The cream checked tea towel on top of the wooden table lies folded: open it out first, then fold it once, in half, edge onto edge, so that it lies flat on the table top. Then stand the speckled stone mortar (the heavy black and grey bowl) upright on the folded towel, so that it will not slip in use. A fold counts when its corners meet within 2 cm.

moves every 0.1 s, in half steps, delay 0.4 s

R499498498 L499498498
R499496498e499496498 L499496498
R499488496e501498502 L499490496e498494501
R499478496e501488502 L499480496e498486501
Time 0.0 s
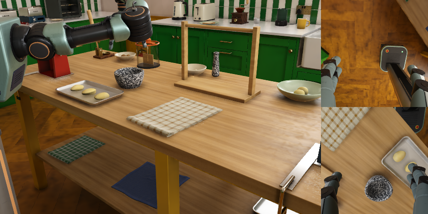C521 R463562595500600500400500494126t500425646i512574647m488574647e481530523 L258572566500600500600500506126t500575645i512426647m488426647e215499501

R499468498e500470500 L499470498e500472500
R499460498e500460500 L499462498e501460502
R499452498e499444496 L499452498e502452499
R499446498e495424491 L499446498e508444497
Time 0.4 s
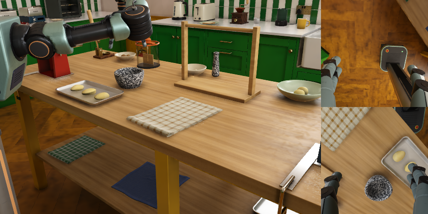C521 R463560595500600500400500494126t500425646i512574647m488574647e481529523 L258571566500600500600500506126t500575645i512426647m488426647e215498501

R499440496e494412489 L499440498e512436493
R501446496e495432493 L499446496e508444497
R499452496e499450498 L499454496e502454499
R499460498e501466502 L499460498e497462503
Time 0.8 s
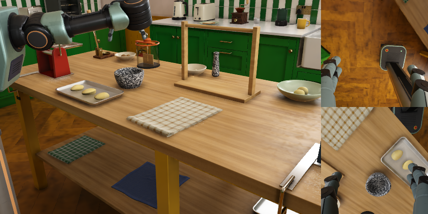C521 R463551595500600500400500494126t500425646i512574647m488574647e481520522 L258562566500600500600500506126t500575645i512426647m488426647e215491501

R499456498e501460502 L500458500e499458503
R499456498e500456500 L499456498e500456500
R499454498e500456500 L499456496e500456500
R499456496e500458500 L499456496e500458500
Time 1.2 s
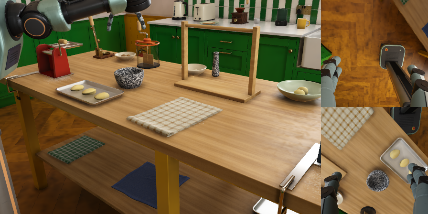C521 R463541595500600500400500494126t500425646i512574647m488574647e480506521 L258552566500600500600500506126t500575645i512426647m488426647e216479500

R499456496e500460500 L499458498e500458500
R499456498e500454500 L499456498e502456499
R499454498e500452500 L499454498e502454499
R499454498e500454500 L499454498e500454500
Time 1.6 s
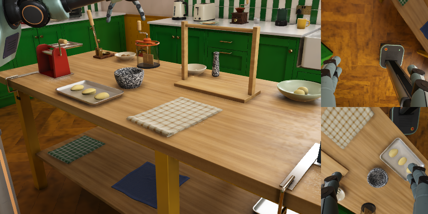C521 R463532595500600500400500494126t500425646i512574647m488574647e480497521 L258543566500600500600500506126t500575645i512426647m488426647e216470500

R499454496e501460502 L499456496e498458501
R499454496e500454500 L499454496e500456500
R499456496e500458500 L499456496e500458500
R501456497e500458500 L499456498e500456500
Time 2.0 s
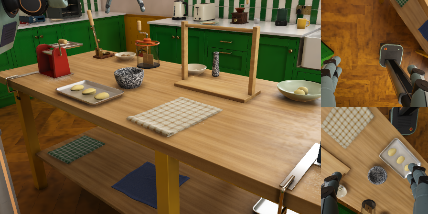C521 R463522595500600500400500494126t500425646i512574647m488574647e480487521 L258533566500600500600500506126t500575645i512426647m488426647e216461500

R499454498e500456500 L499456498e501456502
R499454496e500456500 L499456498e501454502
R499456496e500460500 L499456498e500458500
R499460496e503472503 L499460496e496464501
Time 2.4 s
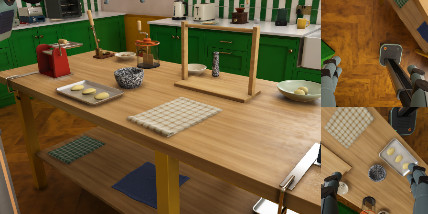C521 R463513595500600500400500494126t500425646i512574647m488574647e480479521 L258524566500600500600500506126t500575645i512426647m488426647e216452500

R499468498e506498511 L499468496e489474506
R499478498e505504509 L499480496e491482505
L499492498
hold
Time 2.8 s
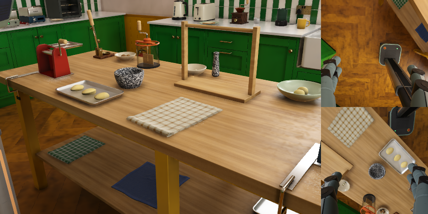C521 R463504595500600500400500494126t500425646i512574647m488574647e481470521 L258515566500600500600500506126t500575645i512426647m488426647e216442500

hold
hold
hold
hold
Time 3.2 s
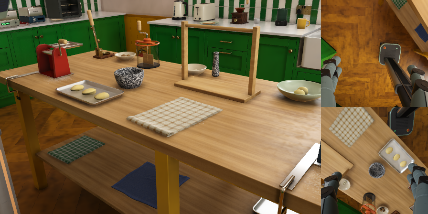C521 R463501596500600500400500494126t500425646i512574647m488574647e481469523 L258512566500600499600500506126t500575645i512426647m488426647e214438501

hold
R498504501501498502500
R498514505499494504500
R499526509498492507500
R498536511498490511500
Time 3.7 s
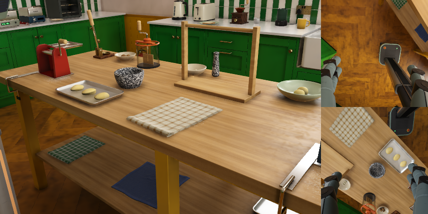C521 R463501596500600500400500494126t500425646i512574647m488574647e481468522 L258512566500600500600500506126t500575645i512426647m488426647e215438501

R497546516498488513500
R500554519501486515500
R500564519502484516500e503530514
R500576519502484518500e502522510
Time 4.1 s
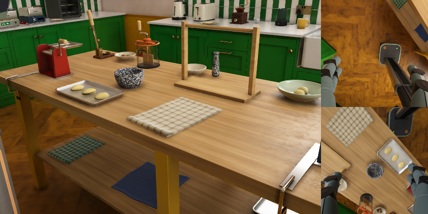C521 R463505597496600499401496490126t500425646i512574647m488574647e481468523 L258512566500600500600500506126t500575645i512426647m488426647e215438501

R506584517502486518500e503514508
R509594514505486519500e503526508
R513602508506486517500e501528504
R520612501507486514500e501532502
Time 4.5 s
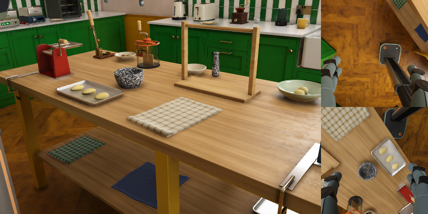C521 R463518602484599498403484479126t500425646i512574647m488574647e481474525 L258512566500600500600500506126t500575645i512426647m488426647e215438501

R528614494509488514500e501530497
R534620483510490511500e499532496
R543624472511492507500e502532493 L499498496
R552624460509492501500e499530485
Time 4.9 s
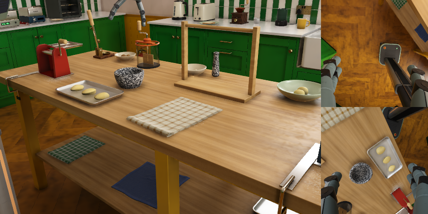C521 R465539605472596498409472469126t500425646i512574647m488574647e482478526 L258512566500600500600500506126t500575645i512426647m488426647e215438501

R558622447509494497500e501528485
R564614436508494493500
R570610422507494489500
R573604412508492487500
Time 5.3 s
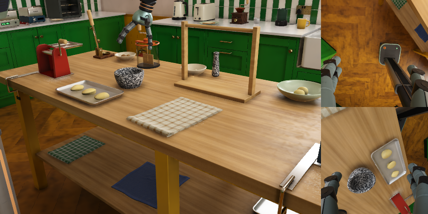C521 R473565601465594502414468460126t500425646i512574647m488574647e482485525 L258512566500600500600500506126t500575645i512426647m488426647e215438501

R574590405505492483500
R575578401501492480500
R577568396501492478500
R575556396499490479500
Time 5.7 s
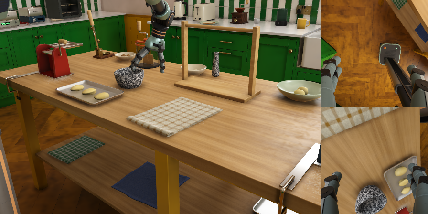C521 R487590587469595505414475455126t500425646i512574647m488574647e481492521 L258512566500600500600500506126t500575645i512426647m488426647e215438501

R567542404497490480500
R560532408495490481500
R555522416496492482500
R544516429497492486500
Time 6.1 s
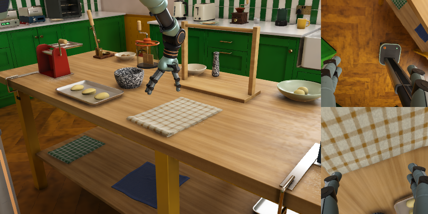C521 R504606566482598506415487449126t500425646i512574647m488574647e481494516 L258512566500600500600500506126t500575645i512426647m488426647e215438501

R536510440496494489500
R527504456497496491500
R518500472497498492500
R506500487499498496500
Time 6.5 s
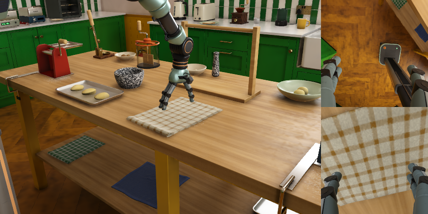C521 R517613547494600502417497444126t500425646i512574647m488574647e481495511 L258512566500600500600500506126t500575645i512426647m488426647e215438501

R499498496
hold
hold
hold
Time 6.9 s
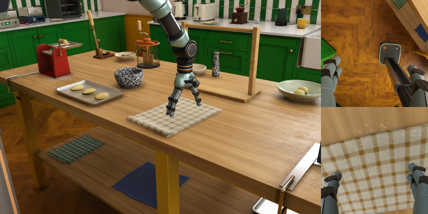C521 R523614540500600500419500441126t500425646i512574647m488574647e481495509 L258512566500600500600500506126t500575645i512426647m488426647e215438501

hold
hold
R497496499
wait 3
Rt500506500i500494500m500494500
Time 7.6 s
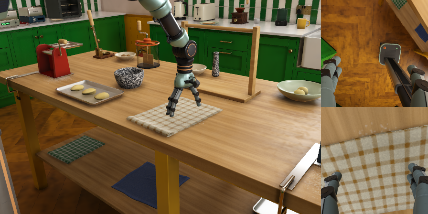C521 R522614539500600500419500441126t500425646i512574647m488574647e481495509 L258512566500600500600500506126t500575645i512426647m488426647e215438501

R499504498t500512500i500488500m500488500
R499508498t500511500i500489500m500489500
R499510498t500504501i500498501m500498501
R499510496t500496500i500501500m500501500
R499510496t500500499i500498499m500498499
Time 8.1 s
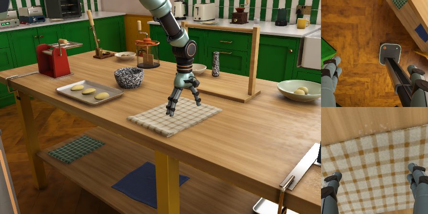C521 R522614539500600500419500441126t500427646i512572647m488572647e481494510 L258512566500600500600500506126t500575645i512426647m488426647e215438501

R499510498t500502499i500498499m500498499
R498510501t500504500
R498510501t500516502i500490502m500490502
R499510498t500501500i500499500m500499500
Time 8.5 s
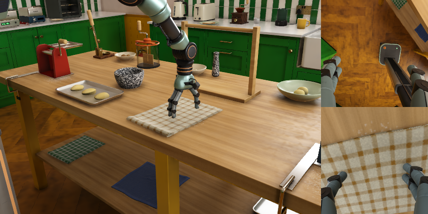C521 R522617539500600500419500441112t500435647i512564648m488564648e480499506 L258512566500600500600500506126t500575645i512426647m488426647e215438501

R499510498t500507501i500493501m500493501
R499510498t500494498i500504499m500504499
R499498498t500493498i500504499m500504499
Rt500492498i500504499m500504499
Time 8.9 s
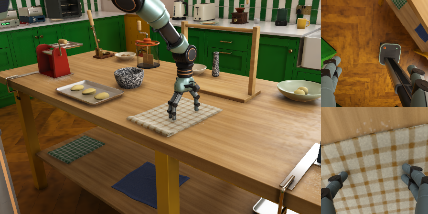C521 R522619539500600500419500441103t500440646i512560647m488560647e478504505 L258512566500600500600500506126t500575645i512426647m488426647e215438501

Rt500496499
Rt500500501i500501500m500501500
R497496499
Ri500499500m500499500
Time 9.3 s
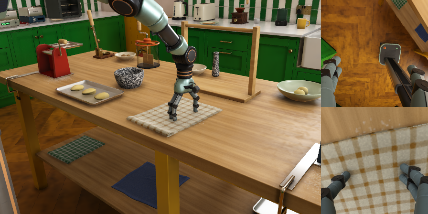C521 R522620539500600500419500441101t500440646i512559647m488559647e478506504 L257512566500600500600500506126t500575645i512426647m488426647e215438501

R492498503500492500500t500501500
R483500511500478500500
R474500516500468500500
R472500516500464500500
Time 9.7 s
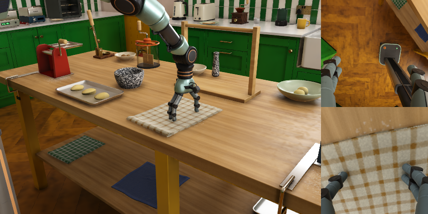C521 R522620539500600500419500441108t500437646i512562646m488562646e478505504 L258511566500600500600500506126t500575645i512426647m488426647e215438501

R472502516500464500500
R472500516500464500500
R470500517500464500500
R471500519500464500500i500499501
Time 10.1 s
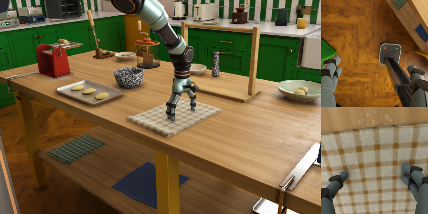C521 R519620541500600500428500431106t500438646i512561646m488561646e478504505 L258512566500600500600500506126t500575645i512426647m488426647e215438501

R473500518500464500500
R472500516500466500500
R470500517501464502500
R472500516501464502500
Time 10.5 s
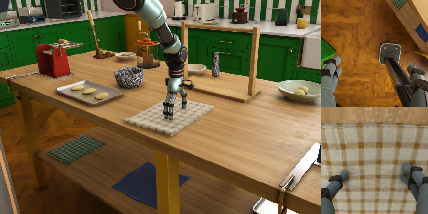C521 R513620545500600500449500414106t500438646i512561646m488560646e479502505 L258512566500600500600500506126t500575645i512426647m488426647e215438501

R473500518500464500500i500498500
R473500518500464500500
R473500518500464500500i500497500
R473500518500464500500t500500499m500501500
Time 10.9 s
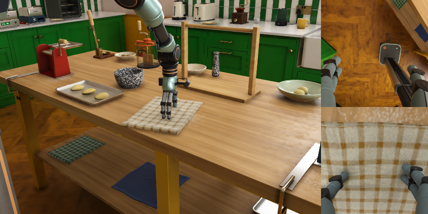C521 R508620549500600500473500404106t500438646i512562647m488560646e479501506 L258512566500600500600500506126t500575645i512426647m488426647e215438501

R472500516500464500500
R470500517500464500500m500501501
R471500519501464502500t500499500
R473500518501464502500
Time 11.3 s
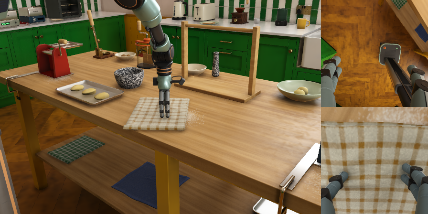C521 R502620553500600499499499400105t500438646i512561647m488560646e479501507 L258512566500600500600500506126t500575645i512426647m488426647e215438501

R472502516500464500500
R472500516500464500500m500499500
R473500518500464500500t500499501m500498500
R473502518500464500500
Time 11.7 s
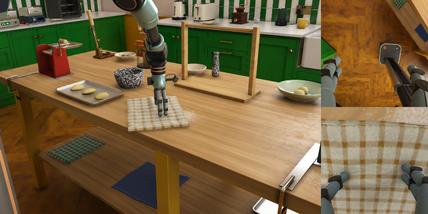C521 R496620557500600499525499403106t500439645i512561646m488562647e479503506 L258512566500600500600500506126t500575645i512426647m488426647e215438501

R473500518501464502500i500499501
R472502516501464502500
R472502516500464500500
R472500516500464500500i500499500m500498500
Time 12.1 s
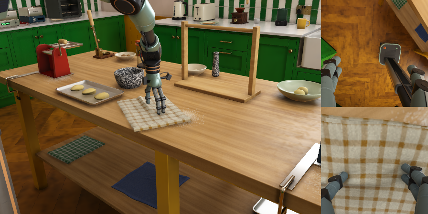C521 R491620561500600499549499413106t500438645i512560646m488562647e478506506 L258512566500600500600500506126t500575645i512426647m488426647e215438501

R477500513500472500500
hold
hold
R499502498500500500500t500500499
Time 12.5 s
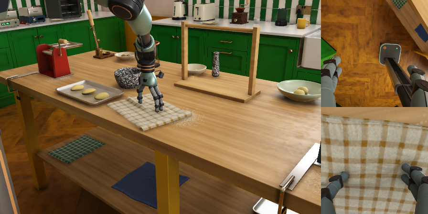C521 R485620565500600500570500429106t500438646i512561647m488562647e476510505 L258512566500600500600500506126t500575645i512426647m488426647e215438501

hold
hold
hold
R501476497500502500500t500505500i500495500m500495500
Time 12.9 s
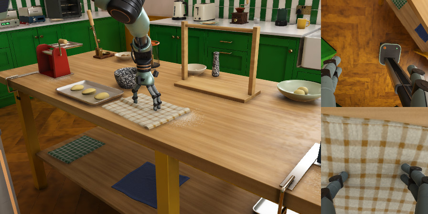C521 R482620567500600500579500438105t500438646i512560647m488560647e475512505 L258512566500600500600500506126t500575645i512426647m488426647e215438501

R497456497500504500500t500513501i500488500m500488500
R479458495500506500500i500488500m500488500
R459474493501506502500t500508500i500488500m500488500
R448484491501506502500t500504500i500488500m500488500
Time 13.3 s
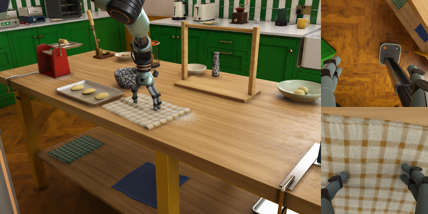C521 R482620567500600499579499438105t500438645i512561647m488561647e475513505 L258512566500600500600500506126t500575645i512426647m488426647e215438501

R443492491500506500500t500504500i500488500m500488500
R443498489500506500500t500506500i500488500m500488500
R443498489500506500500t500508500i500489500m500489500
R445498490500504500500t500509500i500495500m500495500
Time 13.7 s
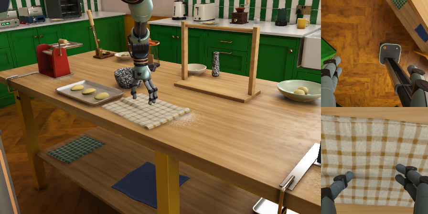C521 R478613566500600500577500436081t500450646i512548647m488548647e481496513 L258512566500600500600500506126t500575645i512426647m488426647e215438501

R443498491500504500500t500511500i500496500m500496500
R445498490500506500500t500505499i500496499m500496499
R443498491501506502500t500516497i500485497m500485497
R443500491501504502500t500502500i500499500m500499500
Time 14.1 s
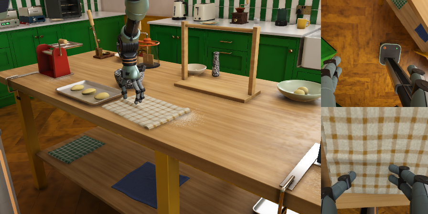C521 R466612565500600500574500433061t500456646i512534647m488534647e481496511 L258512566500600500600500506126t500575645i512426647m488426647e215438501

R445502490500504500500t500512498i500494499m500494499
R457514492500506500500t500498501i500506501m500506501
R473526495500506500500i500505501m500505501
R486522497
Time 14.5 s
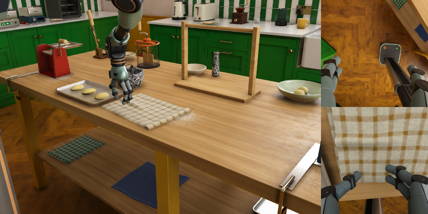C521 R455612563500600500571500430042t500467645i512527646m488527646e478505504 L258512566500600500600500506126t500575645i512426647m488426647e215438501

hold
hold
hold
hold
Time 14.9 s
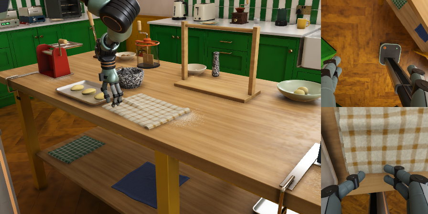C521 R446615562500600500569500427038t500472645i512527646m488527646e470519496 L258512566500600500600500506126t500575645i512426647m488426647e215438501

hold
R501500497
hold
hold
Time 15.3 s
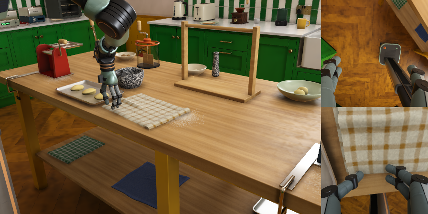C521 R445616562500600500568500427042t500470645i512530647m488529647e468522495 L258512566500600500600500506126t500575645i512426647m488426647e215438501

hold
R498500501
R497500503
R496500508
R495500510
R495502510
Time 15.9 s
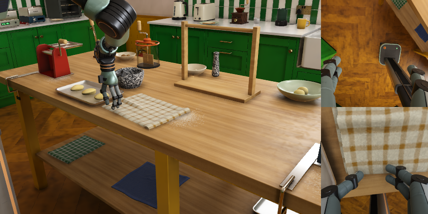C521 R445617562500600500568500427042t500470645i512530647m488529647e468522495 L258512566500600500600500506126t500575645i512426647m488426647e215438501

R495502508500502500500
R495502508
R495502508
R497504503
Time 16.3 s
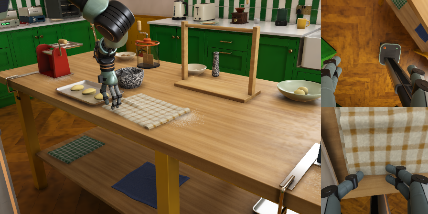C521 R445617563500600500568500427042t500470645i512530647m488529647e466525495 L258512566500600500600500506126t500575645i512426647m488426647e215438501

R500506500
R499508498
R499508498
R501508497
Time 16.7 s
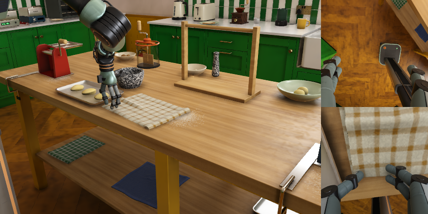C521 R443618565500600500568500426043t500470645i512530647m488529647e463529495 L258512566500600500600500506126t500575645i512426647m488426647e215438501

R501510497t500499500
R499498498
hold
hold
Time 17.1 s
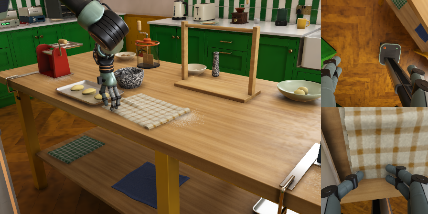C521 R443619566500600500568500426042t500470645i512530647m488529647e461531495 L258512566500600500600500506126t500575645i512426647m488426647e215438501

Rt500499501
hold
hold
R501500497
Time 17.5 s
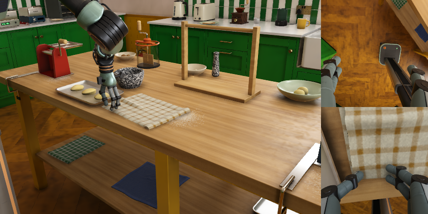C521 R443619566500600500568500426043t500470645i512530647m488530647e461531494 L257512566500600500600500506126t500575645i512426647m488426647e215438501

hold
hold
R501502497t500499500
hold
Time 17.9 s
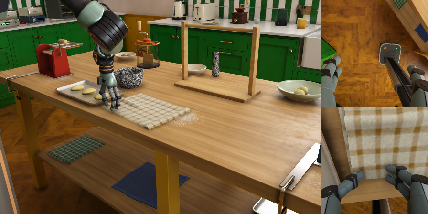C521 R443619566500600500568500426043t500470646i512530647m488530647e461531495 L258512566500600500600500506126t500575645i512426647m488426647e215438501

hold
Rt500504500i500496500m500496500
Rt500505500i500495500m500495500
R500502500t500505500i500495500m500495500
Rt500505500i500495500m500495500
R501504497499500498500t500505500i500495500m500495500
Rt500505500i500495500m500495500
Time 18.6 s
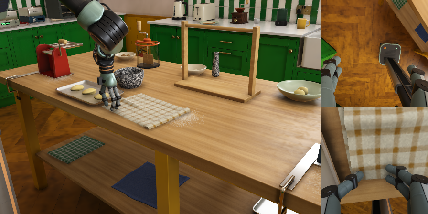C521 R443620566500600500568500427042t500470646i512529647m488529647e461531494 L258512566500600500600500506126t500575645i512426647m488426647e215438501

R503502497t500505500i500495500m500495500
Rt500505500i500495500m500495500
Rt500505500i500495500m500495500
Rt500505500i500494500m500495500
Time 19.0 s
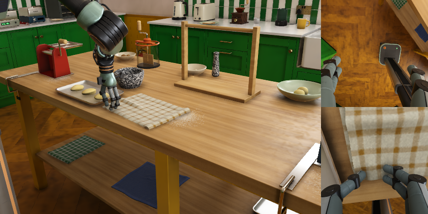C521 R443620566500600500568500427031t500475645i512524647m488523647e461531494 L257512566500600500600500506126t500575645i512426647m488426647e215438501

Rt500505500i500494500m500495500
Rt500505500i500494499m500495500
R501502497500500500500t500505500i500493499m500495500
Rt500505500i500493499m500495500
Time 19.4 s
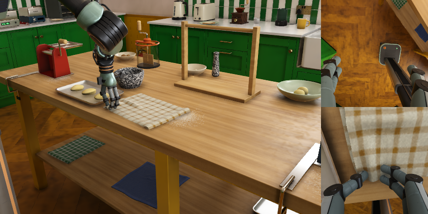C521 R443620566500600500568500427021t500480645i512519647m488517647e461531494 L257512566500600500600500506126t500575645i512426647m488426647e215438501

Rt500506500m500495500
Rt500506500i500494500m500494500
R502504495t500506500i500494500m500494500
Rt500506500i500494500m500494500
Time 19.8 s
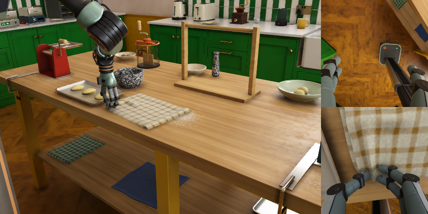C521 R443619566500600500568500427012t500484646i512514647m488511647e461531494 L257512566500600500600500506126t500575645i512426647m488426647e215438501

Rt500501499i500493499m500494499
R503502497i500492499
Rt500504498i500494498m500496498
Rt500516494i500490495m500489495
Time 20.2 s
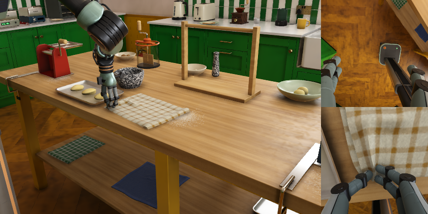C521 R443619566500600500568500427002t500488646i512510647m488506647e461531494 L257512566500600500600500506126t500575645i512426647m488426647e215438501

Rt500526487i500482490m500482490
R499504498t500532480i500477486m500476485
R499502498
Rt500530481m500476486
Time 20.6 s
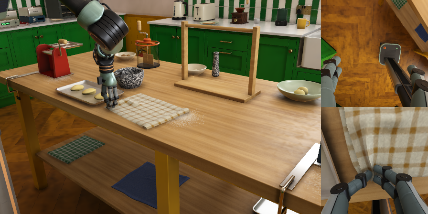C521 R443619566500600500568500427000t500487646i512506648m488503647e462530494 L258512566500600500600500506126t500575645i512426647m488426647e215438501

hold
hold
R522464509498510494500
R548428521497522491500
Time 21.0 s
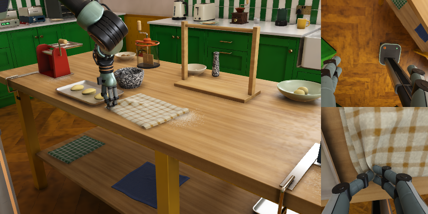C521 R443619566500600500568500427000t500491645i512504646m488503647e461531494 L257512566500600500600500506126t500575645i512426647m488426647e215438501

R568420531495532487500
R573440531495536485500
R548466521496524489500
R517486507
R501496496
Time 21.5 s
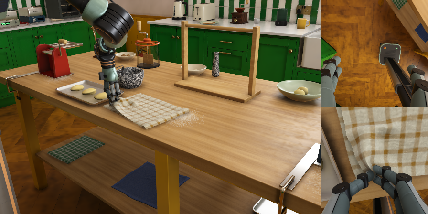C521 R448612568504600499562497422000t500491645i512504646m488503647e468523499 L257512566500600500600500506126t500575645i512426647m488426647e215438501

hold
hold
hold
hold
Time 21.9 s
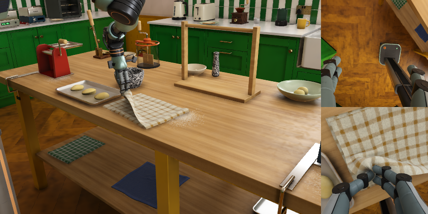C521 R458605572510599495548490413000t500491645i512504646m488503647e475513507 L258512567500600500600500506126t500575645i512426647m488426647e215438501

hold
hold
R541498513501522496500
R584498527502542493500
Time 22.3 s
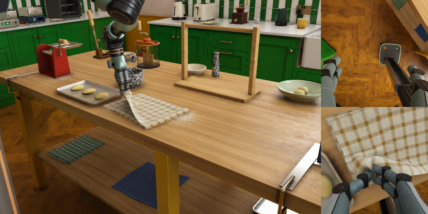C521 R458604572511599495548490413000t500491645i512504646m488503647e475513507 L258512566500600500600500506126t500575645i512426647m488426647e215438501

R611498530504550494500
R610498522507550495500
R610498511507550495500
R611498502507550495500
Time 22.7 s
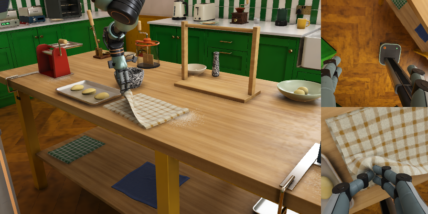C521 R461604573511599494543490410000t500491645i512504646m488503647e475513507 L258512566500600500600500506126t500575645i512426647m488426647e215438501

R609496490507548495500
R606496481507548495500
R605498473507548495500
R604498465507550495500
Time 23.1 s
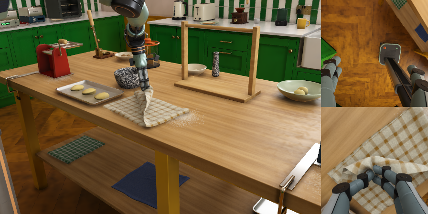C521 R484605578512599493507492401000t500491645i512504646m488502647e477508512 L258512567500600500600500506126t500575645i512426647m488426647e215438501

R601502455507550495500
R599506450507550495500
R589510440505548492500
R584510433504548488500
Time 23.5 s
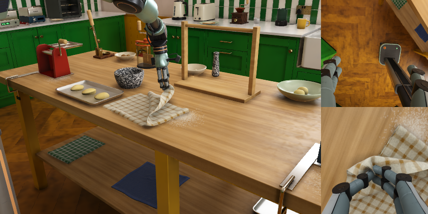C521 R507604575512599493472497404000t500491645i512504646m488502647e478506514 L258512566500600500600500506126t500575645i512426647m488426647e215438501

R581512424502548482500
R575512418501548478500
R562512414503548480500
R559512404507548483500
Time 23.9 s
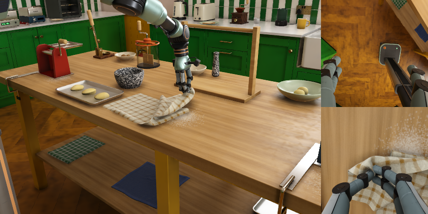C521 R528606565513599493440502420000t500491645i512504646m488502647e477508515 L258512566500600500600500506126t500575645i512426647m488426647e215438501

R548508402509546488500
R541508396510548492500
R532506395510548492500
R523504394507546491500
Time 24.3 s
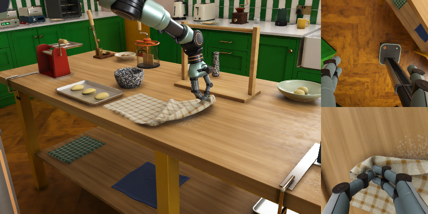C521 R544609549522597489416513447000t500491645i512504646m488502647e476512514 L258512566500600500600500506126t500575645i512426647m488426647e215438501

R513502389500548487500
R503502390495548487500
R494504389493550486500
R487504392495548485500
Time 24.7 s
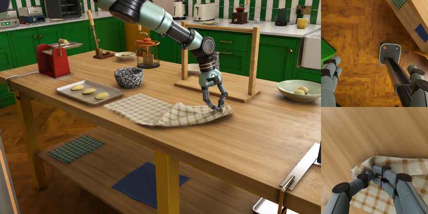C521 R553611528524596487405521479000t500491645i512504646m488502647e475513512 L258512566500600500600500506126t500575645i512426647m488426647e215438501

R476506392497548486500
R467506395500548489500
R459508398498548494500
R454510402493550498500
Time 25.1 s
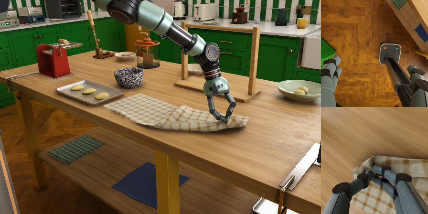C521 R555612505527593477406530512000t500491645i512504646m488502647e475513505 L258512566500600500600500506126t500575645i512426647m488426647e215438501

R444514410481550500500
R443516418473548501500
R462510452481530500500
R483502483
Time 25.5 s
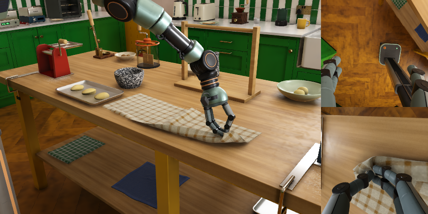C521 R549614482524591466418538543000t500491645i512504646m488502647e475509495 L258511566500600500600500506126t500575645i512426647m488426647e215438501

R497496497497502499500
hold
hold
hold
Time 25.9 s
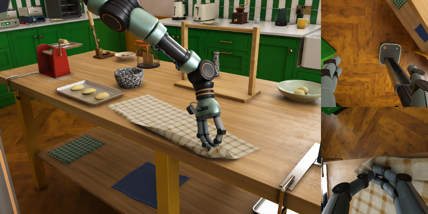C521 R539617466511585449434545561000t500491645i512504646m488502647e471517495 L258512566500600500600500506126t500575645i512426647m488426647e215438501

hold
R498498501
hold
R498498501
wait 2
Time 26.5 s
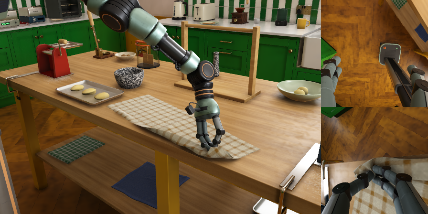C521 R539617465511585448435546561000t500491645i512504646m488502647e471516495 L258511566500600500600500506126t500575645i512426647m488426647e215438501

hold
R479502482
R459504464
R446504449
R447504453
R465502472
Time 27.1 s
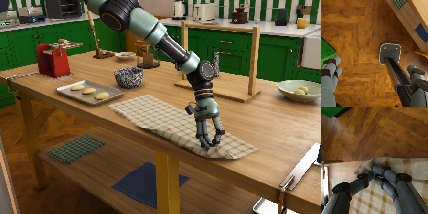C521 R538617466511585448435546561000t500491645i512504646m488502647e471516494 L258512566500600500600500506126t500575645i512426647m488426647e215438501

R486500490
hold
hold
hold
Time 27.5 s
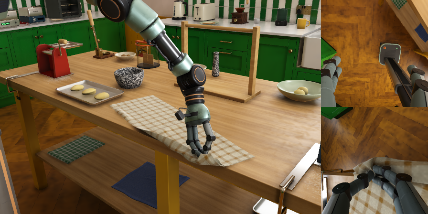C521 R529618457511585448435546561000t500491645i512504646m488502647e472507486 L258511566500600500600500506126t500575645i512426647m488426647e215438501

hold
Rt500529482
Rt500516492i500492496m500491495
Rt500478506i500528506m500529506
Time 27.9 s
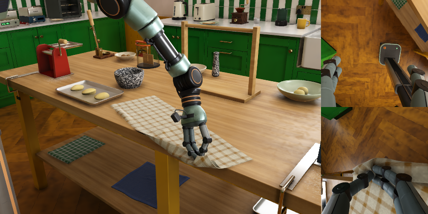C521 R527618456511585448435546561000t500491645i512504646m488502647e472506485 L258512566500600500600500506126t500575645i512426647m488426647e215438501

Rt500447503i500553504m500558503
Rt500444502i500559500m500564499
Rt500458496i500544495
Rt500477495m500524494
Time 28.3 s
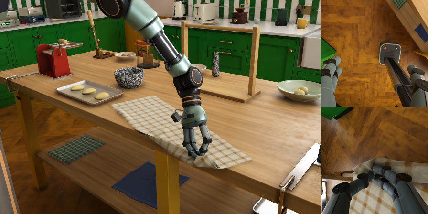C521 R527618456511585448435546561000t500491645i512504646m488502647e472506485 L258511566500600500600500506126t500575645i512426647m488426647e215438501

Rm500515495
Rm500511495
Rm500508496
Rt500500499
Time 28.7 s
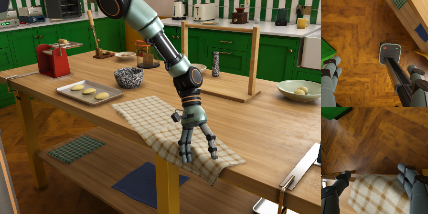C521 R527618455511585448435546561105t500438649i512561650m488561650e472506484 L258511566500600500600500506126t500575645i512426647m488426647e215438501

Rt500501500
Rm500503499
R502498506m500502499
R503494508m500501500
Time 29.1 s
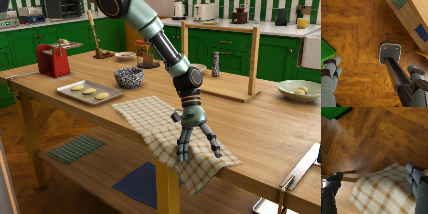C521 R527618455511585448435546560126t500427646i512570647m488573646e472506484 L258512566500600500600500506126t500575645i512426647m488426647e215438501

R505476519501506508500
R507460538500514517500m500499500
R509466567500516517500m500499500
R510486592502512510500
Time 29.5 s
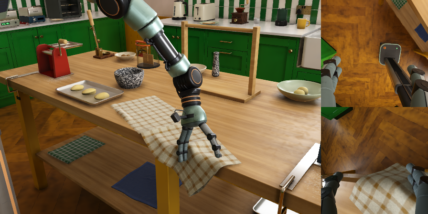C521 R527618455511585448435546560126t500428646i512570647m488574645e472506484 L258512566500600500600500506126t500575645i512426647m488426647e215438501

R511498602499508504500
R507502597500506500500m500500501
R505500592503504497500
R505500592507502495500
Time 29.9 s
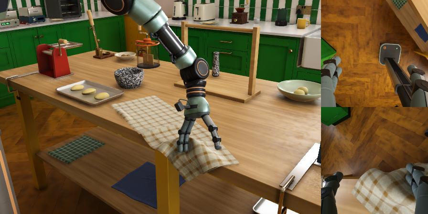C521 R528612461500585447434540564125t500428646i512570647m488571646e475504489 L257511566500600500600500506126t500575645i512426647m488426647e215438501

R505500590515500495500m500499500
R506500593524498491500
R505500592531500493500
R504502588535502496500
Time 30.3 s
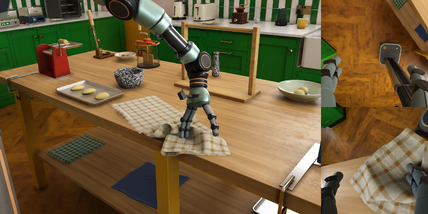C521 R530612483497585448437539567126t500428646i512570647m488572647e476508498 L258512566500600500600500506126t500575645i512426647m488426647e215438501

R502502589537502497500
R497502586535502498500
R482506587533502499500
R466510582530502500500
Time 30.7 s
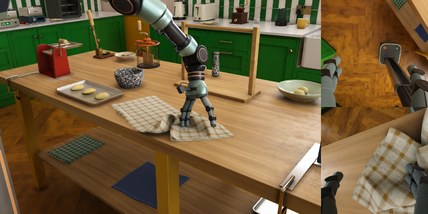C521 R531613502501592461438531572125t500428646i512570647m488570647e478504502 L258512566500600500600500506126t500575645i512426647m488426647e215438501

R453512576524504502500
R448512568520504501500
R459510547513502502500
R481504518
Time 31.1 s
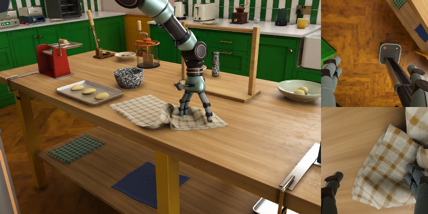C521 R530614522502599485440513579125t500428646i512570647m488570647e480500505 L258511566500600500600500506126t500575645i512426647m488426647e215438501

hold
R499498498
Ri500501499
hold
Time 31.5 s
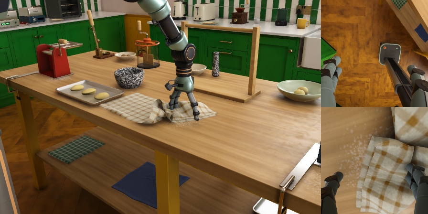C521 R521617536501600499441501581125t500428646i512570647m488570647e481496507 L258512566500600500600500506126t500575645i512426647m488426647e215438501

hold
R512486498489500500500t500508500i500492500m500492500
R526476497478498499500t500512500i500487500m500488500
R530474495478486499500t500511500i500488500m500489500
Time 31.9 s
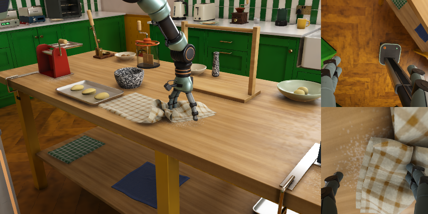C521 R521617536500600500441500581125t500428646i512570647m488570647e480496507 L258512566500600500600500506126t500575645i512426647m488426647e215438501

R523480494485472501500t500508500i500488500m500489500
R517484494492460503500t500505500i500488500m500489500
R513486495498452505500t500505499i500488500m500489499
R512486498498446507500t500506499i500495500m500496500
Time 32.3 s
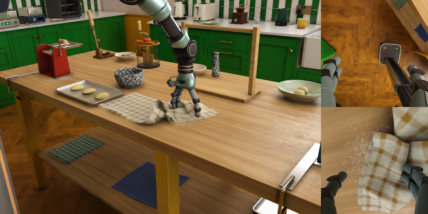C521 R524614536500600491440508580106t500437646i512561647m488561647e480498508 L258512566500600500600500506126t500575645i512426647m488426647e215438501

R509486497499444509500t500507500i500496500m500495500
R512486498498444507500t500509500
R512488498498446505500t500504501i500493500m500493500
R511488500495446504500t500500499i500499500m500498500
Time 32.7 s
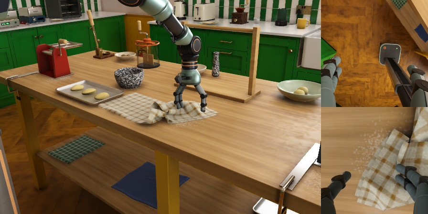C521 R528611535501599486419509558086t500445646i512547646m488548646e480499509 L258512566500600500600500506126t500575645i512426647m488426647e215438501

R510486498491446505500t500502500
R511486500489446506500t500509500i500494500m500494500
R511486500488446507500t500502500i500501500m500501500
R511486500488446507500
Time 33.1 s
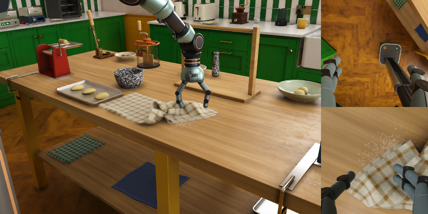C521 R530609535502599485402505521074t500452646i512543646m488543647e480499510 L258512566500600500600500506126t500575645i512426647m488426647e215438501

R509488501488450509500
R504492501491468505500t500499500
hold
hold
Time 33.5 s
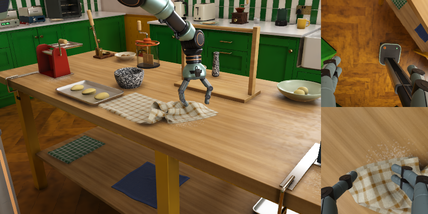C521 R533606535505597478402501481068t500456646i512542647m488542647e480500511 L258512566500600500600500506126t500575645i512426647m488426647e215438501

R499498496
hold
R499502498 L497504497
R499516498e500518500 L499518498e500518500
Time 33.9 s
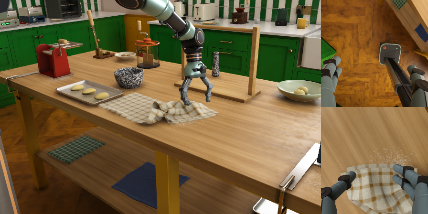C521 R534605536507596474407496463072t500454646i512544647m488544647e479502511 L258512566500600500600500506126t500575645i512426647m488426647e215438501

R497534499e500534500 L499534498e504530499
R497546499e500548500 L497546497e502544499
R500546500e498550501 L497546499e496552501
R499538498e501540502 L497540499e502542499
R499522498e503520501 L497524497e505524496
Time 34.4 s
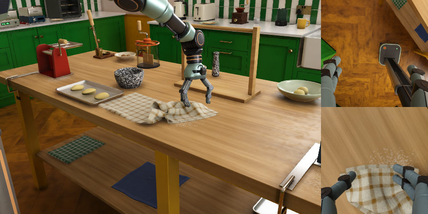C521 R534608535507596474407497463072t500454646i512544647m488544647e479504511 L258514566500600500600500506126t500575645i512426647m488426647e214440501

hold
L499500496
hold
hold
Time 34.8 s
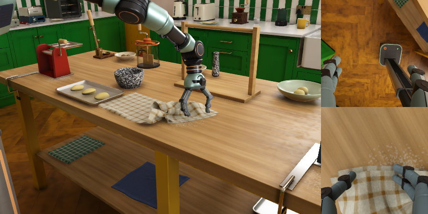C521 R534617535507596474407496463072t500454646i512544647m488544647e479513511 L258524566500600500600500506126t500575645i512426647m488426647e215449501

hold
R498500501500504500500
R498500505500510500500
R496502508503514501500
R496504508503514501500
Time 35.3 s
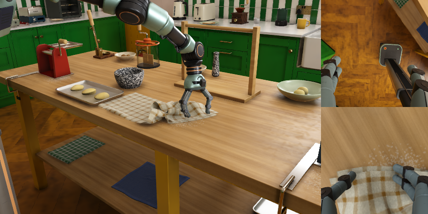C521 R534618535507596475407497463072t500454646i512544647m488544647e480514511 L258524566500600500600500506126t500575645i512426647m488426647e215451501

R497506503500510500500
R496508499
R497508499
R499508498
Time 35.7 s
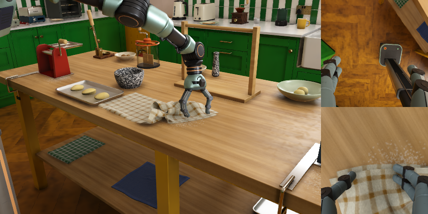C521 R534618536505597475405496469072t500454646i512544647m488544647e479517512 L258524566500600500600500506126t500575645i512426647m488426647e215451501

R499498498
hold
hold
hold
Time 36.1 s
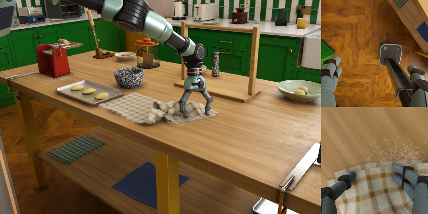C521 R534620537503597474404496473072t500454646i512544647m488544647e477521513 L258524566500600500600500506126t500575645i512426647m488426647e215451501

hold
hold
R499498496
R507500478496496499500m500499500
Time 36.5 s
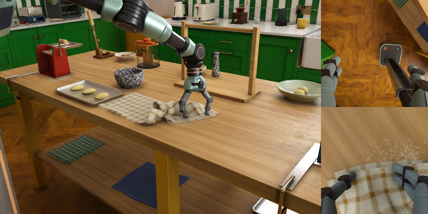C521 R534620537503597474404496473073t500455646i512544647m488545647e477521513 L258524566500600500600500506126t500575645i512426647m488426647e215451501

R518500451487490498500
R522502432480486497500
R524502425479486495500
R525496427479486495500
R525494427479486495500
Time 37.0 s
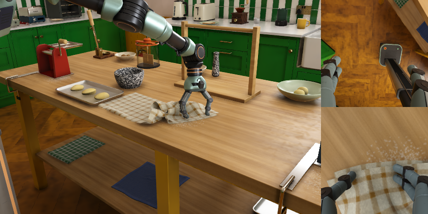C521 R534620536504596473404496472072t500455646i512544647m488545647e477521512 L258524566500600500600500506126t500575645i512426647m488426647e215451501

R524492430478486493500
R524492430478486493500
R524496430478486493500
R524500430480486492500
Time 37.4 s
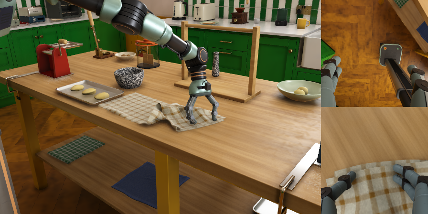C521 R540620521510591460407494463072t500454646i512544647m488544647e477523511 L258524566500600500600500506126t500575645i512426647m488426647e215451501

R523502428480484490500
R525502427482484492500
R524504425487486494500
R524502425494486496500
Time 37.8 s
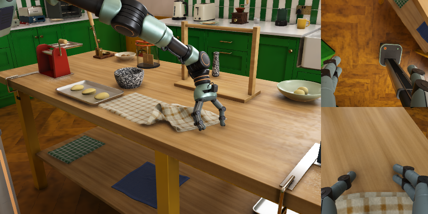C521 R545619507519584448411492455072t500454646i512544647m488544647e476524508 L258524566500600500600500506126t500575645i512426647m488426647e215451501

R524502425497486497500
R524502425499486498500
R526502429500486500500
R525500427500486500500
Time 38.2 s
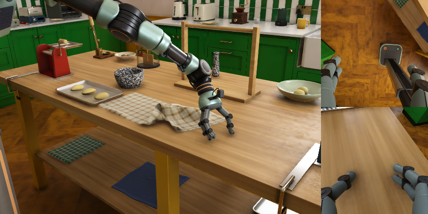C521 R551619491529576441416490446072t500454646i512544647m488544647e474527505 L258524566500600500600500506126t500575645i512426647m488426647e215451501

R515500452500490500500
R506500476
hold
hold
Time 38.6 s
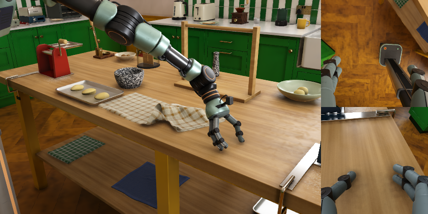C521 R557620476536574444422491438072t500454646i512544647m488544647e473529501 L258524566500600500600500506126t500575645i512426647m488426647e215451501

R496498501
R498492501e501490496 L499492498e500494500
R498478501e500478500 L499476498e500480500
R498460501e501460497 L497460499e502460499
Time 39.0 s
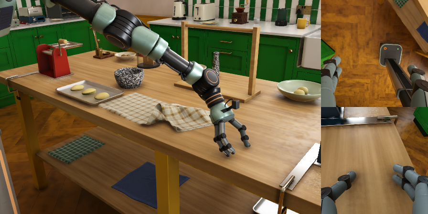C521 R559620469539574445425491434072t500455645i512544647m488544647e471531501 L258524566500600500600500506126t500575645i512426647m488426647e215451501

R498448501e505444490 L497452499e504448499
R497450499e505444490 L497454499e504450499
R497458499e499462503 L497462499e498462501
R497476499e494486513 L497478499e491480505
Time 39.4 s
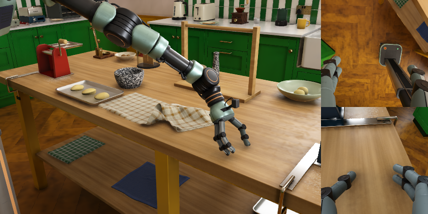C521 R559618469538574445425491435072t500454646i512544647m488544647e472529501 L258522566500600500600500506126t500575645i512426647m488426647e215449501

hold
L498500501
hold
hold
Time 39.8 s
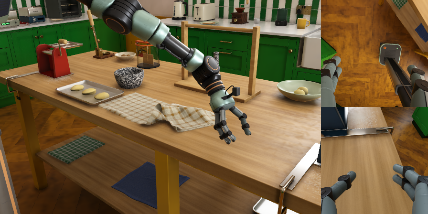C521 R559608469538574445425490435072t500454646i512544647m488544647e472518500 L258512566500600500600500506126t500575645i512426647m488426647e216439501

R499498503t500501500i500499500m500499500
R488498521504502501500t500509500i500495500m500495500
R474498539508504504500t500510500
R461500550508504505500t500505500i500495500m500495500
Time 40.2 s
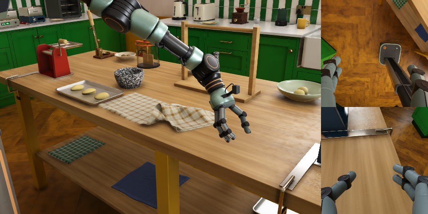C521 R559607470538574445425490435072t500454646i512544647m488544647e472518501 L258512566500600500600500506126t500575645i512426647m488426647e215438501

R455502559508504505500t500503500i500495500m500495500
R450502569509506507500t500502500i500495500m500495500
R448502574509508507500t500504500i500498500m500498500
R450500573509508507500t500512498i500493499m500493499
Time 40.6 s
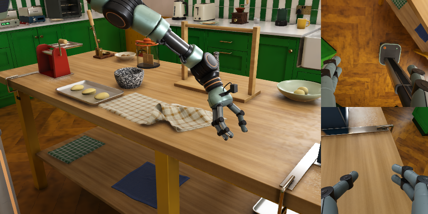C521 R557608474537576447424492435062t500461646i512541647m488541647e473513498 L258511566500600500600500506126t500575645i512426647m488426647e215438501

R448500574509508507500t500504500i500497500m500497500
R449502571507508508500t500497500i500499500m500499500
R449502571504508505500
R450502573505506502500
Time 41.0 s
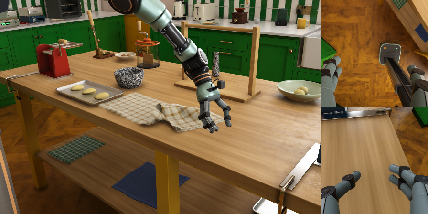C521 R547609487531581450422492438054t500464646i512536647m488536647e478503498 L258512566500600500600500506126t500575645i512426647m488426647e215438501

R449504571507506502500i500501500m500501500
R450510569510506505500
R453528559516506509500
R461540544519506512500
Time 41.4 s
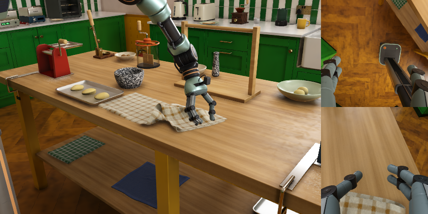C521 R536609503525584452419491442050t500466645i512533646m488533646e480497504 L258512566500600500600500506126t500575645i512426647m488426647e215438501

R474530522513504508500
R491510505
hold
R499498498
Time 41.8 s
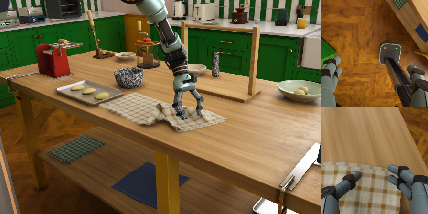C521 R526612518520588458417493445052t500465645i512534646m488534646e480499506 L258512566500600500600500506126t500575645i512426647m488426647e215438501

hold
R499504498
R499508498
R499510498
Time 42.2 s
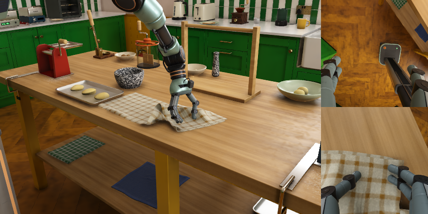C521 R522617521516591463416493446052t500465645i512534646m488534646e479503504 L258511566500600500600500506126t500575645i512426647m488426647e215438501

R499510498
R497510499
R497508499
R500506500
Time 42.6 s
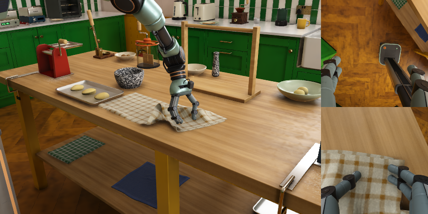C521 R522618521516591462416493446052t500465645i512534646m488534646e478505503 L258512566500600500600500506126t500575645i512426647m488426647e215438501

R499498498
hold
hold
hold
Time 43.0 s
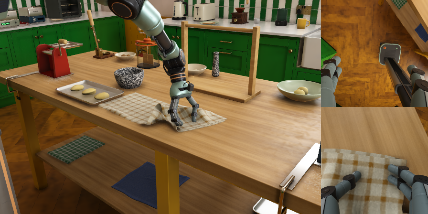C521 R522620521517591462416493446052t500465645i512534646m488534646e476508502 L258512566500600500600500506126t500575645i512426647m488426647e215438501

hold
hold
hold
R510500481497498499500
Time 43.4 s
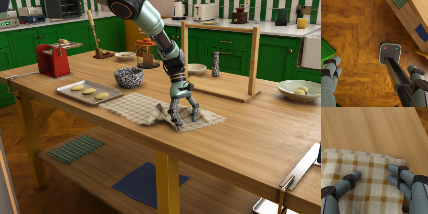C521 R522620521517591462416493446052t500465645i512534646m488534646e476508502 L258512566500600500600500506126t500575645i512426647m488426647e215438501

R523502458493494498500
R531504444488492496500
R533506439487492494500
R532502442487492494500
R534500441487490494500t500498501
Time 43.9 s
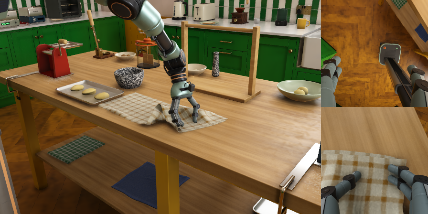C521 R524620519517591462417493445052t500465645i512534646m488534646e476508502 L258512566500600500600500506126t500575645i512426647m488426647e215438501

R535498443487490494500m500500501
R536498440487490494500
R533496444487490494500
R532494446487490494500
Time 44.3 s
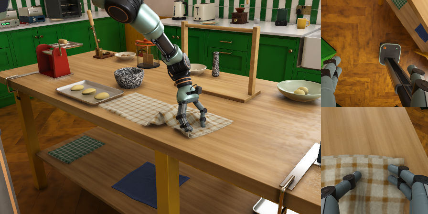C521 R531620507524586455420491441052t500465645i512534646m488534646e475511500 L257512566500600500600500506126t500575645i512426647m488426647e215438501

R532494446492492495500m500500499
R533498444494492496500t500501500
R535500443497490497500
R535504443499490498500
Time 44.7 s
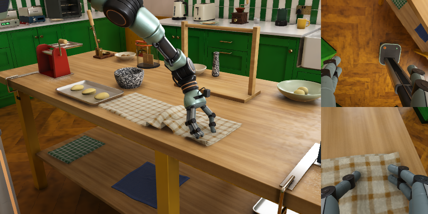C521 R538619496531581450424489435053t500464646i512534646m488534647e473513498 L258512566500600500600500506126t500575645i512426647m488426647e215438501

R535504443499490498500
R534506445500490500500
R522506460
R508506480500498500500
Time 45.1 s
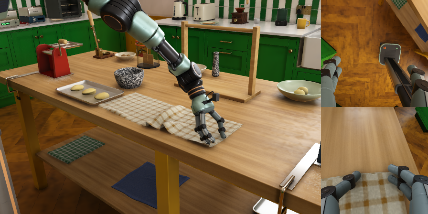C521 R546619484536578449428488431053t500464646i512534646m488534646e471517497 L258511566500600500600500506126t500575645i512426647m488426647e215438501

hold
Rt500499500
R497502499t500497500i500503500m500502500
R494482506495504504500t500486500i500511500m500512500
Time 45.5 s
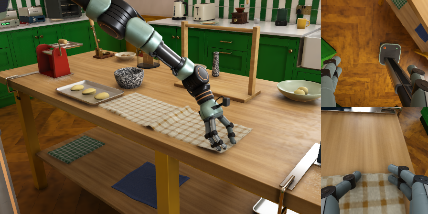C521 R552620475539578451432489427052t500465645i512534646m488534646e469523500 L257512566500600500600500506126t500575645i512426647m488426647e215438501

R489454517492508507500t500475499i500519500m500521500
R485440529490506512500t500474499i500525500m500525500
R479450554487490524500t500483500i500520500m500520500
R478470580488472536500t500491501m500511500
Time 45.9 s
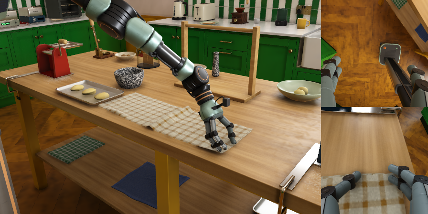C521 R552619475539578451432489427054t500464645i512535646m488535646e469523499 L257512566500600500600500506126t500575645i512426647m488426647e215438501

R481482594494460543500i500505500
R485490595505456545500t500499500
R486494592514454544500
R487494594520450544500
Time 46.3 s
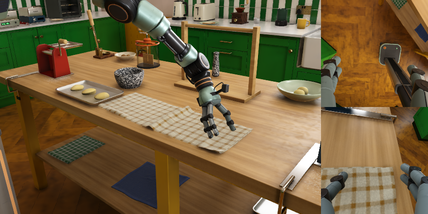C521 R549610483531578446437475427108t500437645i512561647m488562647e475510497 L258511566500600500600500506126t500575645i512426647m488426647e215438501

R486494592524448538500
R484494593526444531500
R477496591524444525500
R470498589521446522500
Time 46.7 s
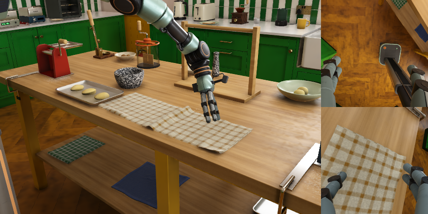C521 R545608504521588458474463411112t500435646i512564647m488564647e478505503 L258512566500600500600500506126t500575645i512426647m488426647e215438501

R463500588518446521500
R458502583518446519500
R454504578515446518500
R447510572514452516500
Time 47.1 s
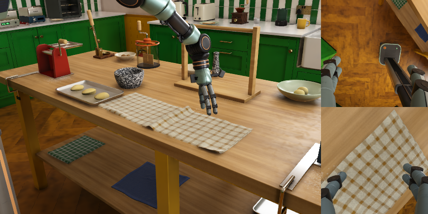C521 R541608524512597480518478404112t500435645i512564647m488564647e480500507 L258512566500600500600500506126t500575645i512426647m488426647e215438501

R433520556510470511500
R422530532506488506500
R415540507503498503500
R423540492
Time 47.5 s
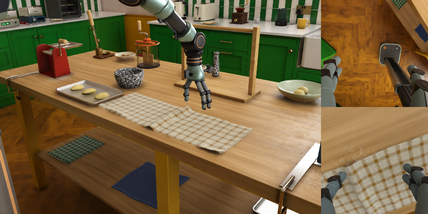C521 R532609542503600495556494417112t500435645i512564647m488564647e480499510 L258512566500600500600500506126t500575645i512426647m488426647e215438501

R450524490
hold
R499498498
hold
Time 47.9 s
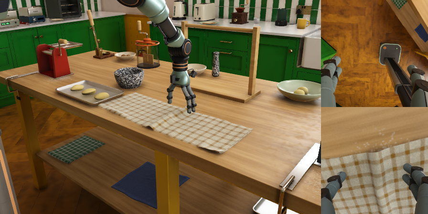C521 R516616548499600499563500423112t500435645i512564647m488564647e480500509 L258512566500600500600500506126t500575645i512426647m488426647e215438501

hold
hold
R499500498
R499506498
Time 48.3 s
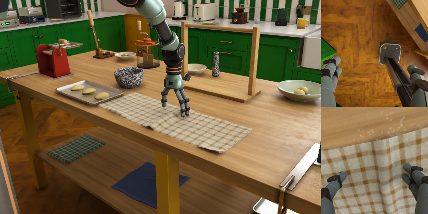C521 R512618547499600499563500422112t500435645i512564647m488564647e480500507 L258512566500600500600500506126t500575645i512426647m488426647e215438501

R499510498
R499510496
R499510498
R499510498
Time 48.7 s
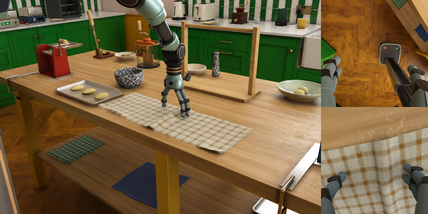C521 R512619548499600499563500422112t500435645i512564647m488564647e480500507 L258512566500600500600500506126t500575645i512426647m488426647e215438501

R499498498
hold
hold
hold
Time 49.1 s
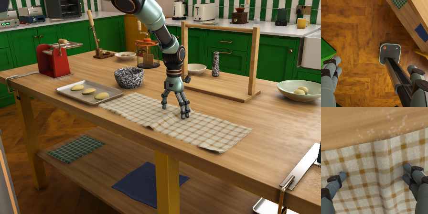C521 R512621548499600499563500422112t500435645i512564647m488564647e478504505 L258512566500600500600500506126t500575645i512426647m488426647e215438501

R499498498
hold
Rt500495500i500505500m500505500
R499500498t500490500i500511499m500510500
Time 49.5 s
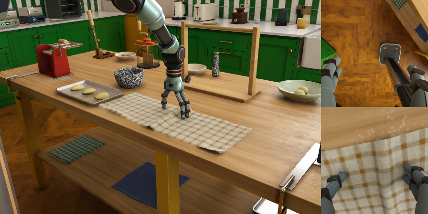C521 R512620548499600499563500422113t500435645i512564647m488564647e478504505 L258512566500600500600500506126t500575645i512426647m488426647e215438501

R499502498t500489500i500512499
R499504498t500492499i500509499
Rm500502500
Ri500498501
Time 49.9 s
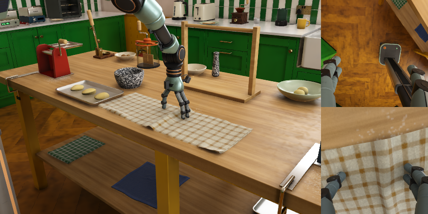C521 R512620548499600499563500422118t500432645i512567647m488567647e478504505 L258512566500600500600500506126t500575645i512426647m488426647e215438501

R499502498t500498499i500496501
R499502498t500499499i500496501
R504504499502500499500i500497500m500501499
R522502507508494493500i500497501
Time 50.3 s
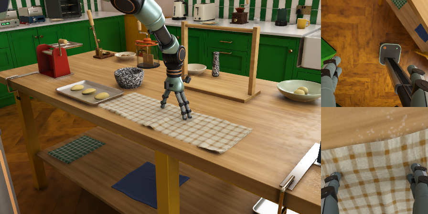C521 R512621547499600499563500422126t500423645i512579645m488574647e478505505 L257512566500600500600500506126t500575645i512426647m488426647e215438501

R541502515514490484500t500501500i500497501
R550500520515488482500
R551498524515488482500t500502501i500499500
R552496526515492482500t500502501
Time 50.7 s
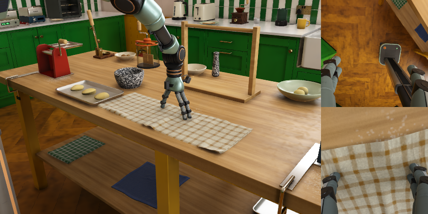C521 R513621548500600500563500423126t500422644i512575646m488574647e478505505 L257512566500600500600500506126t500575645i512426647m488426647e215438501

R549494525517496481500t500502502i500501500
R547494525517498481500t500502501m500499500
R547494525516500479500m500499501
R546496526516500479500
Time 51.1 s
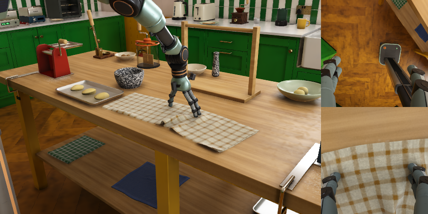C521 R523620553512599510570499428126t500423645i512573647m488575646e477507505 L258512566500600500600500506126t500575645i512426647m488426647e215438501

R546500528516498479500
R549502529517498481500t500499500m500499500
R549502529517498481500
R546502528518500479500
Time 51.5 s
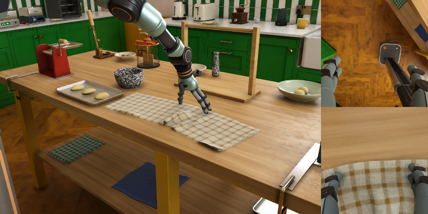C521 R534620559525594521570497429126t500425646i512574647m488575646e476511505 L258512566500600500600500506126t500575645i512426647m488426647e215438501

R547502530518500479500
R549502529519500481500
R540502528519506487500
R520502514507500489500
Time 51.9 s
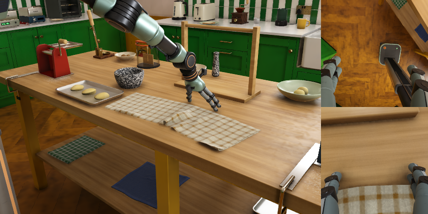C521 R544620565537587532571496429126t500424646i512574647m488574647e472520509 L258511566500600500600500506126t500575645i512426647m488426647e215438501

R504502505499494492500
R501500497
Rt500501500
hold
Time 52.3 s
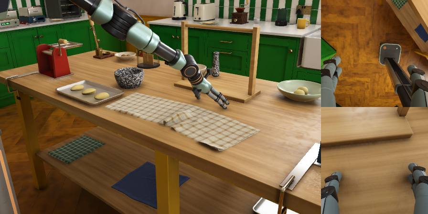C521 R554620572548577542568498427126t500424646i512574647m488576645e466528523 L258512566500600500600500506126t500575645i512426647m488426647e215438501

R499496496499500503500t500506500i500495500m500494500
R496482489501502515500t500513500i500488500m500487500
R491468482503504526500t500512500
R487458477506504534500t500506502i500496501m500495502
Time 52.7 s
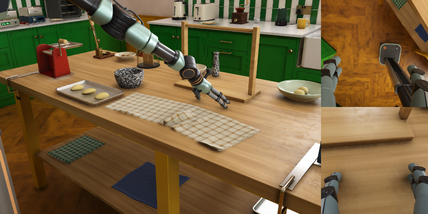C521 R554620572548576543570495429126t500424645i512574647m488574646e465528527 L258512566500600500600500506126t500575645i512426647m488426647e215438501

R483458470505508538500t500519503i500487503m500486503
R478454451500520547500t500500499i500498500m500498500
R474460433492530550500t500497498
R471472419483540542500t500496499i500502499m500501499
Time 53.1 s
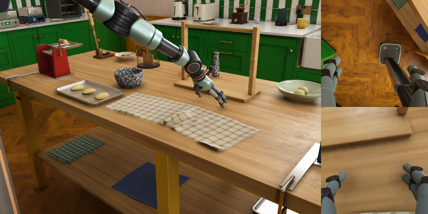C521 R553617570539582543569505427109t500436646i512563647m488562647e468525520 L258512567500600500600500506126t500575645i512426647m488426647e215438501

R472484410474548535500t500515501i500489501m500488501
R472494406469550526500t500499499i500501499m500502499
R474496405467546520500
R474498403466536519500
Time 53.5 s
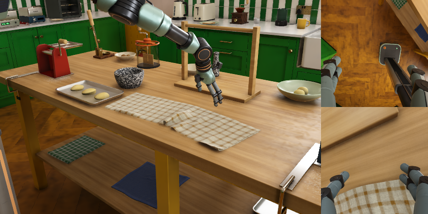C521 R548609558518592536550523417103t500439646i512560648m488559647e475515512 L258512566500600500600500506126t500575645i512426647m488426647e215438501

R476498403469524513500
R474502405475512507500t500499500
R476514415482504498500
R482536445496500489500
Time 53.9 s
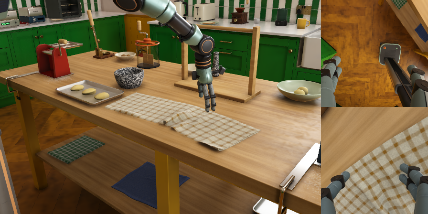C521 R542608538508599510516509402102t500440646i512559647m488559647e479503507 L258512566500600500600500506126t500575645i512426647m488426647e215438501

R489550470506498481500
R495546485508498482500
R497530492506498487500
R497512499
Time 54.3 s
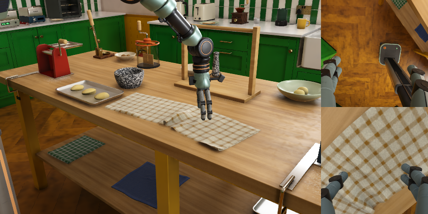C521 R538611520506600494508493401105t500438645i512560647m488561646e480497505 L258512566500600500600500506126t500575645i512426647m488426647e215438501

R498502501501500497500
hold
hold
R499498498
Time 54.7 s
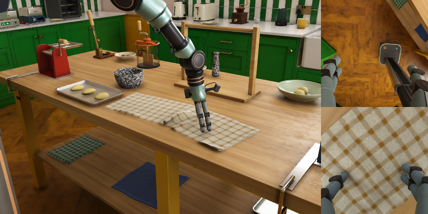C521 R537619517517599499508497400105t500438646i512560647m488561646e478502499 L258511566500600500600500506126t500575645i512426647m488426647e215438501

R499500498
R499502498
R497504499
R497504499
R497504499
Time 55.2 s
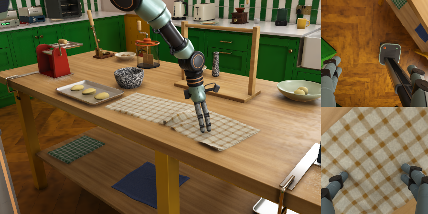C521 R537619517517598499508498400105t500438646i512560647m488561646e478502499 L258512566500600500600500506126t500575645i512426647m488426647e215438501

R503504501
R512504510501498496500
R524502519500496489500
R528502526499496485500m500499501
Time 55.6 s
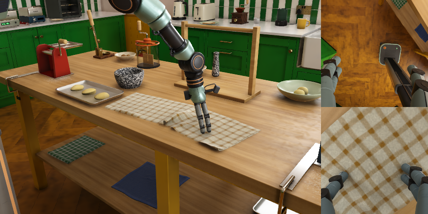C521 R537620517517598499508498400105t500438646i512560647m488561646e477503498 L258511566500600500600500506126t500575645i512426647m488426647e215438501

R531502527499496485500m500498501
R528502526501496485500
R528500526500496483500m500497501
R528500526500496483500
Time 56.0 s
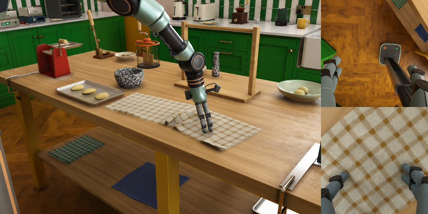C521 R539620519521598500509498400106t500438645i512560647m488562646e477506499 L257512566500600500600500506126t500575645i512426647m488426647e215438501

R531500527500496481500m500497501
R528498526500496481500
R528498524500496481500
R528498524501496480500m500499500
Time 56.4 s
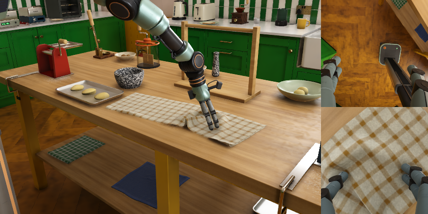C521 R545620525531595501512497401106t500438645i512560647m488562646e476509500 L257512566500600500600500506126t500575645i512426647m488426647e215438501

R528496526501494480500m500500499
R528496524501494480500m500501499
R528498524501496480500
R528500524501496480500
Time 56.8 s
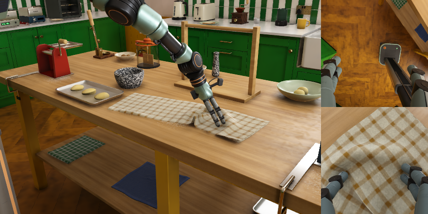C521 R551620530543590502515495401105t500438646i512560647m488560647e474514502 L258512566500600500600500506126t500575645i512426647m488426647e215438501

R530502525501496480500
R530502525503496480500
R525504523502496482500
hold
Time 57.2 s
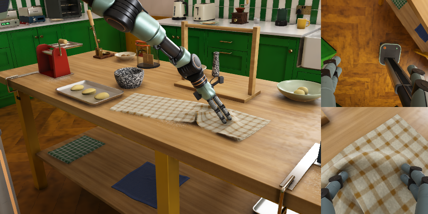C521 R558620536555584505518494402105t500438646i512560647m488560647e472519505 L258512566500600500600500506126t500575645i512426647m488426647e215438501

hold
R501502497
hold
hold
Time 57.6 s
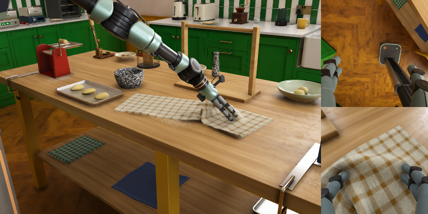C521 R564620541565576508520493402105t500438646i512560647m488560646e467527514 L258512566500600500600500506126t500575645i512426647m488426647e215438501

hold
R498470494488510513500
R493442492476518528500
R485424499472518534500
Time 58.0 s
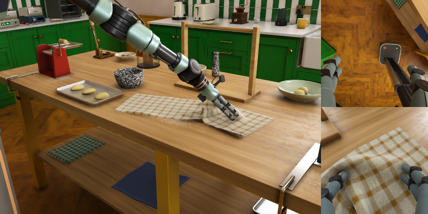C521 R564620542566575508520493402105t500438645i512560647m488560646e467528516 L257512566500600500600500506126t500575645i512426647m488426647e215438501

R457430517470506536500
R433434539469492539500
R414456556471476532500
R407478567477464523500
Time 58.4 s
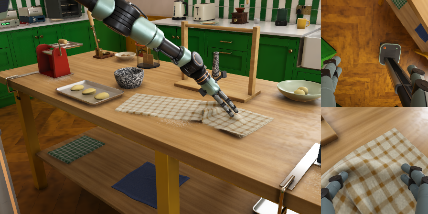C521 R564614541559580498515487402105t500438646i512560647m488560646e471522513 L258512566500600500600500506126t500575645i512426647m488426647e215438501

R405496568481460518500
R406498570481458513500
R405502568483458512500
R404504564486458514500
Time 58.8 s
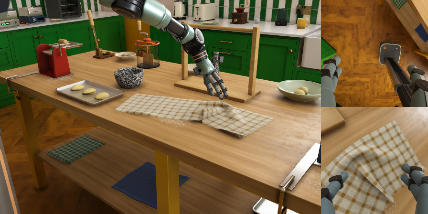C521 R552603548540590482524471407105t500438646i512560647m488561646e477509514 L258511566500600500600500506126t500575645i512426647m488426647e215438501

R403506562492456520500
R404508558497454527500
R407510555501454533500
R406512553505454537500
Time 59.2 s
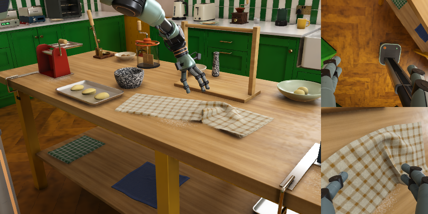C521 R533603563536591481553463424105t500438646i512560647m488561646e477509514 L258512566500600500600500506126t500575645i512426647m488426647e215438501

R406518553511460536500
R412528551517468530500
R439546532521480518500
R467560514524490506500
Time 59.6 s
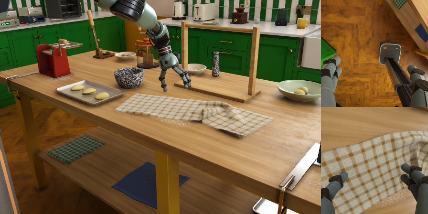C521 R513605576525596488580472447105t500438646i512560647m488561646e475513515 L258512566500600500600500506126t500575645i512426647m488426647e215438501

R486554503520496501500
R494538500513498502500
R497518499
hold
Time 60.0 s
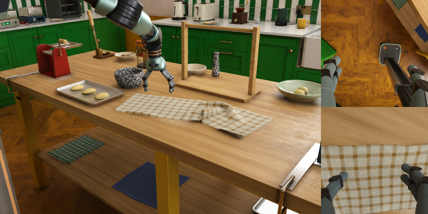C521 R495611586506600502594495467105t500438646i512560647m488561646e472520515 L258512566500600500600500506126t500575645i512426647m488426647e215438501

R499498498502502499500
hold
hold
hold
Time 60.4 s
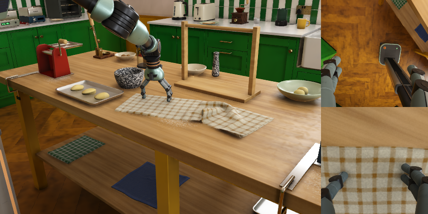C521 R493620587505599512595499469105t500438646i512560647m488561646e468525513 L258512566500600500600500506126t500575645i512426647m488426647e215438501

hold
Rm500500501
R501498496
hold
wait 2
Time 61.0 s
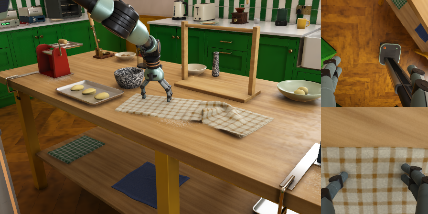C521 R493620587505599513595499468105t500438646i512560647m488561646e469525513 L258512566500600500600500506126t500575645i512426647m488426647e215438501

R499500498
R499502498
hold
Rm500500499
R504504505502502499500
R509504518504508499500
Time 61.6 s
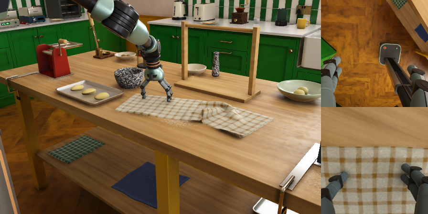C521 R493620587506599512595499468106t500438646i512560647m488561647e469525513 L258512566500600500600500506126t500575645i512426647m488426647e215438501

R514502527504514499500
R518502532506514498500t500501500
R519502534506514498500
R518502532505516496500
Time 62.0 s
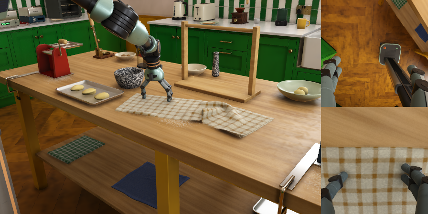C521 R494620588506599513594498467106t500437645i512560647m488561646e468525513 L257512566500600500600500506126t500575645i512426647m488426647e215438501

R518502532505516496500m500499501
R519502529505516496500
R521500529505514496500
R521500529505514496500
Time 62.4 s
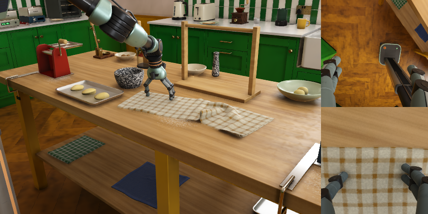C521 R497620594509598515590499457106t500438645i512560647m488561646e466529518 L257512566500600500600500506126t500575645i512426647m488426647e215438501

R522500530507514495500
R523500530506514494500
R523500528504514494500t500501501
R522500526505516496500m500499501
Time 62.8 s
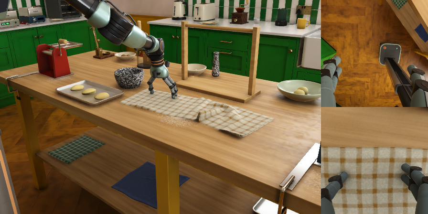C521 R501620601513598517585498448106t500438645i512560647m488561646e463532524 L257512566500600500600500506126t500575645i512426647m488426647e215438501

R518500521503512497500
R510500509
hold
hold
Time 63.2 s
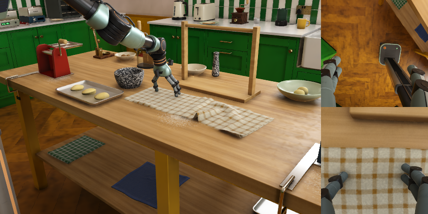C521 R506620607518597519579497439106t500438646i512560647m488561647e460533531 L257512566500600500600500506126t500575645i512426647m488426647e215438501

R502480499501498497500t500504500i500496500m500497500
R499460503501494497500t500512500i500488500m500490500
R493458515501492497500m500490499
R482470528499492498500t500508499i500488500m500490499
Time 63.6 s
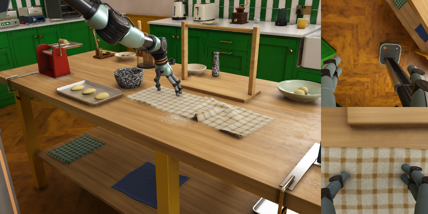C521 R507620609519596519577497436105t500438646i512560647m488561647e458533535 L257512566500600500600500506126t500575645i512426647m488426647e215438501

R476484539499492498500t500504500i500488500m500489500
R474492546501490497500t500504500i500488500m500488500
R476498545501490497500t500505500i500488500m500488500
R475498543501492497500t500508500i500489500m500488500
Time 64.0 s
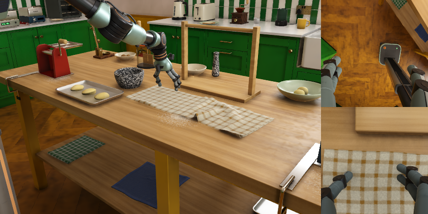C521 R507614611520596520579496439085t500449646i512550647m488552647e461532532 L258511566500600500600500506126t500575645i512426647m488426647e215439501

R475498543501492497500t500508500i500495500m500490500
R476500540501492497500t500509500i500495500m500495500
R482514532501492497500t500511500m500496500
R488526521499492498500t500511498i500489498m500491498
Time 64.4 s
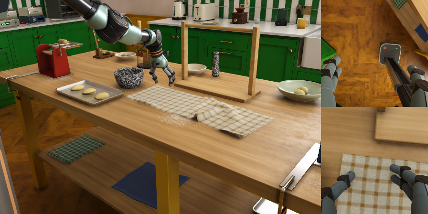C521 R501613621520596522583495445066t500454646i512536647m488538647e457533539 L258512567500600500600500506126t500575645i512426647m488426647e215438501

R495520508499496498500t500502500i500499500m500498500
Rt500506499i500497499m500496499
Rt500500501i500504501m500503501
hold
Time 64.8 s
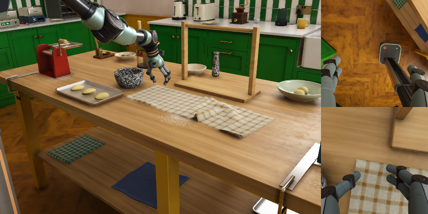C521 R497615629520595523586494450048t500466646i512530647m488531647e451534547 L258512566500600500600500506126t500575645i512426647m488426647e215439501

hold
hold
hold
hold
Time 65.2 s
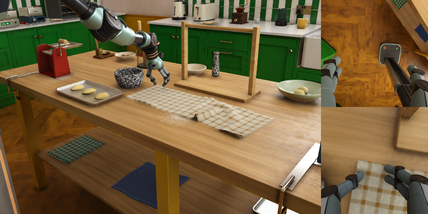C521 R497617630521595523587493451041t500470645i512528646m488528646e449534550 L258512566500600500600500506126t500575645i512426647m488426647e215439501

hold
R497498499
hold
hold
hold
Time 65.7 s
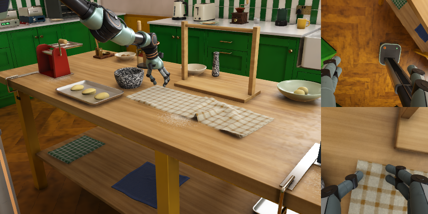C521 R497617630521595523587493451043t500469646i512529647m488529647e449534550 L258512566500600500600500506126t500575645i512426647m488426647e215439501

R500500500
R501502502
R501506504
R502508506
R501508504
R502506499
R501506497
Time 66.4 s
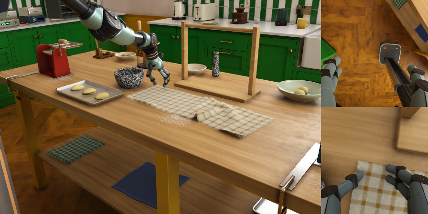C521 R497617630521595523587493451043t500469646i512529647m488529647e449534551 L258512566500600500600500506126t500575645i512426647m488426647e215439501

R499508496
R499496496
hold
hold
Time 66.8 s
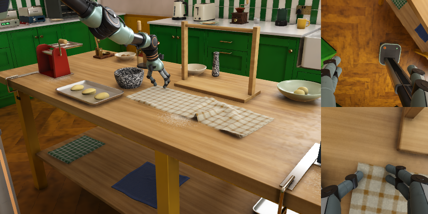C521 R497620632521595523587493451043t500469646i512529647m488529647e447532555 L258512566500600500600500506126t500575645i512426647m488426647e215439501

hold
R499498498
hold
hold
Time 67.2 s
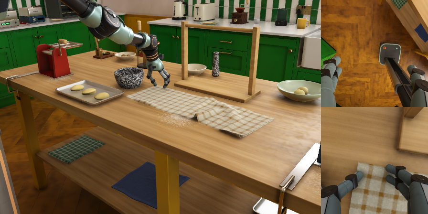C521 R497619631521595523587493451043t500469646i512529647m488530647e447532555 L257512566500600500600500506126t500575645i512426647m488426647e215439501

R499500498
R499502498t500500499
R499504498
hold
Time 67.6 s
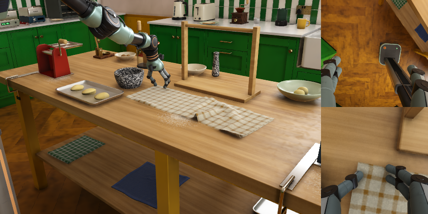C521 R497619631521595523587493451043t500469646i512529647m488530647e447532555 L258512566500600500600500506126t500575645i512426647m488426647e215439501

hold
hold
R499504498500498500500t500504501i500494500m500495500
R499504496500496500500
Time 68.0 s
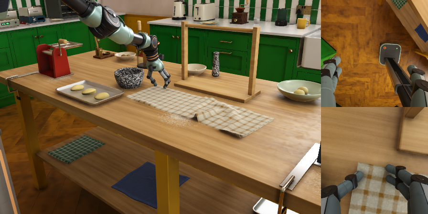C521 R497620632521595523587493451043t500469645i512529647m488530647e447532556 L258512566500600500600500506126t500575645i512426647m488426647e215439501

R499504496500494500500
R501504496500494500500t500505500i500494500m500495500
R501504496497494499500t500505500i500494500m500495500
R501504496497492499500t500505500i500494500m500495500
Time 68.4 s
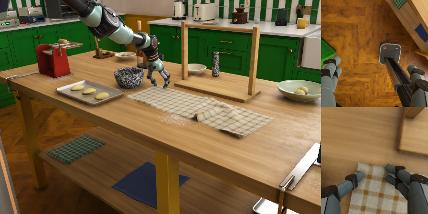C521 R497620632521595523587493451040t500470645i512527647m488529647e447532556 L257512566500600500600500506126t500575645i512426647m488426647e215439501

R499504496497492499500t500505500i500494500m500495500
R501504496499490496500t500505500i500494500m500495500
R499504496499490496500t500505500i500494500m500495500
R501504496497488497500t500505500i500494500m500495500
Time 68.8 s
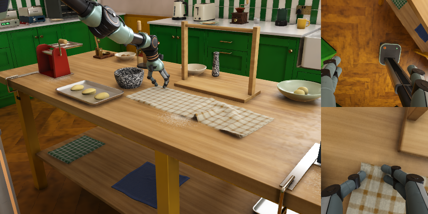C521 R497620632520595524589492455030t500475646i512520647m488525647e447532556 L257512566500600500600500506126t500575645i512426647m488426647e215439501

R501504496497488497500t500505500i500494500m500495500
R499504496497486497500t500505500i500494500m500495500
R499504496496482495500t500505500i500494500m500494500
R501504496494478496500t500504500i500494499
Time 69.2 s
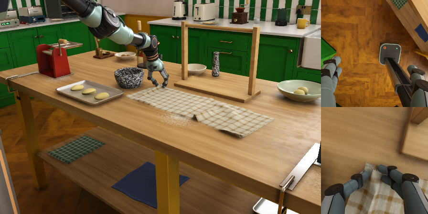C521 R497620632521595524592490462019t500481645i512513647m488520647e447532556 L257512566500600500600500506126t500575645i512426647m488426647e215439501

R501504496494476496500t500505500i500493499m500494499
R501504496494474494500t500505500i500494499m500493499
R501504496495476493500t500501500
R501504496497484497500t500499500m500494500
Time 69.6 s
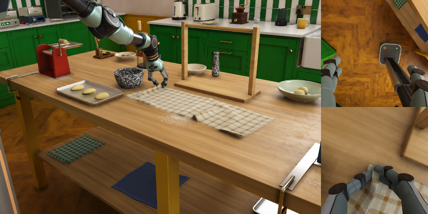C521 R497620632521595524595486473008t500487645i512507647m488516647e447532556 L257512566500600500600500506126t500575645i512426647m488426647e215439501

R501504496497494499500i500497499m500494500
Rm500493499
Rm500492499
Rm500495499
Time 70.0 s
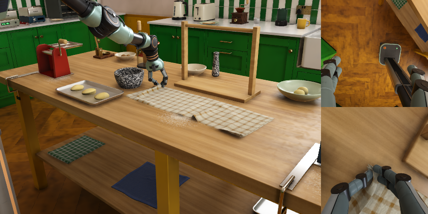C521 R497619632520595524598482489003t500488646i512505648m488512647e447532556 L257512566500600500600500506126t500575645i512426647m488426647e215439501

Rt500513495i500488495m500488495
Rt500524487i500480489m500480489
Rt500531481i500475485m500474485
Rt500529482
Rm500478488
Rt500528483
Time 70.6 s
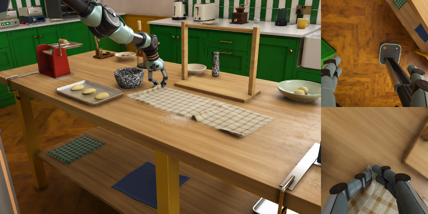C521 R497619632521595524598481491002t500487646i512504648m488509648e447532556 L257512566500600500600500506126t500575645i512426647m488426647e215439501

hold
R499498498
hold
hold
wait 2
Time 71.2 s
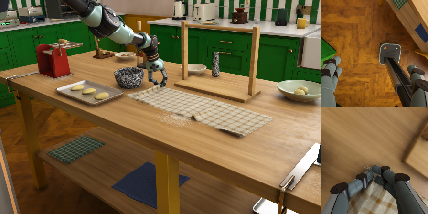C521 R497620632521595523598481491000t500490645i512502647m488505646e447532556 L258512566500600500600500506126t500575645i512426647m488426647e215439501

R499500496t500524485i500479487m500482490
R499502496501502502500t500510493i500494494m500496496
R499502496503512503500t500489500i500516500m500516501
R499502496504520505500t500479502i500521501m500524502
R499500498506524506500t500476503i500528501m500527502
R499500496506524506500t500478502i500518500m500522500
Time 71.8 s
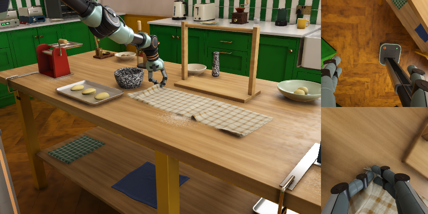C521 R497620632520595523598481491000t500491644i512502647m488504645e447532556 L258512566500600500600500506126t500575645i512426647m488426647e215439501

R497502497504522505500t500482502i500509500m500508500
R497504499504520505500t500486501i500502500m500500501
R497504499503516503500m500497500
R499504498501514504500t500493501m500497500
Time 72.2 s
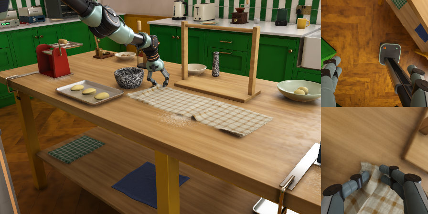C521 R497620632520595524596485478028t500478644i512521647m488524647e447532556 L258512566500600500600500506126t500575645i512426647m488426647e215439501

R499504498501512504500t500496501
R497504499503512501500t500498501
R497504497503510501500t500500501
R499502498501508502500t500507500i500493499m500493499
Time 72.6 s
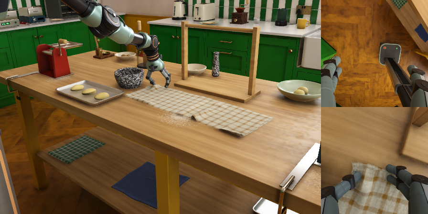C521 R497619631520595524593489465050t500464645i512530647m488531647e447532556 L257512566500600500600500506126t500575645i512426647m488426647e215439501

R499502498501508502500t500519496i500484496m500485496
R499502498500506500500t500528492i500479494m500479494
Rt500521494i500484496m500484496
Rt500507499i500493500m500492500
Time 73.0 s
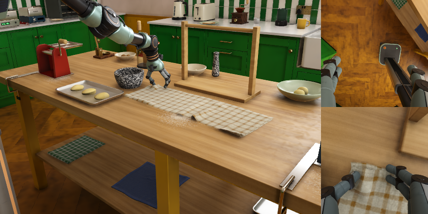C521 R497620631520595524590492457050t500463645i512530647m488530647e447532555 L257512566500600500600500506126t500575645i512426647m488426647e215439501

Rt500498503m500498502
Rt500495504i500501503
R499498498t500495503m500501502
Ri500501502
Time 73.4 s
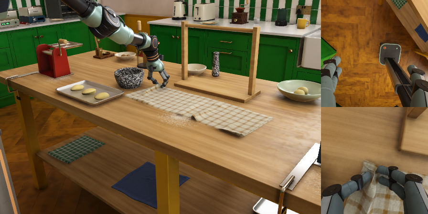C521 R497620631520595523588493453007t500487640i512511642m488512642e447532556 L258512567500600500600500506126t500575645i512426647m488426647e215438501

Rm500501502
Rt500498501i500501501m500501502
Rt500498501m500502501
Rm500502501
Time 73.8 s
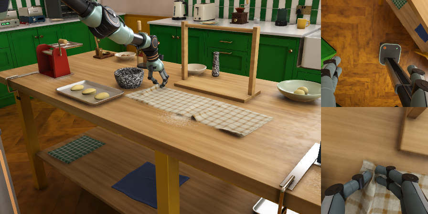C521 R497620631520595523588493453009t500484643i512511645m488510644e447532556 L258512566500600500600500506126t500575645i512426647m488426647e215439501

R501498497
R499496498t500499501
R501492497
R501490497
R499488498
R499488496t500494500i500513501m500513501
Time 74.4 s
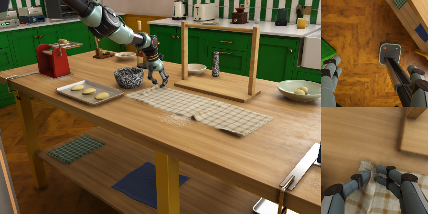C521 R497620632520595523588493454013t500481644i512512646m488511645e447532556 L258512566500600500600500506126t500575645i512426647m488426647e215439501

R499488496t500489500i500518501m500518501
R499488498i500516500
R500488500
R499490498
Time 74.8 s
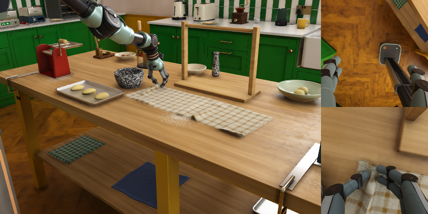C521 R497618632520595523588493454015t500480645i512512646m488512646e448532554 L258512566500600500600500506126t500575645i512426647m488426647e215439501

hold
R499496496
hold
hold
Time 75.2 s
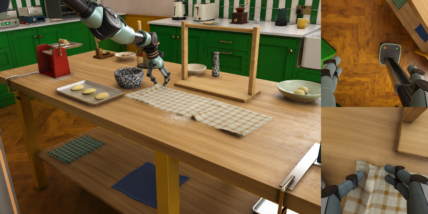C521 R497616632520595523588493454042t500470645i512529647m488529647e449533553 L258512566500600500600500506126t500575645i512426647m488426647e215439501

R496498501499496498500t500505500i500495500m500494500
R491498505497490497500t500512500i500488500m500487500
R488500509496488495500t500512500i500488500m500487500
R488500509496488495500t500512500i500488500m500487499
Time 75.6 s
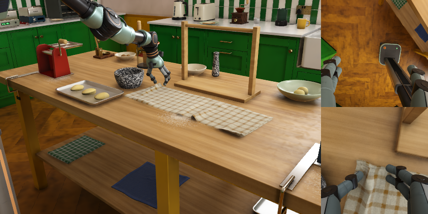C521 R497616631520595523588493453043t500469645i512530646m488530647e449533552 L258512566500600500600500506126t500575645i512426647m488426647e215439501

R489500506496488495500t500503499i500498499m500497499
R489498506496488495500t500512496i500491497m500490497
R489500506496488495500t500504500i500495500m500496500
R488500507496488495500i500497501
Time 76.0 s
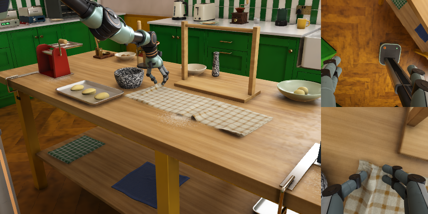C521 R496616633521595523590490459025t500479645i512521647m488520647e448533553 L258512566500600500600500506126t500575645i512426647m488426647e215439501

R489500506496488495500t500499502i500498501
R489500506496488495500t500508497i500494498m500493498
Rt500500501i500499500m500500501
Rt500498501m500501501
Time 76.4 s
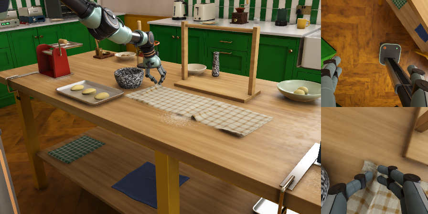C521 R494616634522595522593486467005t500489643i512513645m488511645e446533555 L258512566500600500600500506126t500575645i512426647m488426647e215439501

Rm500503501
hold
hold
hold
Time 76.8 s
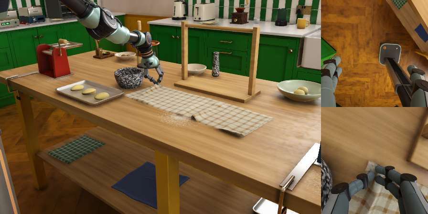C521 R492617636524595521595482475000t500492644i512509645m488508646e444533557 L258512566500600500600500506126t500575645i512426647m488426647e215439501

R498500501
R498504501
R496506499
R496508499
R496508501
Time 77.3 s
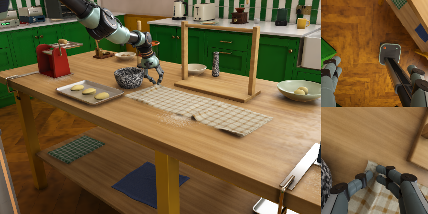C521 R492617636524595521595482475006t500488646i512511646m488511647e444533557 L258512566500600500600500506126t500575645i512426647m488426647e215439501

R497508499
R499508496
R499506496
R499498496
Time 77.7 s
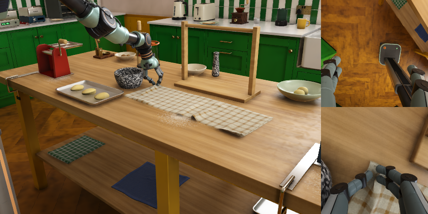C521 R491619637524595521595482475006t500488646i512511646m488511647e443533559 L258512566500600500600500506126t500575645i512426647m488426647e215439501

hold
hold
hold
hold
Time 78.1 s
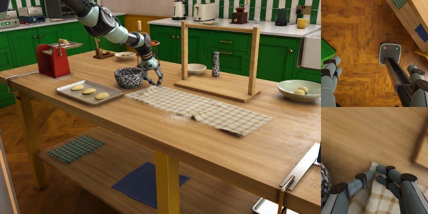C521 R491620637524595521595482475006t500488645i512511646m488511646e442532561 L257512566500600500600500506126t500575645i512426647m488426647e215439501

R499498498
R501498497502500506500
R505498496505500513500m500501501
R507500495505500515500
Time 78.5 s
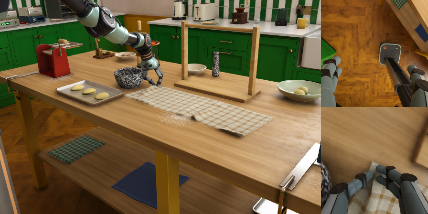C521 R491620637524595521595482475006t500488645i512511646m488511646e442532560 L258512566500600500600500506126t500575645i512426647m488426647e215439501

R506500494
R502502495499500498500
R501504496495500487500
R497504497495500485500m500503501
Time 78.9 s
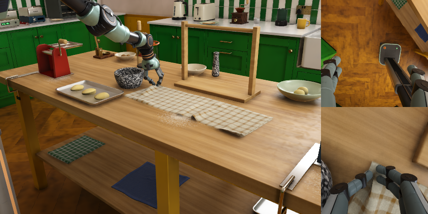C521 R491619637518596523596488474006t500488646i512511646m488510646e443531561 L258512566500600500600500506126t500575645i512426647m488426647e215439501

Rm500504501
hold
Rm500504501
Rm500504502
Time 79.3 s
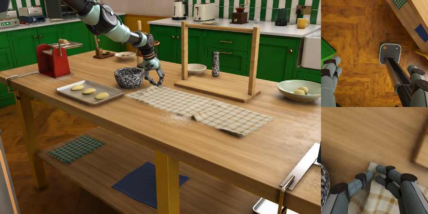C521 R492620636521595522595484474005t500488646i512511646m488509646e444530561 L258512566500600500600500506126t500575645i512426647m488426647e215439501

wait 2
R502502495t500495500i500505500m500509501
R505502492503510501500t500485500i500513500m500519501
R510502488504518505500t500476499i500518500m500528500
R510504488504520505500t500475499m500525499
R505504490504516505500t500479499m500507499
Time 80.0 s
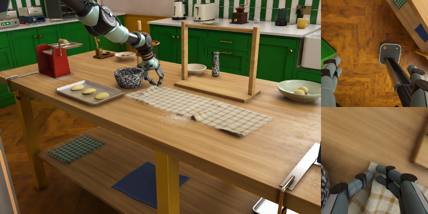C521 R492620636523595521595482475006t500488645i512511646m488511646e443531561 L257512566500600500600500506126t500575645i512426647m488426647e215439501

R501504491504514505500t500484500m500496500
R502504493503512503500t500489501
R504502492501510504500t500493502m500495500
R504504492501508502500t500497502
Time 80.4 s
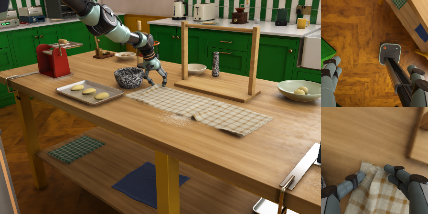C521 R494620635523595521592486464046t500470643i512528646m488537646e444531561 L258512566500600500600500506126t500575645i512426647m488426647e215439501

R504504492501508502500t500500502
R504504492503508501500t500502502
R506504494501508502500t500508500i500493499m500493499
R508504493500506500500t500522496i500484496m500484496
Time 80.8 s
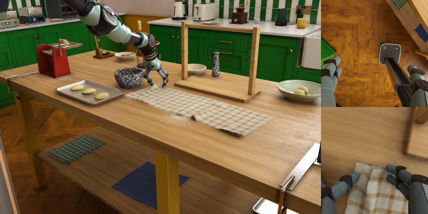C521 R495620634521595521589490456053t500460644i512530646m488531647e445531560 L257512566500600500600500506126t500575645i512426647m488426647e214439501

R508504493500506500500t500534490i500476492m500476492
R505502492t500526492i500480494m500480494
R501500496t500511497i500489498m500488498
Rt500498504i500498503m500497503
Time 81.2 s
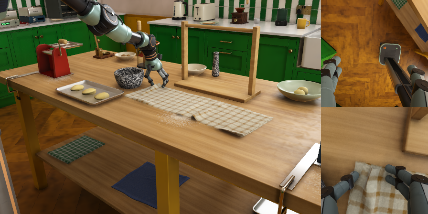C521 R495620633520595522587492452046t500463645i512526646m488527646e445530560 L257512566500600500600500506126t500575645i512426647m488426647e215439501

R497498499t500491506i500504505m500502504
R497502499t500489505i500505504m500505504
Rt500493503m500504503
hold
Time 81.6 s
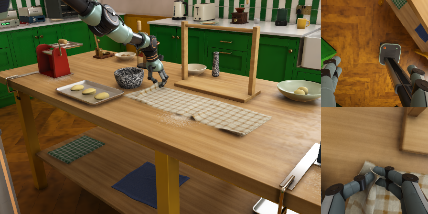C521 R497621632521595521586492450000t500491638i512505640m488507641e445530559 L258511566500600500600500506126t500575645i512426647m488426647e215438501

Rt500499501i500500501
Ri500500501m500503503
Rt500498501i500501501
Rt500503499i500497499m500500501
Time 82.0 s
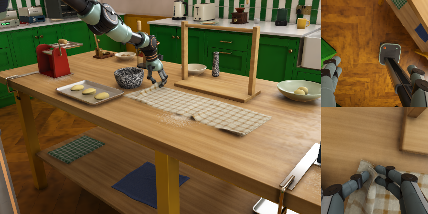C521 R496620633521595521586492450011t500481644i512510645m488508643e445530560 L257512566500600500600500506126t500575645i512426647m488426647e215439501

R497502499t500511497i500491497m500495499
R496500499t500516494i500487495m500491497
R495500498m500491497
R495498498t500505499i500495499m500494499
Rt500501500i500499500m500497500
Rt500499501i500500501m500499501
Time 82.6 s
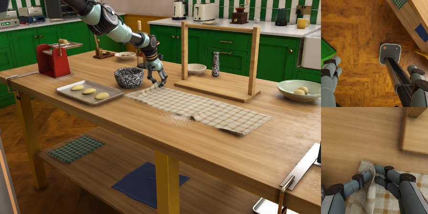C521 R496620633521595521586492450001t500487642i512506644m488506644e445530560 L257512566500600500600500506126t500575645i512426647m488426647e215439501

Rt500498501i500501501
Rt500497502i500502501m500500501
Rt500497502i500502501m500501501
Rt500497501
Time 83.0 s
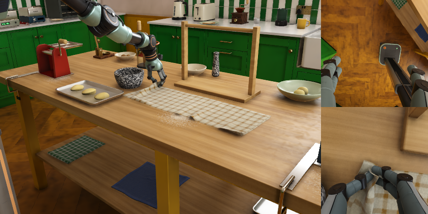C521 R496620633521595521586492450000t500490642i512502644m488504644e445531559 L258512566500600500600500506126t500575645i512426647m488426647e215439501

Rt500498501m500501501
Ri500501501
hold
R499498496t500499500
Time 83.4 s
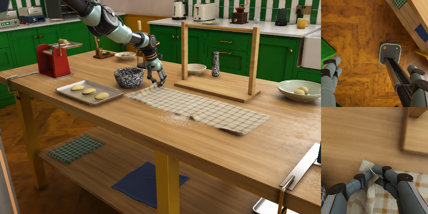C521 R495620633521595521586492450002t500486644i512504645m488505645e445531559 L258512566500600500600500506126t500575645i512426647m488426647e215439501

R498494494
R498492494m500501501
R499490496
R499492496
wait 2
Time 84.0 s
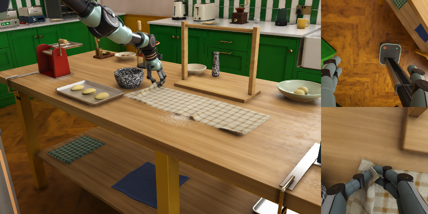C521 R495619633521595521586492450004t500484645i512505646m488506645e446532557 L258512566500600500600500506126t500575645i512426647m488426647e215439501

Ri500501500
hold
R499494498
R499490498
hold
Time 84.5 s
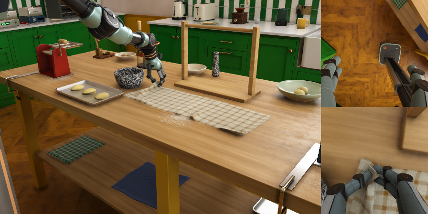C521 R495619632521595521586492450005t500484645i512506646m488506646e446533556 L258512566500600500600500506126t500575645i512426647m488426647e215439501

hold
hold
Rt500502499i500498499m500498499
Rt500507498i500494498m500495498
Rt500511495i500491496m500491496
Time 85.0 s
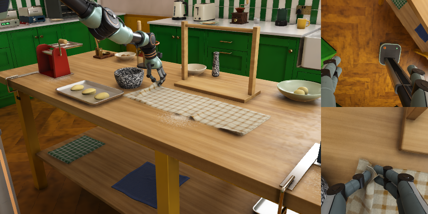C521 R495618632521595521586492450005t500484645i512506646m488506646e447533555 L258512566500600500600500506126t500575645i512426647m488426647e215439501

Rt500511495i500491496m500492496
Rt500509496m500492497
Rt500508497
hold
hold
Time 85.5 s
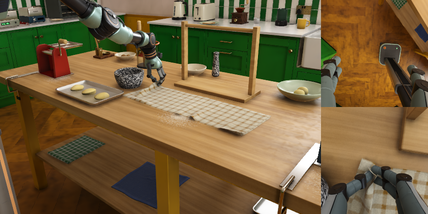C521 R495618632521595521586492450000t500489643i512502644m488503645e447533555 L258512566500600500600500506126t500575645i512426647m488426647e215439501

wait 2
Rt500509497
hold
R499492496i500493497
R498484494t500509496m500491496
R497476491
R495472487
R496472482
R494474483
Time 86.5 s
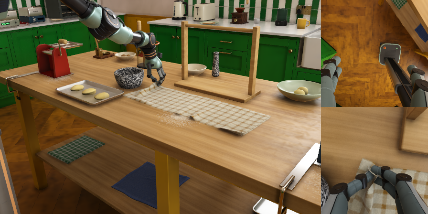C521 R495617632521595521586492450000t500490644i512502645m488503646e447533554 L258512566500600500600500506126t500575645i512426647m488426647e215439501

R495480485
R495490493
hold
hold
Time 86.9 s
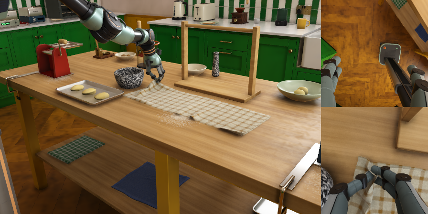C521 R494612630521595521586492450000t500490644i512501645m488503646e450535548 L258512566500600500600500506126t500575645i512426647m488426647e215439501

hold
hold
R475468496501508502500
R449440495501516504500
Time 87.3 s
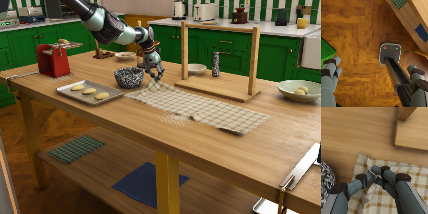C521 R493610629521595521586492450000t500490644i512501645m488503646e452535545 L258512566500600500600500506126t500575645i512426647m488426647e215439501

R438428493499520504500t500511495i500491496m500490495
R437430491499520504500t500513493i500489495m500487494
R434432488499518504500t500516492i500487494m500485493
R432438482499518504500t500519490i500485492m500483491
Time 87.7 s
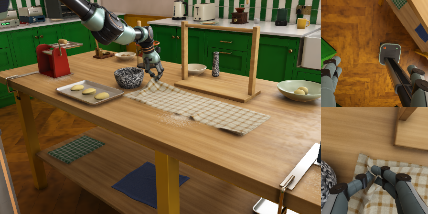C521 R492608629521596521585493448000t500490644i512501645m488503646e452536543 L258512567500600500600500506126t500575645i512426647m488426647e215439501

R432444476499518504500t500522488i500484491m500481490
R431448467499518504500t500524486i500482489m500479488
R431456457499520504500
R429464451499520504500m500478488
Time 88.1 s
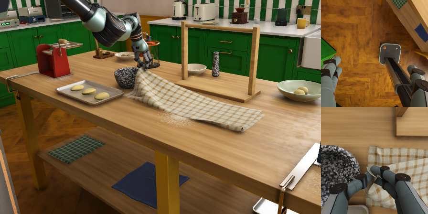C521 R478594627521596518577495437000t500490643i512500645m488503646e455536538 L258512566500600500600500506126t500575645i512426647m488426647e215439501

R429474445499520504500
R432480442499518504500
R436490436499518504500
R438498433499518504500
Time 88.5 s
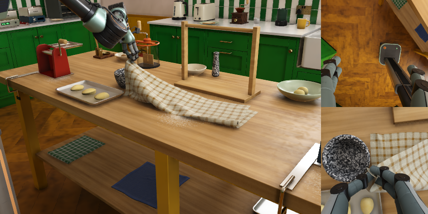C521 R464583621521597516568497427000t500491643i512499644m488503646e456537533 L258512566500600500600500506126t500575645i512426647m488426647e215439501

R440510428498520505500
R448516432499518504500
R467512456499512503500t500519489i500486492m500482490
R488502483t500513493i500490495m500486493
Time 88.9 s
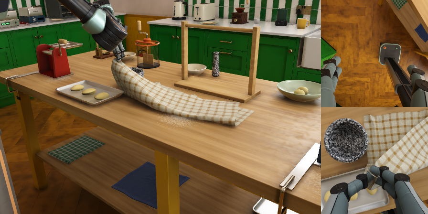C521 R449579609521597513557499418000t500491643i512499644m488503646e457538525 L258512566500600500600500506126t500575645i512426647m488426647e215439501

Rt500509496i500494497m500490495
hold
hold
hold
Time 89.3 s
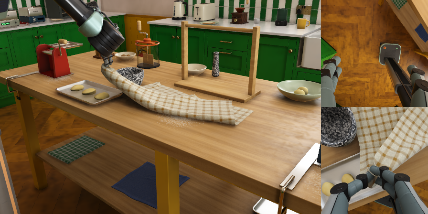C521 R439581596520597510547500412000t500491643i512499644m488503646e455541517 L258512566500600500600500506126t500575645i512426647m488426647e215438501

R501498497
R501500497
R501500497
hold
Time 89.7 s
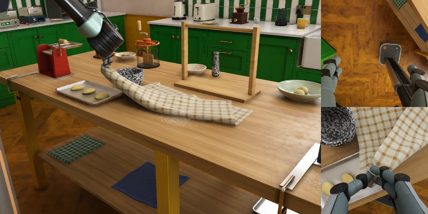C521 R439581596519598510547499412000t500491644i512499645m488503646e454541517 L258512567500600500600500506126t500575645i512426647m488426647e215438501

R501498497
hold
R501500478500504500500
R504504446499510498500
R505510420496516495500
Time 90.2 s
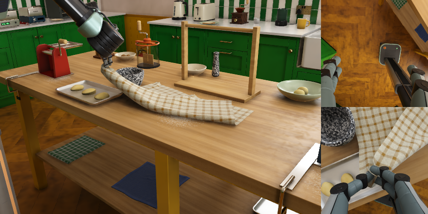C521 R439582596520598510547499412000t500491644i512499645m488503646e454541517 L258512566500600500600500506126t500575645i512426647m488426647e215439501

R504514411495518491500
R501522415495518491500
R500530417497518492500
R496540425499518498500
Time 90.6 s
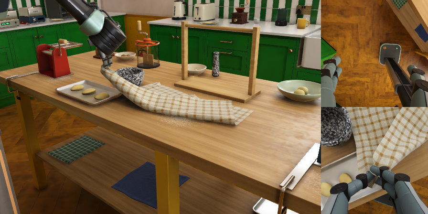C521 R439582591520598509544499410000t500491644i512499645m488503646e458537513 L257512567500600500600500506126t500575645i512426647m488426647e215439501

R493550428503516503500
R489554434505514509500
R487560439507514514500
R481566447507514519500
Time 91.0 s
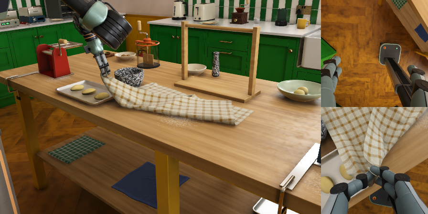C521 R440587573527596503532494405000t500491644i512500645m488503646e463531502 L258512566500600500600500506126t500575645i512426647m488426647e215438501

R475570454506516521500t500511495i500492496m500489495
R469570462501516525500t500510495
R465572468495516527500t500509496i500493497m500490496
R471554479493512522500t500511495i500492496m500489495
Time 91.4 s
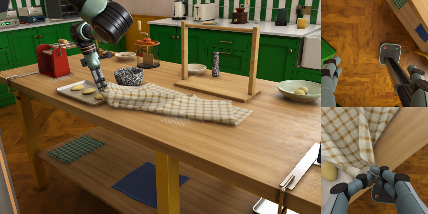C521 R438599559522597503521499402000t500491644i512500645m488503646e466524491 L257512566500600500600500506126t500575645i512426647m488426647e215438501

R485526488496506512500t500510495
R497504497m500490495
hold
R500498500
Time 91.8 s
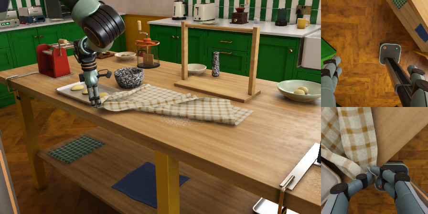C521 R432614551505600502510502400000t500491644i512500645m488503646e459527482 L258512566500600500600500506126t500575645i512426647m488426647e215438501

hold
hold
hold
hold
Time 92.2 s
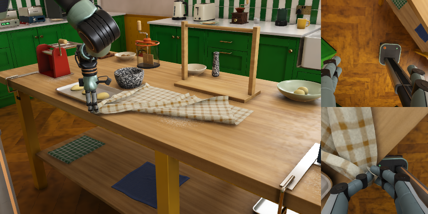C521 R429617550500600500507500400000t500490644i512500645m488503646e457529481 L258512566500600500600500506126t500575645i512426647m488426647e215438501

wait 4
Rt500486502i500511501m500509500
Rt500481502i500509499m500509499
Rt500480502i500510500m500510499
Ri500513501m500512500
Rt500495500i500514502m500514501
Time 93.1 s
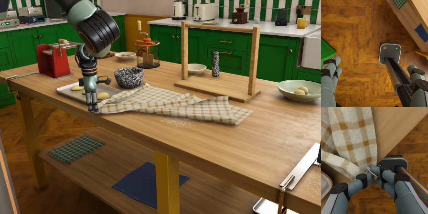C521 R429617550500600500507500400000t500490644i512500645m488503646e457529481 L258512566500600500600500506126t500575645i512426647m488426647e215438501

Ri500515502m500515502
Ri500514501m500512501
hold
Ri500505500
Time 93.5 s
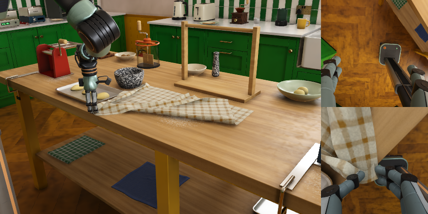C521 R429617550500600500507500400024t500471646i512511645m488513645e457529481 L257512566500600500600500506126t500575645i512426647m488426647e215438501

hold
hold
hold
hold
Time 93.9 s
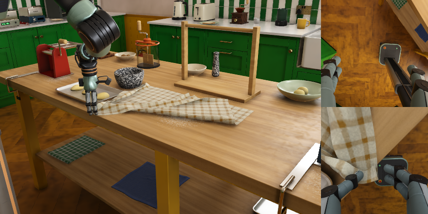C521 R429617550500600500507500400041t500470646i512528647m488528647e457529481 L258512566500600500600500506126t500575645i512426647m488426647e215438501

R510450503485500499500
R524408508468500499500
R560412519459494498500
R593438528460490500500
R611456532465488502500
R618462532470484505500
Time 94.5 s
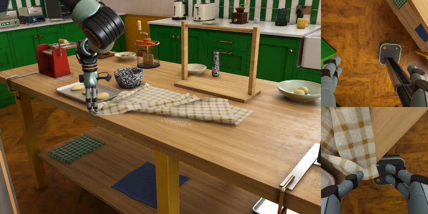C521 R430611550500600493507493400043t500470646i512529647m488530647e460527484 L257512566500600500600500506126t500575645i512426647m488426647e215438501

R615468529479484506500
R618468526488482507500
R615468524496482506500
R616468526498482507500
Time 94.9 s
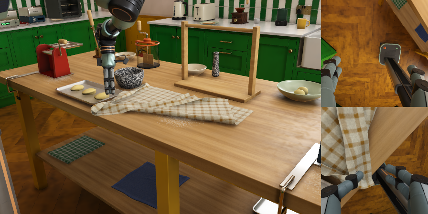C521 R450599555502594467514467407043t500470646i512529647m488530647e476511506 L258512567500600500600500506126t500575645i512426647m488426647e215438501

R616470528500482506500
R618470528502482506500
R614474523506482506500
R619478517511480507500
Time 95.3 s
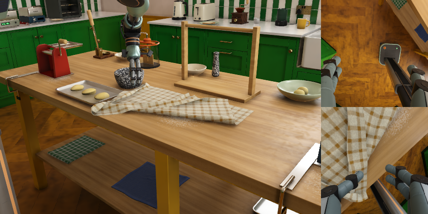C521 R475592561502591459527460412043t500470646i512529647m488530647e480501515 L258512566500600500600500506126t500575645i512426647m488426647e214439501

R619484512517478507500
R620490510525476506500
R622492507530474502500
R624492508535472496500
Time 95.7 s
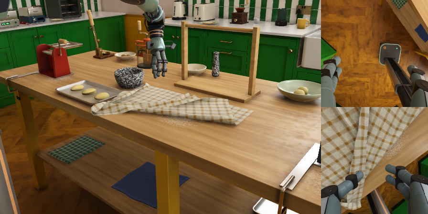C521 R500586567501592462540465416043t500470646i512529647m488530647e480500519 L258512566500600500600500506126t500575645i512426647m488426647e215438501

R620494508535472485500
R619496506536472476500
R617496505538472465500
R611496507540474458500
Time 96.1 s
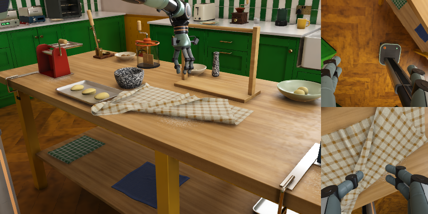C521 R525585570503598480556482419043t500470646i512529647m488530647e480500521 L258512566500600500600500506126t500575645i512426647m488426647e215439501

R605496507542478451500
R595498504544484450500
R562498501530492464500
R525498499513498483500
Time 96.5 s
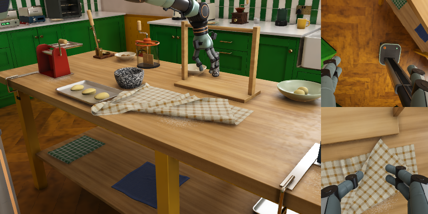C521 R551584572522597508569491428043t500470646i512529647m488530647e480499521 L258512566500600500600500506126t500575645i512426647m488426647e215439501

R503498501
hold
hold
hold
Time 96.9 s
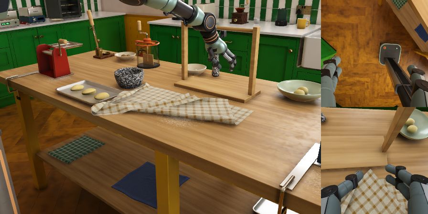C521 R568583574545583533572488432043t500470646i512529647m488530647e480500517 L258511566500600500600500506126t500575645i512426647m488426647e215438501

R497498497
R495498498
hold
hold
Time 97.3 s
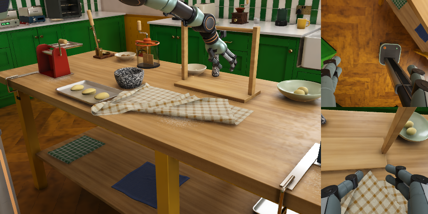C521 R568583574546582534572487432043t500470646i512529647m488530647e480500517 L258512566500600500600500506126t500575645i512426647m488426647e215438501

hold
R497500499 L497502497
R497508497e500510500 L497510497e500510500
R497522497e502522499 L497524497e504522499
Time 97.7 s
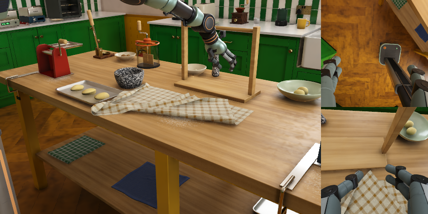C521 R567583574546582534572487432043t500470646i512529647m488530647e480500517 L258512566500600500600500506126t500575645i512426647m488426647e215438501

R499536498e500540500 L499538496e502536499
R499548498e496558501 L499550498e492554503
R499552498e494564502 L497554499e489560506
R497546499e496554501 L497548497e494552502
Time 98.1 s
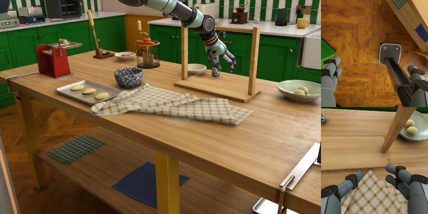C521 R567585574546582534572487432043t500470646i512529647m488530647e480501517 L258513566500600500600500506126t500575645i512426647m488426647e214440501

R497540499e500544500 L497540497e500542500
R499536498e500538500 L497538497e502538499
R499538498e500542500 L499540496e500542500
R499538498e500540500 L499540496e502540499
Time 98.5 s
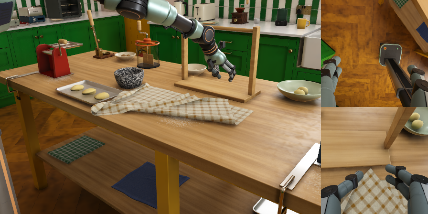C521 R567596574546582534572487432043t500470646i512529647m488530647e479511517 L258524566500600500600500506126t500575645i512426647m488426647e213450502

R499538498e500540500 L499540496e502540499
R499538498e502540499 L497540499e502540499
R497534499e504534499 L497538499e505536496
R497524499e506520498 L497526497e511524494
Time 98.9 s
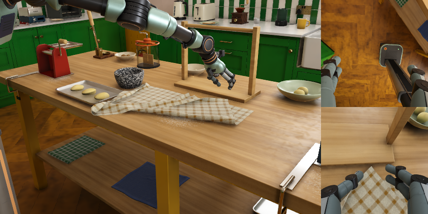C521 R567604574546582534572487432043t500470646i512529647m488530647e479520517 L258532566500600500600500506126t500575645i512426647m488426647e213459502

R499510498e504508499 L499512496e509510495
hold
hold
hold
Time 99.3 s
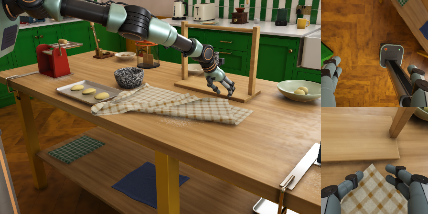C521 R567612574546582534572487432043t500470646i512529647m488530647e480528517 L258541566500600500600500506126t500575645i512426647m488426647e214467502

hold
Rt500504500i500497500m500497500
R499502498502496499500t500505500i500495500m500495500
R500506500501494497500t500502500i500498500m500498500
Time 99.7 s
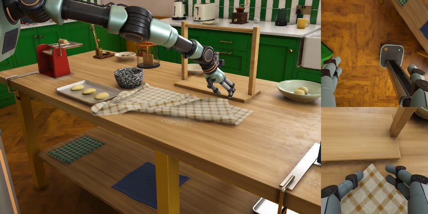C521 R567613574546582534572487432043t500470646i512529647m488530647e480529517 L258541566500600500600500506126t500575645i512426647m488426647e215468501

R498508501499492498500t500510497i500492498m500492498
R497508503499490498500t500503499i500498499m500498499
R497508503499490498500t500509498i500493499m500493499
R499508503499492496500t500496501i500502501m500502501
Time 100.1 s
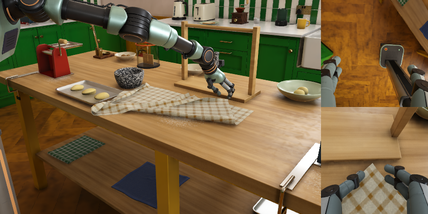C521 R567614574546582535573488433036t500473646i512526647m488527647e480530517 L258542566500600500600500506126t500575645i512426647m488426647e215468501

R499508503501492497500m500502501
R498508501501494497500
R496508499t500498501
R497506499
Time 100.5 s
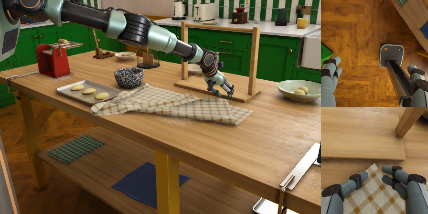C521 R567616575545581537577486438024t500480644i512521645m488521645e479534517 L258542566500600500600500506126t500575645i512426647m488426647e215468501

R499506498
R499508498
R499508498
R499498498
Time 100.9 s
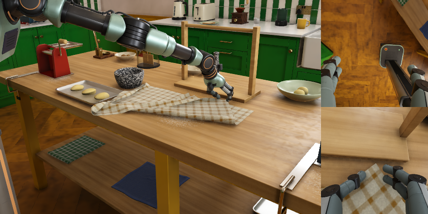C521 R567618576544581539579485441032t500475645i512524646m488524646e478537518 L258542566500600500600500506126t500575645i512426647m488426647e215468501

hold
R499498498t500499500
hold
hold
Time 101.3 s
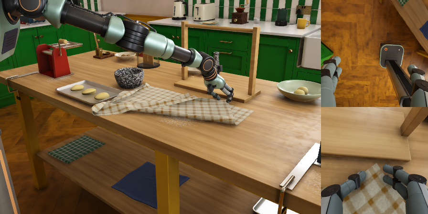C521 R567620576545581539579485441032t500475645i512524646m488524646e477540520 L258542566500600500600500506126t500575645i512426647m488426647e215468501

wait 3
R497500499
R497502499
R499504498
Rt500498501
hold
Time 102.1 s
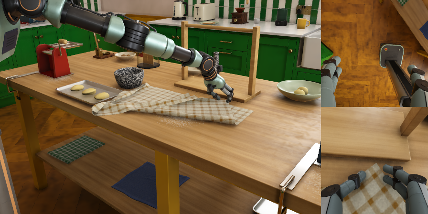C521 R567620576544581539579485441032t500475645i512524646m488524646e477539520 L258542566500600500600500506126t500575645i512426647m488426647e215468501

hold
Rt500503501i500496500m500496500
R499504498496496499500t500504500
R499504498493494498500t500505500i500495500m500496500
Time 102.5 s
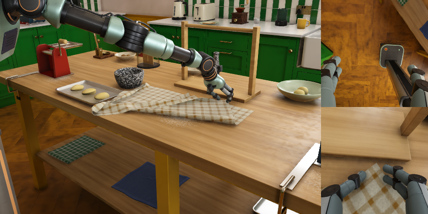C521 R567620576544581539579485441032t500475645i512524646m488524646e476540520 L257542566500600500600500506126t500575645i512426647m488426647e215468501

R499504498494492496500t500505500i500495500m500496500
R501504496494492494500t500505500i500496500m500496500
R500504494494490494500t500505500i500495500m500496500
R501504496494488494500t500505500i500495500m500496500
R501504496492486495500t500504500i500495500m500496500
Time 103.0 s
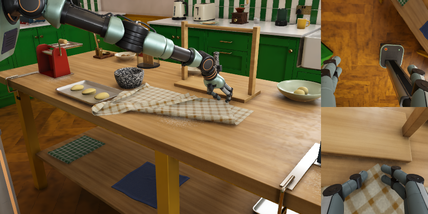C521 R567620577544581538581483443024t500479645i512520646m488520646e476540521 L257542566500600500600500506126t500575645i512426647m488426647e215468501

R501504496491484493500t500504500i500495500m500496500
R501504496488482491500t500504500i500495500m500496500
R501502496488480490500t500503501i500495500m500496500
R499502496488480490500t500503501i500495500m500496500
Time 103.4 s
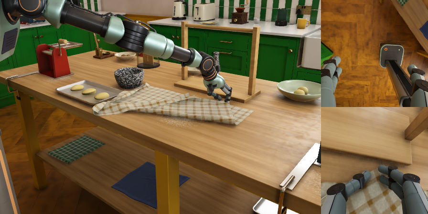C521 R567620576544581539584478451013t500485645i512514646m488516646e476540520 L258542566500600500600500506126t500575645i512426647m488426647e215468501

R501502496490480491500t500503501i500495500m500496500
R501502496494488494500t500504500i500495500m500495500
Rt500504500i500495500m500495500
R499502498t500504500i500495500m500495500
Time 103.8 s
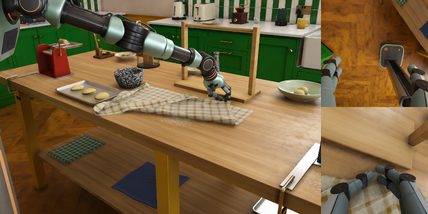C521 R567620576544581538588469464002t500490645i512509647m488511646e476540521 L258542566500600500600500506126t500575645i512426647m488426647e215468501

R499504498t500504500m500495500
Rt500504500m500494500
Rt500502500m500496500
Rt500513493i500487494m500489495
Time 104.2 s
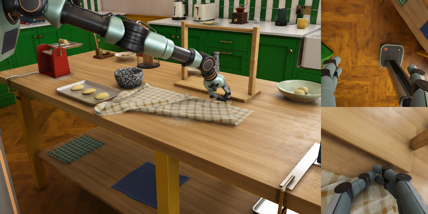C521 R567620576545581538589464472000t500494645i512504647m488507647e476540521 L258542566500600500600500506126t500575645i512426647m488426647e215468501

Rt500524485i500479488m500480489
Rt500530479i500474484m500475485
Rt500527481i500475485
Rt500524483
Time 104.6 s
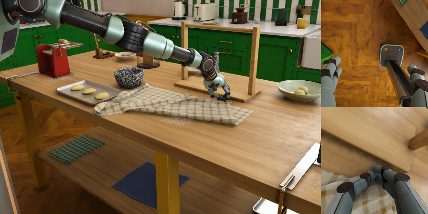C521 R567620576545581538589464471000t500495647i512504648m488505648e476540521 L257542566500600500600500506126t500575645i512426647m488426647e215468501

Rt500522484i500480488
hold
hold
hold
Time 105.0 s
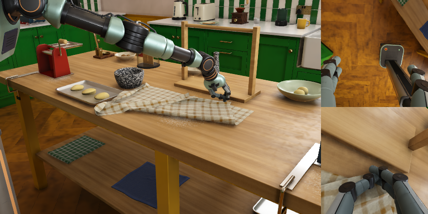C521 R567620576545581538589464472000t500503642i512497645m488503646e476540521 L258542566500600500600500506126t500575645i512426647m488426647e215468501

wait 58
R494492496
R494480496
R496466495m500479488
R494464496
R494476496
R495490498t500492503i500507502m500503502
Rt500491503m500504502
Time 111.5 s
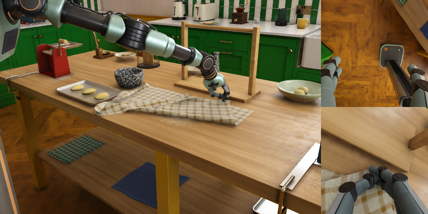C521 R567618576545581538589464472000t500503642i512497645m488501645e478537518 L258542566500600500600500506126t500575645i512426647m488426647e215468501

Rt500492502i500507502m500504501
R499498498
Rt500495501i500504501m500501500
hold
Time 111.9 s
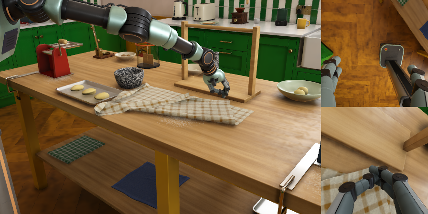C521 R566614575545581538589465471000t500502643i512498645m488501646e480530516 L258542566500600500600500506126t500575645i512426647m488426647e215468501

hold
Rt500496501
Ri500505502m500501500
R499498496504516501500t500489502i500512503m500507501
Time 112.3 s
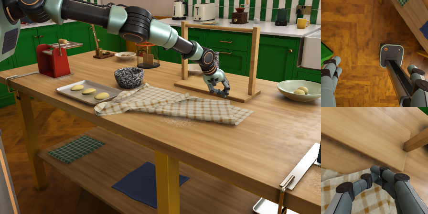C521 R566614575544581538589465471000t500499642i512500645m488503646e480530516 L258542566500600500600500506126t500575645i512426647m488426647e215468501

R500500494507532502500t500476503i500522503m500521502
R502500493510542503500t500469503i500528503m500527502
R502498493512546504500t500473501i500527501m500525500
R502498493512546504500t500485500m500515499
R503498490511548502500t500494500i500509499m500507499
R503500490514556503500t500499500i500502499
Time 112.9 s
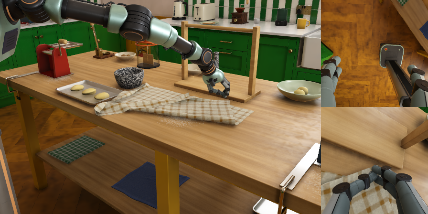C521 R567614575548581535586466461001t500490643i512508647m488510647e480528516 L258542566500600500600500506126t500575645i512426647m488426647e215468501

R503500490514560503500t500501501m500499500
R505500490514562503500m500499500
R505500490516562503500
R505500490516562503500t500501500
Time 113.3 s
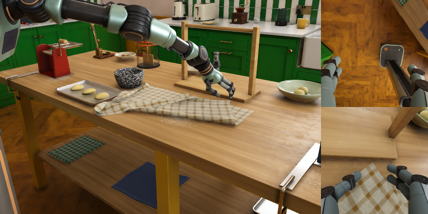C521 R567614573556580524569472433051t500465644i512533648m488533647e480529516 L258542566500600500600500506126t500575645i512426647m488426647e215468501

R504500492511550502500i500499500
R499500496505526502500t500501500m500499500
R499498496502508499500
hold
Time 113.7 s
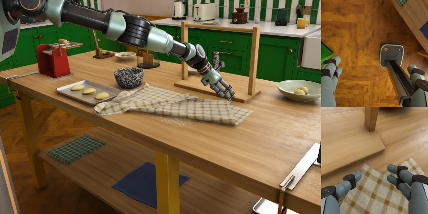C521 R569615571560580507533483407050t500466645i512533647m488533647e478537520 L258542566500600500600500506126t500575645i512426647m488426647e215468501

R499496496
hold
hold
hold
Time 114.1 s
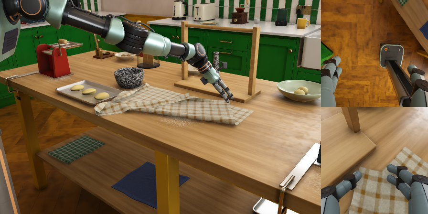C521 R569616570559580497511488401048t500467645i512532647m488532647e475541526 L258542567500600500600500506126t500575645i512426647m488426647e215468501

hold
R499498498
R499504498
R499508498
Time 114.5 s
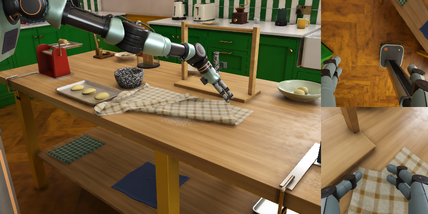C521 R569615570560580497511488401048t500467645i512532647m488532647e475541526 L258542566500600500600500506126t500575645i512426647m488426647e215468501

R499510496
R499508498500500500500
R499508498
R497508499
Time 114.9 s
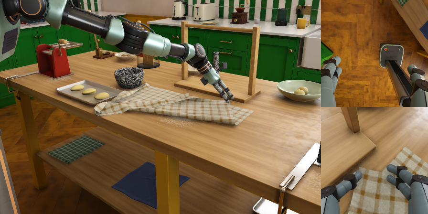C521 R569616570560580497511488401048t500467645i512532647m488532647e475542526 L258542566500600500600500506126t500575645i512426647m488426647e215468501

R497508497
R499506498
R499506498
R497496497
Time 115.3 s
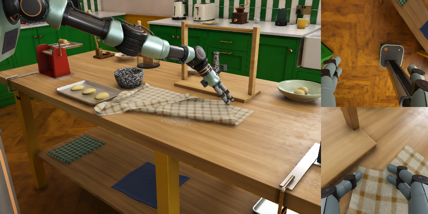C521 R569619570560580497511488401048t500467645i512532647m488532647e474544529 L258542566500600500600500506126t500575645i512426647m488426647e215468501

R499496496
hold
hold
hold
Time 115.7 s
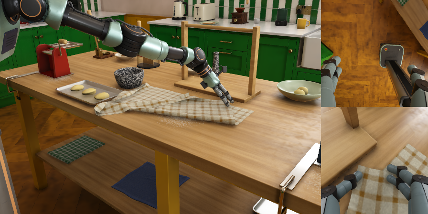C521 R569620570560580497511488401048t500467645i512532647m488532647e473545531 L257542566500600500600500506126t500575645i512426647m488426647e215468501

hold
R499498498
R499502498
R499504498
R497506499
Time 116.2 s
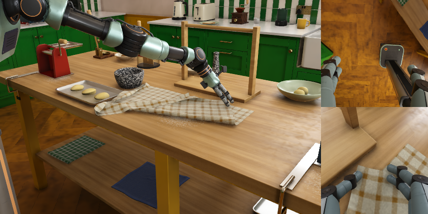C521 R569620570560580497511488401048t500467645i512532647m488532647e473544530 L258542566500600500600500506126t500575645i512426647m488426647e215468501

hold
R499506496
Rt500499501
hold
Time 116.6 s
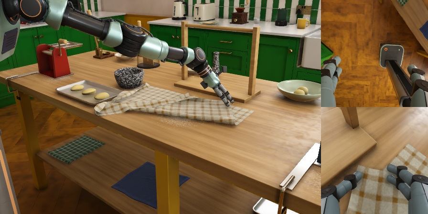C521 R569620570560580497511488401047t500467645i512532647m488532647e473545531 L258542566500600500600500506126t500575645i512426647m488426647e215468501

hold
R499506496498500501500t500505501i500494500m500494500
R499506496496498501500t500505500
Rt500505500i500494500
R498508494494498500500t500506500i500494500m500494500
R498508494494496500500i500494500m500494500
R497508492494494502500t500506500i500494500m500494500
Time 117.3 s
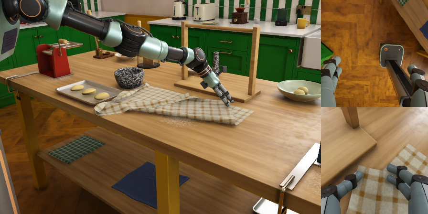C521 R569620570560580498511489401046t500468646i512531647m488531647e473545531 L257542566500600500600500506126t500575645i512426647m488426647e215468501

R497508492494494502500t500506500i500494500m500494500
R497506492492494501500t500506500i500494500m500494500
R498506494492494501500t500506500i500494500m500494500
R498506494492492503500t500506500i500494500m500494500
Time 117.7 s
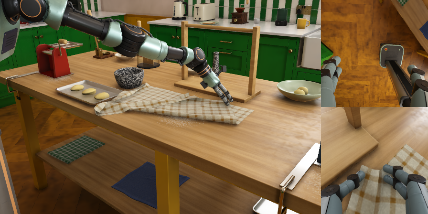C521 R569620571560580497514486402034t500473646i512523647m488524647e472545532 L257542566500600500600500506126t500575645i512426647m488426647e215468501

R496506495492492503500t500506500i500494500m500493500
R498506494492490501500t500506499i500494499m500493499
R499506496490488502500t500506500i500494499m500493499
R497506499490486502500t500505500i500494500m500493499
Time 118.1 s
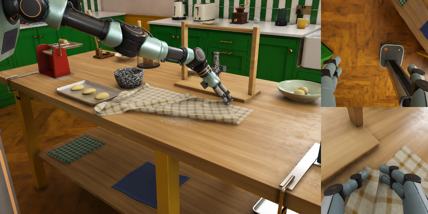C521 R570620570560580497518482403021t500479646i512517647m488519647e473545531 L258542566500600500600500506126t500575645i512426647m488426647e215468501

R498506501488484502500t500505500i500495500m500499499
R497506499485482501500t500505500i500495500
R497506499485480501500t500505500i500494500
R499506496485480501500t500505500i500495500
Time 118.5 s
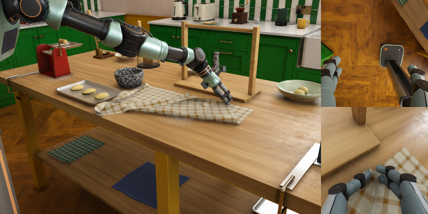C521 R569620570560580496525477406008t500486645i512510647m488514647e472545531 L257542566500600500600500506126t500575645i512426647m488426647e215468501

R498506494488484502500t500505500
Rt500505500
Rt500507496i500491496m500493498
Rt500518489i500481490m500484493
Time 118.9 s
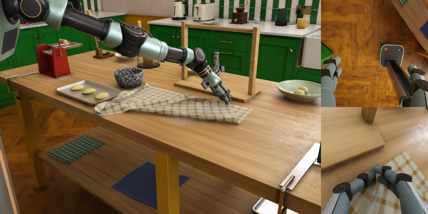C521 R569620571560580496537468413000t500493645i512504647m488514647e472545532 L257542566500600500600500506126t500575645i512426647m488426647e215468501

Rt500527482i500474485m500476489
R499504496500498500500t500526482i500475485m500478489
hold
hold
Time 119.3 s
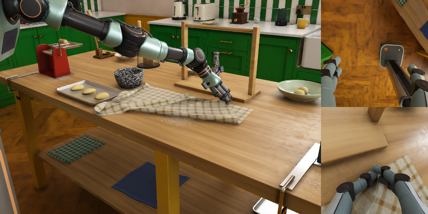C521 R569620570560580496543464417000t500496646i512504648m488514647e472545532 L258542566500600500600500506126t500575645i512426647m488426647e215468501

R497506499m500479490
hold
hold
R499492498
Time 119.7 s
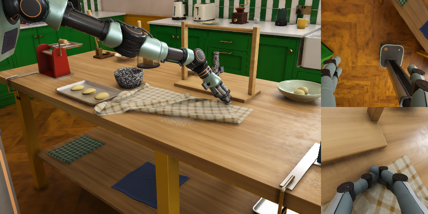C521 R569620570560580497544463418000t500500643i512499646m488511645e472545531 L258542566500600500600500506126t500575645i512426647m488426647e215468501

R499480498
R499470498i500480487
R499468496t500523484
R497478497
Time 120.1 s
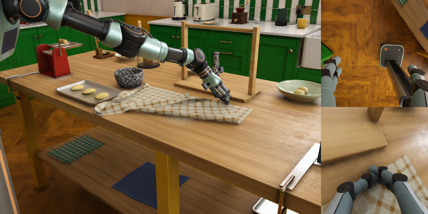C521 R569620570560580497544463418000t500500643i512498646m488511645e472545531 L257542566500600500600500506126t500575645i512426647m488426647e215468501

R497490499
hold
hold
hold
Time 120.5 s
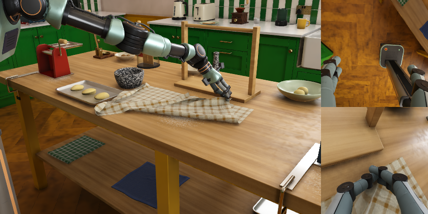C521 R570615570560580497544464418000t500500643i512497645m488510645e475542526 L258542566500600500600500506126t500575645i512426647m488426647e215468501

hold
hold
hold
R499496498
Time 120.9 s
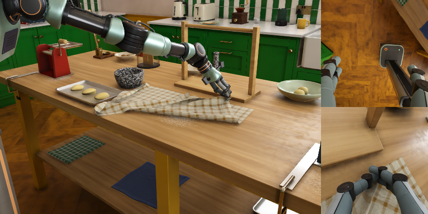C521 R569615570560580497544464418000t500500643i512497645m488510645e475541526 L258542566500600500600500506126t500575645i512426647m488426647e215468501

hold
hold
hold
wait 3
R493484492497512497500
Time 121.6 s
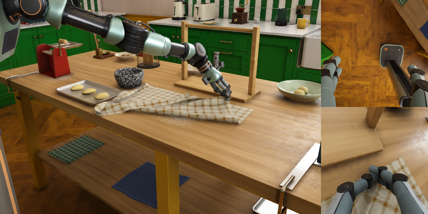C521 R569615570560580497544464418000t500500643i512497645m488510645e475541526 L258542566500600500600500506126t500575645i512426647m488426647e215468501

R488472485495524493500
R485464482495530491500
R484466480494530494500
R484466478495530491500
R484466478496528489500
R484466472497528486500
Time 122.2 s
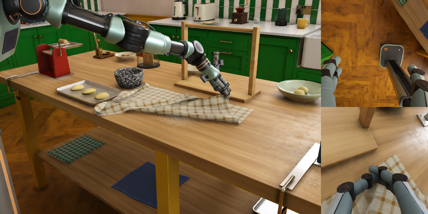C521 R568612568561578488534461414000t500500643i512497645m488510645e476540525 L258542566500600500600500506126t500575645i512426647m488426647e215468501

R484466474498526488500
R488478483498516494500
R493488492499506498500
R497498497
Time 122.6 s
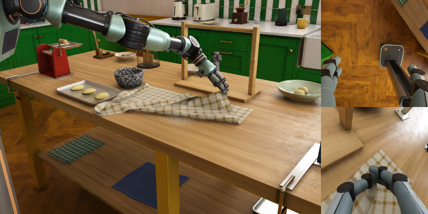C521 R565605564563573472512456411000t500500643i512497645m488510645e477538524 L258542566500600500600500506126t500575645i512426647m488426647e215468501

hold
hold
hold
hold
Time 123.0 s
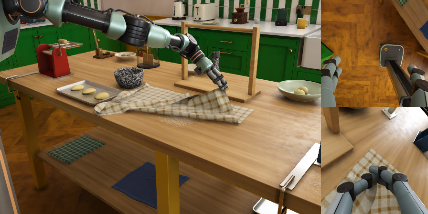C521 R563601561563570466501455411000t500500643i512497645m488510645e478536523 L258542566500600500600500506126t500575645i512426647m488426647e215468501

hold
R491488476498514494500
R483480453496528489500
R479478442495534485500
R479478442491532482500
R477480442491532480500
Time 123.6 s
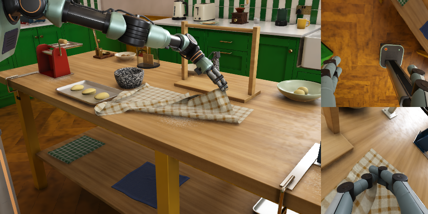C521 R563601561563570466502455411000t500500643i512497645m488510645e478536523 L258542566500600500600500506126t500575645i512426647m488426647e215468501

R478480444489530481500m500480491
R480482444487530481500
R478482440487530481500
R478484438491532486500
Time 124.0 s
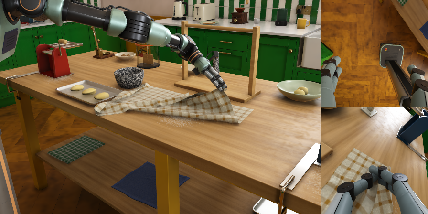C521 R560598550560562450478453415000t500500643i512497645m488510645e479533521 L258542566500600500600500506126t500575645i512426647m488426647e215468501

R478484433493536492500
R479488431496538495500
R479492431499538496500
R480494433501536497500
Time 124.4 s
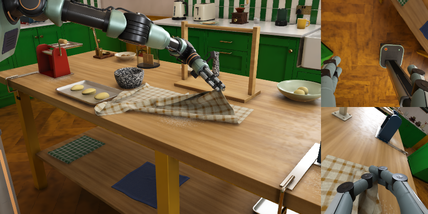C521 R556594538555549433454451426000t500500643i512497645m488509645e479534519 L258542566500600500600500506126t500575645i512426647m488426647e215468501

R478498432501538497500
R479502429499538496500
R479508429496536495500
R479512423495534491500
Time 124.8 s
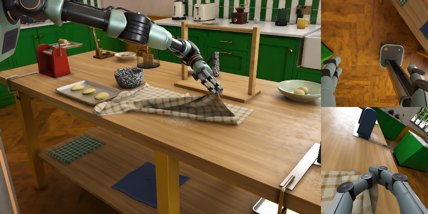C521 R551592524538544419434451443000t500500643i512497645m488509645e479533519 L258542566500600500600500506126t500575645i512426647m488426647e215468501

R477516419493534488500
R478522416495532485500
R480528414498532484500
R482532413503530480500
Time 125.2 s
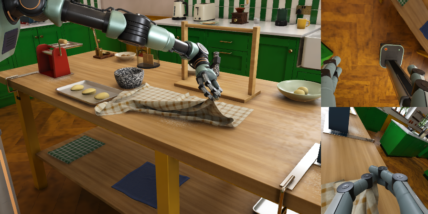C521 R547593510516543411420453463000t500500643i512497645m488509644e478535519 L258542566500600500600500506126t500575645i512426647m488426647e215468501

R483536412506528476500
R485540412505522473500
R485542418502518471500
R492528448500510481500
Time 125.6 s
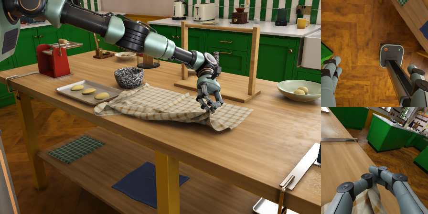C521 R542598492498539408409461485000t500500643i512497645m488508644e476541519 L258542566500600500600500506126t500575645i512426647m488426647e215468501

R497510480
Re503494486
Re504490482
Re504490482
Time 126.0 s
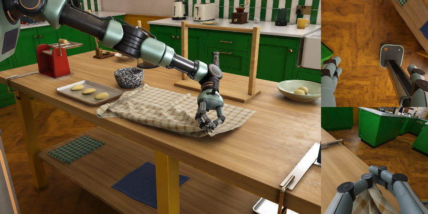C521 R539606474490543410402479501000t500500643i512497645m488508644e475544515 L258542566500600500600500506126t500575645i512426647m488426647e215468501

Re504490482
hold
R500498500
Re503494486
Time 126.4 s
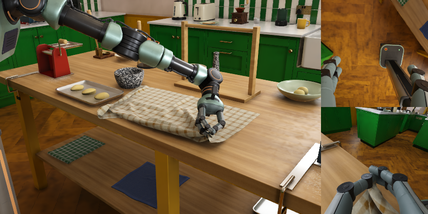C521 R538608472490543410402482502000t500500643i512497645m488508644e474545515 L258542566500600500600500506126t500575645i512426647m488426647e215468501

R498498501e503490484
Re503492484
hold
R497500499502500499500
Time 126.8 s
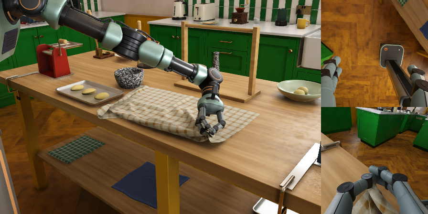C521 R539608472490544410402482502000t500500643i512497645m488508644e474545516 L258542566500600500600500506126t500575645i512426647m488426647e215468501

hold
hold
hold
hold
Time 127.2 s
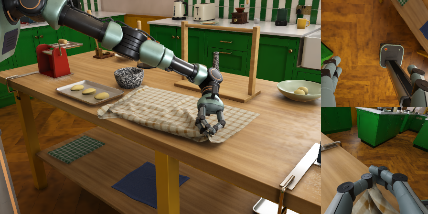C521 R538608472490544411402482502000t500500643i512497645m488508644e475545514 L258542566500600500600500506126t500575645i512426647m488426647e215468501

R500500494499498492500
R493504486495498487500
R484506480495498487500
R480508480495498485500
R478510474493496479500
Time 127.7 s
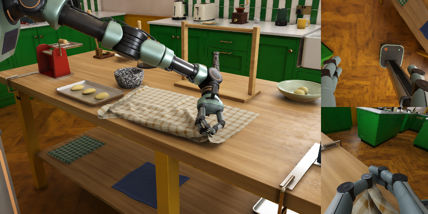C521 R538608472491544411402483501000t500500643i512497645m488508644e475544513 L258542566500600500600500506126t500575645i512426647m488426647e215468501

R475514471491494476500
R471514468492494473500
R474514469493494475500
R484508478
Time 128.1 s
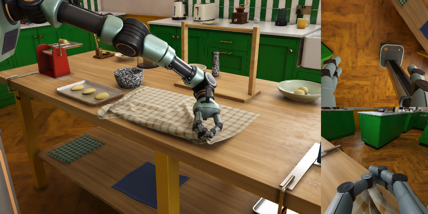C521 R536610468498541409400494500000t500500643i512497645m488508644e477538504 L258542566500600500600500506126t500575645i512426647m488426647e215468501

R493502492498500494500
hold
R500498500
hold
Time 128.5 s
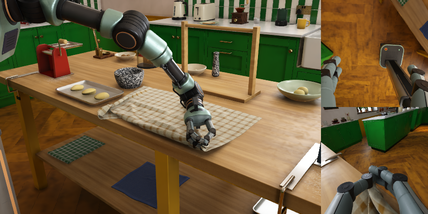C521 R531613462509535407401511495000t500500643i512497645m488508644e478532499 L258542566500600500600500506126t500575645i512426647m488426647e215468501

R500500500 L497498499
Re494508496 L497492499e498494501
Re489510493 L499484498e498486501
Re485514493 L499478498e499478503
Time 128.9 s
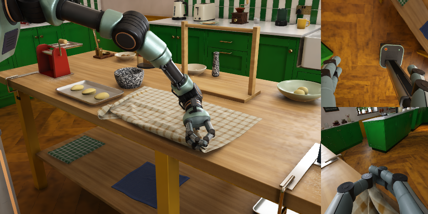C521 R531613462509534406401512495000t500500643i512497645m488508644e478532498 L258542566500600500600500506126t500575645i512426647m488426647e215468501

Re482516496 L499474498e499472503
R499500498e479518501 L497468499e499468503
Re477518506 L497466499e501464502
Re478516514 L497464499e500464500
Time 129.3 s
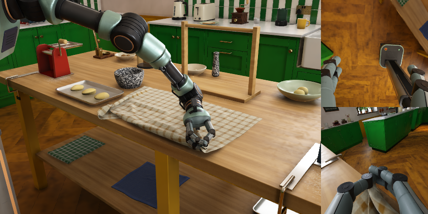C521 R531613462509534406401512495000t500500643i512497645m488508644e477533497 L258539566500600500600500506126t500575645i512426647m488426647e215467501

Re478514521 L499466498e500464500
Re479512525 L500468500e498470501
R499498498e485506518 L497474499e504472499
R499496498e483506530 L497478499e495478504
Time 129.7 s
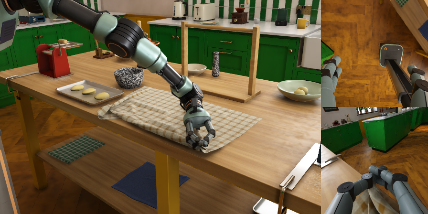C521 R531613462509534406401512495000t500500643i512497645m488508644e473537498 L258533566500600500600500506126t500575645i512426647m488426647e215460501

Re484504527 L497486499e494486506
hold
hold
L499498498
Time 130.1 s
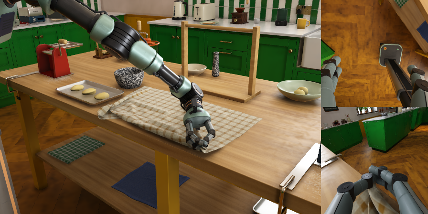C521 R531613462509534406401512495000t500500643i512497645m488508644e469540501 L258526566500600500600500506126t500575645i512426647m488426647e216454500

hold
hold
hold
R500496494500494489500
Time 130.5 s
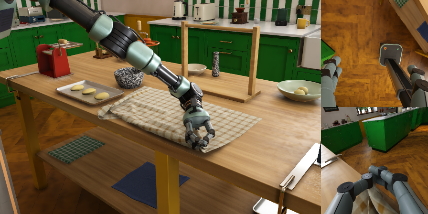C521 R531613462509534406401512495000t500500643i512497645m488508644e467541505 L258526566500600499600500506126t500575645i512426647m488426647e215452501

R498494488501488480500
R491496482504484475500
R488500483504484475500
R488504483505486477500
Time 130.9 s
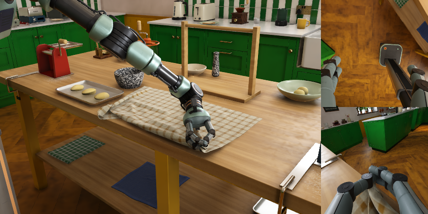C521 R531613462509534407401513495000t500500643i512497645m488508644e467540505 L258525566500600500600500506126t500575645i512426647m488426647e215452501

R490504484506486476500
R490506484508486476500
R493508486508484476500
R492510484508484476500
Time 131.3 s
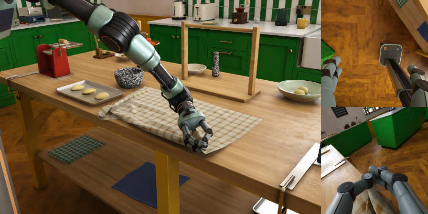C521 R530613459526533409406530484000t500500643i512497645m488508644e470532493 L258525566500600500600500506126t500575645i512426647m488426647e215452501

R493510486509486478500
R494506489507490485500
hold
hold
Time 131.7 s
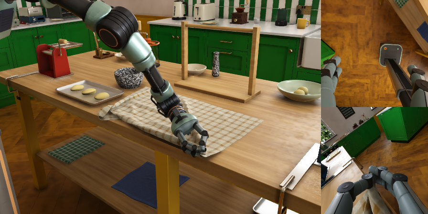C521 R529614456542532415415547476000t500501643i512497645m488508644e470528486 L258525566500600500600500506126t500575645i512426647m488426647e215452501

hold
hold
hold
Rt500519487i500484490m500487495
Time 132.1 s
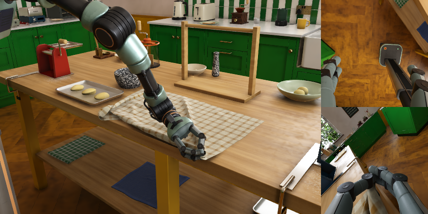C521 R528616454549531419421555473000t500501643i512497645m488507644e468527482 L258525566500600500600500506126t500575645i512426647m488426647e215452501

Rt500487501i500509500m500513502
Rt500485502
Rt500484502i500509500m500513502
Rt500480504i500511501m500514501
Rt500480502i500512501m500512500
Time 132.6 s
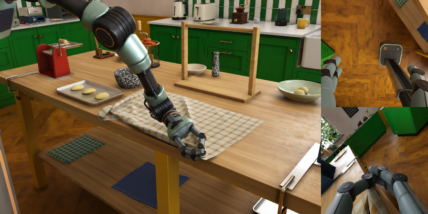C521 R528616454549531419421555473000t500500643i512497645m488507645e468527482 L258525566500600500600500506126t500575645i512426647m488426647e215452501

Rt500484501i500513502
Ri500514502m500505500
Ri500515501
Ri500513500
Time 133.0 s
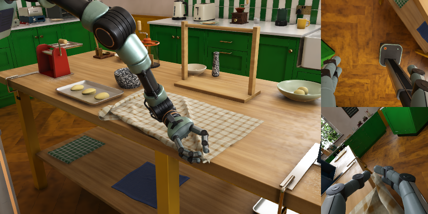C521 R528616454549531419421555473018t500481645i512508645m488524647e468527482 L258525566500600500600500506126t500575645i512426647m488426647e215452501

hold
hold
hold
R486500486500506500500
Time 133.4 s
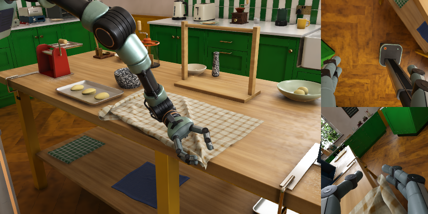C521 R528616454549531419421555473043t500468646i512525647m488531647e468527482 L258525566500600500600500506126t500575645i512426647m488426647e215452501

R475498473500510500500
R471496466498512501500
R469494467498512501500
R468490469494510502500
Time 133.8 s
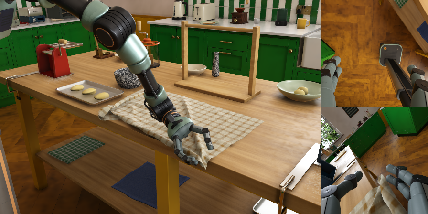C521 R528616454549531419421555473046t500468646i512531646m488531647e468527482 L258525566500600500600500506126t500575645i512426647m488426647e215452501

R468486475492508503500
R478488487494504502500
hold
hold
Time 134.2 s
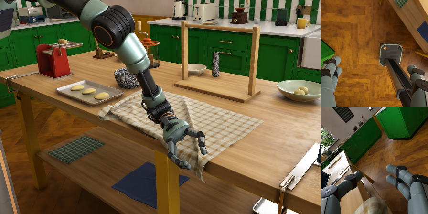C521 R522615447542530414419554479046t500468646i512531646m488531647e468526480 L258525566500600500600500506126t500575645i512426647m488426647e215452501

hold
hold
hold
R500500500
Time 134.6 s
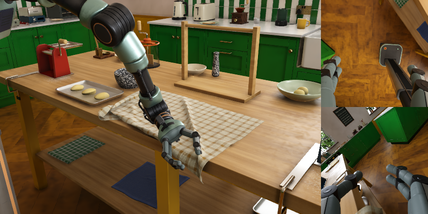C521 R518613445540528413418553480046t500468646i512531646m488531647e468524479 L258525566500600500600500506126t500575645i512426647m488426647e215452501

hold
hold
hold
hold
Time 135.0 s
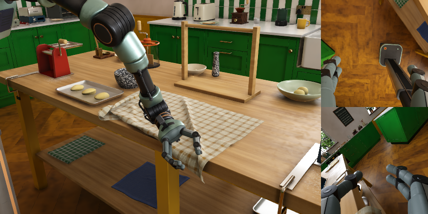C521 R518613445540528412418553480046t500468646i512531646m488531647e468524479 L258525566500600500600500506126t500575645i512426647m488426647e215452501

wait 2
R486490520498514507500t500498500i500502500m500502500
R470480541498528513500t500495500i500505500m500505500
R462474558500534517500
R453472566500532517500
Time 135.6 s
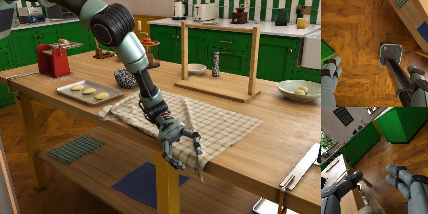C521 R518613445540528413418553480046t500468646i512531646m488531647e468525479 L258525566500600500600500506126t500575645i512426647m488426647e215452501

R445472573500528517500
R439474579500526519500
R435476581500520519500
R434478581500516519500
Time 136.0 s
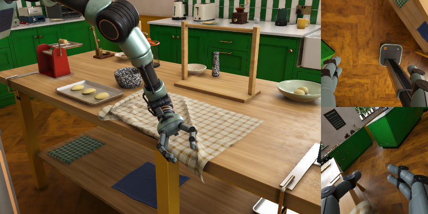C521 R513610452523530407412546493053t500464646i512535646m488534647e472522485 L258525566500600500600500506126t500575645i512426647m488426647e215452501

R435482581502512516500
R435486581503510514500
R434490581504508516500
R434494581505508515500
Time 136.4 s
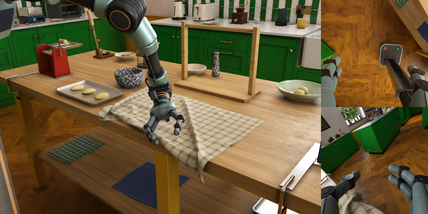C521 R500605468503532405406534509055t500463646i512536646m488535647e477516494 L258525566500600500600500506126t500575645i512426647m488426647e215452501

R434496581509506514500
R435496581513504512500
R435496581517504511500
R435496581518504508500
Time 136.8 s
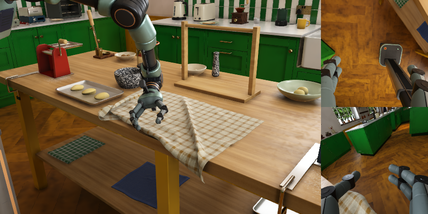C521 R487603485493533406404523516055t500463646i512536646m488536647e478516500 L258525566500600500600500506126t500575645i512426647m488426647e215452501

R437498580521504505500
R435502581525506504500
R435504581529506502500
R435506579532508501500
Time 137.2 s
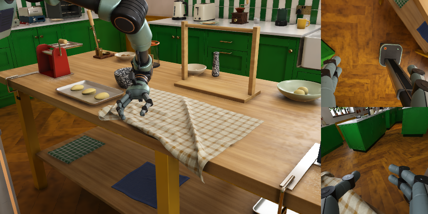C521 R473602503486540410403512520055t500463646i512536646m488536647e477520503 L258525566500600500600500506126t500575645i512426647m488426647e215452501

R435508579535508498500
R437510578535508496500
R447510566530506495500
R458510554528506494500
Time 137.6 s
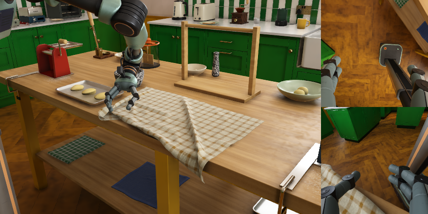C521 R459603520482555418403506525055t500463646i512536646m488536647e477523505 L258525566500600500600500506126t500575645i512426647m488426647e215452501

R469508537522504496500
R479504525514504497500
R490502512
hold
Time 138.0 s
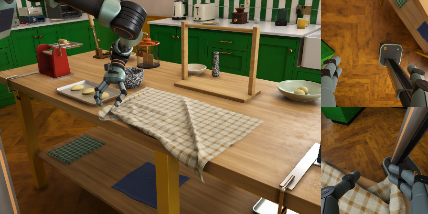C521 R446605537480573434405501530055t500463646i512536646m488536647e476526507 L258525566500600500600500506126t500575645i512426647m488426647e215452501

hold
hold
hold
R501498496
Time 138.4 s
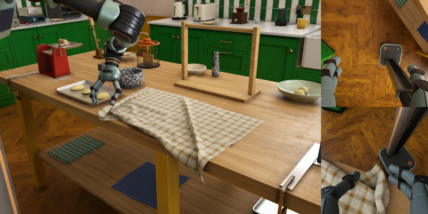C521 R441607543481580443406500533055t500463646i512536646m488536647e474528507 L258525566500600500600500506126t500575645i512426647m488426647e215452501

R500498494
hold
hold
hold
R509510518512496509500
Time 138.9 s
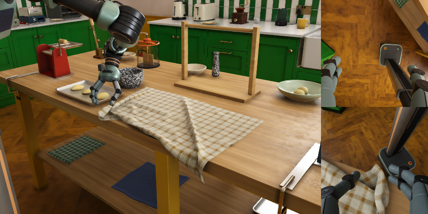C521 R442607543480580443406500533055t500463646i512536646m488536647e474528507 L258525566500600500600500506126t500575645i512426647m488426647e215452501

R516520539521494518500
R521526548525494523500
R519526546525496521500
R510530533520498514500
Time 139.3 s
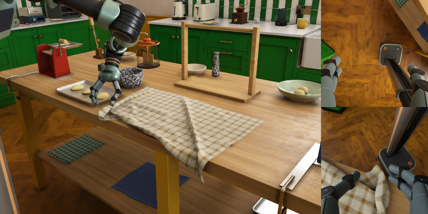C521 R442607543480580443405500533055t500463646i512536646m488536647e475528507 L258525566500600500600500506126t500575645i512426647m488426647e215452501

R500530517515500507500
R496524508510502503500
R495516504507502502500
R483506506506502500500
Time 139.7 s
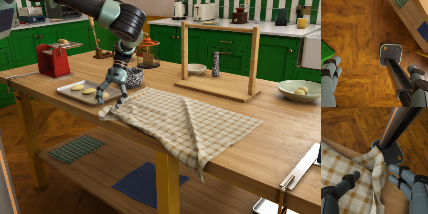C521 R445613553470585457406480527055t500463646i512536646m488536647e475527508 L258525566500600500600500506126t500575645i512426647m488426647e215452501

R470502506506504498500
R463498509504504499500
R463498509504504499500
R463498509504504499500
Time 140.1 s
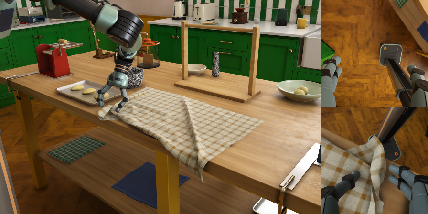C521 R444618556467587463407476527055t500463646i512536646m488536647e473532507 L258525566500600500600500506126t500575645i512426647m488426647e215452501

R463498509506504498500
R463498509506504498500
R463498509504504501500t500501500
R463498509504504501500
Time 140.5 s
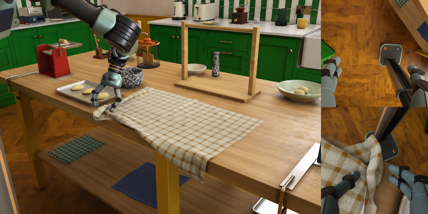C521 R437618558467588466407476529056t500463646i512536646m488536647e471535506 L258525566500600500600500506126t500575645i512426647m488426647e215452501

R465498508504504499500
R478500504t500501499
hold
R499498498502500499500
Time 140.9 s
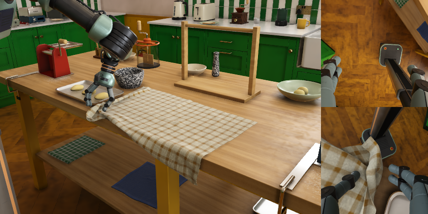C521 R429618560467589470408476531056t500463646i512536646m488536647e467541504 L258525566500600500600500506126t500575645i512426647m488426647e215452501

R501498497
Rt500500501
hold
hold
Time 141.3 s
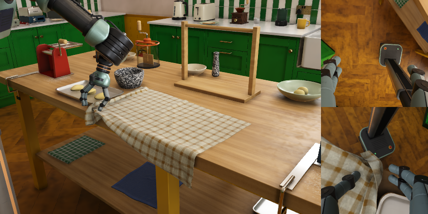C521 R425618561467590472408476532055t500463645i512536646m488536647e464545503 L257525566500600500600500506126t500575645i512426647m488426647e215452501

hold
hold
hold
hold
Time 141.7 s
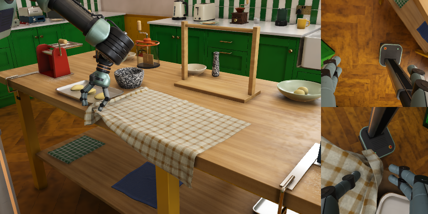C521 R426618561467590472408476531055t500463646i512536646m488536647e464544503 L258525566500600500600500506126t500575645i512426647m488426647e215452501

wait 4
R497492497
R492486495
R482488492502498499500
R473494491
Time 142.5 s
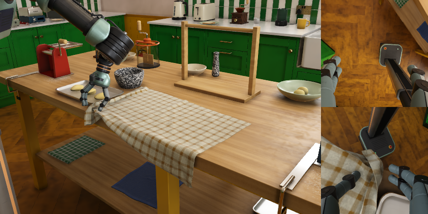C521 R426618561467590472408476531055t500463646i512536646m488536647e464544503 L258525566500600500600500506126t500575645i512426647m488426647e215452501

R463498492504498499500
R458500496506496498500
R454502497
R454502497504500499500
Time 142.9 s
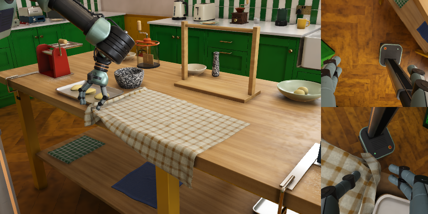C521 R423616560468591473408476530055t500463646i512536646m488536647e465543503 L258525566500600500600500506126t500575645i512426647m488426647e215452501

R457502498504506501500
R458504500506510500500
R460508502506514498500
R458508502504518499500
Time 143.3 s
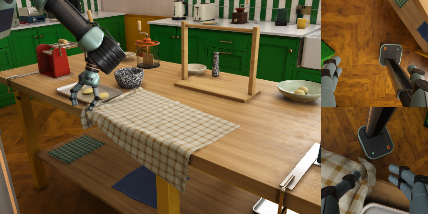C521 R414616560469592474407476528055t500463646i512536646m488536647e457551500 L258525566500600500600500506126t500575645i512426647m488426647e215452501

R458508502502520499500
R459508504502520499500
R463506503500518500500
R469502503500516500500
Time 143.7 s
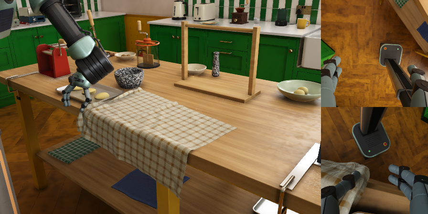C521 R405618560468593481409476535055t500463646i512536646m488536647e448558496 L258525566500600500600500506126t500575645i512426647m488426647e215452501

R482500502500512500500
R494500500
hold
hold
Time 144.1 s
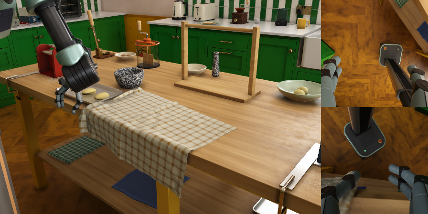C521 R397619561466593486415476547055t500463646i512536646m488536647e437563493 L257525566500600500600500506126t500575645i512426647m488426647e215452501

hold
hold
hold
hold
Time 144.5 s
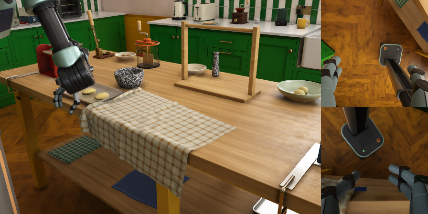C521 R395620562465593487417476550055t500463646i512536646m488536647e433565492 L257525566500600500600500506126t500575645i512426647m488426647e215452501

hold
hold
hold
hold
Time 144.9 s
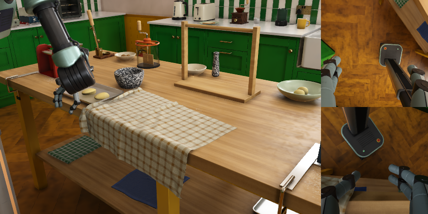C521 R395620562465593487417476550055t500463646i512536646m488536647e433565492 L257525566500600500600500506126t500575645i512426647m488426647e215452501

hold
hold
hold
hold
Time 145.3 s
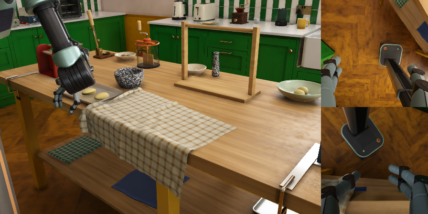C521 R395620562465593487417476550055t500463646i512536646m488536647e433565492 L257525566500600500600500506126t500575645i512426647m488426647e215452501

hold
R515456501491494503500t500494500i500505501m500506500
R532414506479490507500t500486500i500514501m500514500
R558408513473488514500t500479500i500521500m500521500
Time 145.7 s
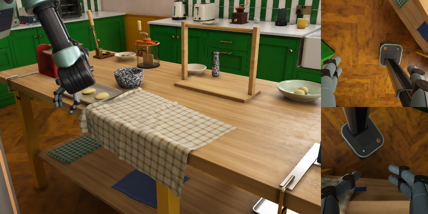C521 R395620562465593487417476550055t500463646i512536646m488536647e433565492 L257525566500600500600500506126t500575645i512426647m488426647e215452501

R579424518471488519500t500475499i500525499m500525499
R599444520473488520500t500483499i500519499m500519499
R605464520481490519500t500488499
R608478516488492515500t500494500m500505500
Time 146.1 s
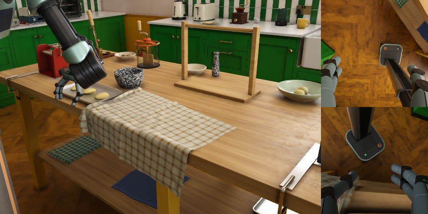C521 R399608562463590477415478548073t500454646i512544647m488544647e442562498 L257526566500600500600500506126t500575645i512426647m488426647e215452501

R611486513495494510500i500502500
R612492509t500499500
R612492504501496502500t500501500
R610492499503494501500
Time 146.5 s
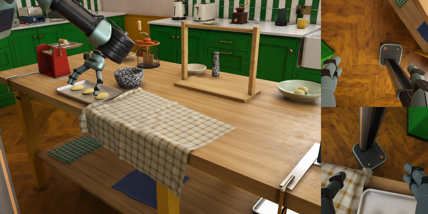C521 R420598567454579459415474545116t500433645i512566647m488566646e464546513 L258525567500600500600500506126t500575645i512426647m488426647e215452501

R611490494503494503500
R610488486503496501500
R607484478503496501500
R604480471503494501500
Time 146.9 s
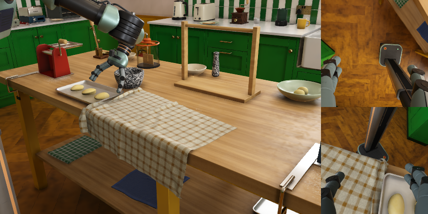C521 R444596569452577457415471543119t500431646i512568647m488568647e473532517 L258525566500600500600500506126t500575645i512426647m488426647e215452501

R604480465503494501500
R600480460502494499500
R598478454499492498500
R594478447496488495500
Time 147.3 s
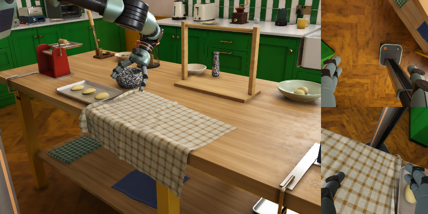C521 R467594566452577457414468540119t500432646i512568647m488568647e478522519 L258525566500600500600500506126t500575645i512426647m488426647e215452501

R592478442493486492500
R590478436493484492500
R587478435495486493500
R585480429496488495500
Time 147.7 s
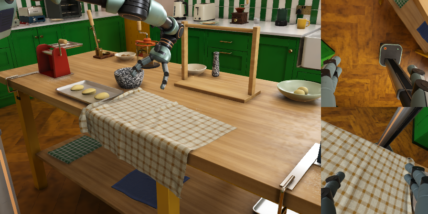C521 R489590558454577455412468535119t500432646i512568647m488568647e480513520 L258525566500600500600500506126t500575645i512426647m488426647e215452501

R582480428498488494500
R580482427495484493500
R577482430494482489500
R546490456495488493500
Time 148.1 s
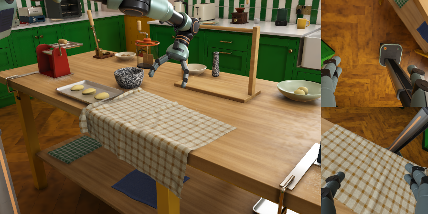C521 R508585544462577448408473527119t500432646i512568647m488568647e481510521 L258525566500600500600500506126t500575645i512426647m488426647e215452501

R515494484
R499498498
hold
hold
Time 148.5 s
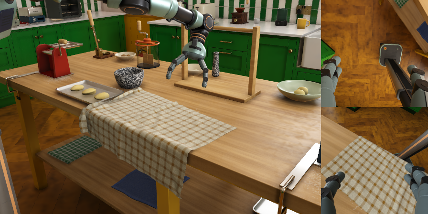C521 R525582530472577443404479518119t500432646i512568647m488568647e481508521 L258525566500600500600500506126t500575645i512426647m488426647e215452501

R497506499e500506500 L499506496e498508501
R497520499e500518500 L499520496e498522501
R497534499e500534500 L499534496e500536500
R499544498e498550501 L497546499e496550501
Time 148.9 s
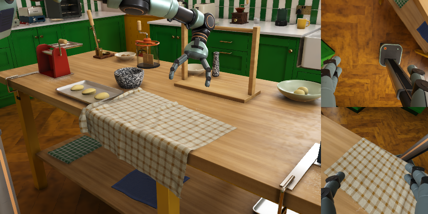C521 R526582529473577442404479517119t500432646i512568647m488568647e481509521 L258525566500600500600500506126t500575645i512426647m488426647e215452501

R499552498e496564501 L497554499e489562506
R499550498e496558501 L497550497e493556505
R499544498e498548501 L497544497e498546501
R499540498e500542500 L497542497e502542499
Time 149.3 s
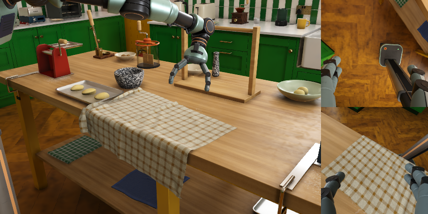C521 R526587529473577442404479517119t500432646i512568647m488568647e481513521 L258531566500600500600500506126t500575645i512426647m488426647e215456501

R499542498e500542500 L499544496e500544500
R499542498e500542500 L499542496e500544500
R497544497e500546500 L499544496e498546501
R497540499e500542500 L497542499e500542500
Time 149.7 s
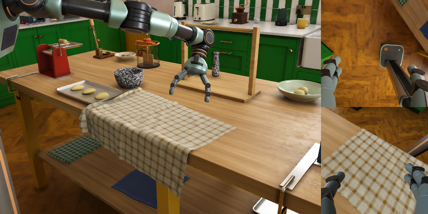C521 R526598529473577442404479518119t500432646i512568647m488568647e480525521 L258542566500600500600500506126t500575645i512426647m488426647e213468502

R499538498e500540500 L497540499e502540499
R499532498e502530499 L499534496e507532495
R499522498e504516499 L499522496e511520494
R499508498
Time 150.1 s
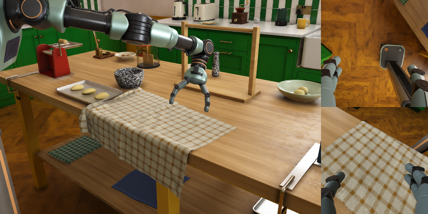C521 R526608529473577442404479517119t500432646i512568647m488568647e480534521 L258551566500600500600500506126t500575645i512426647m488426647e213478502

hold
hold
hold
L499502498
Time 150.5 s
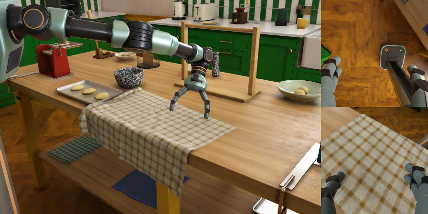C521 R526614529473577442404479517119t500432646i512568647m488568647e481541521 L258557566500600500600500506126t500575645i512426647m488426647e215484501

R499500498
R499504498
R499506498
R497506499
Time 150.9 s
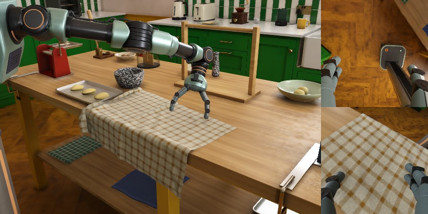C521 R526614529473577442404479517119t500432646i512568647m488568647e481541521 L258557566500600500600500506126t500575645i512426647m488426647e215484501

R497508497
R497508497
R499508498
R499508498
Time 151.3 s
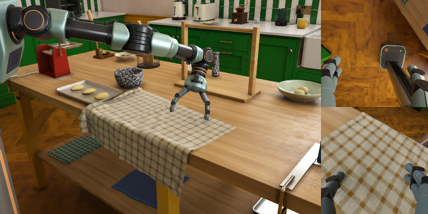C521 R526615529473577442404479518119t500432646i512568647m488568647e480543521 L258558566500600500600500506126t500575645i512426647m488426647e215484501

R499510498
R499498498
hold
hold
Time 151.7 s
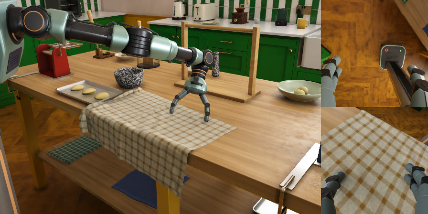C521 R526617529473577442404479518119t500432646i512568647m488568647e480545521 L258558566500600500600500506126t500575645i512426647m488426647e215484501

hold
hold
hold
hold
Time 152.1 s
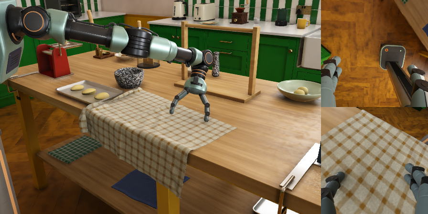C521 R526617529473577442404480518119t500432646i512568647m488568647e480546521 L258558566500600500600500506126t500575645i512426647m488426647e215484501

R497500497t500499500
R501502497500498500500
R512502498502488499500
R523502500504478501500
R530502500503472501500t500499499
R532504501503472501500
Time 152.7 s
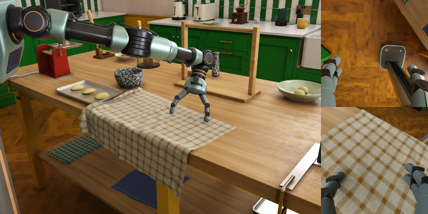C521 R526617529473577442404480517119t500431646i512568647m488568647e480546521 L258558566500600500600500506126t500575645i512426647m488426647e215484501

R534504500503472501500t500498499
R536504500501470502500
R536504500501470502500t500496499
R538504499501468502500
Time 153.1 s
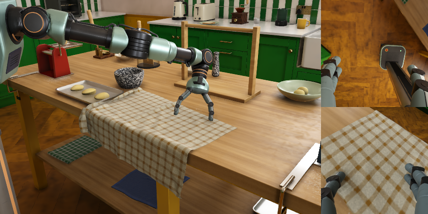C521 R531617530483577439402480502118t500433646i512568647m488568647e479547522 L258558566500600500600500506126t500575645i512426647m488426647e215484501

R538504499499468503500t500496499
R540504498499468503500
R540504500498468501500t500496499
R540506498498468501500
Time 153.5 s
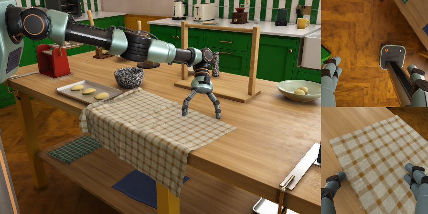C521 R539617530496578438404480482118t500433646i512568647m488568647e478549525 L258558566500600500600500506126t500575645i512426647m488426647e215484501

R540506498498466501500
R538504499496468501500
R523504498
R508504499t500497500
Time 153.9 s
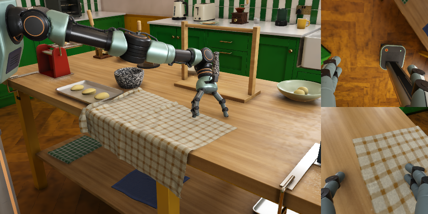C521 R548617530510577437410480462119t500432645i512568647m488568647e478551526 L258558566500600500600500506126t500575645i512426647m488426647e215484501

hold
R499506496501498502500
R499506496
hold
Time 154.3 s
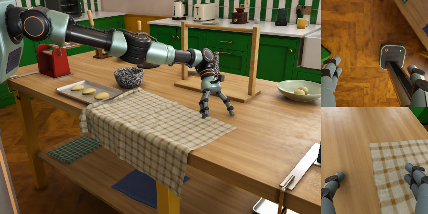C521 R555617530521576438417480448119t500431645i512568647m488568647e477551527 L258558566500600500600500506126t500575645i512426647m488426647e215484501

R497504497499500503500t500493499i500506499m500506499
Rt500488496i500514495m500514495
Rt500486494i500515494m500515494
Rt500484491i500513494m500513494
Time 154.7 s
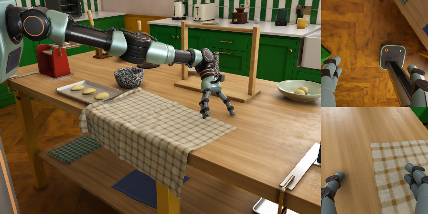C521 R555617531522576439417481447119t500431646i512568647m488568647e477551527 L257558566500600500600500506126t500575645i512426647m488426647e215484501

Rt500486491i500509496m500509496
Rt500491494i500507497m500507497
Rt500501500i500506497m500506497
Rt500501502i500505498m500505498
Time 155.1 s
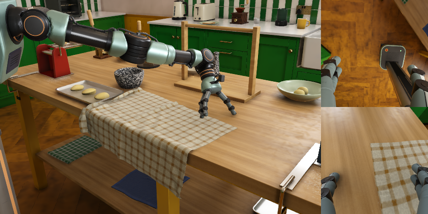C521 R555618530522576439417481447126t500420642i512581642m488581642e478551526 L258558566500600500600500506126t500575645i512426647m488426647e215484501

hold
Rt500502502
R499498498t500502502
Rt500501501
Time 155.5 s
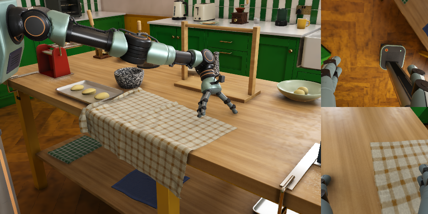C521 R555618530521576438418480447126t500410636i512590638m488590638e477551526 L258558566500600500600500506126t500575645i512426647m488426647e215484501

Rt500499500
R493498498499506496500t500497498
R475492507492528477500t500495497
R459486517492550465500t500498498
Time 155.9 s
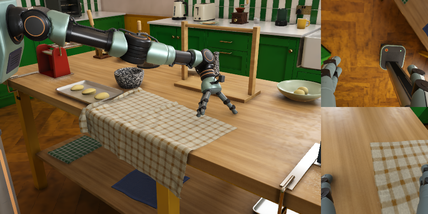C521 R555618531521576439418480447126t500411638i512593637m488593637e477551527 L258558566500600500600500506126t500575645i512426647m488426647e215484501

R454486519506562476500
R457488516524562496500
R458490513530562502500t500501501
R457496511527562499500t500501501
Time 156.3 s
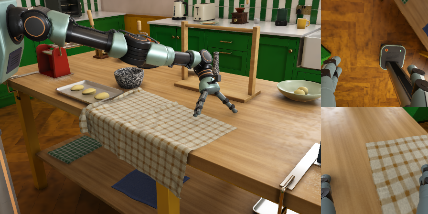C521 R552617532520572434410487459126t500408636i512593637m488593637e477552527 L258558566500600500600500506126t500575645i512426647m488426647e215484501

R457498511520560497500
R458500513516560496500e506490481
R457502516509558497500e507496478
R456502514505558496500e507500478
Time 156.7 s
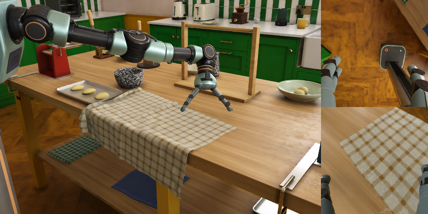C521 R542616536495581442400495502126t500408636i512593637m488593637e476551535 L258558566500600500600500506126t500575645i512426647m488426647e215484501

R456502514501560497500e505496479
R458504513500558500500e505498477
R456506514499560503500
R460504512497554503500
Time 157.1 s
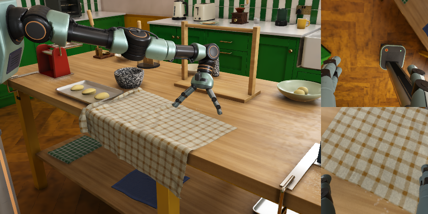C521 R533617539475586456410496544126t500409637i512593637m488593637e477549533 L258558566500600500600500506126t500575645i512426647m488426647e215484501

R475502507497534503500
hold
hold
hold
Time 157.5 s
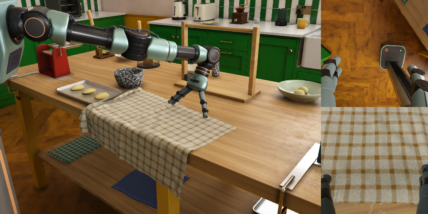C521 R524618543459586470436497577126t500409637i512593637m488593637e478548528 L258558566500600500600500506126t500575645i512426647m488426647e215484501

hold
hold
R497496499
R496496499
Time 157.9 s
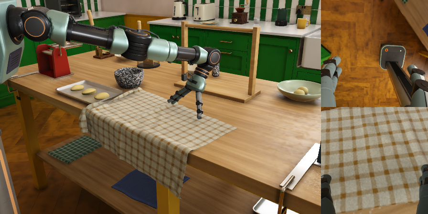C521 R522619544455585473444497583126t500409637i512593637m488593637e478548527 L258558566500600500600500506126t500575645i512426647m488426647e215484501

hold
hold
hold
R499498498
R499502496502500499500
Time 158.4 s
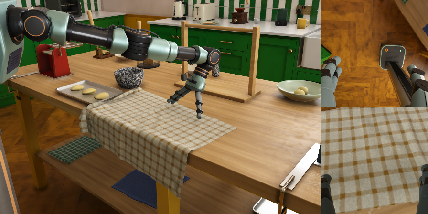C521 R522618544455585473444497583126t500409637i512593637m488593637e479548526 L258558566500600500600500506126t500575645i512426647m488426647e215484501

R499508496503500497500
R499510496
R499508496
R497508499
R497508499
R497508499
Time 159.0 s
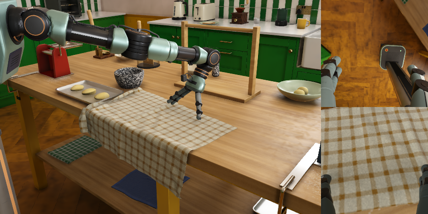C521 R522620544456586474444497582126t500409637i512593637m488593637e479548525 L258558566500600500600500506126t500575645i512426647m488426647e215484501

R499508498
R499506498
R499498498
hold
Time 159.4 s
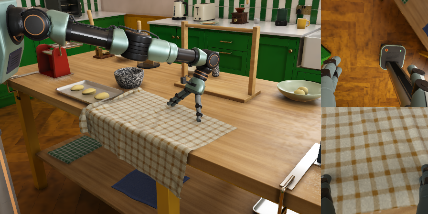C521 R522622544457586474444497583126t500409637i512593637m488593637e479549525 L258558566500600500600500506126t500575645i512426647m488426647e215484501

hold
R499498498
hold
hold
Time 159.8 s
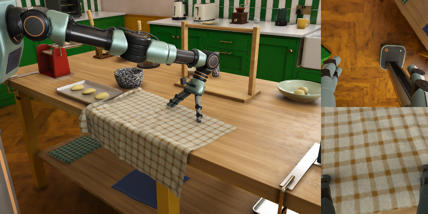C521 R521622544457586474444497583126t500409636i512593637m488593637e478550526 L258558566500600500600500506126t500575645i512426647m488426647e215484501

hold
R499500498502502499500
R502502499
R501504497
R503504501504500499500
R515504507505498492500
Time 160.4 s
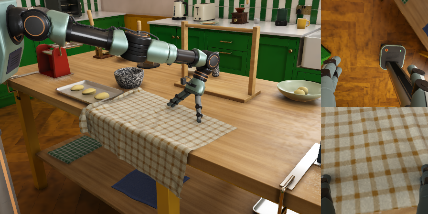C521 R522622544457586474444497583126t500409637i512593637m488593637e478550526 L258558566500600500600500506126t500575645i512426647m488426647e215484501

R528504513508498487500t500501500
R533504516512496485500
R534502518512496485500
R536500517511496483500
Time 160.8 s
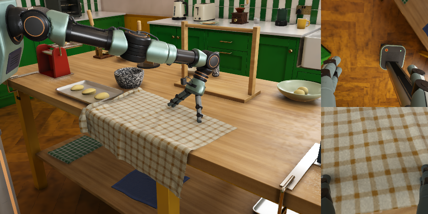C521 R522622544457587475444497583126t500408636i512593637m488594637e478550527 L258558566500600500600500506126t500575645i512426647m488426647e215484501

R536500517512496485500
R535498515512496485500
R531498516511496483500
R533498514511496483500
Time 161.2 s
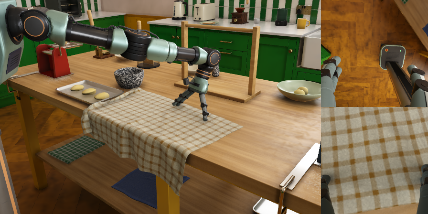C521 R529623547467592480442498582126t500408636i512593637m488594636e478548527 L258558566500600500600500506126t500575645i512426647m488426647e215484501

R530496513512496485500
R520496508
hold
R498498501
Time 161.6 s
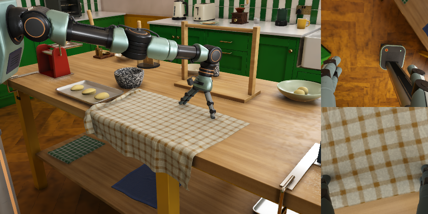C521 R536623551478597486440498580126t500409636i512593637m488593637e479547527 L258558566500600500600500506126t500575645i512426647m488426647e215484501

hold
hold
hold
hold
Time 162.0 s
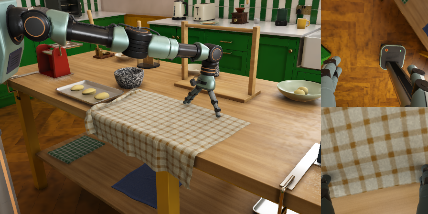C521 R541623553485598491439498579126t500409636i512593637m488593637e479546527 L258558566500600500600500506126t500575645i512426647m488426647e215484501

hold
hold
hold
hold
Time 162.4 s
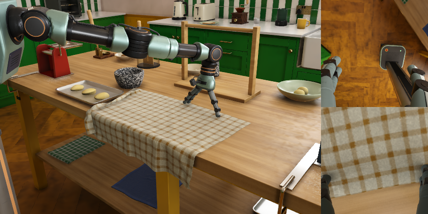C521 R541623553485598491438498579126t500409636i512593637m488593637e479546527 L258558566500600500600500506126t500575645i512426647m488426647e215484501

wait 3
R495486498499498503500
R487478498497498503500
R475482501494494506500
R464492500490492512500
R455496504487490517500
R453498504487490517500
R468496501491492510500
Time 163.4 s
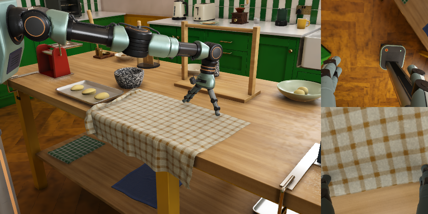C521 R540620553484598489438498578126t500409636i512593637m488593637e480545526 L258558566500600500600500506126t500575645i512426647m488426647e215484501

hold
hold
R499498496
hold
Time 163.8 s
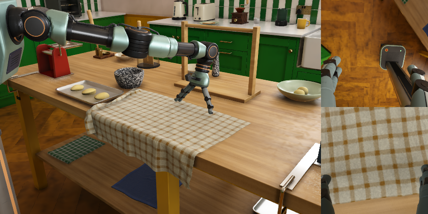C521 R531620554475595480433498574126t500409636i512593637m488593637e479546527 L258558566500600500600500506126t500575645i512426647m488426647e215484501

R497502499
R497506499
R499508498
R499506498
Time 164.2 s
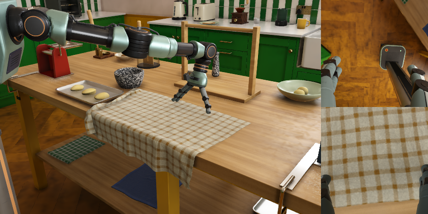C521 R530619554474594478432498573126t500409636i512593637m488593637e479546526 L258558566500600500600500506126t500575645i512426647m488426647e215484501

R499506498
R499508498
R497508499
R499506496
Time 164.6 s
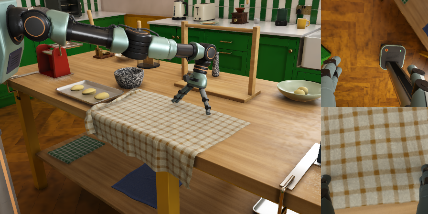C521 R529621554474594478432498573126t500409636i512593637m488593637e479548527 L258558566500600500600500506126t500575645i512426647m488426647e215484501

R499498498
hold
R499498498
hold
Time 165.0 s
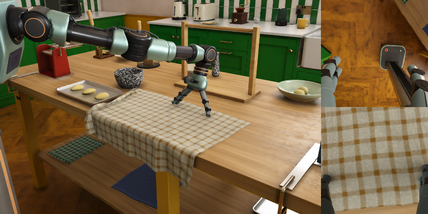C521 R530623554474594478432498573126t500409636i512593637m488593637e478549529 L258558566500600500600500506126t500575645i512426647m488426647e215484501

hold
hold
hold
R497502499498502501500
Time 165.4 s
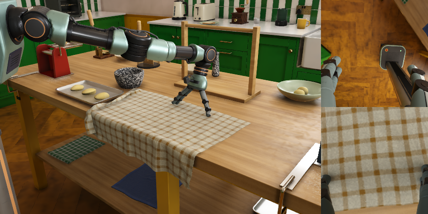C521 R530623554474594478432498573126t500409636i512593637m488594637e478549529 L258558566500600500600500506126t500575645i512426647m488426647e215484501

R497508499
R497510499
R499510498500500500500
R512510504505500496500
R526510512510498488500
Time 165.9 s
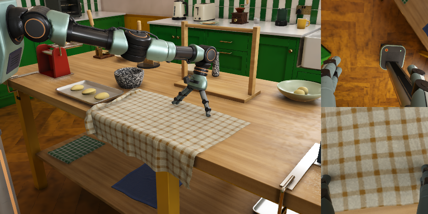C521 R530623554473594477432498574126t500409636i512593637m488594636e477549530 L258558566500600500600500506126t500575645i512426647m488426647e215484501

R534510518514498484500t500501501
R536508517514498484500
R537506521515500484500
R539504520515498484500
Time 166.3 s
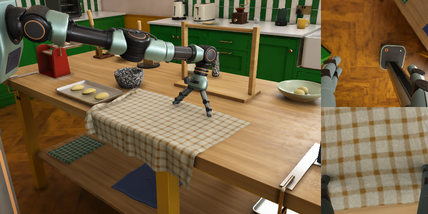C521 R531623555476595479432499574126t500408635i512593637m488595635e477550532 L257558566500600500600500506126t500575645i512426647m488426647e215484501

R538504518515498484500
R537502519515498484500
R536500517515498484500
R536498517515498484500
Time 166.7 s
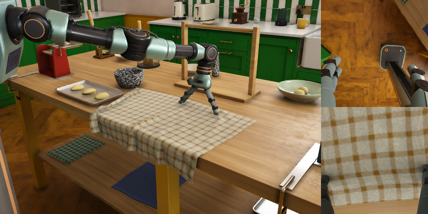C521 R539623559488599489431500573126t500407635i512593637m488596635e478549530 L257558566500600500600500506126t500575645i512426647m488426647e215484501

R536498517517498483500
R537496519519498482500
R536492517519500482500
R534492518519500482500
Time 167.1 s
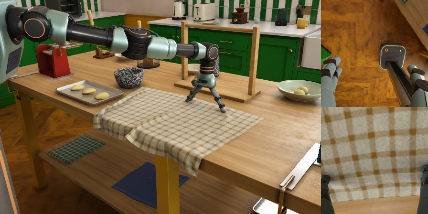C521 R547623563499600499430500572126t500408636i512593637m488594636e478548529 L258558566500600500600500506126t500575645i512426647m488426647e215484501

R533494516521498482500
R534496518521498482500
R492498495497500503500
hold
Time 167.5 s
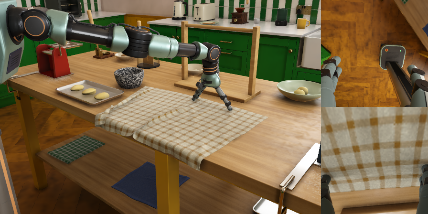C521 R554622568511599512430499571126t500409636i512593637m488593637e479546526 L258558566500600500600500506126t500575645i512426647m488426647e215484501

hold
hold
hold
hold
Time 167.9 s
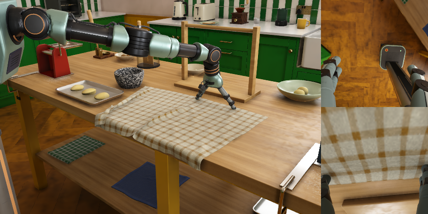C521 R557622569515598517429498571126t500409636i512593637m488593637e480545524 L258558566500600500600500506126t500575645i512426647m488426647e215484501

hold
hold
hold
R499502498
R501510497499500503500
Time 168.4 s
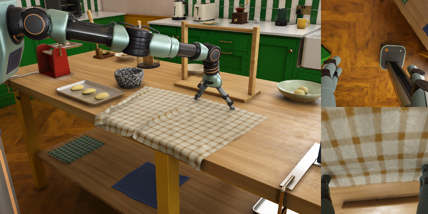C521 R556622569514598516429499571126t500409636i512593637m488593637e480545524 L258558566500600500600500506126t500575645i512426647m488426647e215484501

R499516498
R494520500
R501518502504498499500
R514514510511498494500i500497501
R523514517516496490500i500496502
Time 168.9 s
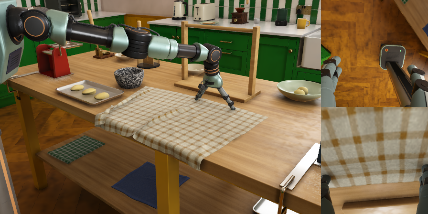C521 R557623569514598516429499571126t500408635i512593637m488593637e479547527 L258558566500600500600500506126t500575645i512426647m488426647e215484501

R526512520519496487500i500497502
R527510522521496486500
R526508520522496486500
R527508522526494482500
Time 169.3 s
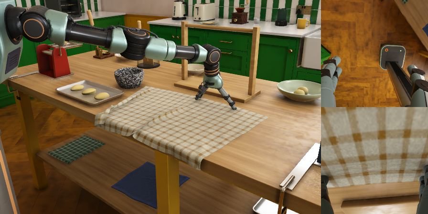C521 R559623570517596520429499570126t500406634i512595635m488593637e478548530 L257558566500600500600500506126t500575645i512426647m488426647e215484501

R526506518527494482500
R519504512522496486500
R511506507
hold
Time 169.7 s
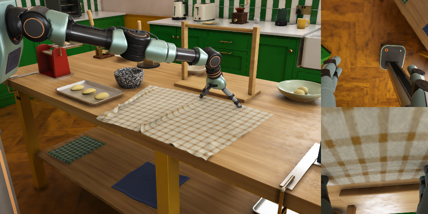C521 R565623575527590533426498568126t500406634i512595635m488593637e478549529 L257558566500600500600500506126t500575645i512426647m488426647e215484501

hold
hold
hold
R497500499e500496494 L501492497e500494500
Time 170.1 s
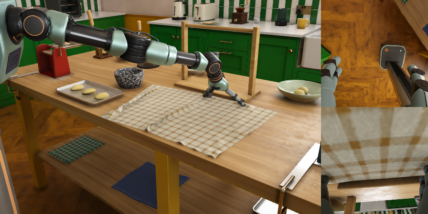C521 R569623578534583544425497566126t500407635i512595635m488593637e478550525 L258558566500600500600500506126t500575645i512426647m488426647e215484501

R497488499e500484494 L502480499e500482500
R497472499e501468496 L502466499e500466500
R497454499e503454490 L499454498e504454499
R497442497e505446485 L497448497e509444497
R497506497e491508529 L497510497e484518510
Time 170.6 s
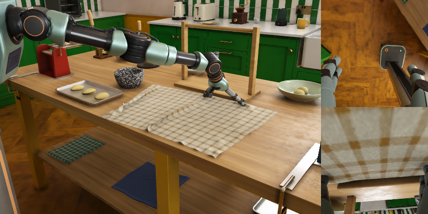C521 R569623578534583544425497566126t500407635i512595635m488593637e478550526 L258557566500600500600500506126t500575645i512426647m488426647e215484501

Re495538510 Le493538505
hold
hold
hold
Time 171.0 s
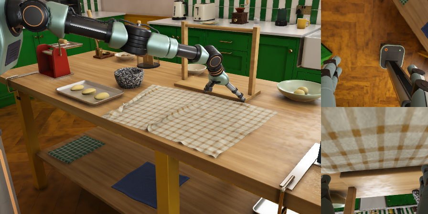C521 R569614578534583544425496566126t500409636i512593637m488593637e479542524 L258548566500600500600500506126t500575645i512426647m488426647e217474500

hold
R497488499e500492500 L497492497e498492501
R497474499e500478500 L497478499e498478501
R499460498e499462498 L497462499e500462500
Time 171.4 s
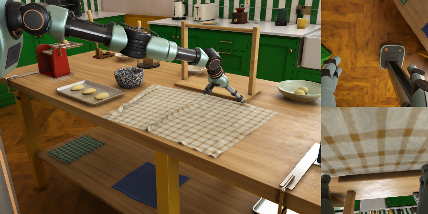C521 R568619579534583544424496565126t500409636i512593637m488593637e478546525 L258552567500600500600500506126t500575645i512426647m488426647e216479500

R499448496e503450490 L499450496e506448498
R497442497e505444485 L499444496e509442495
R499444496e505446490 L499446496e508446497
R497454497e501456497 L497456499e502454499
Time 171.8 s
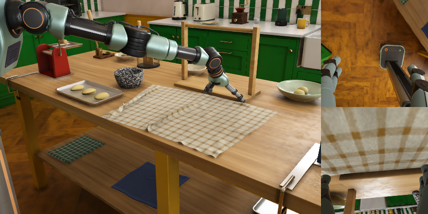C521 R568617578534583544425496565126t500409636i512593637m488593637e478544525 L258550566500600500600500506126t500575645i512426647m488426647e216477500

R498458501e500460500 L497460499e499460503
R498456501e500460500 L497460499e498462501
R497460499e500462500 L497462499e498464501
R497458497e500462500 L497462497e498462501
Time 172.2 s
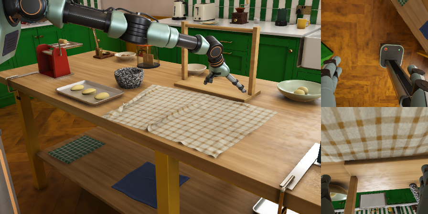C521 R569606578534583544425496566126t500409636i512593637m488593637e479533523 L258539566500600500600500506126t500575645i512426647m488426647e217465500

R499460496e499462503 L499460496e498462501
R499462496e499464503 L499462496e496464501
R497468499e496470512 L497468499e489472506
R497482499e494484513 L497484499e489488506
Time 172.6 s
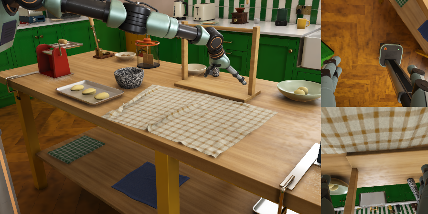C521 R569597578534583544425496566126t500409636i512593637m488593637e479525523 L258531566500600500600500506126t500575645i512426647m488426647e217457500

hold
hold
L499498496
hold
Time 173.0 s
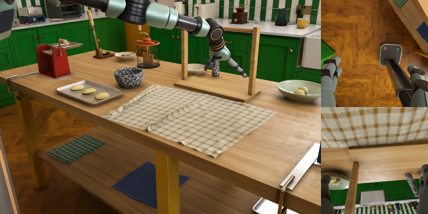C521 R569590578534583544425496565126t500409636i512593637m488593637e478517524 L258523566500600500600500506126t500575645i512426647m488426647e216450500

R499496496t500506504i500487507m500487507
R485502488491498505500t500525510i500471510m500471510
R464508477479496512500t500527509i500472508m500472508
R451512469470496517500i500481503m500482503
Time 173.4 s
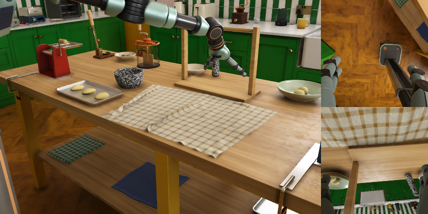C521 R568589579534583544425496565126t500409636i512593637m488593637e478517525 L258523566500600500600500506126t500575645i512426647m488426647e216449501

R438520463463494522500t500510501i500487501m500487501
R429522457454492527500i500487500m500488500
R424524455454490531500t500503500i500488500m500489500
R420524454459492534500t500503500i500488500m500489500
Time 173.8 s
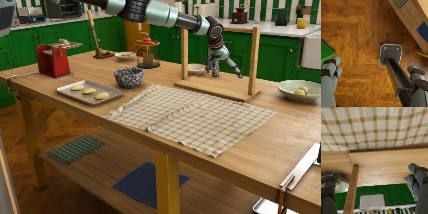C521 R565591576530587538424497565123t500429645i512569646m488569646e479515523 L258523566500600500600500506126t500575645i512426647m488426647e216449501

R418524455467492531500t500505500i500488500m500489500
R416524456470490528500t500508499i500488500m500488500
R414522456468492522500t500510499i500495500m500490500
R413518459466492517500t500511500i500496500m500495500
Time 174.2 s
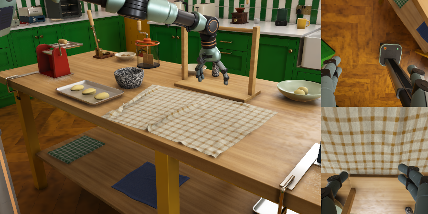C521 R551596567511599511420502561097t500439646i512552647m488554647e479514523 L258523566500600500600500506126t500575645i512426647m488426647e216449501

R410516462462492512500t500511500m500497500
R407516466461492510500t500510500
R409514471464492511500t500502500i500496500m500495500
R407512472464492517500t500501500i500499500m500499500
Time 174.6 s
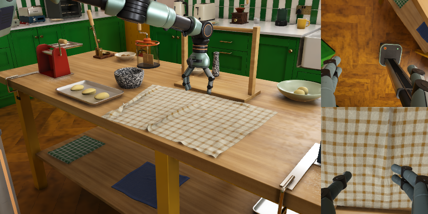C521 R534602558492599488417500556076t500447645i512540647m488540647e479516521 L258523566500600500600500506126t500575645i512426647m488426647e216449501

R406512476469492520500t500504500i500497500m500497500
R406510481473492520500t500514498i500491498m500492498
R405508483481494518500t500503500i500501500m500502500
R402508488488494515500m500504500
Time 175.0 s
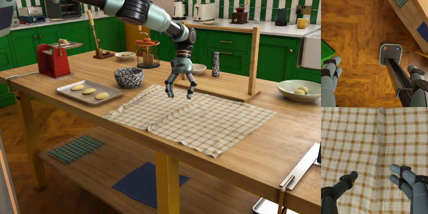C521 R515606550486591461413508549062t500458646i512538647m488537647e478517518 L258523566500600500600500506126t500575645i512426647m488426647e216449501

R402508493495492510500
R404508498503492508500
R403506501508490504500
R401504504509488501500
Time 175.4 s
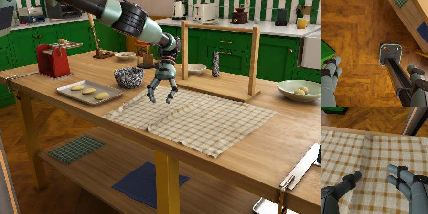C521 R496608546478579443410506543049t500466645i512532646m488532646e475526517 L258523566500600500600500506126t500575645i512426647m488426647e216449501

R431502504506492500500
R468500501
hold
hold
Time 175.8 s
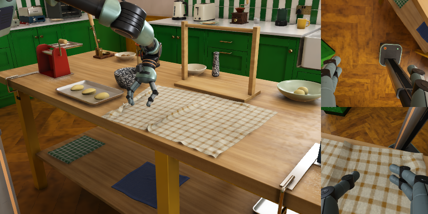C521 R475610546478578441407501536058t500462646i512537647m488537646e475525512 L258523566500600500600500506126t500575645i512426647m488426647e216449501

hold
hold
hold
R500498500
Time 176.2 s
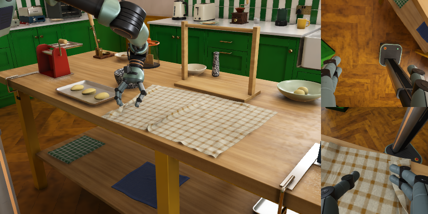C521 R466610546481580443406501533058t500462646i512537647m488537646e475525510 L258523566500600500600500506126t500575645i512426647m488426647e216449501

hold
hold
R486502516508496497500
R473504531511492496500
R465504538514490497500
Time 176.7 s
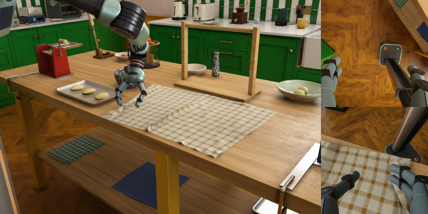C521 R466610547480580443406500533058t500462646i512537647m488537646e475525510 L258523566500600500600500506126t500575645i512426647m488426647e216449501

R465504538514490497500
R465504538515490495500
R468504535513492495500
R480502522508494497500
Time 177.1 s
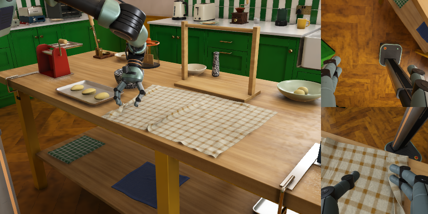C521 R464611550483582446405500531059t500462646i512537647m488537646e474528510 L258523566500600500600500506126t500575645i512426647m488426647e216449501

hold
hold
hold
hold
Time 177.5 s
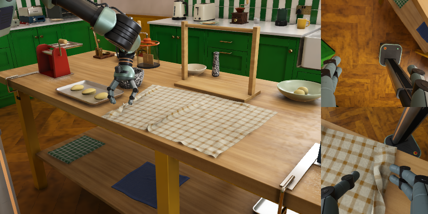C521 R457612559489588453403501524059t500462646i512537647m488537646e470536511 L258523566500600500600500506126t500575645i512426647m488426647e216449501

hold
R499500496
hold
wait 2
R505504496505496515500t500505500i500495500m500495500
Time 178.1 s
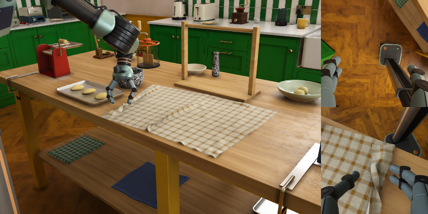C521 R456613560490588454403501523059t500462646i512537647m488538646e469537511 L258523566500600500600500506126t500575645i512426647m488426647e216449501

R511508496511494530500
R516512496513492536500t500505500i500495500m500495500
R515512499513492536500t500505500i500495500m500495500
R506514498510494535500i500497500m500498500
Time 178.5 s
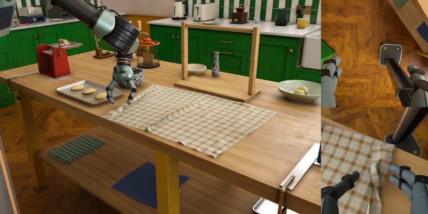C521 R456613560489588454403499522058t500462646i512537647m488537646e469537511 L258523566500600500600500506126t500575645i512426647m488426647e216449501

R496514499508498529500t500512497i500491498m500491498
R487508500504500518500t500504499i500497499m500497499
R485502501t500498500i500500501m500499500
R484498502i500503501m500502501
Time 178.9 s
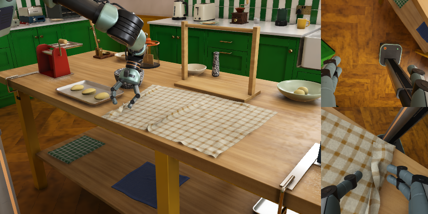C521 R458616559469586460405473516046t500468646i512531647m488531647e472531511 L258523566500600500600500506126t500575645i512426647m488426647e216449501

R483498500
R483498500
R485500501
R490498502
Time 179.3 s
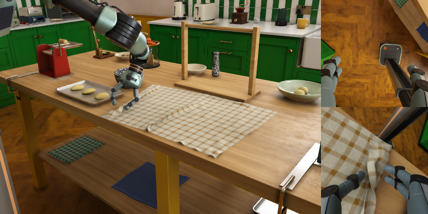C521 R456617560460583462409462515039t500472645i512528646m488528646e471534511 L258523566500600500600500506126t500575645i512426647m488426647e216449501

R496498499
hold
hold
R497496497498500490500t500504500i500495500m500496500
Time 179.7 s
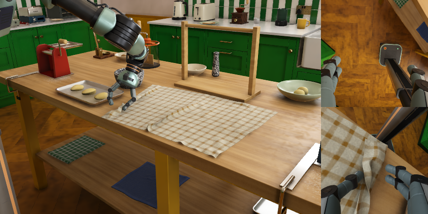C521 R453617561460583462408463515042t500470645i512529647m488529646e470535511 L258523566500600500600500506126t500575645i512426647m488426647e216449501

R495494498497500480500
R496492499497500474500t500504500i500495500m500496500
R496494499495500474500t500504500i500495500m500496500
R495494498494500472500t500504500i500495500m500496500
R496496499496500472500t500504500i500495500m500496500
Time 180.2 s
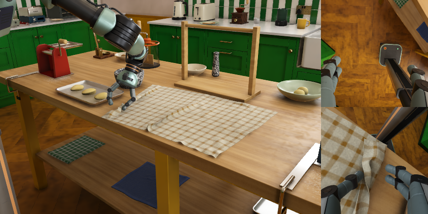C521 R452617561462584462408465515041t500470645i512528647m488528646e470535510 L258523566500600500600500506126t500575645i512426647m488426647e216449501

R496496499496500476500t500504500i500495500m500496500
R497496499497500480500t500504500i500495500m500496500
R499498498499500485500t500504500i500495500m500496500
R499502498499500492500t500504500i500495500m500496500
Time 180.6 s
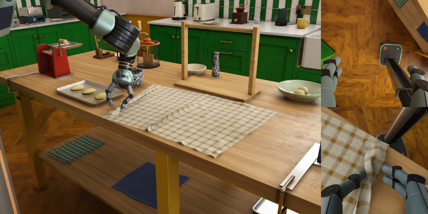C521 R452616561479589459403484516029t500476645i512522647m488523646e468538510 L258523566500600500600500506126t500575645i512426647m488426647e216449501

R499502498t500504500i500495500m500496500
R501502497t500504500i500495500m500496500
R501504497t500504500i500495500m500496500
R501504497t500504500i500495500m500496500
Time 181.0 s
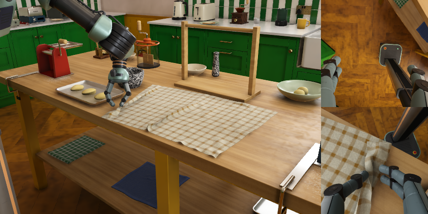C521 R452616561492590457401499516020t500481645i512516647m488518646e465542510 L258523566500600500600500506126t500575645i512426647m488426647e216449501

R501502497t500504500i500495500m500496500
Rt500504500i500495500m500496500
R501500497t500504501i500495500m500496501
Rt500504500i500494499m500495500
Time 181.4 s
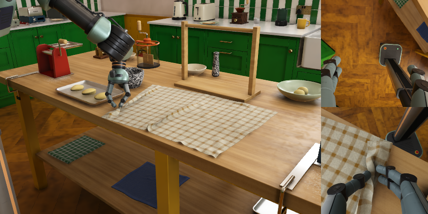C521 R452617561494590457401500516010t500485645i512511647m488514646e464543510 L258523566500600500600500506126t500575645i512426647m488426647e216449501

Rt500504500i500495500m500495500
Rt500505500m500494500
Rt500505500m500495500
Rt500506499m500494499
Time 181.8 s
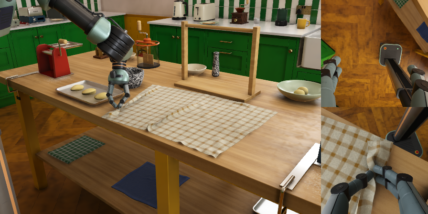C521 R452617561493590457401500516000t500490645i512505647m488509647e464544510 L258523566500600500600500506126t500575645i512426647m488426647e216449501

Rt500508496i500493497m500492497
Rt500520489i500484491m500483491
R497494499t500529481i500477486m500476486
R496486501t500529480i500476485m500474485
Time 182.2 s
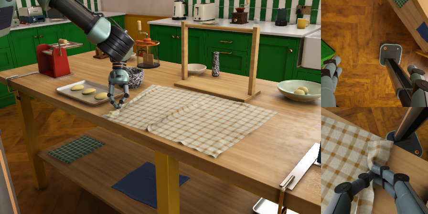C521 R452618561493590457401500516000t500493647i512502648m488505648e464544510 L258523566500600500600500506126t500575645i512426647m488426647e216449501

R495480504t500525482i500477486m500480488
R493478505t500524483i500479487
R492482503t500522484
hold
R499496498t500494503i500508502m500507502
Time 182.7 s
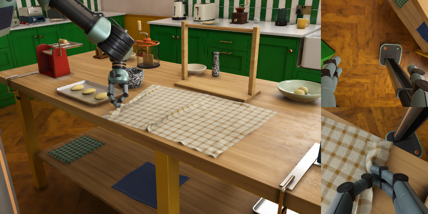C521 R452616561494590457401500516000t500500643i512499646m488499645e464543510 L258523566500600500600500506126t500575645i512426647m488426647e216449501

hold
hold
Rt500500501i500500499m500499499
Rt500501499i500498499m500497499
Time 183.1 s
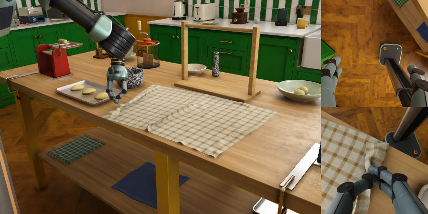C521 R451613562494590457401500516000t500501643i512496645m488497644e465542511 L258523566500600500600500506126t500575645i512426647m488426647e216449501

Rt500498500i500501500m500500499
Rt500495501i500503501m500502501
Rt500494501i500504501m500503501
Rt500495501
Rt500496501i500503501
Rt500480503i500513501m500512501
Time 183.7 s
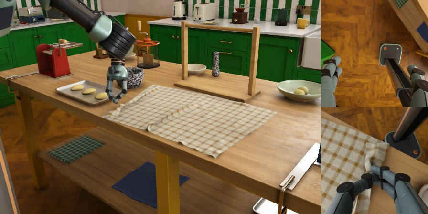C521 R451613562493590457401500516000t500499643i512501645m488502645e465542511 L258523566500600500600500506126t500575645i512426647m488426647e216449501

Ri500512500m500511500
Rt500479503i500513501m500512501
Rt500481501i500514501m500514501
Ri500515502m500515502
Ri500516501m500515501
Ri500512501m500512500
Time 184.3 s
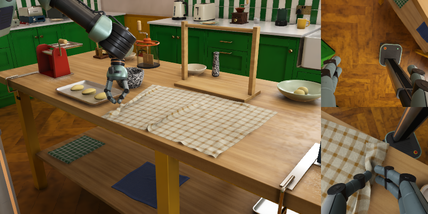C521 R451613562493590457401500516010t500483645i512510645m488510645e465542511 L258523566500600500600500506126t500575645i512426647m488426647e216449501

Ri500507500m500507500
hold
hold
hold
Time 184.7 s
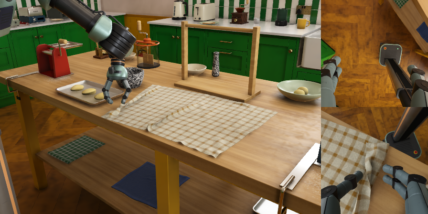C521 R451613562493590457401500516041t500468645i512526647m488526647e465542511 L258523566500600500600500506126t500575645i512426647m488426647e216449501

hold
hold
R500498500
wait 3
R503506473506502504500
R507512449512504510500
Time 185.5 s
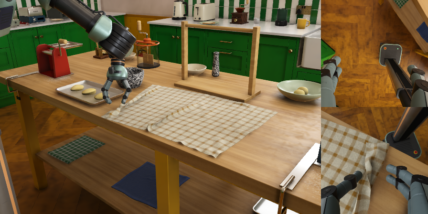C521 R451613562493590457401500516046t500467645i512531647m488531647e465542511 L258523566500600500600500506126t500575645i512426647m488426647e216449501

R508516450515506512500
R504518471513506512500
R500518489509504507500
R499514498503502503500
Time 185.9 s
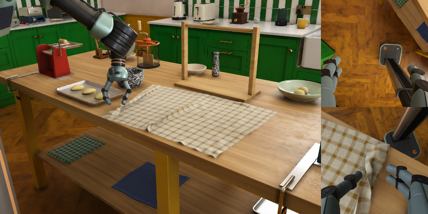C521 R451614559491591459401498516046t500467645i512531647m488531647e467539509 L258523567500600500600500506126t500575645i512426647m488426647e216449501

R500508500
hold
hold
R499498496
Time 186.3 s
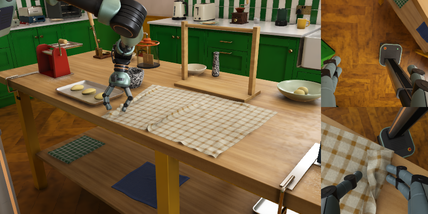C521 R452618554484593467402490519046t500467645i512531647m488531647e476523507 L258523566500600500600500506126t500575645i512426647m488426647e216449501

R499498496501500504500t500504500i500496500m500495500
R502494499503500514500t500505500i500495500
R505492502504500524500i500495500m500494500
R505492502504500518500t500505500i500495500m500494500
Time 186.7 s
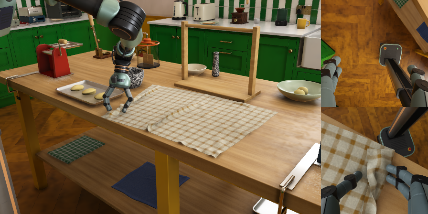C521 R452619554484593466402490519046t500467645i512531647m488531647e475525506 L258523566500600500600500506126t500575645i512426647m488426647e216449501

Rt500505500i500495500m500494500
Ri500495500m500494500
R499500498t500504500i500495500m500494500
Rt500504500i500495500m500494500
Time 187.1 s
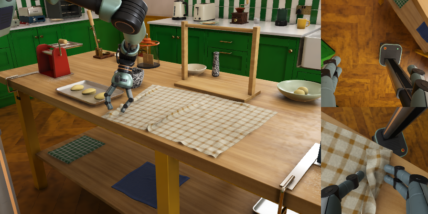C521 R452618554474591468404479519037t500472645i512526646m488525647e477521507 L258523566500600500600500506126t500575645i512426647m488426647e216449501

R499500498t500504500i500495500m500494500
R499500498t500504500i500495500m500494500
Rt500504500i500495500m500494500
R499500498t500504500i500495500m500494500
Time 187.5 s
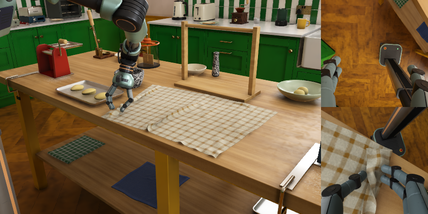C521 R452618555473591469404478519025t500477645i512520647m488518647e478519508 L258523566500600500600500506126t500575645i512426647m488426647e216449501

Rt500504500i500495500m500494499
R499500498t500504500i500495500m500494499
R499502498t500504500i500495500m500494500
Rt500504500i500495500
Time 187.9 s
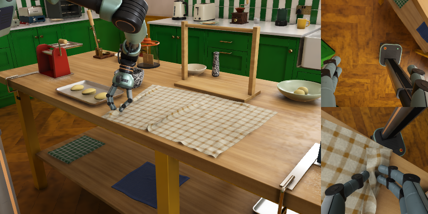C521 R452618555473591469404478519014t500482645i512515647m488512647e477520508 L258523566500600500600500506126t500575645i512426647m488426647e216449501

Rt500504500i500495500m500495500
Rt500505500i500495500m500495500
Rt500505500i500495500
Rt500505500i500495500m500497499
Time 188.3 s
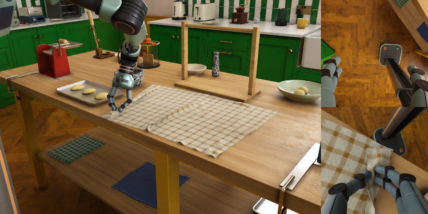C521 R452619555473591469404478519003t500487645i512509647m488505647e477521507 L258523566500600500600500506126t500575645i512426647m488426647e216449501

Rt500506500i500496500
Rt500503499i500499499m500496498
Rt500514493i500491495m500487494
Rt500524486i500482490m500478488
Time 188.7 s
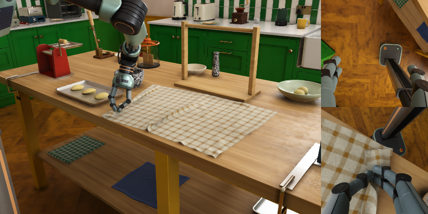C521 R452619555473591469404478519000t500490646i512503647m488503648e477521507 L258523566500600500600500506126t500575645i512426647m488426647e216449501

Rt500531480i500477487m500472484
Rm500473484
hold
R499498498t500528481i500482489
R496490501
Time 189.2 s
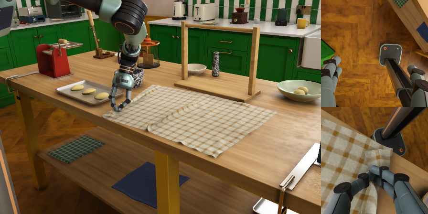C521 R452619555473591469404478519000t500493646i512499645m488504648e477521507 L258523566500600500600500506126t500575645i512426647m488426647e216449501

R492480507
R489474510
R491474510
R490474508
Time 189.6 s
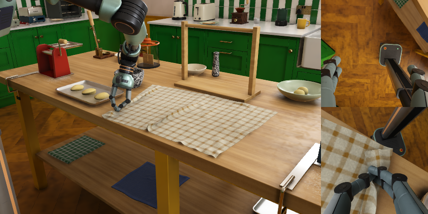C521 R452619555473591469404478519000t500494645i512496644m488504648e477521507 L258523566500600500600500506126t500575645i512426647m488426647e216449501

R490476508
R493484505
hold
R499498498501500502500
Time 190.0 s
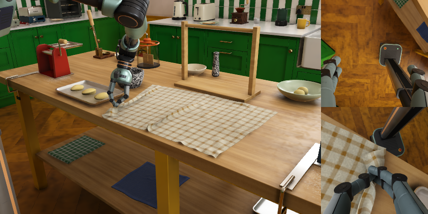C521 R450614557473591469404478519000t500494645i512496644m488504648e479516510 L258523566500600500600500506126t500575645i512426647m488426647e216449501

hold
hold
R489494510496518495500
R477488523493536492500
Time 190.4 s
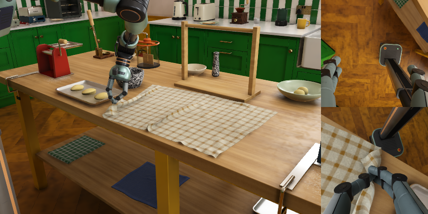C521 R449611558473591469404478519000t500494645i512496644m488504648e480512513 L258523566500600500600500506126t500575645i512426647m488426647e216449501

R470486530492542490500
R472488527492542490500
R470490528492542490500
R470492530492544490500
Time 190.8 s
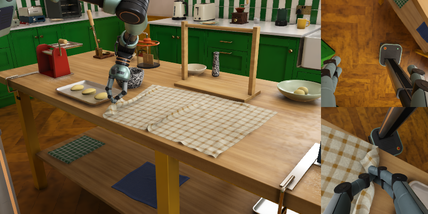C521 R448611560472591470406480528000t500494645i512496644m488504648e480514512 L258523566500600500600500506126t500575645i512426647m488426647e216449501

R468496530491544493500
R470498530491544493500
R470498530491544493500
R472498527491540493500
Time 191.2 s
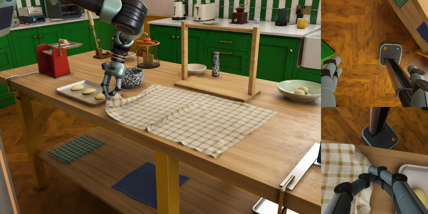C521 R442609566469591473418489556000t500494645i512496644m488503648e477522511 L258523566500600500600500506126t500575645i512426647m488426647e216449501

R481500518494526496500
hold
R499498498500502500500
R501498496
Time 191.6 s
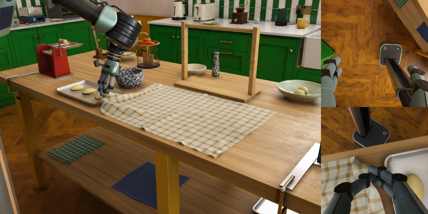C521 R436608573467591477439498579000t500494645i512496645m488503647e471533511 L258523566500600500600500506126t500575645i512426647m488426647e216449501

hold
hold
hold
hold
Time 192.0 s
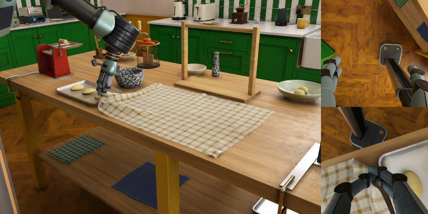C521 R434608575466591478446500584000t500494645i512496645m488503647e468538512 L258523566500600500600500506126t500575645i512426647m488426647e216449501

hold
R496508501
R492518503
R491524505
R491520505
R494512502
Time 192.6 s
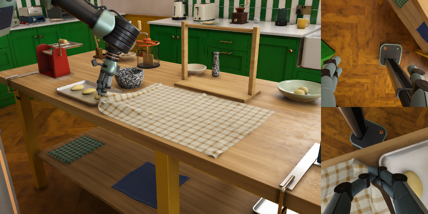C521 R434609575466591478446500584000t500494645i512496645m488503647e469537511 L258523566500600500600500506126t500575645i512426647m488426647e216449501

hold
hold
hold
Rt500518489i500493494m500485491
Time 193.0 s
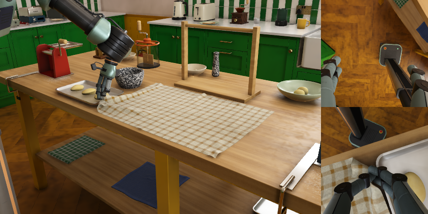C521 R432613576466591478446500584000t500494645i512496645m488503647e463544512 L258523566500600500600500506126t500575645i512426647m488426647e216449501

Rt500485500i500509500m500509499
Ri500509500
Rt500483501i500510500m500509499
Rt500482501i500512501m500511500
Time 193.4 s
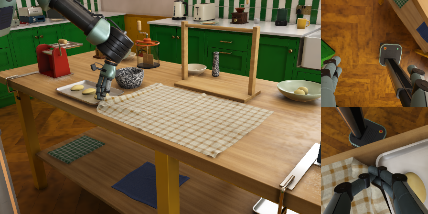C521 R432614576466591478446500584000t500494645i512496645m488503647e463545512 L258523566500600500600500506126t500575645i512426647m488426647e216449501

Ri500513502m500512501
Ri500514502m500513501
Ri500515501m500514500
Ri500515501m500511500
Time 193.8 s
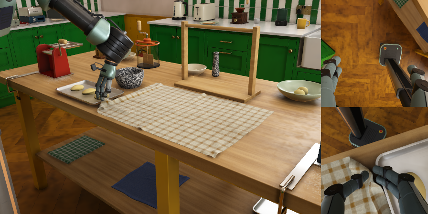C521 R432614576466591478446500584013t500479645i512506644m488511646e463545512 L258523566500600500600500506126t500575645i512426647m488426647e216449501

hold
hold
hold
R505498490506478504500
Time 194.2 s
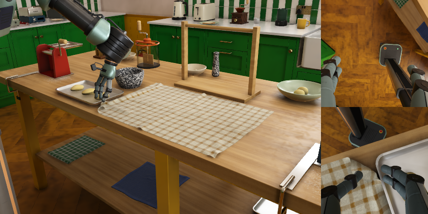C521 R432614576466591478446500584039t500468645i512523646m488526647e463545512 L258523566500600500600500506126t500575645i512426647m488426647e216449500

R511498483512454509500
R514496480514444510500
R514498480516444509500
R512500481516444509500
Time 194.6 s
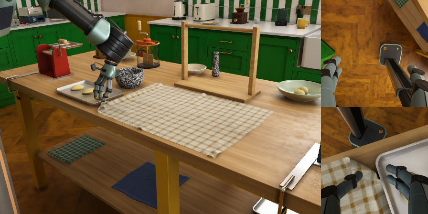C521 R432614576466591478445499583046t500468645i512531647m488531647e463545512 L258523566500600500600500506126t500575645i512426647m488426647e216449501

R512502481514444510500
R512504481515444512500
R514506480515446512500
R514508480516444509500
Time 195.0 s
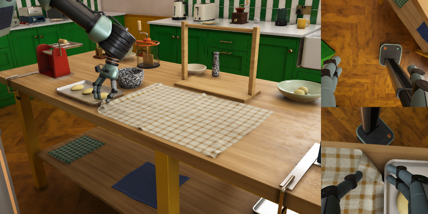C521 R435614572469592475417487555046t500468645i512531647m488531647e465542511 L258523566500600500600500506126t500575645i512426647m488426647e216449501

R513508483516448509500
R507506489508466505500
R502502495503488501500
hold
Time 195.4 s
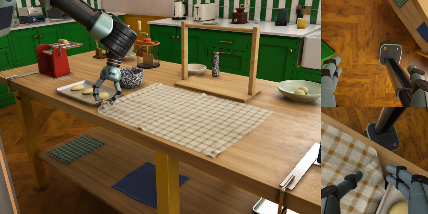C521 R438615569472592473404476516046t500468645i512531647m488531647e467540509 L258523566500600500600500506126t500575645i512426647m488426647e216449501

R499498498500500500500
R499498498
R500500494
R498504490
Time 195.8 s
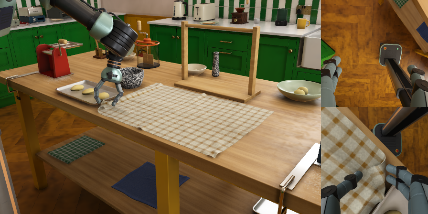C521 R439616567475593473404473495046t500468645i512531647m488531647e467539508 L258523566500600500600500506126t500575645i512426647m488426647e216449501

R498504488
R499504492
R501504496
R499504498
R499504498
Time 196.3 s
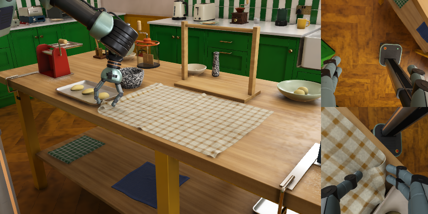C521 R439617566475593473404473495046t500468645i512531647m488531647e467539507 L258523566500600500600500506126t500575645i512426647m488426647e216449501

R499504498
hold
R499498498
Rt500499501
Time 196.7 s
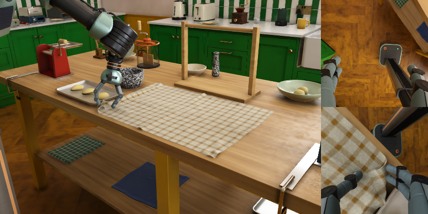C521 R439618565475593473404473495046t500468645i512531647m488531647e467539507 L258523566500600500600500506126t500575645i512426647m488426647e216449501

hold
hold
hold
Rt500499500
Rt500499499
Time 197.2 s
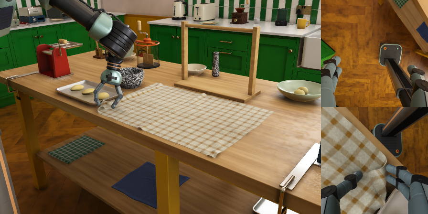C521 R439618565475593473404473495046t500468646i512531647m488531647e467540507 L258523566500600500600500506126t500575645i512426647m488426647e216449501

R495498498501500502500
R490496497
R486496497
R484498497t500501500
R487498498
R489496498
R490490497
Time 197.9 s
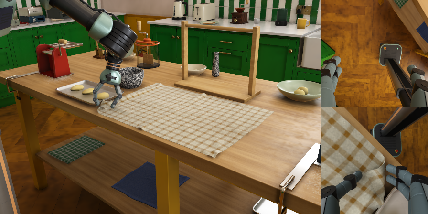C521 R438618565475593473404472495047t500467645i512531647m488531647e467540507 L258523566500600500600500506126t500575645i512426647m488426647e216449501

R492484496500498500500
R492480496
R490478497
R489478498
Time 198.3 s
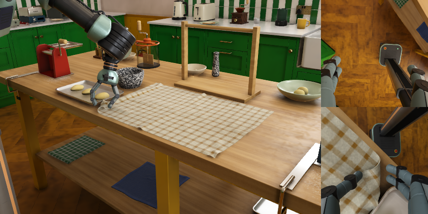C521 R435617565474593473404472495046t500468645i512531647m488531647e465541506 L258523566500600500600500506126t500575645i512426647m488426647e216449501

R489482498
R492490496
hold
hold
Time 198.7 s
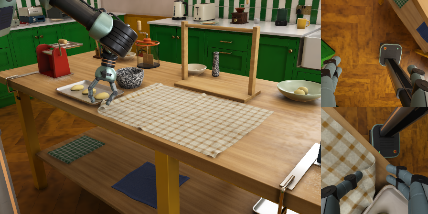C521 R433613565475593473404472494046t500468645i512531647m488531647e467539506 L258523566500600500600500506126t500575645i512426647m488426647e216449501

hold
R502502487501516504500
R505508477501532508500
R505512473502538510500
R505516477502538510500
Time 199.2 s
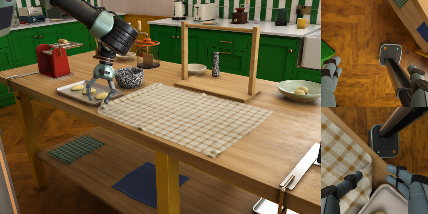C521 R432612565475593473404472495046t500468645i512531647m488531647e468538507 L258523566500600500600500506126t500575645i512426647m488426647e216449501

R501516485502540510500
R501514496503538509500
R501508502502530506500
R499504503501522502500
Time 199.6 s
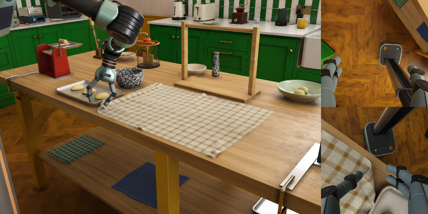C521 R433613561466592478406468511046t500468645i512531647m488531647e475526506 L258523566500600500600500506126t500575645i512426647m488426647e216449501

R498502501
hold
hold
hold
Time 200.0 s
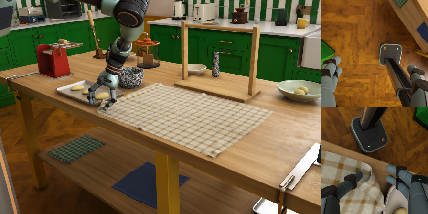C521 R433616560457589489414462535046t500468645i512531647m488531647e479515508 L258523566500600500600500506126t500575645i512426647m488426647e216449501

R491498505
R481498513
R478498514
R479498514
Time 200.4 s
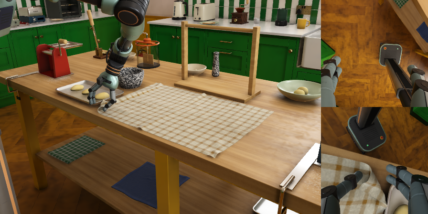C521 R432617561456589492416462539046t500468645i512531647m488531647e479514508 L258523566500600500600500506126t500575645i512426647m488426647e216449501

R484498514
R486496514
R490490512500498500500
R491484510502492499500
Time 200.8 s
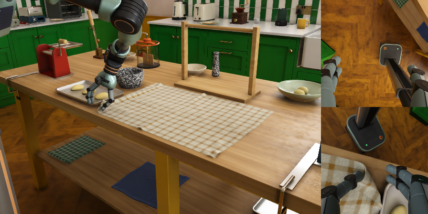C521 R430617563456589492416462539046t500468645i512531647m488531647e476521505 L258523566500600500600500506126t500575645i512426647m488426647e216449501

R488480507502486499500
R481478505500482500500
R474482503500478500500
R470486500500476500500
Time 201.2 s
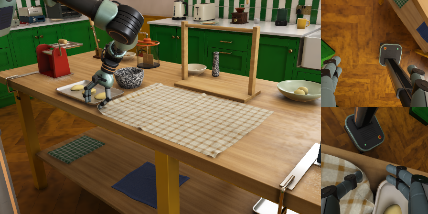C521 R427616566456589491416462538046t500468645i512531647m488531647e473528503 L258523566500600500600500506126t500575645i512426647m488426647e216449501

R480492499500484500500
hold
hold
hold
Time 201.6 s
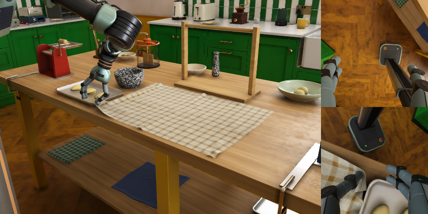C521 R423612568458590486411462527046t500468645i512531647m488531647e471533504 L258523566500600500600500506126t500575645i512426647m488426647e216449501

hold
R538486505506472500500t500499500i500502500m500501500
R576472515515442499500
R597464522520430503500
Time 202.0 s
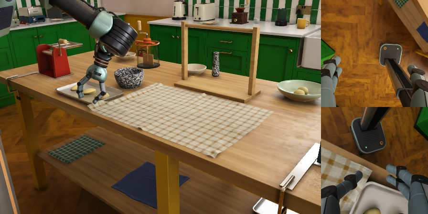C521 R420611567459590483410462521046t500468645i512531647m488531647e468538504 L258523566500600500600500506126t500575645i512426647m488426647e216449501

R597468522524432506500m500501500
R596472529527432505500
R586476537530434500500
R577484549531434493500
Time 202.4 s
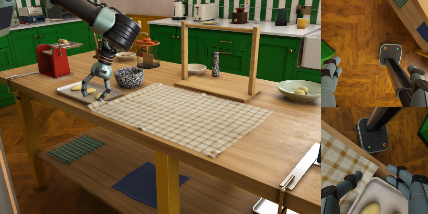C521 R428609569463591480407462500047t500467645i512532647m488531647e471533508 L258523566500600500600500506126t500575645i512426647m488426647e216449501

R569492556534436488500
R563498562535438485500
R563500569535436485500
R562502571533436486500
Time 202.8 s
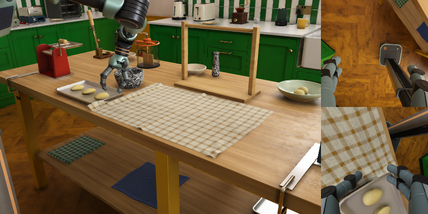C521 R448603576470593481421464450048t500467645i512532647m488532647e479517515 L258523566500600500600500506126t500575645i512426647m488426647e216449501

R564504572529434487500
R564504572524432485500
R564504572519430482500
R562504573514432480500
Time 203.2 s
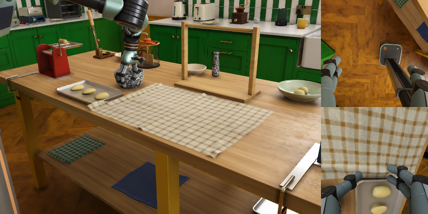C521 R463603590485599494451487414048t500467645i512532647m488532647e477521517 L258523566500600500600500506126t500575645i512426647m488426647e216449500

R560506578513432476500
R553510581510430475500
R547514583509430473500
R542520587507432472500
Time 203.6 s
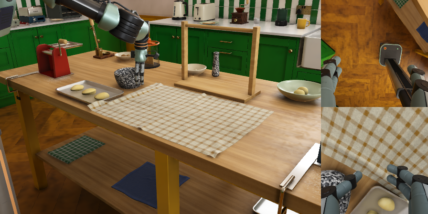C521 R477604606495600507497507400048t500467645i512532647m488532647e471533523 L258523566500600500600500506126t500575645i512426647m488426647e216449500

R534526583504434471500
R521534565501440474500
R511542543500450477500
R506536523501464480500
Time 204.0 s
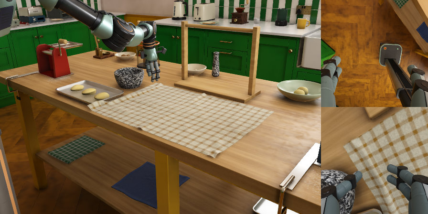C521 R489606623505599514547510412048t500467645i512532647m488532647e461541539 L258523566500600500600500506126t500575645i512426647m488426647e216449500

R505526513502476487500
R504512505502488493500
R500502500501496497500
hold
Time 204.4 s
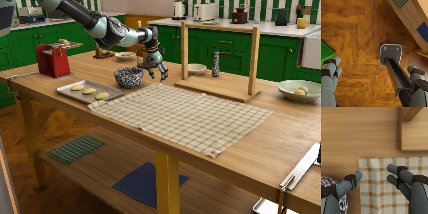C521 R494613637515597520580500440048t500467645i512532647m488532647e451541555 L258523567500600500600500506126t500575645i512426647m488426647e216449500

hold
R499500498
R499506498
R499508498
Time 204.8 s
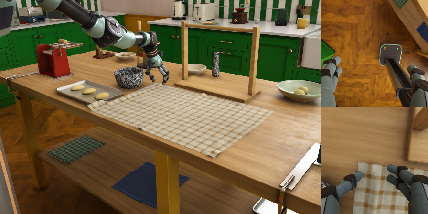C521 R495617639519596522586495450048t500467645i512532647m488532647e448541558 L258523566500600500600500506126t500575645i512426647m488426647e216449500

R501508497
R501506497
R499506496
R499506498
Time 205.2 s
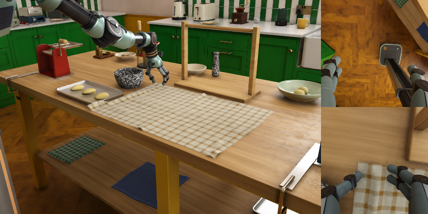C521 R495618639519596522586495450048t500467645i512532647m488532647e448541558 L258523566500600500600500506126t500575645i512426647m488426647e216449500

R499506498
R499498496
Rt500499501
hold
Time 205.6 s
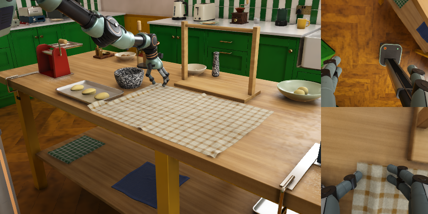C521 R495620639519596523586495450048t500467645i512532647m488532646e447541559 L258523566500600500600500506126t500575645i512426647m488426647e216449500

hold
hold
R499498498
hold
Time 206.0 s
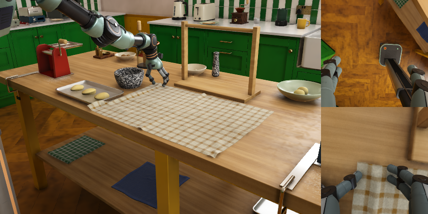C521 R495620639519596522586495450048t500467645i512532647m488532646e447541559 L258523566500600500600500506126t500575645i512426647m488426647e216449500

R499500498
hold
R499502498
Rt500500499
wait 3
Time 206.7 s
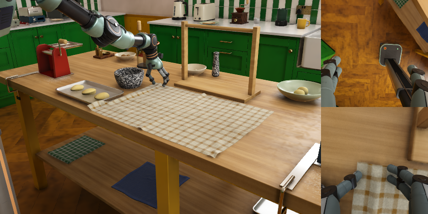C521 R495620639519596523586495450049t500467646i512532647m488532646e447541560 L258523566500600500600500506126t500575645i512426647m488426647e216449500

Rt500503500i500496500m500496500
R501502496500498500500t500504500i500495500
R504502494498496501500i500495500m500495500
R505502492497494499500t500504500i500495500
R504502492497494499500i500495500m500496500
R505502492499494498500t500504500i500495500m500496500
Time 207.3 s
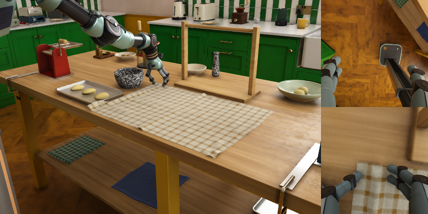C521 R495620639519596522586494450048t500467645i512532647m488532646e447541560 L258523566500600500600500506126t500575645i512426647m488426647e216449500

R507504491499494498500i500495500m500496500
R507504491497494499500t500504500i500495500m500496500
R507502489497492499500i500495500m500496500
R505504492497490497500t500504501i500495500m500496501
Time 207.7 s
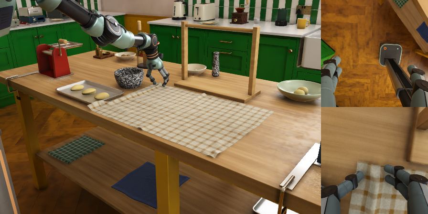C521 R496620639519596522588493453039t500470645i512526647m488528646e448540560 L258523566500600500600500506126t500575645i512426647m488426647e216449500

R505504492497490497500t500504501i500495500m500496501
R505504490497488497500i500495500m500496500
R507504489496488495500t500505500i500495500m500494500
R507506489496486495500t500506500i500495500m500494500
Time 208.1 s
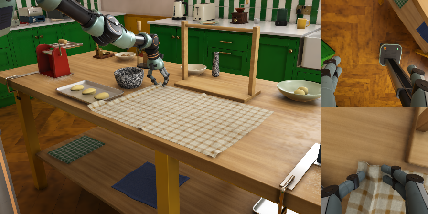C521 R497620638518596522590493457031t500473645i512520647m488523646e448540559 L258523566500600500600500506126t500575645i512426647m488426647e216449500

R507506489494482496500i500495500m500495500
R509504488494480496500t500505500i500495500m500494500
R507504491494478494500t500505500i500495500m500494500
R507504491493474492500t500505500i500495500m500494500
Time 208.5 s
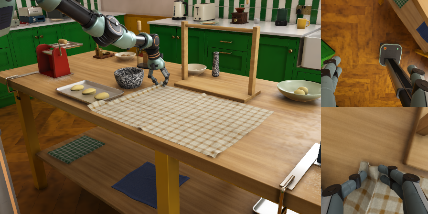C521 R498620637519596523593490465022t500476646i512514647m488518647e449540558 L258523566500600500600500506126t500575645i512426647m488426647e216449500

R505504492494472494500t500505500i500494500m500494500
R504502492496482495500t500504500i500494499m500494499
Rt500505500i500494499m500493499
R502504495t500505500m500493499
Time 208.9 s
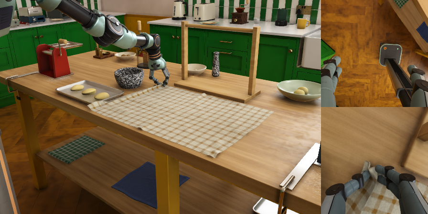C521 R499620636518596522597487478010t500483645i512509647m488511647e449540558 L258523566500600500600500506126t500575645i512426647m488426647e216449500

Rt500501500i500499500m500497499
Rt500513494i500490495m500487494
Rt500524487i500482490m500479489
Rt500531482i500476486m500473485
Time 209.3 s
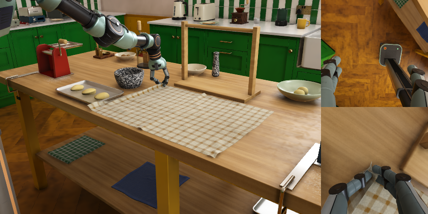C521 R499620636519596522598483491002t500486646i512503647m488508648e450540557 L258523566500600500600500506126t500575645i512426647m488426647e216449500

hold
hold
Rt500526484
R498496490499504503500
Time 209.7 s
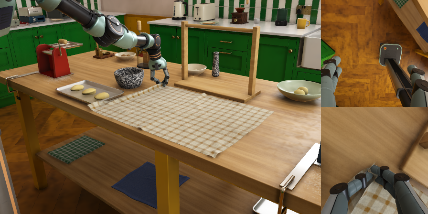C521 R500620636519596522598483491000t500490644i512501646m488504647e450540558 L258523566500600500600500506126t500575645i512426647m488426647e216449500

R496484478499510504500
R495478468498516507500
R494482466497522510500t500523487i500480488m500480489
R495488468498526511500t500519490i500484491m500484491
R494492470498526513500t500513494i500488494m500489494
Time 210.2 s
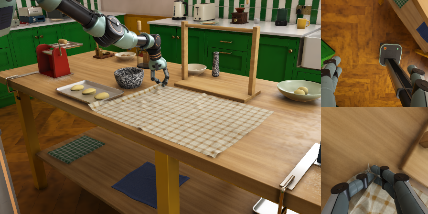C521 R500620635519596521598483490000t500491644i512501646m488503646e450541557 L258523566500600500600500506126t500575645i512426647m488426647e216449500

R495494468498526513500t500511495i500490495m500490495
R494498466498526511500
R495502462498528511500
R495502462498528511500
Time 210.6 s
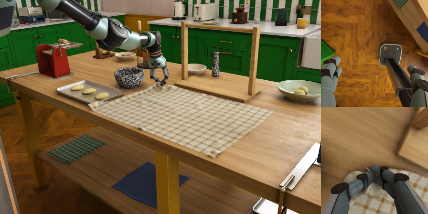C521 R499617629516597517596489475000t500491644i512501646m488503646e454543549 L258523566500600500600500506126t500575645i512426647m488426647e216449500

R497502469497520510500
R498498484499508504500
R498498494501502502500
hold
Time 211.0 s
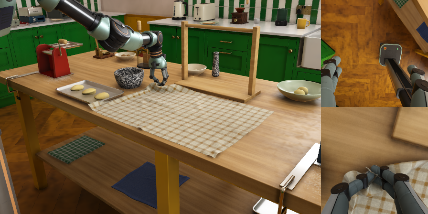C521 R498617622510599513590497457000t500491644i512501647m488503646e457543544 L258523566500600500600500506126t500575645i512426647m488426647e216449500

hold
hold
Rt500494501i500506499m500508500
Rt500482501i500509499m500509499
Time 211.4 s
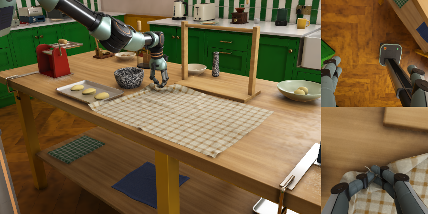C521 R497617618507599512586500449000t500491644i512501647m488503646e459542541 L258523566500600500600500506126t500575645i512426647m488426647e216449500

Ri500509499m500509499
Rt500483501i500511500m500512501
Ri500512500m500514501
Ri500514501m500514501
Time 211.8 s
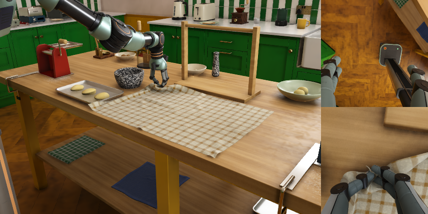C521 R497617618507599512586500449000t500489644i512503646m488506646e459542541 L258523566500600500600500506126t500575645i512426647m488426647e216449500

R499498498i500515501m500514500
Ri500513501
Rt500499500
hold
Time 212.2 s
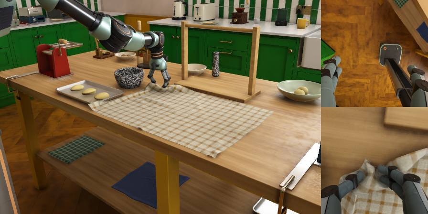C521 R497617618507599512586500449031t500470646i512516645m488520646e459542541 L258523566500600500600500506126t500575645i512426647m488426647e216449500

hold
hold
hold
R499480498
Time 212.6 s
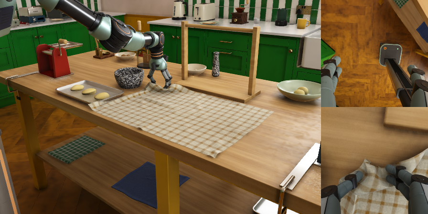C521 R497617618507599512586500449045t500468646i512530647m488531646e459542541 L258523566500600500600500506126t500575645i512426647m488426647e216449500

R500464500500502500500
R505458507501512497500
R506468517503522497500
R502484529505528496500
R494500536507528495500
R492508531507524495500
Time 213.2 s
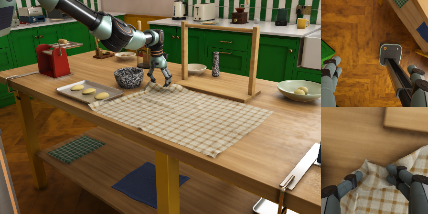C521 R497614618507599512586500449046t500468646i512531647m488531646e460541540 L258523566500600500600500506126t500575645i512426647m488426647e216449500

hold
hold
R499496496
hold
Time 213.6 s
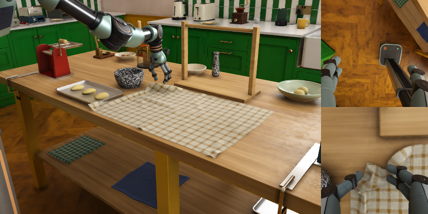C521 R498610624512598513575500434046t500468646i512531647m488531646e458541544 L258523566500600500600500506126t500575645i512426647m488426647e216449500

R499498498t500517500i500520500m500520500
Ri500522500m500522500
Rt500516499i500522499m500522499
Ri500521498m500519498
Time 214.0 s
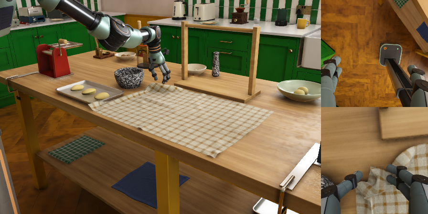C521 R497611626514598514572500430046t500468646i512531647m488531646e457542546 L258523566500600500600500506126t500575645i512426647m488426647e216449500

Rt500504500i500517498m500515498
Ri500513498m500512499
Ri500511498m500509499
Ri500509498m500508499
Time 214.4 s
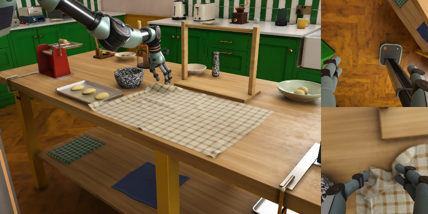C521 R497611626514598514572500430050t500484646i512551647m488551646e457542546 L258523566500600500600500506126t500575645i512426647m488426647e216449500

Ri500508499m500508499
Ri500507499m500507499
Ri500507498m500507498
Ri500508497m500507498
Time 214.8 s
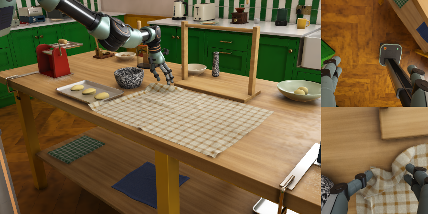C521 R497611626514598514572500430064t500487646i512569645m488568645e457542546 L258523566500600500600500506126t500575645i512426647m488426647e216449500

Ri500508497m500507498
R501492497500522506500i500507497m500506498
R506484498501558515500i500505498m500506498
R508478499501586521500m500506498
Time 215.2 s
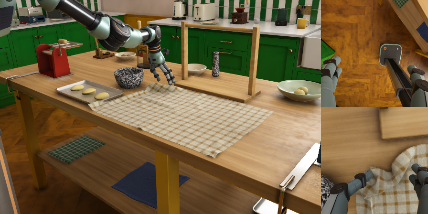C521 R497611626514598514572500430073t500488646i512579643m488577643e457542546 L258523566500600500600500506126t500575645i512426647m488426647e216449500

R508476497502594523500m500504498
R508474497502596523500t500501499
R509474497502598523500t500502499
R509474497500596523500t500502499
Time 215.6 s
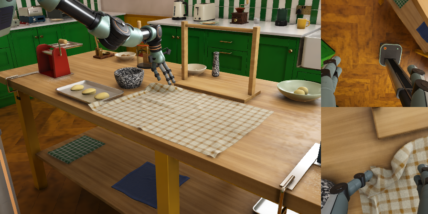C521 R498610626511599512557504418082t500488646i512589639m488585641e457540548 L258523566500600500600500506126t500575645i512426647m488426647e216449500

R509474497502594523500t500502499
R508474497502598523500
R507476495500598523500
R507480495500576519500
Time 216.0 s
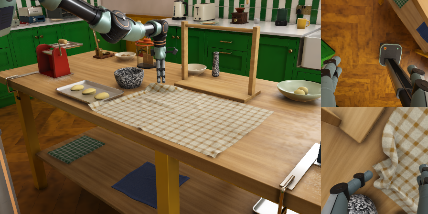C521 R500605626501600509490509401084t500488645i512590639m488589639e457535554 L258523566500600500600500506126t500575645i512426647m488426647e216449500

R503488497500540511500
hold
hold
hold
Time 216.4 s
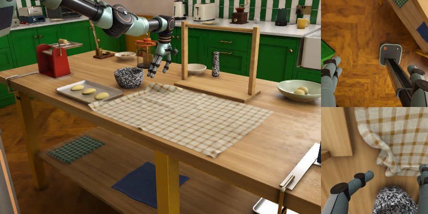C521 R501600626491599512428502431082t500490644i512590639m488589639e459531555 L258523566500600500600500506126t500575645i512426647m488426647e216449500

R499498496
L499500496
R499506496e499510498 L499508496e501506502
R499522498e500526500 L499524496e503522501
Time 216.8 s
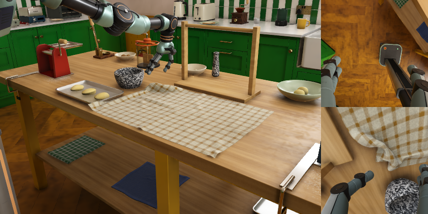C521 R502599626489598513417498444082t500490644i512590639m488589639e460529556 L258523566500600500600500506126t500575645i512426647m488426647e216449500

R499540498e498542501 L499540496e501540502
R499550498e497546503 L497550497e497552503
R499554498e496546506 L497556499e492560507
R497550499e498546505 L499552496e493554505
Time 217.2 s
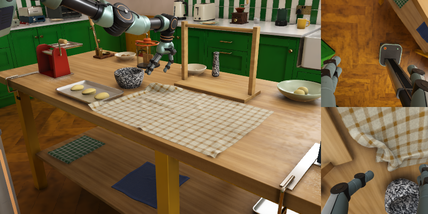C521 R502600626489598513417498444082t500490644i512590639m488589639e460530555 L258524566500600500600500506126t500575645i512426647m488426647e216450501

R497544499e499546503 L499546496e499546503
R499538496e501544497 L499538496e504536499
R501526496e504542494 L499528496e513522495
R499512498 L499514496
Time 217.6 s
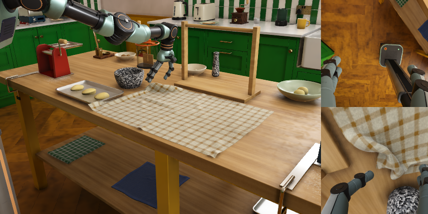C521 R502610626489598513417498444082t500490644i512590639m488589639e460539556 L258534566500600500600500506126t500575645i512426647m488426647e215460501

R499500498
R499496498
hold
hold
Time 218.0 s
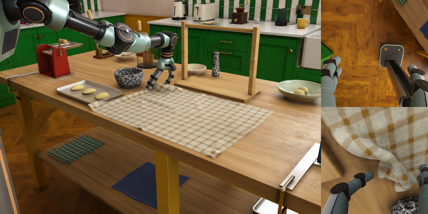C521 R502619626489598513417498444082t500490644i512590639m488589639e460549555 L258543566500600500600500506126t500575645i512426647m488426647e215469501

hold
R498502494501496502500
R497504492501492504500
R498504494501494504500
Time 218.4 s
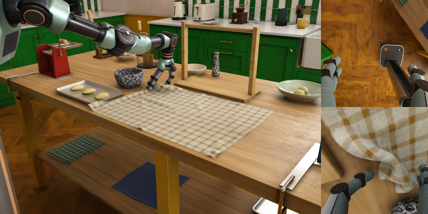C521 R502619626489598513417498444082t500490644i512590639m488589639e460549556 L258543566500600500600500506126t500575645i512426647m488426647e216469500

R499504496
R497504499
R497504499
R497496497t500502497
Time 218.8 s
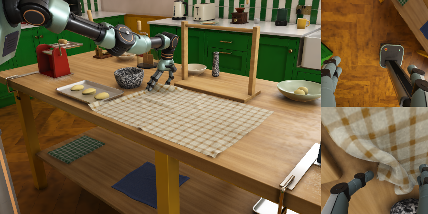C521 R502620625487598513419497442082t500490644i512590639m488589639e460549556 L258543566500600500600500506126t500575645i512426647m488426647e216469500

Rt500503496
hold
Rt500499501
R499498498t500497503
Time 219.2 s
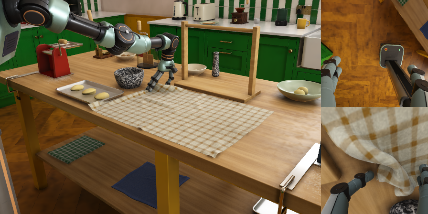C521 R502621625486598514419497441082t500491644i512590639m488589639e460548557 L258543566500600500600500506126t500575645i512426647m488426647e216469500

Rt500497504
R497498497t500498503
R496502495
R495502493t500500499
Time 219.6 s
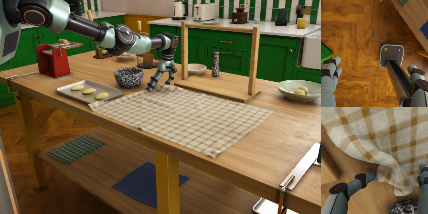C521 R501621625486598513419497441080t500493641i512590639m488589639e460549556 L258543566500600500600500506126t500575645i512426647m488426647e216469500

R493504492t500503497
R490504491t500502496
R490500491t500502496
R492496490t500503496
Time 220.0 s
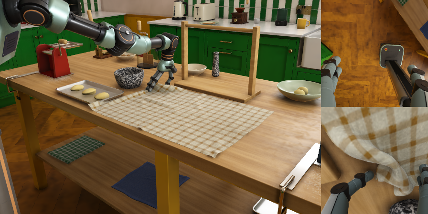C521 R501621625486598514419497441082t500490644i512590639m488589639e460549556 L258543566500600500600500506126t500575645i512426647m488426647e216469500

R495490491t500500501
R493484492t500497504
R491480493t500496505
R490482491t500497504
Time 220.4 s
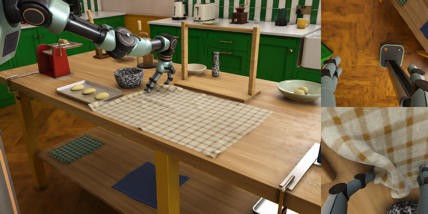C521 R500621624486598513419497441079t500493640i512590639m488589639e461551553 L258543566500600500600500506126t500575645i512426647m488426647e216469501

R490482491
R491486493
R494492494
Rt500500499
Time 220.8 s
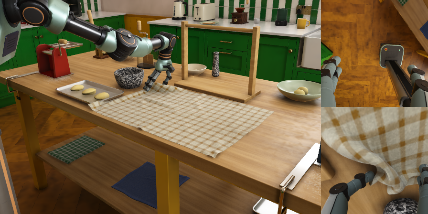C521 R498618622486598513419497441082t500490643i512590639m488589639e463552549 L258543566500600500600500506126t500575645i512426647m488426647e216469500

hold
hold
R508498504501502502500t500501500
R512500510501508504500
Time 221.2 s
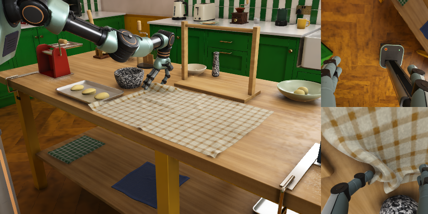C521 R497617621486598513419497441083t500489645i512590639m488589639e464552545 L258543566500600500600500506126t500575645i512426647m488426647e216469500

R513504519501512504500
R507510521499512503500
R501512521498512501500
R495510517498510501500t500499500
R496504508
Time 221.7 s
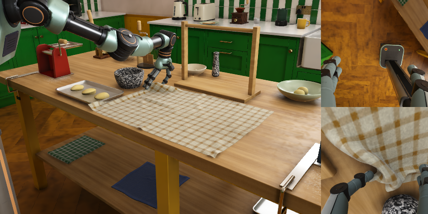C521 R498617622485598514418496443082t500490644i512590639m488589639e463552548 L258543566500600500600500506126t500575645i512426647m488426647e216469501

hold
R499498496
hold
hold
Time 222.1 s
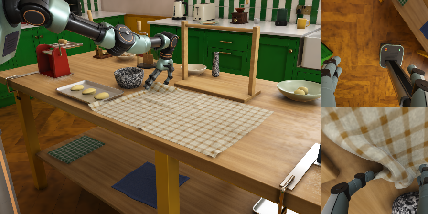C521 R499619627485598514413494450082t500490644i512590639m488589639e459549557 L258543567500600500600500506126t500575645i512426647m488426647e216469500

R497500497503500501500
R494502496
R492502495503500501500
R487500494
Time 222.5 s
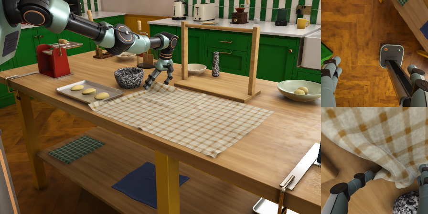C521 R499620627485598514413494451083t500490644i512590639m488589639e459549558 L258543566500600500600500506126t500575645i512426647m488426647e216469500

R485498495t500501499
R483498493t500505496
R485498493
R485496493t500501500
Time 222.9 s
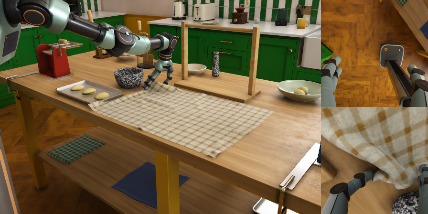C521 R498620627484597516413494451083t500490644i512590639m488589639e460550556 L258543566500600500600500506126t500575645i512426647m488426647e216469500

R487490494t500498502
R489484493t500497503
R491478493t500497502
R491476493
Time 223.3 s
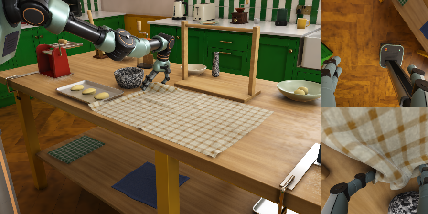C521 R495621626484597516413494451079t500493641i512590639m488589639e461553551 L258543566500600500600500506126t500575645i512426647m488426647e216469500

R494484494
R497492497
hold
hold
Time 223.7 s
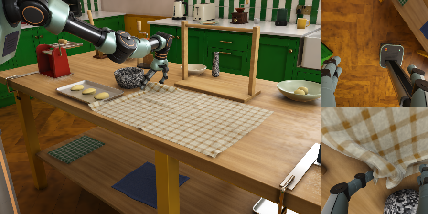C521 R493618625484597516413494451082t500491644i512590639m488589639e462554547 L258543566500600500600500506126t500575645i512426647m488426647e216469500

hold
hold
hold
R497490492501498504500
R496482489501496508500
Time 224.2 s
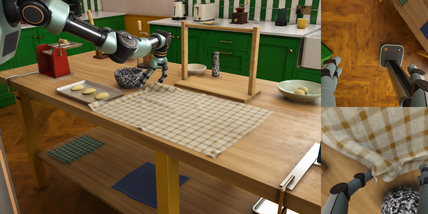C521 R492616625484597516413494451083t500490644i512590639m488589639e463554546 L258543566500600500600500506126t500575645i512426647m488426647e216469500

R496476484502492510500
R496474484504490511500
R498476484502490512500
R498476482502490510500
R496476482501490508500
R496478482500490506500
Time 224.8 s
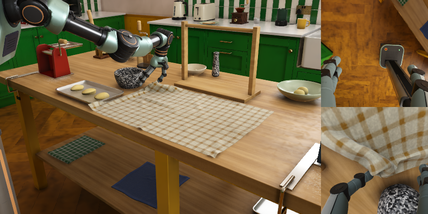C521 R491614623479596516415490448083t500490644i512590639m488589639e465552545 L258543566500600500600500506126t500575645i512426647m488426647e216469500

hold
hold
hold
hold
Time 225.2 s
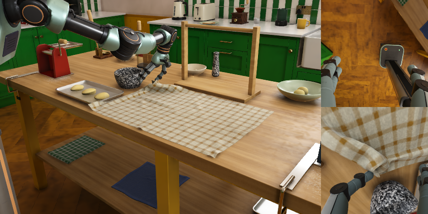C521 R491609620471594515420485442083t500490644i512590639m488589639e467550543 L258543566500600500600500506126t500575645i512426647m488426647e216469501

hold
hold
R517502513503498490500
R536506530505498479500
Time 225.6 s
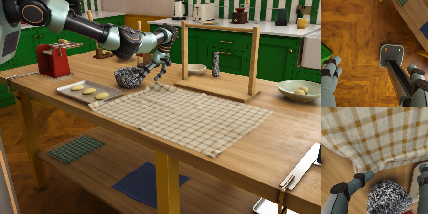C521 R491608619469594514422483440083t500490644i512590639m488589639e468549542 L258543566500600500600500506126t500575645i512426647m488426647e216469501

R541514538506496475500
R541524538506494475500
R532532531505494477500
R523532522506494481500
R512520510504496488500
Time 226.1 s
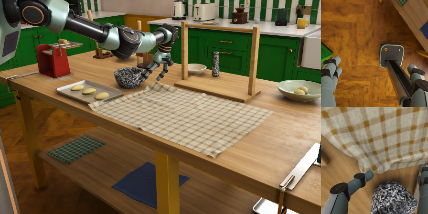C521 R494609622475596516422490439083t500490644i512590639m488589639e466549546 L258543566500600500600500506126t500575645i512426647m488426647e216469501

hold
hold
hold
R496480501503498497500
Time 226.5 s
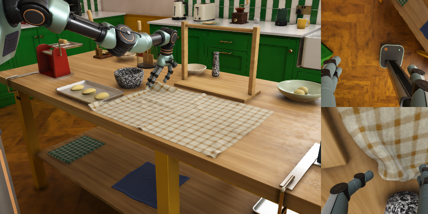C521 R502615629489598519424504435083t500490644i512590639m488589639e461549554 L258543567500600500600500506126t500575645i512426647m488426647e216469501

R490464508509494495500
R483464511512490493500
R479474512516488492500
R478478516517488489500
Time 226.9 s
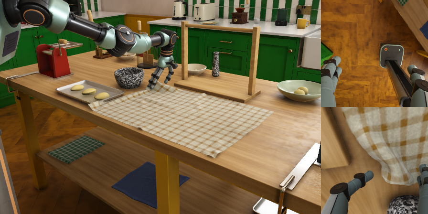C521 R502616630491598519424506435083t500490644i512590639m488589639e461549555 L258543566500600500600500506126t500575645i512426647m488426647e216469500

R478480516517488489500
R484486510511492494500
hold
hold
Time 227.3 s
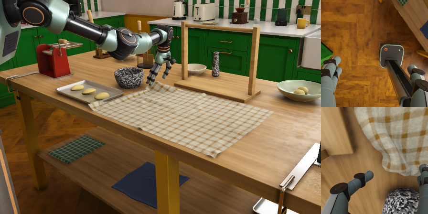C521 R500610632495596527429515431083t500490644i512590639m488589639e464551547 L258543566500600500600500506126t500575645i512426647m488426647e216469500

hold
Rt500484500i500488506m500488506
Ri500490505m500487506
Rt500484500i500482508m500478509
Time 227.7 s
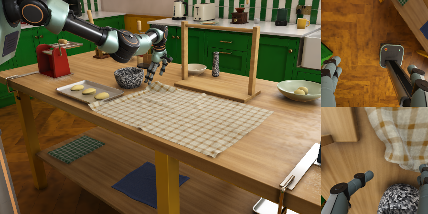C521 R497607635498594534434524429083t500490644i512590639m488589639e466552542 L258543566500600500600500506126t500575645i512426647m488426647e216469501

Rt500492500i500478508m500478508
Ri500478507m500478506
Ri500480505m500480504
Rt500499500i500486502m500485501
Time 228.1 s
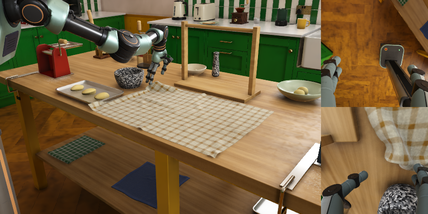C521 R497607635498594534434524429086t500476644i512581644m488579644e466552542 L258543566500600500600500506126t500575645i512426647m488426647e216469501

Rt500499500i500489500m500489500
Rt500498501i500492499m500491499
Rt500498501i500492499m500492499
Ri500492499m500492499
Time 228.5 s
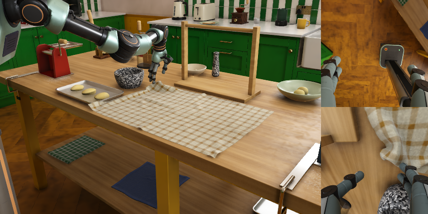C521 R497607635498594534434524429066t500471644i512556652m488553651e466552542 L258543566500600500600500506126t500575645i512426647m488426647e216469501

Ri500492498m500493498
Ri500493498m500494498
Ri500493497m500494497
Ri500493497m500496498
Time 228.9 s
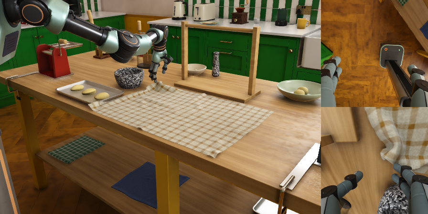C521 R497607635498594534434524429057t500468645i512544651m488541650e466552542 L258543566500600500600500506126t500575645i512426647m488426647e216469501

hold
R506502504502500499500
R516510514504500501500
R518520515504500501500
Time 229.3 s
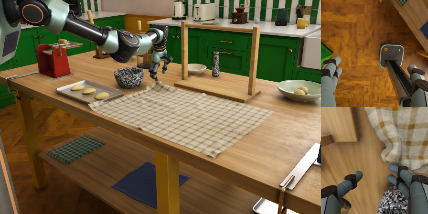C521 R497607635498594534434524429049t500468645i512535648m488533648e466552542 L258543566500600500600500506126t500575645i512426647m488426647e216469501

R511530507504500501500
R504526499504500501500
R500514494
hold
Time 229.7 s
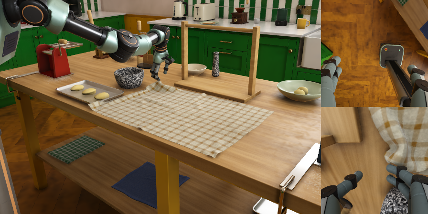C521 R499609637497593535434525429046t500468646i512531647m488532647e465552545 L258543566500600500600500506126t500575645i512426647m488426647e216469500

hold
hold
R497500499
R497504497
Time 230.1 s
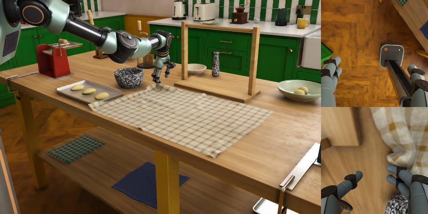C521 R500614637497593537434526430046t500468646i512531647m488532647e463554546 L258543566500600500600500506126t500575645i512426647m488426647e216469500

R495506493
R495506493
R496506495
R497508499
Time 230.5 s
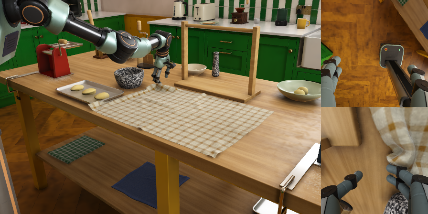C521 R500614637497593537434526430046t500468646i512531647m488532647e463554546 L258543566500600500600500506126t500575645i512426647m488426647e216469501

R499508498
R499506498
R499506498
R499508498
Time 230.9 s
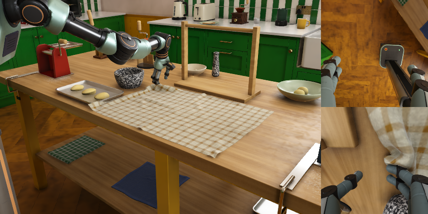C521 R499616637497593537434526430046t500468646i512531647m488532647e463555545 L258543566500600500600500506126t500575645i512426647m488426647e216469500

R499498498
R499496498i500502501
Ri500502501
Ri500501500
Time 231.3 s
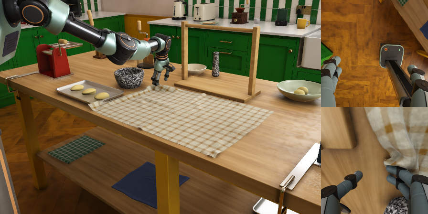C521 R499618637497593537434526430046t500468646i512530646m488532647e462555546 L258543566500600500600500506126t500575645i512426647m488426647e216469501

hold
hold
hold
R499500498
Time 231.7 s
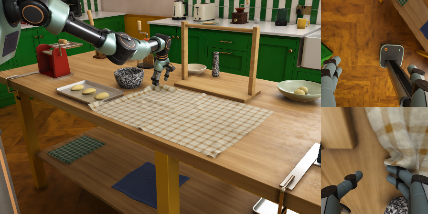C521 R499618637497593537434526430046t500468646i512531647m488532647e462555546 L258543566500600500600500506126t500575645i512426647m488426647e216469501

hold
R499502498
hold
R499500504502500499500
R499500515i500501501
R499502520503500497500
R497502522
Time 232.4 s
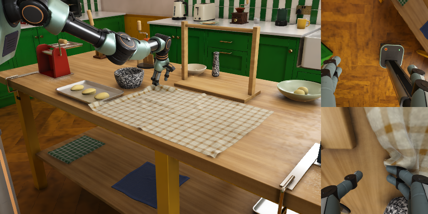C521 R499618637497593537434526430046t500468646i512531646m488532647e462555546 L258543566500600500600500506126t500575645i512426647m488426647e216469501

R497502522
R498502524502500499500i500502501
R497500522504500499500i500503501
R499500522i500504502
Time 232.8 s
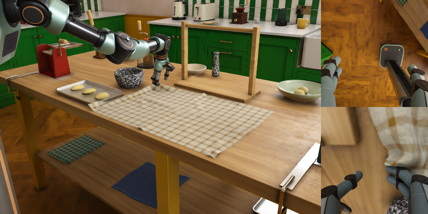C521 R499618640498592538434528430046t500468646i512530646m488532647e461555549 L258543566500600500600500506126t500575645i512426647m488426647e216469501

R499502522504502499500i500504501
R497502522
R497502516
R498504507502500499500
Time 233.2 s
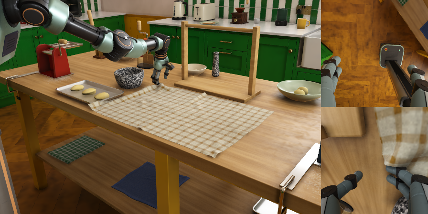C521 R499618645499592539435529430046t500468646i512530646m488532647e458554554 L258543566500600500600500506126t500575645i512426647m488426647e216469501

Ri500501501
hold
Ri500500501
hold
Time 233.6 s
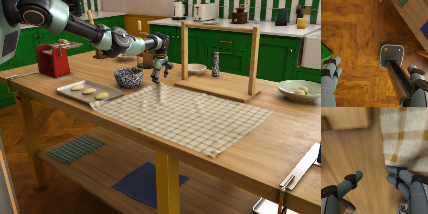C521 R499617649499591540434530431047t500468646i512532647m488532647e455552559 L258543566500600500600500506126t500575645i512426647m488426647e216469501

R500500500
R500488500i500501500
R498478494500500500500
R496474482492498503500
R489474470488498507500
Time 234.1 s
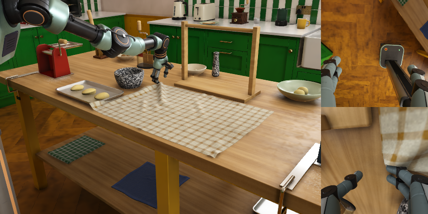C521 R498617649499591541434530431046t500468646i512531647m488532647e455552559 L258543566500600500600500506126t500575645i512426647m488426647e216469501

R483478464484498508500
R479488461483500506500i500499500
R477496459483498506500
R478500461485498505500
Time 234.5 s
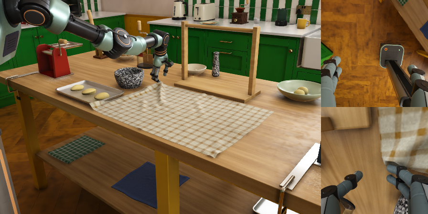C521 R498614647498593537434527430046t500468646i512532647m488532647e457552558 L258543566500600500600500506126t500575645i512426647m488426647e216469500

R487500475491500503500
hold
hold
hold
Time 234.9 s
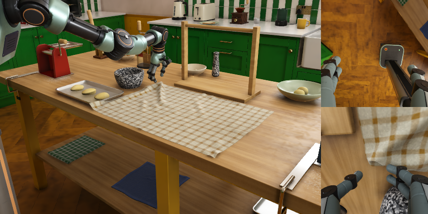C521 R493612639493596526434515426046t500468646i512531647m488532647e459553554 L258543566500600500600500506126t500575645i512426647m488426647e216469500

R507502521508500499500
R515506541516500498500
R514514546518500498500
R510518533516500496500
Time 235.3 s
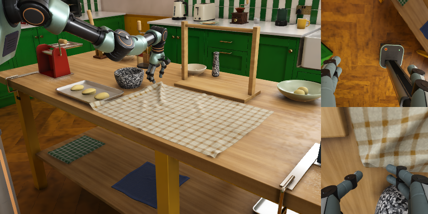C521 R493612637493597523434513426046t500468646i512531647m488532647e459553553 L258543566500600500600500506126t500575645i512426647m488426647e216469500

R505512515509502497500
hold
hold
hold
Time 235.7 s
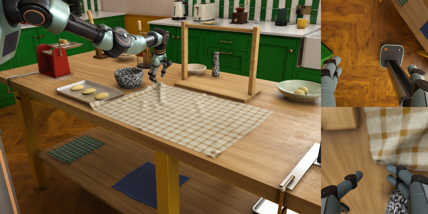C521 R495615645493594533434520428046t500468646i512531647m488532647e457552558 L258543566500600500600500506126t500575645i512426647m488426647e216469500

hold
hold
R499500498
R499504498
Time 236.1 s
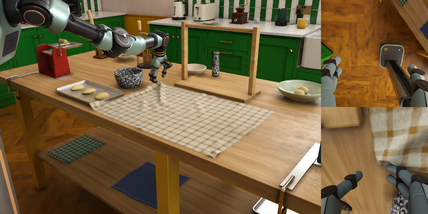C521 R496616646495593536434523429046t500468646i512531647m488532647e456552559 L258543566500600500600500506126t500575645i512426647m488426647e216469500

R499506498
R499506498
R499506496
R499506496
R499498498i500501500
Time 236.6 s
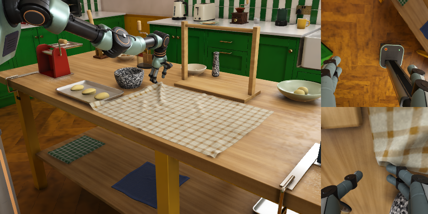C521 R496617646495593535434523429046t500468646i512531647m488532647e456552559 L258543566500600500600500506126t500575645i512426647m488426647e216469500

R499496498i500502500
hold
Ri500501500
hold
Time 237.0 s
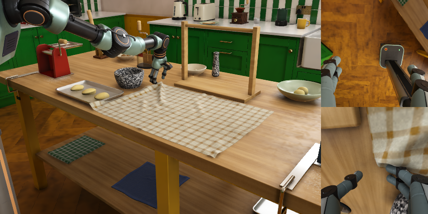C521 R496618646495593535433523429046t500468646i512530646m488532647e455552559 L258543566500600500600500506126t500575645i512426647m488426647e216469500

hold
hold
R499500498
hold
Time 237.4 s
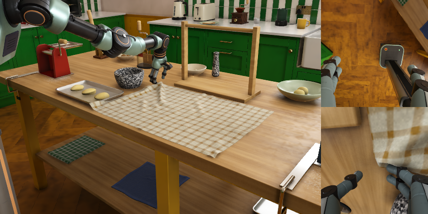C521 R496618646495593535434523429046t500468646i512531646m488532647e456552559 L258543566500600500600500506126t500575645i512426647m488426647e216469500

R499502498
Ri500500501
R499502503502500499500
R499502509504500499500i500500501
R499502515503500497500
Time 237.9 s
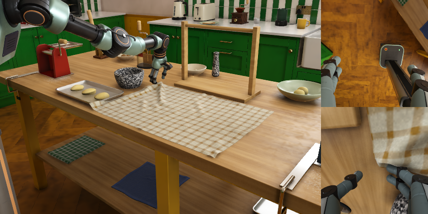C521 R496618646495593535433523429046t500468646i512531646m488532647e455552559 L258543566500600500600500506126t500575645i512426647m488426647e216469500

R498502518503500497500i500501501
R498502518503500497500i500502501
R497502516503500497500i500503501
R497502516i500504501
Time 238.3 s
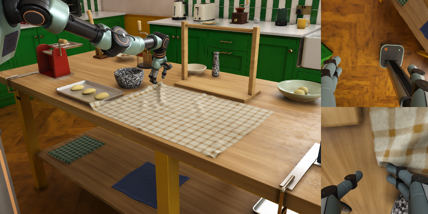C521 R496618647495593537434524429046t500468646i512530647m488532647e455551560 L258543566500600500600500506126t500575645i512426647m488426647e216469501

R497502516504500499500i500505501
R498502511504500499500
hold
Ri500503500
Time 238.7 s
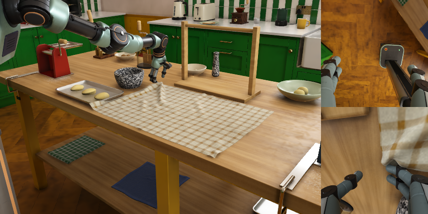C521 R496618651497593538434527430046t500468646i512530647m488532647e453549564 L258543566500600500600500506126t500575645i512426647m488426647e216469501

Ri500502500
Ri500501500
R498494501i500500501
R497482499i500499501
R497476486496500501500
R494480466489500504500
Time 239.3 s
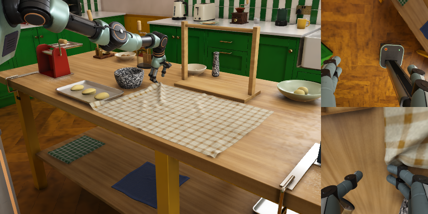C521 R495617653498592539434528430047t500468646i512532646m488532647e452547567 L258543566500600500600500506126t500575645i512426647m488426647e216469501

R491488457486500507500
R483494453484498508500
R477500455484498508500
R476504458486498507500
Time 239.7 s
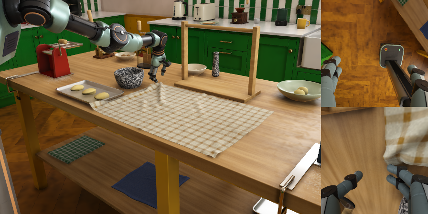C521 R495615653497592538434527430047t500468646i512532647m488532647e453549564 L258543567500600500600500506126t500575645i512426647m488426647e216469500

R482504468489500504500
R490500484494500502500
hold
hold
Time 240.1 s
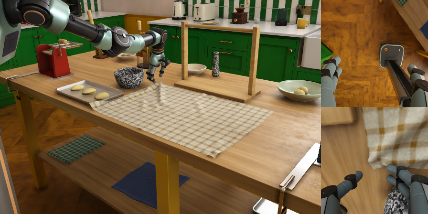C521 R492614643492596527434516427046t500468646i512532647m488532647e456552559 L258543566500600500600500506126t500575645i512426647m488426647e216469500

R499498498
R499496498499502503500t500499500i500501500m500501500
R500492500498512511500
R501490502494520519500
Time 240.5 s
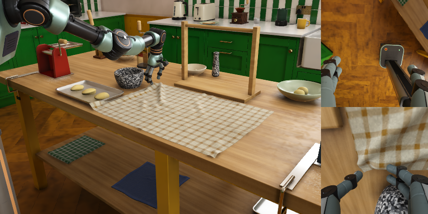C521 R490615639490597522434510426046t500468646i512532647m488532647e456553557 L258543566500600500600500506126t500575645i512426647m488426647e216469500

R501488502493524522500t500499500
R497490503494520519500
R498492501496512512500
hold
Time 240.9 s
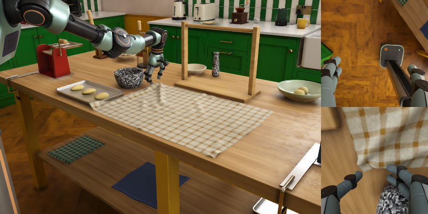C521 R490614640486597522429506430048t500467646i512532647m488532647e456552558 L258543566500600500600500506126t500575645i512426647m488426647e216469500

hold
hold
R499498496
hold
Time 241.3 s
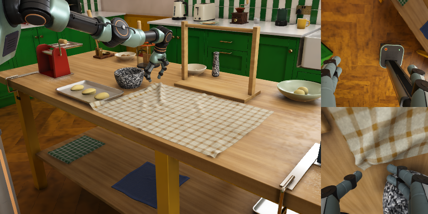C521 R489613640477595520421494438048t500467646i512532647m488532647e455543567 L258543566500600500600500506126t500575645i512426647m488426647e216469500

R499504496e500508500 L499506496e503504501
R499514496e500518500 L499518496e503514501
R499524496e498528501 L499526496e503524501
R499522498e499524503 L497524499e503522501
R499510498
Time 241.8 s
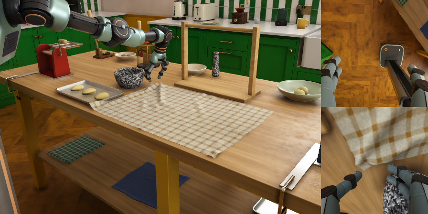C521 R490613640478596520422494438048t500467646i512532647m488532647e454543567 L258543566500600500600500506126t500575645i512426647m488426647e216469500

hold
hold
hold
L499500496
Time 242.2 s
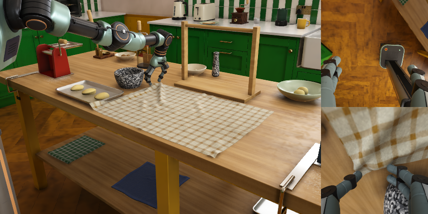C521 R489618640478596519422494438048t500467646i512532647m488532647e455548567 L258548566500600500600500506126t500575645i512426647m488426647e216474501

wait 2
R497498497
R497502497
R498504494
R499506496
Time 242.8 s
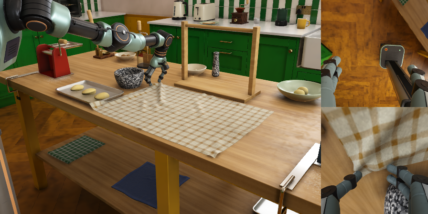C521 R490618640478596520422494438048t500467646i512532647m488532647e455548567 L258548566500600500600500506126t500575645i512426647m488426647e216474501

R499508496
R497506499
R499508496
R499498496
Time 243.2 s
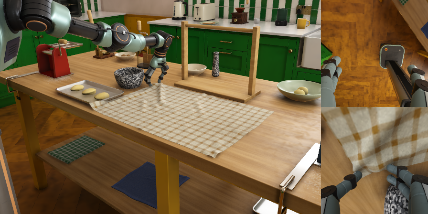C521 R489619640478596520422494438048t500467646i512532647m488532647e454549566 L258548566500600500600500506126t500575645i512426647m488426647e216474501

hold
R500498500
hold
Ri500500499
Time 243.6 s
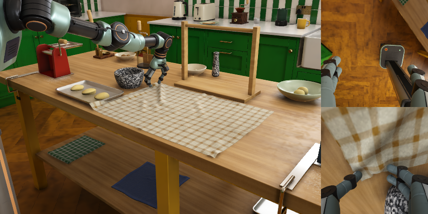C521 R489620640478595520422495438048t500467645i512532647m488532647e454547568 L258548566500600500600500506126t500575645i512426647m488426647e216474501

hold
hold
R499500496
hold
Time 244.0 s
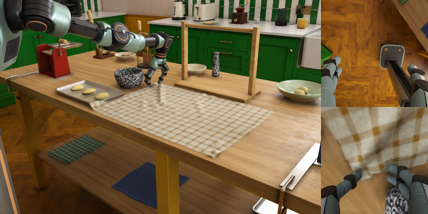C521 R490620640478596519422494438049t500467645i512533647m488532647e454547567 L258548566500600500600500506126t500575645i512426647m488426647e216474501

R499502496
hold
hold
hold
R499502496498502501500t500505500i500496500m500494499
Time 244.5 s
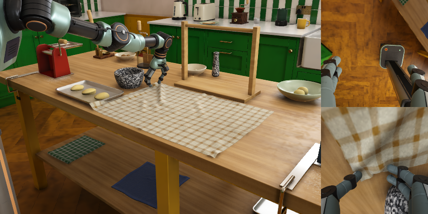C521 R489620640478596520422495438049t500467645i512533646m488532647e454548567 L258548566500600500600500506126t500575645i512426647m488426647e216474501

R496502495
R495502491496504501500
R494502489496504501500t500505500i500496500m500495500
R494504489496506501500t500505500i500496500
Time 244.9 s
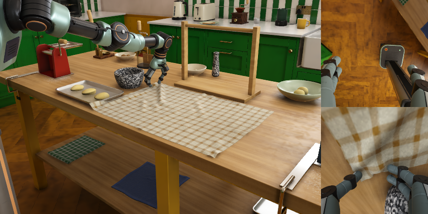C521 R489620640478596520421495438048t500467645i512533646m488532647e454548567 L258548566500600500600500506126t500575645i512426647m488426647e216474501

R492502490497506503500t500505500i500496500m500496500
R492502490497506503500t500505500i500496500m500496500
R494504489497508503500t500505500i500496500m500496500
R494502489497508503500t500505500i500496500m500496500
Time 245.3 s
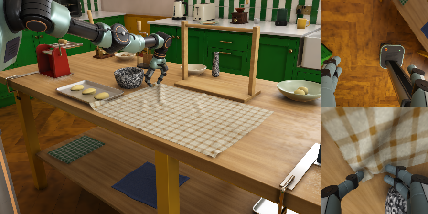C521 R489620640479596519420494440038t500471645i512528646m488525646e454549566 L258548566500600500600500506126t500575645i512426647m488426647e216474501

R494502489497510503500t500505500i500496500m500496500
R494502489497512503500t500505500i500496500m500496500
R492502490497512503500t500505500i500496500m500496500
R492502490495512504500t500505500i500496500m500496500
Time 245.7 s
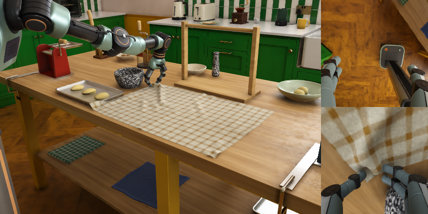C521 R488620639478596519417492445029t500476645i512524646m488521646e455552564 L258548566500600500600500506126t500575645i512426647m488426647e216474501

R493502492495516504500t500504500i500496500m500496500
R495502491495518504500t500504500m500496500
R495502491495520504500t500504500i500496500m500496500
R495502491494524506500t500504500m500496500
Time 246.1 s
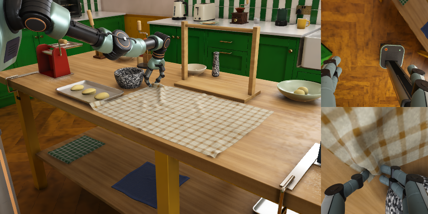C521 R487620637479596519413490452019t500481645i512519646m488516646e456555561 L258548566500600500600500506126t500575645i512426647m488426647e216474501

R495502491492528507500t500504500i500496500m500496500
R495502493494524506500t500504500i500496500m500496500
R496502495497514503500t500504500m500496500
Ri500495500m500496500
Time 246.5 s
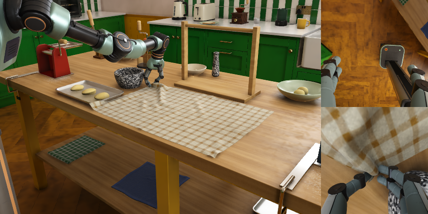C521 R486620637479596519408487464010t500486645i512515646m488512646e457556559 L258548566500600500600500506126t500575645i512426647m488426647e216474501

R499502496t500504500i500495500m500495500
Ri500495500m500495500
Rt500504500i500494499m500494499
Rt500499500i500493499m500493499
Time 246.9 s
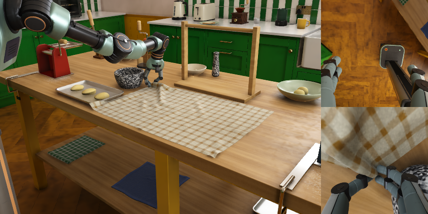C521 R486620636478596519404483478002t500490645i512512647m488508647e457557557 L258548566500600500600500506126t500575645i512426647m488426647e216474501

Ri500493499m500497499
Ri500492499
Ri500492499
Rt500506498i500494497m500493497
Rt500517492i500486493m500484493
Rt500527484i500478487m500476487
R501498497t500530481i500475486m500473485
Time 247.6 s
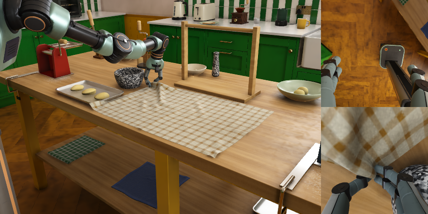C521 R485620636478596519404482478000t500489646i512507648m488506648e457557557 L257548566500600500600500506126t500575645i512426647m488426647e216474501

R501490496
R503476484t500526484i500478488m500479488
R506464468t500521488i500482491m500485491
R507466459499494496500t500515493i500487494m500489494
R505474460497486492500t500513494i500489495m500491495
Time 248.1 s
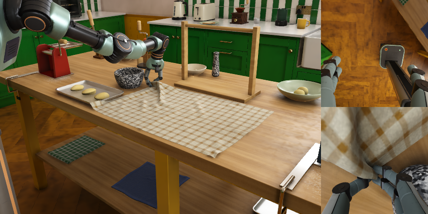C521 R486620636478596519404482478000t500492645i512505647m488501646e457557557 L258548566500600500600500506126t500575645i512426647m488426647e216474501

R505480466497484491500
R506482468496484489500
R505488477497488492500
hold
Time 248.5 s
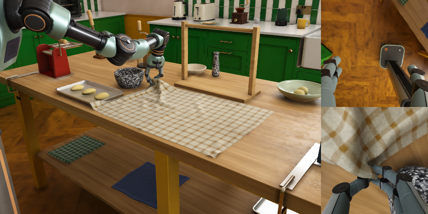C521 R487614631479596518404484476000t500492645i512505647m488500646e462557550 L258548566500600500600500506126t500575645i512426647m488426647e216474501

hold
hold
hold
R502502506500508500500
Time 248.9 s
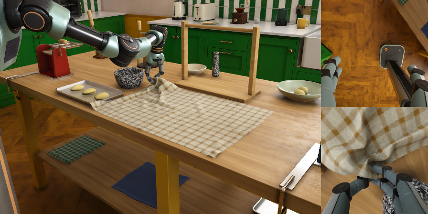C521 R488611625484598514406490467000t500492645i512505647m488500646e466557544 L258548566500600500600500506126t500575645i512426647m488426647e216474501

R505508515500514500500
R507510521500516500500
R507510521500516500500
R507512519499516498500
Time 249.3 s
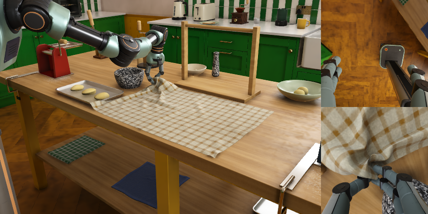C521 R488611625484598513406489467000t500492645i512505647m488500646e466557544 L258548566500600500600500506126t500575645i512426647m488426647e216474501

R508516516499514498500
R505524515
R505530515502504499500
R502524510
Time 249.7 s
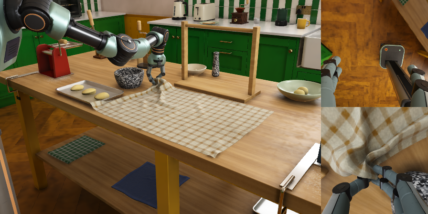C521 R490614629485598515403489478000t500492645i512505647m488500646e462557549 L258548566500600500600500506126t500575645i512426647m488426647e216474501

hold
hold
Rt500516492i500486493m500489494
Rt500496500i500507500m500509500
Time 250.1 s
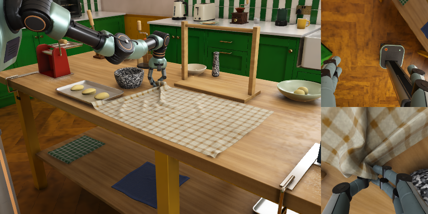C521 R491620633486598516402489483000t500492645i512505647m488500646e459557555 L258548566500600500600500506126t500575645i512426647m488426647e216474501

Rt500490501i500509499
Ri500510499m500509499
Ri500512501m500512501
Rt500492501m500513501
Rt500491501m500511501
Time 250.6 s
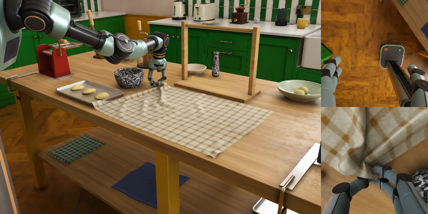C521 R491620633487598516402490483000t500492644i512506646m488501646e458557556 L258548566500600500600500506126t500575645i512426647m488426647e216474501

Rt500491501
Rt500494501
Rt500498502
Rt500502502
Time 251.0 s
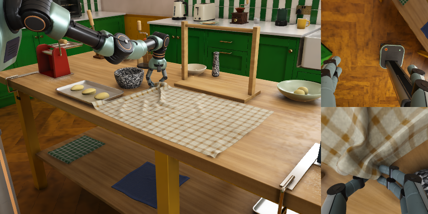C521 R491620633487598516402490483015t500484645i512518646m488514646e458557556 L258548566500600500600500506126t500575645i512426647m488426647e216474501

Rt500506502
Rt500509500
Rt500510499
Rt500507497
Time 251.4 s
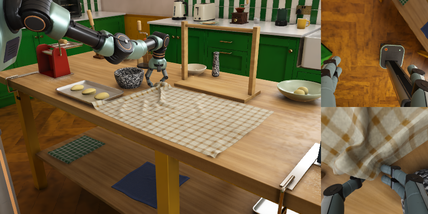C521 R491620633487598516402490483024t500479646i512520647m488521646e458557556 L258548566500600500600500506126t500575645i512426647m488426647e216474501

Rt500501497
Rt500493497
Rt500491500
Rt500494502
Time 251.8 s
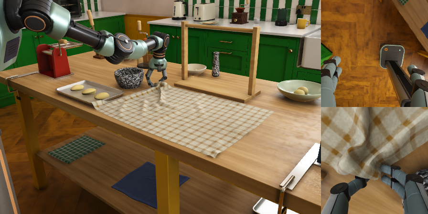C521 R492620633487598516402490483015t500488646i512521647m488521646e458557556 L258548566500600500600500506126t500575645i512426647m488426647e216474501

hold
Rt500499502
Rt500499503
R499498498
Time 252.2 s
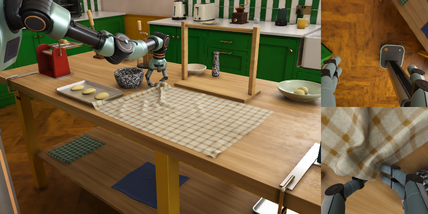C521 R491620633487598516402490483020t500483644i512520647m488521646e458557556 L258548566500600500600500506126t500575645i512426647m488426647e216474501

R499490496
R497482497t500498501
R496474495t500499499
R495468491
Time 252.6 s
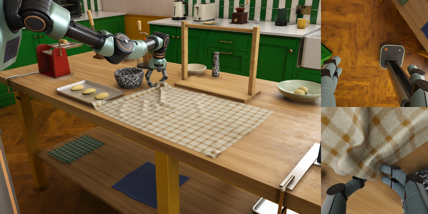C521 R491620633487598516402490483020t500483646i512521647m488521646e458557556 L258548566500600500600500506126t500575645i512426647m488426647e216474501

R495470491t500501499
Rt500501499
hold
hold
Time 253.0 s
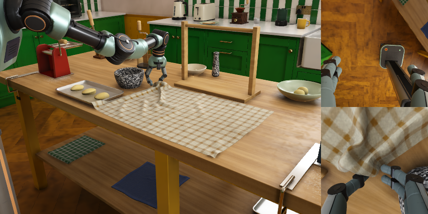C521 R491616633487598516402490483022t500482647i512521647m488521646e459557554 L258548567500600500600500506126t500575645i512426647m488426647e216474501

R499498498
R499492498501492497500
R499472498501462491500
R497456499501432485500
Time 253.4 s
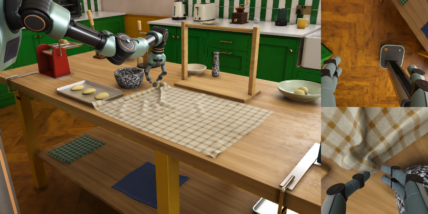C521 R490613632487598516402490483021t500483646i512521647m488521646e461557552 L258548566500600500600500506126t500575645i512426647m488426647e216474501

R498462501502416482500
R497482503500416483500
R499494504500416481500
R499500504501416480500
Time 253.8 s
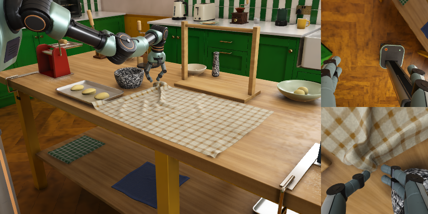C521 R491610632488598514406494466021t500483646i512521647m488521646e461556553 L258548566500600500600500506126t500575645i512426647m488426647e216474501

R499502504501414480500
R499504503502414482500
R497504503502412482500
R499504503502422482500
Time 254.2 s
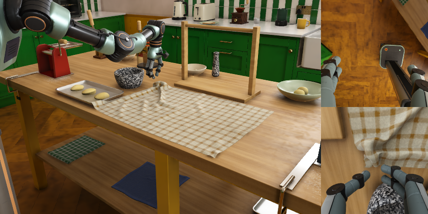C521 R490607633494599509442504418021t500483646i512521647m488521646e459555556 L258548566500600500600500506126t500575645i512426647m488426647e216474501

R498500501500452489500
R499498498501482496500
hold
hold
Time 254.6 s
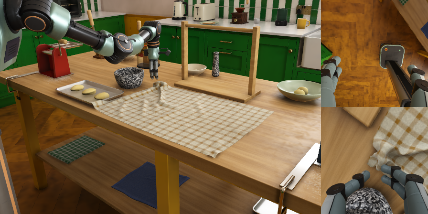C521 R491608634502600509501509400021t500483646i512521647m488521646e458557556 L258548566500600500600500506126t500575645i512426647m488426647e216474501

Rt500487500i500491500m500491500
Rt500481500
Rt500483500
Rm500496500
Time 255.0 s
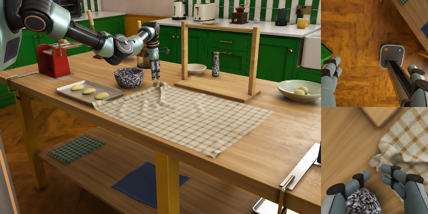C521 R491608634504599510516509402021t500483646i512521647m488521646e457558556 L258548566500600500600500506126t500575645i512426647m488426647e216474501

hold
hold
Rt500499500
hold
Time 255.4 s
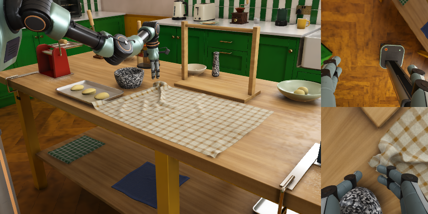C521 R491608634504599510516509402030t500465646i512512647m488513646e457558556 L258548566500600500600500506126t500575645i512426647m488426647e216474501

hold
R505510502497502499500
R511522507495504498500
R512526510494506496500
R512524509494504496500
R506514504
hold
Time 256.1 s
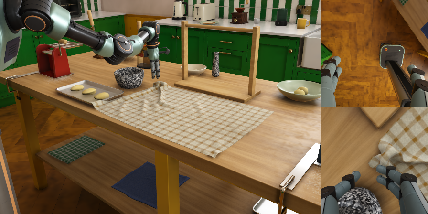C521 R491609635504599509515509402031t500463646i512512647m488511646e457558557 L258548566500600500600500506126t500575645i512426647m488426647e216474501

hold
hold
hold
hold
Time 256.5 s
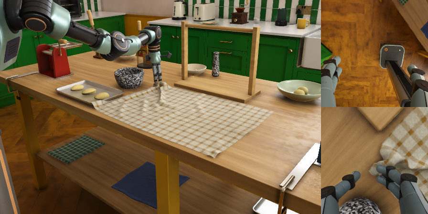C521 R493614637506600505513504401031t500463646i512512647m488511646e453556563 L258548567500600500600500506126t500575645i512426647m488426647e216474501

R499502498
R499508496
R501512496
R501510496
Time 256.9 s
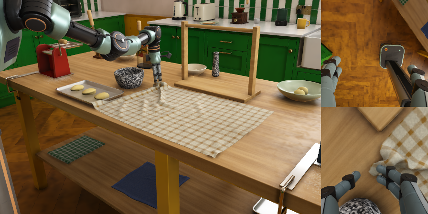C521 R494614637507600505513504401031t500463646i512512647m488511646e453556563 L258548566500600500600500506126t500575645i512426647m488426647e216474500

R499504496
hold
hold
R499498498
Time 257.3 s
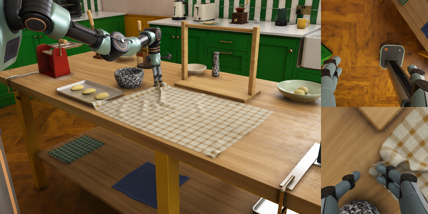C521 R494617636507600505513504401031t500463646i512512647m488511646e453556563 L258548566500600500600500506126t500575645i512426647m488426647e216474501

hold
hold
hold
hold
R499486498
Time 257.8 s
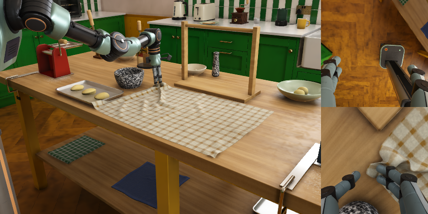C521 R494617636507600505513504401031t500463646i512512647m488511646e453557563 L258548566500600500600500506126t500575645i512426647m488426647e216474501

R499476498500504500500
R501480496501516502500
R501490496503530501500
R503494497503538501500
R503496497503538503500
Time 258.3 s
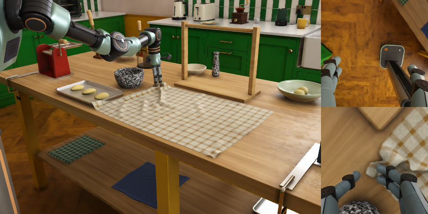C521 R494616637507600505512505401031t500463646i512512647m488511646e453556563 L258548566500600500600500506126t500575645i512426647m488426647e216474501

R503496497501538504500
R503496497501538502500
R501496497503538501500
R501496496503536503500
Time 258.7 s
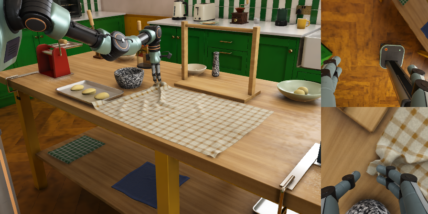C521 R494614636507600505491506401031t500463646i512512647m488511646e453556562 L258548566500600500600500506126t500575645i512426647m488426647e216474501

R502496495503538503500
R503496497501538504500
R501496497501538504500
R499496498503536501500
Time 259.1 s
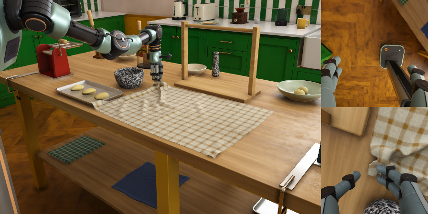C521 R495614636506600505464507407031t500463646i512512647m488511646e453555563 L258548566500600500600500506126t500575645i512426647m488426647e216474501

R501496496502522499500
hold
R499498498
hold
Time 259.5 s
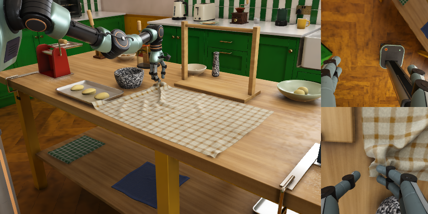C521 R495613636505600505439507421031t500463646i512512647m488511646e454554564 L258548566500600500600500506126t500575645i512426647m488426647e216474501

hold
Rt500509500i500496500m500510500
Rt500515500m500513501
Rt500513500m500522505
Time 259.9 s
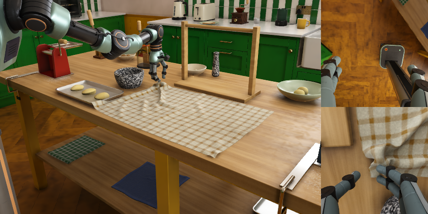C521 R495613636505600505435507425031t500463646i512512647m488511646e454554563 L258548566500600500600500506126t500575645i512426647m488426647e216474501

Rm500522504
Rm500522502
Rm500521500
Rm500520498
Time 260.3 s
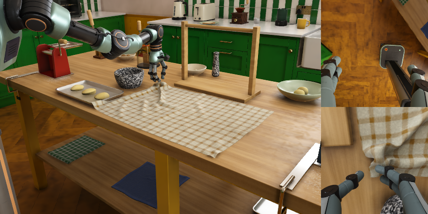C521 R495613636506600505435507425024t500473646i512509647m488521647e454554563 L258548566500600500600500506126t500575645i512426647m488426647e216474501

Rm500518497
Rm500513496
Rm500508497
hold
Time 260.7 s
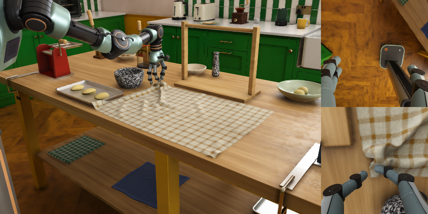C521 R495613636506600505435507425033t500478646i512508647m488548651e454554563 L258548566500600500600500506126t500575645i512426647m488426647e216474501

hold
R497496499498486501500
R496496499497472499500
R494496500499466498500
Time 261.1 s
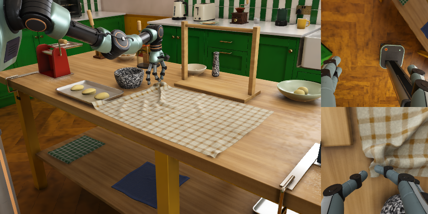C521 R495613636506600505435507425040t500478646i512508647m488563647e454554563 L258548566500600500600500506126t500575645i512426647m488426647e216474501

R496498499499464498500
R496496499499464496500
R494496502499464496500
R494498500497466499500
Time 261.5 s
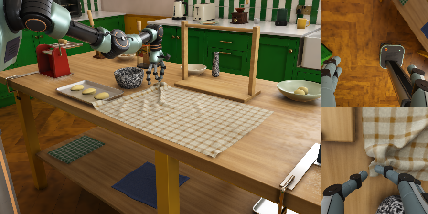C521 R495613636505600504445507417041t500478646i512508647m488564647e453554564 L258548566500600500600500506126t500575645i512426647m488426647e216474501

R496498499497466499500
R496496499499464498500
R496496501499464496500
R496498499499466496500
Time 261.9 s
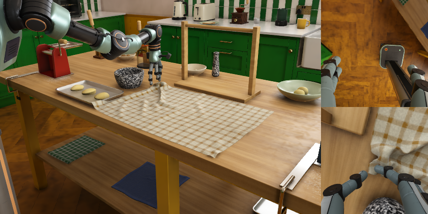C521 R494613637506600505469507405041t500478646i512508647m488564647e453555563 L258548566500600500600500506126t500575645i512426647m488426647e216474501

R494498500499466498500
R494496500497466499500
R496496501497466499500
R496504501499476498500
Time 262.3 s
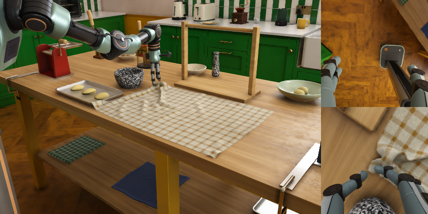C521 R493613637507600505494505400041t500478646i512508647m488564647e453555564 L258548566500600500600500506126t500575645i512426647m488426647e216474501

R496512501499486498500
R496516501499490498500
R498514501500490500500
R499508498
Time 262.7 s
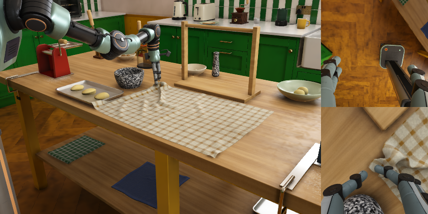C521 R492613638506600505518504402041t500478646i512508647m488564647e452555564 L258548566500600500600500506126t500575645i512426647m488426647e216474501

hold
R499498498
hold
Rm500502502
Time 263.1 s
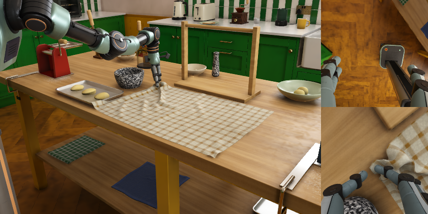C521 R492616639507600505526503403041t500478646i512508647m488564647e451556565 L258548566500600500600500506126t500575645i512426647m488426647e216474501

Rm500510498
Rm500513496
Rm500515495
hold
Rm500508497
Rm500508497
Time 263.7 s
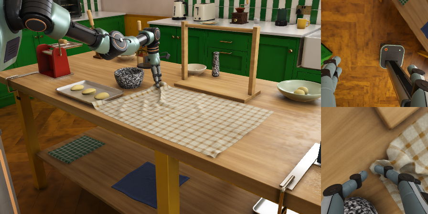C521 R492616639507600505526503403043t500478646i512508647m488567647e451556565 L258548566500600500600500506126t500575645i512426647m488426647e216474500

Rm500507497
hold
Rm500502499
hold
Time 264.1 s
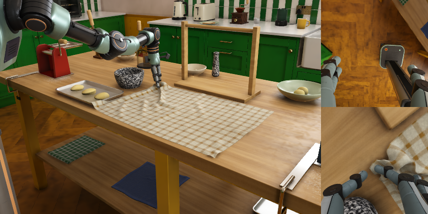C521 R492616639507600505526503403050t500478646i512508647m488582642e451556565 L258548566500600500600500506126t500575645i512426647m488426647e216474500

hold
R499502498
R499506498
R499508498499500503500
R501506496
R499502496
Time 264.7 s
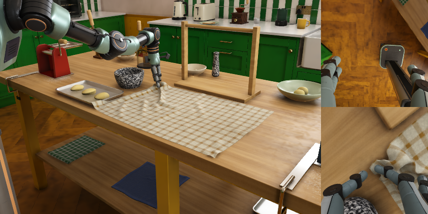C521 R492616639507600505526503403054t500478646i512508647m488590639e451556565 L258548566500600500600500506126t500575645i512426647m488426647e216474501

R499500496
hold
hold
R499500498
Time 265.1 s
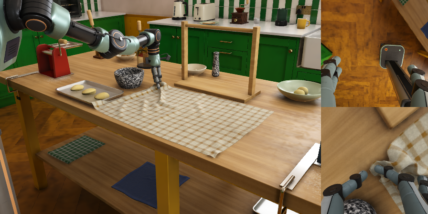C521 R492618639505600505526503403054t500478646i512508647m488590639e450555566 L258548566500600500600500506126t500575645i512426647m488426647e216474501

R499502498498500501500
R499504498
R499504496
R499504496
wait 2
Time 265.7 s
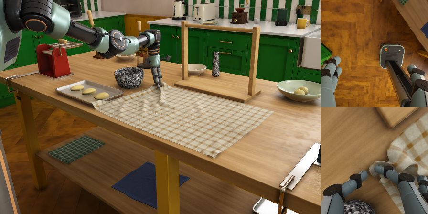C521 R492619638505600504526503403054t500478646i512508647m488590639e450554567 L258548566500600500600500506126t500575645i512426647m488426647e216474500

hold
hold
R499500498
R499502496
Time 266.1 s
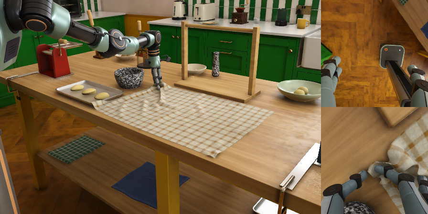C521 R492620638505600504526502403054t500478646i512508647m488590639e450554567 L258548566500600500600500506126t500575645i512426647m488426647e216474501

R499504496
hold
R499496498i500501500
hold
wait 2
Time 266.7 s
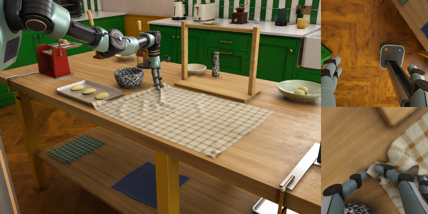C521 R492620638505600504526502403054t500478646i512507646m488590639e450554567 L258548566500600500600500506126t500575645i512426647m488426647e216474501

hold
hold
Rt500513500
hold
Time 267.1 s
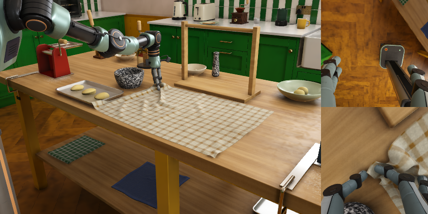C521 R492620639505600504526502403054t500478646i512508646m488590639e450554567 L258548566500600500600500506126t500575645i512426647m488426647e216474501

hold
hold
hold
hold
hold
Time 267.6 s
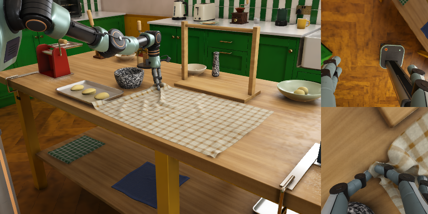C521 R492620638505600504526502403043t500488646i512508646m488590639e450554567 L258548566500600500600500506126t500575645i512426647m488426647e216474500

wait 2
Rt500520487i500487493
hold
Ri500489493
Ri500489493
Ri500488492
hold
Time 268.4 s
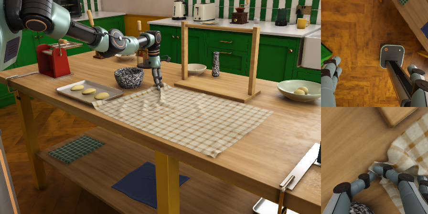C521 R492620638505600504526502403032t500498641i512505645m488590639e450554567 L258548566500600500600500506126t500575645i512426647m488426647e216474501

Ri500487492
Ri500486491
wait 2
R498490494501504502500i500486491
R497482492503508501500
R498476490502510499500
R497476491502510499500i500485491
R494476489501516502500
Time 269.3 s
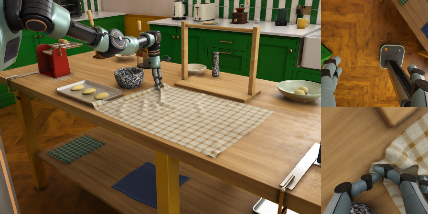C521 R492620638505600504526502403028t500502638i512506642m488590639e450554567 L258548566500600500600500506126t500575645i512426647m488426647e216474501

R491480486499524503500
R491478488499526503500
R491478486499526504500
R491478486499526504500
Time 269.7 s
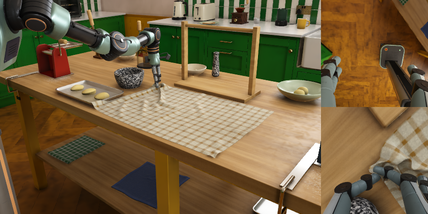C521 R492616637505600505518504402028t500503638i512506642m488590639e452556564 L258548566500600500600500506126t500575645i512426647m488426647e216474500

R493480486499526504500
R495488491499516503500
hold
hold
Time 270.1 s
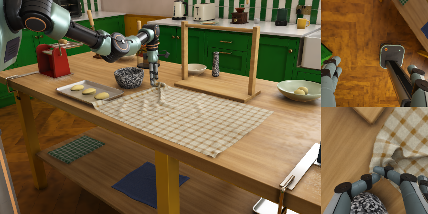C521 R490612635504600503499503400028t500503638i512505642m488590639e454557561 L258548566500600500600500506126t500575645i512426647m488426647e216474501

R499498498500500500500i500485491
Rm500495503
Rm500488506
Rm500487507
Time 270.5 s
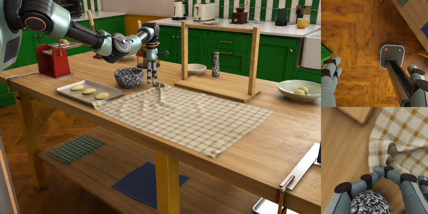C521 R489610633502600502490502401028t500503638i512505642m488590639e455557560 L258548566500600500600500506126t500575645i512426647m488426647e216474501

Rm500478509
Rm500478508
Rm500477507
Rm500477504
Rm500481502
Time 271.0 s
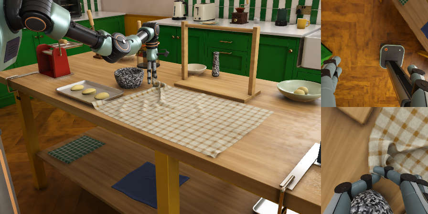C521 R489610633502600502490502401023t500503638i512505642m488581644e455557560 L258548566500600500600500506126t500575645i512426647m488426647e216474501

Rm500486501
Rm500489499
Rm500491499
Rm500493498
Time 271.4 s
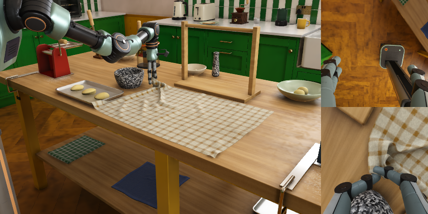C521 R489610633502600502490502401010t500503638i512505642m488554653e455557560 L258548566500600500600500506126t500575645i512426647m488426647e216474501

Rm500493498
R499496496500502500500m500494498
R493488488499514503500m500494497
R488482479499524503500m500494497
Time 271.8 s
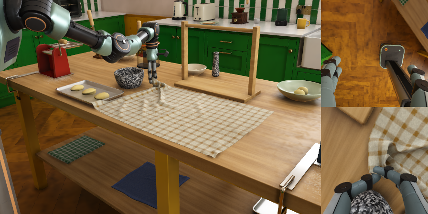C521 R489610633502600502490502401001t500503638i512505642m488537653e455557560 L258548566500600500600500506126t500575645i512426647m488426647e216474501

R486478473497530503500m500494497
R487480469497532503500
R487480469497532503500
R486484467496532501500
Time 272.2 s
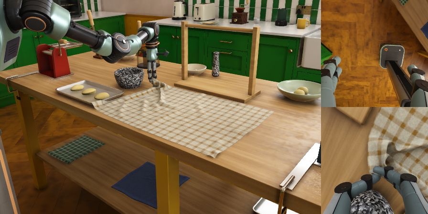C521 R489609633502600502486502401000t500503638i512505642m488529650e455557559 L258548566500600500600500506126t500575645i512426647m488426647e216474501

R486486467496532501500
R488488466496532501500
R489488464496532501500
R490488461496532501500
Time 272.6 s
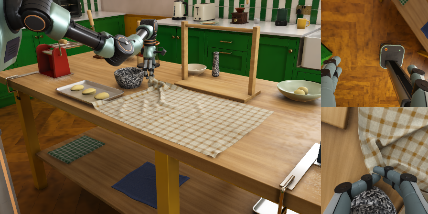C521 R486605627500600500464500407000t500503638i512505642m488524647e459559553 L258548566500600500600500506126t500575645i512426647m488426647e216474501

R491490458496532501500
R490494461497530499500
R492496473497518499500i500485491
hold
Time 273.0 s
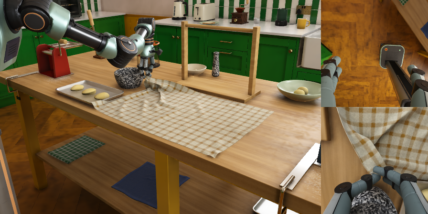C521 R483603620499600497443497418000t500503638i512505642m488524647e463558546 L258548566500600500600500506126t500575645i512426647m488426647e216474501

hold
hold
hold
hold
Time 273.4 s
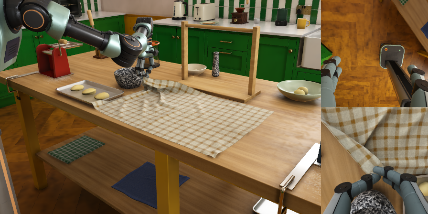C521 R482602613499600495428496430000t500503638i512505641m488524647e469555538 L258548566500600500600500506126t500575645i512426647m488426647e216474501

hold
L499492496
R499500498e496494499 L499486498e501484502
Re494488500 L499478498e499478503
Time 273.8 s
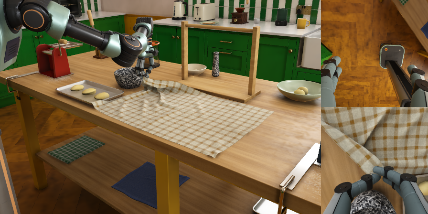C521 R482602613499600495428495430000t500503638i512505641m488524647e468556538 L258548566500600500600500506126t500575645i512426647m488426647e216474501

Re491484499 L499474496e497474503
Re491482499 L499470496e501468502
Re489478500 L499462496e501462502
Re487478500 L499458496e501458502
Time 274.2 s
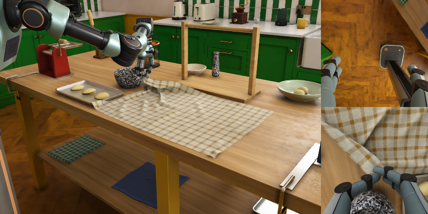C521 R482602613499600495428495430000t500503638i512505641m488524647e468555538 L258546566500600500600500506126t500575645i512426647m488426647e216473500

Re485478501 L499458498e501456502
Re486476503 L499458498e501456502
Re486476503 L499458498e501458502
Re488476502 L497460497e501460502
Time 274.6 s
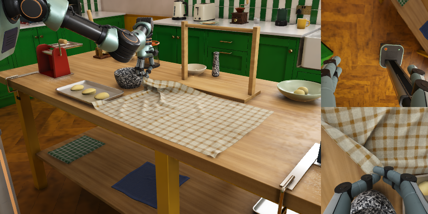C521 R481602613499600495428495430000t500503638i512505641m488524647e466551538 L258539566500600500600500506126t500575645i512426647m488426647e216466500

Re488478502 L497464497e501462502
R499496498e489480504 L499468496e501466502
Re491484503 L499474498e503472501
Re494488502 L499480496e502480499
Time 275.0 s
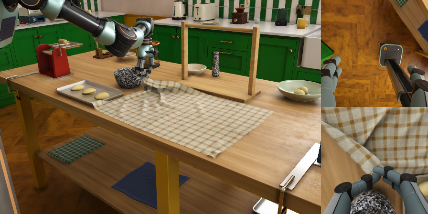C521 R482602613499600495428495430000t500503638i512505641m488524647e464546539 L258530566500600500600500506126t500575645i512426647m488426647e216457501

R499496498 L499486496e502486499
hold
hold
hold
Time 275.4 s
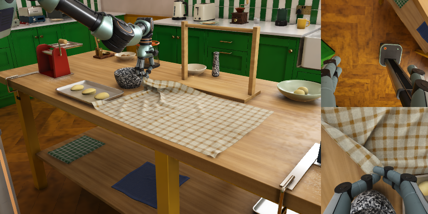C521 R482602613499600495428495430000t500503638i512505641m488524647e461542539 L258524566500600500600500506126t500575645i512426647m488426647e216451501

R501496496500522500500
R501496491499544498500
R500496489499554498500
R500494487499554498500
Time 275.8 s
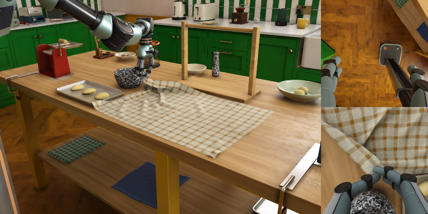C521 R482602613499600495428495430000t500503638i512505641m488524647e461541539 L258523566500600500600500506126t500575645i512426647m488426647e216449501

R499496485499554498500
R499496485500552500500
R501496485498552501500
R501496485497554499500
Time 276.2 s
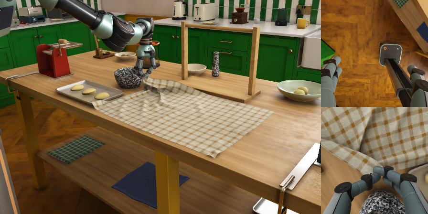C521 R482602612498600495411496455000t500503638i512505641m488524647e462540538 L258523566500600500600500506126t500575645i512426647m488426647e216449501

R498498484497552499500
R498498484497552499500
R500498481496554499500
R500498481496554499500
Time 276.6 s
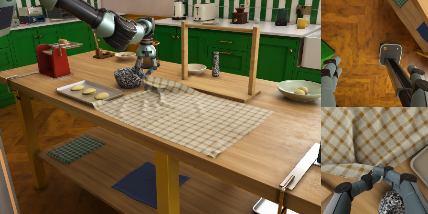C521 R482601609497600495400496492000t500503638i512505641m488524647e464539535 L258523566500600500600500506126t500575645i512426647m488426647e216449501

R499498479496554499500
R501498478496552499500
R501498478496552499500i500485490
R499498479495554498500
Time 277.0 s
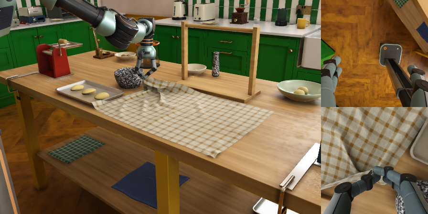C521 R482602605495600493405497530000t500503638i512505641m488524647e466537532 L258523566500600500600500506126t500575645i512426647m488426647e216449501

R498500477493554498500
R500500477494550500500
R501498485496532499500
hold
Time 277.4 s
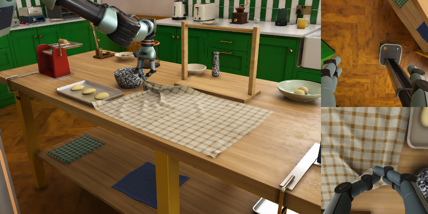C521 R482602602493599493423500564000t500503638i512505641m488524647e469535529 L258523566500600500600500506126t500575645i512426647m488426647e216449501

hold
hold
hold
hold
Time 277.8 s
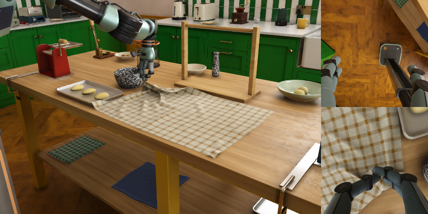C521 R482602598492599491445503583000t500503637i512505641m488524647e471533526 L258523566500600500600500506126t500575645i512426647m488426647e216449501

R499500475496500506500
R499504451491500510500
R502506440487500511500
R504506439487500511500i500485490
R507504442487500511500
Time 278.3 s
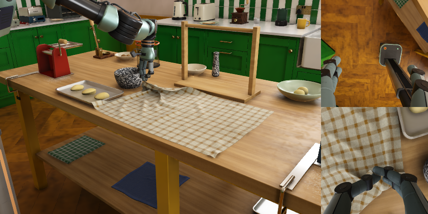C521 R482602598491599490444503583000t500503637i512505641m488524647e470533527 L258523566500600500600500506126t500575645i512426647m488426647e216449501

R511504441487500511500
R513506442488500513500
R514506444487500511500
R518504443487498511500
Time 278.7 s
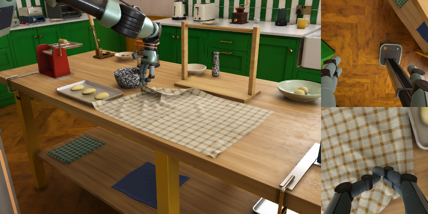C521 R482604586484597482444506583000t500503637i512505640m488524647e474528522 L258523566500600500600500506126t500575645i512426647m488426647e216449501

R520504442488496513500i500485490
R520504444490496512500
R521504446490494512500
R524504449491492512500
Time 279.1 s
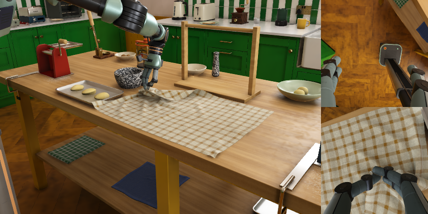C521 R485605574476593473443509582000t500503637i512505640m488524647e476523519 L258523566500600500600500506126t500575645i512426647m488426647e216449501

R528504447493492511500
R530504449497490510500
R534502452498490507500i500485490
R536502451500490506500
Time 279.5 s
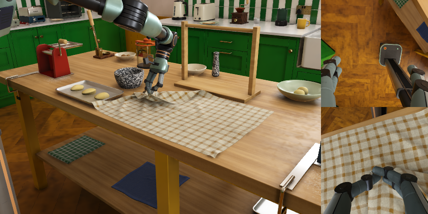C521 R490606563468588464439510579000t500503637i512504640m488524647e477522518 L258523566500600500600500506126t500575645i512426647m488426647e216449501

R538500452500488506500
R539500454500486506500
R534500460501488504500
R521500475501492502500
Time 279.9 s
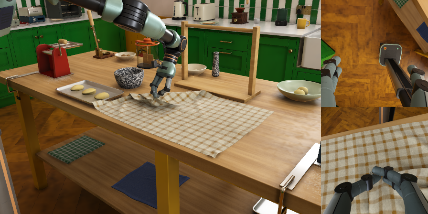C521 R497607552465585460433507574000t500503637i512504640m488524647e477522517 L258523566500600500600500506126t500575645i512426647m488426647e216449501

R509498488
hold
hold
hold
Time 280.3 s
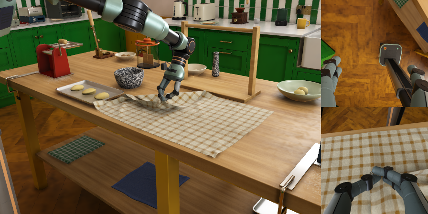C521 R504608544465584458427504568000t500503637i512504640m488524647e477522517 L258523566500600500600500506126t500575645i512426647m488426647e216449501

hold
R499498498502500499500
hold
hold
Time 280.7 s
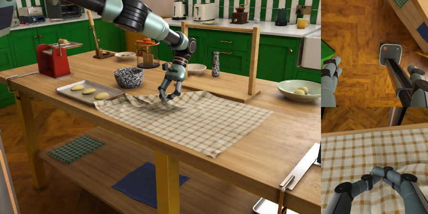C521 R505608543465584457426504568000t500503637i512504640m488524647e477522517 L258523566500600500600500506126t500575645i512426647m488426647e216449501

R501498496
R514498486497492499500
R529498475496484495500
R536498470495480493500
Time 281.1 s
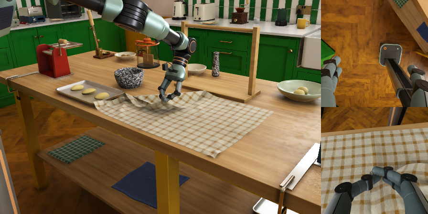C521 R505608543466584458426504568000t500503637i512504640m488524647e477521516 L258523566500600500600500506126t500575645i512426647m488426647e216449501

R538498469495478493500
R539498471497476492500
R539498471497476492500
R539496471495476493500
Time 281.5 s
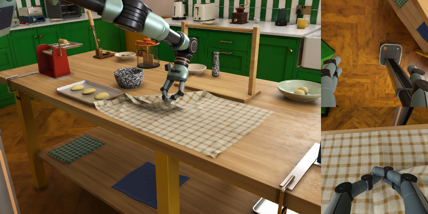C521 R509608540470584454422506562000t500503637i512504640m488524647e477522517 L258523566500600500600500506126t500575645i512426647m488426647e216449501

R539498473495476493500
R540498475495476493500
R541498477495476493500
R541498479495474493500
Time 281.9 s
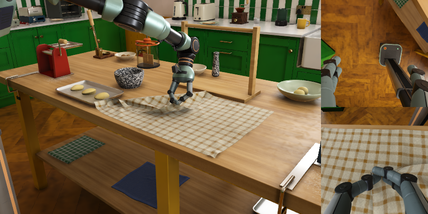C521 R518608534483584448413512548000t500504637i512504640m488524647e477521516 L258523566500600500600500506126t500575645i512426647m488426647e216449501

R542498481495474493500
R543498483497474492500
R545498484497474492500
R546498486497472491500
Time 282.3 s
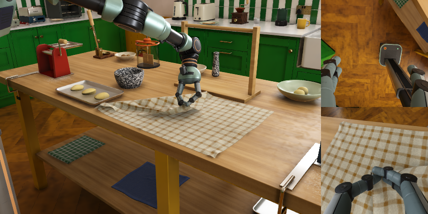C521 R527608529496582443407517531000t500504637i512504639m488524647e477522516 L258523566500600500600500506126t500575645i512426647m488426647e216449501

R541500490497474491500
R527498492
R509498495499494498500
hold
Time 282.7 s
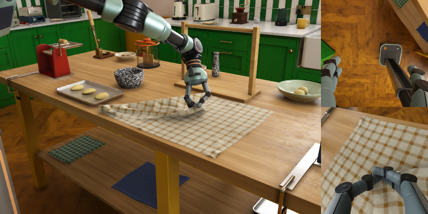C521 R537608526511580442403522513000t500504636i512504639m488524647e477522516 L258523566500600500600500506126t500575645i512426647m488426647e216449501

hold
hold
hold
R509498497496486501500
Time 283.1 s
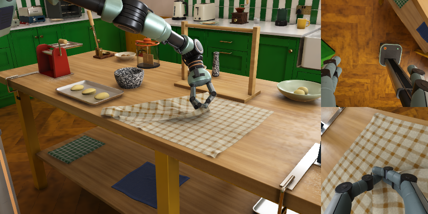C521 R542608525520579442403526502000t500505636i512504639m488524647e477522515 L258523566500600500600500506126t500575645i512426647m488426647e216449501

R519498495492472503500
R524500496491466503500
R528500496490464502500
R545500495494464500500
R562498495499464496500
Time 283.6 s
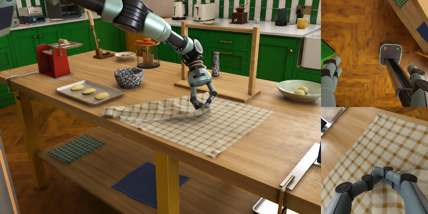C521 R543608525523578442403525496000t500505636i512504639m488524647e477522515 L258523566500600500600500506126t500575645i512426647m488426647e216449501

R567498497499464496500
R566498500499462496500
R556498503499464496500
R553498504496464495500
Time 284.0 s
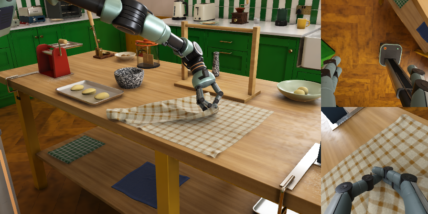C521 R552608524536575445407523470000t500505636i512503639m488524647e476523514 L258523566500600500600500506126t500575645i512426647m488426647e216449501

R549498506496464495500
R548498508496462495500
R541498509496464495500
R539500507495464493500
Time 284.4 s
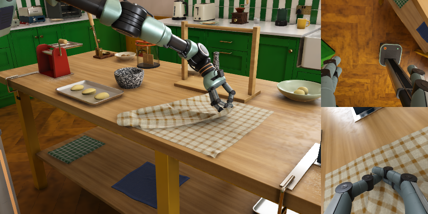C521 R565608525551574456419524447000t500505636i512503639m488523647e475526516 L258523566500600500600500506126t500575645i512426647m488426647e216449501

R537498508497464491500
R532498507497466492500
R518498504498480494500
hold
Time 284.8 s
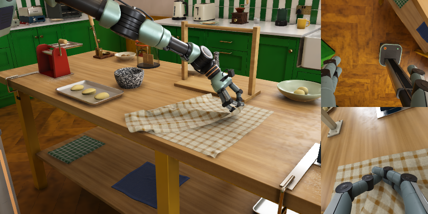C521 R575608527563571469437524427000t500505636i512503639m488523647e474528518 L258523566500600500600500506126t500575645i512426647m488426647e216449501

hold
hold
hold
hold
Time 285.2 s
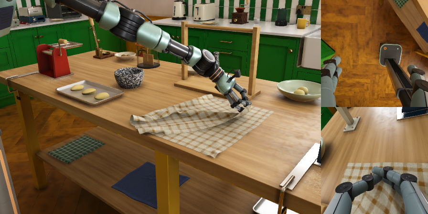C521 R581608529572567480453525415000t500505636i512503639m488523647e473530520 L258523566500600500600500506126t500575645i512426647m488426647e216449501

R497496499
hold
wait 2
R499496498 L497500499
Re505498490 L497504499
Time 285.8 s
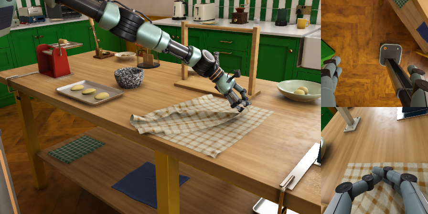C521 R581608529572567480453526416000t500505636i512503639m488523647e473530520 L258523566500600500600500506126t500575645i512426647m488426647e216449501

Re508496480 L499510498
Re512496474 L499514496e500516500
R499496498e514492474 L499518496e497522499
Re515490476 L497522497e498526501
Re516488479 L497526497e500526500
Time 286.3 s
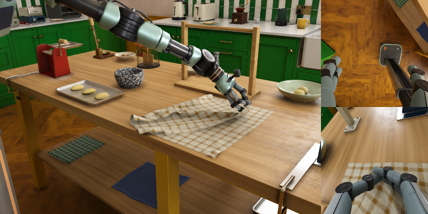C521 R581608529572567480453526416000t500505636i512503639m488523647e473530519 L258523566500600500600500506126t500575645i512426647m488426647e216449501

Re515486484 L497526499e500528500
Re515484488 L497526499e500528500
Re515482495 L497526499e500526500
Re513482500 L499524498e500524500
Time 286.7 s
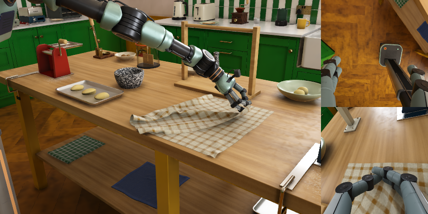C521 R581608529572567480453526416000t500505636i512503639m488523647e476529513 L258527566500600500600500506126t500575645i512426647m488426647e216453501

Re510482505 L499522498e500522500
R497498499e509482507 L497518497e500520500
Re508486510 L497514497e500516500
L497508499e500510500
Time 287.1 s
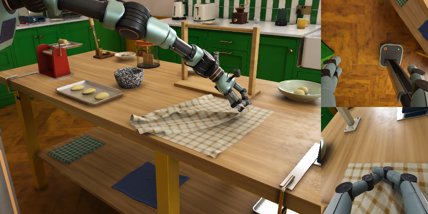C521 R581608529572567480453526416000t500505636i512503639m488523647e479526511 L258533566500600500600500506126t500575645i512426647m488426647e216459501

hold
hold
R499498498
hold
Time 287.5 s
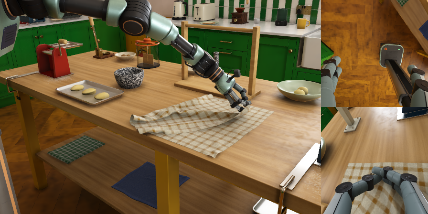C521 R581608529572567480453526416000t500505636i512503639m488523647e481522512 L258537566500600500600500506126t500575645i512426647m488426647e216463501

hold
hold
hold
R504498501505488509500
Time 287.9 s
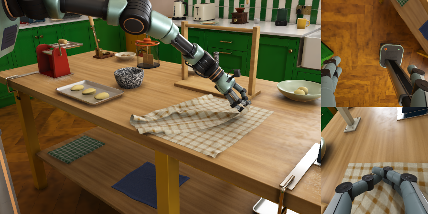C521 R581608529572567480453525416000t500505636i512503639m488523647e481522513 L258538566500600500600500506126t500575645i512426647m488426647e216464501

R512496504511476513500
R515494507514474510500
R515496505517476505500
R512498504519474500500
R511496502519474493500
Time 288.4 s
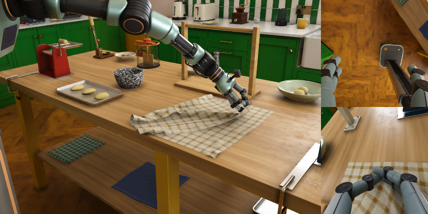C521 R581608529570569483455526415000t500505636i512503639m488523647e481521513 L258538566500600500600500506126t500575645i512426647m488426647e216464501

R510496498515482488500
R508496499510488488500
R504498499507492489500
R504498501507492491500
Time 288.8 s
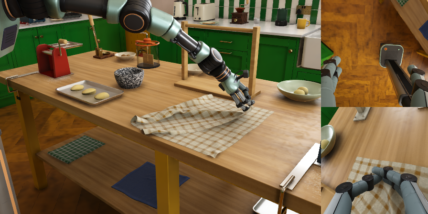C521 R585608531569573505470534411000t500506636i512503639m488523647e481520511 L258538566500600500600500506126t500575645i512426647m488426647e216464501

R503500501505492492500
hold
R497500499501498497500
hold
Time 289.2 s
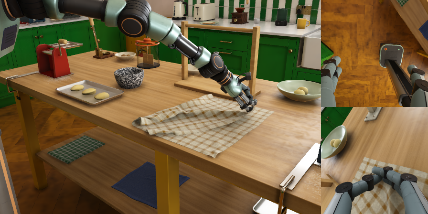C521 R587607532573566518482543412000t500506636i512503639m488523647e481523507 L258538566500600500600500506126t500575645i512426647m488426647e216464501

hold
hold
hold
hold
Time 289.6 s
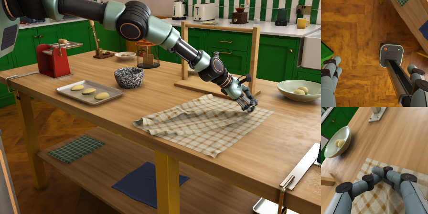C521 R587608532575563522487546412000t500506636i512503639m488523647e480526506 L258538566500600500600500506126t500575645i512426647m488426647e216464501

hold
R498498501
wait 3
R499496498509498497500
R502496499518498491500
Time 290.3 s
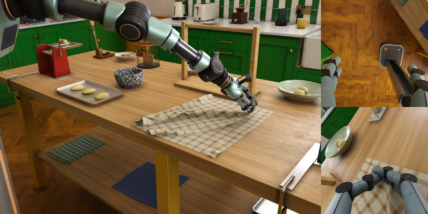C521 R587608532575563522487546412000t500506636i512503639m488523647e480526505 L258538566500600500600500506126t500575645i512426647m488426647e216464501

R501498497521498486500
R503500501519496482500
R503500501516498479500
R503500501515500476500
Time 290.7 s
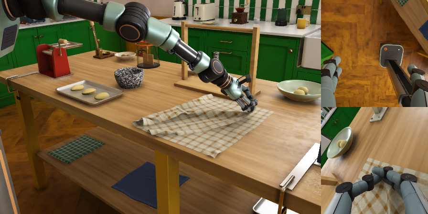C521 R588608533576560525489550414000t500506636i512503639m488523647e480526505 L258538566500600500600500506126t500575645i512426647m488426647e216464501

R503498501508504474500
R503500501501508474500
R505500502493510475500
R503502503486510478500
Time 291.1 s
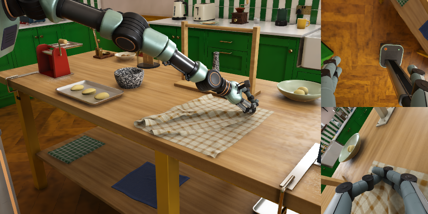C521 R589608533582547533497562421000t500505636i512503639m488523647e477533502 L258538566500600500600500506126t500575645i512426647m488426647e216464501

R503500503482512481500
R503500503484514486500
R503498501489510493500
hold
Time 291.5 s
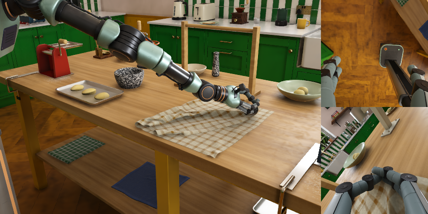C521 R590608534591531528504561421000t500505636i512503639m488523647e474543504 L258538566500600500600500506126t500575645i512426647m488426647e216464501

hold
L499500496
hold
hold
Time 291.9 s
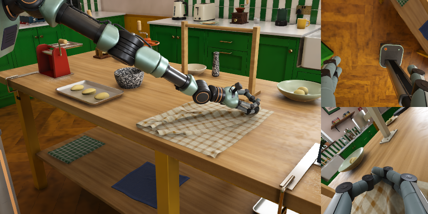C521 R591608534595526518502553415000t500505636i512503638m488523647e472547510 L258538566500600500600500506126t500575645i512426647m488426647e216464501

L497500499
Re505496490 L497504499
Re510494480 L497510499e502510499
Re513490476 L499516498e502516499
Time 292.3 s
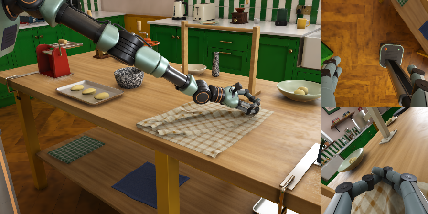C521 R591608534595526518502553415000t500505636i512503638m488523647e472547510 L258538566500600500600500506126t500575645i512426647m488426647e216464501

R500494500e515488477 L499520498e500520500
Re516486479 L499524498e500526500
Re517484483 L497528499e500528500
Re517482489 L497528499e500530500
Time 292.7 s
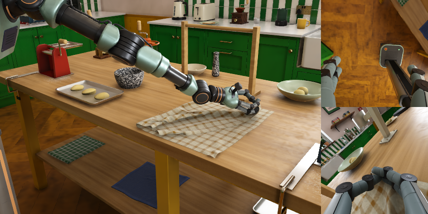C521 R591608534595526518502553415000t500505636i512503638m488523647e472547508 L258540566500600500600500506126t500575645i512426647m488426647e216465501

R497498499e517482494 L497528499e502530499
Re515482501 L497526499e501528497
Re515484505 L497524499e502526499
Re512486509 L497520499e500522500
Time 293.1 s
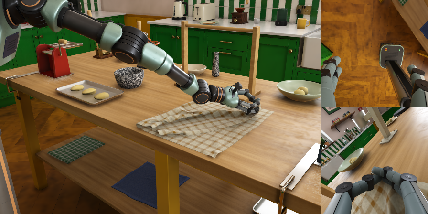C521 R591608534595526518502553415000t500505636i512503638m488523647e476544504 L258545566500600500600500506126t500575645i512426647m488426647e216470501

R499498498e508490510 L499516498e500518500
Re505494509 L499512496e500512500
R497498499 Le502506499
hold
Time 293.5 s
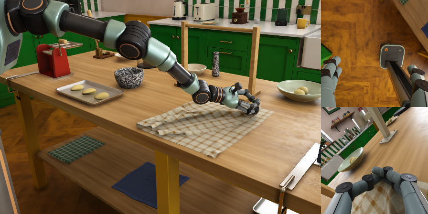C521 R591608534595526518502553415000t500505636i512503638m488523647e479540504 L258551566500600500600500506126t500575645i512426647m488426647e216476501

L497500499
hold
hold
R511498507483498495500
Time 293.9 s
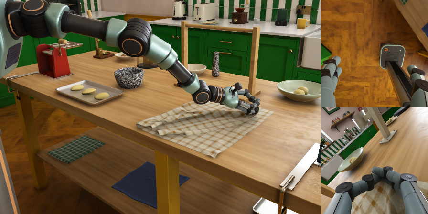C521 R591608534595526518502553415000t500505636i512503638m488523647e480538505 L258553566500600500600500506126t500575645i512426647m488426647e216479501

R524500513468498493500
R527502516466498493500
R523502515471500496500
R518502515471502496500
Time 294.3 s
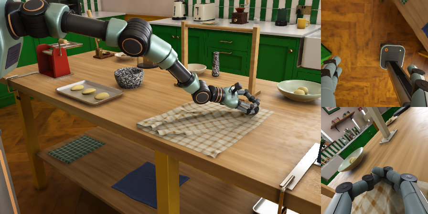C521 R591608534595526518502552414000t500505636i512503638m488523647e480538506 L258553566500600500600500506126t500575645i512426647m488426647e216479501

R516502514471502498500
R510502509476500498500
R504502505487500498500
hold
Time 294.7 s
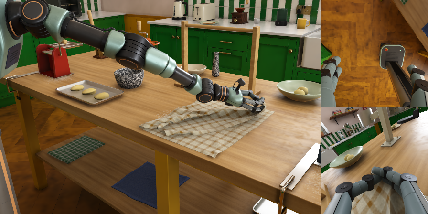C521 R597609537596526512504530405000t500505636i512503638m488523647e477550508 L258553566500600500600500506126t500575645i512426647m488426647e216479501

hold
hold
hold
hold
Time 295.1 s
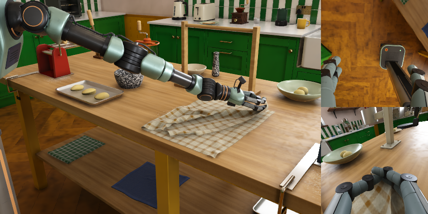C521 R599610539596526508504517401000t500505636i512503638m488523647e475557517 L258553566500600500600500506126t500575645i512426647m488426647e216479501

R499494498
hold
hold
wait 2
L499502498
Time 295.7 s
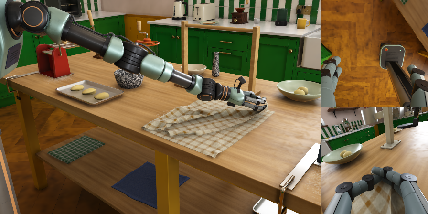C521 R599610539596526508504517401000t500505636i512503638m488523647e474557517 L258553566500600500600500506126t500575645i512426647m488426647e216479501

Re505496490 L499504498
R499496498e508494480 L497510499
Re511492477 L497514499e500516500
R499494498e512490479 L497516497e500520500
Re512488481 L497520497e500522500
Re514486484 L499522498e500524500
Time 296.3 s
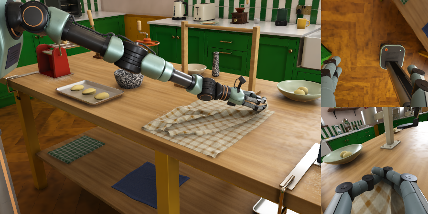C521 R599610539596526508504517402000t500505636i512503638m488523647e475557516 L258553566500600500600500506126t500575645i512426647m488426647e216479501

Re513484489 L499524498e500524500
Re513482495 L497524499e500524500
Re511484500 L497522499e500522500
R498498501e510484505 L497520499e500520500
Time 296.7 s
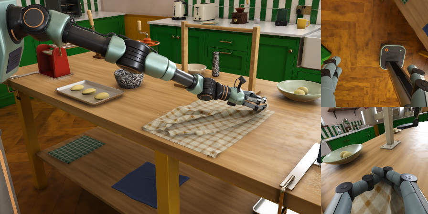C521 R599609539596526508504517401000t500505636i512503638m488523647e477555512 L258557566500600500600500506126t500575645i512426647m488426647e216483501

Re507486508 L497516499e500518500
L499512498e500514500
L499508498e500508500
R499498498
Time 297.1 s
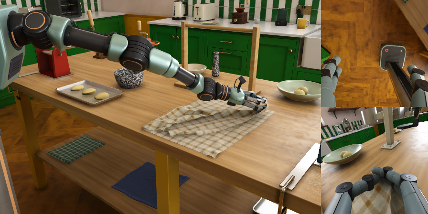C521 R599610539596526508504517401000t500505636i512503638m488523647e480552510 L258562566500600500600500506126t500575645i512426647m488426647e216488501

hold
hold
hold
R505496502494498500500
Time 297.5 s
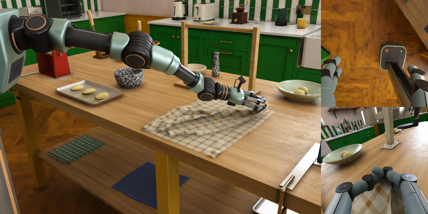C521 R599609539596526508504517401000t500505636i512503638m488523647e481549512 L258565566500600500600500506126t500575645i512426647m488426647e216491501

R510502509487496498500
R512504510484496497500
R510508511483496500500
R510502511482498498500
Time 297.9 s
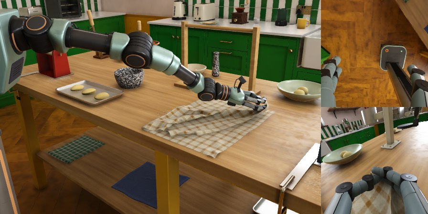C521 R599610539596526508504517401000t500505636i512503638m488523647e481550511 L258565566500600500600500506126t500575645i512426647m488426647e216491501

R506504511484500497500
R503504508491500499500
hold
hold
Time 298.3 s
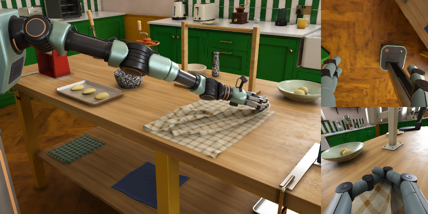C521 R602611541596526508506506400000t500505636i512503638m488523647e479559513 L258565566500600500600500506126t500575645i512426647m488426647e216491501

R497496497
hold
hold
hold
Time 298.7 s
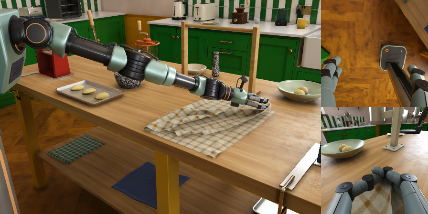C521 R603612543596526506506499400000t500505636i512503638m488523647e477564520 L258565566500600500600500506126t500575645i512426647m488426647e216491501

hold
R499496498 L497500497
Re503500497 L497504497
Re507496489 L497508499e502508499
Re509494484 L499512498e504510499
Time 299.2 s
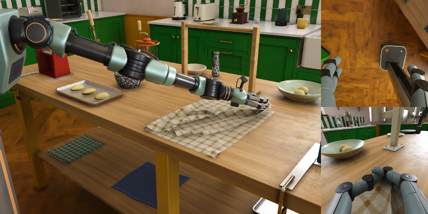C521 R603612543596526506506499400000t500505636i512503638m488523647e477564519 L258565566500600500600500506126t500575645i512426647m488426647e216491501

R499496498e511492483 L499516498e502516499
Re510490486 L499518498e500520500
Re510488488 L497520499e500520500
Re510488492 L497518497e502520499
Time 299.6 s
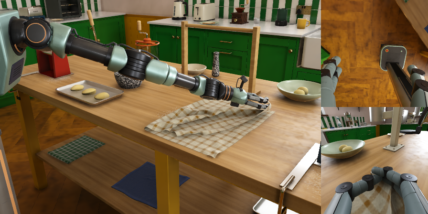C521 R603612543596526506506499400000t500505636i512503638m488523647e477564518 L258567566500600500600500506126t500575645i512426647m488426647e215493501

R497498499e508488497 L497516497e502518499
Re506490500 L497514499e500514500
L497510499e500510500
hold
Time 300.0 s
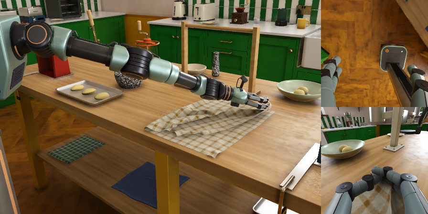C521 R603612543596526506506499400000t500505636i512503638m488523647e479562514 L258571566500600500600500506126t500575645i512426647m488426647e216496501

hold
R497498499 L499500498
hold
hold
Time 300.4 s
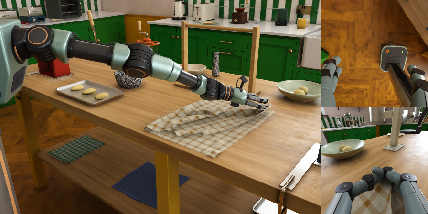C521 R603612543596526506506499400000t500505636i512503638m488523647e481559514 L258574566500600500600500506126t500575645i512426647m488426647e216499501

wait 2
R498500507505496509500
R497506516511492517500
R500506519512490517500
R501510515512490510500
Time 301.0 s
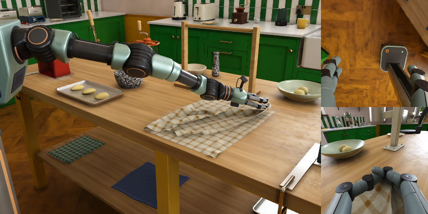C521 R603612543596526506506499400000t500505636i512503638m488523647e481559514 L258574566500600500600500506126t500575645i512426647m488426647e216499501

R499512509511490507500
R498512505508492504500
R499506503505496502500
hold
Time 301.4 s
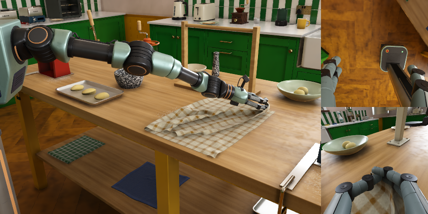C521 R603613546593534512511506401000t500505636i512503639m488523647e481558515 L258574566500600500600500506126t500575645i512426647m488426647e216499501

hold
hold
hold
hold
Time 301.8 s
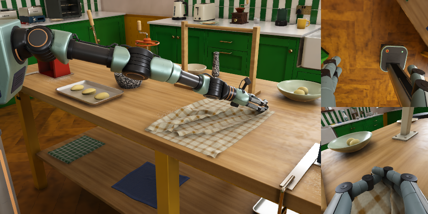C521 R603616548591537519515512402000t500505636i512503639m488523647e480563515 L258574566500600500600500506126t500575645i512426647m488426647e216499501

hold
Rt500488509i500506506
Rt500479509i500520507
Ri500519507
Ri500517504
Ri500516502
Ri500515501
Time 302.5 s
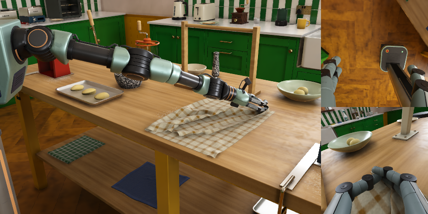C521 R603616548591537519515512402000t500503638i512504641m488523647e480563515 L258574566500600500600500506126t500575645i512426647m488426647e216499501

Ri500513500
hold
hold
hold
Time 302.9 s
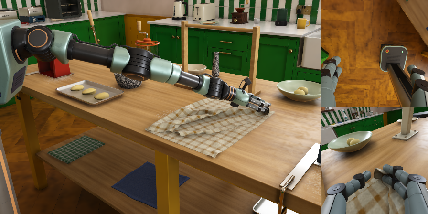C521 R603616548591537519515512402023t500485645i512527647m488523647e480563515 L258574566500600500600500506126t500575645i512426647m488426647e216499501

hold
Ri500520499
hold
Ri500517499
Ri500511500
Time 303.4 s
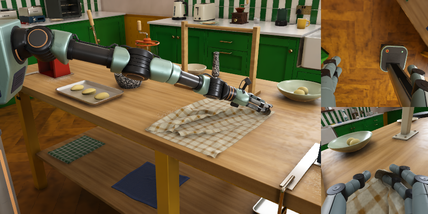C521 R603616548591537519515512402029t500484645i512537647m488523647e480563515 L258574566500600500600500506126t500575645i512426647m488426647e216499501

Ri500508500
Ri500507500
Ri500507500
Ri500505500
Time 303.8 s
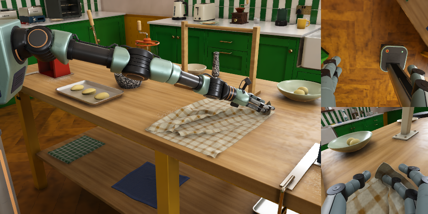C521 R603616548591537519515512402038t500484645i512556647m488523647e480563515 L258574566500600500600500506126t500575645i512426647m488426647e216499501

hold
hold
hold
L497500499
L497502499
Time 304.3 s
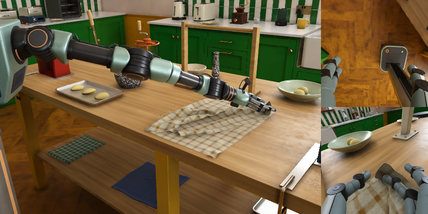C521 R603616548591537519515512402044t500484645i512568647m488523647e480563515 L258574566500600500600500506126t500575645i512426647m488426647e216499501

Re504492499 L497504499e500508500
R497496499 L497508497e499510498
L497508497e501510497
L499508498e500510500
L499510498e500510500
L497510499e500510500
L497512499e500512500
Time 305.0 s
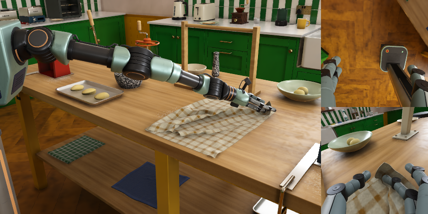C521 R603616548591537519515512402044t500484645i512568647m488523647e481562515 L258575566500600500600500506126t500575645i512426647m488426647e216501501

L497510499e500510500
Re503488514 L499508498e500508500
Re502490516 L499506496e500508500
L497504497e500506500
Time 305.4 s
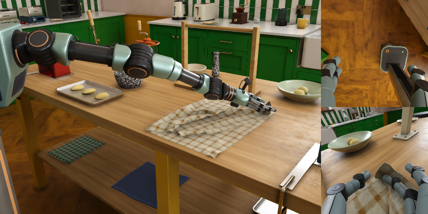C521 R603616548591537519516512402044t500484645i512568647m488523647e481560515 L258577566500600500600500506126t500575645i512426647m488426647e216503501

R497498499 L497502499
R497498499
hold
hold
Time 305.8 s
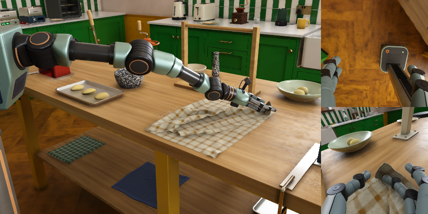C521 R603616548591537519516512402044t500484645i512568647m488523647e482557518 L258579566500600500600500506126t500575645i512426647m488426647e216505501

hold
R505490496513502500500
R512486491524504502500
R516484490526504501500
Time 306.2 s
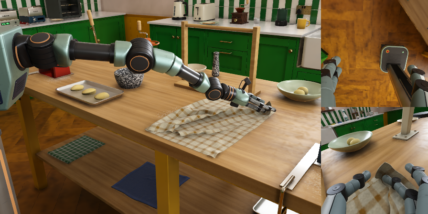C521 R603616548591537519516512402044t500484645i512568647m488523647e482556519 L258579566500600500600500506126t500575645i512426647m488426647e216505501

R514488493520504497500
R513490495515504495500
R509494497512504493500
R504496499507504495500
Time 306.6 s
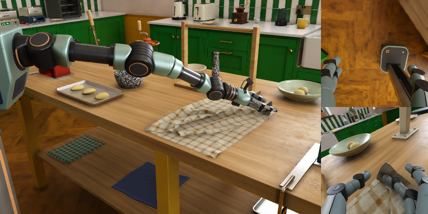C521 R604615547591535521513523404044t500484645i512568647m488523647e482559516 L258579566500600500600500506126t500575645i512426647m488426647e216505501

R500496500504502499500
hold
hold
hold
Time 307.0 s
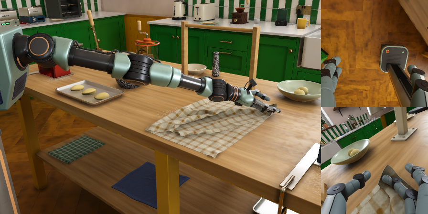C521 R607614547593530522512533406044t500484645i512568647m488523647e480568516 L258579566500600500600500506126t500575645i512426647m488426647e216505501

R499492498 L497494499
R499478498e500482500 L497480499e500482500
R497464499e499468503 L499466498e498468501
R497456499e499460503 L499460496e496462501
R497466499e500468500 L497470497e498470501
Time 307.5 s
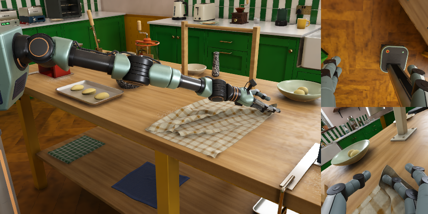C521 R607613547593530522511533406044t500484645i512568647m488523647e480569517 L258579566500600500600500506126t500575645i512426647m488426647e216505501

R497482499e500484500 L497484499e500484500
hold
hold
hold
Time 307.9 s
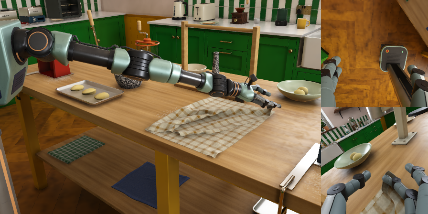C521 R607607547593530522511533406044t500484645i512568647m488523647e480563517 L258573566500600500600500506126t500575645i512426647m488426647e216499501

hold
Rt500494501m500508500
Rm500514500
Rt500495500m500513500
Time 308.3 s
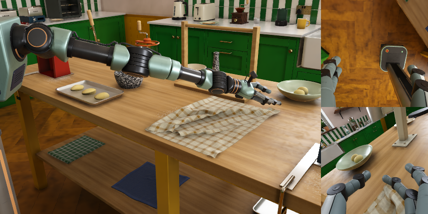C521 R607606547593530522511533406044t500484645i512568647m488523647e480561517 L258571566500600500600500506126t500575645i512426647m488426647e216497501

hold
hold
hold
hold
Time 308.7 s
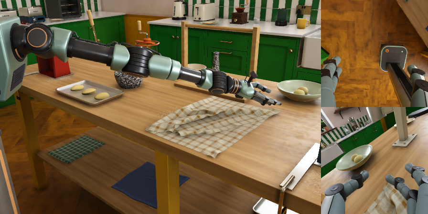C521 R607606547593530522511533406053t500479646i512568647m488532647e480561517 L258571566500600500600500506126t500575645i512426647m488426647e216497501

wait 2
R496498495493498498500
R495500491485496499500
R495500491481494500500
R494502494481492500500
R494504494480492499500
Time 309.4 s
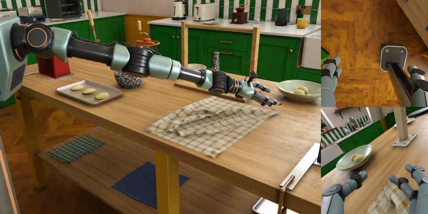C521 R607605547593530522511533406057t500478645i512568647m488537647e480561517 L258571566500600500600500506126t500575645i512426647m488426647e216497501

R494504494480494499500
R494504494481494500500
R494506494479494501500
R493508492479492501500
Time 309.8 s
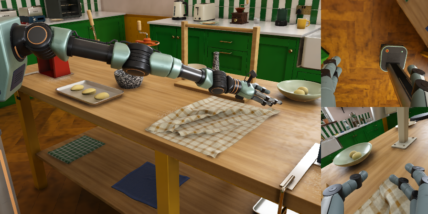C521 R606606546592532522515521404057t500478645i512568647m488537647e480559515 L258571566500600500600500506126t500575645i512426647m488426647e216497501

R493508492481492500500
R493508492481494500500
R493508492481494500500
R491510493479494501500
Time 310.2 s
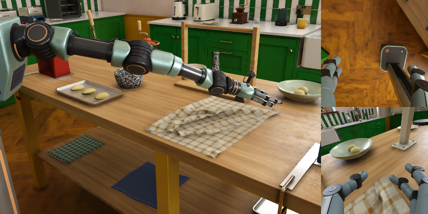C521 R605608545591535521520507402057t500478645i512568647m488537647e481556514 L258571566500600500600500506126t500575645i512426647m488426647e216497501

R490510491479492501500
R490510491480492503500
R491512488482494502500
R495506491
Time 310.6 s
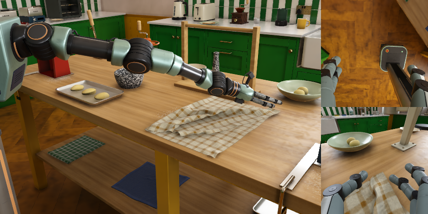C521 R604611543590539520525493403057t500478645i512568647m488537647e481555514 L258571566500600500600500506126t500575645i512426647m488426647e216497501

R496500495496500499500
hold
hold
hold
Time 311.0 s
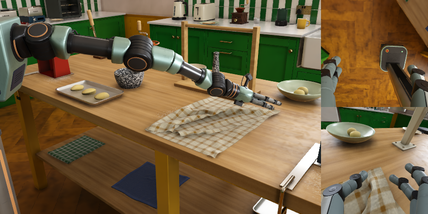C521 R603614541588543519530480407057t500478645i512568647m488537647e482553514 L258571566500600500600500506126t500575645i512426647m488426647e216497501

R499498498
L497496499
Re495512493 L497492499e498494501
L499490498e496492501
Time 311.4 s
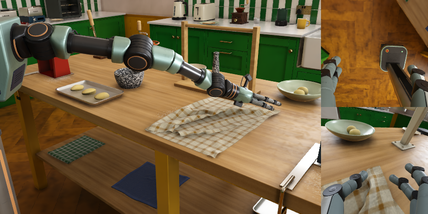C521 R602614541588543518530478407057t500478645i512568647m488537647e482553514 L258571566500600500600500506126t500575645i512426647m488426647e216497501

L499490496e498492501
L497490497e500492500
R497496499 L497490499e500492500
L497492499e500492500
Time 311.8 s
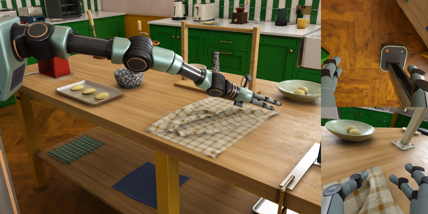C521 R603614541588543518530478407057t500478645i512568647m488537647e481554513 L258571566500600500600500506126t500575645i512426647m488426647e216496501

Le500496500
hold
hold
hold
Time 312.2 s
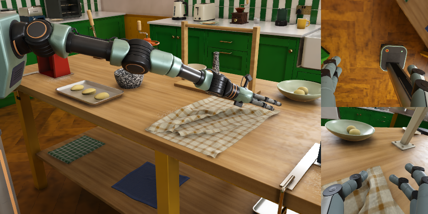C521 R602614541588543518530478407057t500478645i512568647m488537647e481555513 L258568566500600500600500506126t500575645i512426647m488426647e216495501

R496498495500498500500
R495498493497496499500
R494500494496496499500e502490495 Le500498500
R492502495496496499500
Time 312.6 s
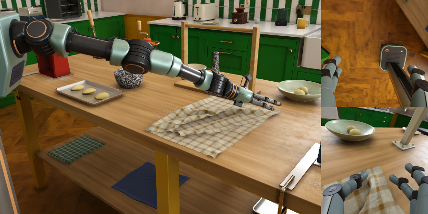C521 R602614541588543518530478407057t500478645i512568647m488537647e480556513 L258568566500600500600500506126t500575645i512426647m488426647e216494501

R494504496
R494502496497496499500
R494504496496496499500
R494504494496496499500
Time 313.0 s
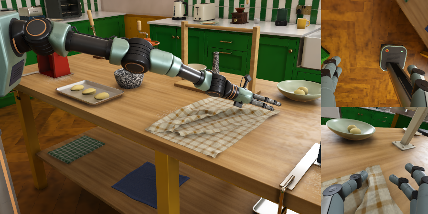C521 R601615540588543519532476409057t500478645i512568647m488537647e480555512 L258568566500600500600500506126t500575645i512426647m488426647e215494501

R492504495498496501500
R492504496498496501500
R492504496496496501500
R492506495496496501500
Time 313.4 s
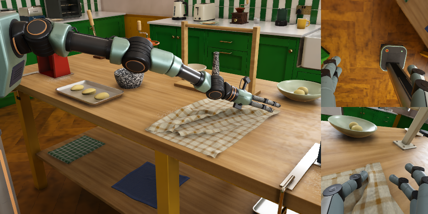C521 R601616540588544521534473410057t500478645i512568647m488537647e481554511 L258568566500600500600500506126t500575645i512426647m488426647e215495501

hold
hold
R497498499
hold
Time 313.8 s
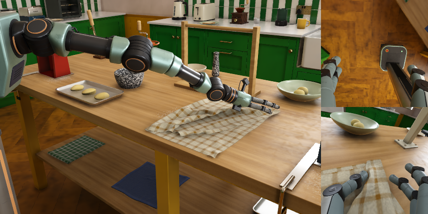C521 R599618539587545522537471412057t500478645i512568647m488537647e481553511 L258568566500600500600500506126t500575645i512426647m488426647e215495501

Rm500491500
Rm500489502
Rm500479496
Rm500479495
Rm500480493
Rm500481492
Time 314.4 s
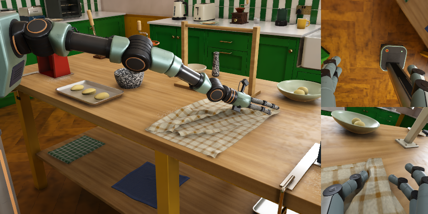C521 R599618539586545522538471412055t500478645i512568647m488533647e481552510 L258568566500600500600500506126t500575645i512426647m488426647e215495501

Rm500483492
Rm500486494
hold
hold
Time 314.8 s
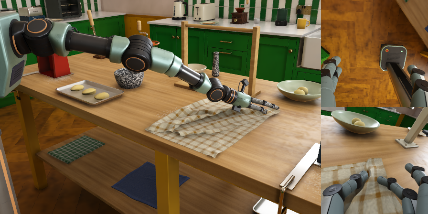C521 R599618539586545522538471412043t500478645i512568647m488510642e481552510 L258568566500600500600500506126t500575645i512426647m488426647e215495501

hold
hold
hold
R499498498
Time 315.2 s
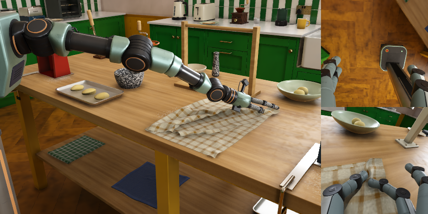C521 R599618539586545522538471412036t500478645i512568647m488494635e481552510 L258568566500600500600500506126t500575645i512426647m488426647e215495501

R499502498
R497502499
R497500499
hold
hold
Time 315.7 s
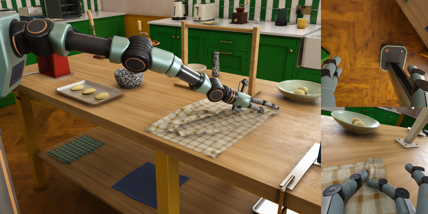C521 R599618539586545523538471412035t500478645i512568647m488493635e481553510 L258568566500600500600500506126t500575645i512426647m488426647e215495501

hold
Rt500506500
Rt500518497
hold
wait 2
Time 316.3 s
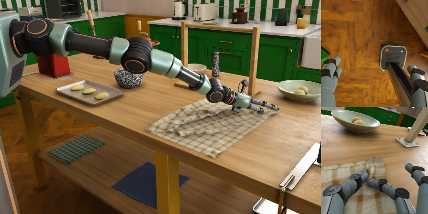C521 R599619539586545522538471412035t500478645i512568647m488493635e481554510 L258568566500600500600500506126t500575645i512426647m488426647e215495501

hold
hold
hold
hold
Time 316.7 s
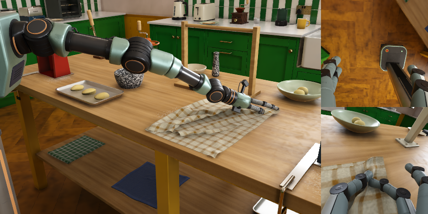C521 R599619539586545522538471412026t500489645i512568647m488496636e481554510 L258568566500600500600500506126t500575645i512426647m488426647e215495501

R499494503499498498500
R496492506
R495492508499496498500
R493494511497496499500
R491496512497496499500
R491498510499494498500
R494498506
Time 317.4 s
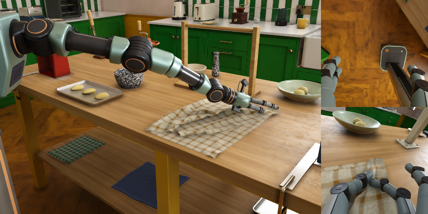C521 R599618540587544523539470413026t500489645i512568647m488496636e481553510 L258568566500600500600500506126t500575645i512426647m488426647e215495501

R496498501
hold
hold
hold
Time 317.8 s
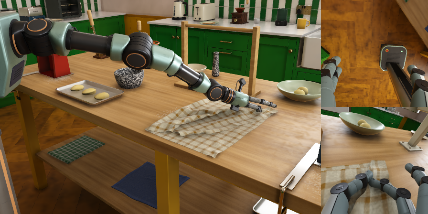C521 R597618542586544526542469415026t500489645i512568647m488496636e481550511 L258568566500600500600500506126t500575645i512426647m488426647e215495501

R497496503499498498500
R495496508499494498500
R494496513497492499500
R494498513497492499500
R492498513499492498500
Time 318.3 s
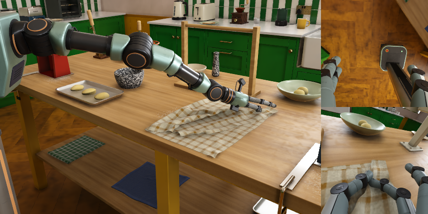C521 R597618542586544526542469415026t500489645i512568647m488496636e481550511 L258568566500600500600500506126t500575645i512426647m488426647e215495501

R491498512500492500500
R495498508500494500500
hold
hold
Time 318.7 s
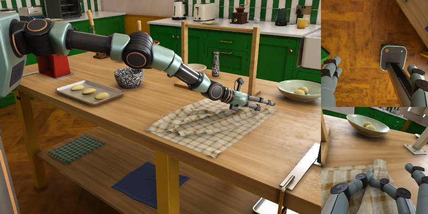C521 R596618545585543530546467418026t500489645i512568647m488496636e481550512 L258568566500600500600500506126t500575645i512426647m488426647e215495501

hold
hold
R498492501501494496500
R497490503500490494500
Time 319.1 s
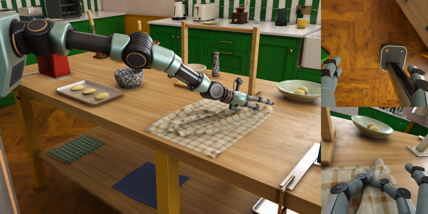C521 R596618547584543533549467419026t500489645i512568647m488496636e481550511 L258568566500600500600500506126t500575645i512426647m488426647e215495501

R493492505501486496500
R490496508501484497500
R486500507502484499500
R486502507501484502500
R489502504499488503500
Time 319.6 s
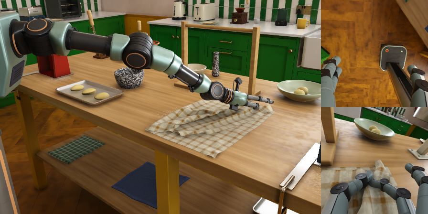C521 R595617548583541537552465422026t500489645i512568647m488496636e481550511 L258568566500600500600500506126t500575645i512426647m488426647e215495501

R494500500
hold
hold
hold
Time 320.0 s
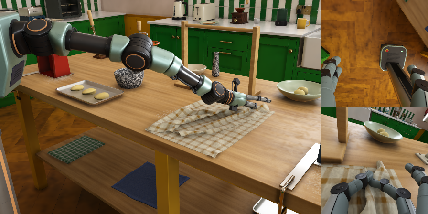C521 R593618550578541547561466428026t500489645i512568647m488496636e481551509 L258568566500600500600500506126t500575645i512426647m488426647e215495501

hold
L499498498
L499494498
R499498498e495512491 L497490499e500490500
Re492516490 L497486499e496490501
Re493514492 L497486499e496488501
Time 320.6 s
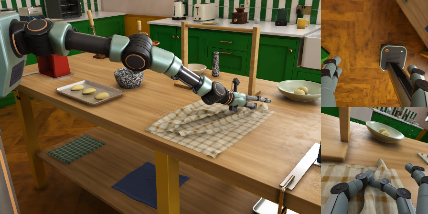C521 R592618550578541547561466429026t500489645i512568647m488496636e481551509 L258568566500600500600500506126t500575645i512426647m488426647e215495501

L497488499e500488500
L497488499e500488500
L499492498e500492500
hold
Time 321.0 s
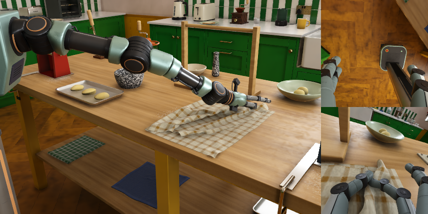C521 R593618550578541547561466429026t500489645i512568647m488496636e480553508 L258566566500600500600500506126t500575645i512426647m488426647e216492501

hold
hold
hold
hold
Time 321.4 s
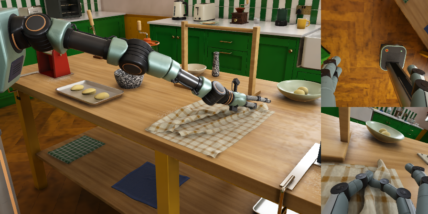C521 R593618550578541547561466429026t500489645i512568647m488496636e479555508 L258564566500600500600500506126t500575645i512426647m488426647e216490501

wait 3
R501494496503504497500
R502494493505510496500
R503496490504512499500
R503498490502512499500
R503496490500512500500
R503496490500512500500
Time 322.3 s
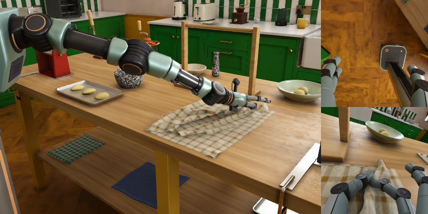C521 R593618550579540547560466428026t500489645i512568647m488496636e479555508 L258564566500600500600500506126t500575645i512426647m488426647e216490501

R503496490500512500500
R503496490499514503500
R504494492499514504500
R503496490499514504500
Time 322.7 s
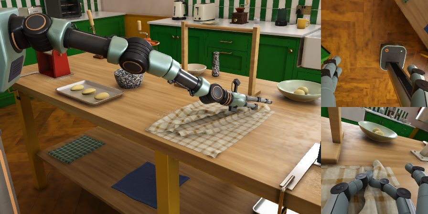C521 R594618548583539541554467422026t500489645i512568647m488496636e480553508 L258564566500600500600500506126t500575645i512426647m488426647e216490501

R503496490501514504500
R503496490502512506500
R502496493502508506500
hold
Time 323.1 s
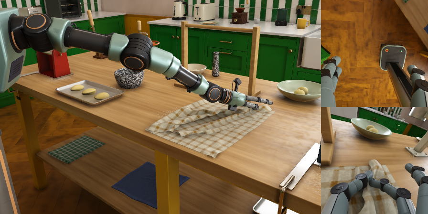C521 R595617546586540532547467418026t500489645i512568647m488496636e480550509 L258564566500600500600500506126t500575645i512426647m488426647e216490501

hold
hold
Rt500489500m500511507
hold
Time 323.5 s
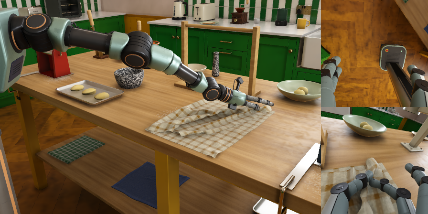C521 R596617544586543526541470414026t500489645i512568647m488496636e481549510 L258564566500600500600500506126t500575645i512426647m488426647e216490501

Rm500511507
Rm500508505
hold
hold
Rm500502501
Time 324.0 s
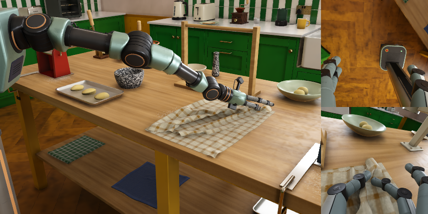C521 R596617544586544525541470414036t500482645i512568647m488503641e481549510 L258564566500600500600500506126t500575645i512426647m488426647e216490501

hold
hold
R497494499 L497496499
R497486499e500488500 L497488499e500490500
R497472499e499478498 L497474499e498478501
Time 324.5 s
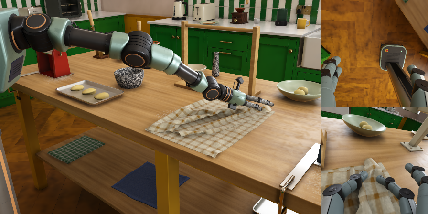C521 R596617544586544526541470414044t500478645i512568647m488511646e481549510 L258564566500600500600500506126t500575645i512426647m488426647e216490501

R499458496e499464498 L497462499e498464501
R497446497e502444506 L497450497e506448498
R497444499e503434509 L499446496e509442495
R497446499e504438511 L499446498e509444495
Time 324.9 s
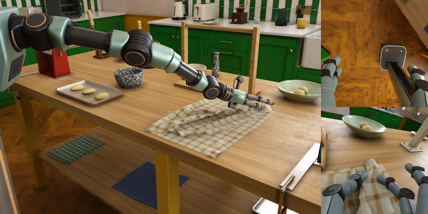C521 R596616545586544526541470414044t500478645i512568647m488511646e481548511 L258562566500600500600500506126t500575645i512426647m488426647e216489501

R499450498e502448506 L497452499e504452499
R497456499e499460498 L497460499e499460503
R497454499e500456500 L497458499e498458501
R497454497e501456502 L497458499e500456500
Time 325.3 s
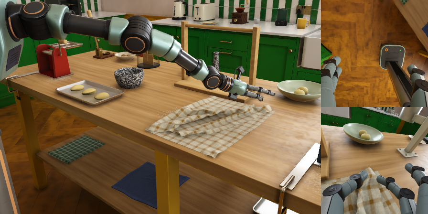C521 R596605544586544526541470414044t500478645i512568647m488511646e481537511 L258552566500600500600500506126t500575645i512426647m488426647e217479500

R497454499e500456500 L497456499e500456500
R497458499e499462496 L499460496e496462501
R499454498e500458500 L499458496e500458500
R499454496e499460498 L497458499e500458500
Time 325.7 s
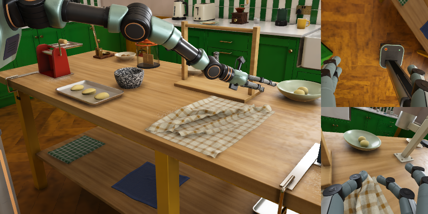C521 R596596544586544526541470414044t500478645i512568647m488511646e482527512 L258543566500600500600500506126t500575645i512426647m488426647e217469500

R497456499e499458498 L497456499e500458500
R497460497e498468494 L497462499e494464502
R497468499e496484489 L497470499e489474506
R497484497e497496491 L497486497e491488505
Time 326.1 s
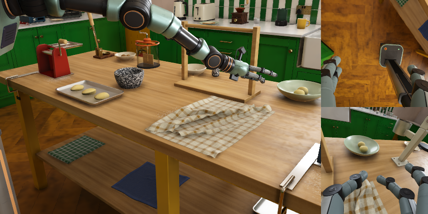C521 R596587545586544526541470414044t500478645i512568647m488511646e482518512 L258534566500600500600500506126t500575645i512426647m488426647e217460500

R497494499
hold
hold
hold
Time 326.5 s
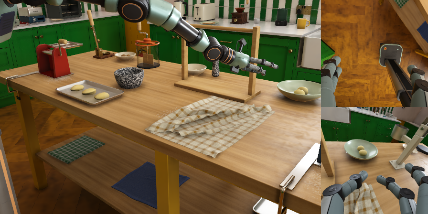C521 R596580544586544525541470414044t500478645i512568647m488511646e481511511 L258527566500600500600500506126t500575645i512426647m488426647e216453501

hold
R499490498e500494500 L499492498e503488501
R497476499e500482500 L497480499e503476501
R497460499e500464500 L497464499e501462502
R497448499e501446504 L497452499e504450499
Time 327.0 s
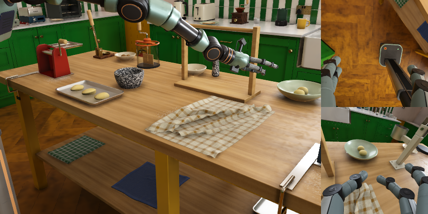C521 R596580544586544525541470414044t500478645i512568647m488511646e481512510 L258527566500600500600500506126t500575645i512426647m488426647e215453501

R497440497e504430511 L497442497e511440494
R497444497e503438509 L497446497e509446495
R497450497e501450504 L499452498e504452499
R497454497e500456500 L499456498e500456500
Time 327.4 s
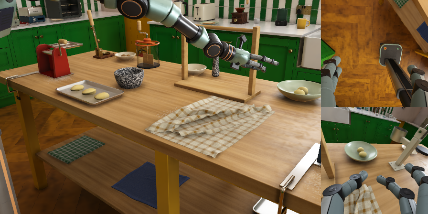C521 R596576545586544525541470414044t500478645i512568647m488511646e481508510 L258523566500600500600500506126t500575645i512426647m488426647e216449501

R497458499e498466494 L497460497e496462501
R497470499e495486487 L497472497e489478506
hold
hold
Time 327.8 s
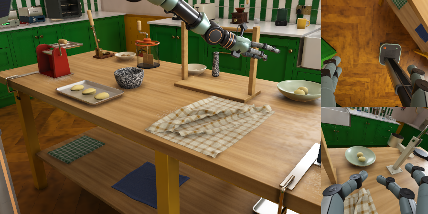C521 R596565544586544526541470414044t500478645i512568647m488511646e481495512 L258511566500600500600500506126t500575645i512426647m488426647e217437500

R500496500
hold
hold
R493510486501502504500t500485500i500472501m500525500 L497498499
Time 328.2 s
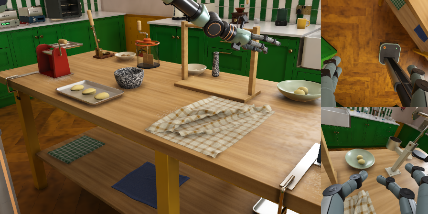C521 R595559544586544525541470414044t500478645i512568647m488511646e481491510 L258506566500600500600500506126t500575645i512426647m488426647e216432501

R485522471502504510500t500483500i500473501m500526500
R483532464503504514500i500476499m500522500
R481536464502504516500
R478542461503506520500t500498500
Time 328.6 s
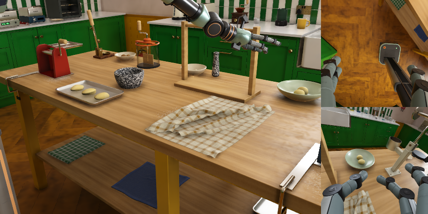C521 R596559545586544525541470414044t500478645i512568647m488511646e481491510 L258506566500600500600500506126t500575645i512426647m488426647e216432501

R477542459503506520500
R482530468503504514500
R486518479502502510500
R489510487502502506500
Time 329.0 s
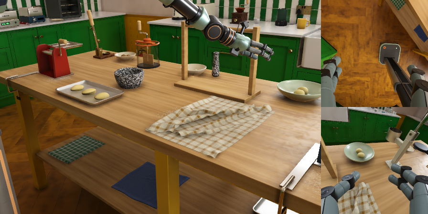C521 R593566538583551524541475412059t500462645i512539647m488536647e481491508 L258506566500600500600500506126t500575645i512426647m488426647e216432501

R491508488502502506500
R491510486500502506500
R491510486500502506500
R490510484500502506500
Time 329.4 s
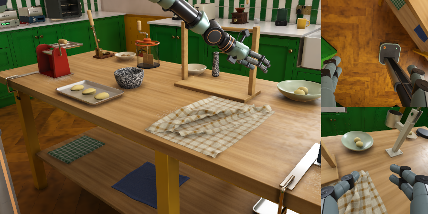C521 R589574532577560522540481411059t500461645i512538647m488537647e480493506 L258506566500600500600500506126t500575645i512426647m488426647e216432501

R491510486502502506500
R484518478503504509500
R470534464504506518500
R458546449504508524500
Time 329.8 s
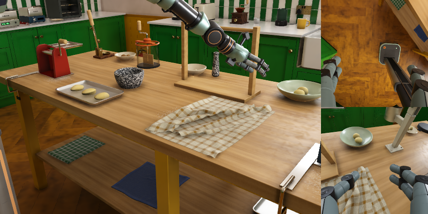C521 R587576530575563521540483410059t500461645i512538647m488538647e480494505 L258506566500600500600500506126t500575645i512426647m488426647e216432501

R454550444505510526500
R453548447508514527500
R452544449513518529500
R451540452516520528500
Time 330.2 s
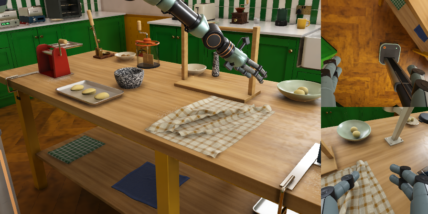C521 R584581525570568520538487408059t500461645i512538647m488538647e479495503 L258506566500600500600500506126t500575645i512426647m488426647e216432501

R448538457518522527500
R448534461518524527500
R446532462519524529500
R447526466518522527500
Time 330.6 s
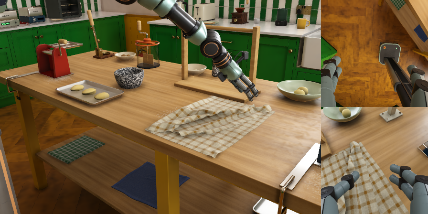C521 R574592514557580518530500405059t500461645i512538647m488538647e478497498 L258506566500600500600500506126t500575645i512426647m488426647e216432501

R448524468518522526500
R452518473517520524500
R453516475517520524500
R458512479516520522500
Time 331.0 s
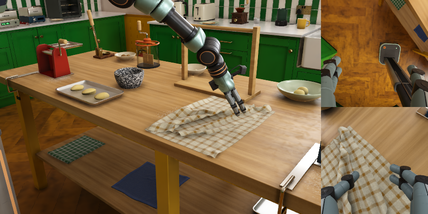C521 R563601506544587521512517402059t500461645i512538647m488538647e476500493 L258506566500600500600500506126t500575645i512426647m488426647e216432501

R459510481518518519500
R462508484517516517500
R467506484514514516500
R471504489512514515500
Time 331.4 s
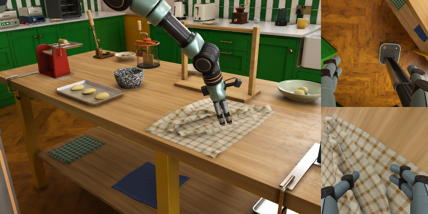C521 R553605500531591527493530405059t500461645i512538647m488538647e474501489 L258506566500600500600500506126t500575645i512426647m488426647e216432501

R474500492511512513500
R481498494508508510500
hold
R497498499
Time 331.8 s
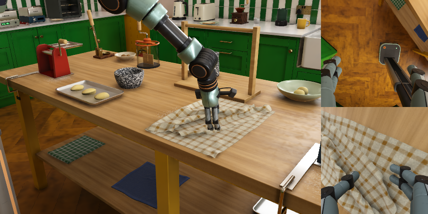C521 R545608496523591534476539411059t500461645i512538647m488538647e472503485 L258506566500600500600500506126t500575645i512426647m488426647e216432501

hold
hold
hold
hold
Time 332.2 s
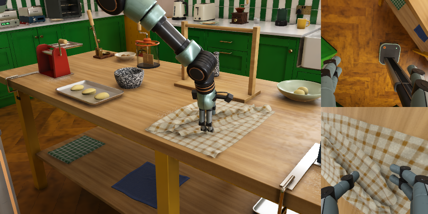C521 R541608495519591538468542415059t500461645i512538647m488538647e471503484 L258506566500600500600500506126t500575645i512426647m488426647e216432501

R498500501
R498502501
hold
R500498500
hold
R496498499503508503500t500505500i500495500m500495500
R482502498514542522500i500490500
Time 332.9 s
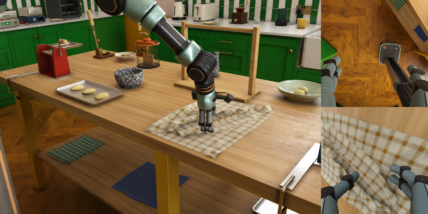C521 R541608495519591538468542415059t500461645i512538647m488538647e471504484 L258506566500600500600500506126t500575645i512426647m488426647e216432501

R468506494527576539500t500505500i500495500m500495500
R462506495533592550500t500505500i500495500m500495500
R462504495532594554500t500505500i500497500m500495500
R463502498530590555500t500504499i500496499m500497499
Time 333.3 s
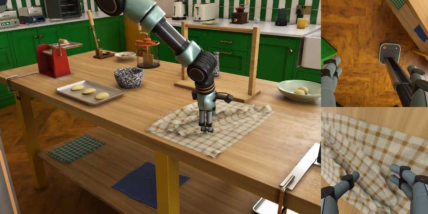C521 R541608495519590538466542416058t500462646i512537647m488537647e471504484 L258506566500600500600500506126t500575645i512426647m488426647e216432501

R465500498529588558500t500512497i500489498m500490498
R467498497530590559500t500504499i500496499m500496499
R467496497531590561500t500509498i500493499m500492499
R469494496529588564500t500495502i500505501m500503501
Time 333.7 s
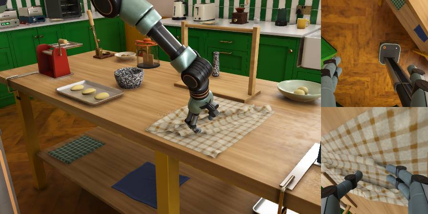C521 R534610494515587547414535462044t500469646i512530647m488531647e469505480 L258506566500600500600500506126t500575645i512426647m488426647e216432501

R474492499528578560500i500505501
R485494499517548536500
hold
hold
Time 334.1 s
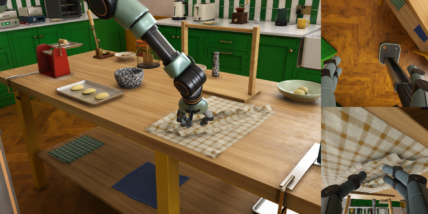C521 R527610494513582556404496528030t500476644i512523646m488524645e466505477 L258506566500600500600500506126t500575645i512426647m488426647e216432501

R496500501503502501500m500501500
R488502507512520510500t500495500i500505500m500506500
R480504509525542521500
R474504511530552525500m500504500
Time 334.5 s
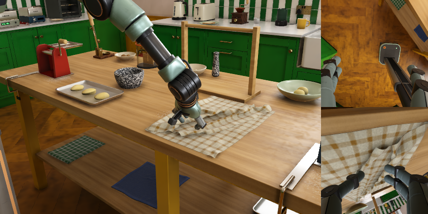C521 R524609494513577562426466558038t500472646i512527646m488527646e465506474 L258506566500600500600500506126t500575645i512426647m488426647e216432501

R474500511533552526500
R477498506534550528500
R479500506534552530500
R480502503532550529500
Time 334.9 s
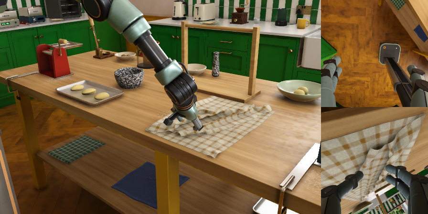C521 R522609495516573566438455564046t500468646i512531646m488531646e463506473 L258506566500600500600500506126t500575645i512426647m488426647e216432501

R480504499532550529500
R481506494534550530500
R480508492534550530500
R481512490534550530500
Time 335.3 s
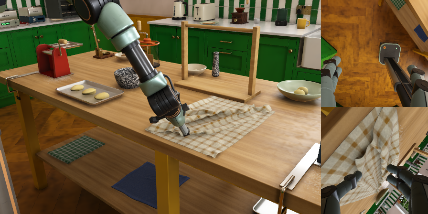C521 R518609497530560574476430567048t500467646i512532646m488532646e459508468 L258506566500600500600500506126t500575645i512426647m488426647e216432501

R483514489532548529500
R489510493521532518500
hold
hold
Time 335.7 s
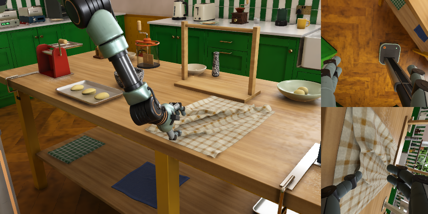C521 R514611496545551574515415550048t500467646i512532646m488532646e454510464 L258506566500600500600500506126t500575645i512426647m488426647e216431501

hold
hold
hold
R501502502
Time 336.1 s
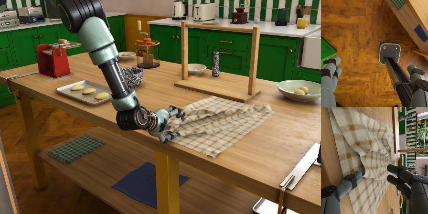C521 R512613495555546569537412530048t500467646i512532646m488532646e450512462 L258506566500600500600500506126t500575645i512426647m488426647e216432501

R501506502
R501506504
R501506504
hold
hold
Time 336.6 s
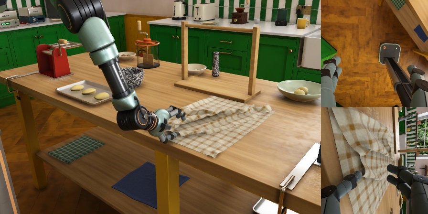C521 R512613495555546570536412530048t500467646i512532646m488532646e450513462 L258506566500600500600500506126t500575645i512426647m488426647e216432501

hold
R501498504t500498500
R505498507
R507498508
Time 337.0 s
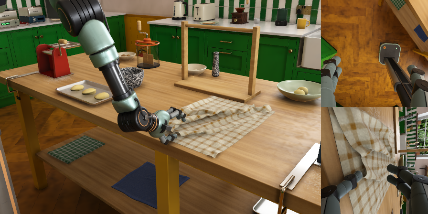C521 R512614495555546570536412530048t500467646i512532646m488532646e450514463 L258506566500600500600500506126t500575645i512426647m488426647e216432501

R510498509
R510498509
R508498510
R508498510t500499500
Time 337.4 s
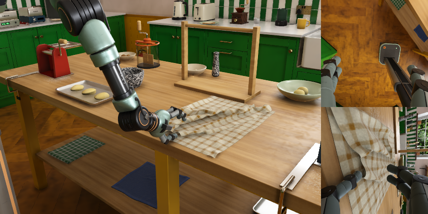C521 R513614496555546570536412530049t500467645i512532646m488532646e450514463 L258506566500600500600500506126t500575645i512426647m488426647e216432501

R508498510
R508498510
R508498510t500501500
R507498508
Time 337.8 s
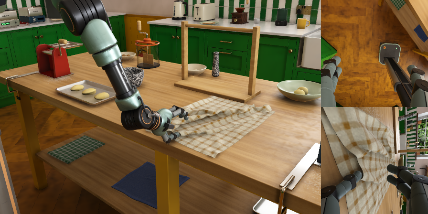C521 R515614498555546569536412530049t500466645i512532646m488532646e451514464 L258506566500600500600500506126t500575645i512426647m488426647e216432501

R508496505
R509496507
R509496507
R509496507
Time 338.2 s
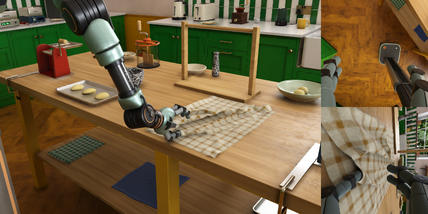C521 R517614500555546570536412530049t500466645i512532646m488532646e452514465 L258506566500600500600500506126t500575645i512426647m488426647e216432501

R506496504
hold
hold
R503494503
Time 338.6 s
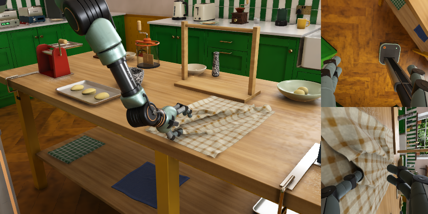C521 R518613501555546570536412530049t500466645i512532646m488532646e453514466 L258506566500600500600500506126t500575645i512426647m488426647e216432501

R506488506
R507486508
R507486508
R506486506
R503488503
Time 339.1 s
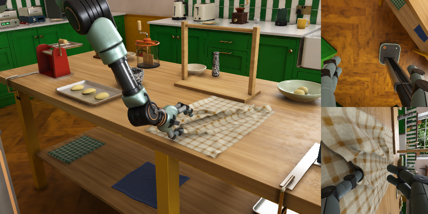C521 R519613502555546570536412530049t500466645i512532646m488532646e454514466 L258506566500600500600500506126t500575645i512426647m488426647e216432501

hold
hold
R500498500
hold
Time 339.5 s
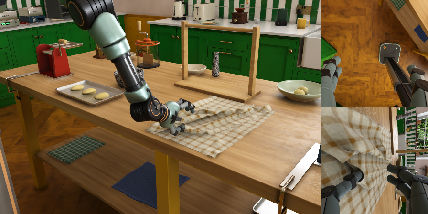C521 R521610503555546570536412530049t500466645i512532646m488532646e456510466 L258506566500600500600500506126t500575645i512426647m488426647e216432501

hold
R497502499
R496506495
R496510495
R495514498
R496514499
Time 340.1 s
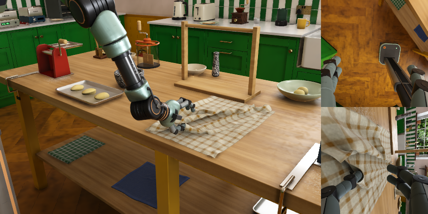C521 R521609504555546570536412530049t500466645i512532646m488532646e457509466 L258506566500600500600500506126t500575645i512426647m488426647e216432501

R497512499
R499508498
hold
hold
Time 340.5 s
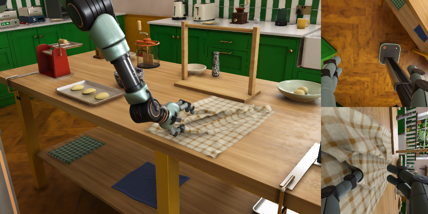C521 R520611503555546570536412530049t500466645i512532646m488532646e455512466 L258506566500600500600500506126t500575645i512426647m488426647e216432501

hold
R501498504495494504500t500508500i500492500m500492500
R504498505490488508500t500512500i500488500m500488500
R505498507486484509500t500512500i500488500m500488500
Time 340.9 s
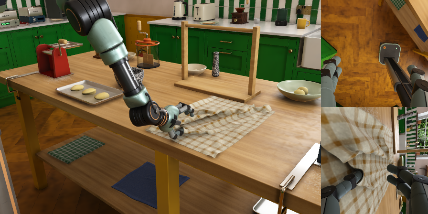C521 R520613502555546570536412530049t500466645i512532646m488532646e454515467 L258506566500600500600500506126t500575645i512426647m488426647e216432501

R504500505486484507500t500505500i500496500m500496500
R501502504486484507500t500508497i500494498m500494498
R501504502488486507500t500503500i500497500m500497500
R498504501488486507500t500504500i500496500m500496500
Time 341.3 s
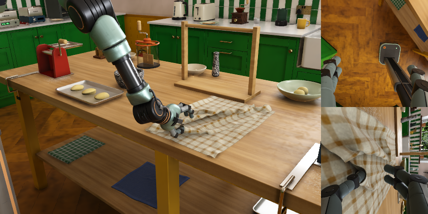C521 R520613503549551570538415536032t500475646i512524647m488524647e456513468 L258506566500600500600500506126t500575645i512426647m488426647e216432501

R499504503485486505500t500501501i500497501m500497501
R499502503485484505500t500510497i500493498m500493498
R499502503485484505500t500500501i500499500m500499500
R500504500485484505500t500507498i500495499m500495499
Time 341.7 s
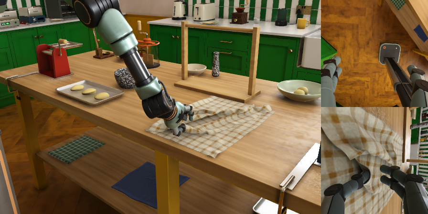C521 R521614504539560570537421548019t500482645i512518646m488518646e459510469 L258506566500600500600500506126t500575645i512426647m488426647e216432501

R500504500487484505500t500496501i500502501m500502501
R500502500487486505500t500497501
R498502501487486505500
Rt500498501
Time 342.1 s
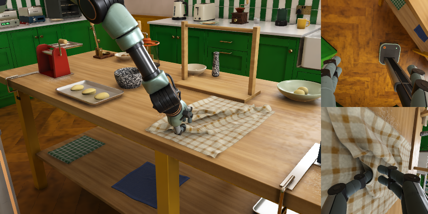C521 R520615504529569566534428561011t500486644i512514646m488514646e462508472 L258506566500600500600500506126t500575645i512426647m488426647e216432501

R498500501496498501500
hold
hold
Rt500509499i500491499m500491499
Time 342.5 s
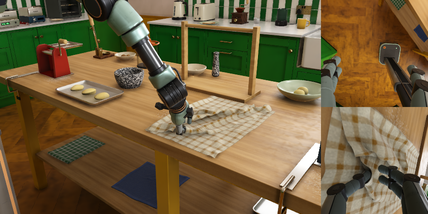C521 R520616504519576562529435570014t500484645i512515646m488515646e464506474 L258506566500600500600500506126t500575645i512426647m488426647e216432501

Rt500526487i500489498m500489498
Rt500527486
Rt500520487
hold
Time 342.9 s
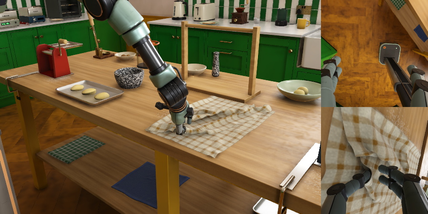C521 R520617504519577561529436571014t500484645i512515646m488515646e465506474 L258506566500600500600500506126t500575645i512426647m488426647e216432501

hold
hold
hold
hold
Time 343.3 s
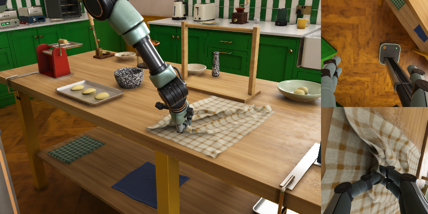C521 R520617504519577561529436571000t500503637i512511647m488511647e465506474 L258506566500600500600500506126t500575645i512426647m488426647e216432501

hold
R500498500
R501496497
R509492490506502498500
R517486483509506497500
R522484479511508496500
R524482479511508494500
R525482476511508494500
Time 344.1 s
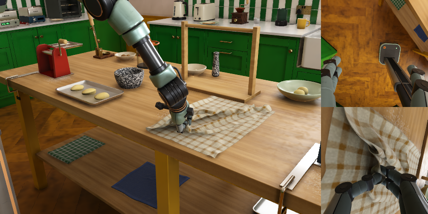C521 R520616504519577561529436571000t500504636i512511647m488512647e465506474 L258506566500600500600500506126t500575645i512426647m488426647e216432501

R523482477511510494500
R522484479509510495500
R522484477508512493500
R521482475510512492500
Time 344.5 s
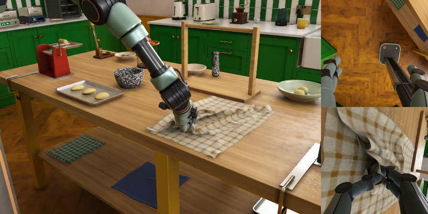C521 R525613500524571566531430565000t500504636i512511647m488512647e463509474 L258506566500600500600500506126t500575645i512426647m488426647e216432501

R521482475510512492500
R523484477508512493500
R520486480509512495500
R512490487
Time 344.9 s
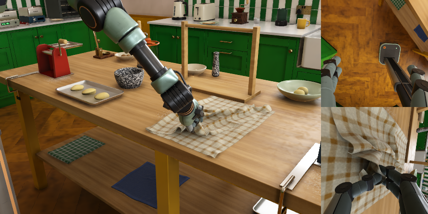C521 R530610495532566568532425558000t500505636i512511647m488512647e461513474 L258506566500600500600500506126t500575645i512426647m488426647e216432501

R505494496
R500498500499500498500
hold
hold
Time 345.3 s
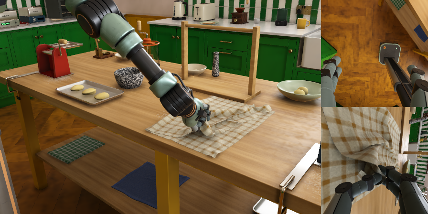C521 R535607491541559569533420549000t500505636i512511647m488512647e458518476 L258506566500600500600500506126t500575645i512426647m488426647e216432501

hold
hold
hold
R502496499
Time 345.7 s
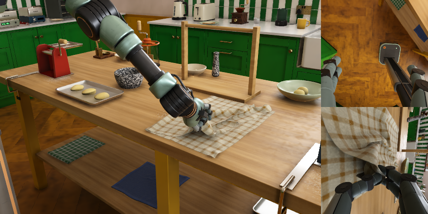C521 R535606490542559569533419549000t500505636i512511647m488512647e458519477 L258506566500600500600500506126t500575645i512426647m488426647e216432501

R511484500503502497500
R520472501504506494500
R524464502504506494500
R523462500504506492500
R523464500505506492500
R523464500505506492500
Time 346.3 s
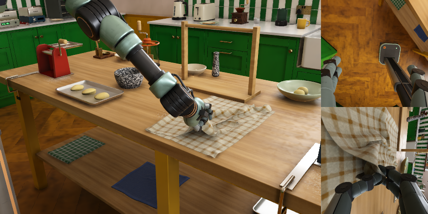C521 R536605490543558570532418548000t500505636i512511647m488512647e458519477 L258506566500600500600500506126t500575645i512426647m488426647e216432501

R525468498504508492500
R524478489502510493500
R520492478498514494500
R518502468496520495500
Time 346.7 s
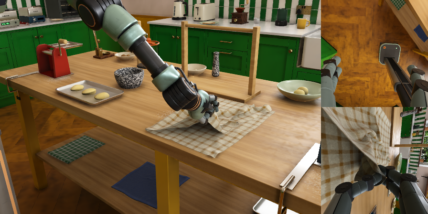C521 R542598490549553569530415544000t500505636i512511647m488512647e461511473 L258506566500600500600500506126t500575645i512426647m488426647e216432501

R516508462494522496500
R516510462493520498500
R509518467493516498500
R502528471491514499500
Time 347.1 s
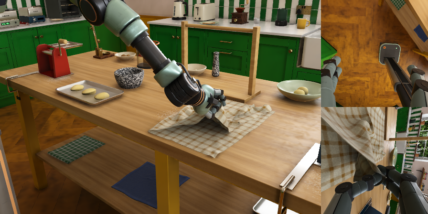C521 R547593488556550566529413541000t500505636i512511647m488512647e462508472 L258506566500600500600500506126t500575645i512426647m488426647e216432501

R498534475492512501500
R498534475490510502500
R497534474490510502500
R498530475492510501500
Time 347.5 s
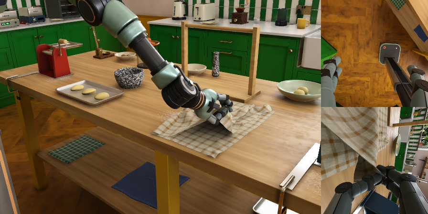C521 R550596480566551555533415540000t500505636i512511647m488512647e461510471 L258506566500600500600500506126t500575645i512426647m488426647e216432501

R498520484494508502500
R500506494498504501500
hold
hold
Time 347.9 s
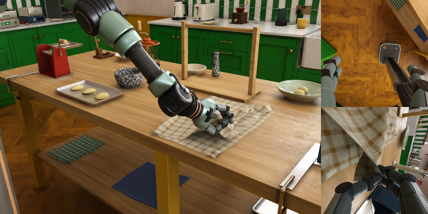C521 R550603474569555546537418543000t500505636i512511647m488512647e458517474 L258506566500600500600500506126t500575645i512426647m488426647e216432501

hold
hold
R492502501490494495500
R483506500480488490500
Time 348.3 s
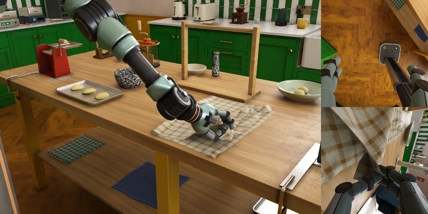C521 R550606472571556543539419544000t500505636i512511647m488512647e457520476 L258506566500600500600500506126t500575645i512426647m488426647e216432501

R479506495476484487500
R479506495476484487500
R480506497476486487500
R480506499476486487500
R478506499476484485500
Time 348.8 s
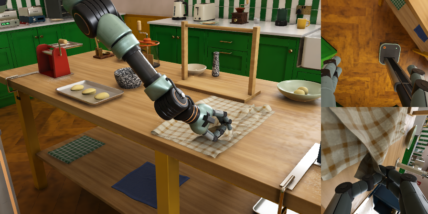C521 R548607472571557541532422553000t500505636i512511647m488512647e457517473 L258506566500600500600500506126t500575645i512426647m488426647e216432501

R480506497476484485500
R480506497474486488500
R480506499477486489500
R487504500485490493500
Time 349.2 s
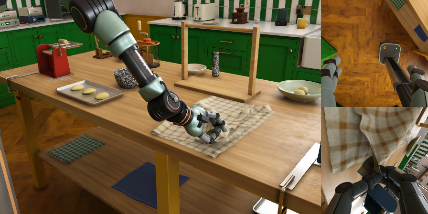C521 R544609471572557539518430569000t500505636i512511647m488512647e457513469 L258506566500600500600500506126t500575645i512426647m488426647e216432501

hold
hold
R500498500
hold
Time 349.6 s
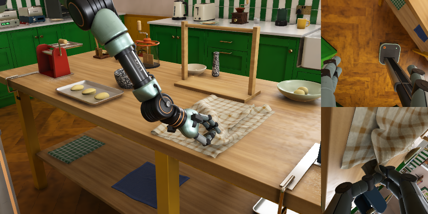C521 R540610471573557537505441581000t500505636i512511647m488512647e456511467 L258506566500600500600500506126t500575645i512426647m488426647e216431501

hold
R495500498499500498500
R489506493497498497500
R484510491495496498500
R484510491495494498500
R486510490495494498500
R484512491495496498500
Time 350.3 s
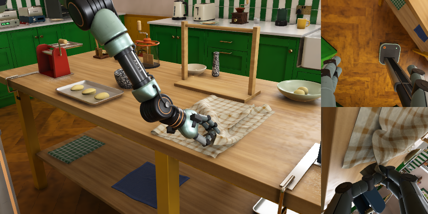C521 R540610471573557537504442582000t500505636i512511647m488512647e456511466 L258506566500600500600500506126t500575645i512426647m488426647e216432501

R489508493495498498500
R495502498
hold
hold
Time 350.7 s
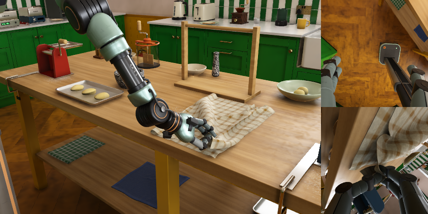C521 R537613469573557538500445584000t500505636i512511647m488512647e453514466 L258506566500600500600500506126t500575645i512426647m488426647e216432501

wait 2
R496504499
R493508498
R493510498
R493510498
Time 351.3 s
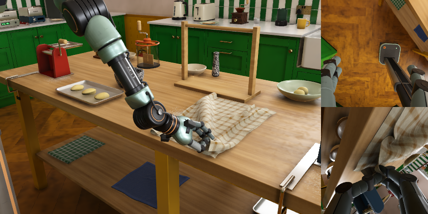C521 R535614468573557537498447585000t500505636i512511647m488512647e453515466 L258506566500600500600500506126t500575645i512426647m488426647e216432501

R492512501503502501500
R492512503505504502500
R495510504508506504500
R495508504508506505500
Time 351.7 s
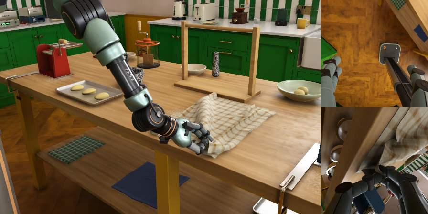C521 R534616467573557537498447585000t500505636i512511647m488512647e451517466 L258506566500600500600500506126t500575645i512426647m488426647e216432501

R497506503506504504500
R498502501503502501500
hold
hold
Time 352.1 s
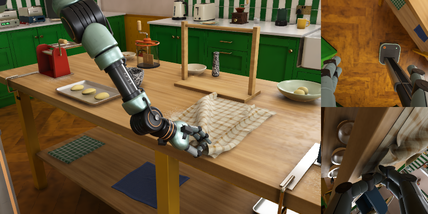C521 R533618468573557537502444583000t500505636i512511647m488512647e450520467 L258506566500600500600500506126t500575645i512426647m488426647e216432501

hold
Ri500511500m500511500
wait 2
Ri500505500
hold
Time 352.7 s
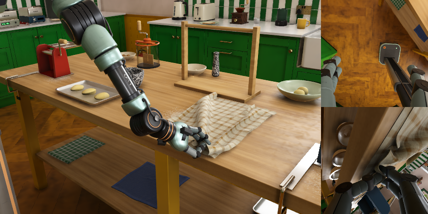C521 R533619468573557537504442581000t500505636i512511647m488512647e450521468 L258506566500600500600500506126t500575645i512426647m488426647e216432501

hold
Rt500501496
Rt500500497
Rt500500497
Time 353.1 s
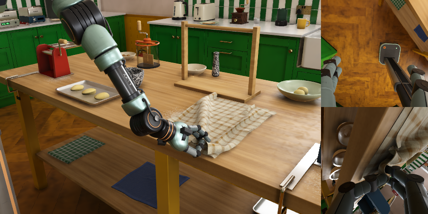C521 R533619468573557537504442581000t500513630i512522647m488522647e450521468 L258506566500600500600500506126t500575645i512426647m488426647e216432501

Rt500501497
Rt500501496
Rt500502496
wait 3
Rt500500501
hold
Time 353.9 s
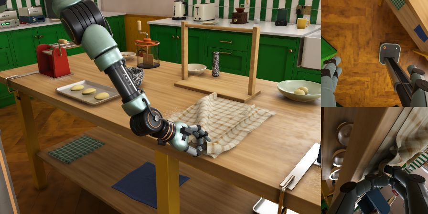C521 R533619468573557537504442581000t500515623i512523647m488523647e450521468 L258506566500600500600500506126t500575645i512426647m488426647e216432501

Rt500499502
Rt500499501
Rt500500498
Rt500503495i500503500m500504500
Rt500491507
Rt500484513m500503500
hold
Rt500491507
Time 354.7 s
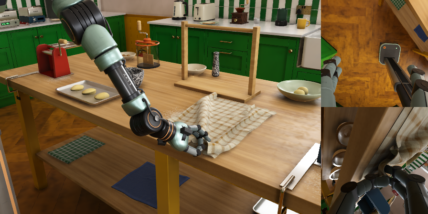C521 R533619468573557537504442581000t500515622i512523647m488523647e450521468 L258506566500600500600500506126t500575645i512426647m488426647e216432501

hold
Rt500498503
Rt500496505
Rt500491509
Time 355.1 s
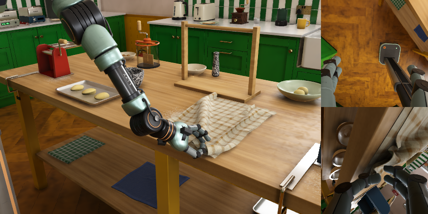C521 R533619468573557537504442581007t500502633i512526647m488526647e450521468 L258506566500600500600500506126t500575645i512426647m488426647e216432501

hold
hold
hold
hold
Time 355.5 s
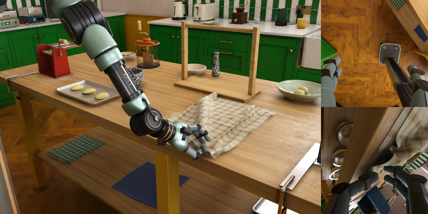C521 R533619468573557537504442581010t500499638i512526647m488526647e450520468 L258506566500600500600500506126t500575645i512426647m488426647e216432501

hold
R499482492510500505500
R498466482519498510500
R490466478523498515500
R481478483523500522500
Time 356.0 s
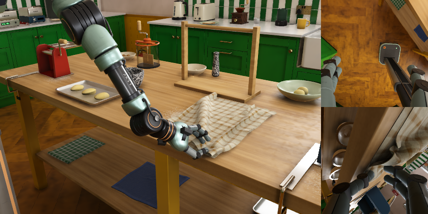C521 R533619468573557537504442581018t500491645i512526647m488526647e450521468 L258506566500600500600500506126t500575645i512426647m488426647e216432501

R481486490519502519500
hold
hold
hold
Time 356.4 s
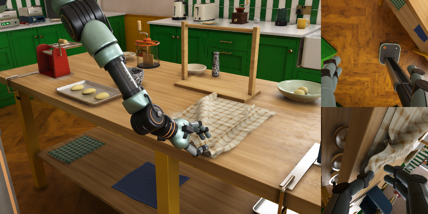C521 R532614465569558544507434575018t500491645i512526647m488526647e450518466 L258506566500600500600500506126t500575645i512426647m488426647e216432501

R487498505510500505500
R475498507521502512500
R469498507526502514500
R467496510526502514500
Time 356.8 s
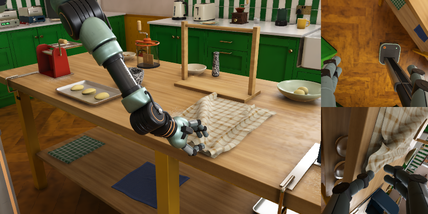C521 R529613464565559548514429569018t500491645i512526647m488526647e450517465 L258506566500600500600500506126t500575645i512426647m488426647e216432501

R467496510526502512500
R467496510526502512500
R461502521525502510500
R452504532524502506500
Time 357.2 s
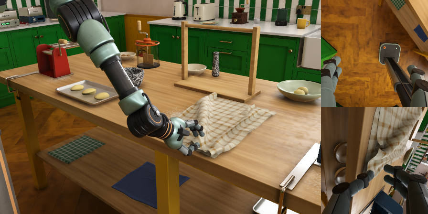C521 R525612465562557554519422560018t500491645i512526647m488526647e448519465 L258506566500600500600500506126t500575645i512426647m488426647e216431501

R445506543522500503500
R444506546520500501500
R443506548517500500500
R442506551512500498500
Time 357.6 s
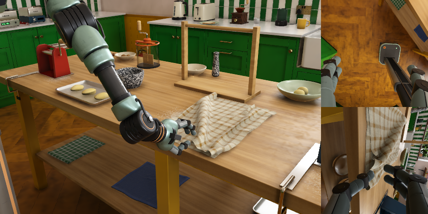C521 R518612468558551563527415544018t500491645i512526647m488526647e445522465 L258506566500600500600500506126t500575645i512426647m488426647e216432501

R442506551509500495500
R444506550507498495500
R442506551507498495500
R447506547507500495500
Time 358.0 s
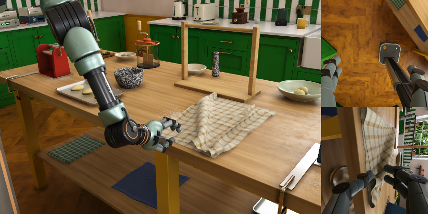C521 R506614477558542570529409531018t500491645i512526647m488526647e442520460 L258506566500600500600500506126t500575645i512426647m488426647e216431501

R467504531
hold
hold
hold
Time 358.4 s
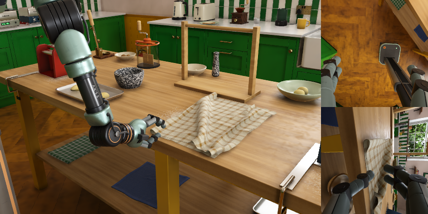C521 R494615488559536572526407526018t500491645i512526647m488526647e438518456 L258506566500600500600500506126t500575645i512426647m488426647e216431501

hold
hold
hold
R501500502
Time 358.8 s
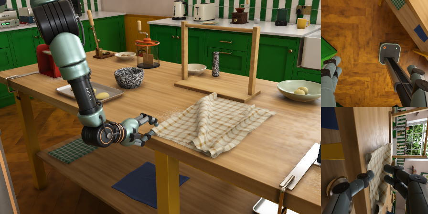C521 R490615492559534573524406524018t500491645i512526647m488526647e436519456 L258506566500600500600500506126t500575645i512426647m488426647e216432501

hold
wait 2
Rt500485500i500517500m500518500
Ri500522502m500522502
Rt500484500i500522501m500522501
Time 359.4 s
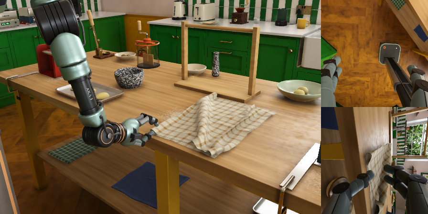C521 R490616492559534573525406524018t500491645i512526647m488526647e436519456 L258506566500600500600500506126t500575645i512426647m488426647e216432501

Rt500489500i500516500m500516500
Ri500513500m500513500
Rt500496500i500510500m500511500
Ri500509500m500509500
Ri500508500m500509500
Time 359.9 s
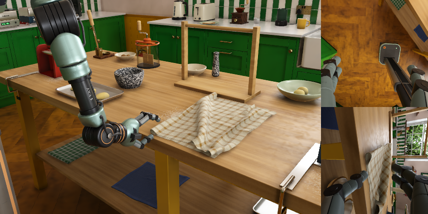C521 R490616492559534573525406524051t500477646i512545649m488546649e436519456 L258506566500600500600500506126t500575645i512426647m488426647e216432501

Ri500508499m500508499
Ri500508499m500509499
Ri500508499m500508498
Ri500507499
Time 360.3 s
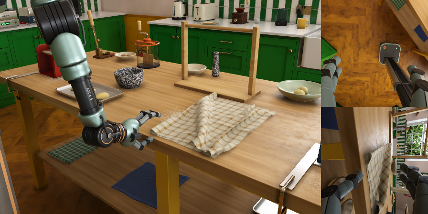C521 R490616492559534573525406524073t500470646i512559649m488560649e436519456 L258506566500600500600500506126t500575645i512426647m488426647e216432501

R500498500503502503500
R503496501516510520500
R505494502530520536500i500501500
R508496504540526545500
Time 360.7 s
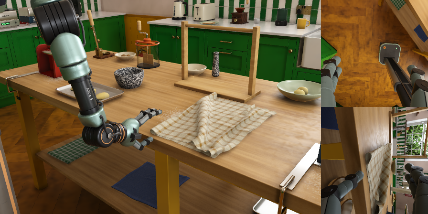C521 R490616492559534573525406524083t500470646i512570648m488571648e436519456 L258506566500600500600500506126t500575645i512426647m488426647e216432501

R506498506543528548500t500501500
R508504505544528552500
R508508505545526554500
R509514507547526553500
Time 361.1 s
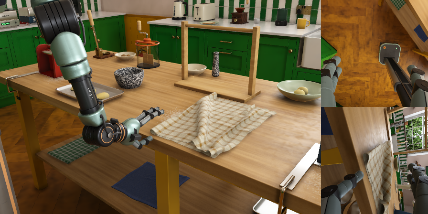C521 R491615492560534572538408512087t500470646i512574647m488574647e437518456 L258506566500600500600500506126t500575645i512426647m488426647e216432501

R508516510547526553500
R503516509547526555500t500500499
R502516510544524550500
R500510506529516532500
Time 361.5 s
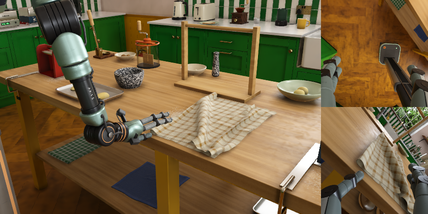C521 R492616493562534571568431475086t500470646i512574647m488574647e437519457 L258506566500600500600500506126t500575645i512426647m488426647e216432501

R501502502511506513500
hold
R501500502
hold
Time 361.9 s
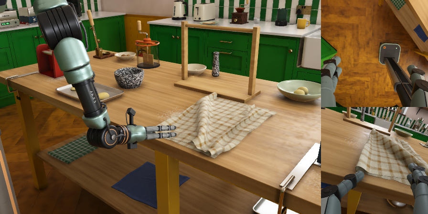C521 R493619495562534571579473445086t500471645i512574647m488574647e436523459 L258506566500600500600500506126t500575645i512426647m488426647e216432501

R501500504
R503500508
R503500509
R503500509499500498500
R503498508492496490500
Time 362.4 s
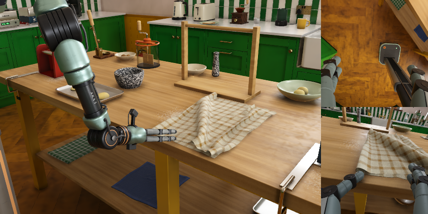C521 R494620495561534571579481441086t500471645i512574647m488574647e436524460 L258506566500600500600500506126t500575645i512426647m488426647e216432501

R503496508486492484500
R502492506482490479500
R503492508482490479500
R503492508482490479500
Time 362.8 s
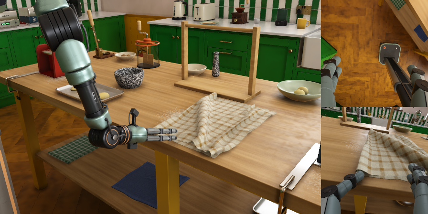C521 R494620497562534571579480441086t500471645i512574647m488574647e437524460 L258506566500600500600500506126t500575645i512426647m488426647e216432501

R503492508480490480500
R501492508480490480500
R501494508481490477500
R499494509482490479500
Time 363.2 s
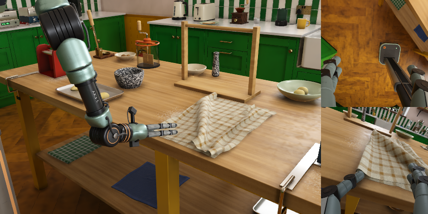C521 R495619498562534571578463450086t500471645i512574647m488574647e438522460 L258506566500600500600500506126t500575645i512426647m488426647e216432501

R499494509482490479500
R501494508482490479500t500502500
R501494508482490481500t500501500
R499496504489494487500t500504499
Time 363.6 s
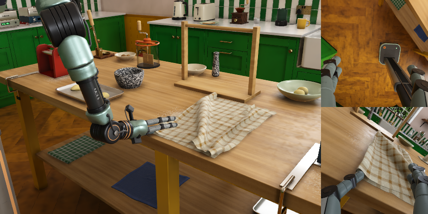C521 R495617500562534571574445462086t500471645i512574647m488574647e439521459 L258506566500600500600500506126t500575645i512426647m488426647e216432501

hold
Rt500499500
R501500502500500500500
Rt500497501
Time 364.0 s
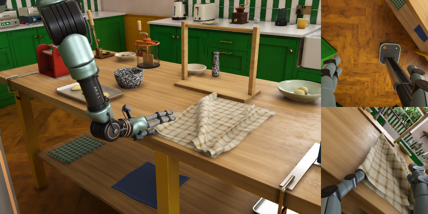C521 R495616502562534571567430476085t500472644i512574647m488574647e440519459 L258506566500600500600500506126t500575645i512426647m488426647e216432501

Rt500498501
Rt500499500
R499500498t500502498
R498500494499500503500t500504497
R497500492497500503500t500505496
R497500492495500504500t500501500
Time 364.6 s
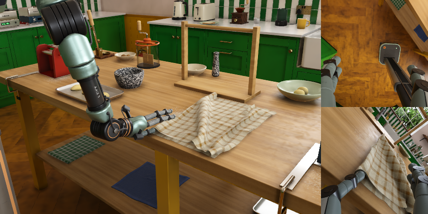C521 R495616502562534571566428477085t500472645i512574647m488574647e440519459 L258506566500600500600500506126t500575645i512426647m488426647e216432501

R498502494t500496503
R499504496497500503500t500495504
R498504501497500503500t500495503
hold
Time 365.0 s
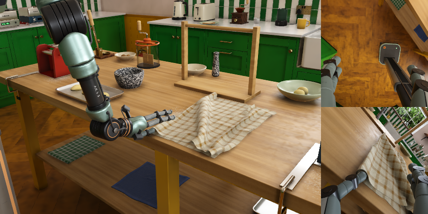C521 R494616501561536570567429478080t500476641i512574647m488574647e440518458 L258506566500600500600500506126t500575645i512426647m488426647e216432501

Rt500495500
Rt500495499
Rt500496497
R501500502499498496500t500496497
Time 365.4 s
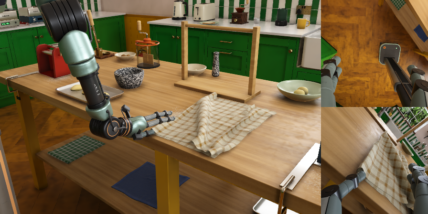C521 R494617500561539569568430480083t500474645i512574647m488574647e441517457 L258506566500600500600500506126t500575645i512426647m488426647e216432501

R501498504500498494500t500497497
R502496506501498491500t500499499
R501494508502498489500t500501502
R500492506503496486500t500502503
R499492504504496482500t500502502
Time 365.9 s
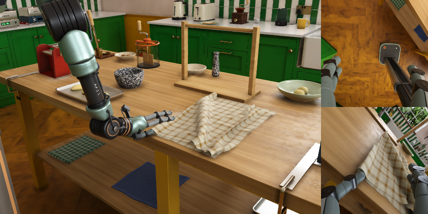C521 R494617500560539570568429481084t500473641i512574647m488574647e441517457 L258506566500600500600500506126t500575645i512426647m488426647e216432501

R498494501505496477500
R497494503506498476500
R494494502506498476500
R494494502506498476500
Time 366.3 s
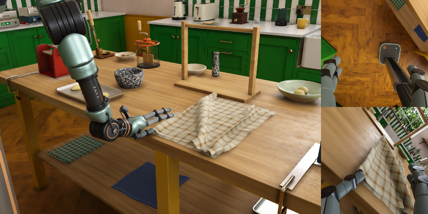C521 R494615501562532572562424481084t500473643i512574647m488574647e440519458 L258506566500600500600500506126t500575645i512426647m488426647e216432501

R496494501506498475500
R497496503506498475500
R497498503506498481500
R499498503
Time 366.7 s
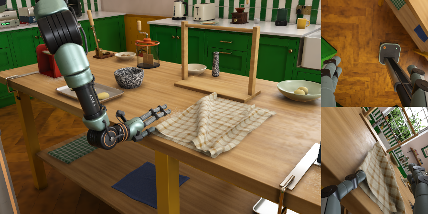C521 R493614502565518574548415479083t500474643i512574647m488574647e436526461 L258506566500600500600500506126t500575645i512426647m488426647e216431501

hold
hold
Rt500500501
Ri500498499m500495500
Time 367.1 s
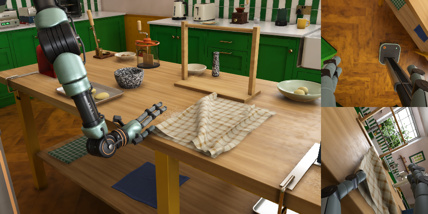C521 R492613502565505576535410476082t500475643i512574647m488574647e432534468 L258506566500600500600500506126t500575645i512426647m488426647e216431501

Ri500496501m500482505
Ri500495500m500477505
Ri500493501m500477504
Ri500493501m500477502
Ri500492500m500477500
Ri500493500m500477498
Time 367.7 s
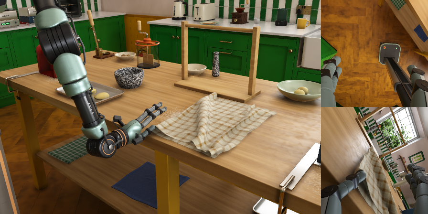C521 R493613502565505575535410476078t500475643i512572647m488567648e432534469 L258506566500600500600500506126t500575645i512426647m488426647e216432501

Ri500493500m500480497
Ri500492499m500485496
Ri500492499m500490496
Ri500493499
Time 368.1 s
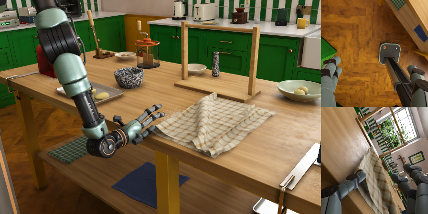C521 R493613502565505575535410476059t500475644i512563648m488538652e432535469 L258506566500600500600500506126t500575645i512426647m488426647e216432501

Rm500497499
hold
R502500499504504505500
R503498497515512518500
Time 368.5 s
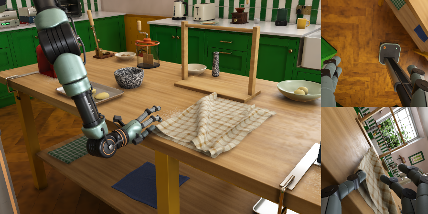C521 R493613502565505575535410476043t500475644i512553647m488517648e432535469 L258506566500600500600500506126t500575645i512426647m488426647e216432501

R505498496524518525500
R505500496527518528500
R506500498527518528500
R505500496528518526500
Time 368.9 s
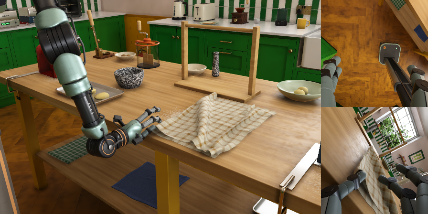C521 R493613502567505574537411473040t500475644i512550647m488515647e432534469 L258506566500600500600500506126t500575645i512426647m488426647e216432501

R503502497530520525500
R503502497530520525500
R504502499531516527500
R503504497536510530500
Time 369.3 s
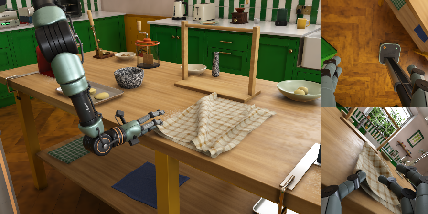C521 R494613501575506566549428451040t500475644i512550647m488515647e431533466 L258506566500600500600500506126t500575645i512426647m488426647e216432501

R505504496539504531500
R506504498541504530500
R504506499541504532500
R502506499541504532500
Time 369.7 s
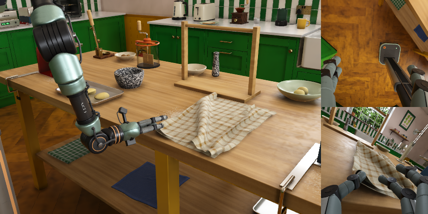C521 R495613501582507557553452430040t500475644i512550647m488515647e430532465 L258506566500600500600500506126t500575645i512426647m488426647e216432501

R502506499541504532500
R503506501539506533500
R501506502539506533500
R501504502539506531500
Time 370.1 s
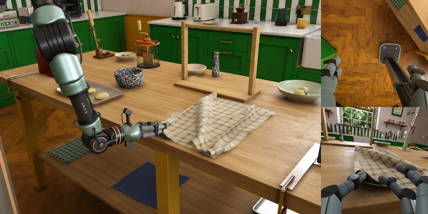C521 R496615500582509557558487419040t500475644i512550647m488515647e431532465 L258506566500600500600500506126t500575645i512426647m488426647e216432501

R503504503531494527500
R507500502511476517500
R511498502495462510500
R511498502490456508500
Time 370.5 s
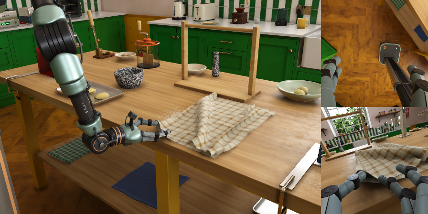C521 R496616500581512557553524419040t500475644i512550647m488515647e431532465 L258506566500600500600500506126t500575645i512426647m488426647e216432501

R512498504491454505500
R513498506491454503500
R512498509489462506500
R510498509490474508500
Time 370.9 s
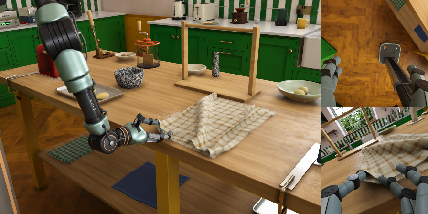C521 R497616501568517572563536432040t500475644i512550647m488514647e434531466 L258506566500600500600500506126t500575645i512426647m488426647e216432501

R506498506494486506500
hold
hold
hold
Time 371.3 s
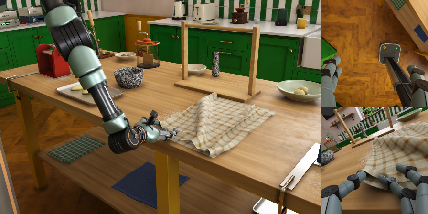C521 R499616503543525587579535450040t500475644i512550647m488514647e439533473 L258506566500600500600500506126t500575645i512426647m488426647e216432501

hold
R495500498502516495500
R492500495504532488500
R487500492503538486500
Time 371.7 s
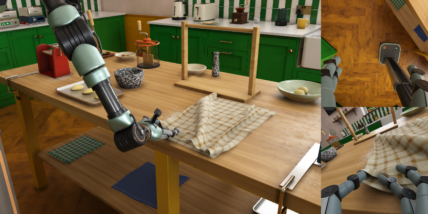C521 R500616503539528588581536453040t500475644i512550647m488514647e441533474 L258506566500600500600500506126t500575645i512426647m488426647e216431501

R488498491499536485500
R491498493488520479500
R492496496477504470500
R496496499471494466500
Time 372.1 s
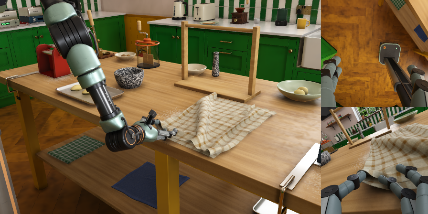C521 R499616502553524582575533442040t500475644i512550647m488514647e439531470 L258506566500600500600500506126t500575645i512426647m488426647e216432501

R496496499469492467500
R493496498469492467500
R491496499469492467500
R491494499467490467500
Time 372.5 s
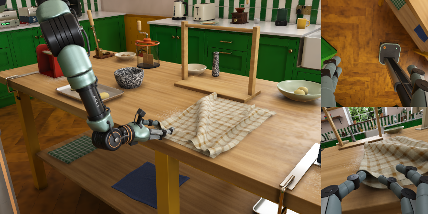C521 R497616501565521573572513432040t500475644i512550647m488514647e436528464 L257506566500600500600500506126t500575645i512426647m488426647e216432501

R494496500478492480500
hold
hold
hold
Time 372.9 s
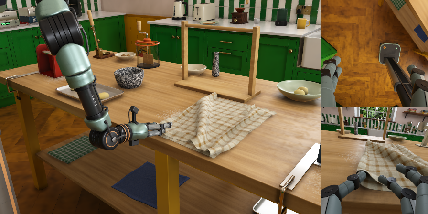C521 R496615501566521572575480437040t500475644i512550647m488514647e436527462 L258506566500600500600500506126t500575645i512426647m488426647e216431501

hold
hold
hold
hold
R497496497490496491500
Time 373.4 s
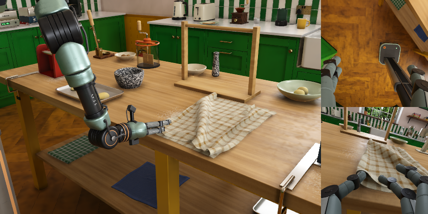C521 R495615501566522572575471441040t500475644i512550647m488514647e436525461 L258506566500600500600500506126t500575645i512426647m488426647e216432501

R494494494481492483500
R491494493478490480500
R492494495478490480500
R490492495472488476500
R489492493465488474500
R489494493463488473500
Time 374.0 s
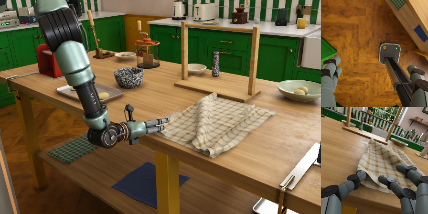C521 R494614500565524572575461446040t500475644i512550647m488514647e436524461 L258506566500600500600500506126t500575645i512426647m488426647e216432501

R487494494465486474500
R492496496479490482500
hold
hold
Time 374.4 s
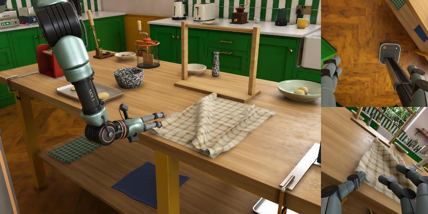C521 R492613499563528572569438463040t500475644i512550647m488514647e437520458 L258506566500600500600500506126t500575645i512426647m488426647e216432501

R503500503494498494500
R504504505485494488500
R506504504482492485500
R508504504484492485500
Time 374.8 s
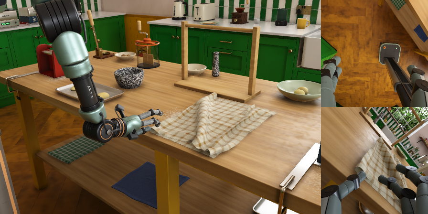C521 R491613498562531572564427476040t500475644i512550647m488514647e438517456 L258506566500600500600500506126t500575645i512426647m488426647e216432501

R508506504484492485500
R506506506484492485500
R506506506484492485500
R506504506484494486500
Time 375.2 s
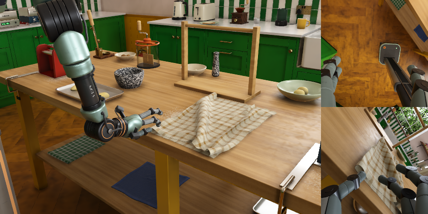C521 R492613499562532571558420486040t500475644i512550647m488514647e438517456 L258506566500600500600500506126t500575645i512426647m488426647e216432501

R505502507490494489500
R505500509494494494500
R506500511497496497500
R507500508497496497500
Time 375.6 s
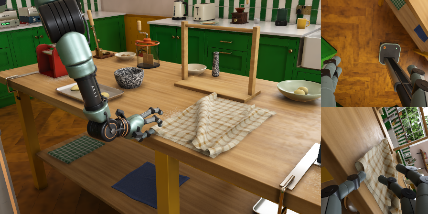C521 R493615500562534571549413499040t500475644i512550647m488514647e439518457 L258506566500600500600500506126t500575645i512426647m488426647e216432501

R506500511497496497500
R506500511497494497500
R506498511
R505498509499496498500
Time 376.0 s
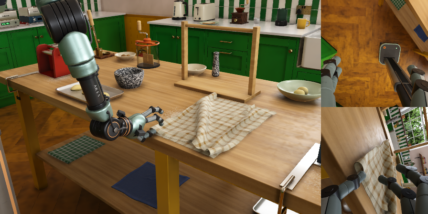C521 R494615501561534572545411504040t500475644i512550647m488514647e440518458 L258506566500600500600500506126t500575645i512426647m488426647e216432501

R505498509499496498500
R503498509
R504498511499496498500
R504496511
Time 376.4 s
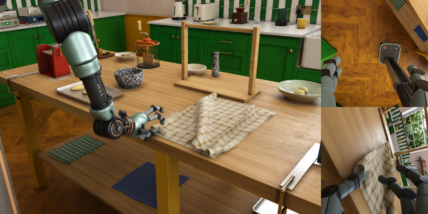C521 R495615504559535573543410508040t500475644i512550647m488514647e441518459 L258506566500600500600500506126t500575645i512426647m488426647e216432501

R502496510500496500500
R498498511500496500500
R495498510
R495496510500498500500
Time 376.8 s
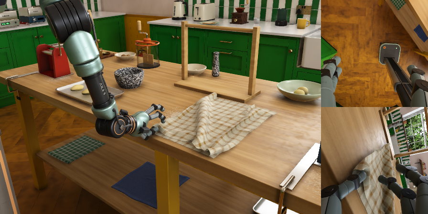C521 R496615505557534575542410510040t500475644i512550647m488514647e443518459 L258506566500600500600500506126t500575645i512426647m488426647e216432501

R495496508500496500500
R495496508
hold
hold
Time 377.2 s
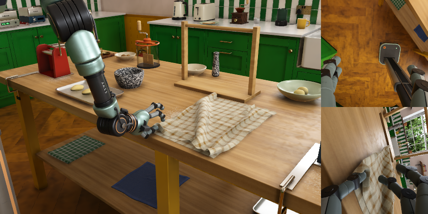C521 R496614508555534576542410510040t500475644i512550647m488514647e443517460 L258506566500600500600500506126t500575645i512426647m488426647e216432501

R501500502
hold
hold
hold
R493498498
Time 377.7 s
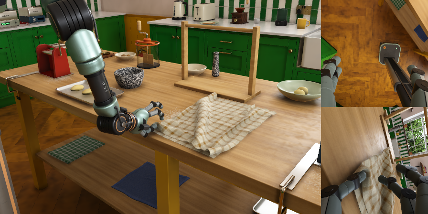C521 R495614509554534577542410511040t500475644i512550647m488514647e444517460 L258506566500600500600500506126t500575645i512426647m488426647e216432501

R488496496502500499500
R488496496
R488496496503500497500
R488494496
R489494493504500499500
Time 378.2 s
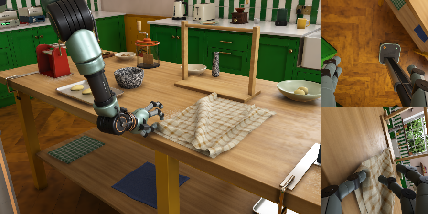C521 R494614509554534577542410511040t500475644i512550647m488514647e444517459 L258506566500600500600500506126t500575645i512426647m488426647e216432501

R488494491504498499500
R490494491505500496500
R495488493505500496500
R503484497
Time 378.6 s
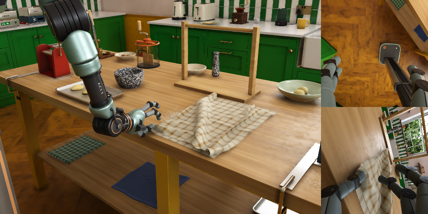C521 R492613508555532577540409510040t500475644i512550647m488514647e442517458 L258506566500600500600500506126t500575645i512426647m488426647e216432501

R508482497503500497500
R508484497503500497500
R504490499
R502494499
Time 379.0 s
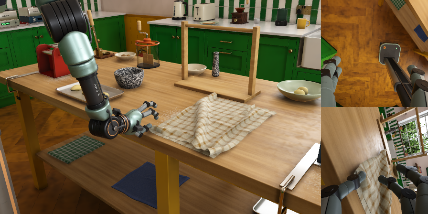C521 R490611506555529578538408507040t500475644i512550647m488514647e440517457 L258506566500600500600500506126t500575645i512426647m488426647e216432501

hold
hold
R512500510496496501500
R526500518491492503500
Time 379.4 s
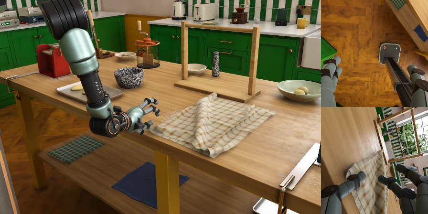C521 R491608506556526579537407505040t500475644i512550647m488514647e442515457 L258506566500600500600500506126t500575645i512426647m488426647e216432501

R531498521486492503500
R531498521486492503500
R531498521486492503500
R531498521486492503500
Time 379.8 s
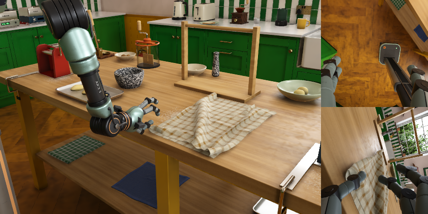C521 R492608506555527579537407506040t500475644i512550647m488514647e443515457 L258506566500600500600500506126t500575645i512426647m488426647e216432501

R529498521486490503500
R529500521486490503500
R530502523485490501500
R530506523485492499500
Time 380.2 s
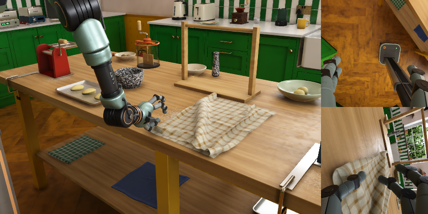C521 R499608511549536579538409517040t500475644i512550647m488514647e450510460 L258506566500600500600500506126t500575645i512426647m488426647e216432501

R530508523484490497500
R530508523484490497500
R530508525484490497500
R528510524485490499500
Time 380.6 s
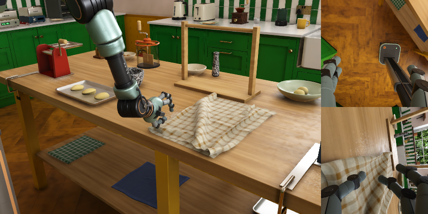C521 R505609515543545578538412529040t500475644i512550647m488514647e457506464 L258506566500600500600500506126t500575645i512426647m488426647e216432501

R516518515491494499500
R506524504
R497516499
R497504499
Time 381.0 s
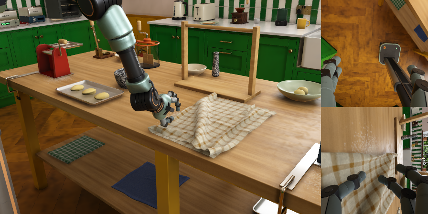C521 R511611520538553576534416542040t500475644i512550647m488514647e462505470 L258506566500600500600500506126t500575645i512426647m488426647e216432501

hold
hold
hold
R500500500
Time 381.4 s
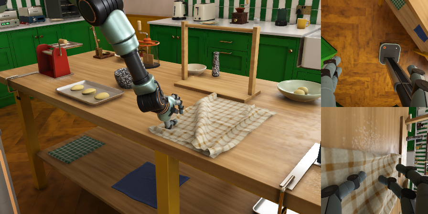C521 R513615523536556575532417546040t500475644i512550647m488514647e461509472 L258506566500600500600500506126t500575645i512426647m488426647e216432501

hold
hold
hold
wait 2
R498496501
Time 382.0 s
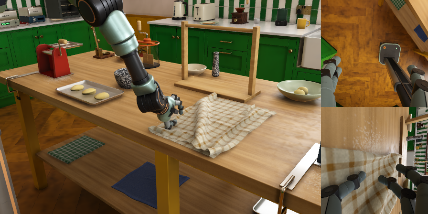C521 R513615522536556574532417546040t500475644i512550647m488514647e461509472 L258506566500600500600500506126t500575645i512426647m488426647e216432501

hold
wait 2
R499500498
R499502498
hold
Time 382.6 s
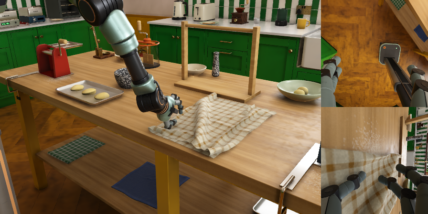C521 R513615522536556575532417546040t500475644i512550647m488514647e461509472 L258506566500600500600500506126t500575645i512426647m488426647e216432501

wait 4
R500500500
R500502500
hold
hold
hold
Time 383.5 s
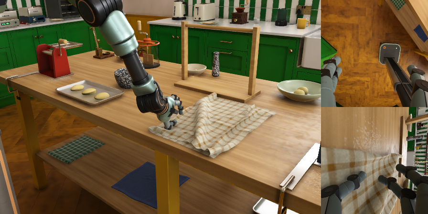C521 R513615522536556574532417546040t500475644i512550647m488514647e461510472 L258506566500600500600500506126t500575645i512426647m488426647e216432501

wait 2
R496498501
R492498501
R490500502
R489500500502500499500
R489498500
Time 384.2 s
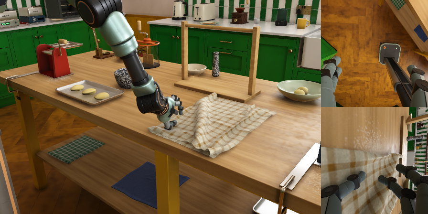C521 R513616522536556574532417546040t500475644i512550647m488514647e461510472 L258506566500600500600500506126t500575645i512426647m488426647e216432501

R490498502
R492498501
R492498501502500499500
R494498500
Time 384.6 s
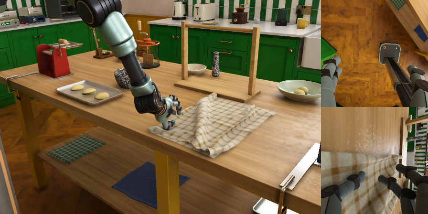C521 R511616522537555575532417546040t500475644i512550647m488514647e460510471 L258506566500600500600500506126t500575645i512426647m488426647e216432501

hold
hold
R499500498
hold
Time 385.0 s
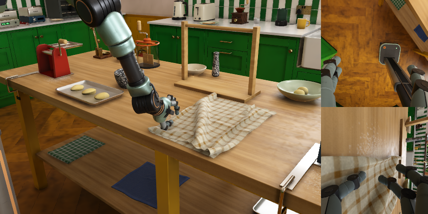C521 R509615523537555575532417545040t500475644i512550647m488514647e460510470 L258506566500600500600500506126t500575645i512426647m488426647e216432501

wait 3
R500500500
hold
hold
R496500499
R492500501
R491498499
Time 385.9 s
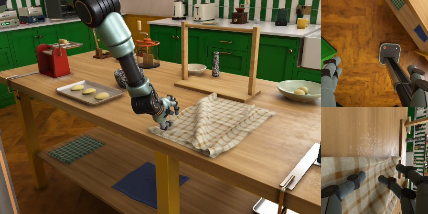C521 R509616523537554575532416545040t500475644i512550647m488514647e460510470 L258506566500600500600500506126t500575645i512426647m488426647e216432501

R491498499
R491498499
R491498499
hold
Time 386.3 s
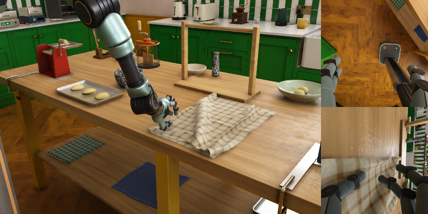C521 R508616523537554575532416545040t500475644i512550647m488514647e459510470 L258506566500600500600500506126t500575645i512426647m488426647e216432501

hold
hold
hold
hold
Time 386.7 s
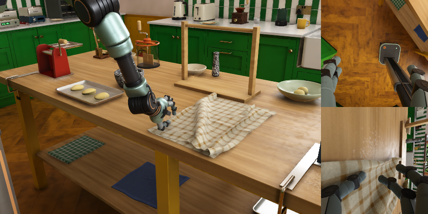C521 R507616522537554575532416545040t500475644i512550647m488514647e459509469 L258506566500600500600500506126t500575645i512426647m488426647e216432501

R502492499
R505486496
R512488487
R521494482
R527498480
R527498480
R526498478
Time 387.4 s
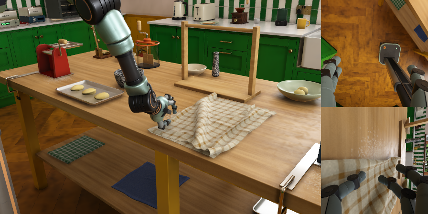C521 R508614522537554575532416545040t500475644i512550647m488514647e460508469 L258506566500600500600500506126t500575645i512426647m488426647e216432501

R527500480
R518506485
R508512493
R503512497
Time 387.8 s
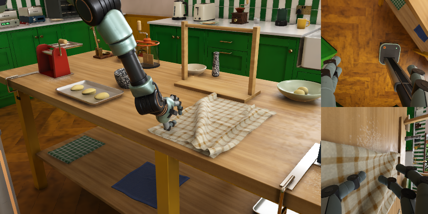C521 R513614518537554575532416545040t500475644i512550647m488514647e460509470 L258506566500600500600500506126t500575645i512426647m488426647e216432501

hold
hold
hold
hold
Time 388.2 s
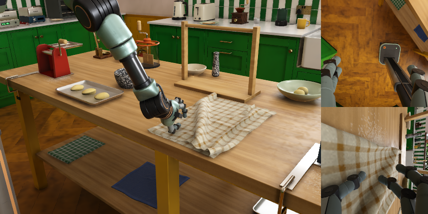C521 R516616515537554575532416545040t500475644i512550647m488514647e459513471 L258506566500600500600500506126t500575645i512426647m488426647e216432501

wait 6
R496500501
R492500503
R491498503
R489498506
R491498505
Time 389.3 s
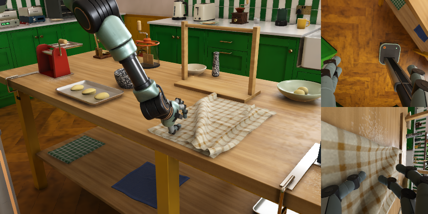C521 R516616515537554575532416545040t500475644i512550647m488514647e458514472 L258506566500600500600500506126t500575645i512426647m488426647e216432501

R491498505
hold
hold
hold
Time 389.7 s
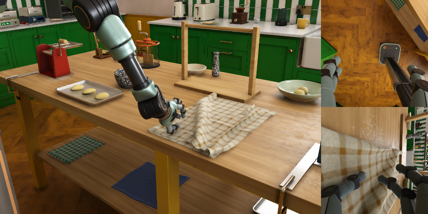C521 R515616516537555575532417545040t500475644i512550647m488514647e458513471 L258506566500600500600500506126t500575645i512426647m488426647e216432501

hold
hold
R498500501
hold
hold
R500500500
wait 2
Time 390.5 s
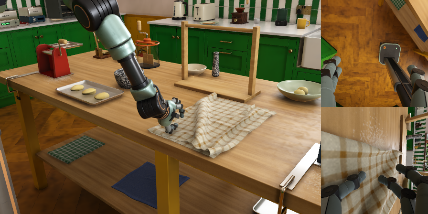C521 R514616516537554575532416545040t500475644i512550647m488514647e458512471 L258506566500600500600500506126t500575645i512426647m488426647e216432501

hold
hold
R500500500
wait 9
R496500501
R494500502
R492500503
R491500505
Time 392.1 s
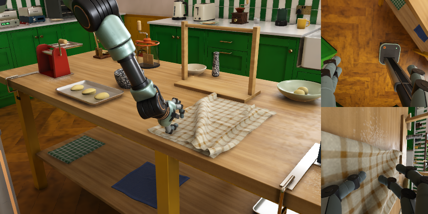C521 R514616516537555575532417545040t500475644i512550647m488514647e458513471 L258506566500600500600500506126t500575645i512426647m488426647e216432501

R491500505
R493500505
hold
hold
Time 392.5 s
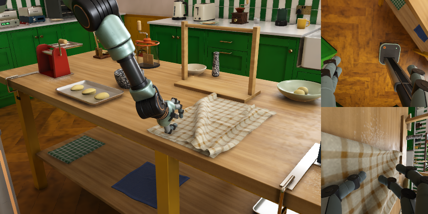C521 R513616517537555575532417545039t500475643i512550647m488514647e458512470 L258506566500600500600500506126t500575645i512426647m488426647e216432501

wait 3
R499484498505500496500
R501472497511502496500
R508472497515508507500
R514478497518516521500
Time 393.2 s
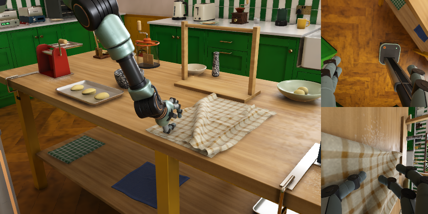C521 R512616517537555575532417545039t500476643i512550647m488514647e458512470 L258506566500600500600500506126t500575645i512426647m488426647e216432501

R519482495520520527500
R519484495520520527500
R518484496520520527500
R518484496519520529500
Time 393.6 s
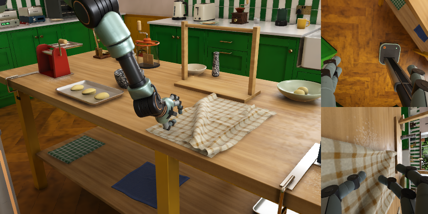C521 R513612517538550578536414537040t500475644i512550647m488514647e459510469 L258506566500600500600500506126t500575645i512426647m488426647e216432501

R517492494518522532500
R515498495519522534500
R513502495517524536500
R513504495517524536500
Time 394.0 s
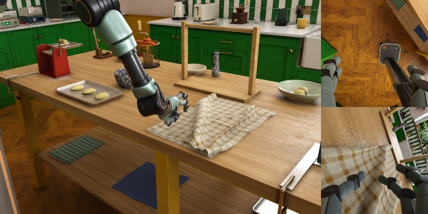C521 R517608516540546579557420518040t500475644i512550647m488514647e460510470 L258506566500600500600500506126t500575645i512426647m488426647e216431501

R514504497517524536500
R513504495517524536500
R511504496517526536500
R511506494520526537500
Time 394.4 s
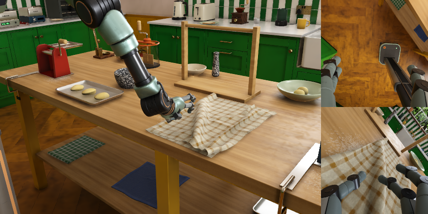C521 R520608515541547578577436497040t500475644i512550647m488514647e460510471 L258506566500600500600500506126t500575645i512426647m488426647e216431501

R509506495519524536500
R509504495517524534500
R506502498510516522500
hold
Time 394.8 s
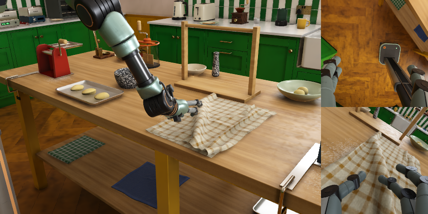C521 R523609514543548577588461475040t500475644i512550647m488514647e460512472 L258506566500600500600500506126t500575645i512426647m488426647e216432501

hold
hold
Rt500479502i500509501m500513500
Rt500478502i500506501m500519503
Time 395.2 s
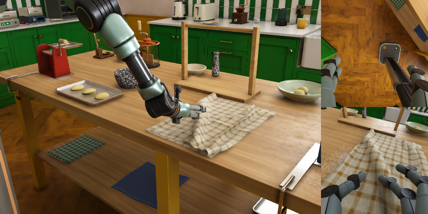C521 R525611513544549576590482460040t500475644i512550647m488514647e459513473 L258506566500600500600500506126t500575645i512426647m488426647e216432501

Ri500506501m500522503
Ri500506501m500522502
Ri500506501m500522500
Ri500507500m500522498
Ri500508499m500518498
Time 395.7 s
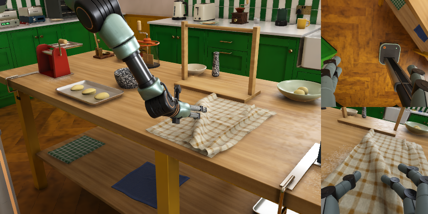C521 R525611513544549576590481460062t500460646i512555648m488524648e459513473 L258506566500600500600500506126t500575645i512426647m488426647e216432501

Ri500508499m500513499
Ri500507499m500509499
Ri500506499m500508499
Rm500508499
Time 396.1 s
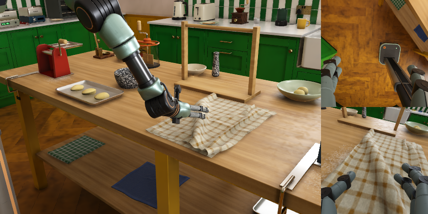C521 R525611513544549576590481460086t500453646i512563648m488551650e459513473 L258506566500600500600500506126t500575645i512426647m488426647e216432501

Rm500507499
R500500500501500502500m500506499
R499506498500502506500t500501500
R499512498500506511500t500502500
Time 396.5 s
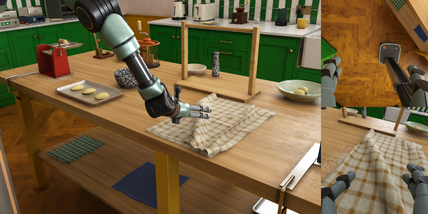C521 R525611513544549576590481460098t500453646i512572647m488565648e459513473 L258506566500600500600500506126t500575645i512426647m488426647e216432501

R501516497498508513500
R501518497498506513500t500502499
R501518497497504510500
R499518498499502504500
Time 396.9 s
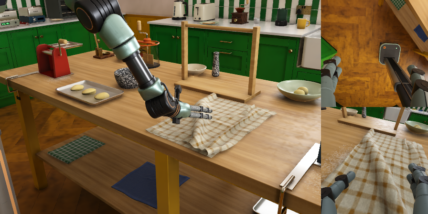C521 R525611513543549575590483460103t500453645i512574647m488574647e459514473 L258506566500600500600500506126t500575645i512426647m488426647e216432501

R499518498t500501500
R498518501
hold
hold
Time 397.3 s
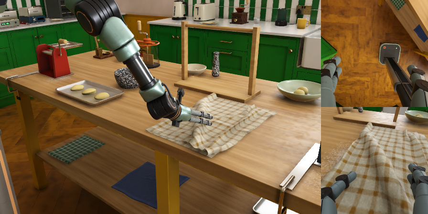C521 R525615513542554573589490456101t500456645i512574647m488574647e459516474 L258506566500600500600500506126t500575645i512426647m488426647e216432501

hold
hold
R500500500
hold
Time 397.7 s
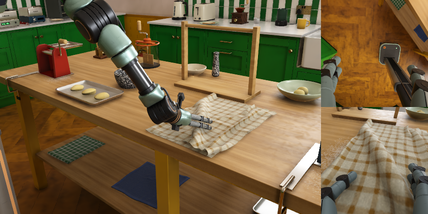C521 R525619513542554573589491456100t500457645i512574647m488574647e456521477 L258506566500600500600500506126t500575645i512426647m488426647e216432501

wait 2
R500500500
R500502500
R500504500
R497506499
R497506499
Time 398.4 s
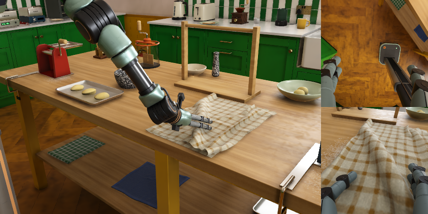C521 R525619513542554573589491456100t500457645i512574647m488574647e456521477 L258506566500600500600500506126t500575645i512426647m488426647e216432501

R498504501
R500502500
Rt500499500
hold
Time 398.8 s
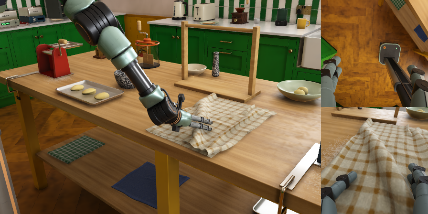C521 R525620513542554573589491456100t500457645i512574647m488574647e456523478 L258506566500600500600500506126t500575645i512426647m488426647e216432501

hold
hold
hold
hold
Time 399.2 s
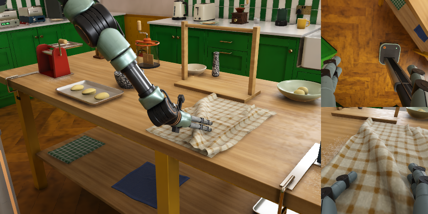C521 R525620513542554573589491456100t500457645i512574647m488574647e455524479 L258506566500600500600500506126t500575645i512426647m488426647e216432501

R500502500
R500504500
hold
hold
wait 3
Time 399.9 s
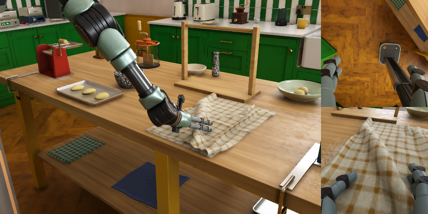C521 R525620513542554573589491455100t500456645i512574647m488574647e455525480 L258506566500600500600500506126t500575645i512426647m488426647e216432501

hold
hold
R500502500499500503500
R499502498500500506500
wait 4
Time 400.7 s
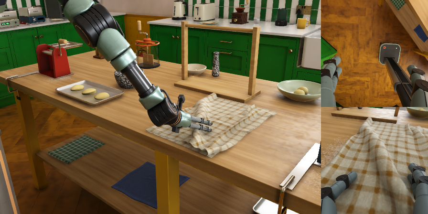C521 R525620513541555573589493456101t500457645i512574647m488575646e455525480 L258506566500600500600500506126t500575645i512426647m488426647e216432501

hold
hold
hold
R500504500
R500504500501500502500
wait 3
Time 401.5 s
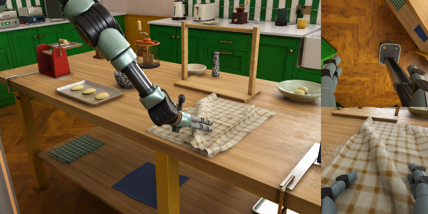C521 R525620513541555573589493456101t500456645i512574647m488575646e455525480 L257506566500600500600500506126t500575645i512426647m488426647e216432501

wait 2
Rt500481501
hold
Rt500481500
Rt500477496
Rt500474493
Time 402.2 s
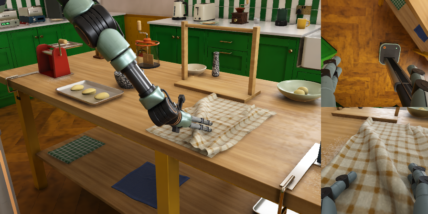C521 R525620513541555573589492456101t500456645i512574647m488575646e455525480 L257506566500600500600500506126t500575645i512426647m488426647e216431501

Rt500484496
Rt500503501
Rt500513503
hold
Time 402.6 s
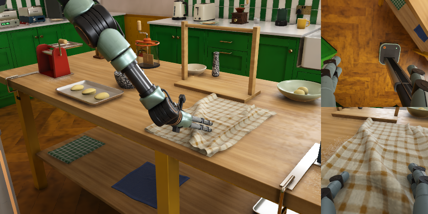C521 R525620513540554573589493456120t500437646i512574647m488574647e455525480 L257506566500600500600500506126t500575645i512426647m488426647e216431501

Rt500509502
hold
hold
R502504499500502500500
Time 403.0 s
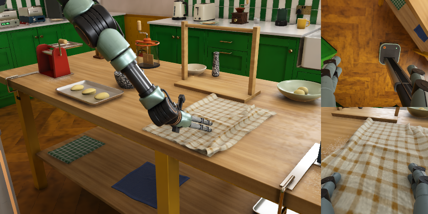C521 R525620513541555573589493456126t500427643i512574647m488575646e455525480 L257506566500600500600500506126t500575645i512426647m488426647e216432501

R502500499
R502482499502500499500t500503501
R501466497503500497500
R498458494502500495500
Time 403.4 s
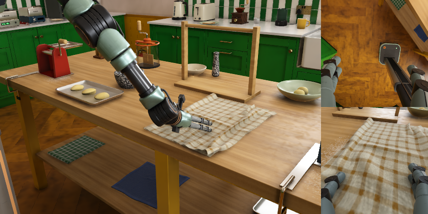C521 R525620513540554574590493456124t500433645i512574647m488576646e455525480 L257506566500600500600500506126t500575645i512426647m488426647e216431501

R494460489501498491500
R494472489499498492500
R496484495
hold
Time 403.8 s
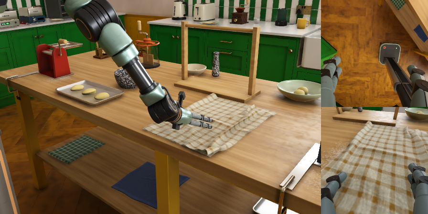C521 R525616512542553574589492455121t500436645i512574647m488574647e457520476 L258506566500600500600500506126t500575645i512426647m488426647e216431501

hold
R499496485494494489500
R495494470487488477500
R493492462484486472500
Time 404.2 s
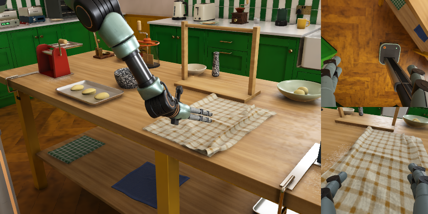C521 R524611511543552574589488456121t500436646i512574647m488574647e459513472 L258506566500600500600500506126t500575645i512426647m488426647e216432501

R493492464484486472500
R493492464484486472500
R495492463484486472500
R495492463484484472500
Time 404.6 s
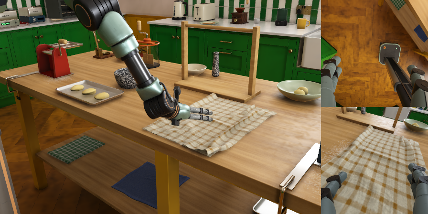C521 R524611507544551573590477462121t500436646i512574647m488574647e459512471 L258506566500600500600500506126t500575645i512426647m488426647e216431501

R495492463482484473500
R496492465482486474500
R495492463482486474500
R495492463484486472500
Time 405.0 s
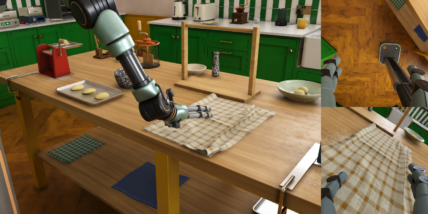C521 R523609499547551572586455476121t500436646i512574647m488574647e457511468 L258506566500600500600500506126t500575645i512426647m488426647e216432501

R495494462482486473500
R494498460480486475500
R495502455477484477500
R496506453475484477500
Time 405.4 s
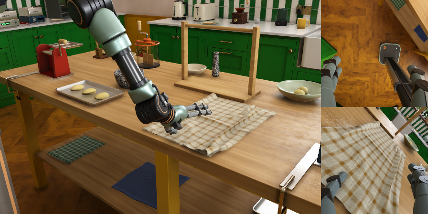C521 R522608491549551571577437492121t500436646i512574647m488574647e456510465 L258506566500600500600500506126t500575645i512426647m488426647e216431501

R498508452475484477500
R496508455475482477500
R494506453475482477500
R496506453475482477500t500500499
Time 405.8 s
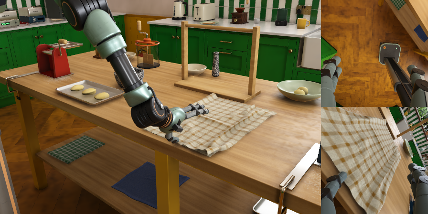C521 R521608482551552568564424511121t500436646i512574647m488574647e453511463 L258506566500600500600500506126t500575645i512426647m488426647e216431501

R497506456478484480500t500499500
R499502473485490488500
R499500492494496496500
hold
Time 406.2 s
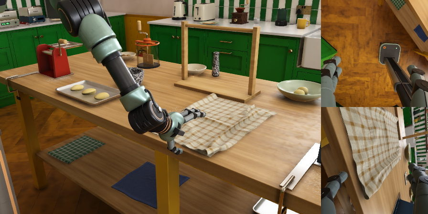C521 R520609472551556565548418532120t500437646i512574647m488574647e450515463 L258506566500600500600500506126t500575645i512426647m488426647e216432501

Rt500501500
Rt500506500
Rt500517503
Rt500523503
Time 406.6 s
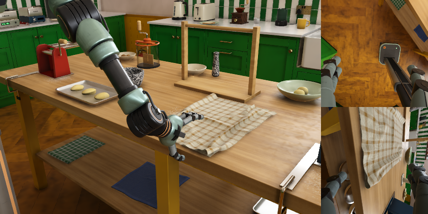C521 R520610467551558564539418543121t500436646i512574647m488574647e448518465 L258506566500600500600500506126t500575645i512426647m488426647e216432501

Rt500521502
Rt500514500
Rt500509498
Rt500506498
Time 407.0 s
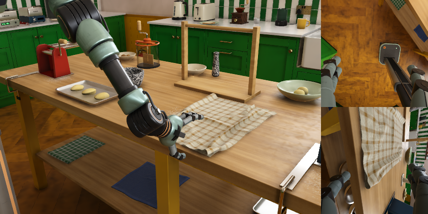C521 R520610467551558564539418542111t500446647i512574647m488574647e448519465 L258506566500600500600500506126t500575645i512426647m488426647e216432501

Rt500506498
Rt500506497
hold
hold
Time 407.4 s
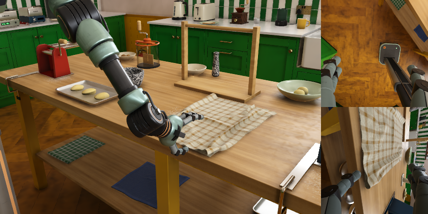C521 R520610467551558564539418542092t500465647i512574647m488574647e448519465 L258506566500600500600500506126t500575645i512426647m488426647e216432501

hold
Rt500499500
R502500499500502500500t500499501
R509504495498510501500
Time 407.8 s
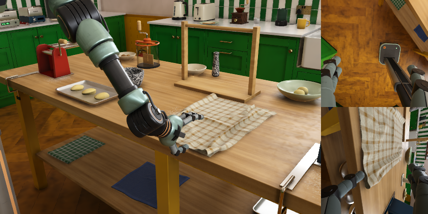C521 R520610467551557564539418542085t500472644i512574647m488574647e448519465 L258506566500600500600500506126t500575645i512426647m488426647e216432501

R517508489497518499500t500499501
R523510487497520499500
R525510487498522501500
R525510487496524501500
R524510485496524501500
R524512485496522501500
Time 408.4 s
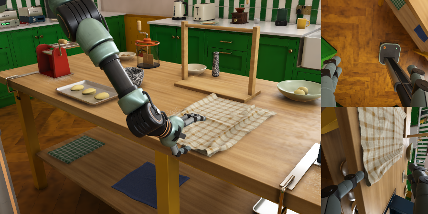C521 R522611466556558560542419540086t500471645i512574647m488574647e448518464 L258506566500600500600500506126t500575645i512426647m488426647e216432501

R526510489496520501500
R522506496497514499500
R516502503
R508502505
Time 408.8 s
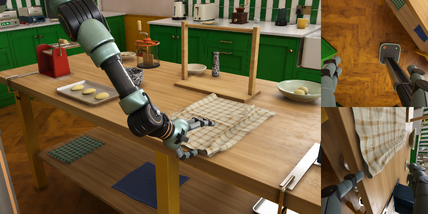C521 R528614463564559549548420535087t500470645i512574647m488574647e449518465 L258506566500600500600500506126t500575645i512426647m488426647e216432501

R503500503
hold
hold
R498496501
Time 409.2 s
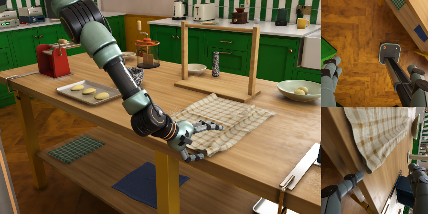C521 R532615461569560541552420531087t500470645i512574647m488574647e449520467 L258506566500600500600500506126t500575645i512426647m488426647e216432501

R499494503
R501492502
R501492504
R504494505
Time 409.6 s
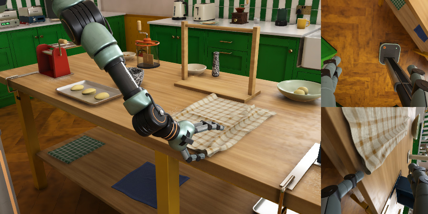C521 R533615462569560541552420531087t500470645i512574647m488574647e450521468 L258506566500600500600500506126t500575645i512426647m488426647e216432501

R506496506
R507498508
R507498508
R506498506
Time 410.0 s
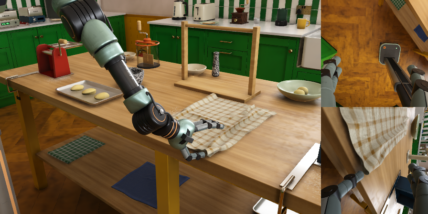C521 R533614462569560541551420531087t500470645i512574647m488574647e450518466 L258506566500600500600500506126t500575645i512426647m488426647e216432501

R506498506
hold
hold
hold
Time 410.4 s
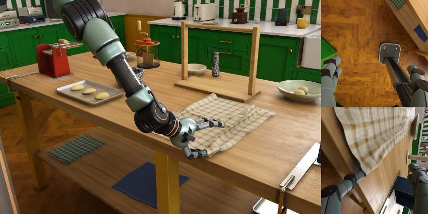C521 R534614464569560541552420531087t500470645i512574647m488574647e451518467 L258506566500600500600500506126t500575645i512426647m488426647e216432501

R500496500
R501494502
R503494503
R503494503
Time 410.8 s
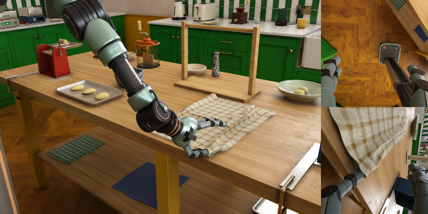C521 R535614464569560541552420531087t500470645i512574647m488574647e451518468 L258506566500600500600500506126t500575645i512426647m488426647e216432501

R501492502
R501490502
R501490502
R501492502
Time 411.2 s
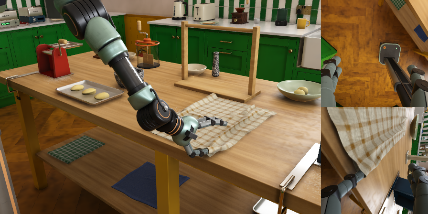C521 R536613465569560541551420531087t500470645i512574647m488574647e452517467 L258506566500600500600500506126t500575645i512426647m488426647e216432501

R501492502
R503490501
hold
hold
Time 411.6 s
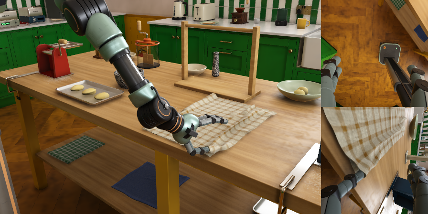C521 R536611465569560541552420531087t500470645i512574647m488574647e453514466 L258506566500600500600500506126t500575645i512426647m488426647e216432501

hold
hold
hold
R496500501
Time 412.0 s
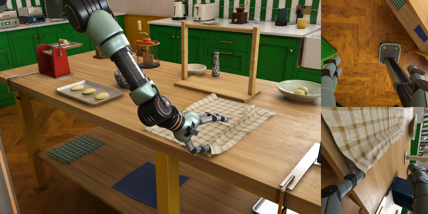C521 R536610465569560541552420531087t500470645i512574647m488574647e454512465 L258506566500600500600500506126t500575645i512426647m488426647e216432501

R495502504
R493502505
R493502505
R493502505
R493502505
R493504505
R493504505
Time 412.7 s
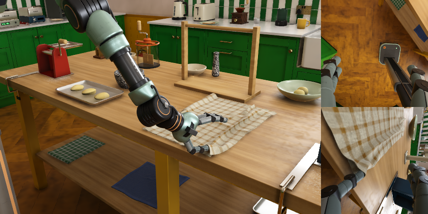C521 R536611466569560541552420531087t500470645i512574647m488574647e454512465 L258506566500600500600500506126t500575645i512426647m488426647e216432501

hold
hold
hold
R501502502
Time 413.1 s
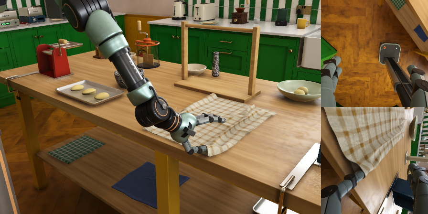C521 R534612466569560541551420531087t500470645i512574647m488574647e453512464 L258506566500600500600500506126t500575645i512426647m488426647e216432501

R502504506
R503506508
R505506507
R505504507500498500500
R503502508
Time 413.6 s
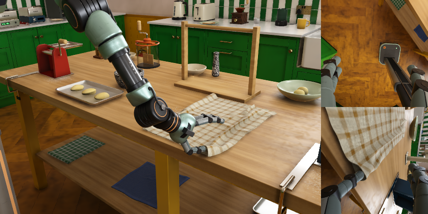C521 R534612467569560541551420531087t500470645i512574647m488574647e453512465 L258506566500600500600500506126t500575645i512426647m488426647e216432501

R501500508501498497500
R501498508501498497500
R496498508501496497500
R495498508
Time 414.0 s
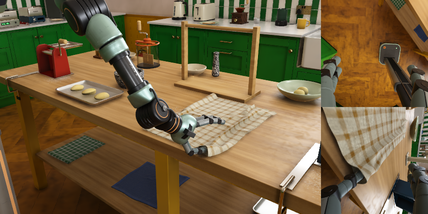C521 R535614468569560541551420531087t500470645i512574647m488574647e453515466 L258506566500600500600500506126t500575645i512426647m488426647e216432501

R490500508502498499500
R490498508502496499500
R490498508
R492498507499498498500
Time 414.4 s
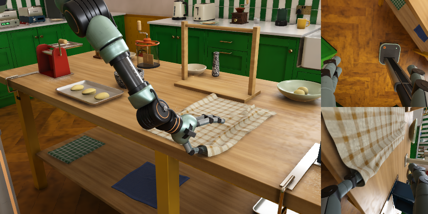C521 R535614470569559543550419532087t500470645i512574647m488574647e453516467 L258506566500600500600500506126t500575645i512426647m488426647e216432501

R496498506499498498500
hold
hold
hold
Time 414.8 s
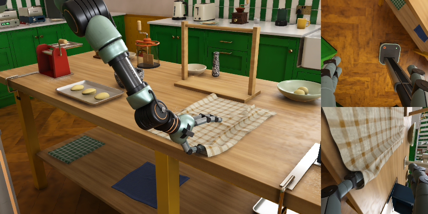C521 R533614471568558545548418532087t500470645i512574647m488574647e453515466 L258506566500600500600500506126t500575645i512426647m488426647e216432501

R497500497
R493500492
R490500491
R490500491
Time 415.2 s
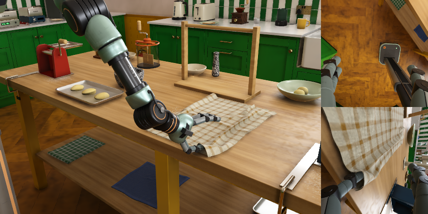C521 R533614472568558546548418532087t500470645i512574647m488574647e453514466 L258506566500600500600500506126t500575645i512426647m488426647e216432501

R491500493
R493498492
R494498494
R494500494
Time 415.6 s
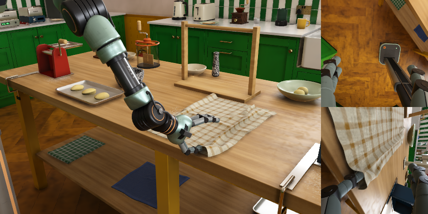C521 R531614471568557546548418532087t500470645i512574647m488574647e452515465 L258506566500600500600500506126t500575645i512426647m488426647e216432501

R494500494
R494500494
R493498492
R491496493
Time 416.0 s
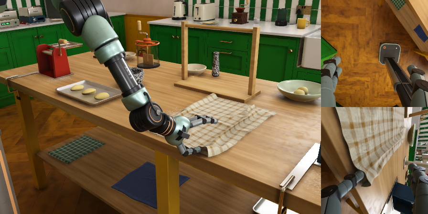C521 R530614469568558546548418532087t500470645i512574647m488574647e451514464 L258506566500600500600500506126t500575645i512426647m488426647e216432501

R489496493
R489498493
R488496491
R489496493
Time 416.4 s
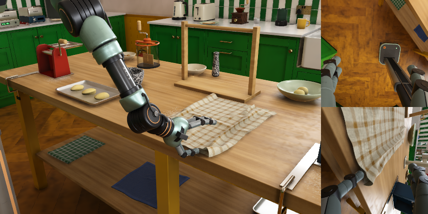C521 R529614467568558545548418532087t500470645i512574647m488574647e450515464 L258506566500600500600500506126t500575645i512426647m488426647e216432501

R494498496
hold
hold
hold
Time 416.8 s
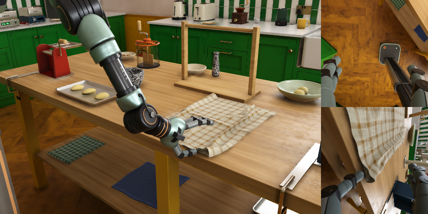C521 R526613466568557545548418532087t500470645i512574647m488574647e450513462 L258506566500600500600500506126t500575645i512426647m488426647e216432501

hold
hold
R499500503
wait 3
Rt500478500i500514493m500513493
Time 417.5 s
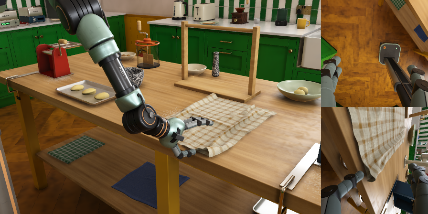C521 R526613465568558546548418532087t500470645i512574647m488574647e450513461 L258506566500600500600500506126t500575645i512426647m488426647e216432501

Rt500473500
hold
hold
Ri500501499
Rm500501500
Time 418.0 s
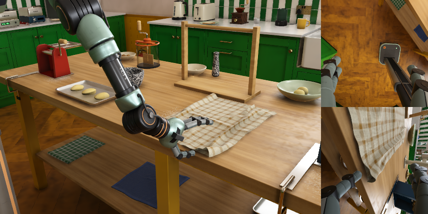C521 R526614466568558546548418532104t500460646i512581644m488580644e450513462 L258506566500600500600500506126t500575645i512426647m488426647e216432501

hold
Rt500501500
Rt500502500
Rt500502500
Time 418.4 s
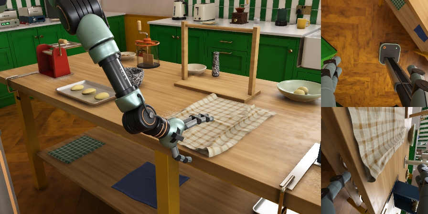C521 R526614466568558546548418532126t500443645i512587640m488587640e450513461 L258506566500600500600500506126t500575645i512426647m488426647e216432501

Rt500503499
Rt500503499
R498498501503500501500
R496496501513506506500t500503499
R492496503524512513500
R491494503529514515500
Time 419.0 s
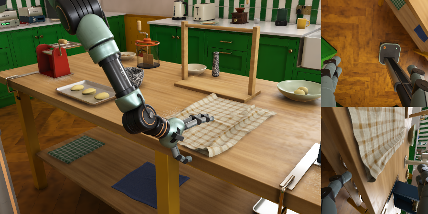C521 R526614466568558546548418532124t500446645i512587640m488588640e450513461 L258506566500600500600500506126t500575645i512426647m488426647e216432501

R492494501529514515500
R492494501529514515500
R491494503530514517500t500499500
R494494506528514518500t500498501
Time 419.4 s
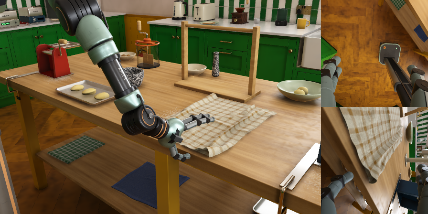C521 R525613466567556548554418520120t500450644i512587640m488588640e449514461 L258506566500600500600500506126t500575645i512426647m488426647e216432501

R496494512526512518500
R499494515523512517500t500498501
R499494515524512519500t500498501
R498494513524512519500t500498501
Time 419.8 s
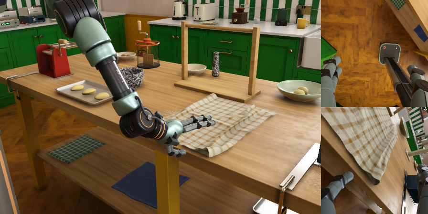C521 R523612466566553553564424497121t500450644i512587640m488588640e448515462 L258506566500600500600500506126t500575645i512426647m488426647e216432501

R498494513524512519500t500498500
R497494514524512519500
R499494515522514520500t500499500
R509500526521514522500
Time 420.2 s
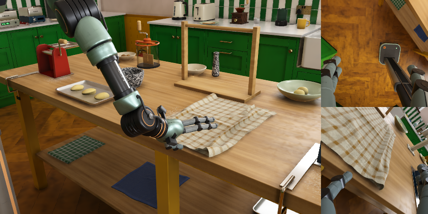C521 R523611469564553557573435478124t500447645i512587640m488588640e448515462 L258506566500600500600500506126t500575645i512426647m488426647e216432501

R520506537522516526500
R527508546520516527500
R527510546518516527500t500501500
R528510547520516527500
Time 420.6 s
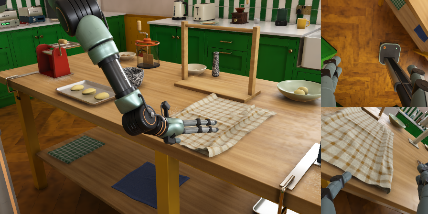C521 R523610472562552559578451461125t500445645i512587640m488588640e449514462 L258506566500600500600500506126t500575645i512426647m488426647e216432501

R526510544520516525500
R522508543514512521500t500502500
R516510543508508516500t500503499
R512512545505506513500
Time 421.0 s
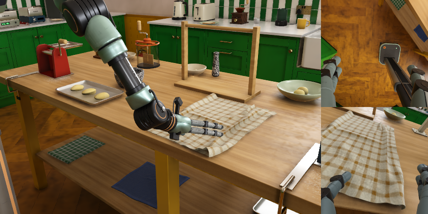C521 R528612482558555560580474446125t500445645i512587640m488588640e453515466 L258506566500600500600500506126t500575645i512426647m488426647e216432501

R511510543504506511500t500502499
R507506525503504508500
hold
hold
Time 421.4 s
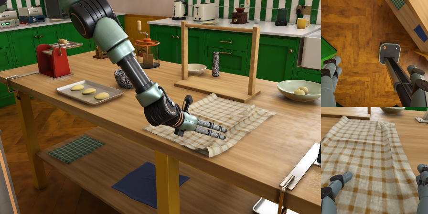C521 R532615491555557561578491438122t500448645i512587640m488588640e455517471 L258506566500600500600500506126t500575645i512426647m488426647e216432501

R499498498t500499500
hold
R501500502t500498501
R505506507t500498501
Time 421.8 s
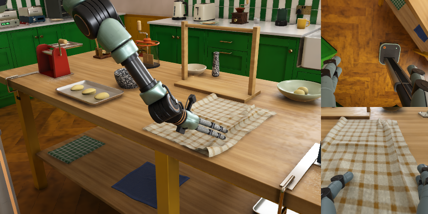C521 R533616496554559560577496436121t500449644i512587640m488588640e457518474 L258506566500600500600500506126t500575645i512426647m488426647e216432501

R508514510
R507516508t500501499
R503514503t500502499
R500510500
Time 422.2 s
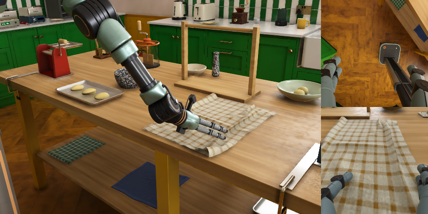C521 R534616496554559561577495436123t500447645i512587640m488588640e457518474 L258506566500600500600500506126t500575645i512426647m488426647e216432501

R497508499
R497504499t500499500
R498504501
R500502500t500498501
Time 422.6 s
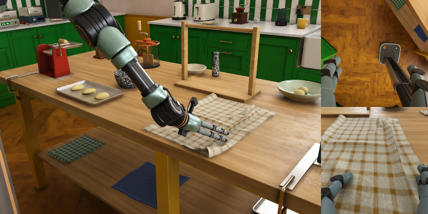C521 R535620497554559561577495436122t500448644i512587640m488588640e455525480 L258506566500600500600500506126t500575645i512426647m488426647e216432501

Rt500499501
R500502500t500501500
hold
hold
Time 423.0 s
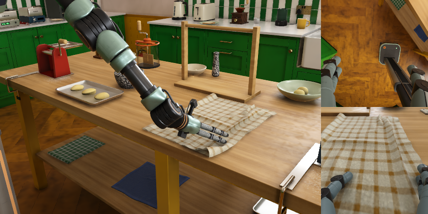C521 R535621497554559561577496436122t500448644i512587640m488588640e454528483 L258506566500600500600500506126t500575645i512426647m488426647e216432501

hold
R502502499497500503500
R500502500496500506500t500499500
hold
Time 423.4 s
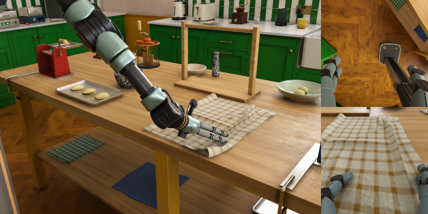C521 R535621497554559561577496436122t500448644i512587640m488588640e454529485 L258506566500600500600500506126t500575645i512426647m488426647e216432501

R500502500499500503500
Rt500501500
Rt500503499
Rt500502500
hold
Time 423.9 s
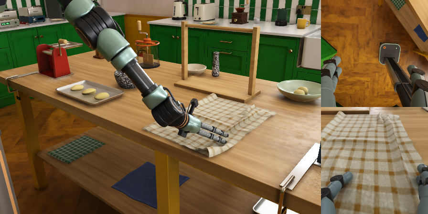C521 R535621497552561560577496436123t500448644i512587640m488588640e455527482 L258506566500600500600500506126t500575645i512426647m488426647e216432501

hold
Rt500499500
hold
R500502500503500501500
Rt500501500
R498502501503500503500t500502500
Re495516523
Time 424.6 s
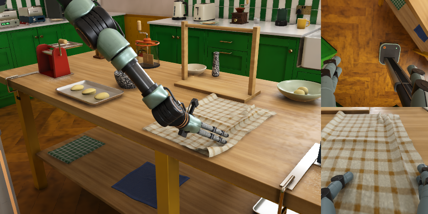C521 R535621497552561560577496436122t500449644i512587640m488588640e455527482 L257506566500600500600500506126t500575645i512426647m488426647e216431501

R498502501501502504500
Rt500499500
R497502499
Rt500498501
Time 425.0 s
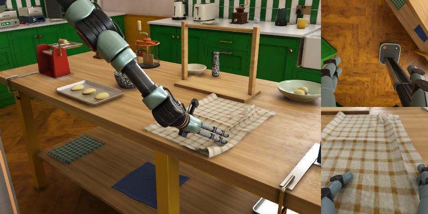C521 R535621497552561560577497437122t500449644i512587640m488589639e454529485 L257506566500600500600500506126t500575645i512426647m488426647e216432501

Rt500498501
hold
Rt500490501
Rt500486501
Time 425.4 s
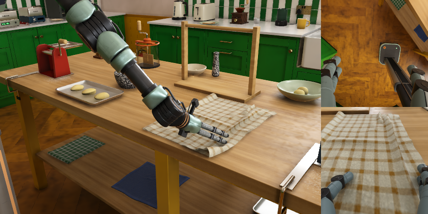C521 R535621497552561560577497436122t500449644i512587640m488589639e454530488 L257506566500600500600500506126t500575645i512426647m488426647e215432501

Rt500487501
Rt500485499
hold
Rt500495499
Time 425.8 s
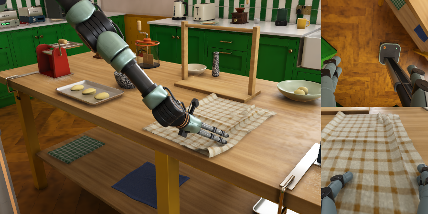C521 R535621497552561560577497436124t500447645i512587640m488589639e454530488 L258506566500600500600500506126t500575645i512426647m488426647e215432501

Rt500501500
hold
Rt500503501
hold
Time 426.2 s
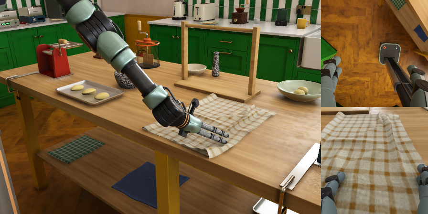C521 R535621497552561560577497436126t500430645i512587640m488589639e454530488 L258506566500600500600500506126t500575645i512426647m488426647e215432501

hold
R506490500503500501500t500502500e510476462
R503482501e519444429
R496478499
R492478495504500499500t500501500
R495478498
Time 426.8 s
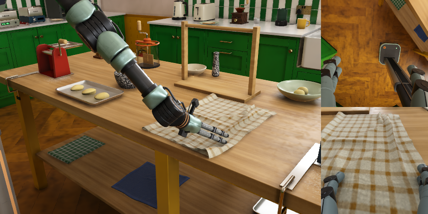C521 R535621497552561560577498436126t500431646i512587640m488589639e454530488 L257506566500600500600500506126t500575645i512426647m488426647e215432501

R496486501501500497500
hold
hold
hold
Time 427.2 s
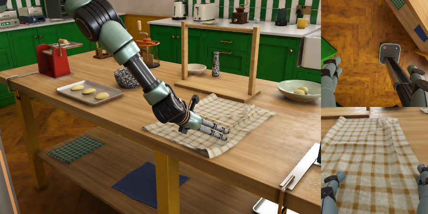C521 R535617497552560561577498436126t500433646i512587640m488588640e457520476 L258506566500600500600500506126t500575645i512426647m488426647e216431501

R482490481497492491500t500499500
R466482463493486479500
R458476454492482473500
R459476457493482475500
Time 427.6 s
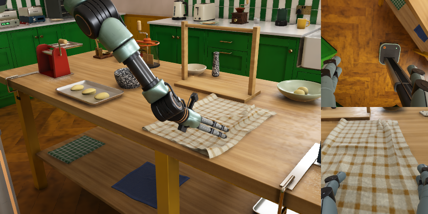C521 R535615497552559561577498436126t500434646i512587640m488588640e458518475 L258506566500600500600500506126t500575645i512426647m488426647e216432501

R465482462489482476500
R474488469487482477500
R477492472486482478500
R479492471486482479500
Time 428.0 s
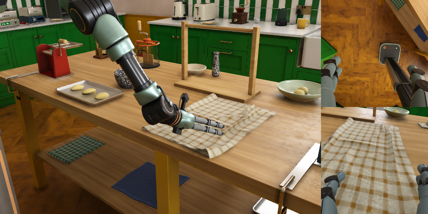C521 R528612490554555564582484445126t500433646i512587640m488588640e456514469 L258506566500600500600500506126t500575645i512426647m488426647e216431501

R477492472486482479500
R477492470486484478500
R480494473486484478500
R486498478486486479500
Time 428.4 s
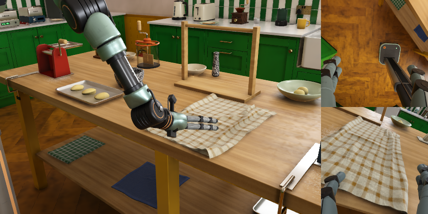C521 R523610483555552566584465458126t500433646i512587640m488588640e453513464 L258506566500600500600500506126t500575645i512426647m488426647e216432501

R488500479485488482500
R491500480485488482500
R490500478484488480500
R489500481485488482500
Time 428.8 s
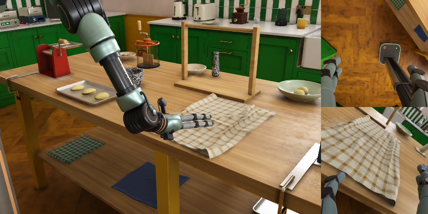C521 R518608477555550567581448472126t500433646i512587640m488588640e450513462 L258506566500600500600500506126t500575645i512426647m488426647e216431501

R493500488490492491500
hold
R500500500500500500500
R500498500
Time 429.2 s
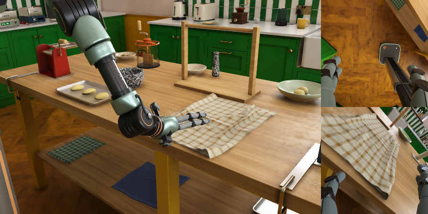C521 R516609473556550566575435486126t500433646i512587640m488588640e448514461 L258506566500600500600500506126t500575645i512426647m488426647e216432501

hold
hold
R504498511506506506500
R510496522516510514500
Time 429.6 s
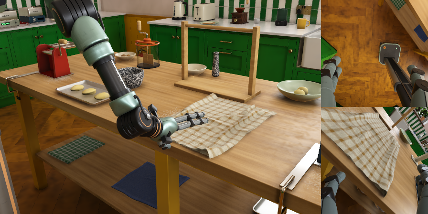C521 R516609471555550566573433489126t500433646i512587640m488588640e447515460 L258506566500600500600500506126t500575645i512426647m488426647e216432501

R513494529519512517500
R513494529519512517500
R512496528517512517500
R513496531519512517500
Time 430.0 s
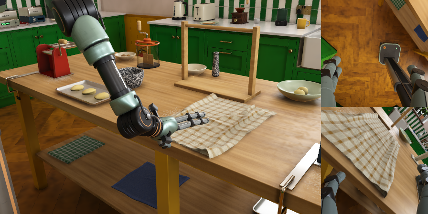C521 R516608473556550567575436485126t500433646i512587640m488588640e447514460 L258506566500600500600500506126t500575645i512426647m488426647e216432501

R520492550515510512500
R526488572511508507500
R530486583508506505500
R530488585510506503500
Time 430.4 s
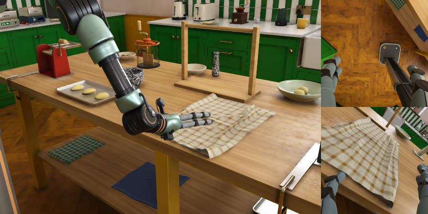C521 R519608479555548568580448471126t500433646i512587640m488588640e449513462 L258506566500600500600500506126t500575645i512426647m488426647e216432501

R527486575
R524486566503500497500
R523484564501498496500
R522484562501500496500
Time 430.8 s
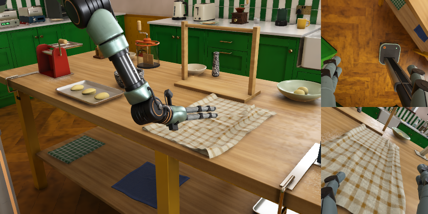C521 R525605493557545569581456462126t500433646i512587640m488588640e455510464 L258506566500600500600500506126t500575645i512426647m488426647e216432501

R522484562501500496500
R522486562501498496500
R523486570498498494500
R520486574495498493500
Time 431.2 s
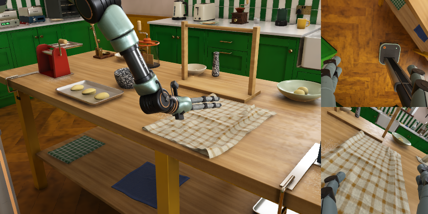C521 R530603508558542570580455461126t500433646i512587640m488588640e460507469 L258506566500600500600500506126t500575645i512426647m488426647e216432501

R519488576495498491500
R517488570495500493500
R509492543499500496500
R503496514
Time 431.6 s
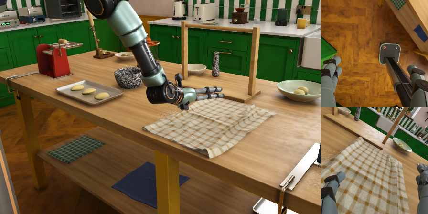C521 R535600522559541570579452462126t500433646i512587640m488588640e465505475 L258506566500600500600500506126t500575645i512426647m488426647e216432501

R499498498
hold
hold
hold
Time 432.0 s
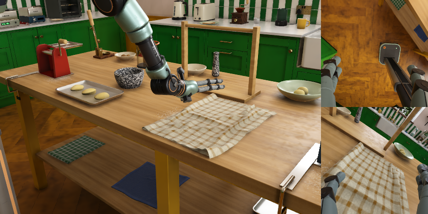C521 R538598534560540569577448463126t500433646i512587640m488588640e469504481 L258506566500600500600500506126t500575645i512426647m488426647e216432501

hold
R499498498
hold
hold
hold
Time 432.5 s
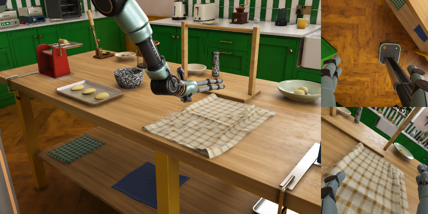C521 R538598534560540569577448463126t500433646i512587640m488588640e469504481 L258506566500600500600500506126t500575645i512426647m488426647e216432501

R471496532498494494500t500503500i500478507m500478507
R443494567498486488500t500507500i500475507m500474507
R429492585497484486500i500478505
R429492585495486487500t500505500i500485501m500486501
R426492584493488486500i500488500m500488500
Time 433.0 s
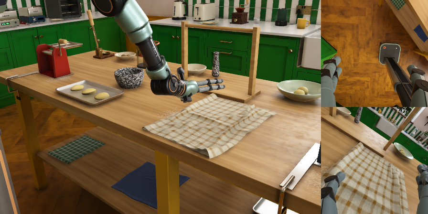C521 R538598534560540569577448463126t500433646i512587640m488588640e469504481 L258506566500600500600500506126t500575645i512426647m488426647e216432501

R425492580491488486500i500488500m500488500
R424490578490490484500t500502500i500488500m500488500
R423490576488492485500t500505500i500488500m500488500
R423490575486494484500t500508500i500488500m500488500
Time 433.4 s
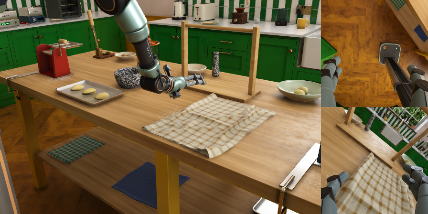C521 R525597549556537574575440472104t500440646i512561647m488562647e471503482 L258506566500600500600500506126t500575645i512426647m488426647e216431501

R421490575482496485500t500510500i500488500m500488500
R421490575479498484500t500510500i500495500m500490500
R421490575477498485500t500510500i500495500m500495500
R421490575474498486500t500509500i500496500m500496500
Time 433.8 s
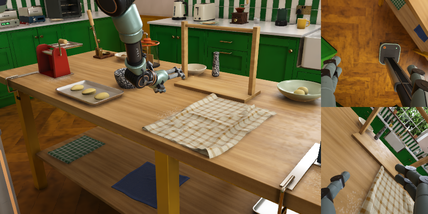C521 R509595566555536575570431481087t500443646i512546647m488547647e471504485 L258506566500600500600500506126t500575645i512426647m488426647e216432501

R420490573472498487500t500509500m500498500
R419490571473498489500t500502500m500497500
R419490571473498491500t500512498i500489498m500490498
R418492572474496492500t500502500i500499500m500499500
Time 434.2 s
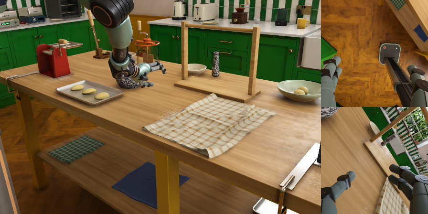C521 R493594582559540571562422493064t500454646i512537647m488535647e466514486 L258506566500600500600500506126t500575645i512426647m488426647e216432501

R418494572473494497500t500511498i500494499m500494499
R419494570474494499500t500499500i500505501m500505501
R419492570473494501500t500499500
R420494567472494506500
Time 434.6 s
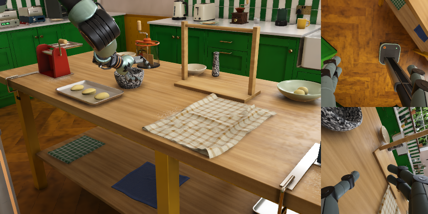C521 R476592597562548562556417509051t500463646i512531646m488531646e453532490 L258506566500600500600500506126t500575645i512426647m488426647e216431501

R418494568471494508500
R418494568470492511500
R423494564472492512500
R450496539484494508500
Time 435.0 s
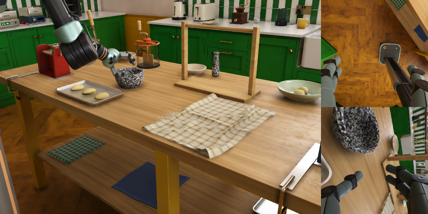C521 R458591613560558554554420526047t500467645i512531646m488531647e433548503 L258506566500600500600500506126t500575645i512426647m488426647e216431501

R483498512
hold
R504498494
hold
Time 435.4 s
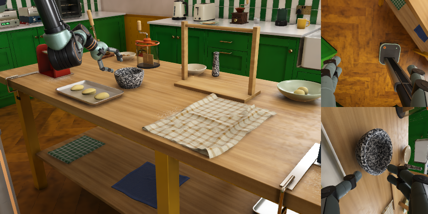C521 R441591627553573543557431544050t500466645i512533647m488533647e416554522 L257506566500600500600500506126t500575645i512426647m488426647e216432501

hold
R502500499
hold
hold
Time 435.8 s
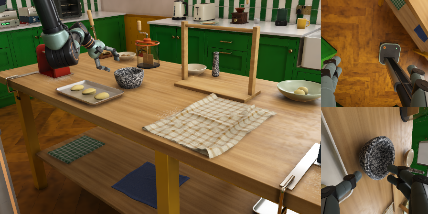C521 R438590629552574542558433547050t500466645i512533647m488533647e414554525 L258506566500600500600500506126t500575645i512426647m488426647e216432501

hold
R503498497
hold
R507514502
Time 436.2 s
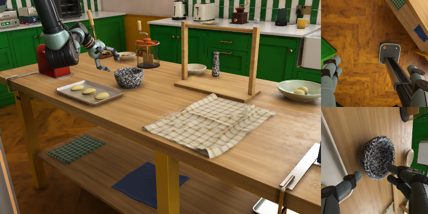C521 R438591629552574542558433547050t500466645i512533647m488533647e414554525 L257506567500600500600500506126t500575645i512426647m488426647e216432501

R514542510
R520562514
R522570513
R519568512500500500500
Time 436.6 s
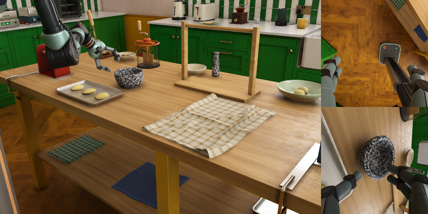C521 R439591629552574542558433547050t500466645i512533647m488533647e414554525 L258506566500600500600500506126t500575645i512426647m488426647e216432501

R517568511
R513554506
R507528502
hold
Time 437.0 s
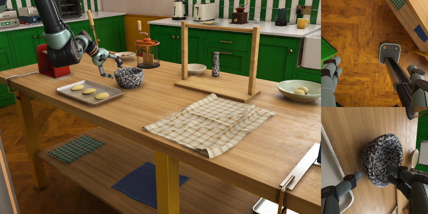C521 R442602631552574542558433547050t500466645i512533647m488533647e415553527 L258506566500600500600500506126t500575645i512426647m488426647e216432501

hold
hold
hold
Rt500504500i500496500m500495500
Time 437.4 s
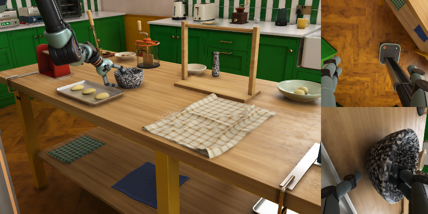C521 R445613633552574542558433547050t500466645i512533647m488533647e415553531 L258506567500600500600500506126t500575645i512426647m488426647e216432501

Rt500505500i500495500
Ri500495500m500495500
Rt500505500i500495500m500494500
Rt500505500i500495500m500495500
Rt500505500i500495500m500494500
Rt500505500i500495500m500494500
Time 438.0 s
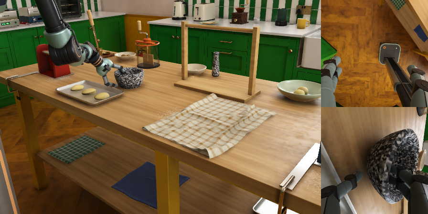C521 R445613633552574542558433547044t500469645i512530647m488530647e415553531 L258506566500600500600500506126t500575645i512426647m488426647e216432501

Rt500504500i500495500m500494500
Rt500504500i500495500m500494500
Rt500504500i500495500m500494500
Rt500504500i500495500m500494500
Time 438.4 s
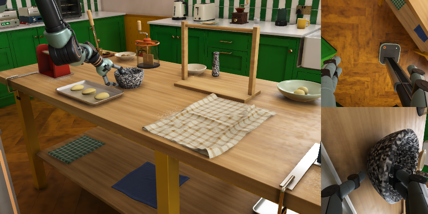C521 R445613633552574542558433547033t500475645i512525647m488524647e415553531 L258506566500600500600500506126t500575645i512426647m488426647e216432501

Rt500504500i500495500m500499500
Rt500504500i500495500
Rt500504500i500495500m500500499
Rt500499500i500495500
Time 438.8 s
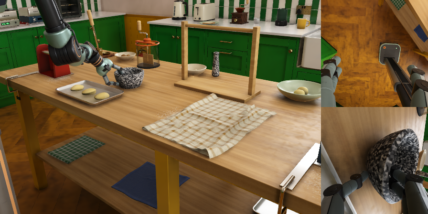C521 R445613633552574542558433547021t500480645i512519647m488517647e415553531 L258506566500600500600500506126t500575645i512426647m488426647e216432501

Rt500501499i500499499m500497499
Rt500512495i500491496m500489496
Rt500523489i500483492m500481492
Rt500529484i500477489m500476489
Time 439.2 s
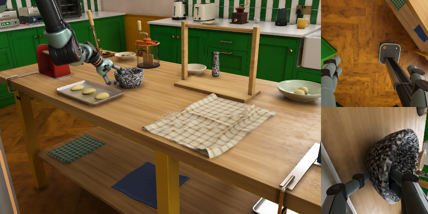C521 R445613633552574542558433547015t500483646i512514647m488517647e415553531 L258506566500600500600500506126t500575645i512426647m488426647e216432501

R499496498
Rt500527485
hold
Rt500526486
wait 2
R499494498
R499492498
hold
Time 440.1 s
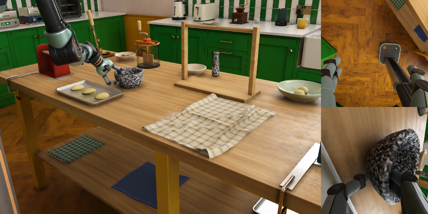C521 R444614633552575542558434547010t500486644i512511646m488514646e415552531 L258506567500600500600500506126t500575645i512426647m488426647e216432501

R502492499
hold
R502492499
R502488499506500494500
R504476501515500482500
R504464501522500473500
R503456503525500470500
R508442497524498472500t500530484
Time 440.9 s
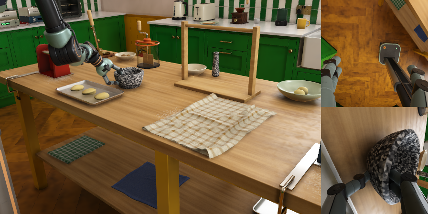C521 R444613633552575542558434547010t500486644i512511646m488514646e415553531 L258506567500600500600500506126t500575645i512426647m488426647e216432501

R518420479519496481500
R524418472514494486500
R515440482
R501472491
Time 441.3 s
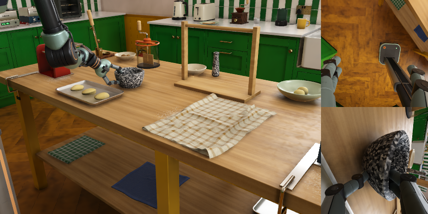C521 R445611634561563548549422540015t500480645i512511646m488514647e411554527 L258506567500600499600500506126t500575645i512426647m488426647e216432500

hold
hold
hold
R527478469507494491500
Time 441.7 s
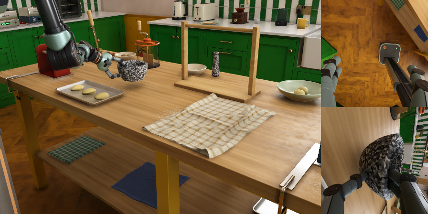C521 R450600630562557554543418537017t500478646i512511647m488513647e416554520 L259506567500600500600500506126t500575645i512426647m488426647e215432500

R557474441507486491500
R577472424509482490500
R575474426510482492500
R573478431508482493500
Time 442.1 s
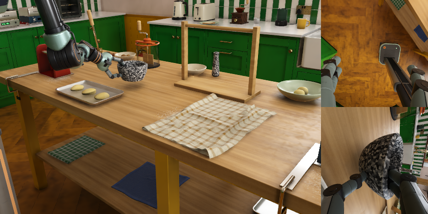C521 R449601631562557553544418537017t500478646i512511647m488513647e416554520 L258506567500600499600500506126t500575645i512426647m488426647e215432500

R565480438508482493500
R564480436509482490500
R564480436509482490500
R567482433509480490500
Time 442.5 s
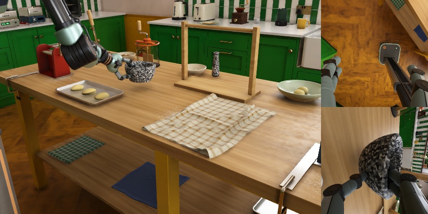C521 R464599619556557560539418542017t500478646i512511647m488513647e436547505 L259506567500600500600500506126t500575645i512426647m488426647e215432500

R569482433508480493500
R571482432508482493500
R572482434508482493500
R569484437510484492500
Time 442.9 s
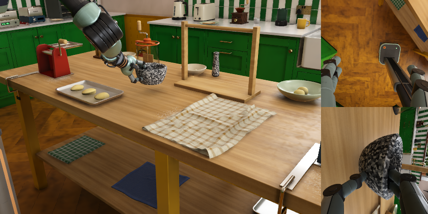C521 R478599606547557567533418546017t500478646i512511647m488513647e458529495 L259506567500600499600500506126t500575645i512426647m488426647e215432501

R568482435510484492500
R565480434510486492500
R564480430511486494500
R559480428513486495500
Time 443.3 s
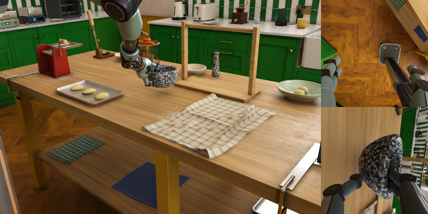C521 R494599593537557573527418551018t500478646i512512647m488513647e474506496 L259506567500600500600500506126t500575645i512426647m488426647e215432501

R560480423513488495500
R555482423511490496500
R554482419
R547482417
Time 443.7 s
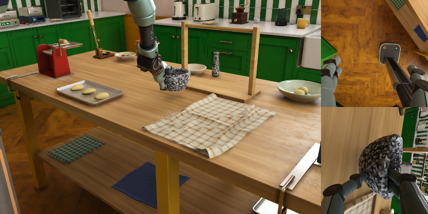C521 R508599580528558577521418554018t500478646i512512647m488513647e479494500 L259506567500600499600500506126t500575645i512426647m488426647e215433501

R542482417
R537482414511502496500
R531482410511504496500
R527484410511508496500
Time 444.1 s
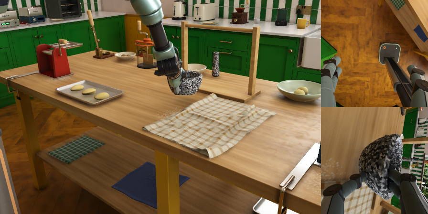C521 R522599565523557579517418555018t500478646i512511647m488513647e478494496 L259506567500600500600500506126t500575645i512426647m488426647e215432501

R527484410511510496500
R521488410511514494500
R514492408511520494500
R509506412511524494500
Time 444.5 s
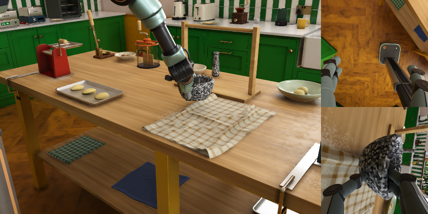C521 R531599547524558578517418555018t500478646i512512647m488513647e475497489 L259506567500600500600500506126t500575645i512426647m488426647e215432501

R506514423511524494500
R500508453511516496500
hold
hold
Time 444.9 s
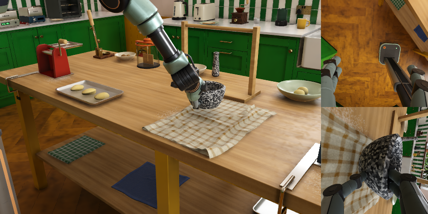C521 R537600528532558575523418553018t500477646i512511647m488513647e471501482 L259506567500600500600500506126t500575645i512426647m488426647e215432501

R491480505
R492480501508500493500
hold
R492484496
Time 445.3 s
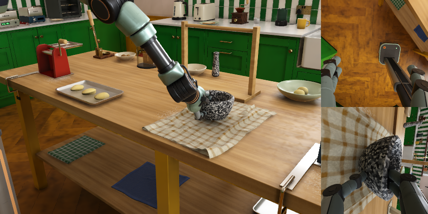C521 R540605517541557571529418549018t500477646i512512647m488512646e467508479 L259505566500600500600500506126t500575645i512426647m488426647e215432501

R492490496
R492494496512500493500
R493494498
R491494499
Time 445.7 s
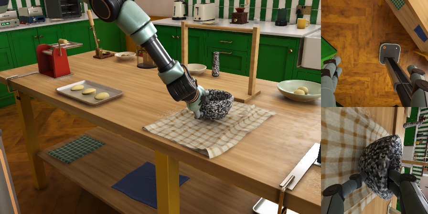C521 R540605518541557571529418549018t500477646i512512647m488513647e467507479 L259506567500600500600500506126t500575645i512426647m488426647e215432501

R491494499
R491494499
R493494498
R493494498
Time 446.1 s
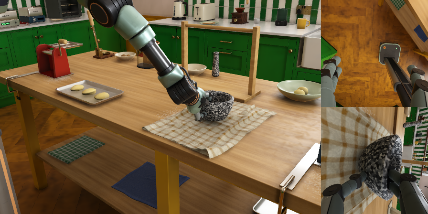C521 R540607518542556572529417548018t500477646i512512647m488513647e465511480 L259505566500600500600500506126t500575645i512426647m488426647e215432501

R491494499512500491500
R491494499
R491494499
R493494498
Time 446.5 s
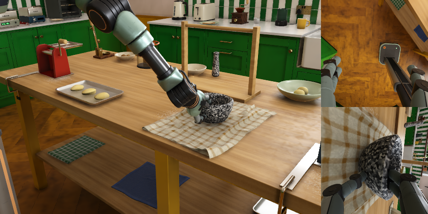C521 R540609518541556572529417548018t500477646i512512647m488513647e464515481 L259506567500600500600500506126t500575645i512426647m488426647e215432501

hold
hold
hold
hold
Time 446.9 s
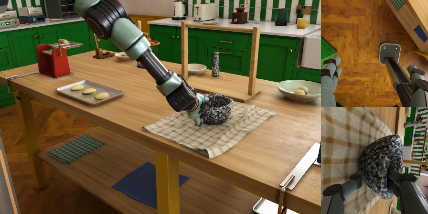C521 R540611518542554573527416547017t500477646i512511647m488513647e462520484 L259506566500600500600500506126t500575645i512426647m488426647e215432501

R494492500
R494496500
hold
R494498500
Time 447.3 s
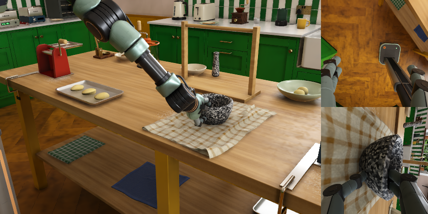C521 R540611518543554573527416546017t500478646i512512647m488513647e461522485 L258506566500600500600500506126t500575645i512426647m488426647e216432501

R494500502
R497488497i500476488m500477489
R496488499
hold
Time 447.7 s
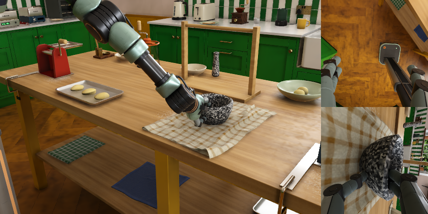C521 R539612518543553573527415546017t500479645i512513647m488514647e460523487 L258506566500600500600500506126t500575645i512426647m488426647e216432501

hold
hold
hold
R495488498
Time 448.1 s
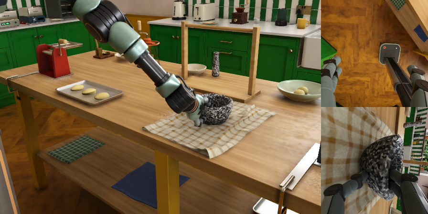C521 R539612518543554573527416546017t500480645i512513647m488514647e460523486 L258506566500600500600500506126t500575645i512426647m488426647e216432501

hold
hold
R495488498
hold
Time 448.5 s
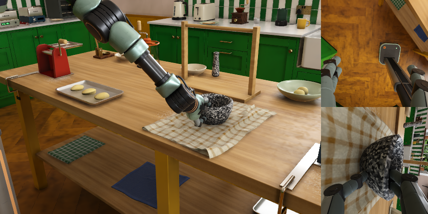C521 R539612518543554573527416546017t500479645i512513647m488514647e461523486 L258506566500600500600500506126t500575645i512426647m488426647e216432501

R496498499500500500500t500518494i500487495m500487495
Rt500501500i500499500m500499500
R496496499t500498500i500501500m500501500
Rt500498500i500502500m500502500
Rt500497499i500503499m500503499
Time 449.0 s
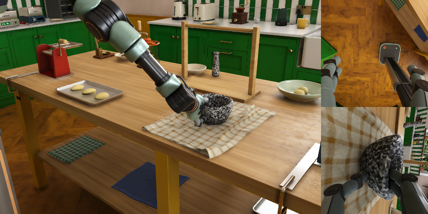C521 R539611518543554573527416546017t500479645i512513647m488514647e461522486 L258506566500600500600500506126t500575645i512426647m488426647e216432501

Rt500493499i500511499m500510499
Rt500483500i500522499m500520499
Rm500519499
Rt500493500i500511500m500511500
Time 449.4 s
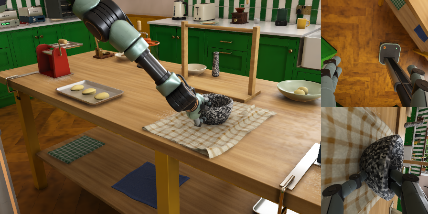C521 R539611518542555572527416547023t500476646i512516647m488517647e461522486 L258506566500600500600500506126t500575645i512426647m488426647e216432501

Rt500501500i500503500m500503500
Rt500502500
hold
Ri500499500
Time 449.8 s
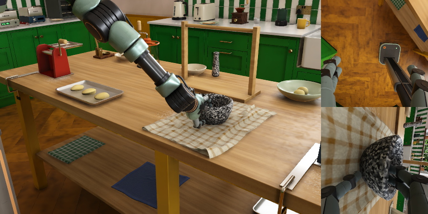C521 R539611518543554573527416546053t500463645i512533647m488533646e461522486 L258506566500600500600500506126t500575645i512426647m488426647e216432501

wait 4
R498500501
R498502501
R497500499502500499500
hold
hold
R496478495501498497500t500496500i500505500m500504500
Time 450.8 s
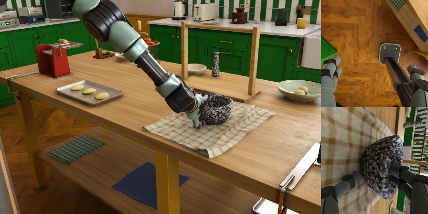C521 R539611518543554573527416546056t500463645i512536647m488536646e461522486 L258506566500600500600500506126t500575645i512426647m488426647e216432501

R491460488503498497500t500488500i500513500m500513500
R483450476508500497500t500480500i500521500m500521500
R478448468516504498500t500474500i500525500m500524500
R474452458523506500500t500473500i500527500m500527500
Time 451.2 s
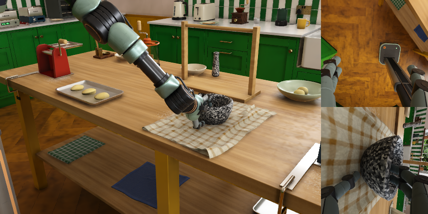C521 R539612518543553573527415546056t500463645i512536647m488536646e460524487 L258506566500600500600500506126t500575645i512426647m488426647e216432501

R472468451526510508500t500483500i500518499
R468486448527514516500i500509499
R469496449525516521500t500497500
R470498453523516523500
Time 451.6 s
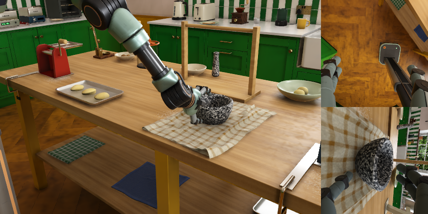C521 R536603513544548576526412540095t500443646i512556647m488555647e463511476 L258506566500600500600500506126t500575645i512426647m488426647e216432501

R473498454521516524500t500499499
R472500453520516527500
R472500453520516527500
R470502451520516527500
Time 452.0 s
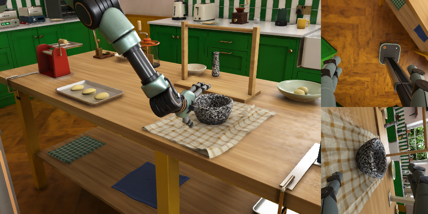C521 R530598503547538579537410521126t500426646i512574647m488574647e459511470 L258506566500600500600500506126t500575645i512426647m488426647e216432501

R470504451520516527500
R470504453518516527500
R471506455518516526500
R475506460516514522500
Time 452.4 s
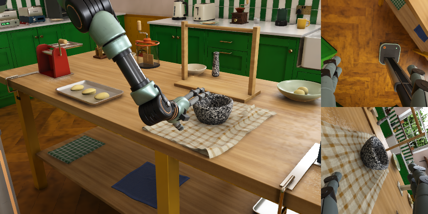C521 R525598493550535579555417502126t500425645i512574647m488574647e454513466 L258506566500600500600500506126t500575645i512426647m488426647e216431501

R486504479510508511500
hold
hold
hold
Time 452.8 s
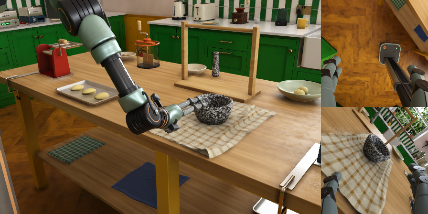C521 R518599483553534578570430484126t500425645i512574647m488574647e449515462 L258506566500600500600500506126t500575645i512426647m488426647e216432501

hold
hold
hold
R501498502
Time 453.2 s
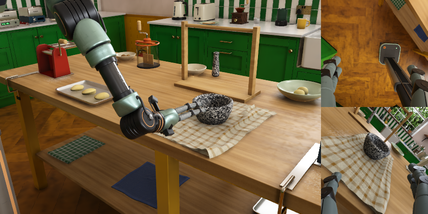C521 R517600480554533577572435478126t500425645i512574647m488574647e447517462 L258506566500600500600500506126t500575645i512426647m488426647e216432501

hold
hold
R500500500
R495498493504502505500
R481496481512504515500
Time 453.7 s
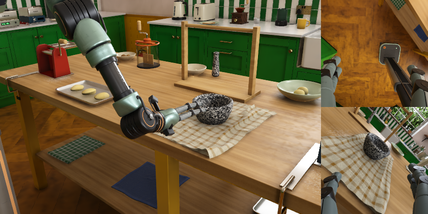C521 R517600480554533577572434478126t500425645i512574647m488574647e447517462 L258506566500600500600500506126t500575645i512426647m488426647e216432501

R471492472519506523500
R465492468522506526500
R464492466524506525500
R466492465524506525500
R471492472519506523500
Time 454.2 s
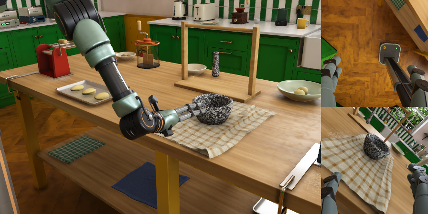C521 R515600478553533578575439475126t500425645i512574647m488574647e447517462 L258506566500600500600500506126t500575645i512426647m488426647e216432501

R485496488511504513500
R495498498
hold
hold
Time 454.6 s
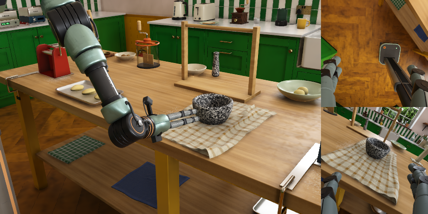C521 R508598471551529581583459462126t500425645i512574647m488574647e442522462 L258506566500600500600500506126t500575645i512426647m488426647e216432501

hold
R500498500
hold
hold
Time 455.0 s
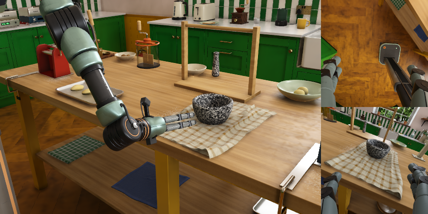C521 R506598469551528581585466459126t500425645i512574647m488574647e441523462 L258506566500600500600500506126t500575645i512426647m488426647e216432501

hold
hold
hold
hold
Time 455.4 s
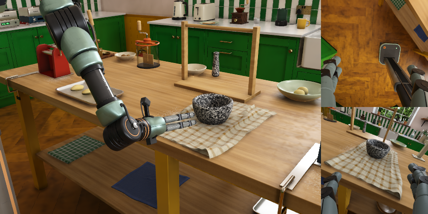C521 R506598469551528581585466459126t500425645i512574647m488574647e441523462 L258506566500600500600500506126t500575645i512426647m488426647e216432501

hold
hold
hold
hold
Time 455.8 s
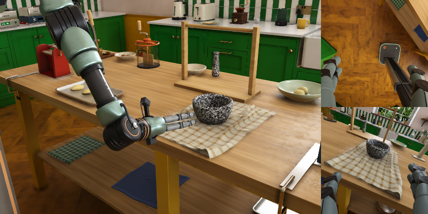C521 R506598469551528581585466459126t500425645i512574647m488574647e441523462 L258506566500600500600500506126t500575645i512426647m488426647e216432501

done
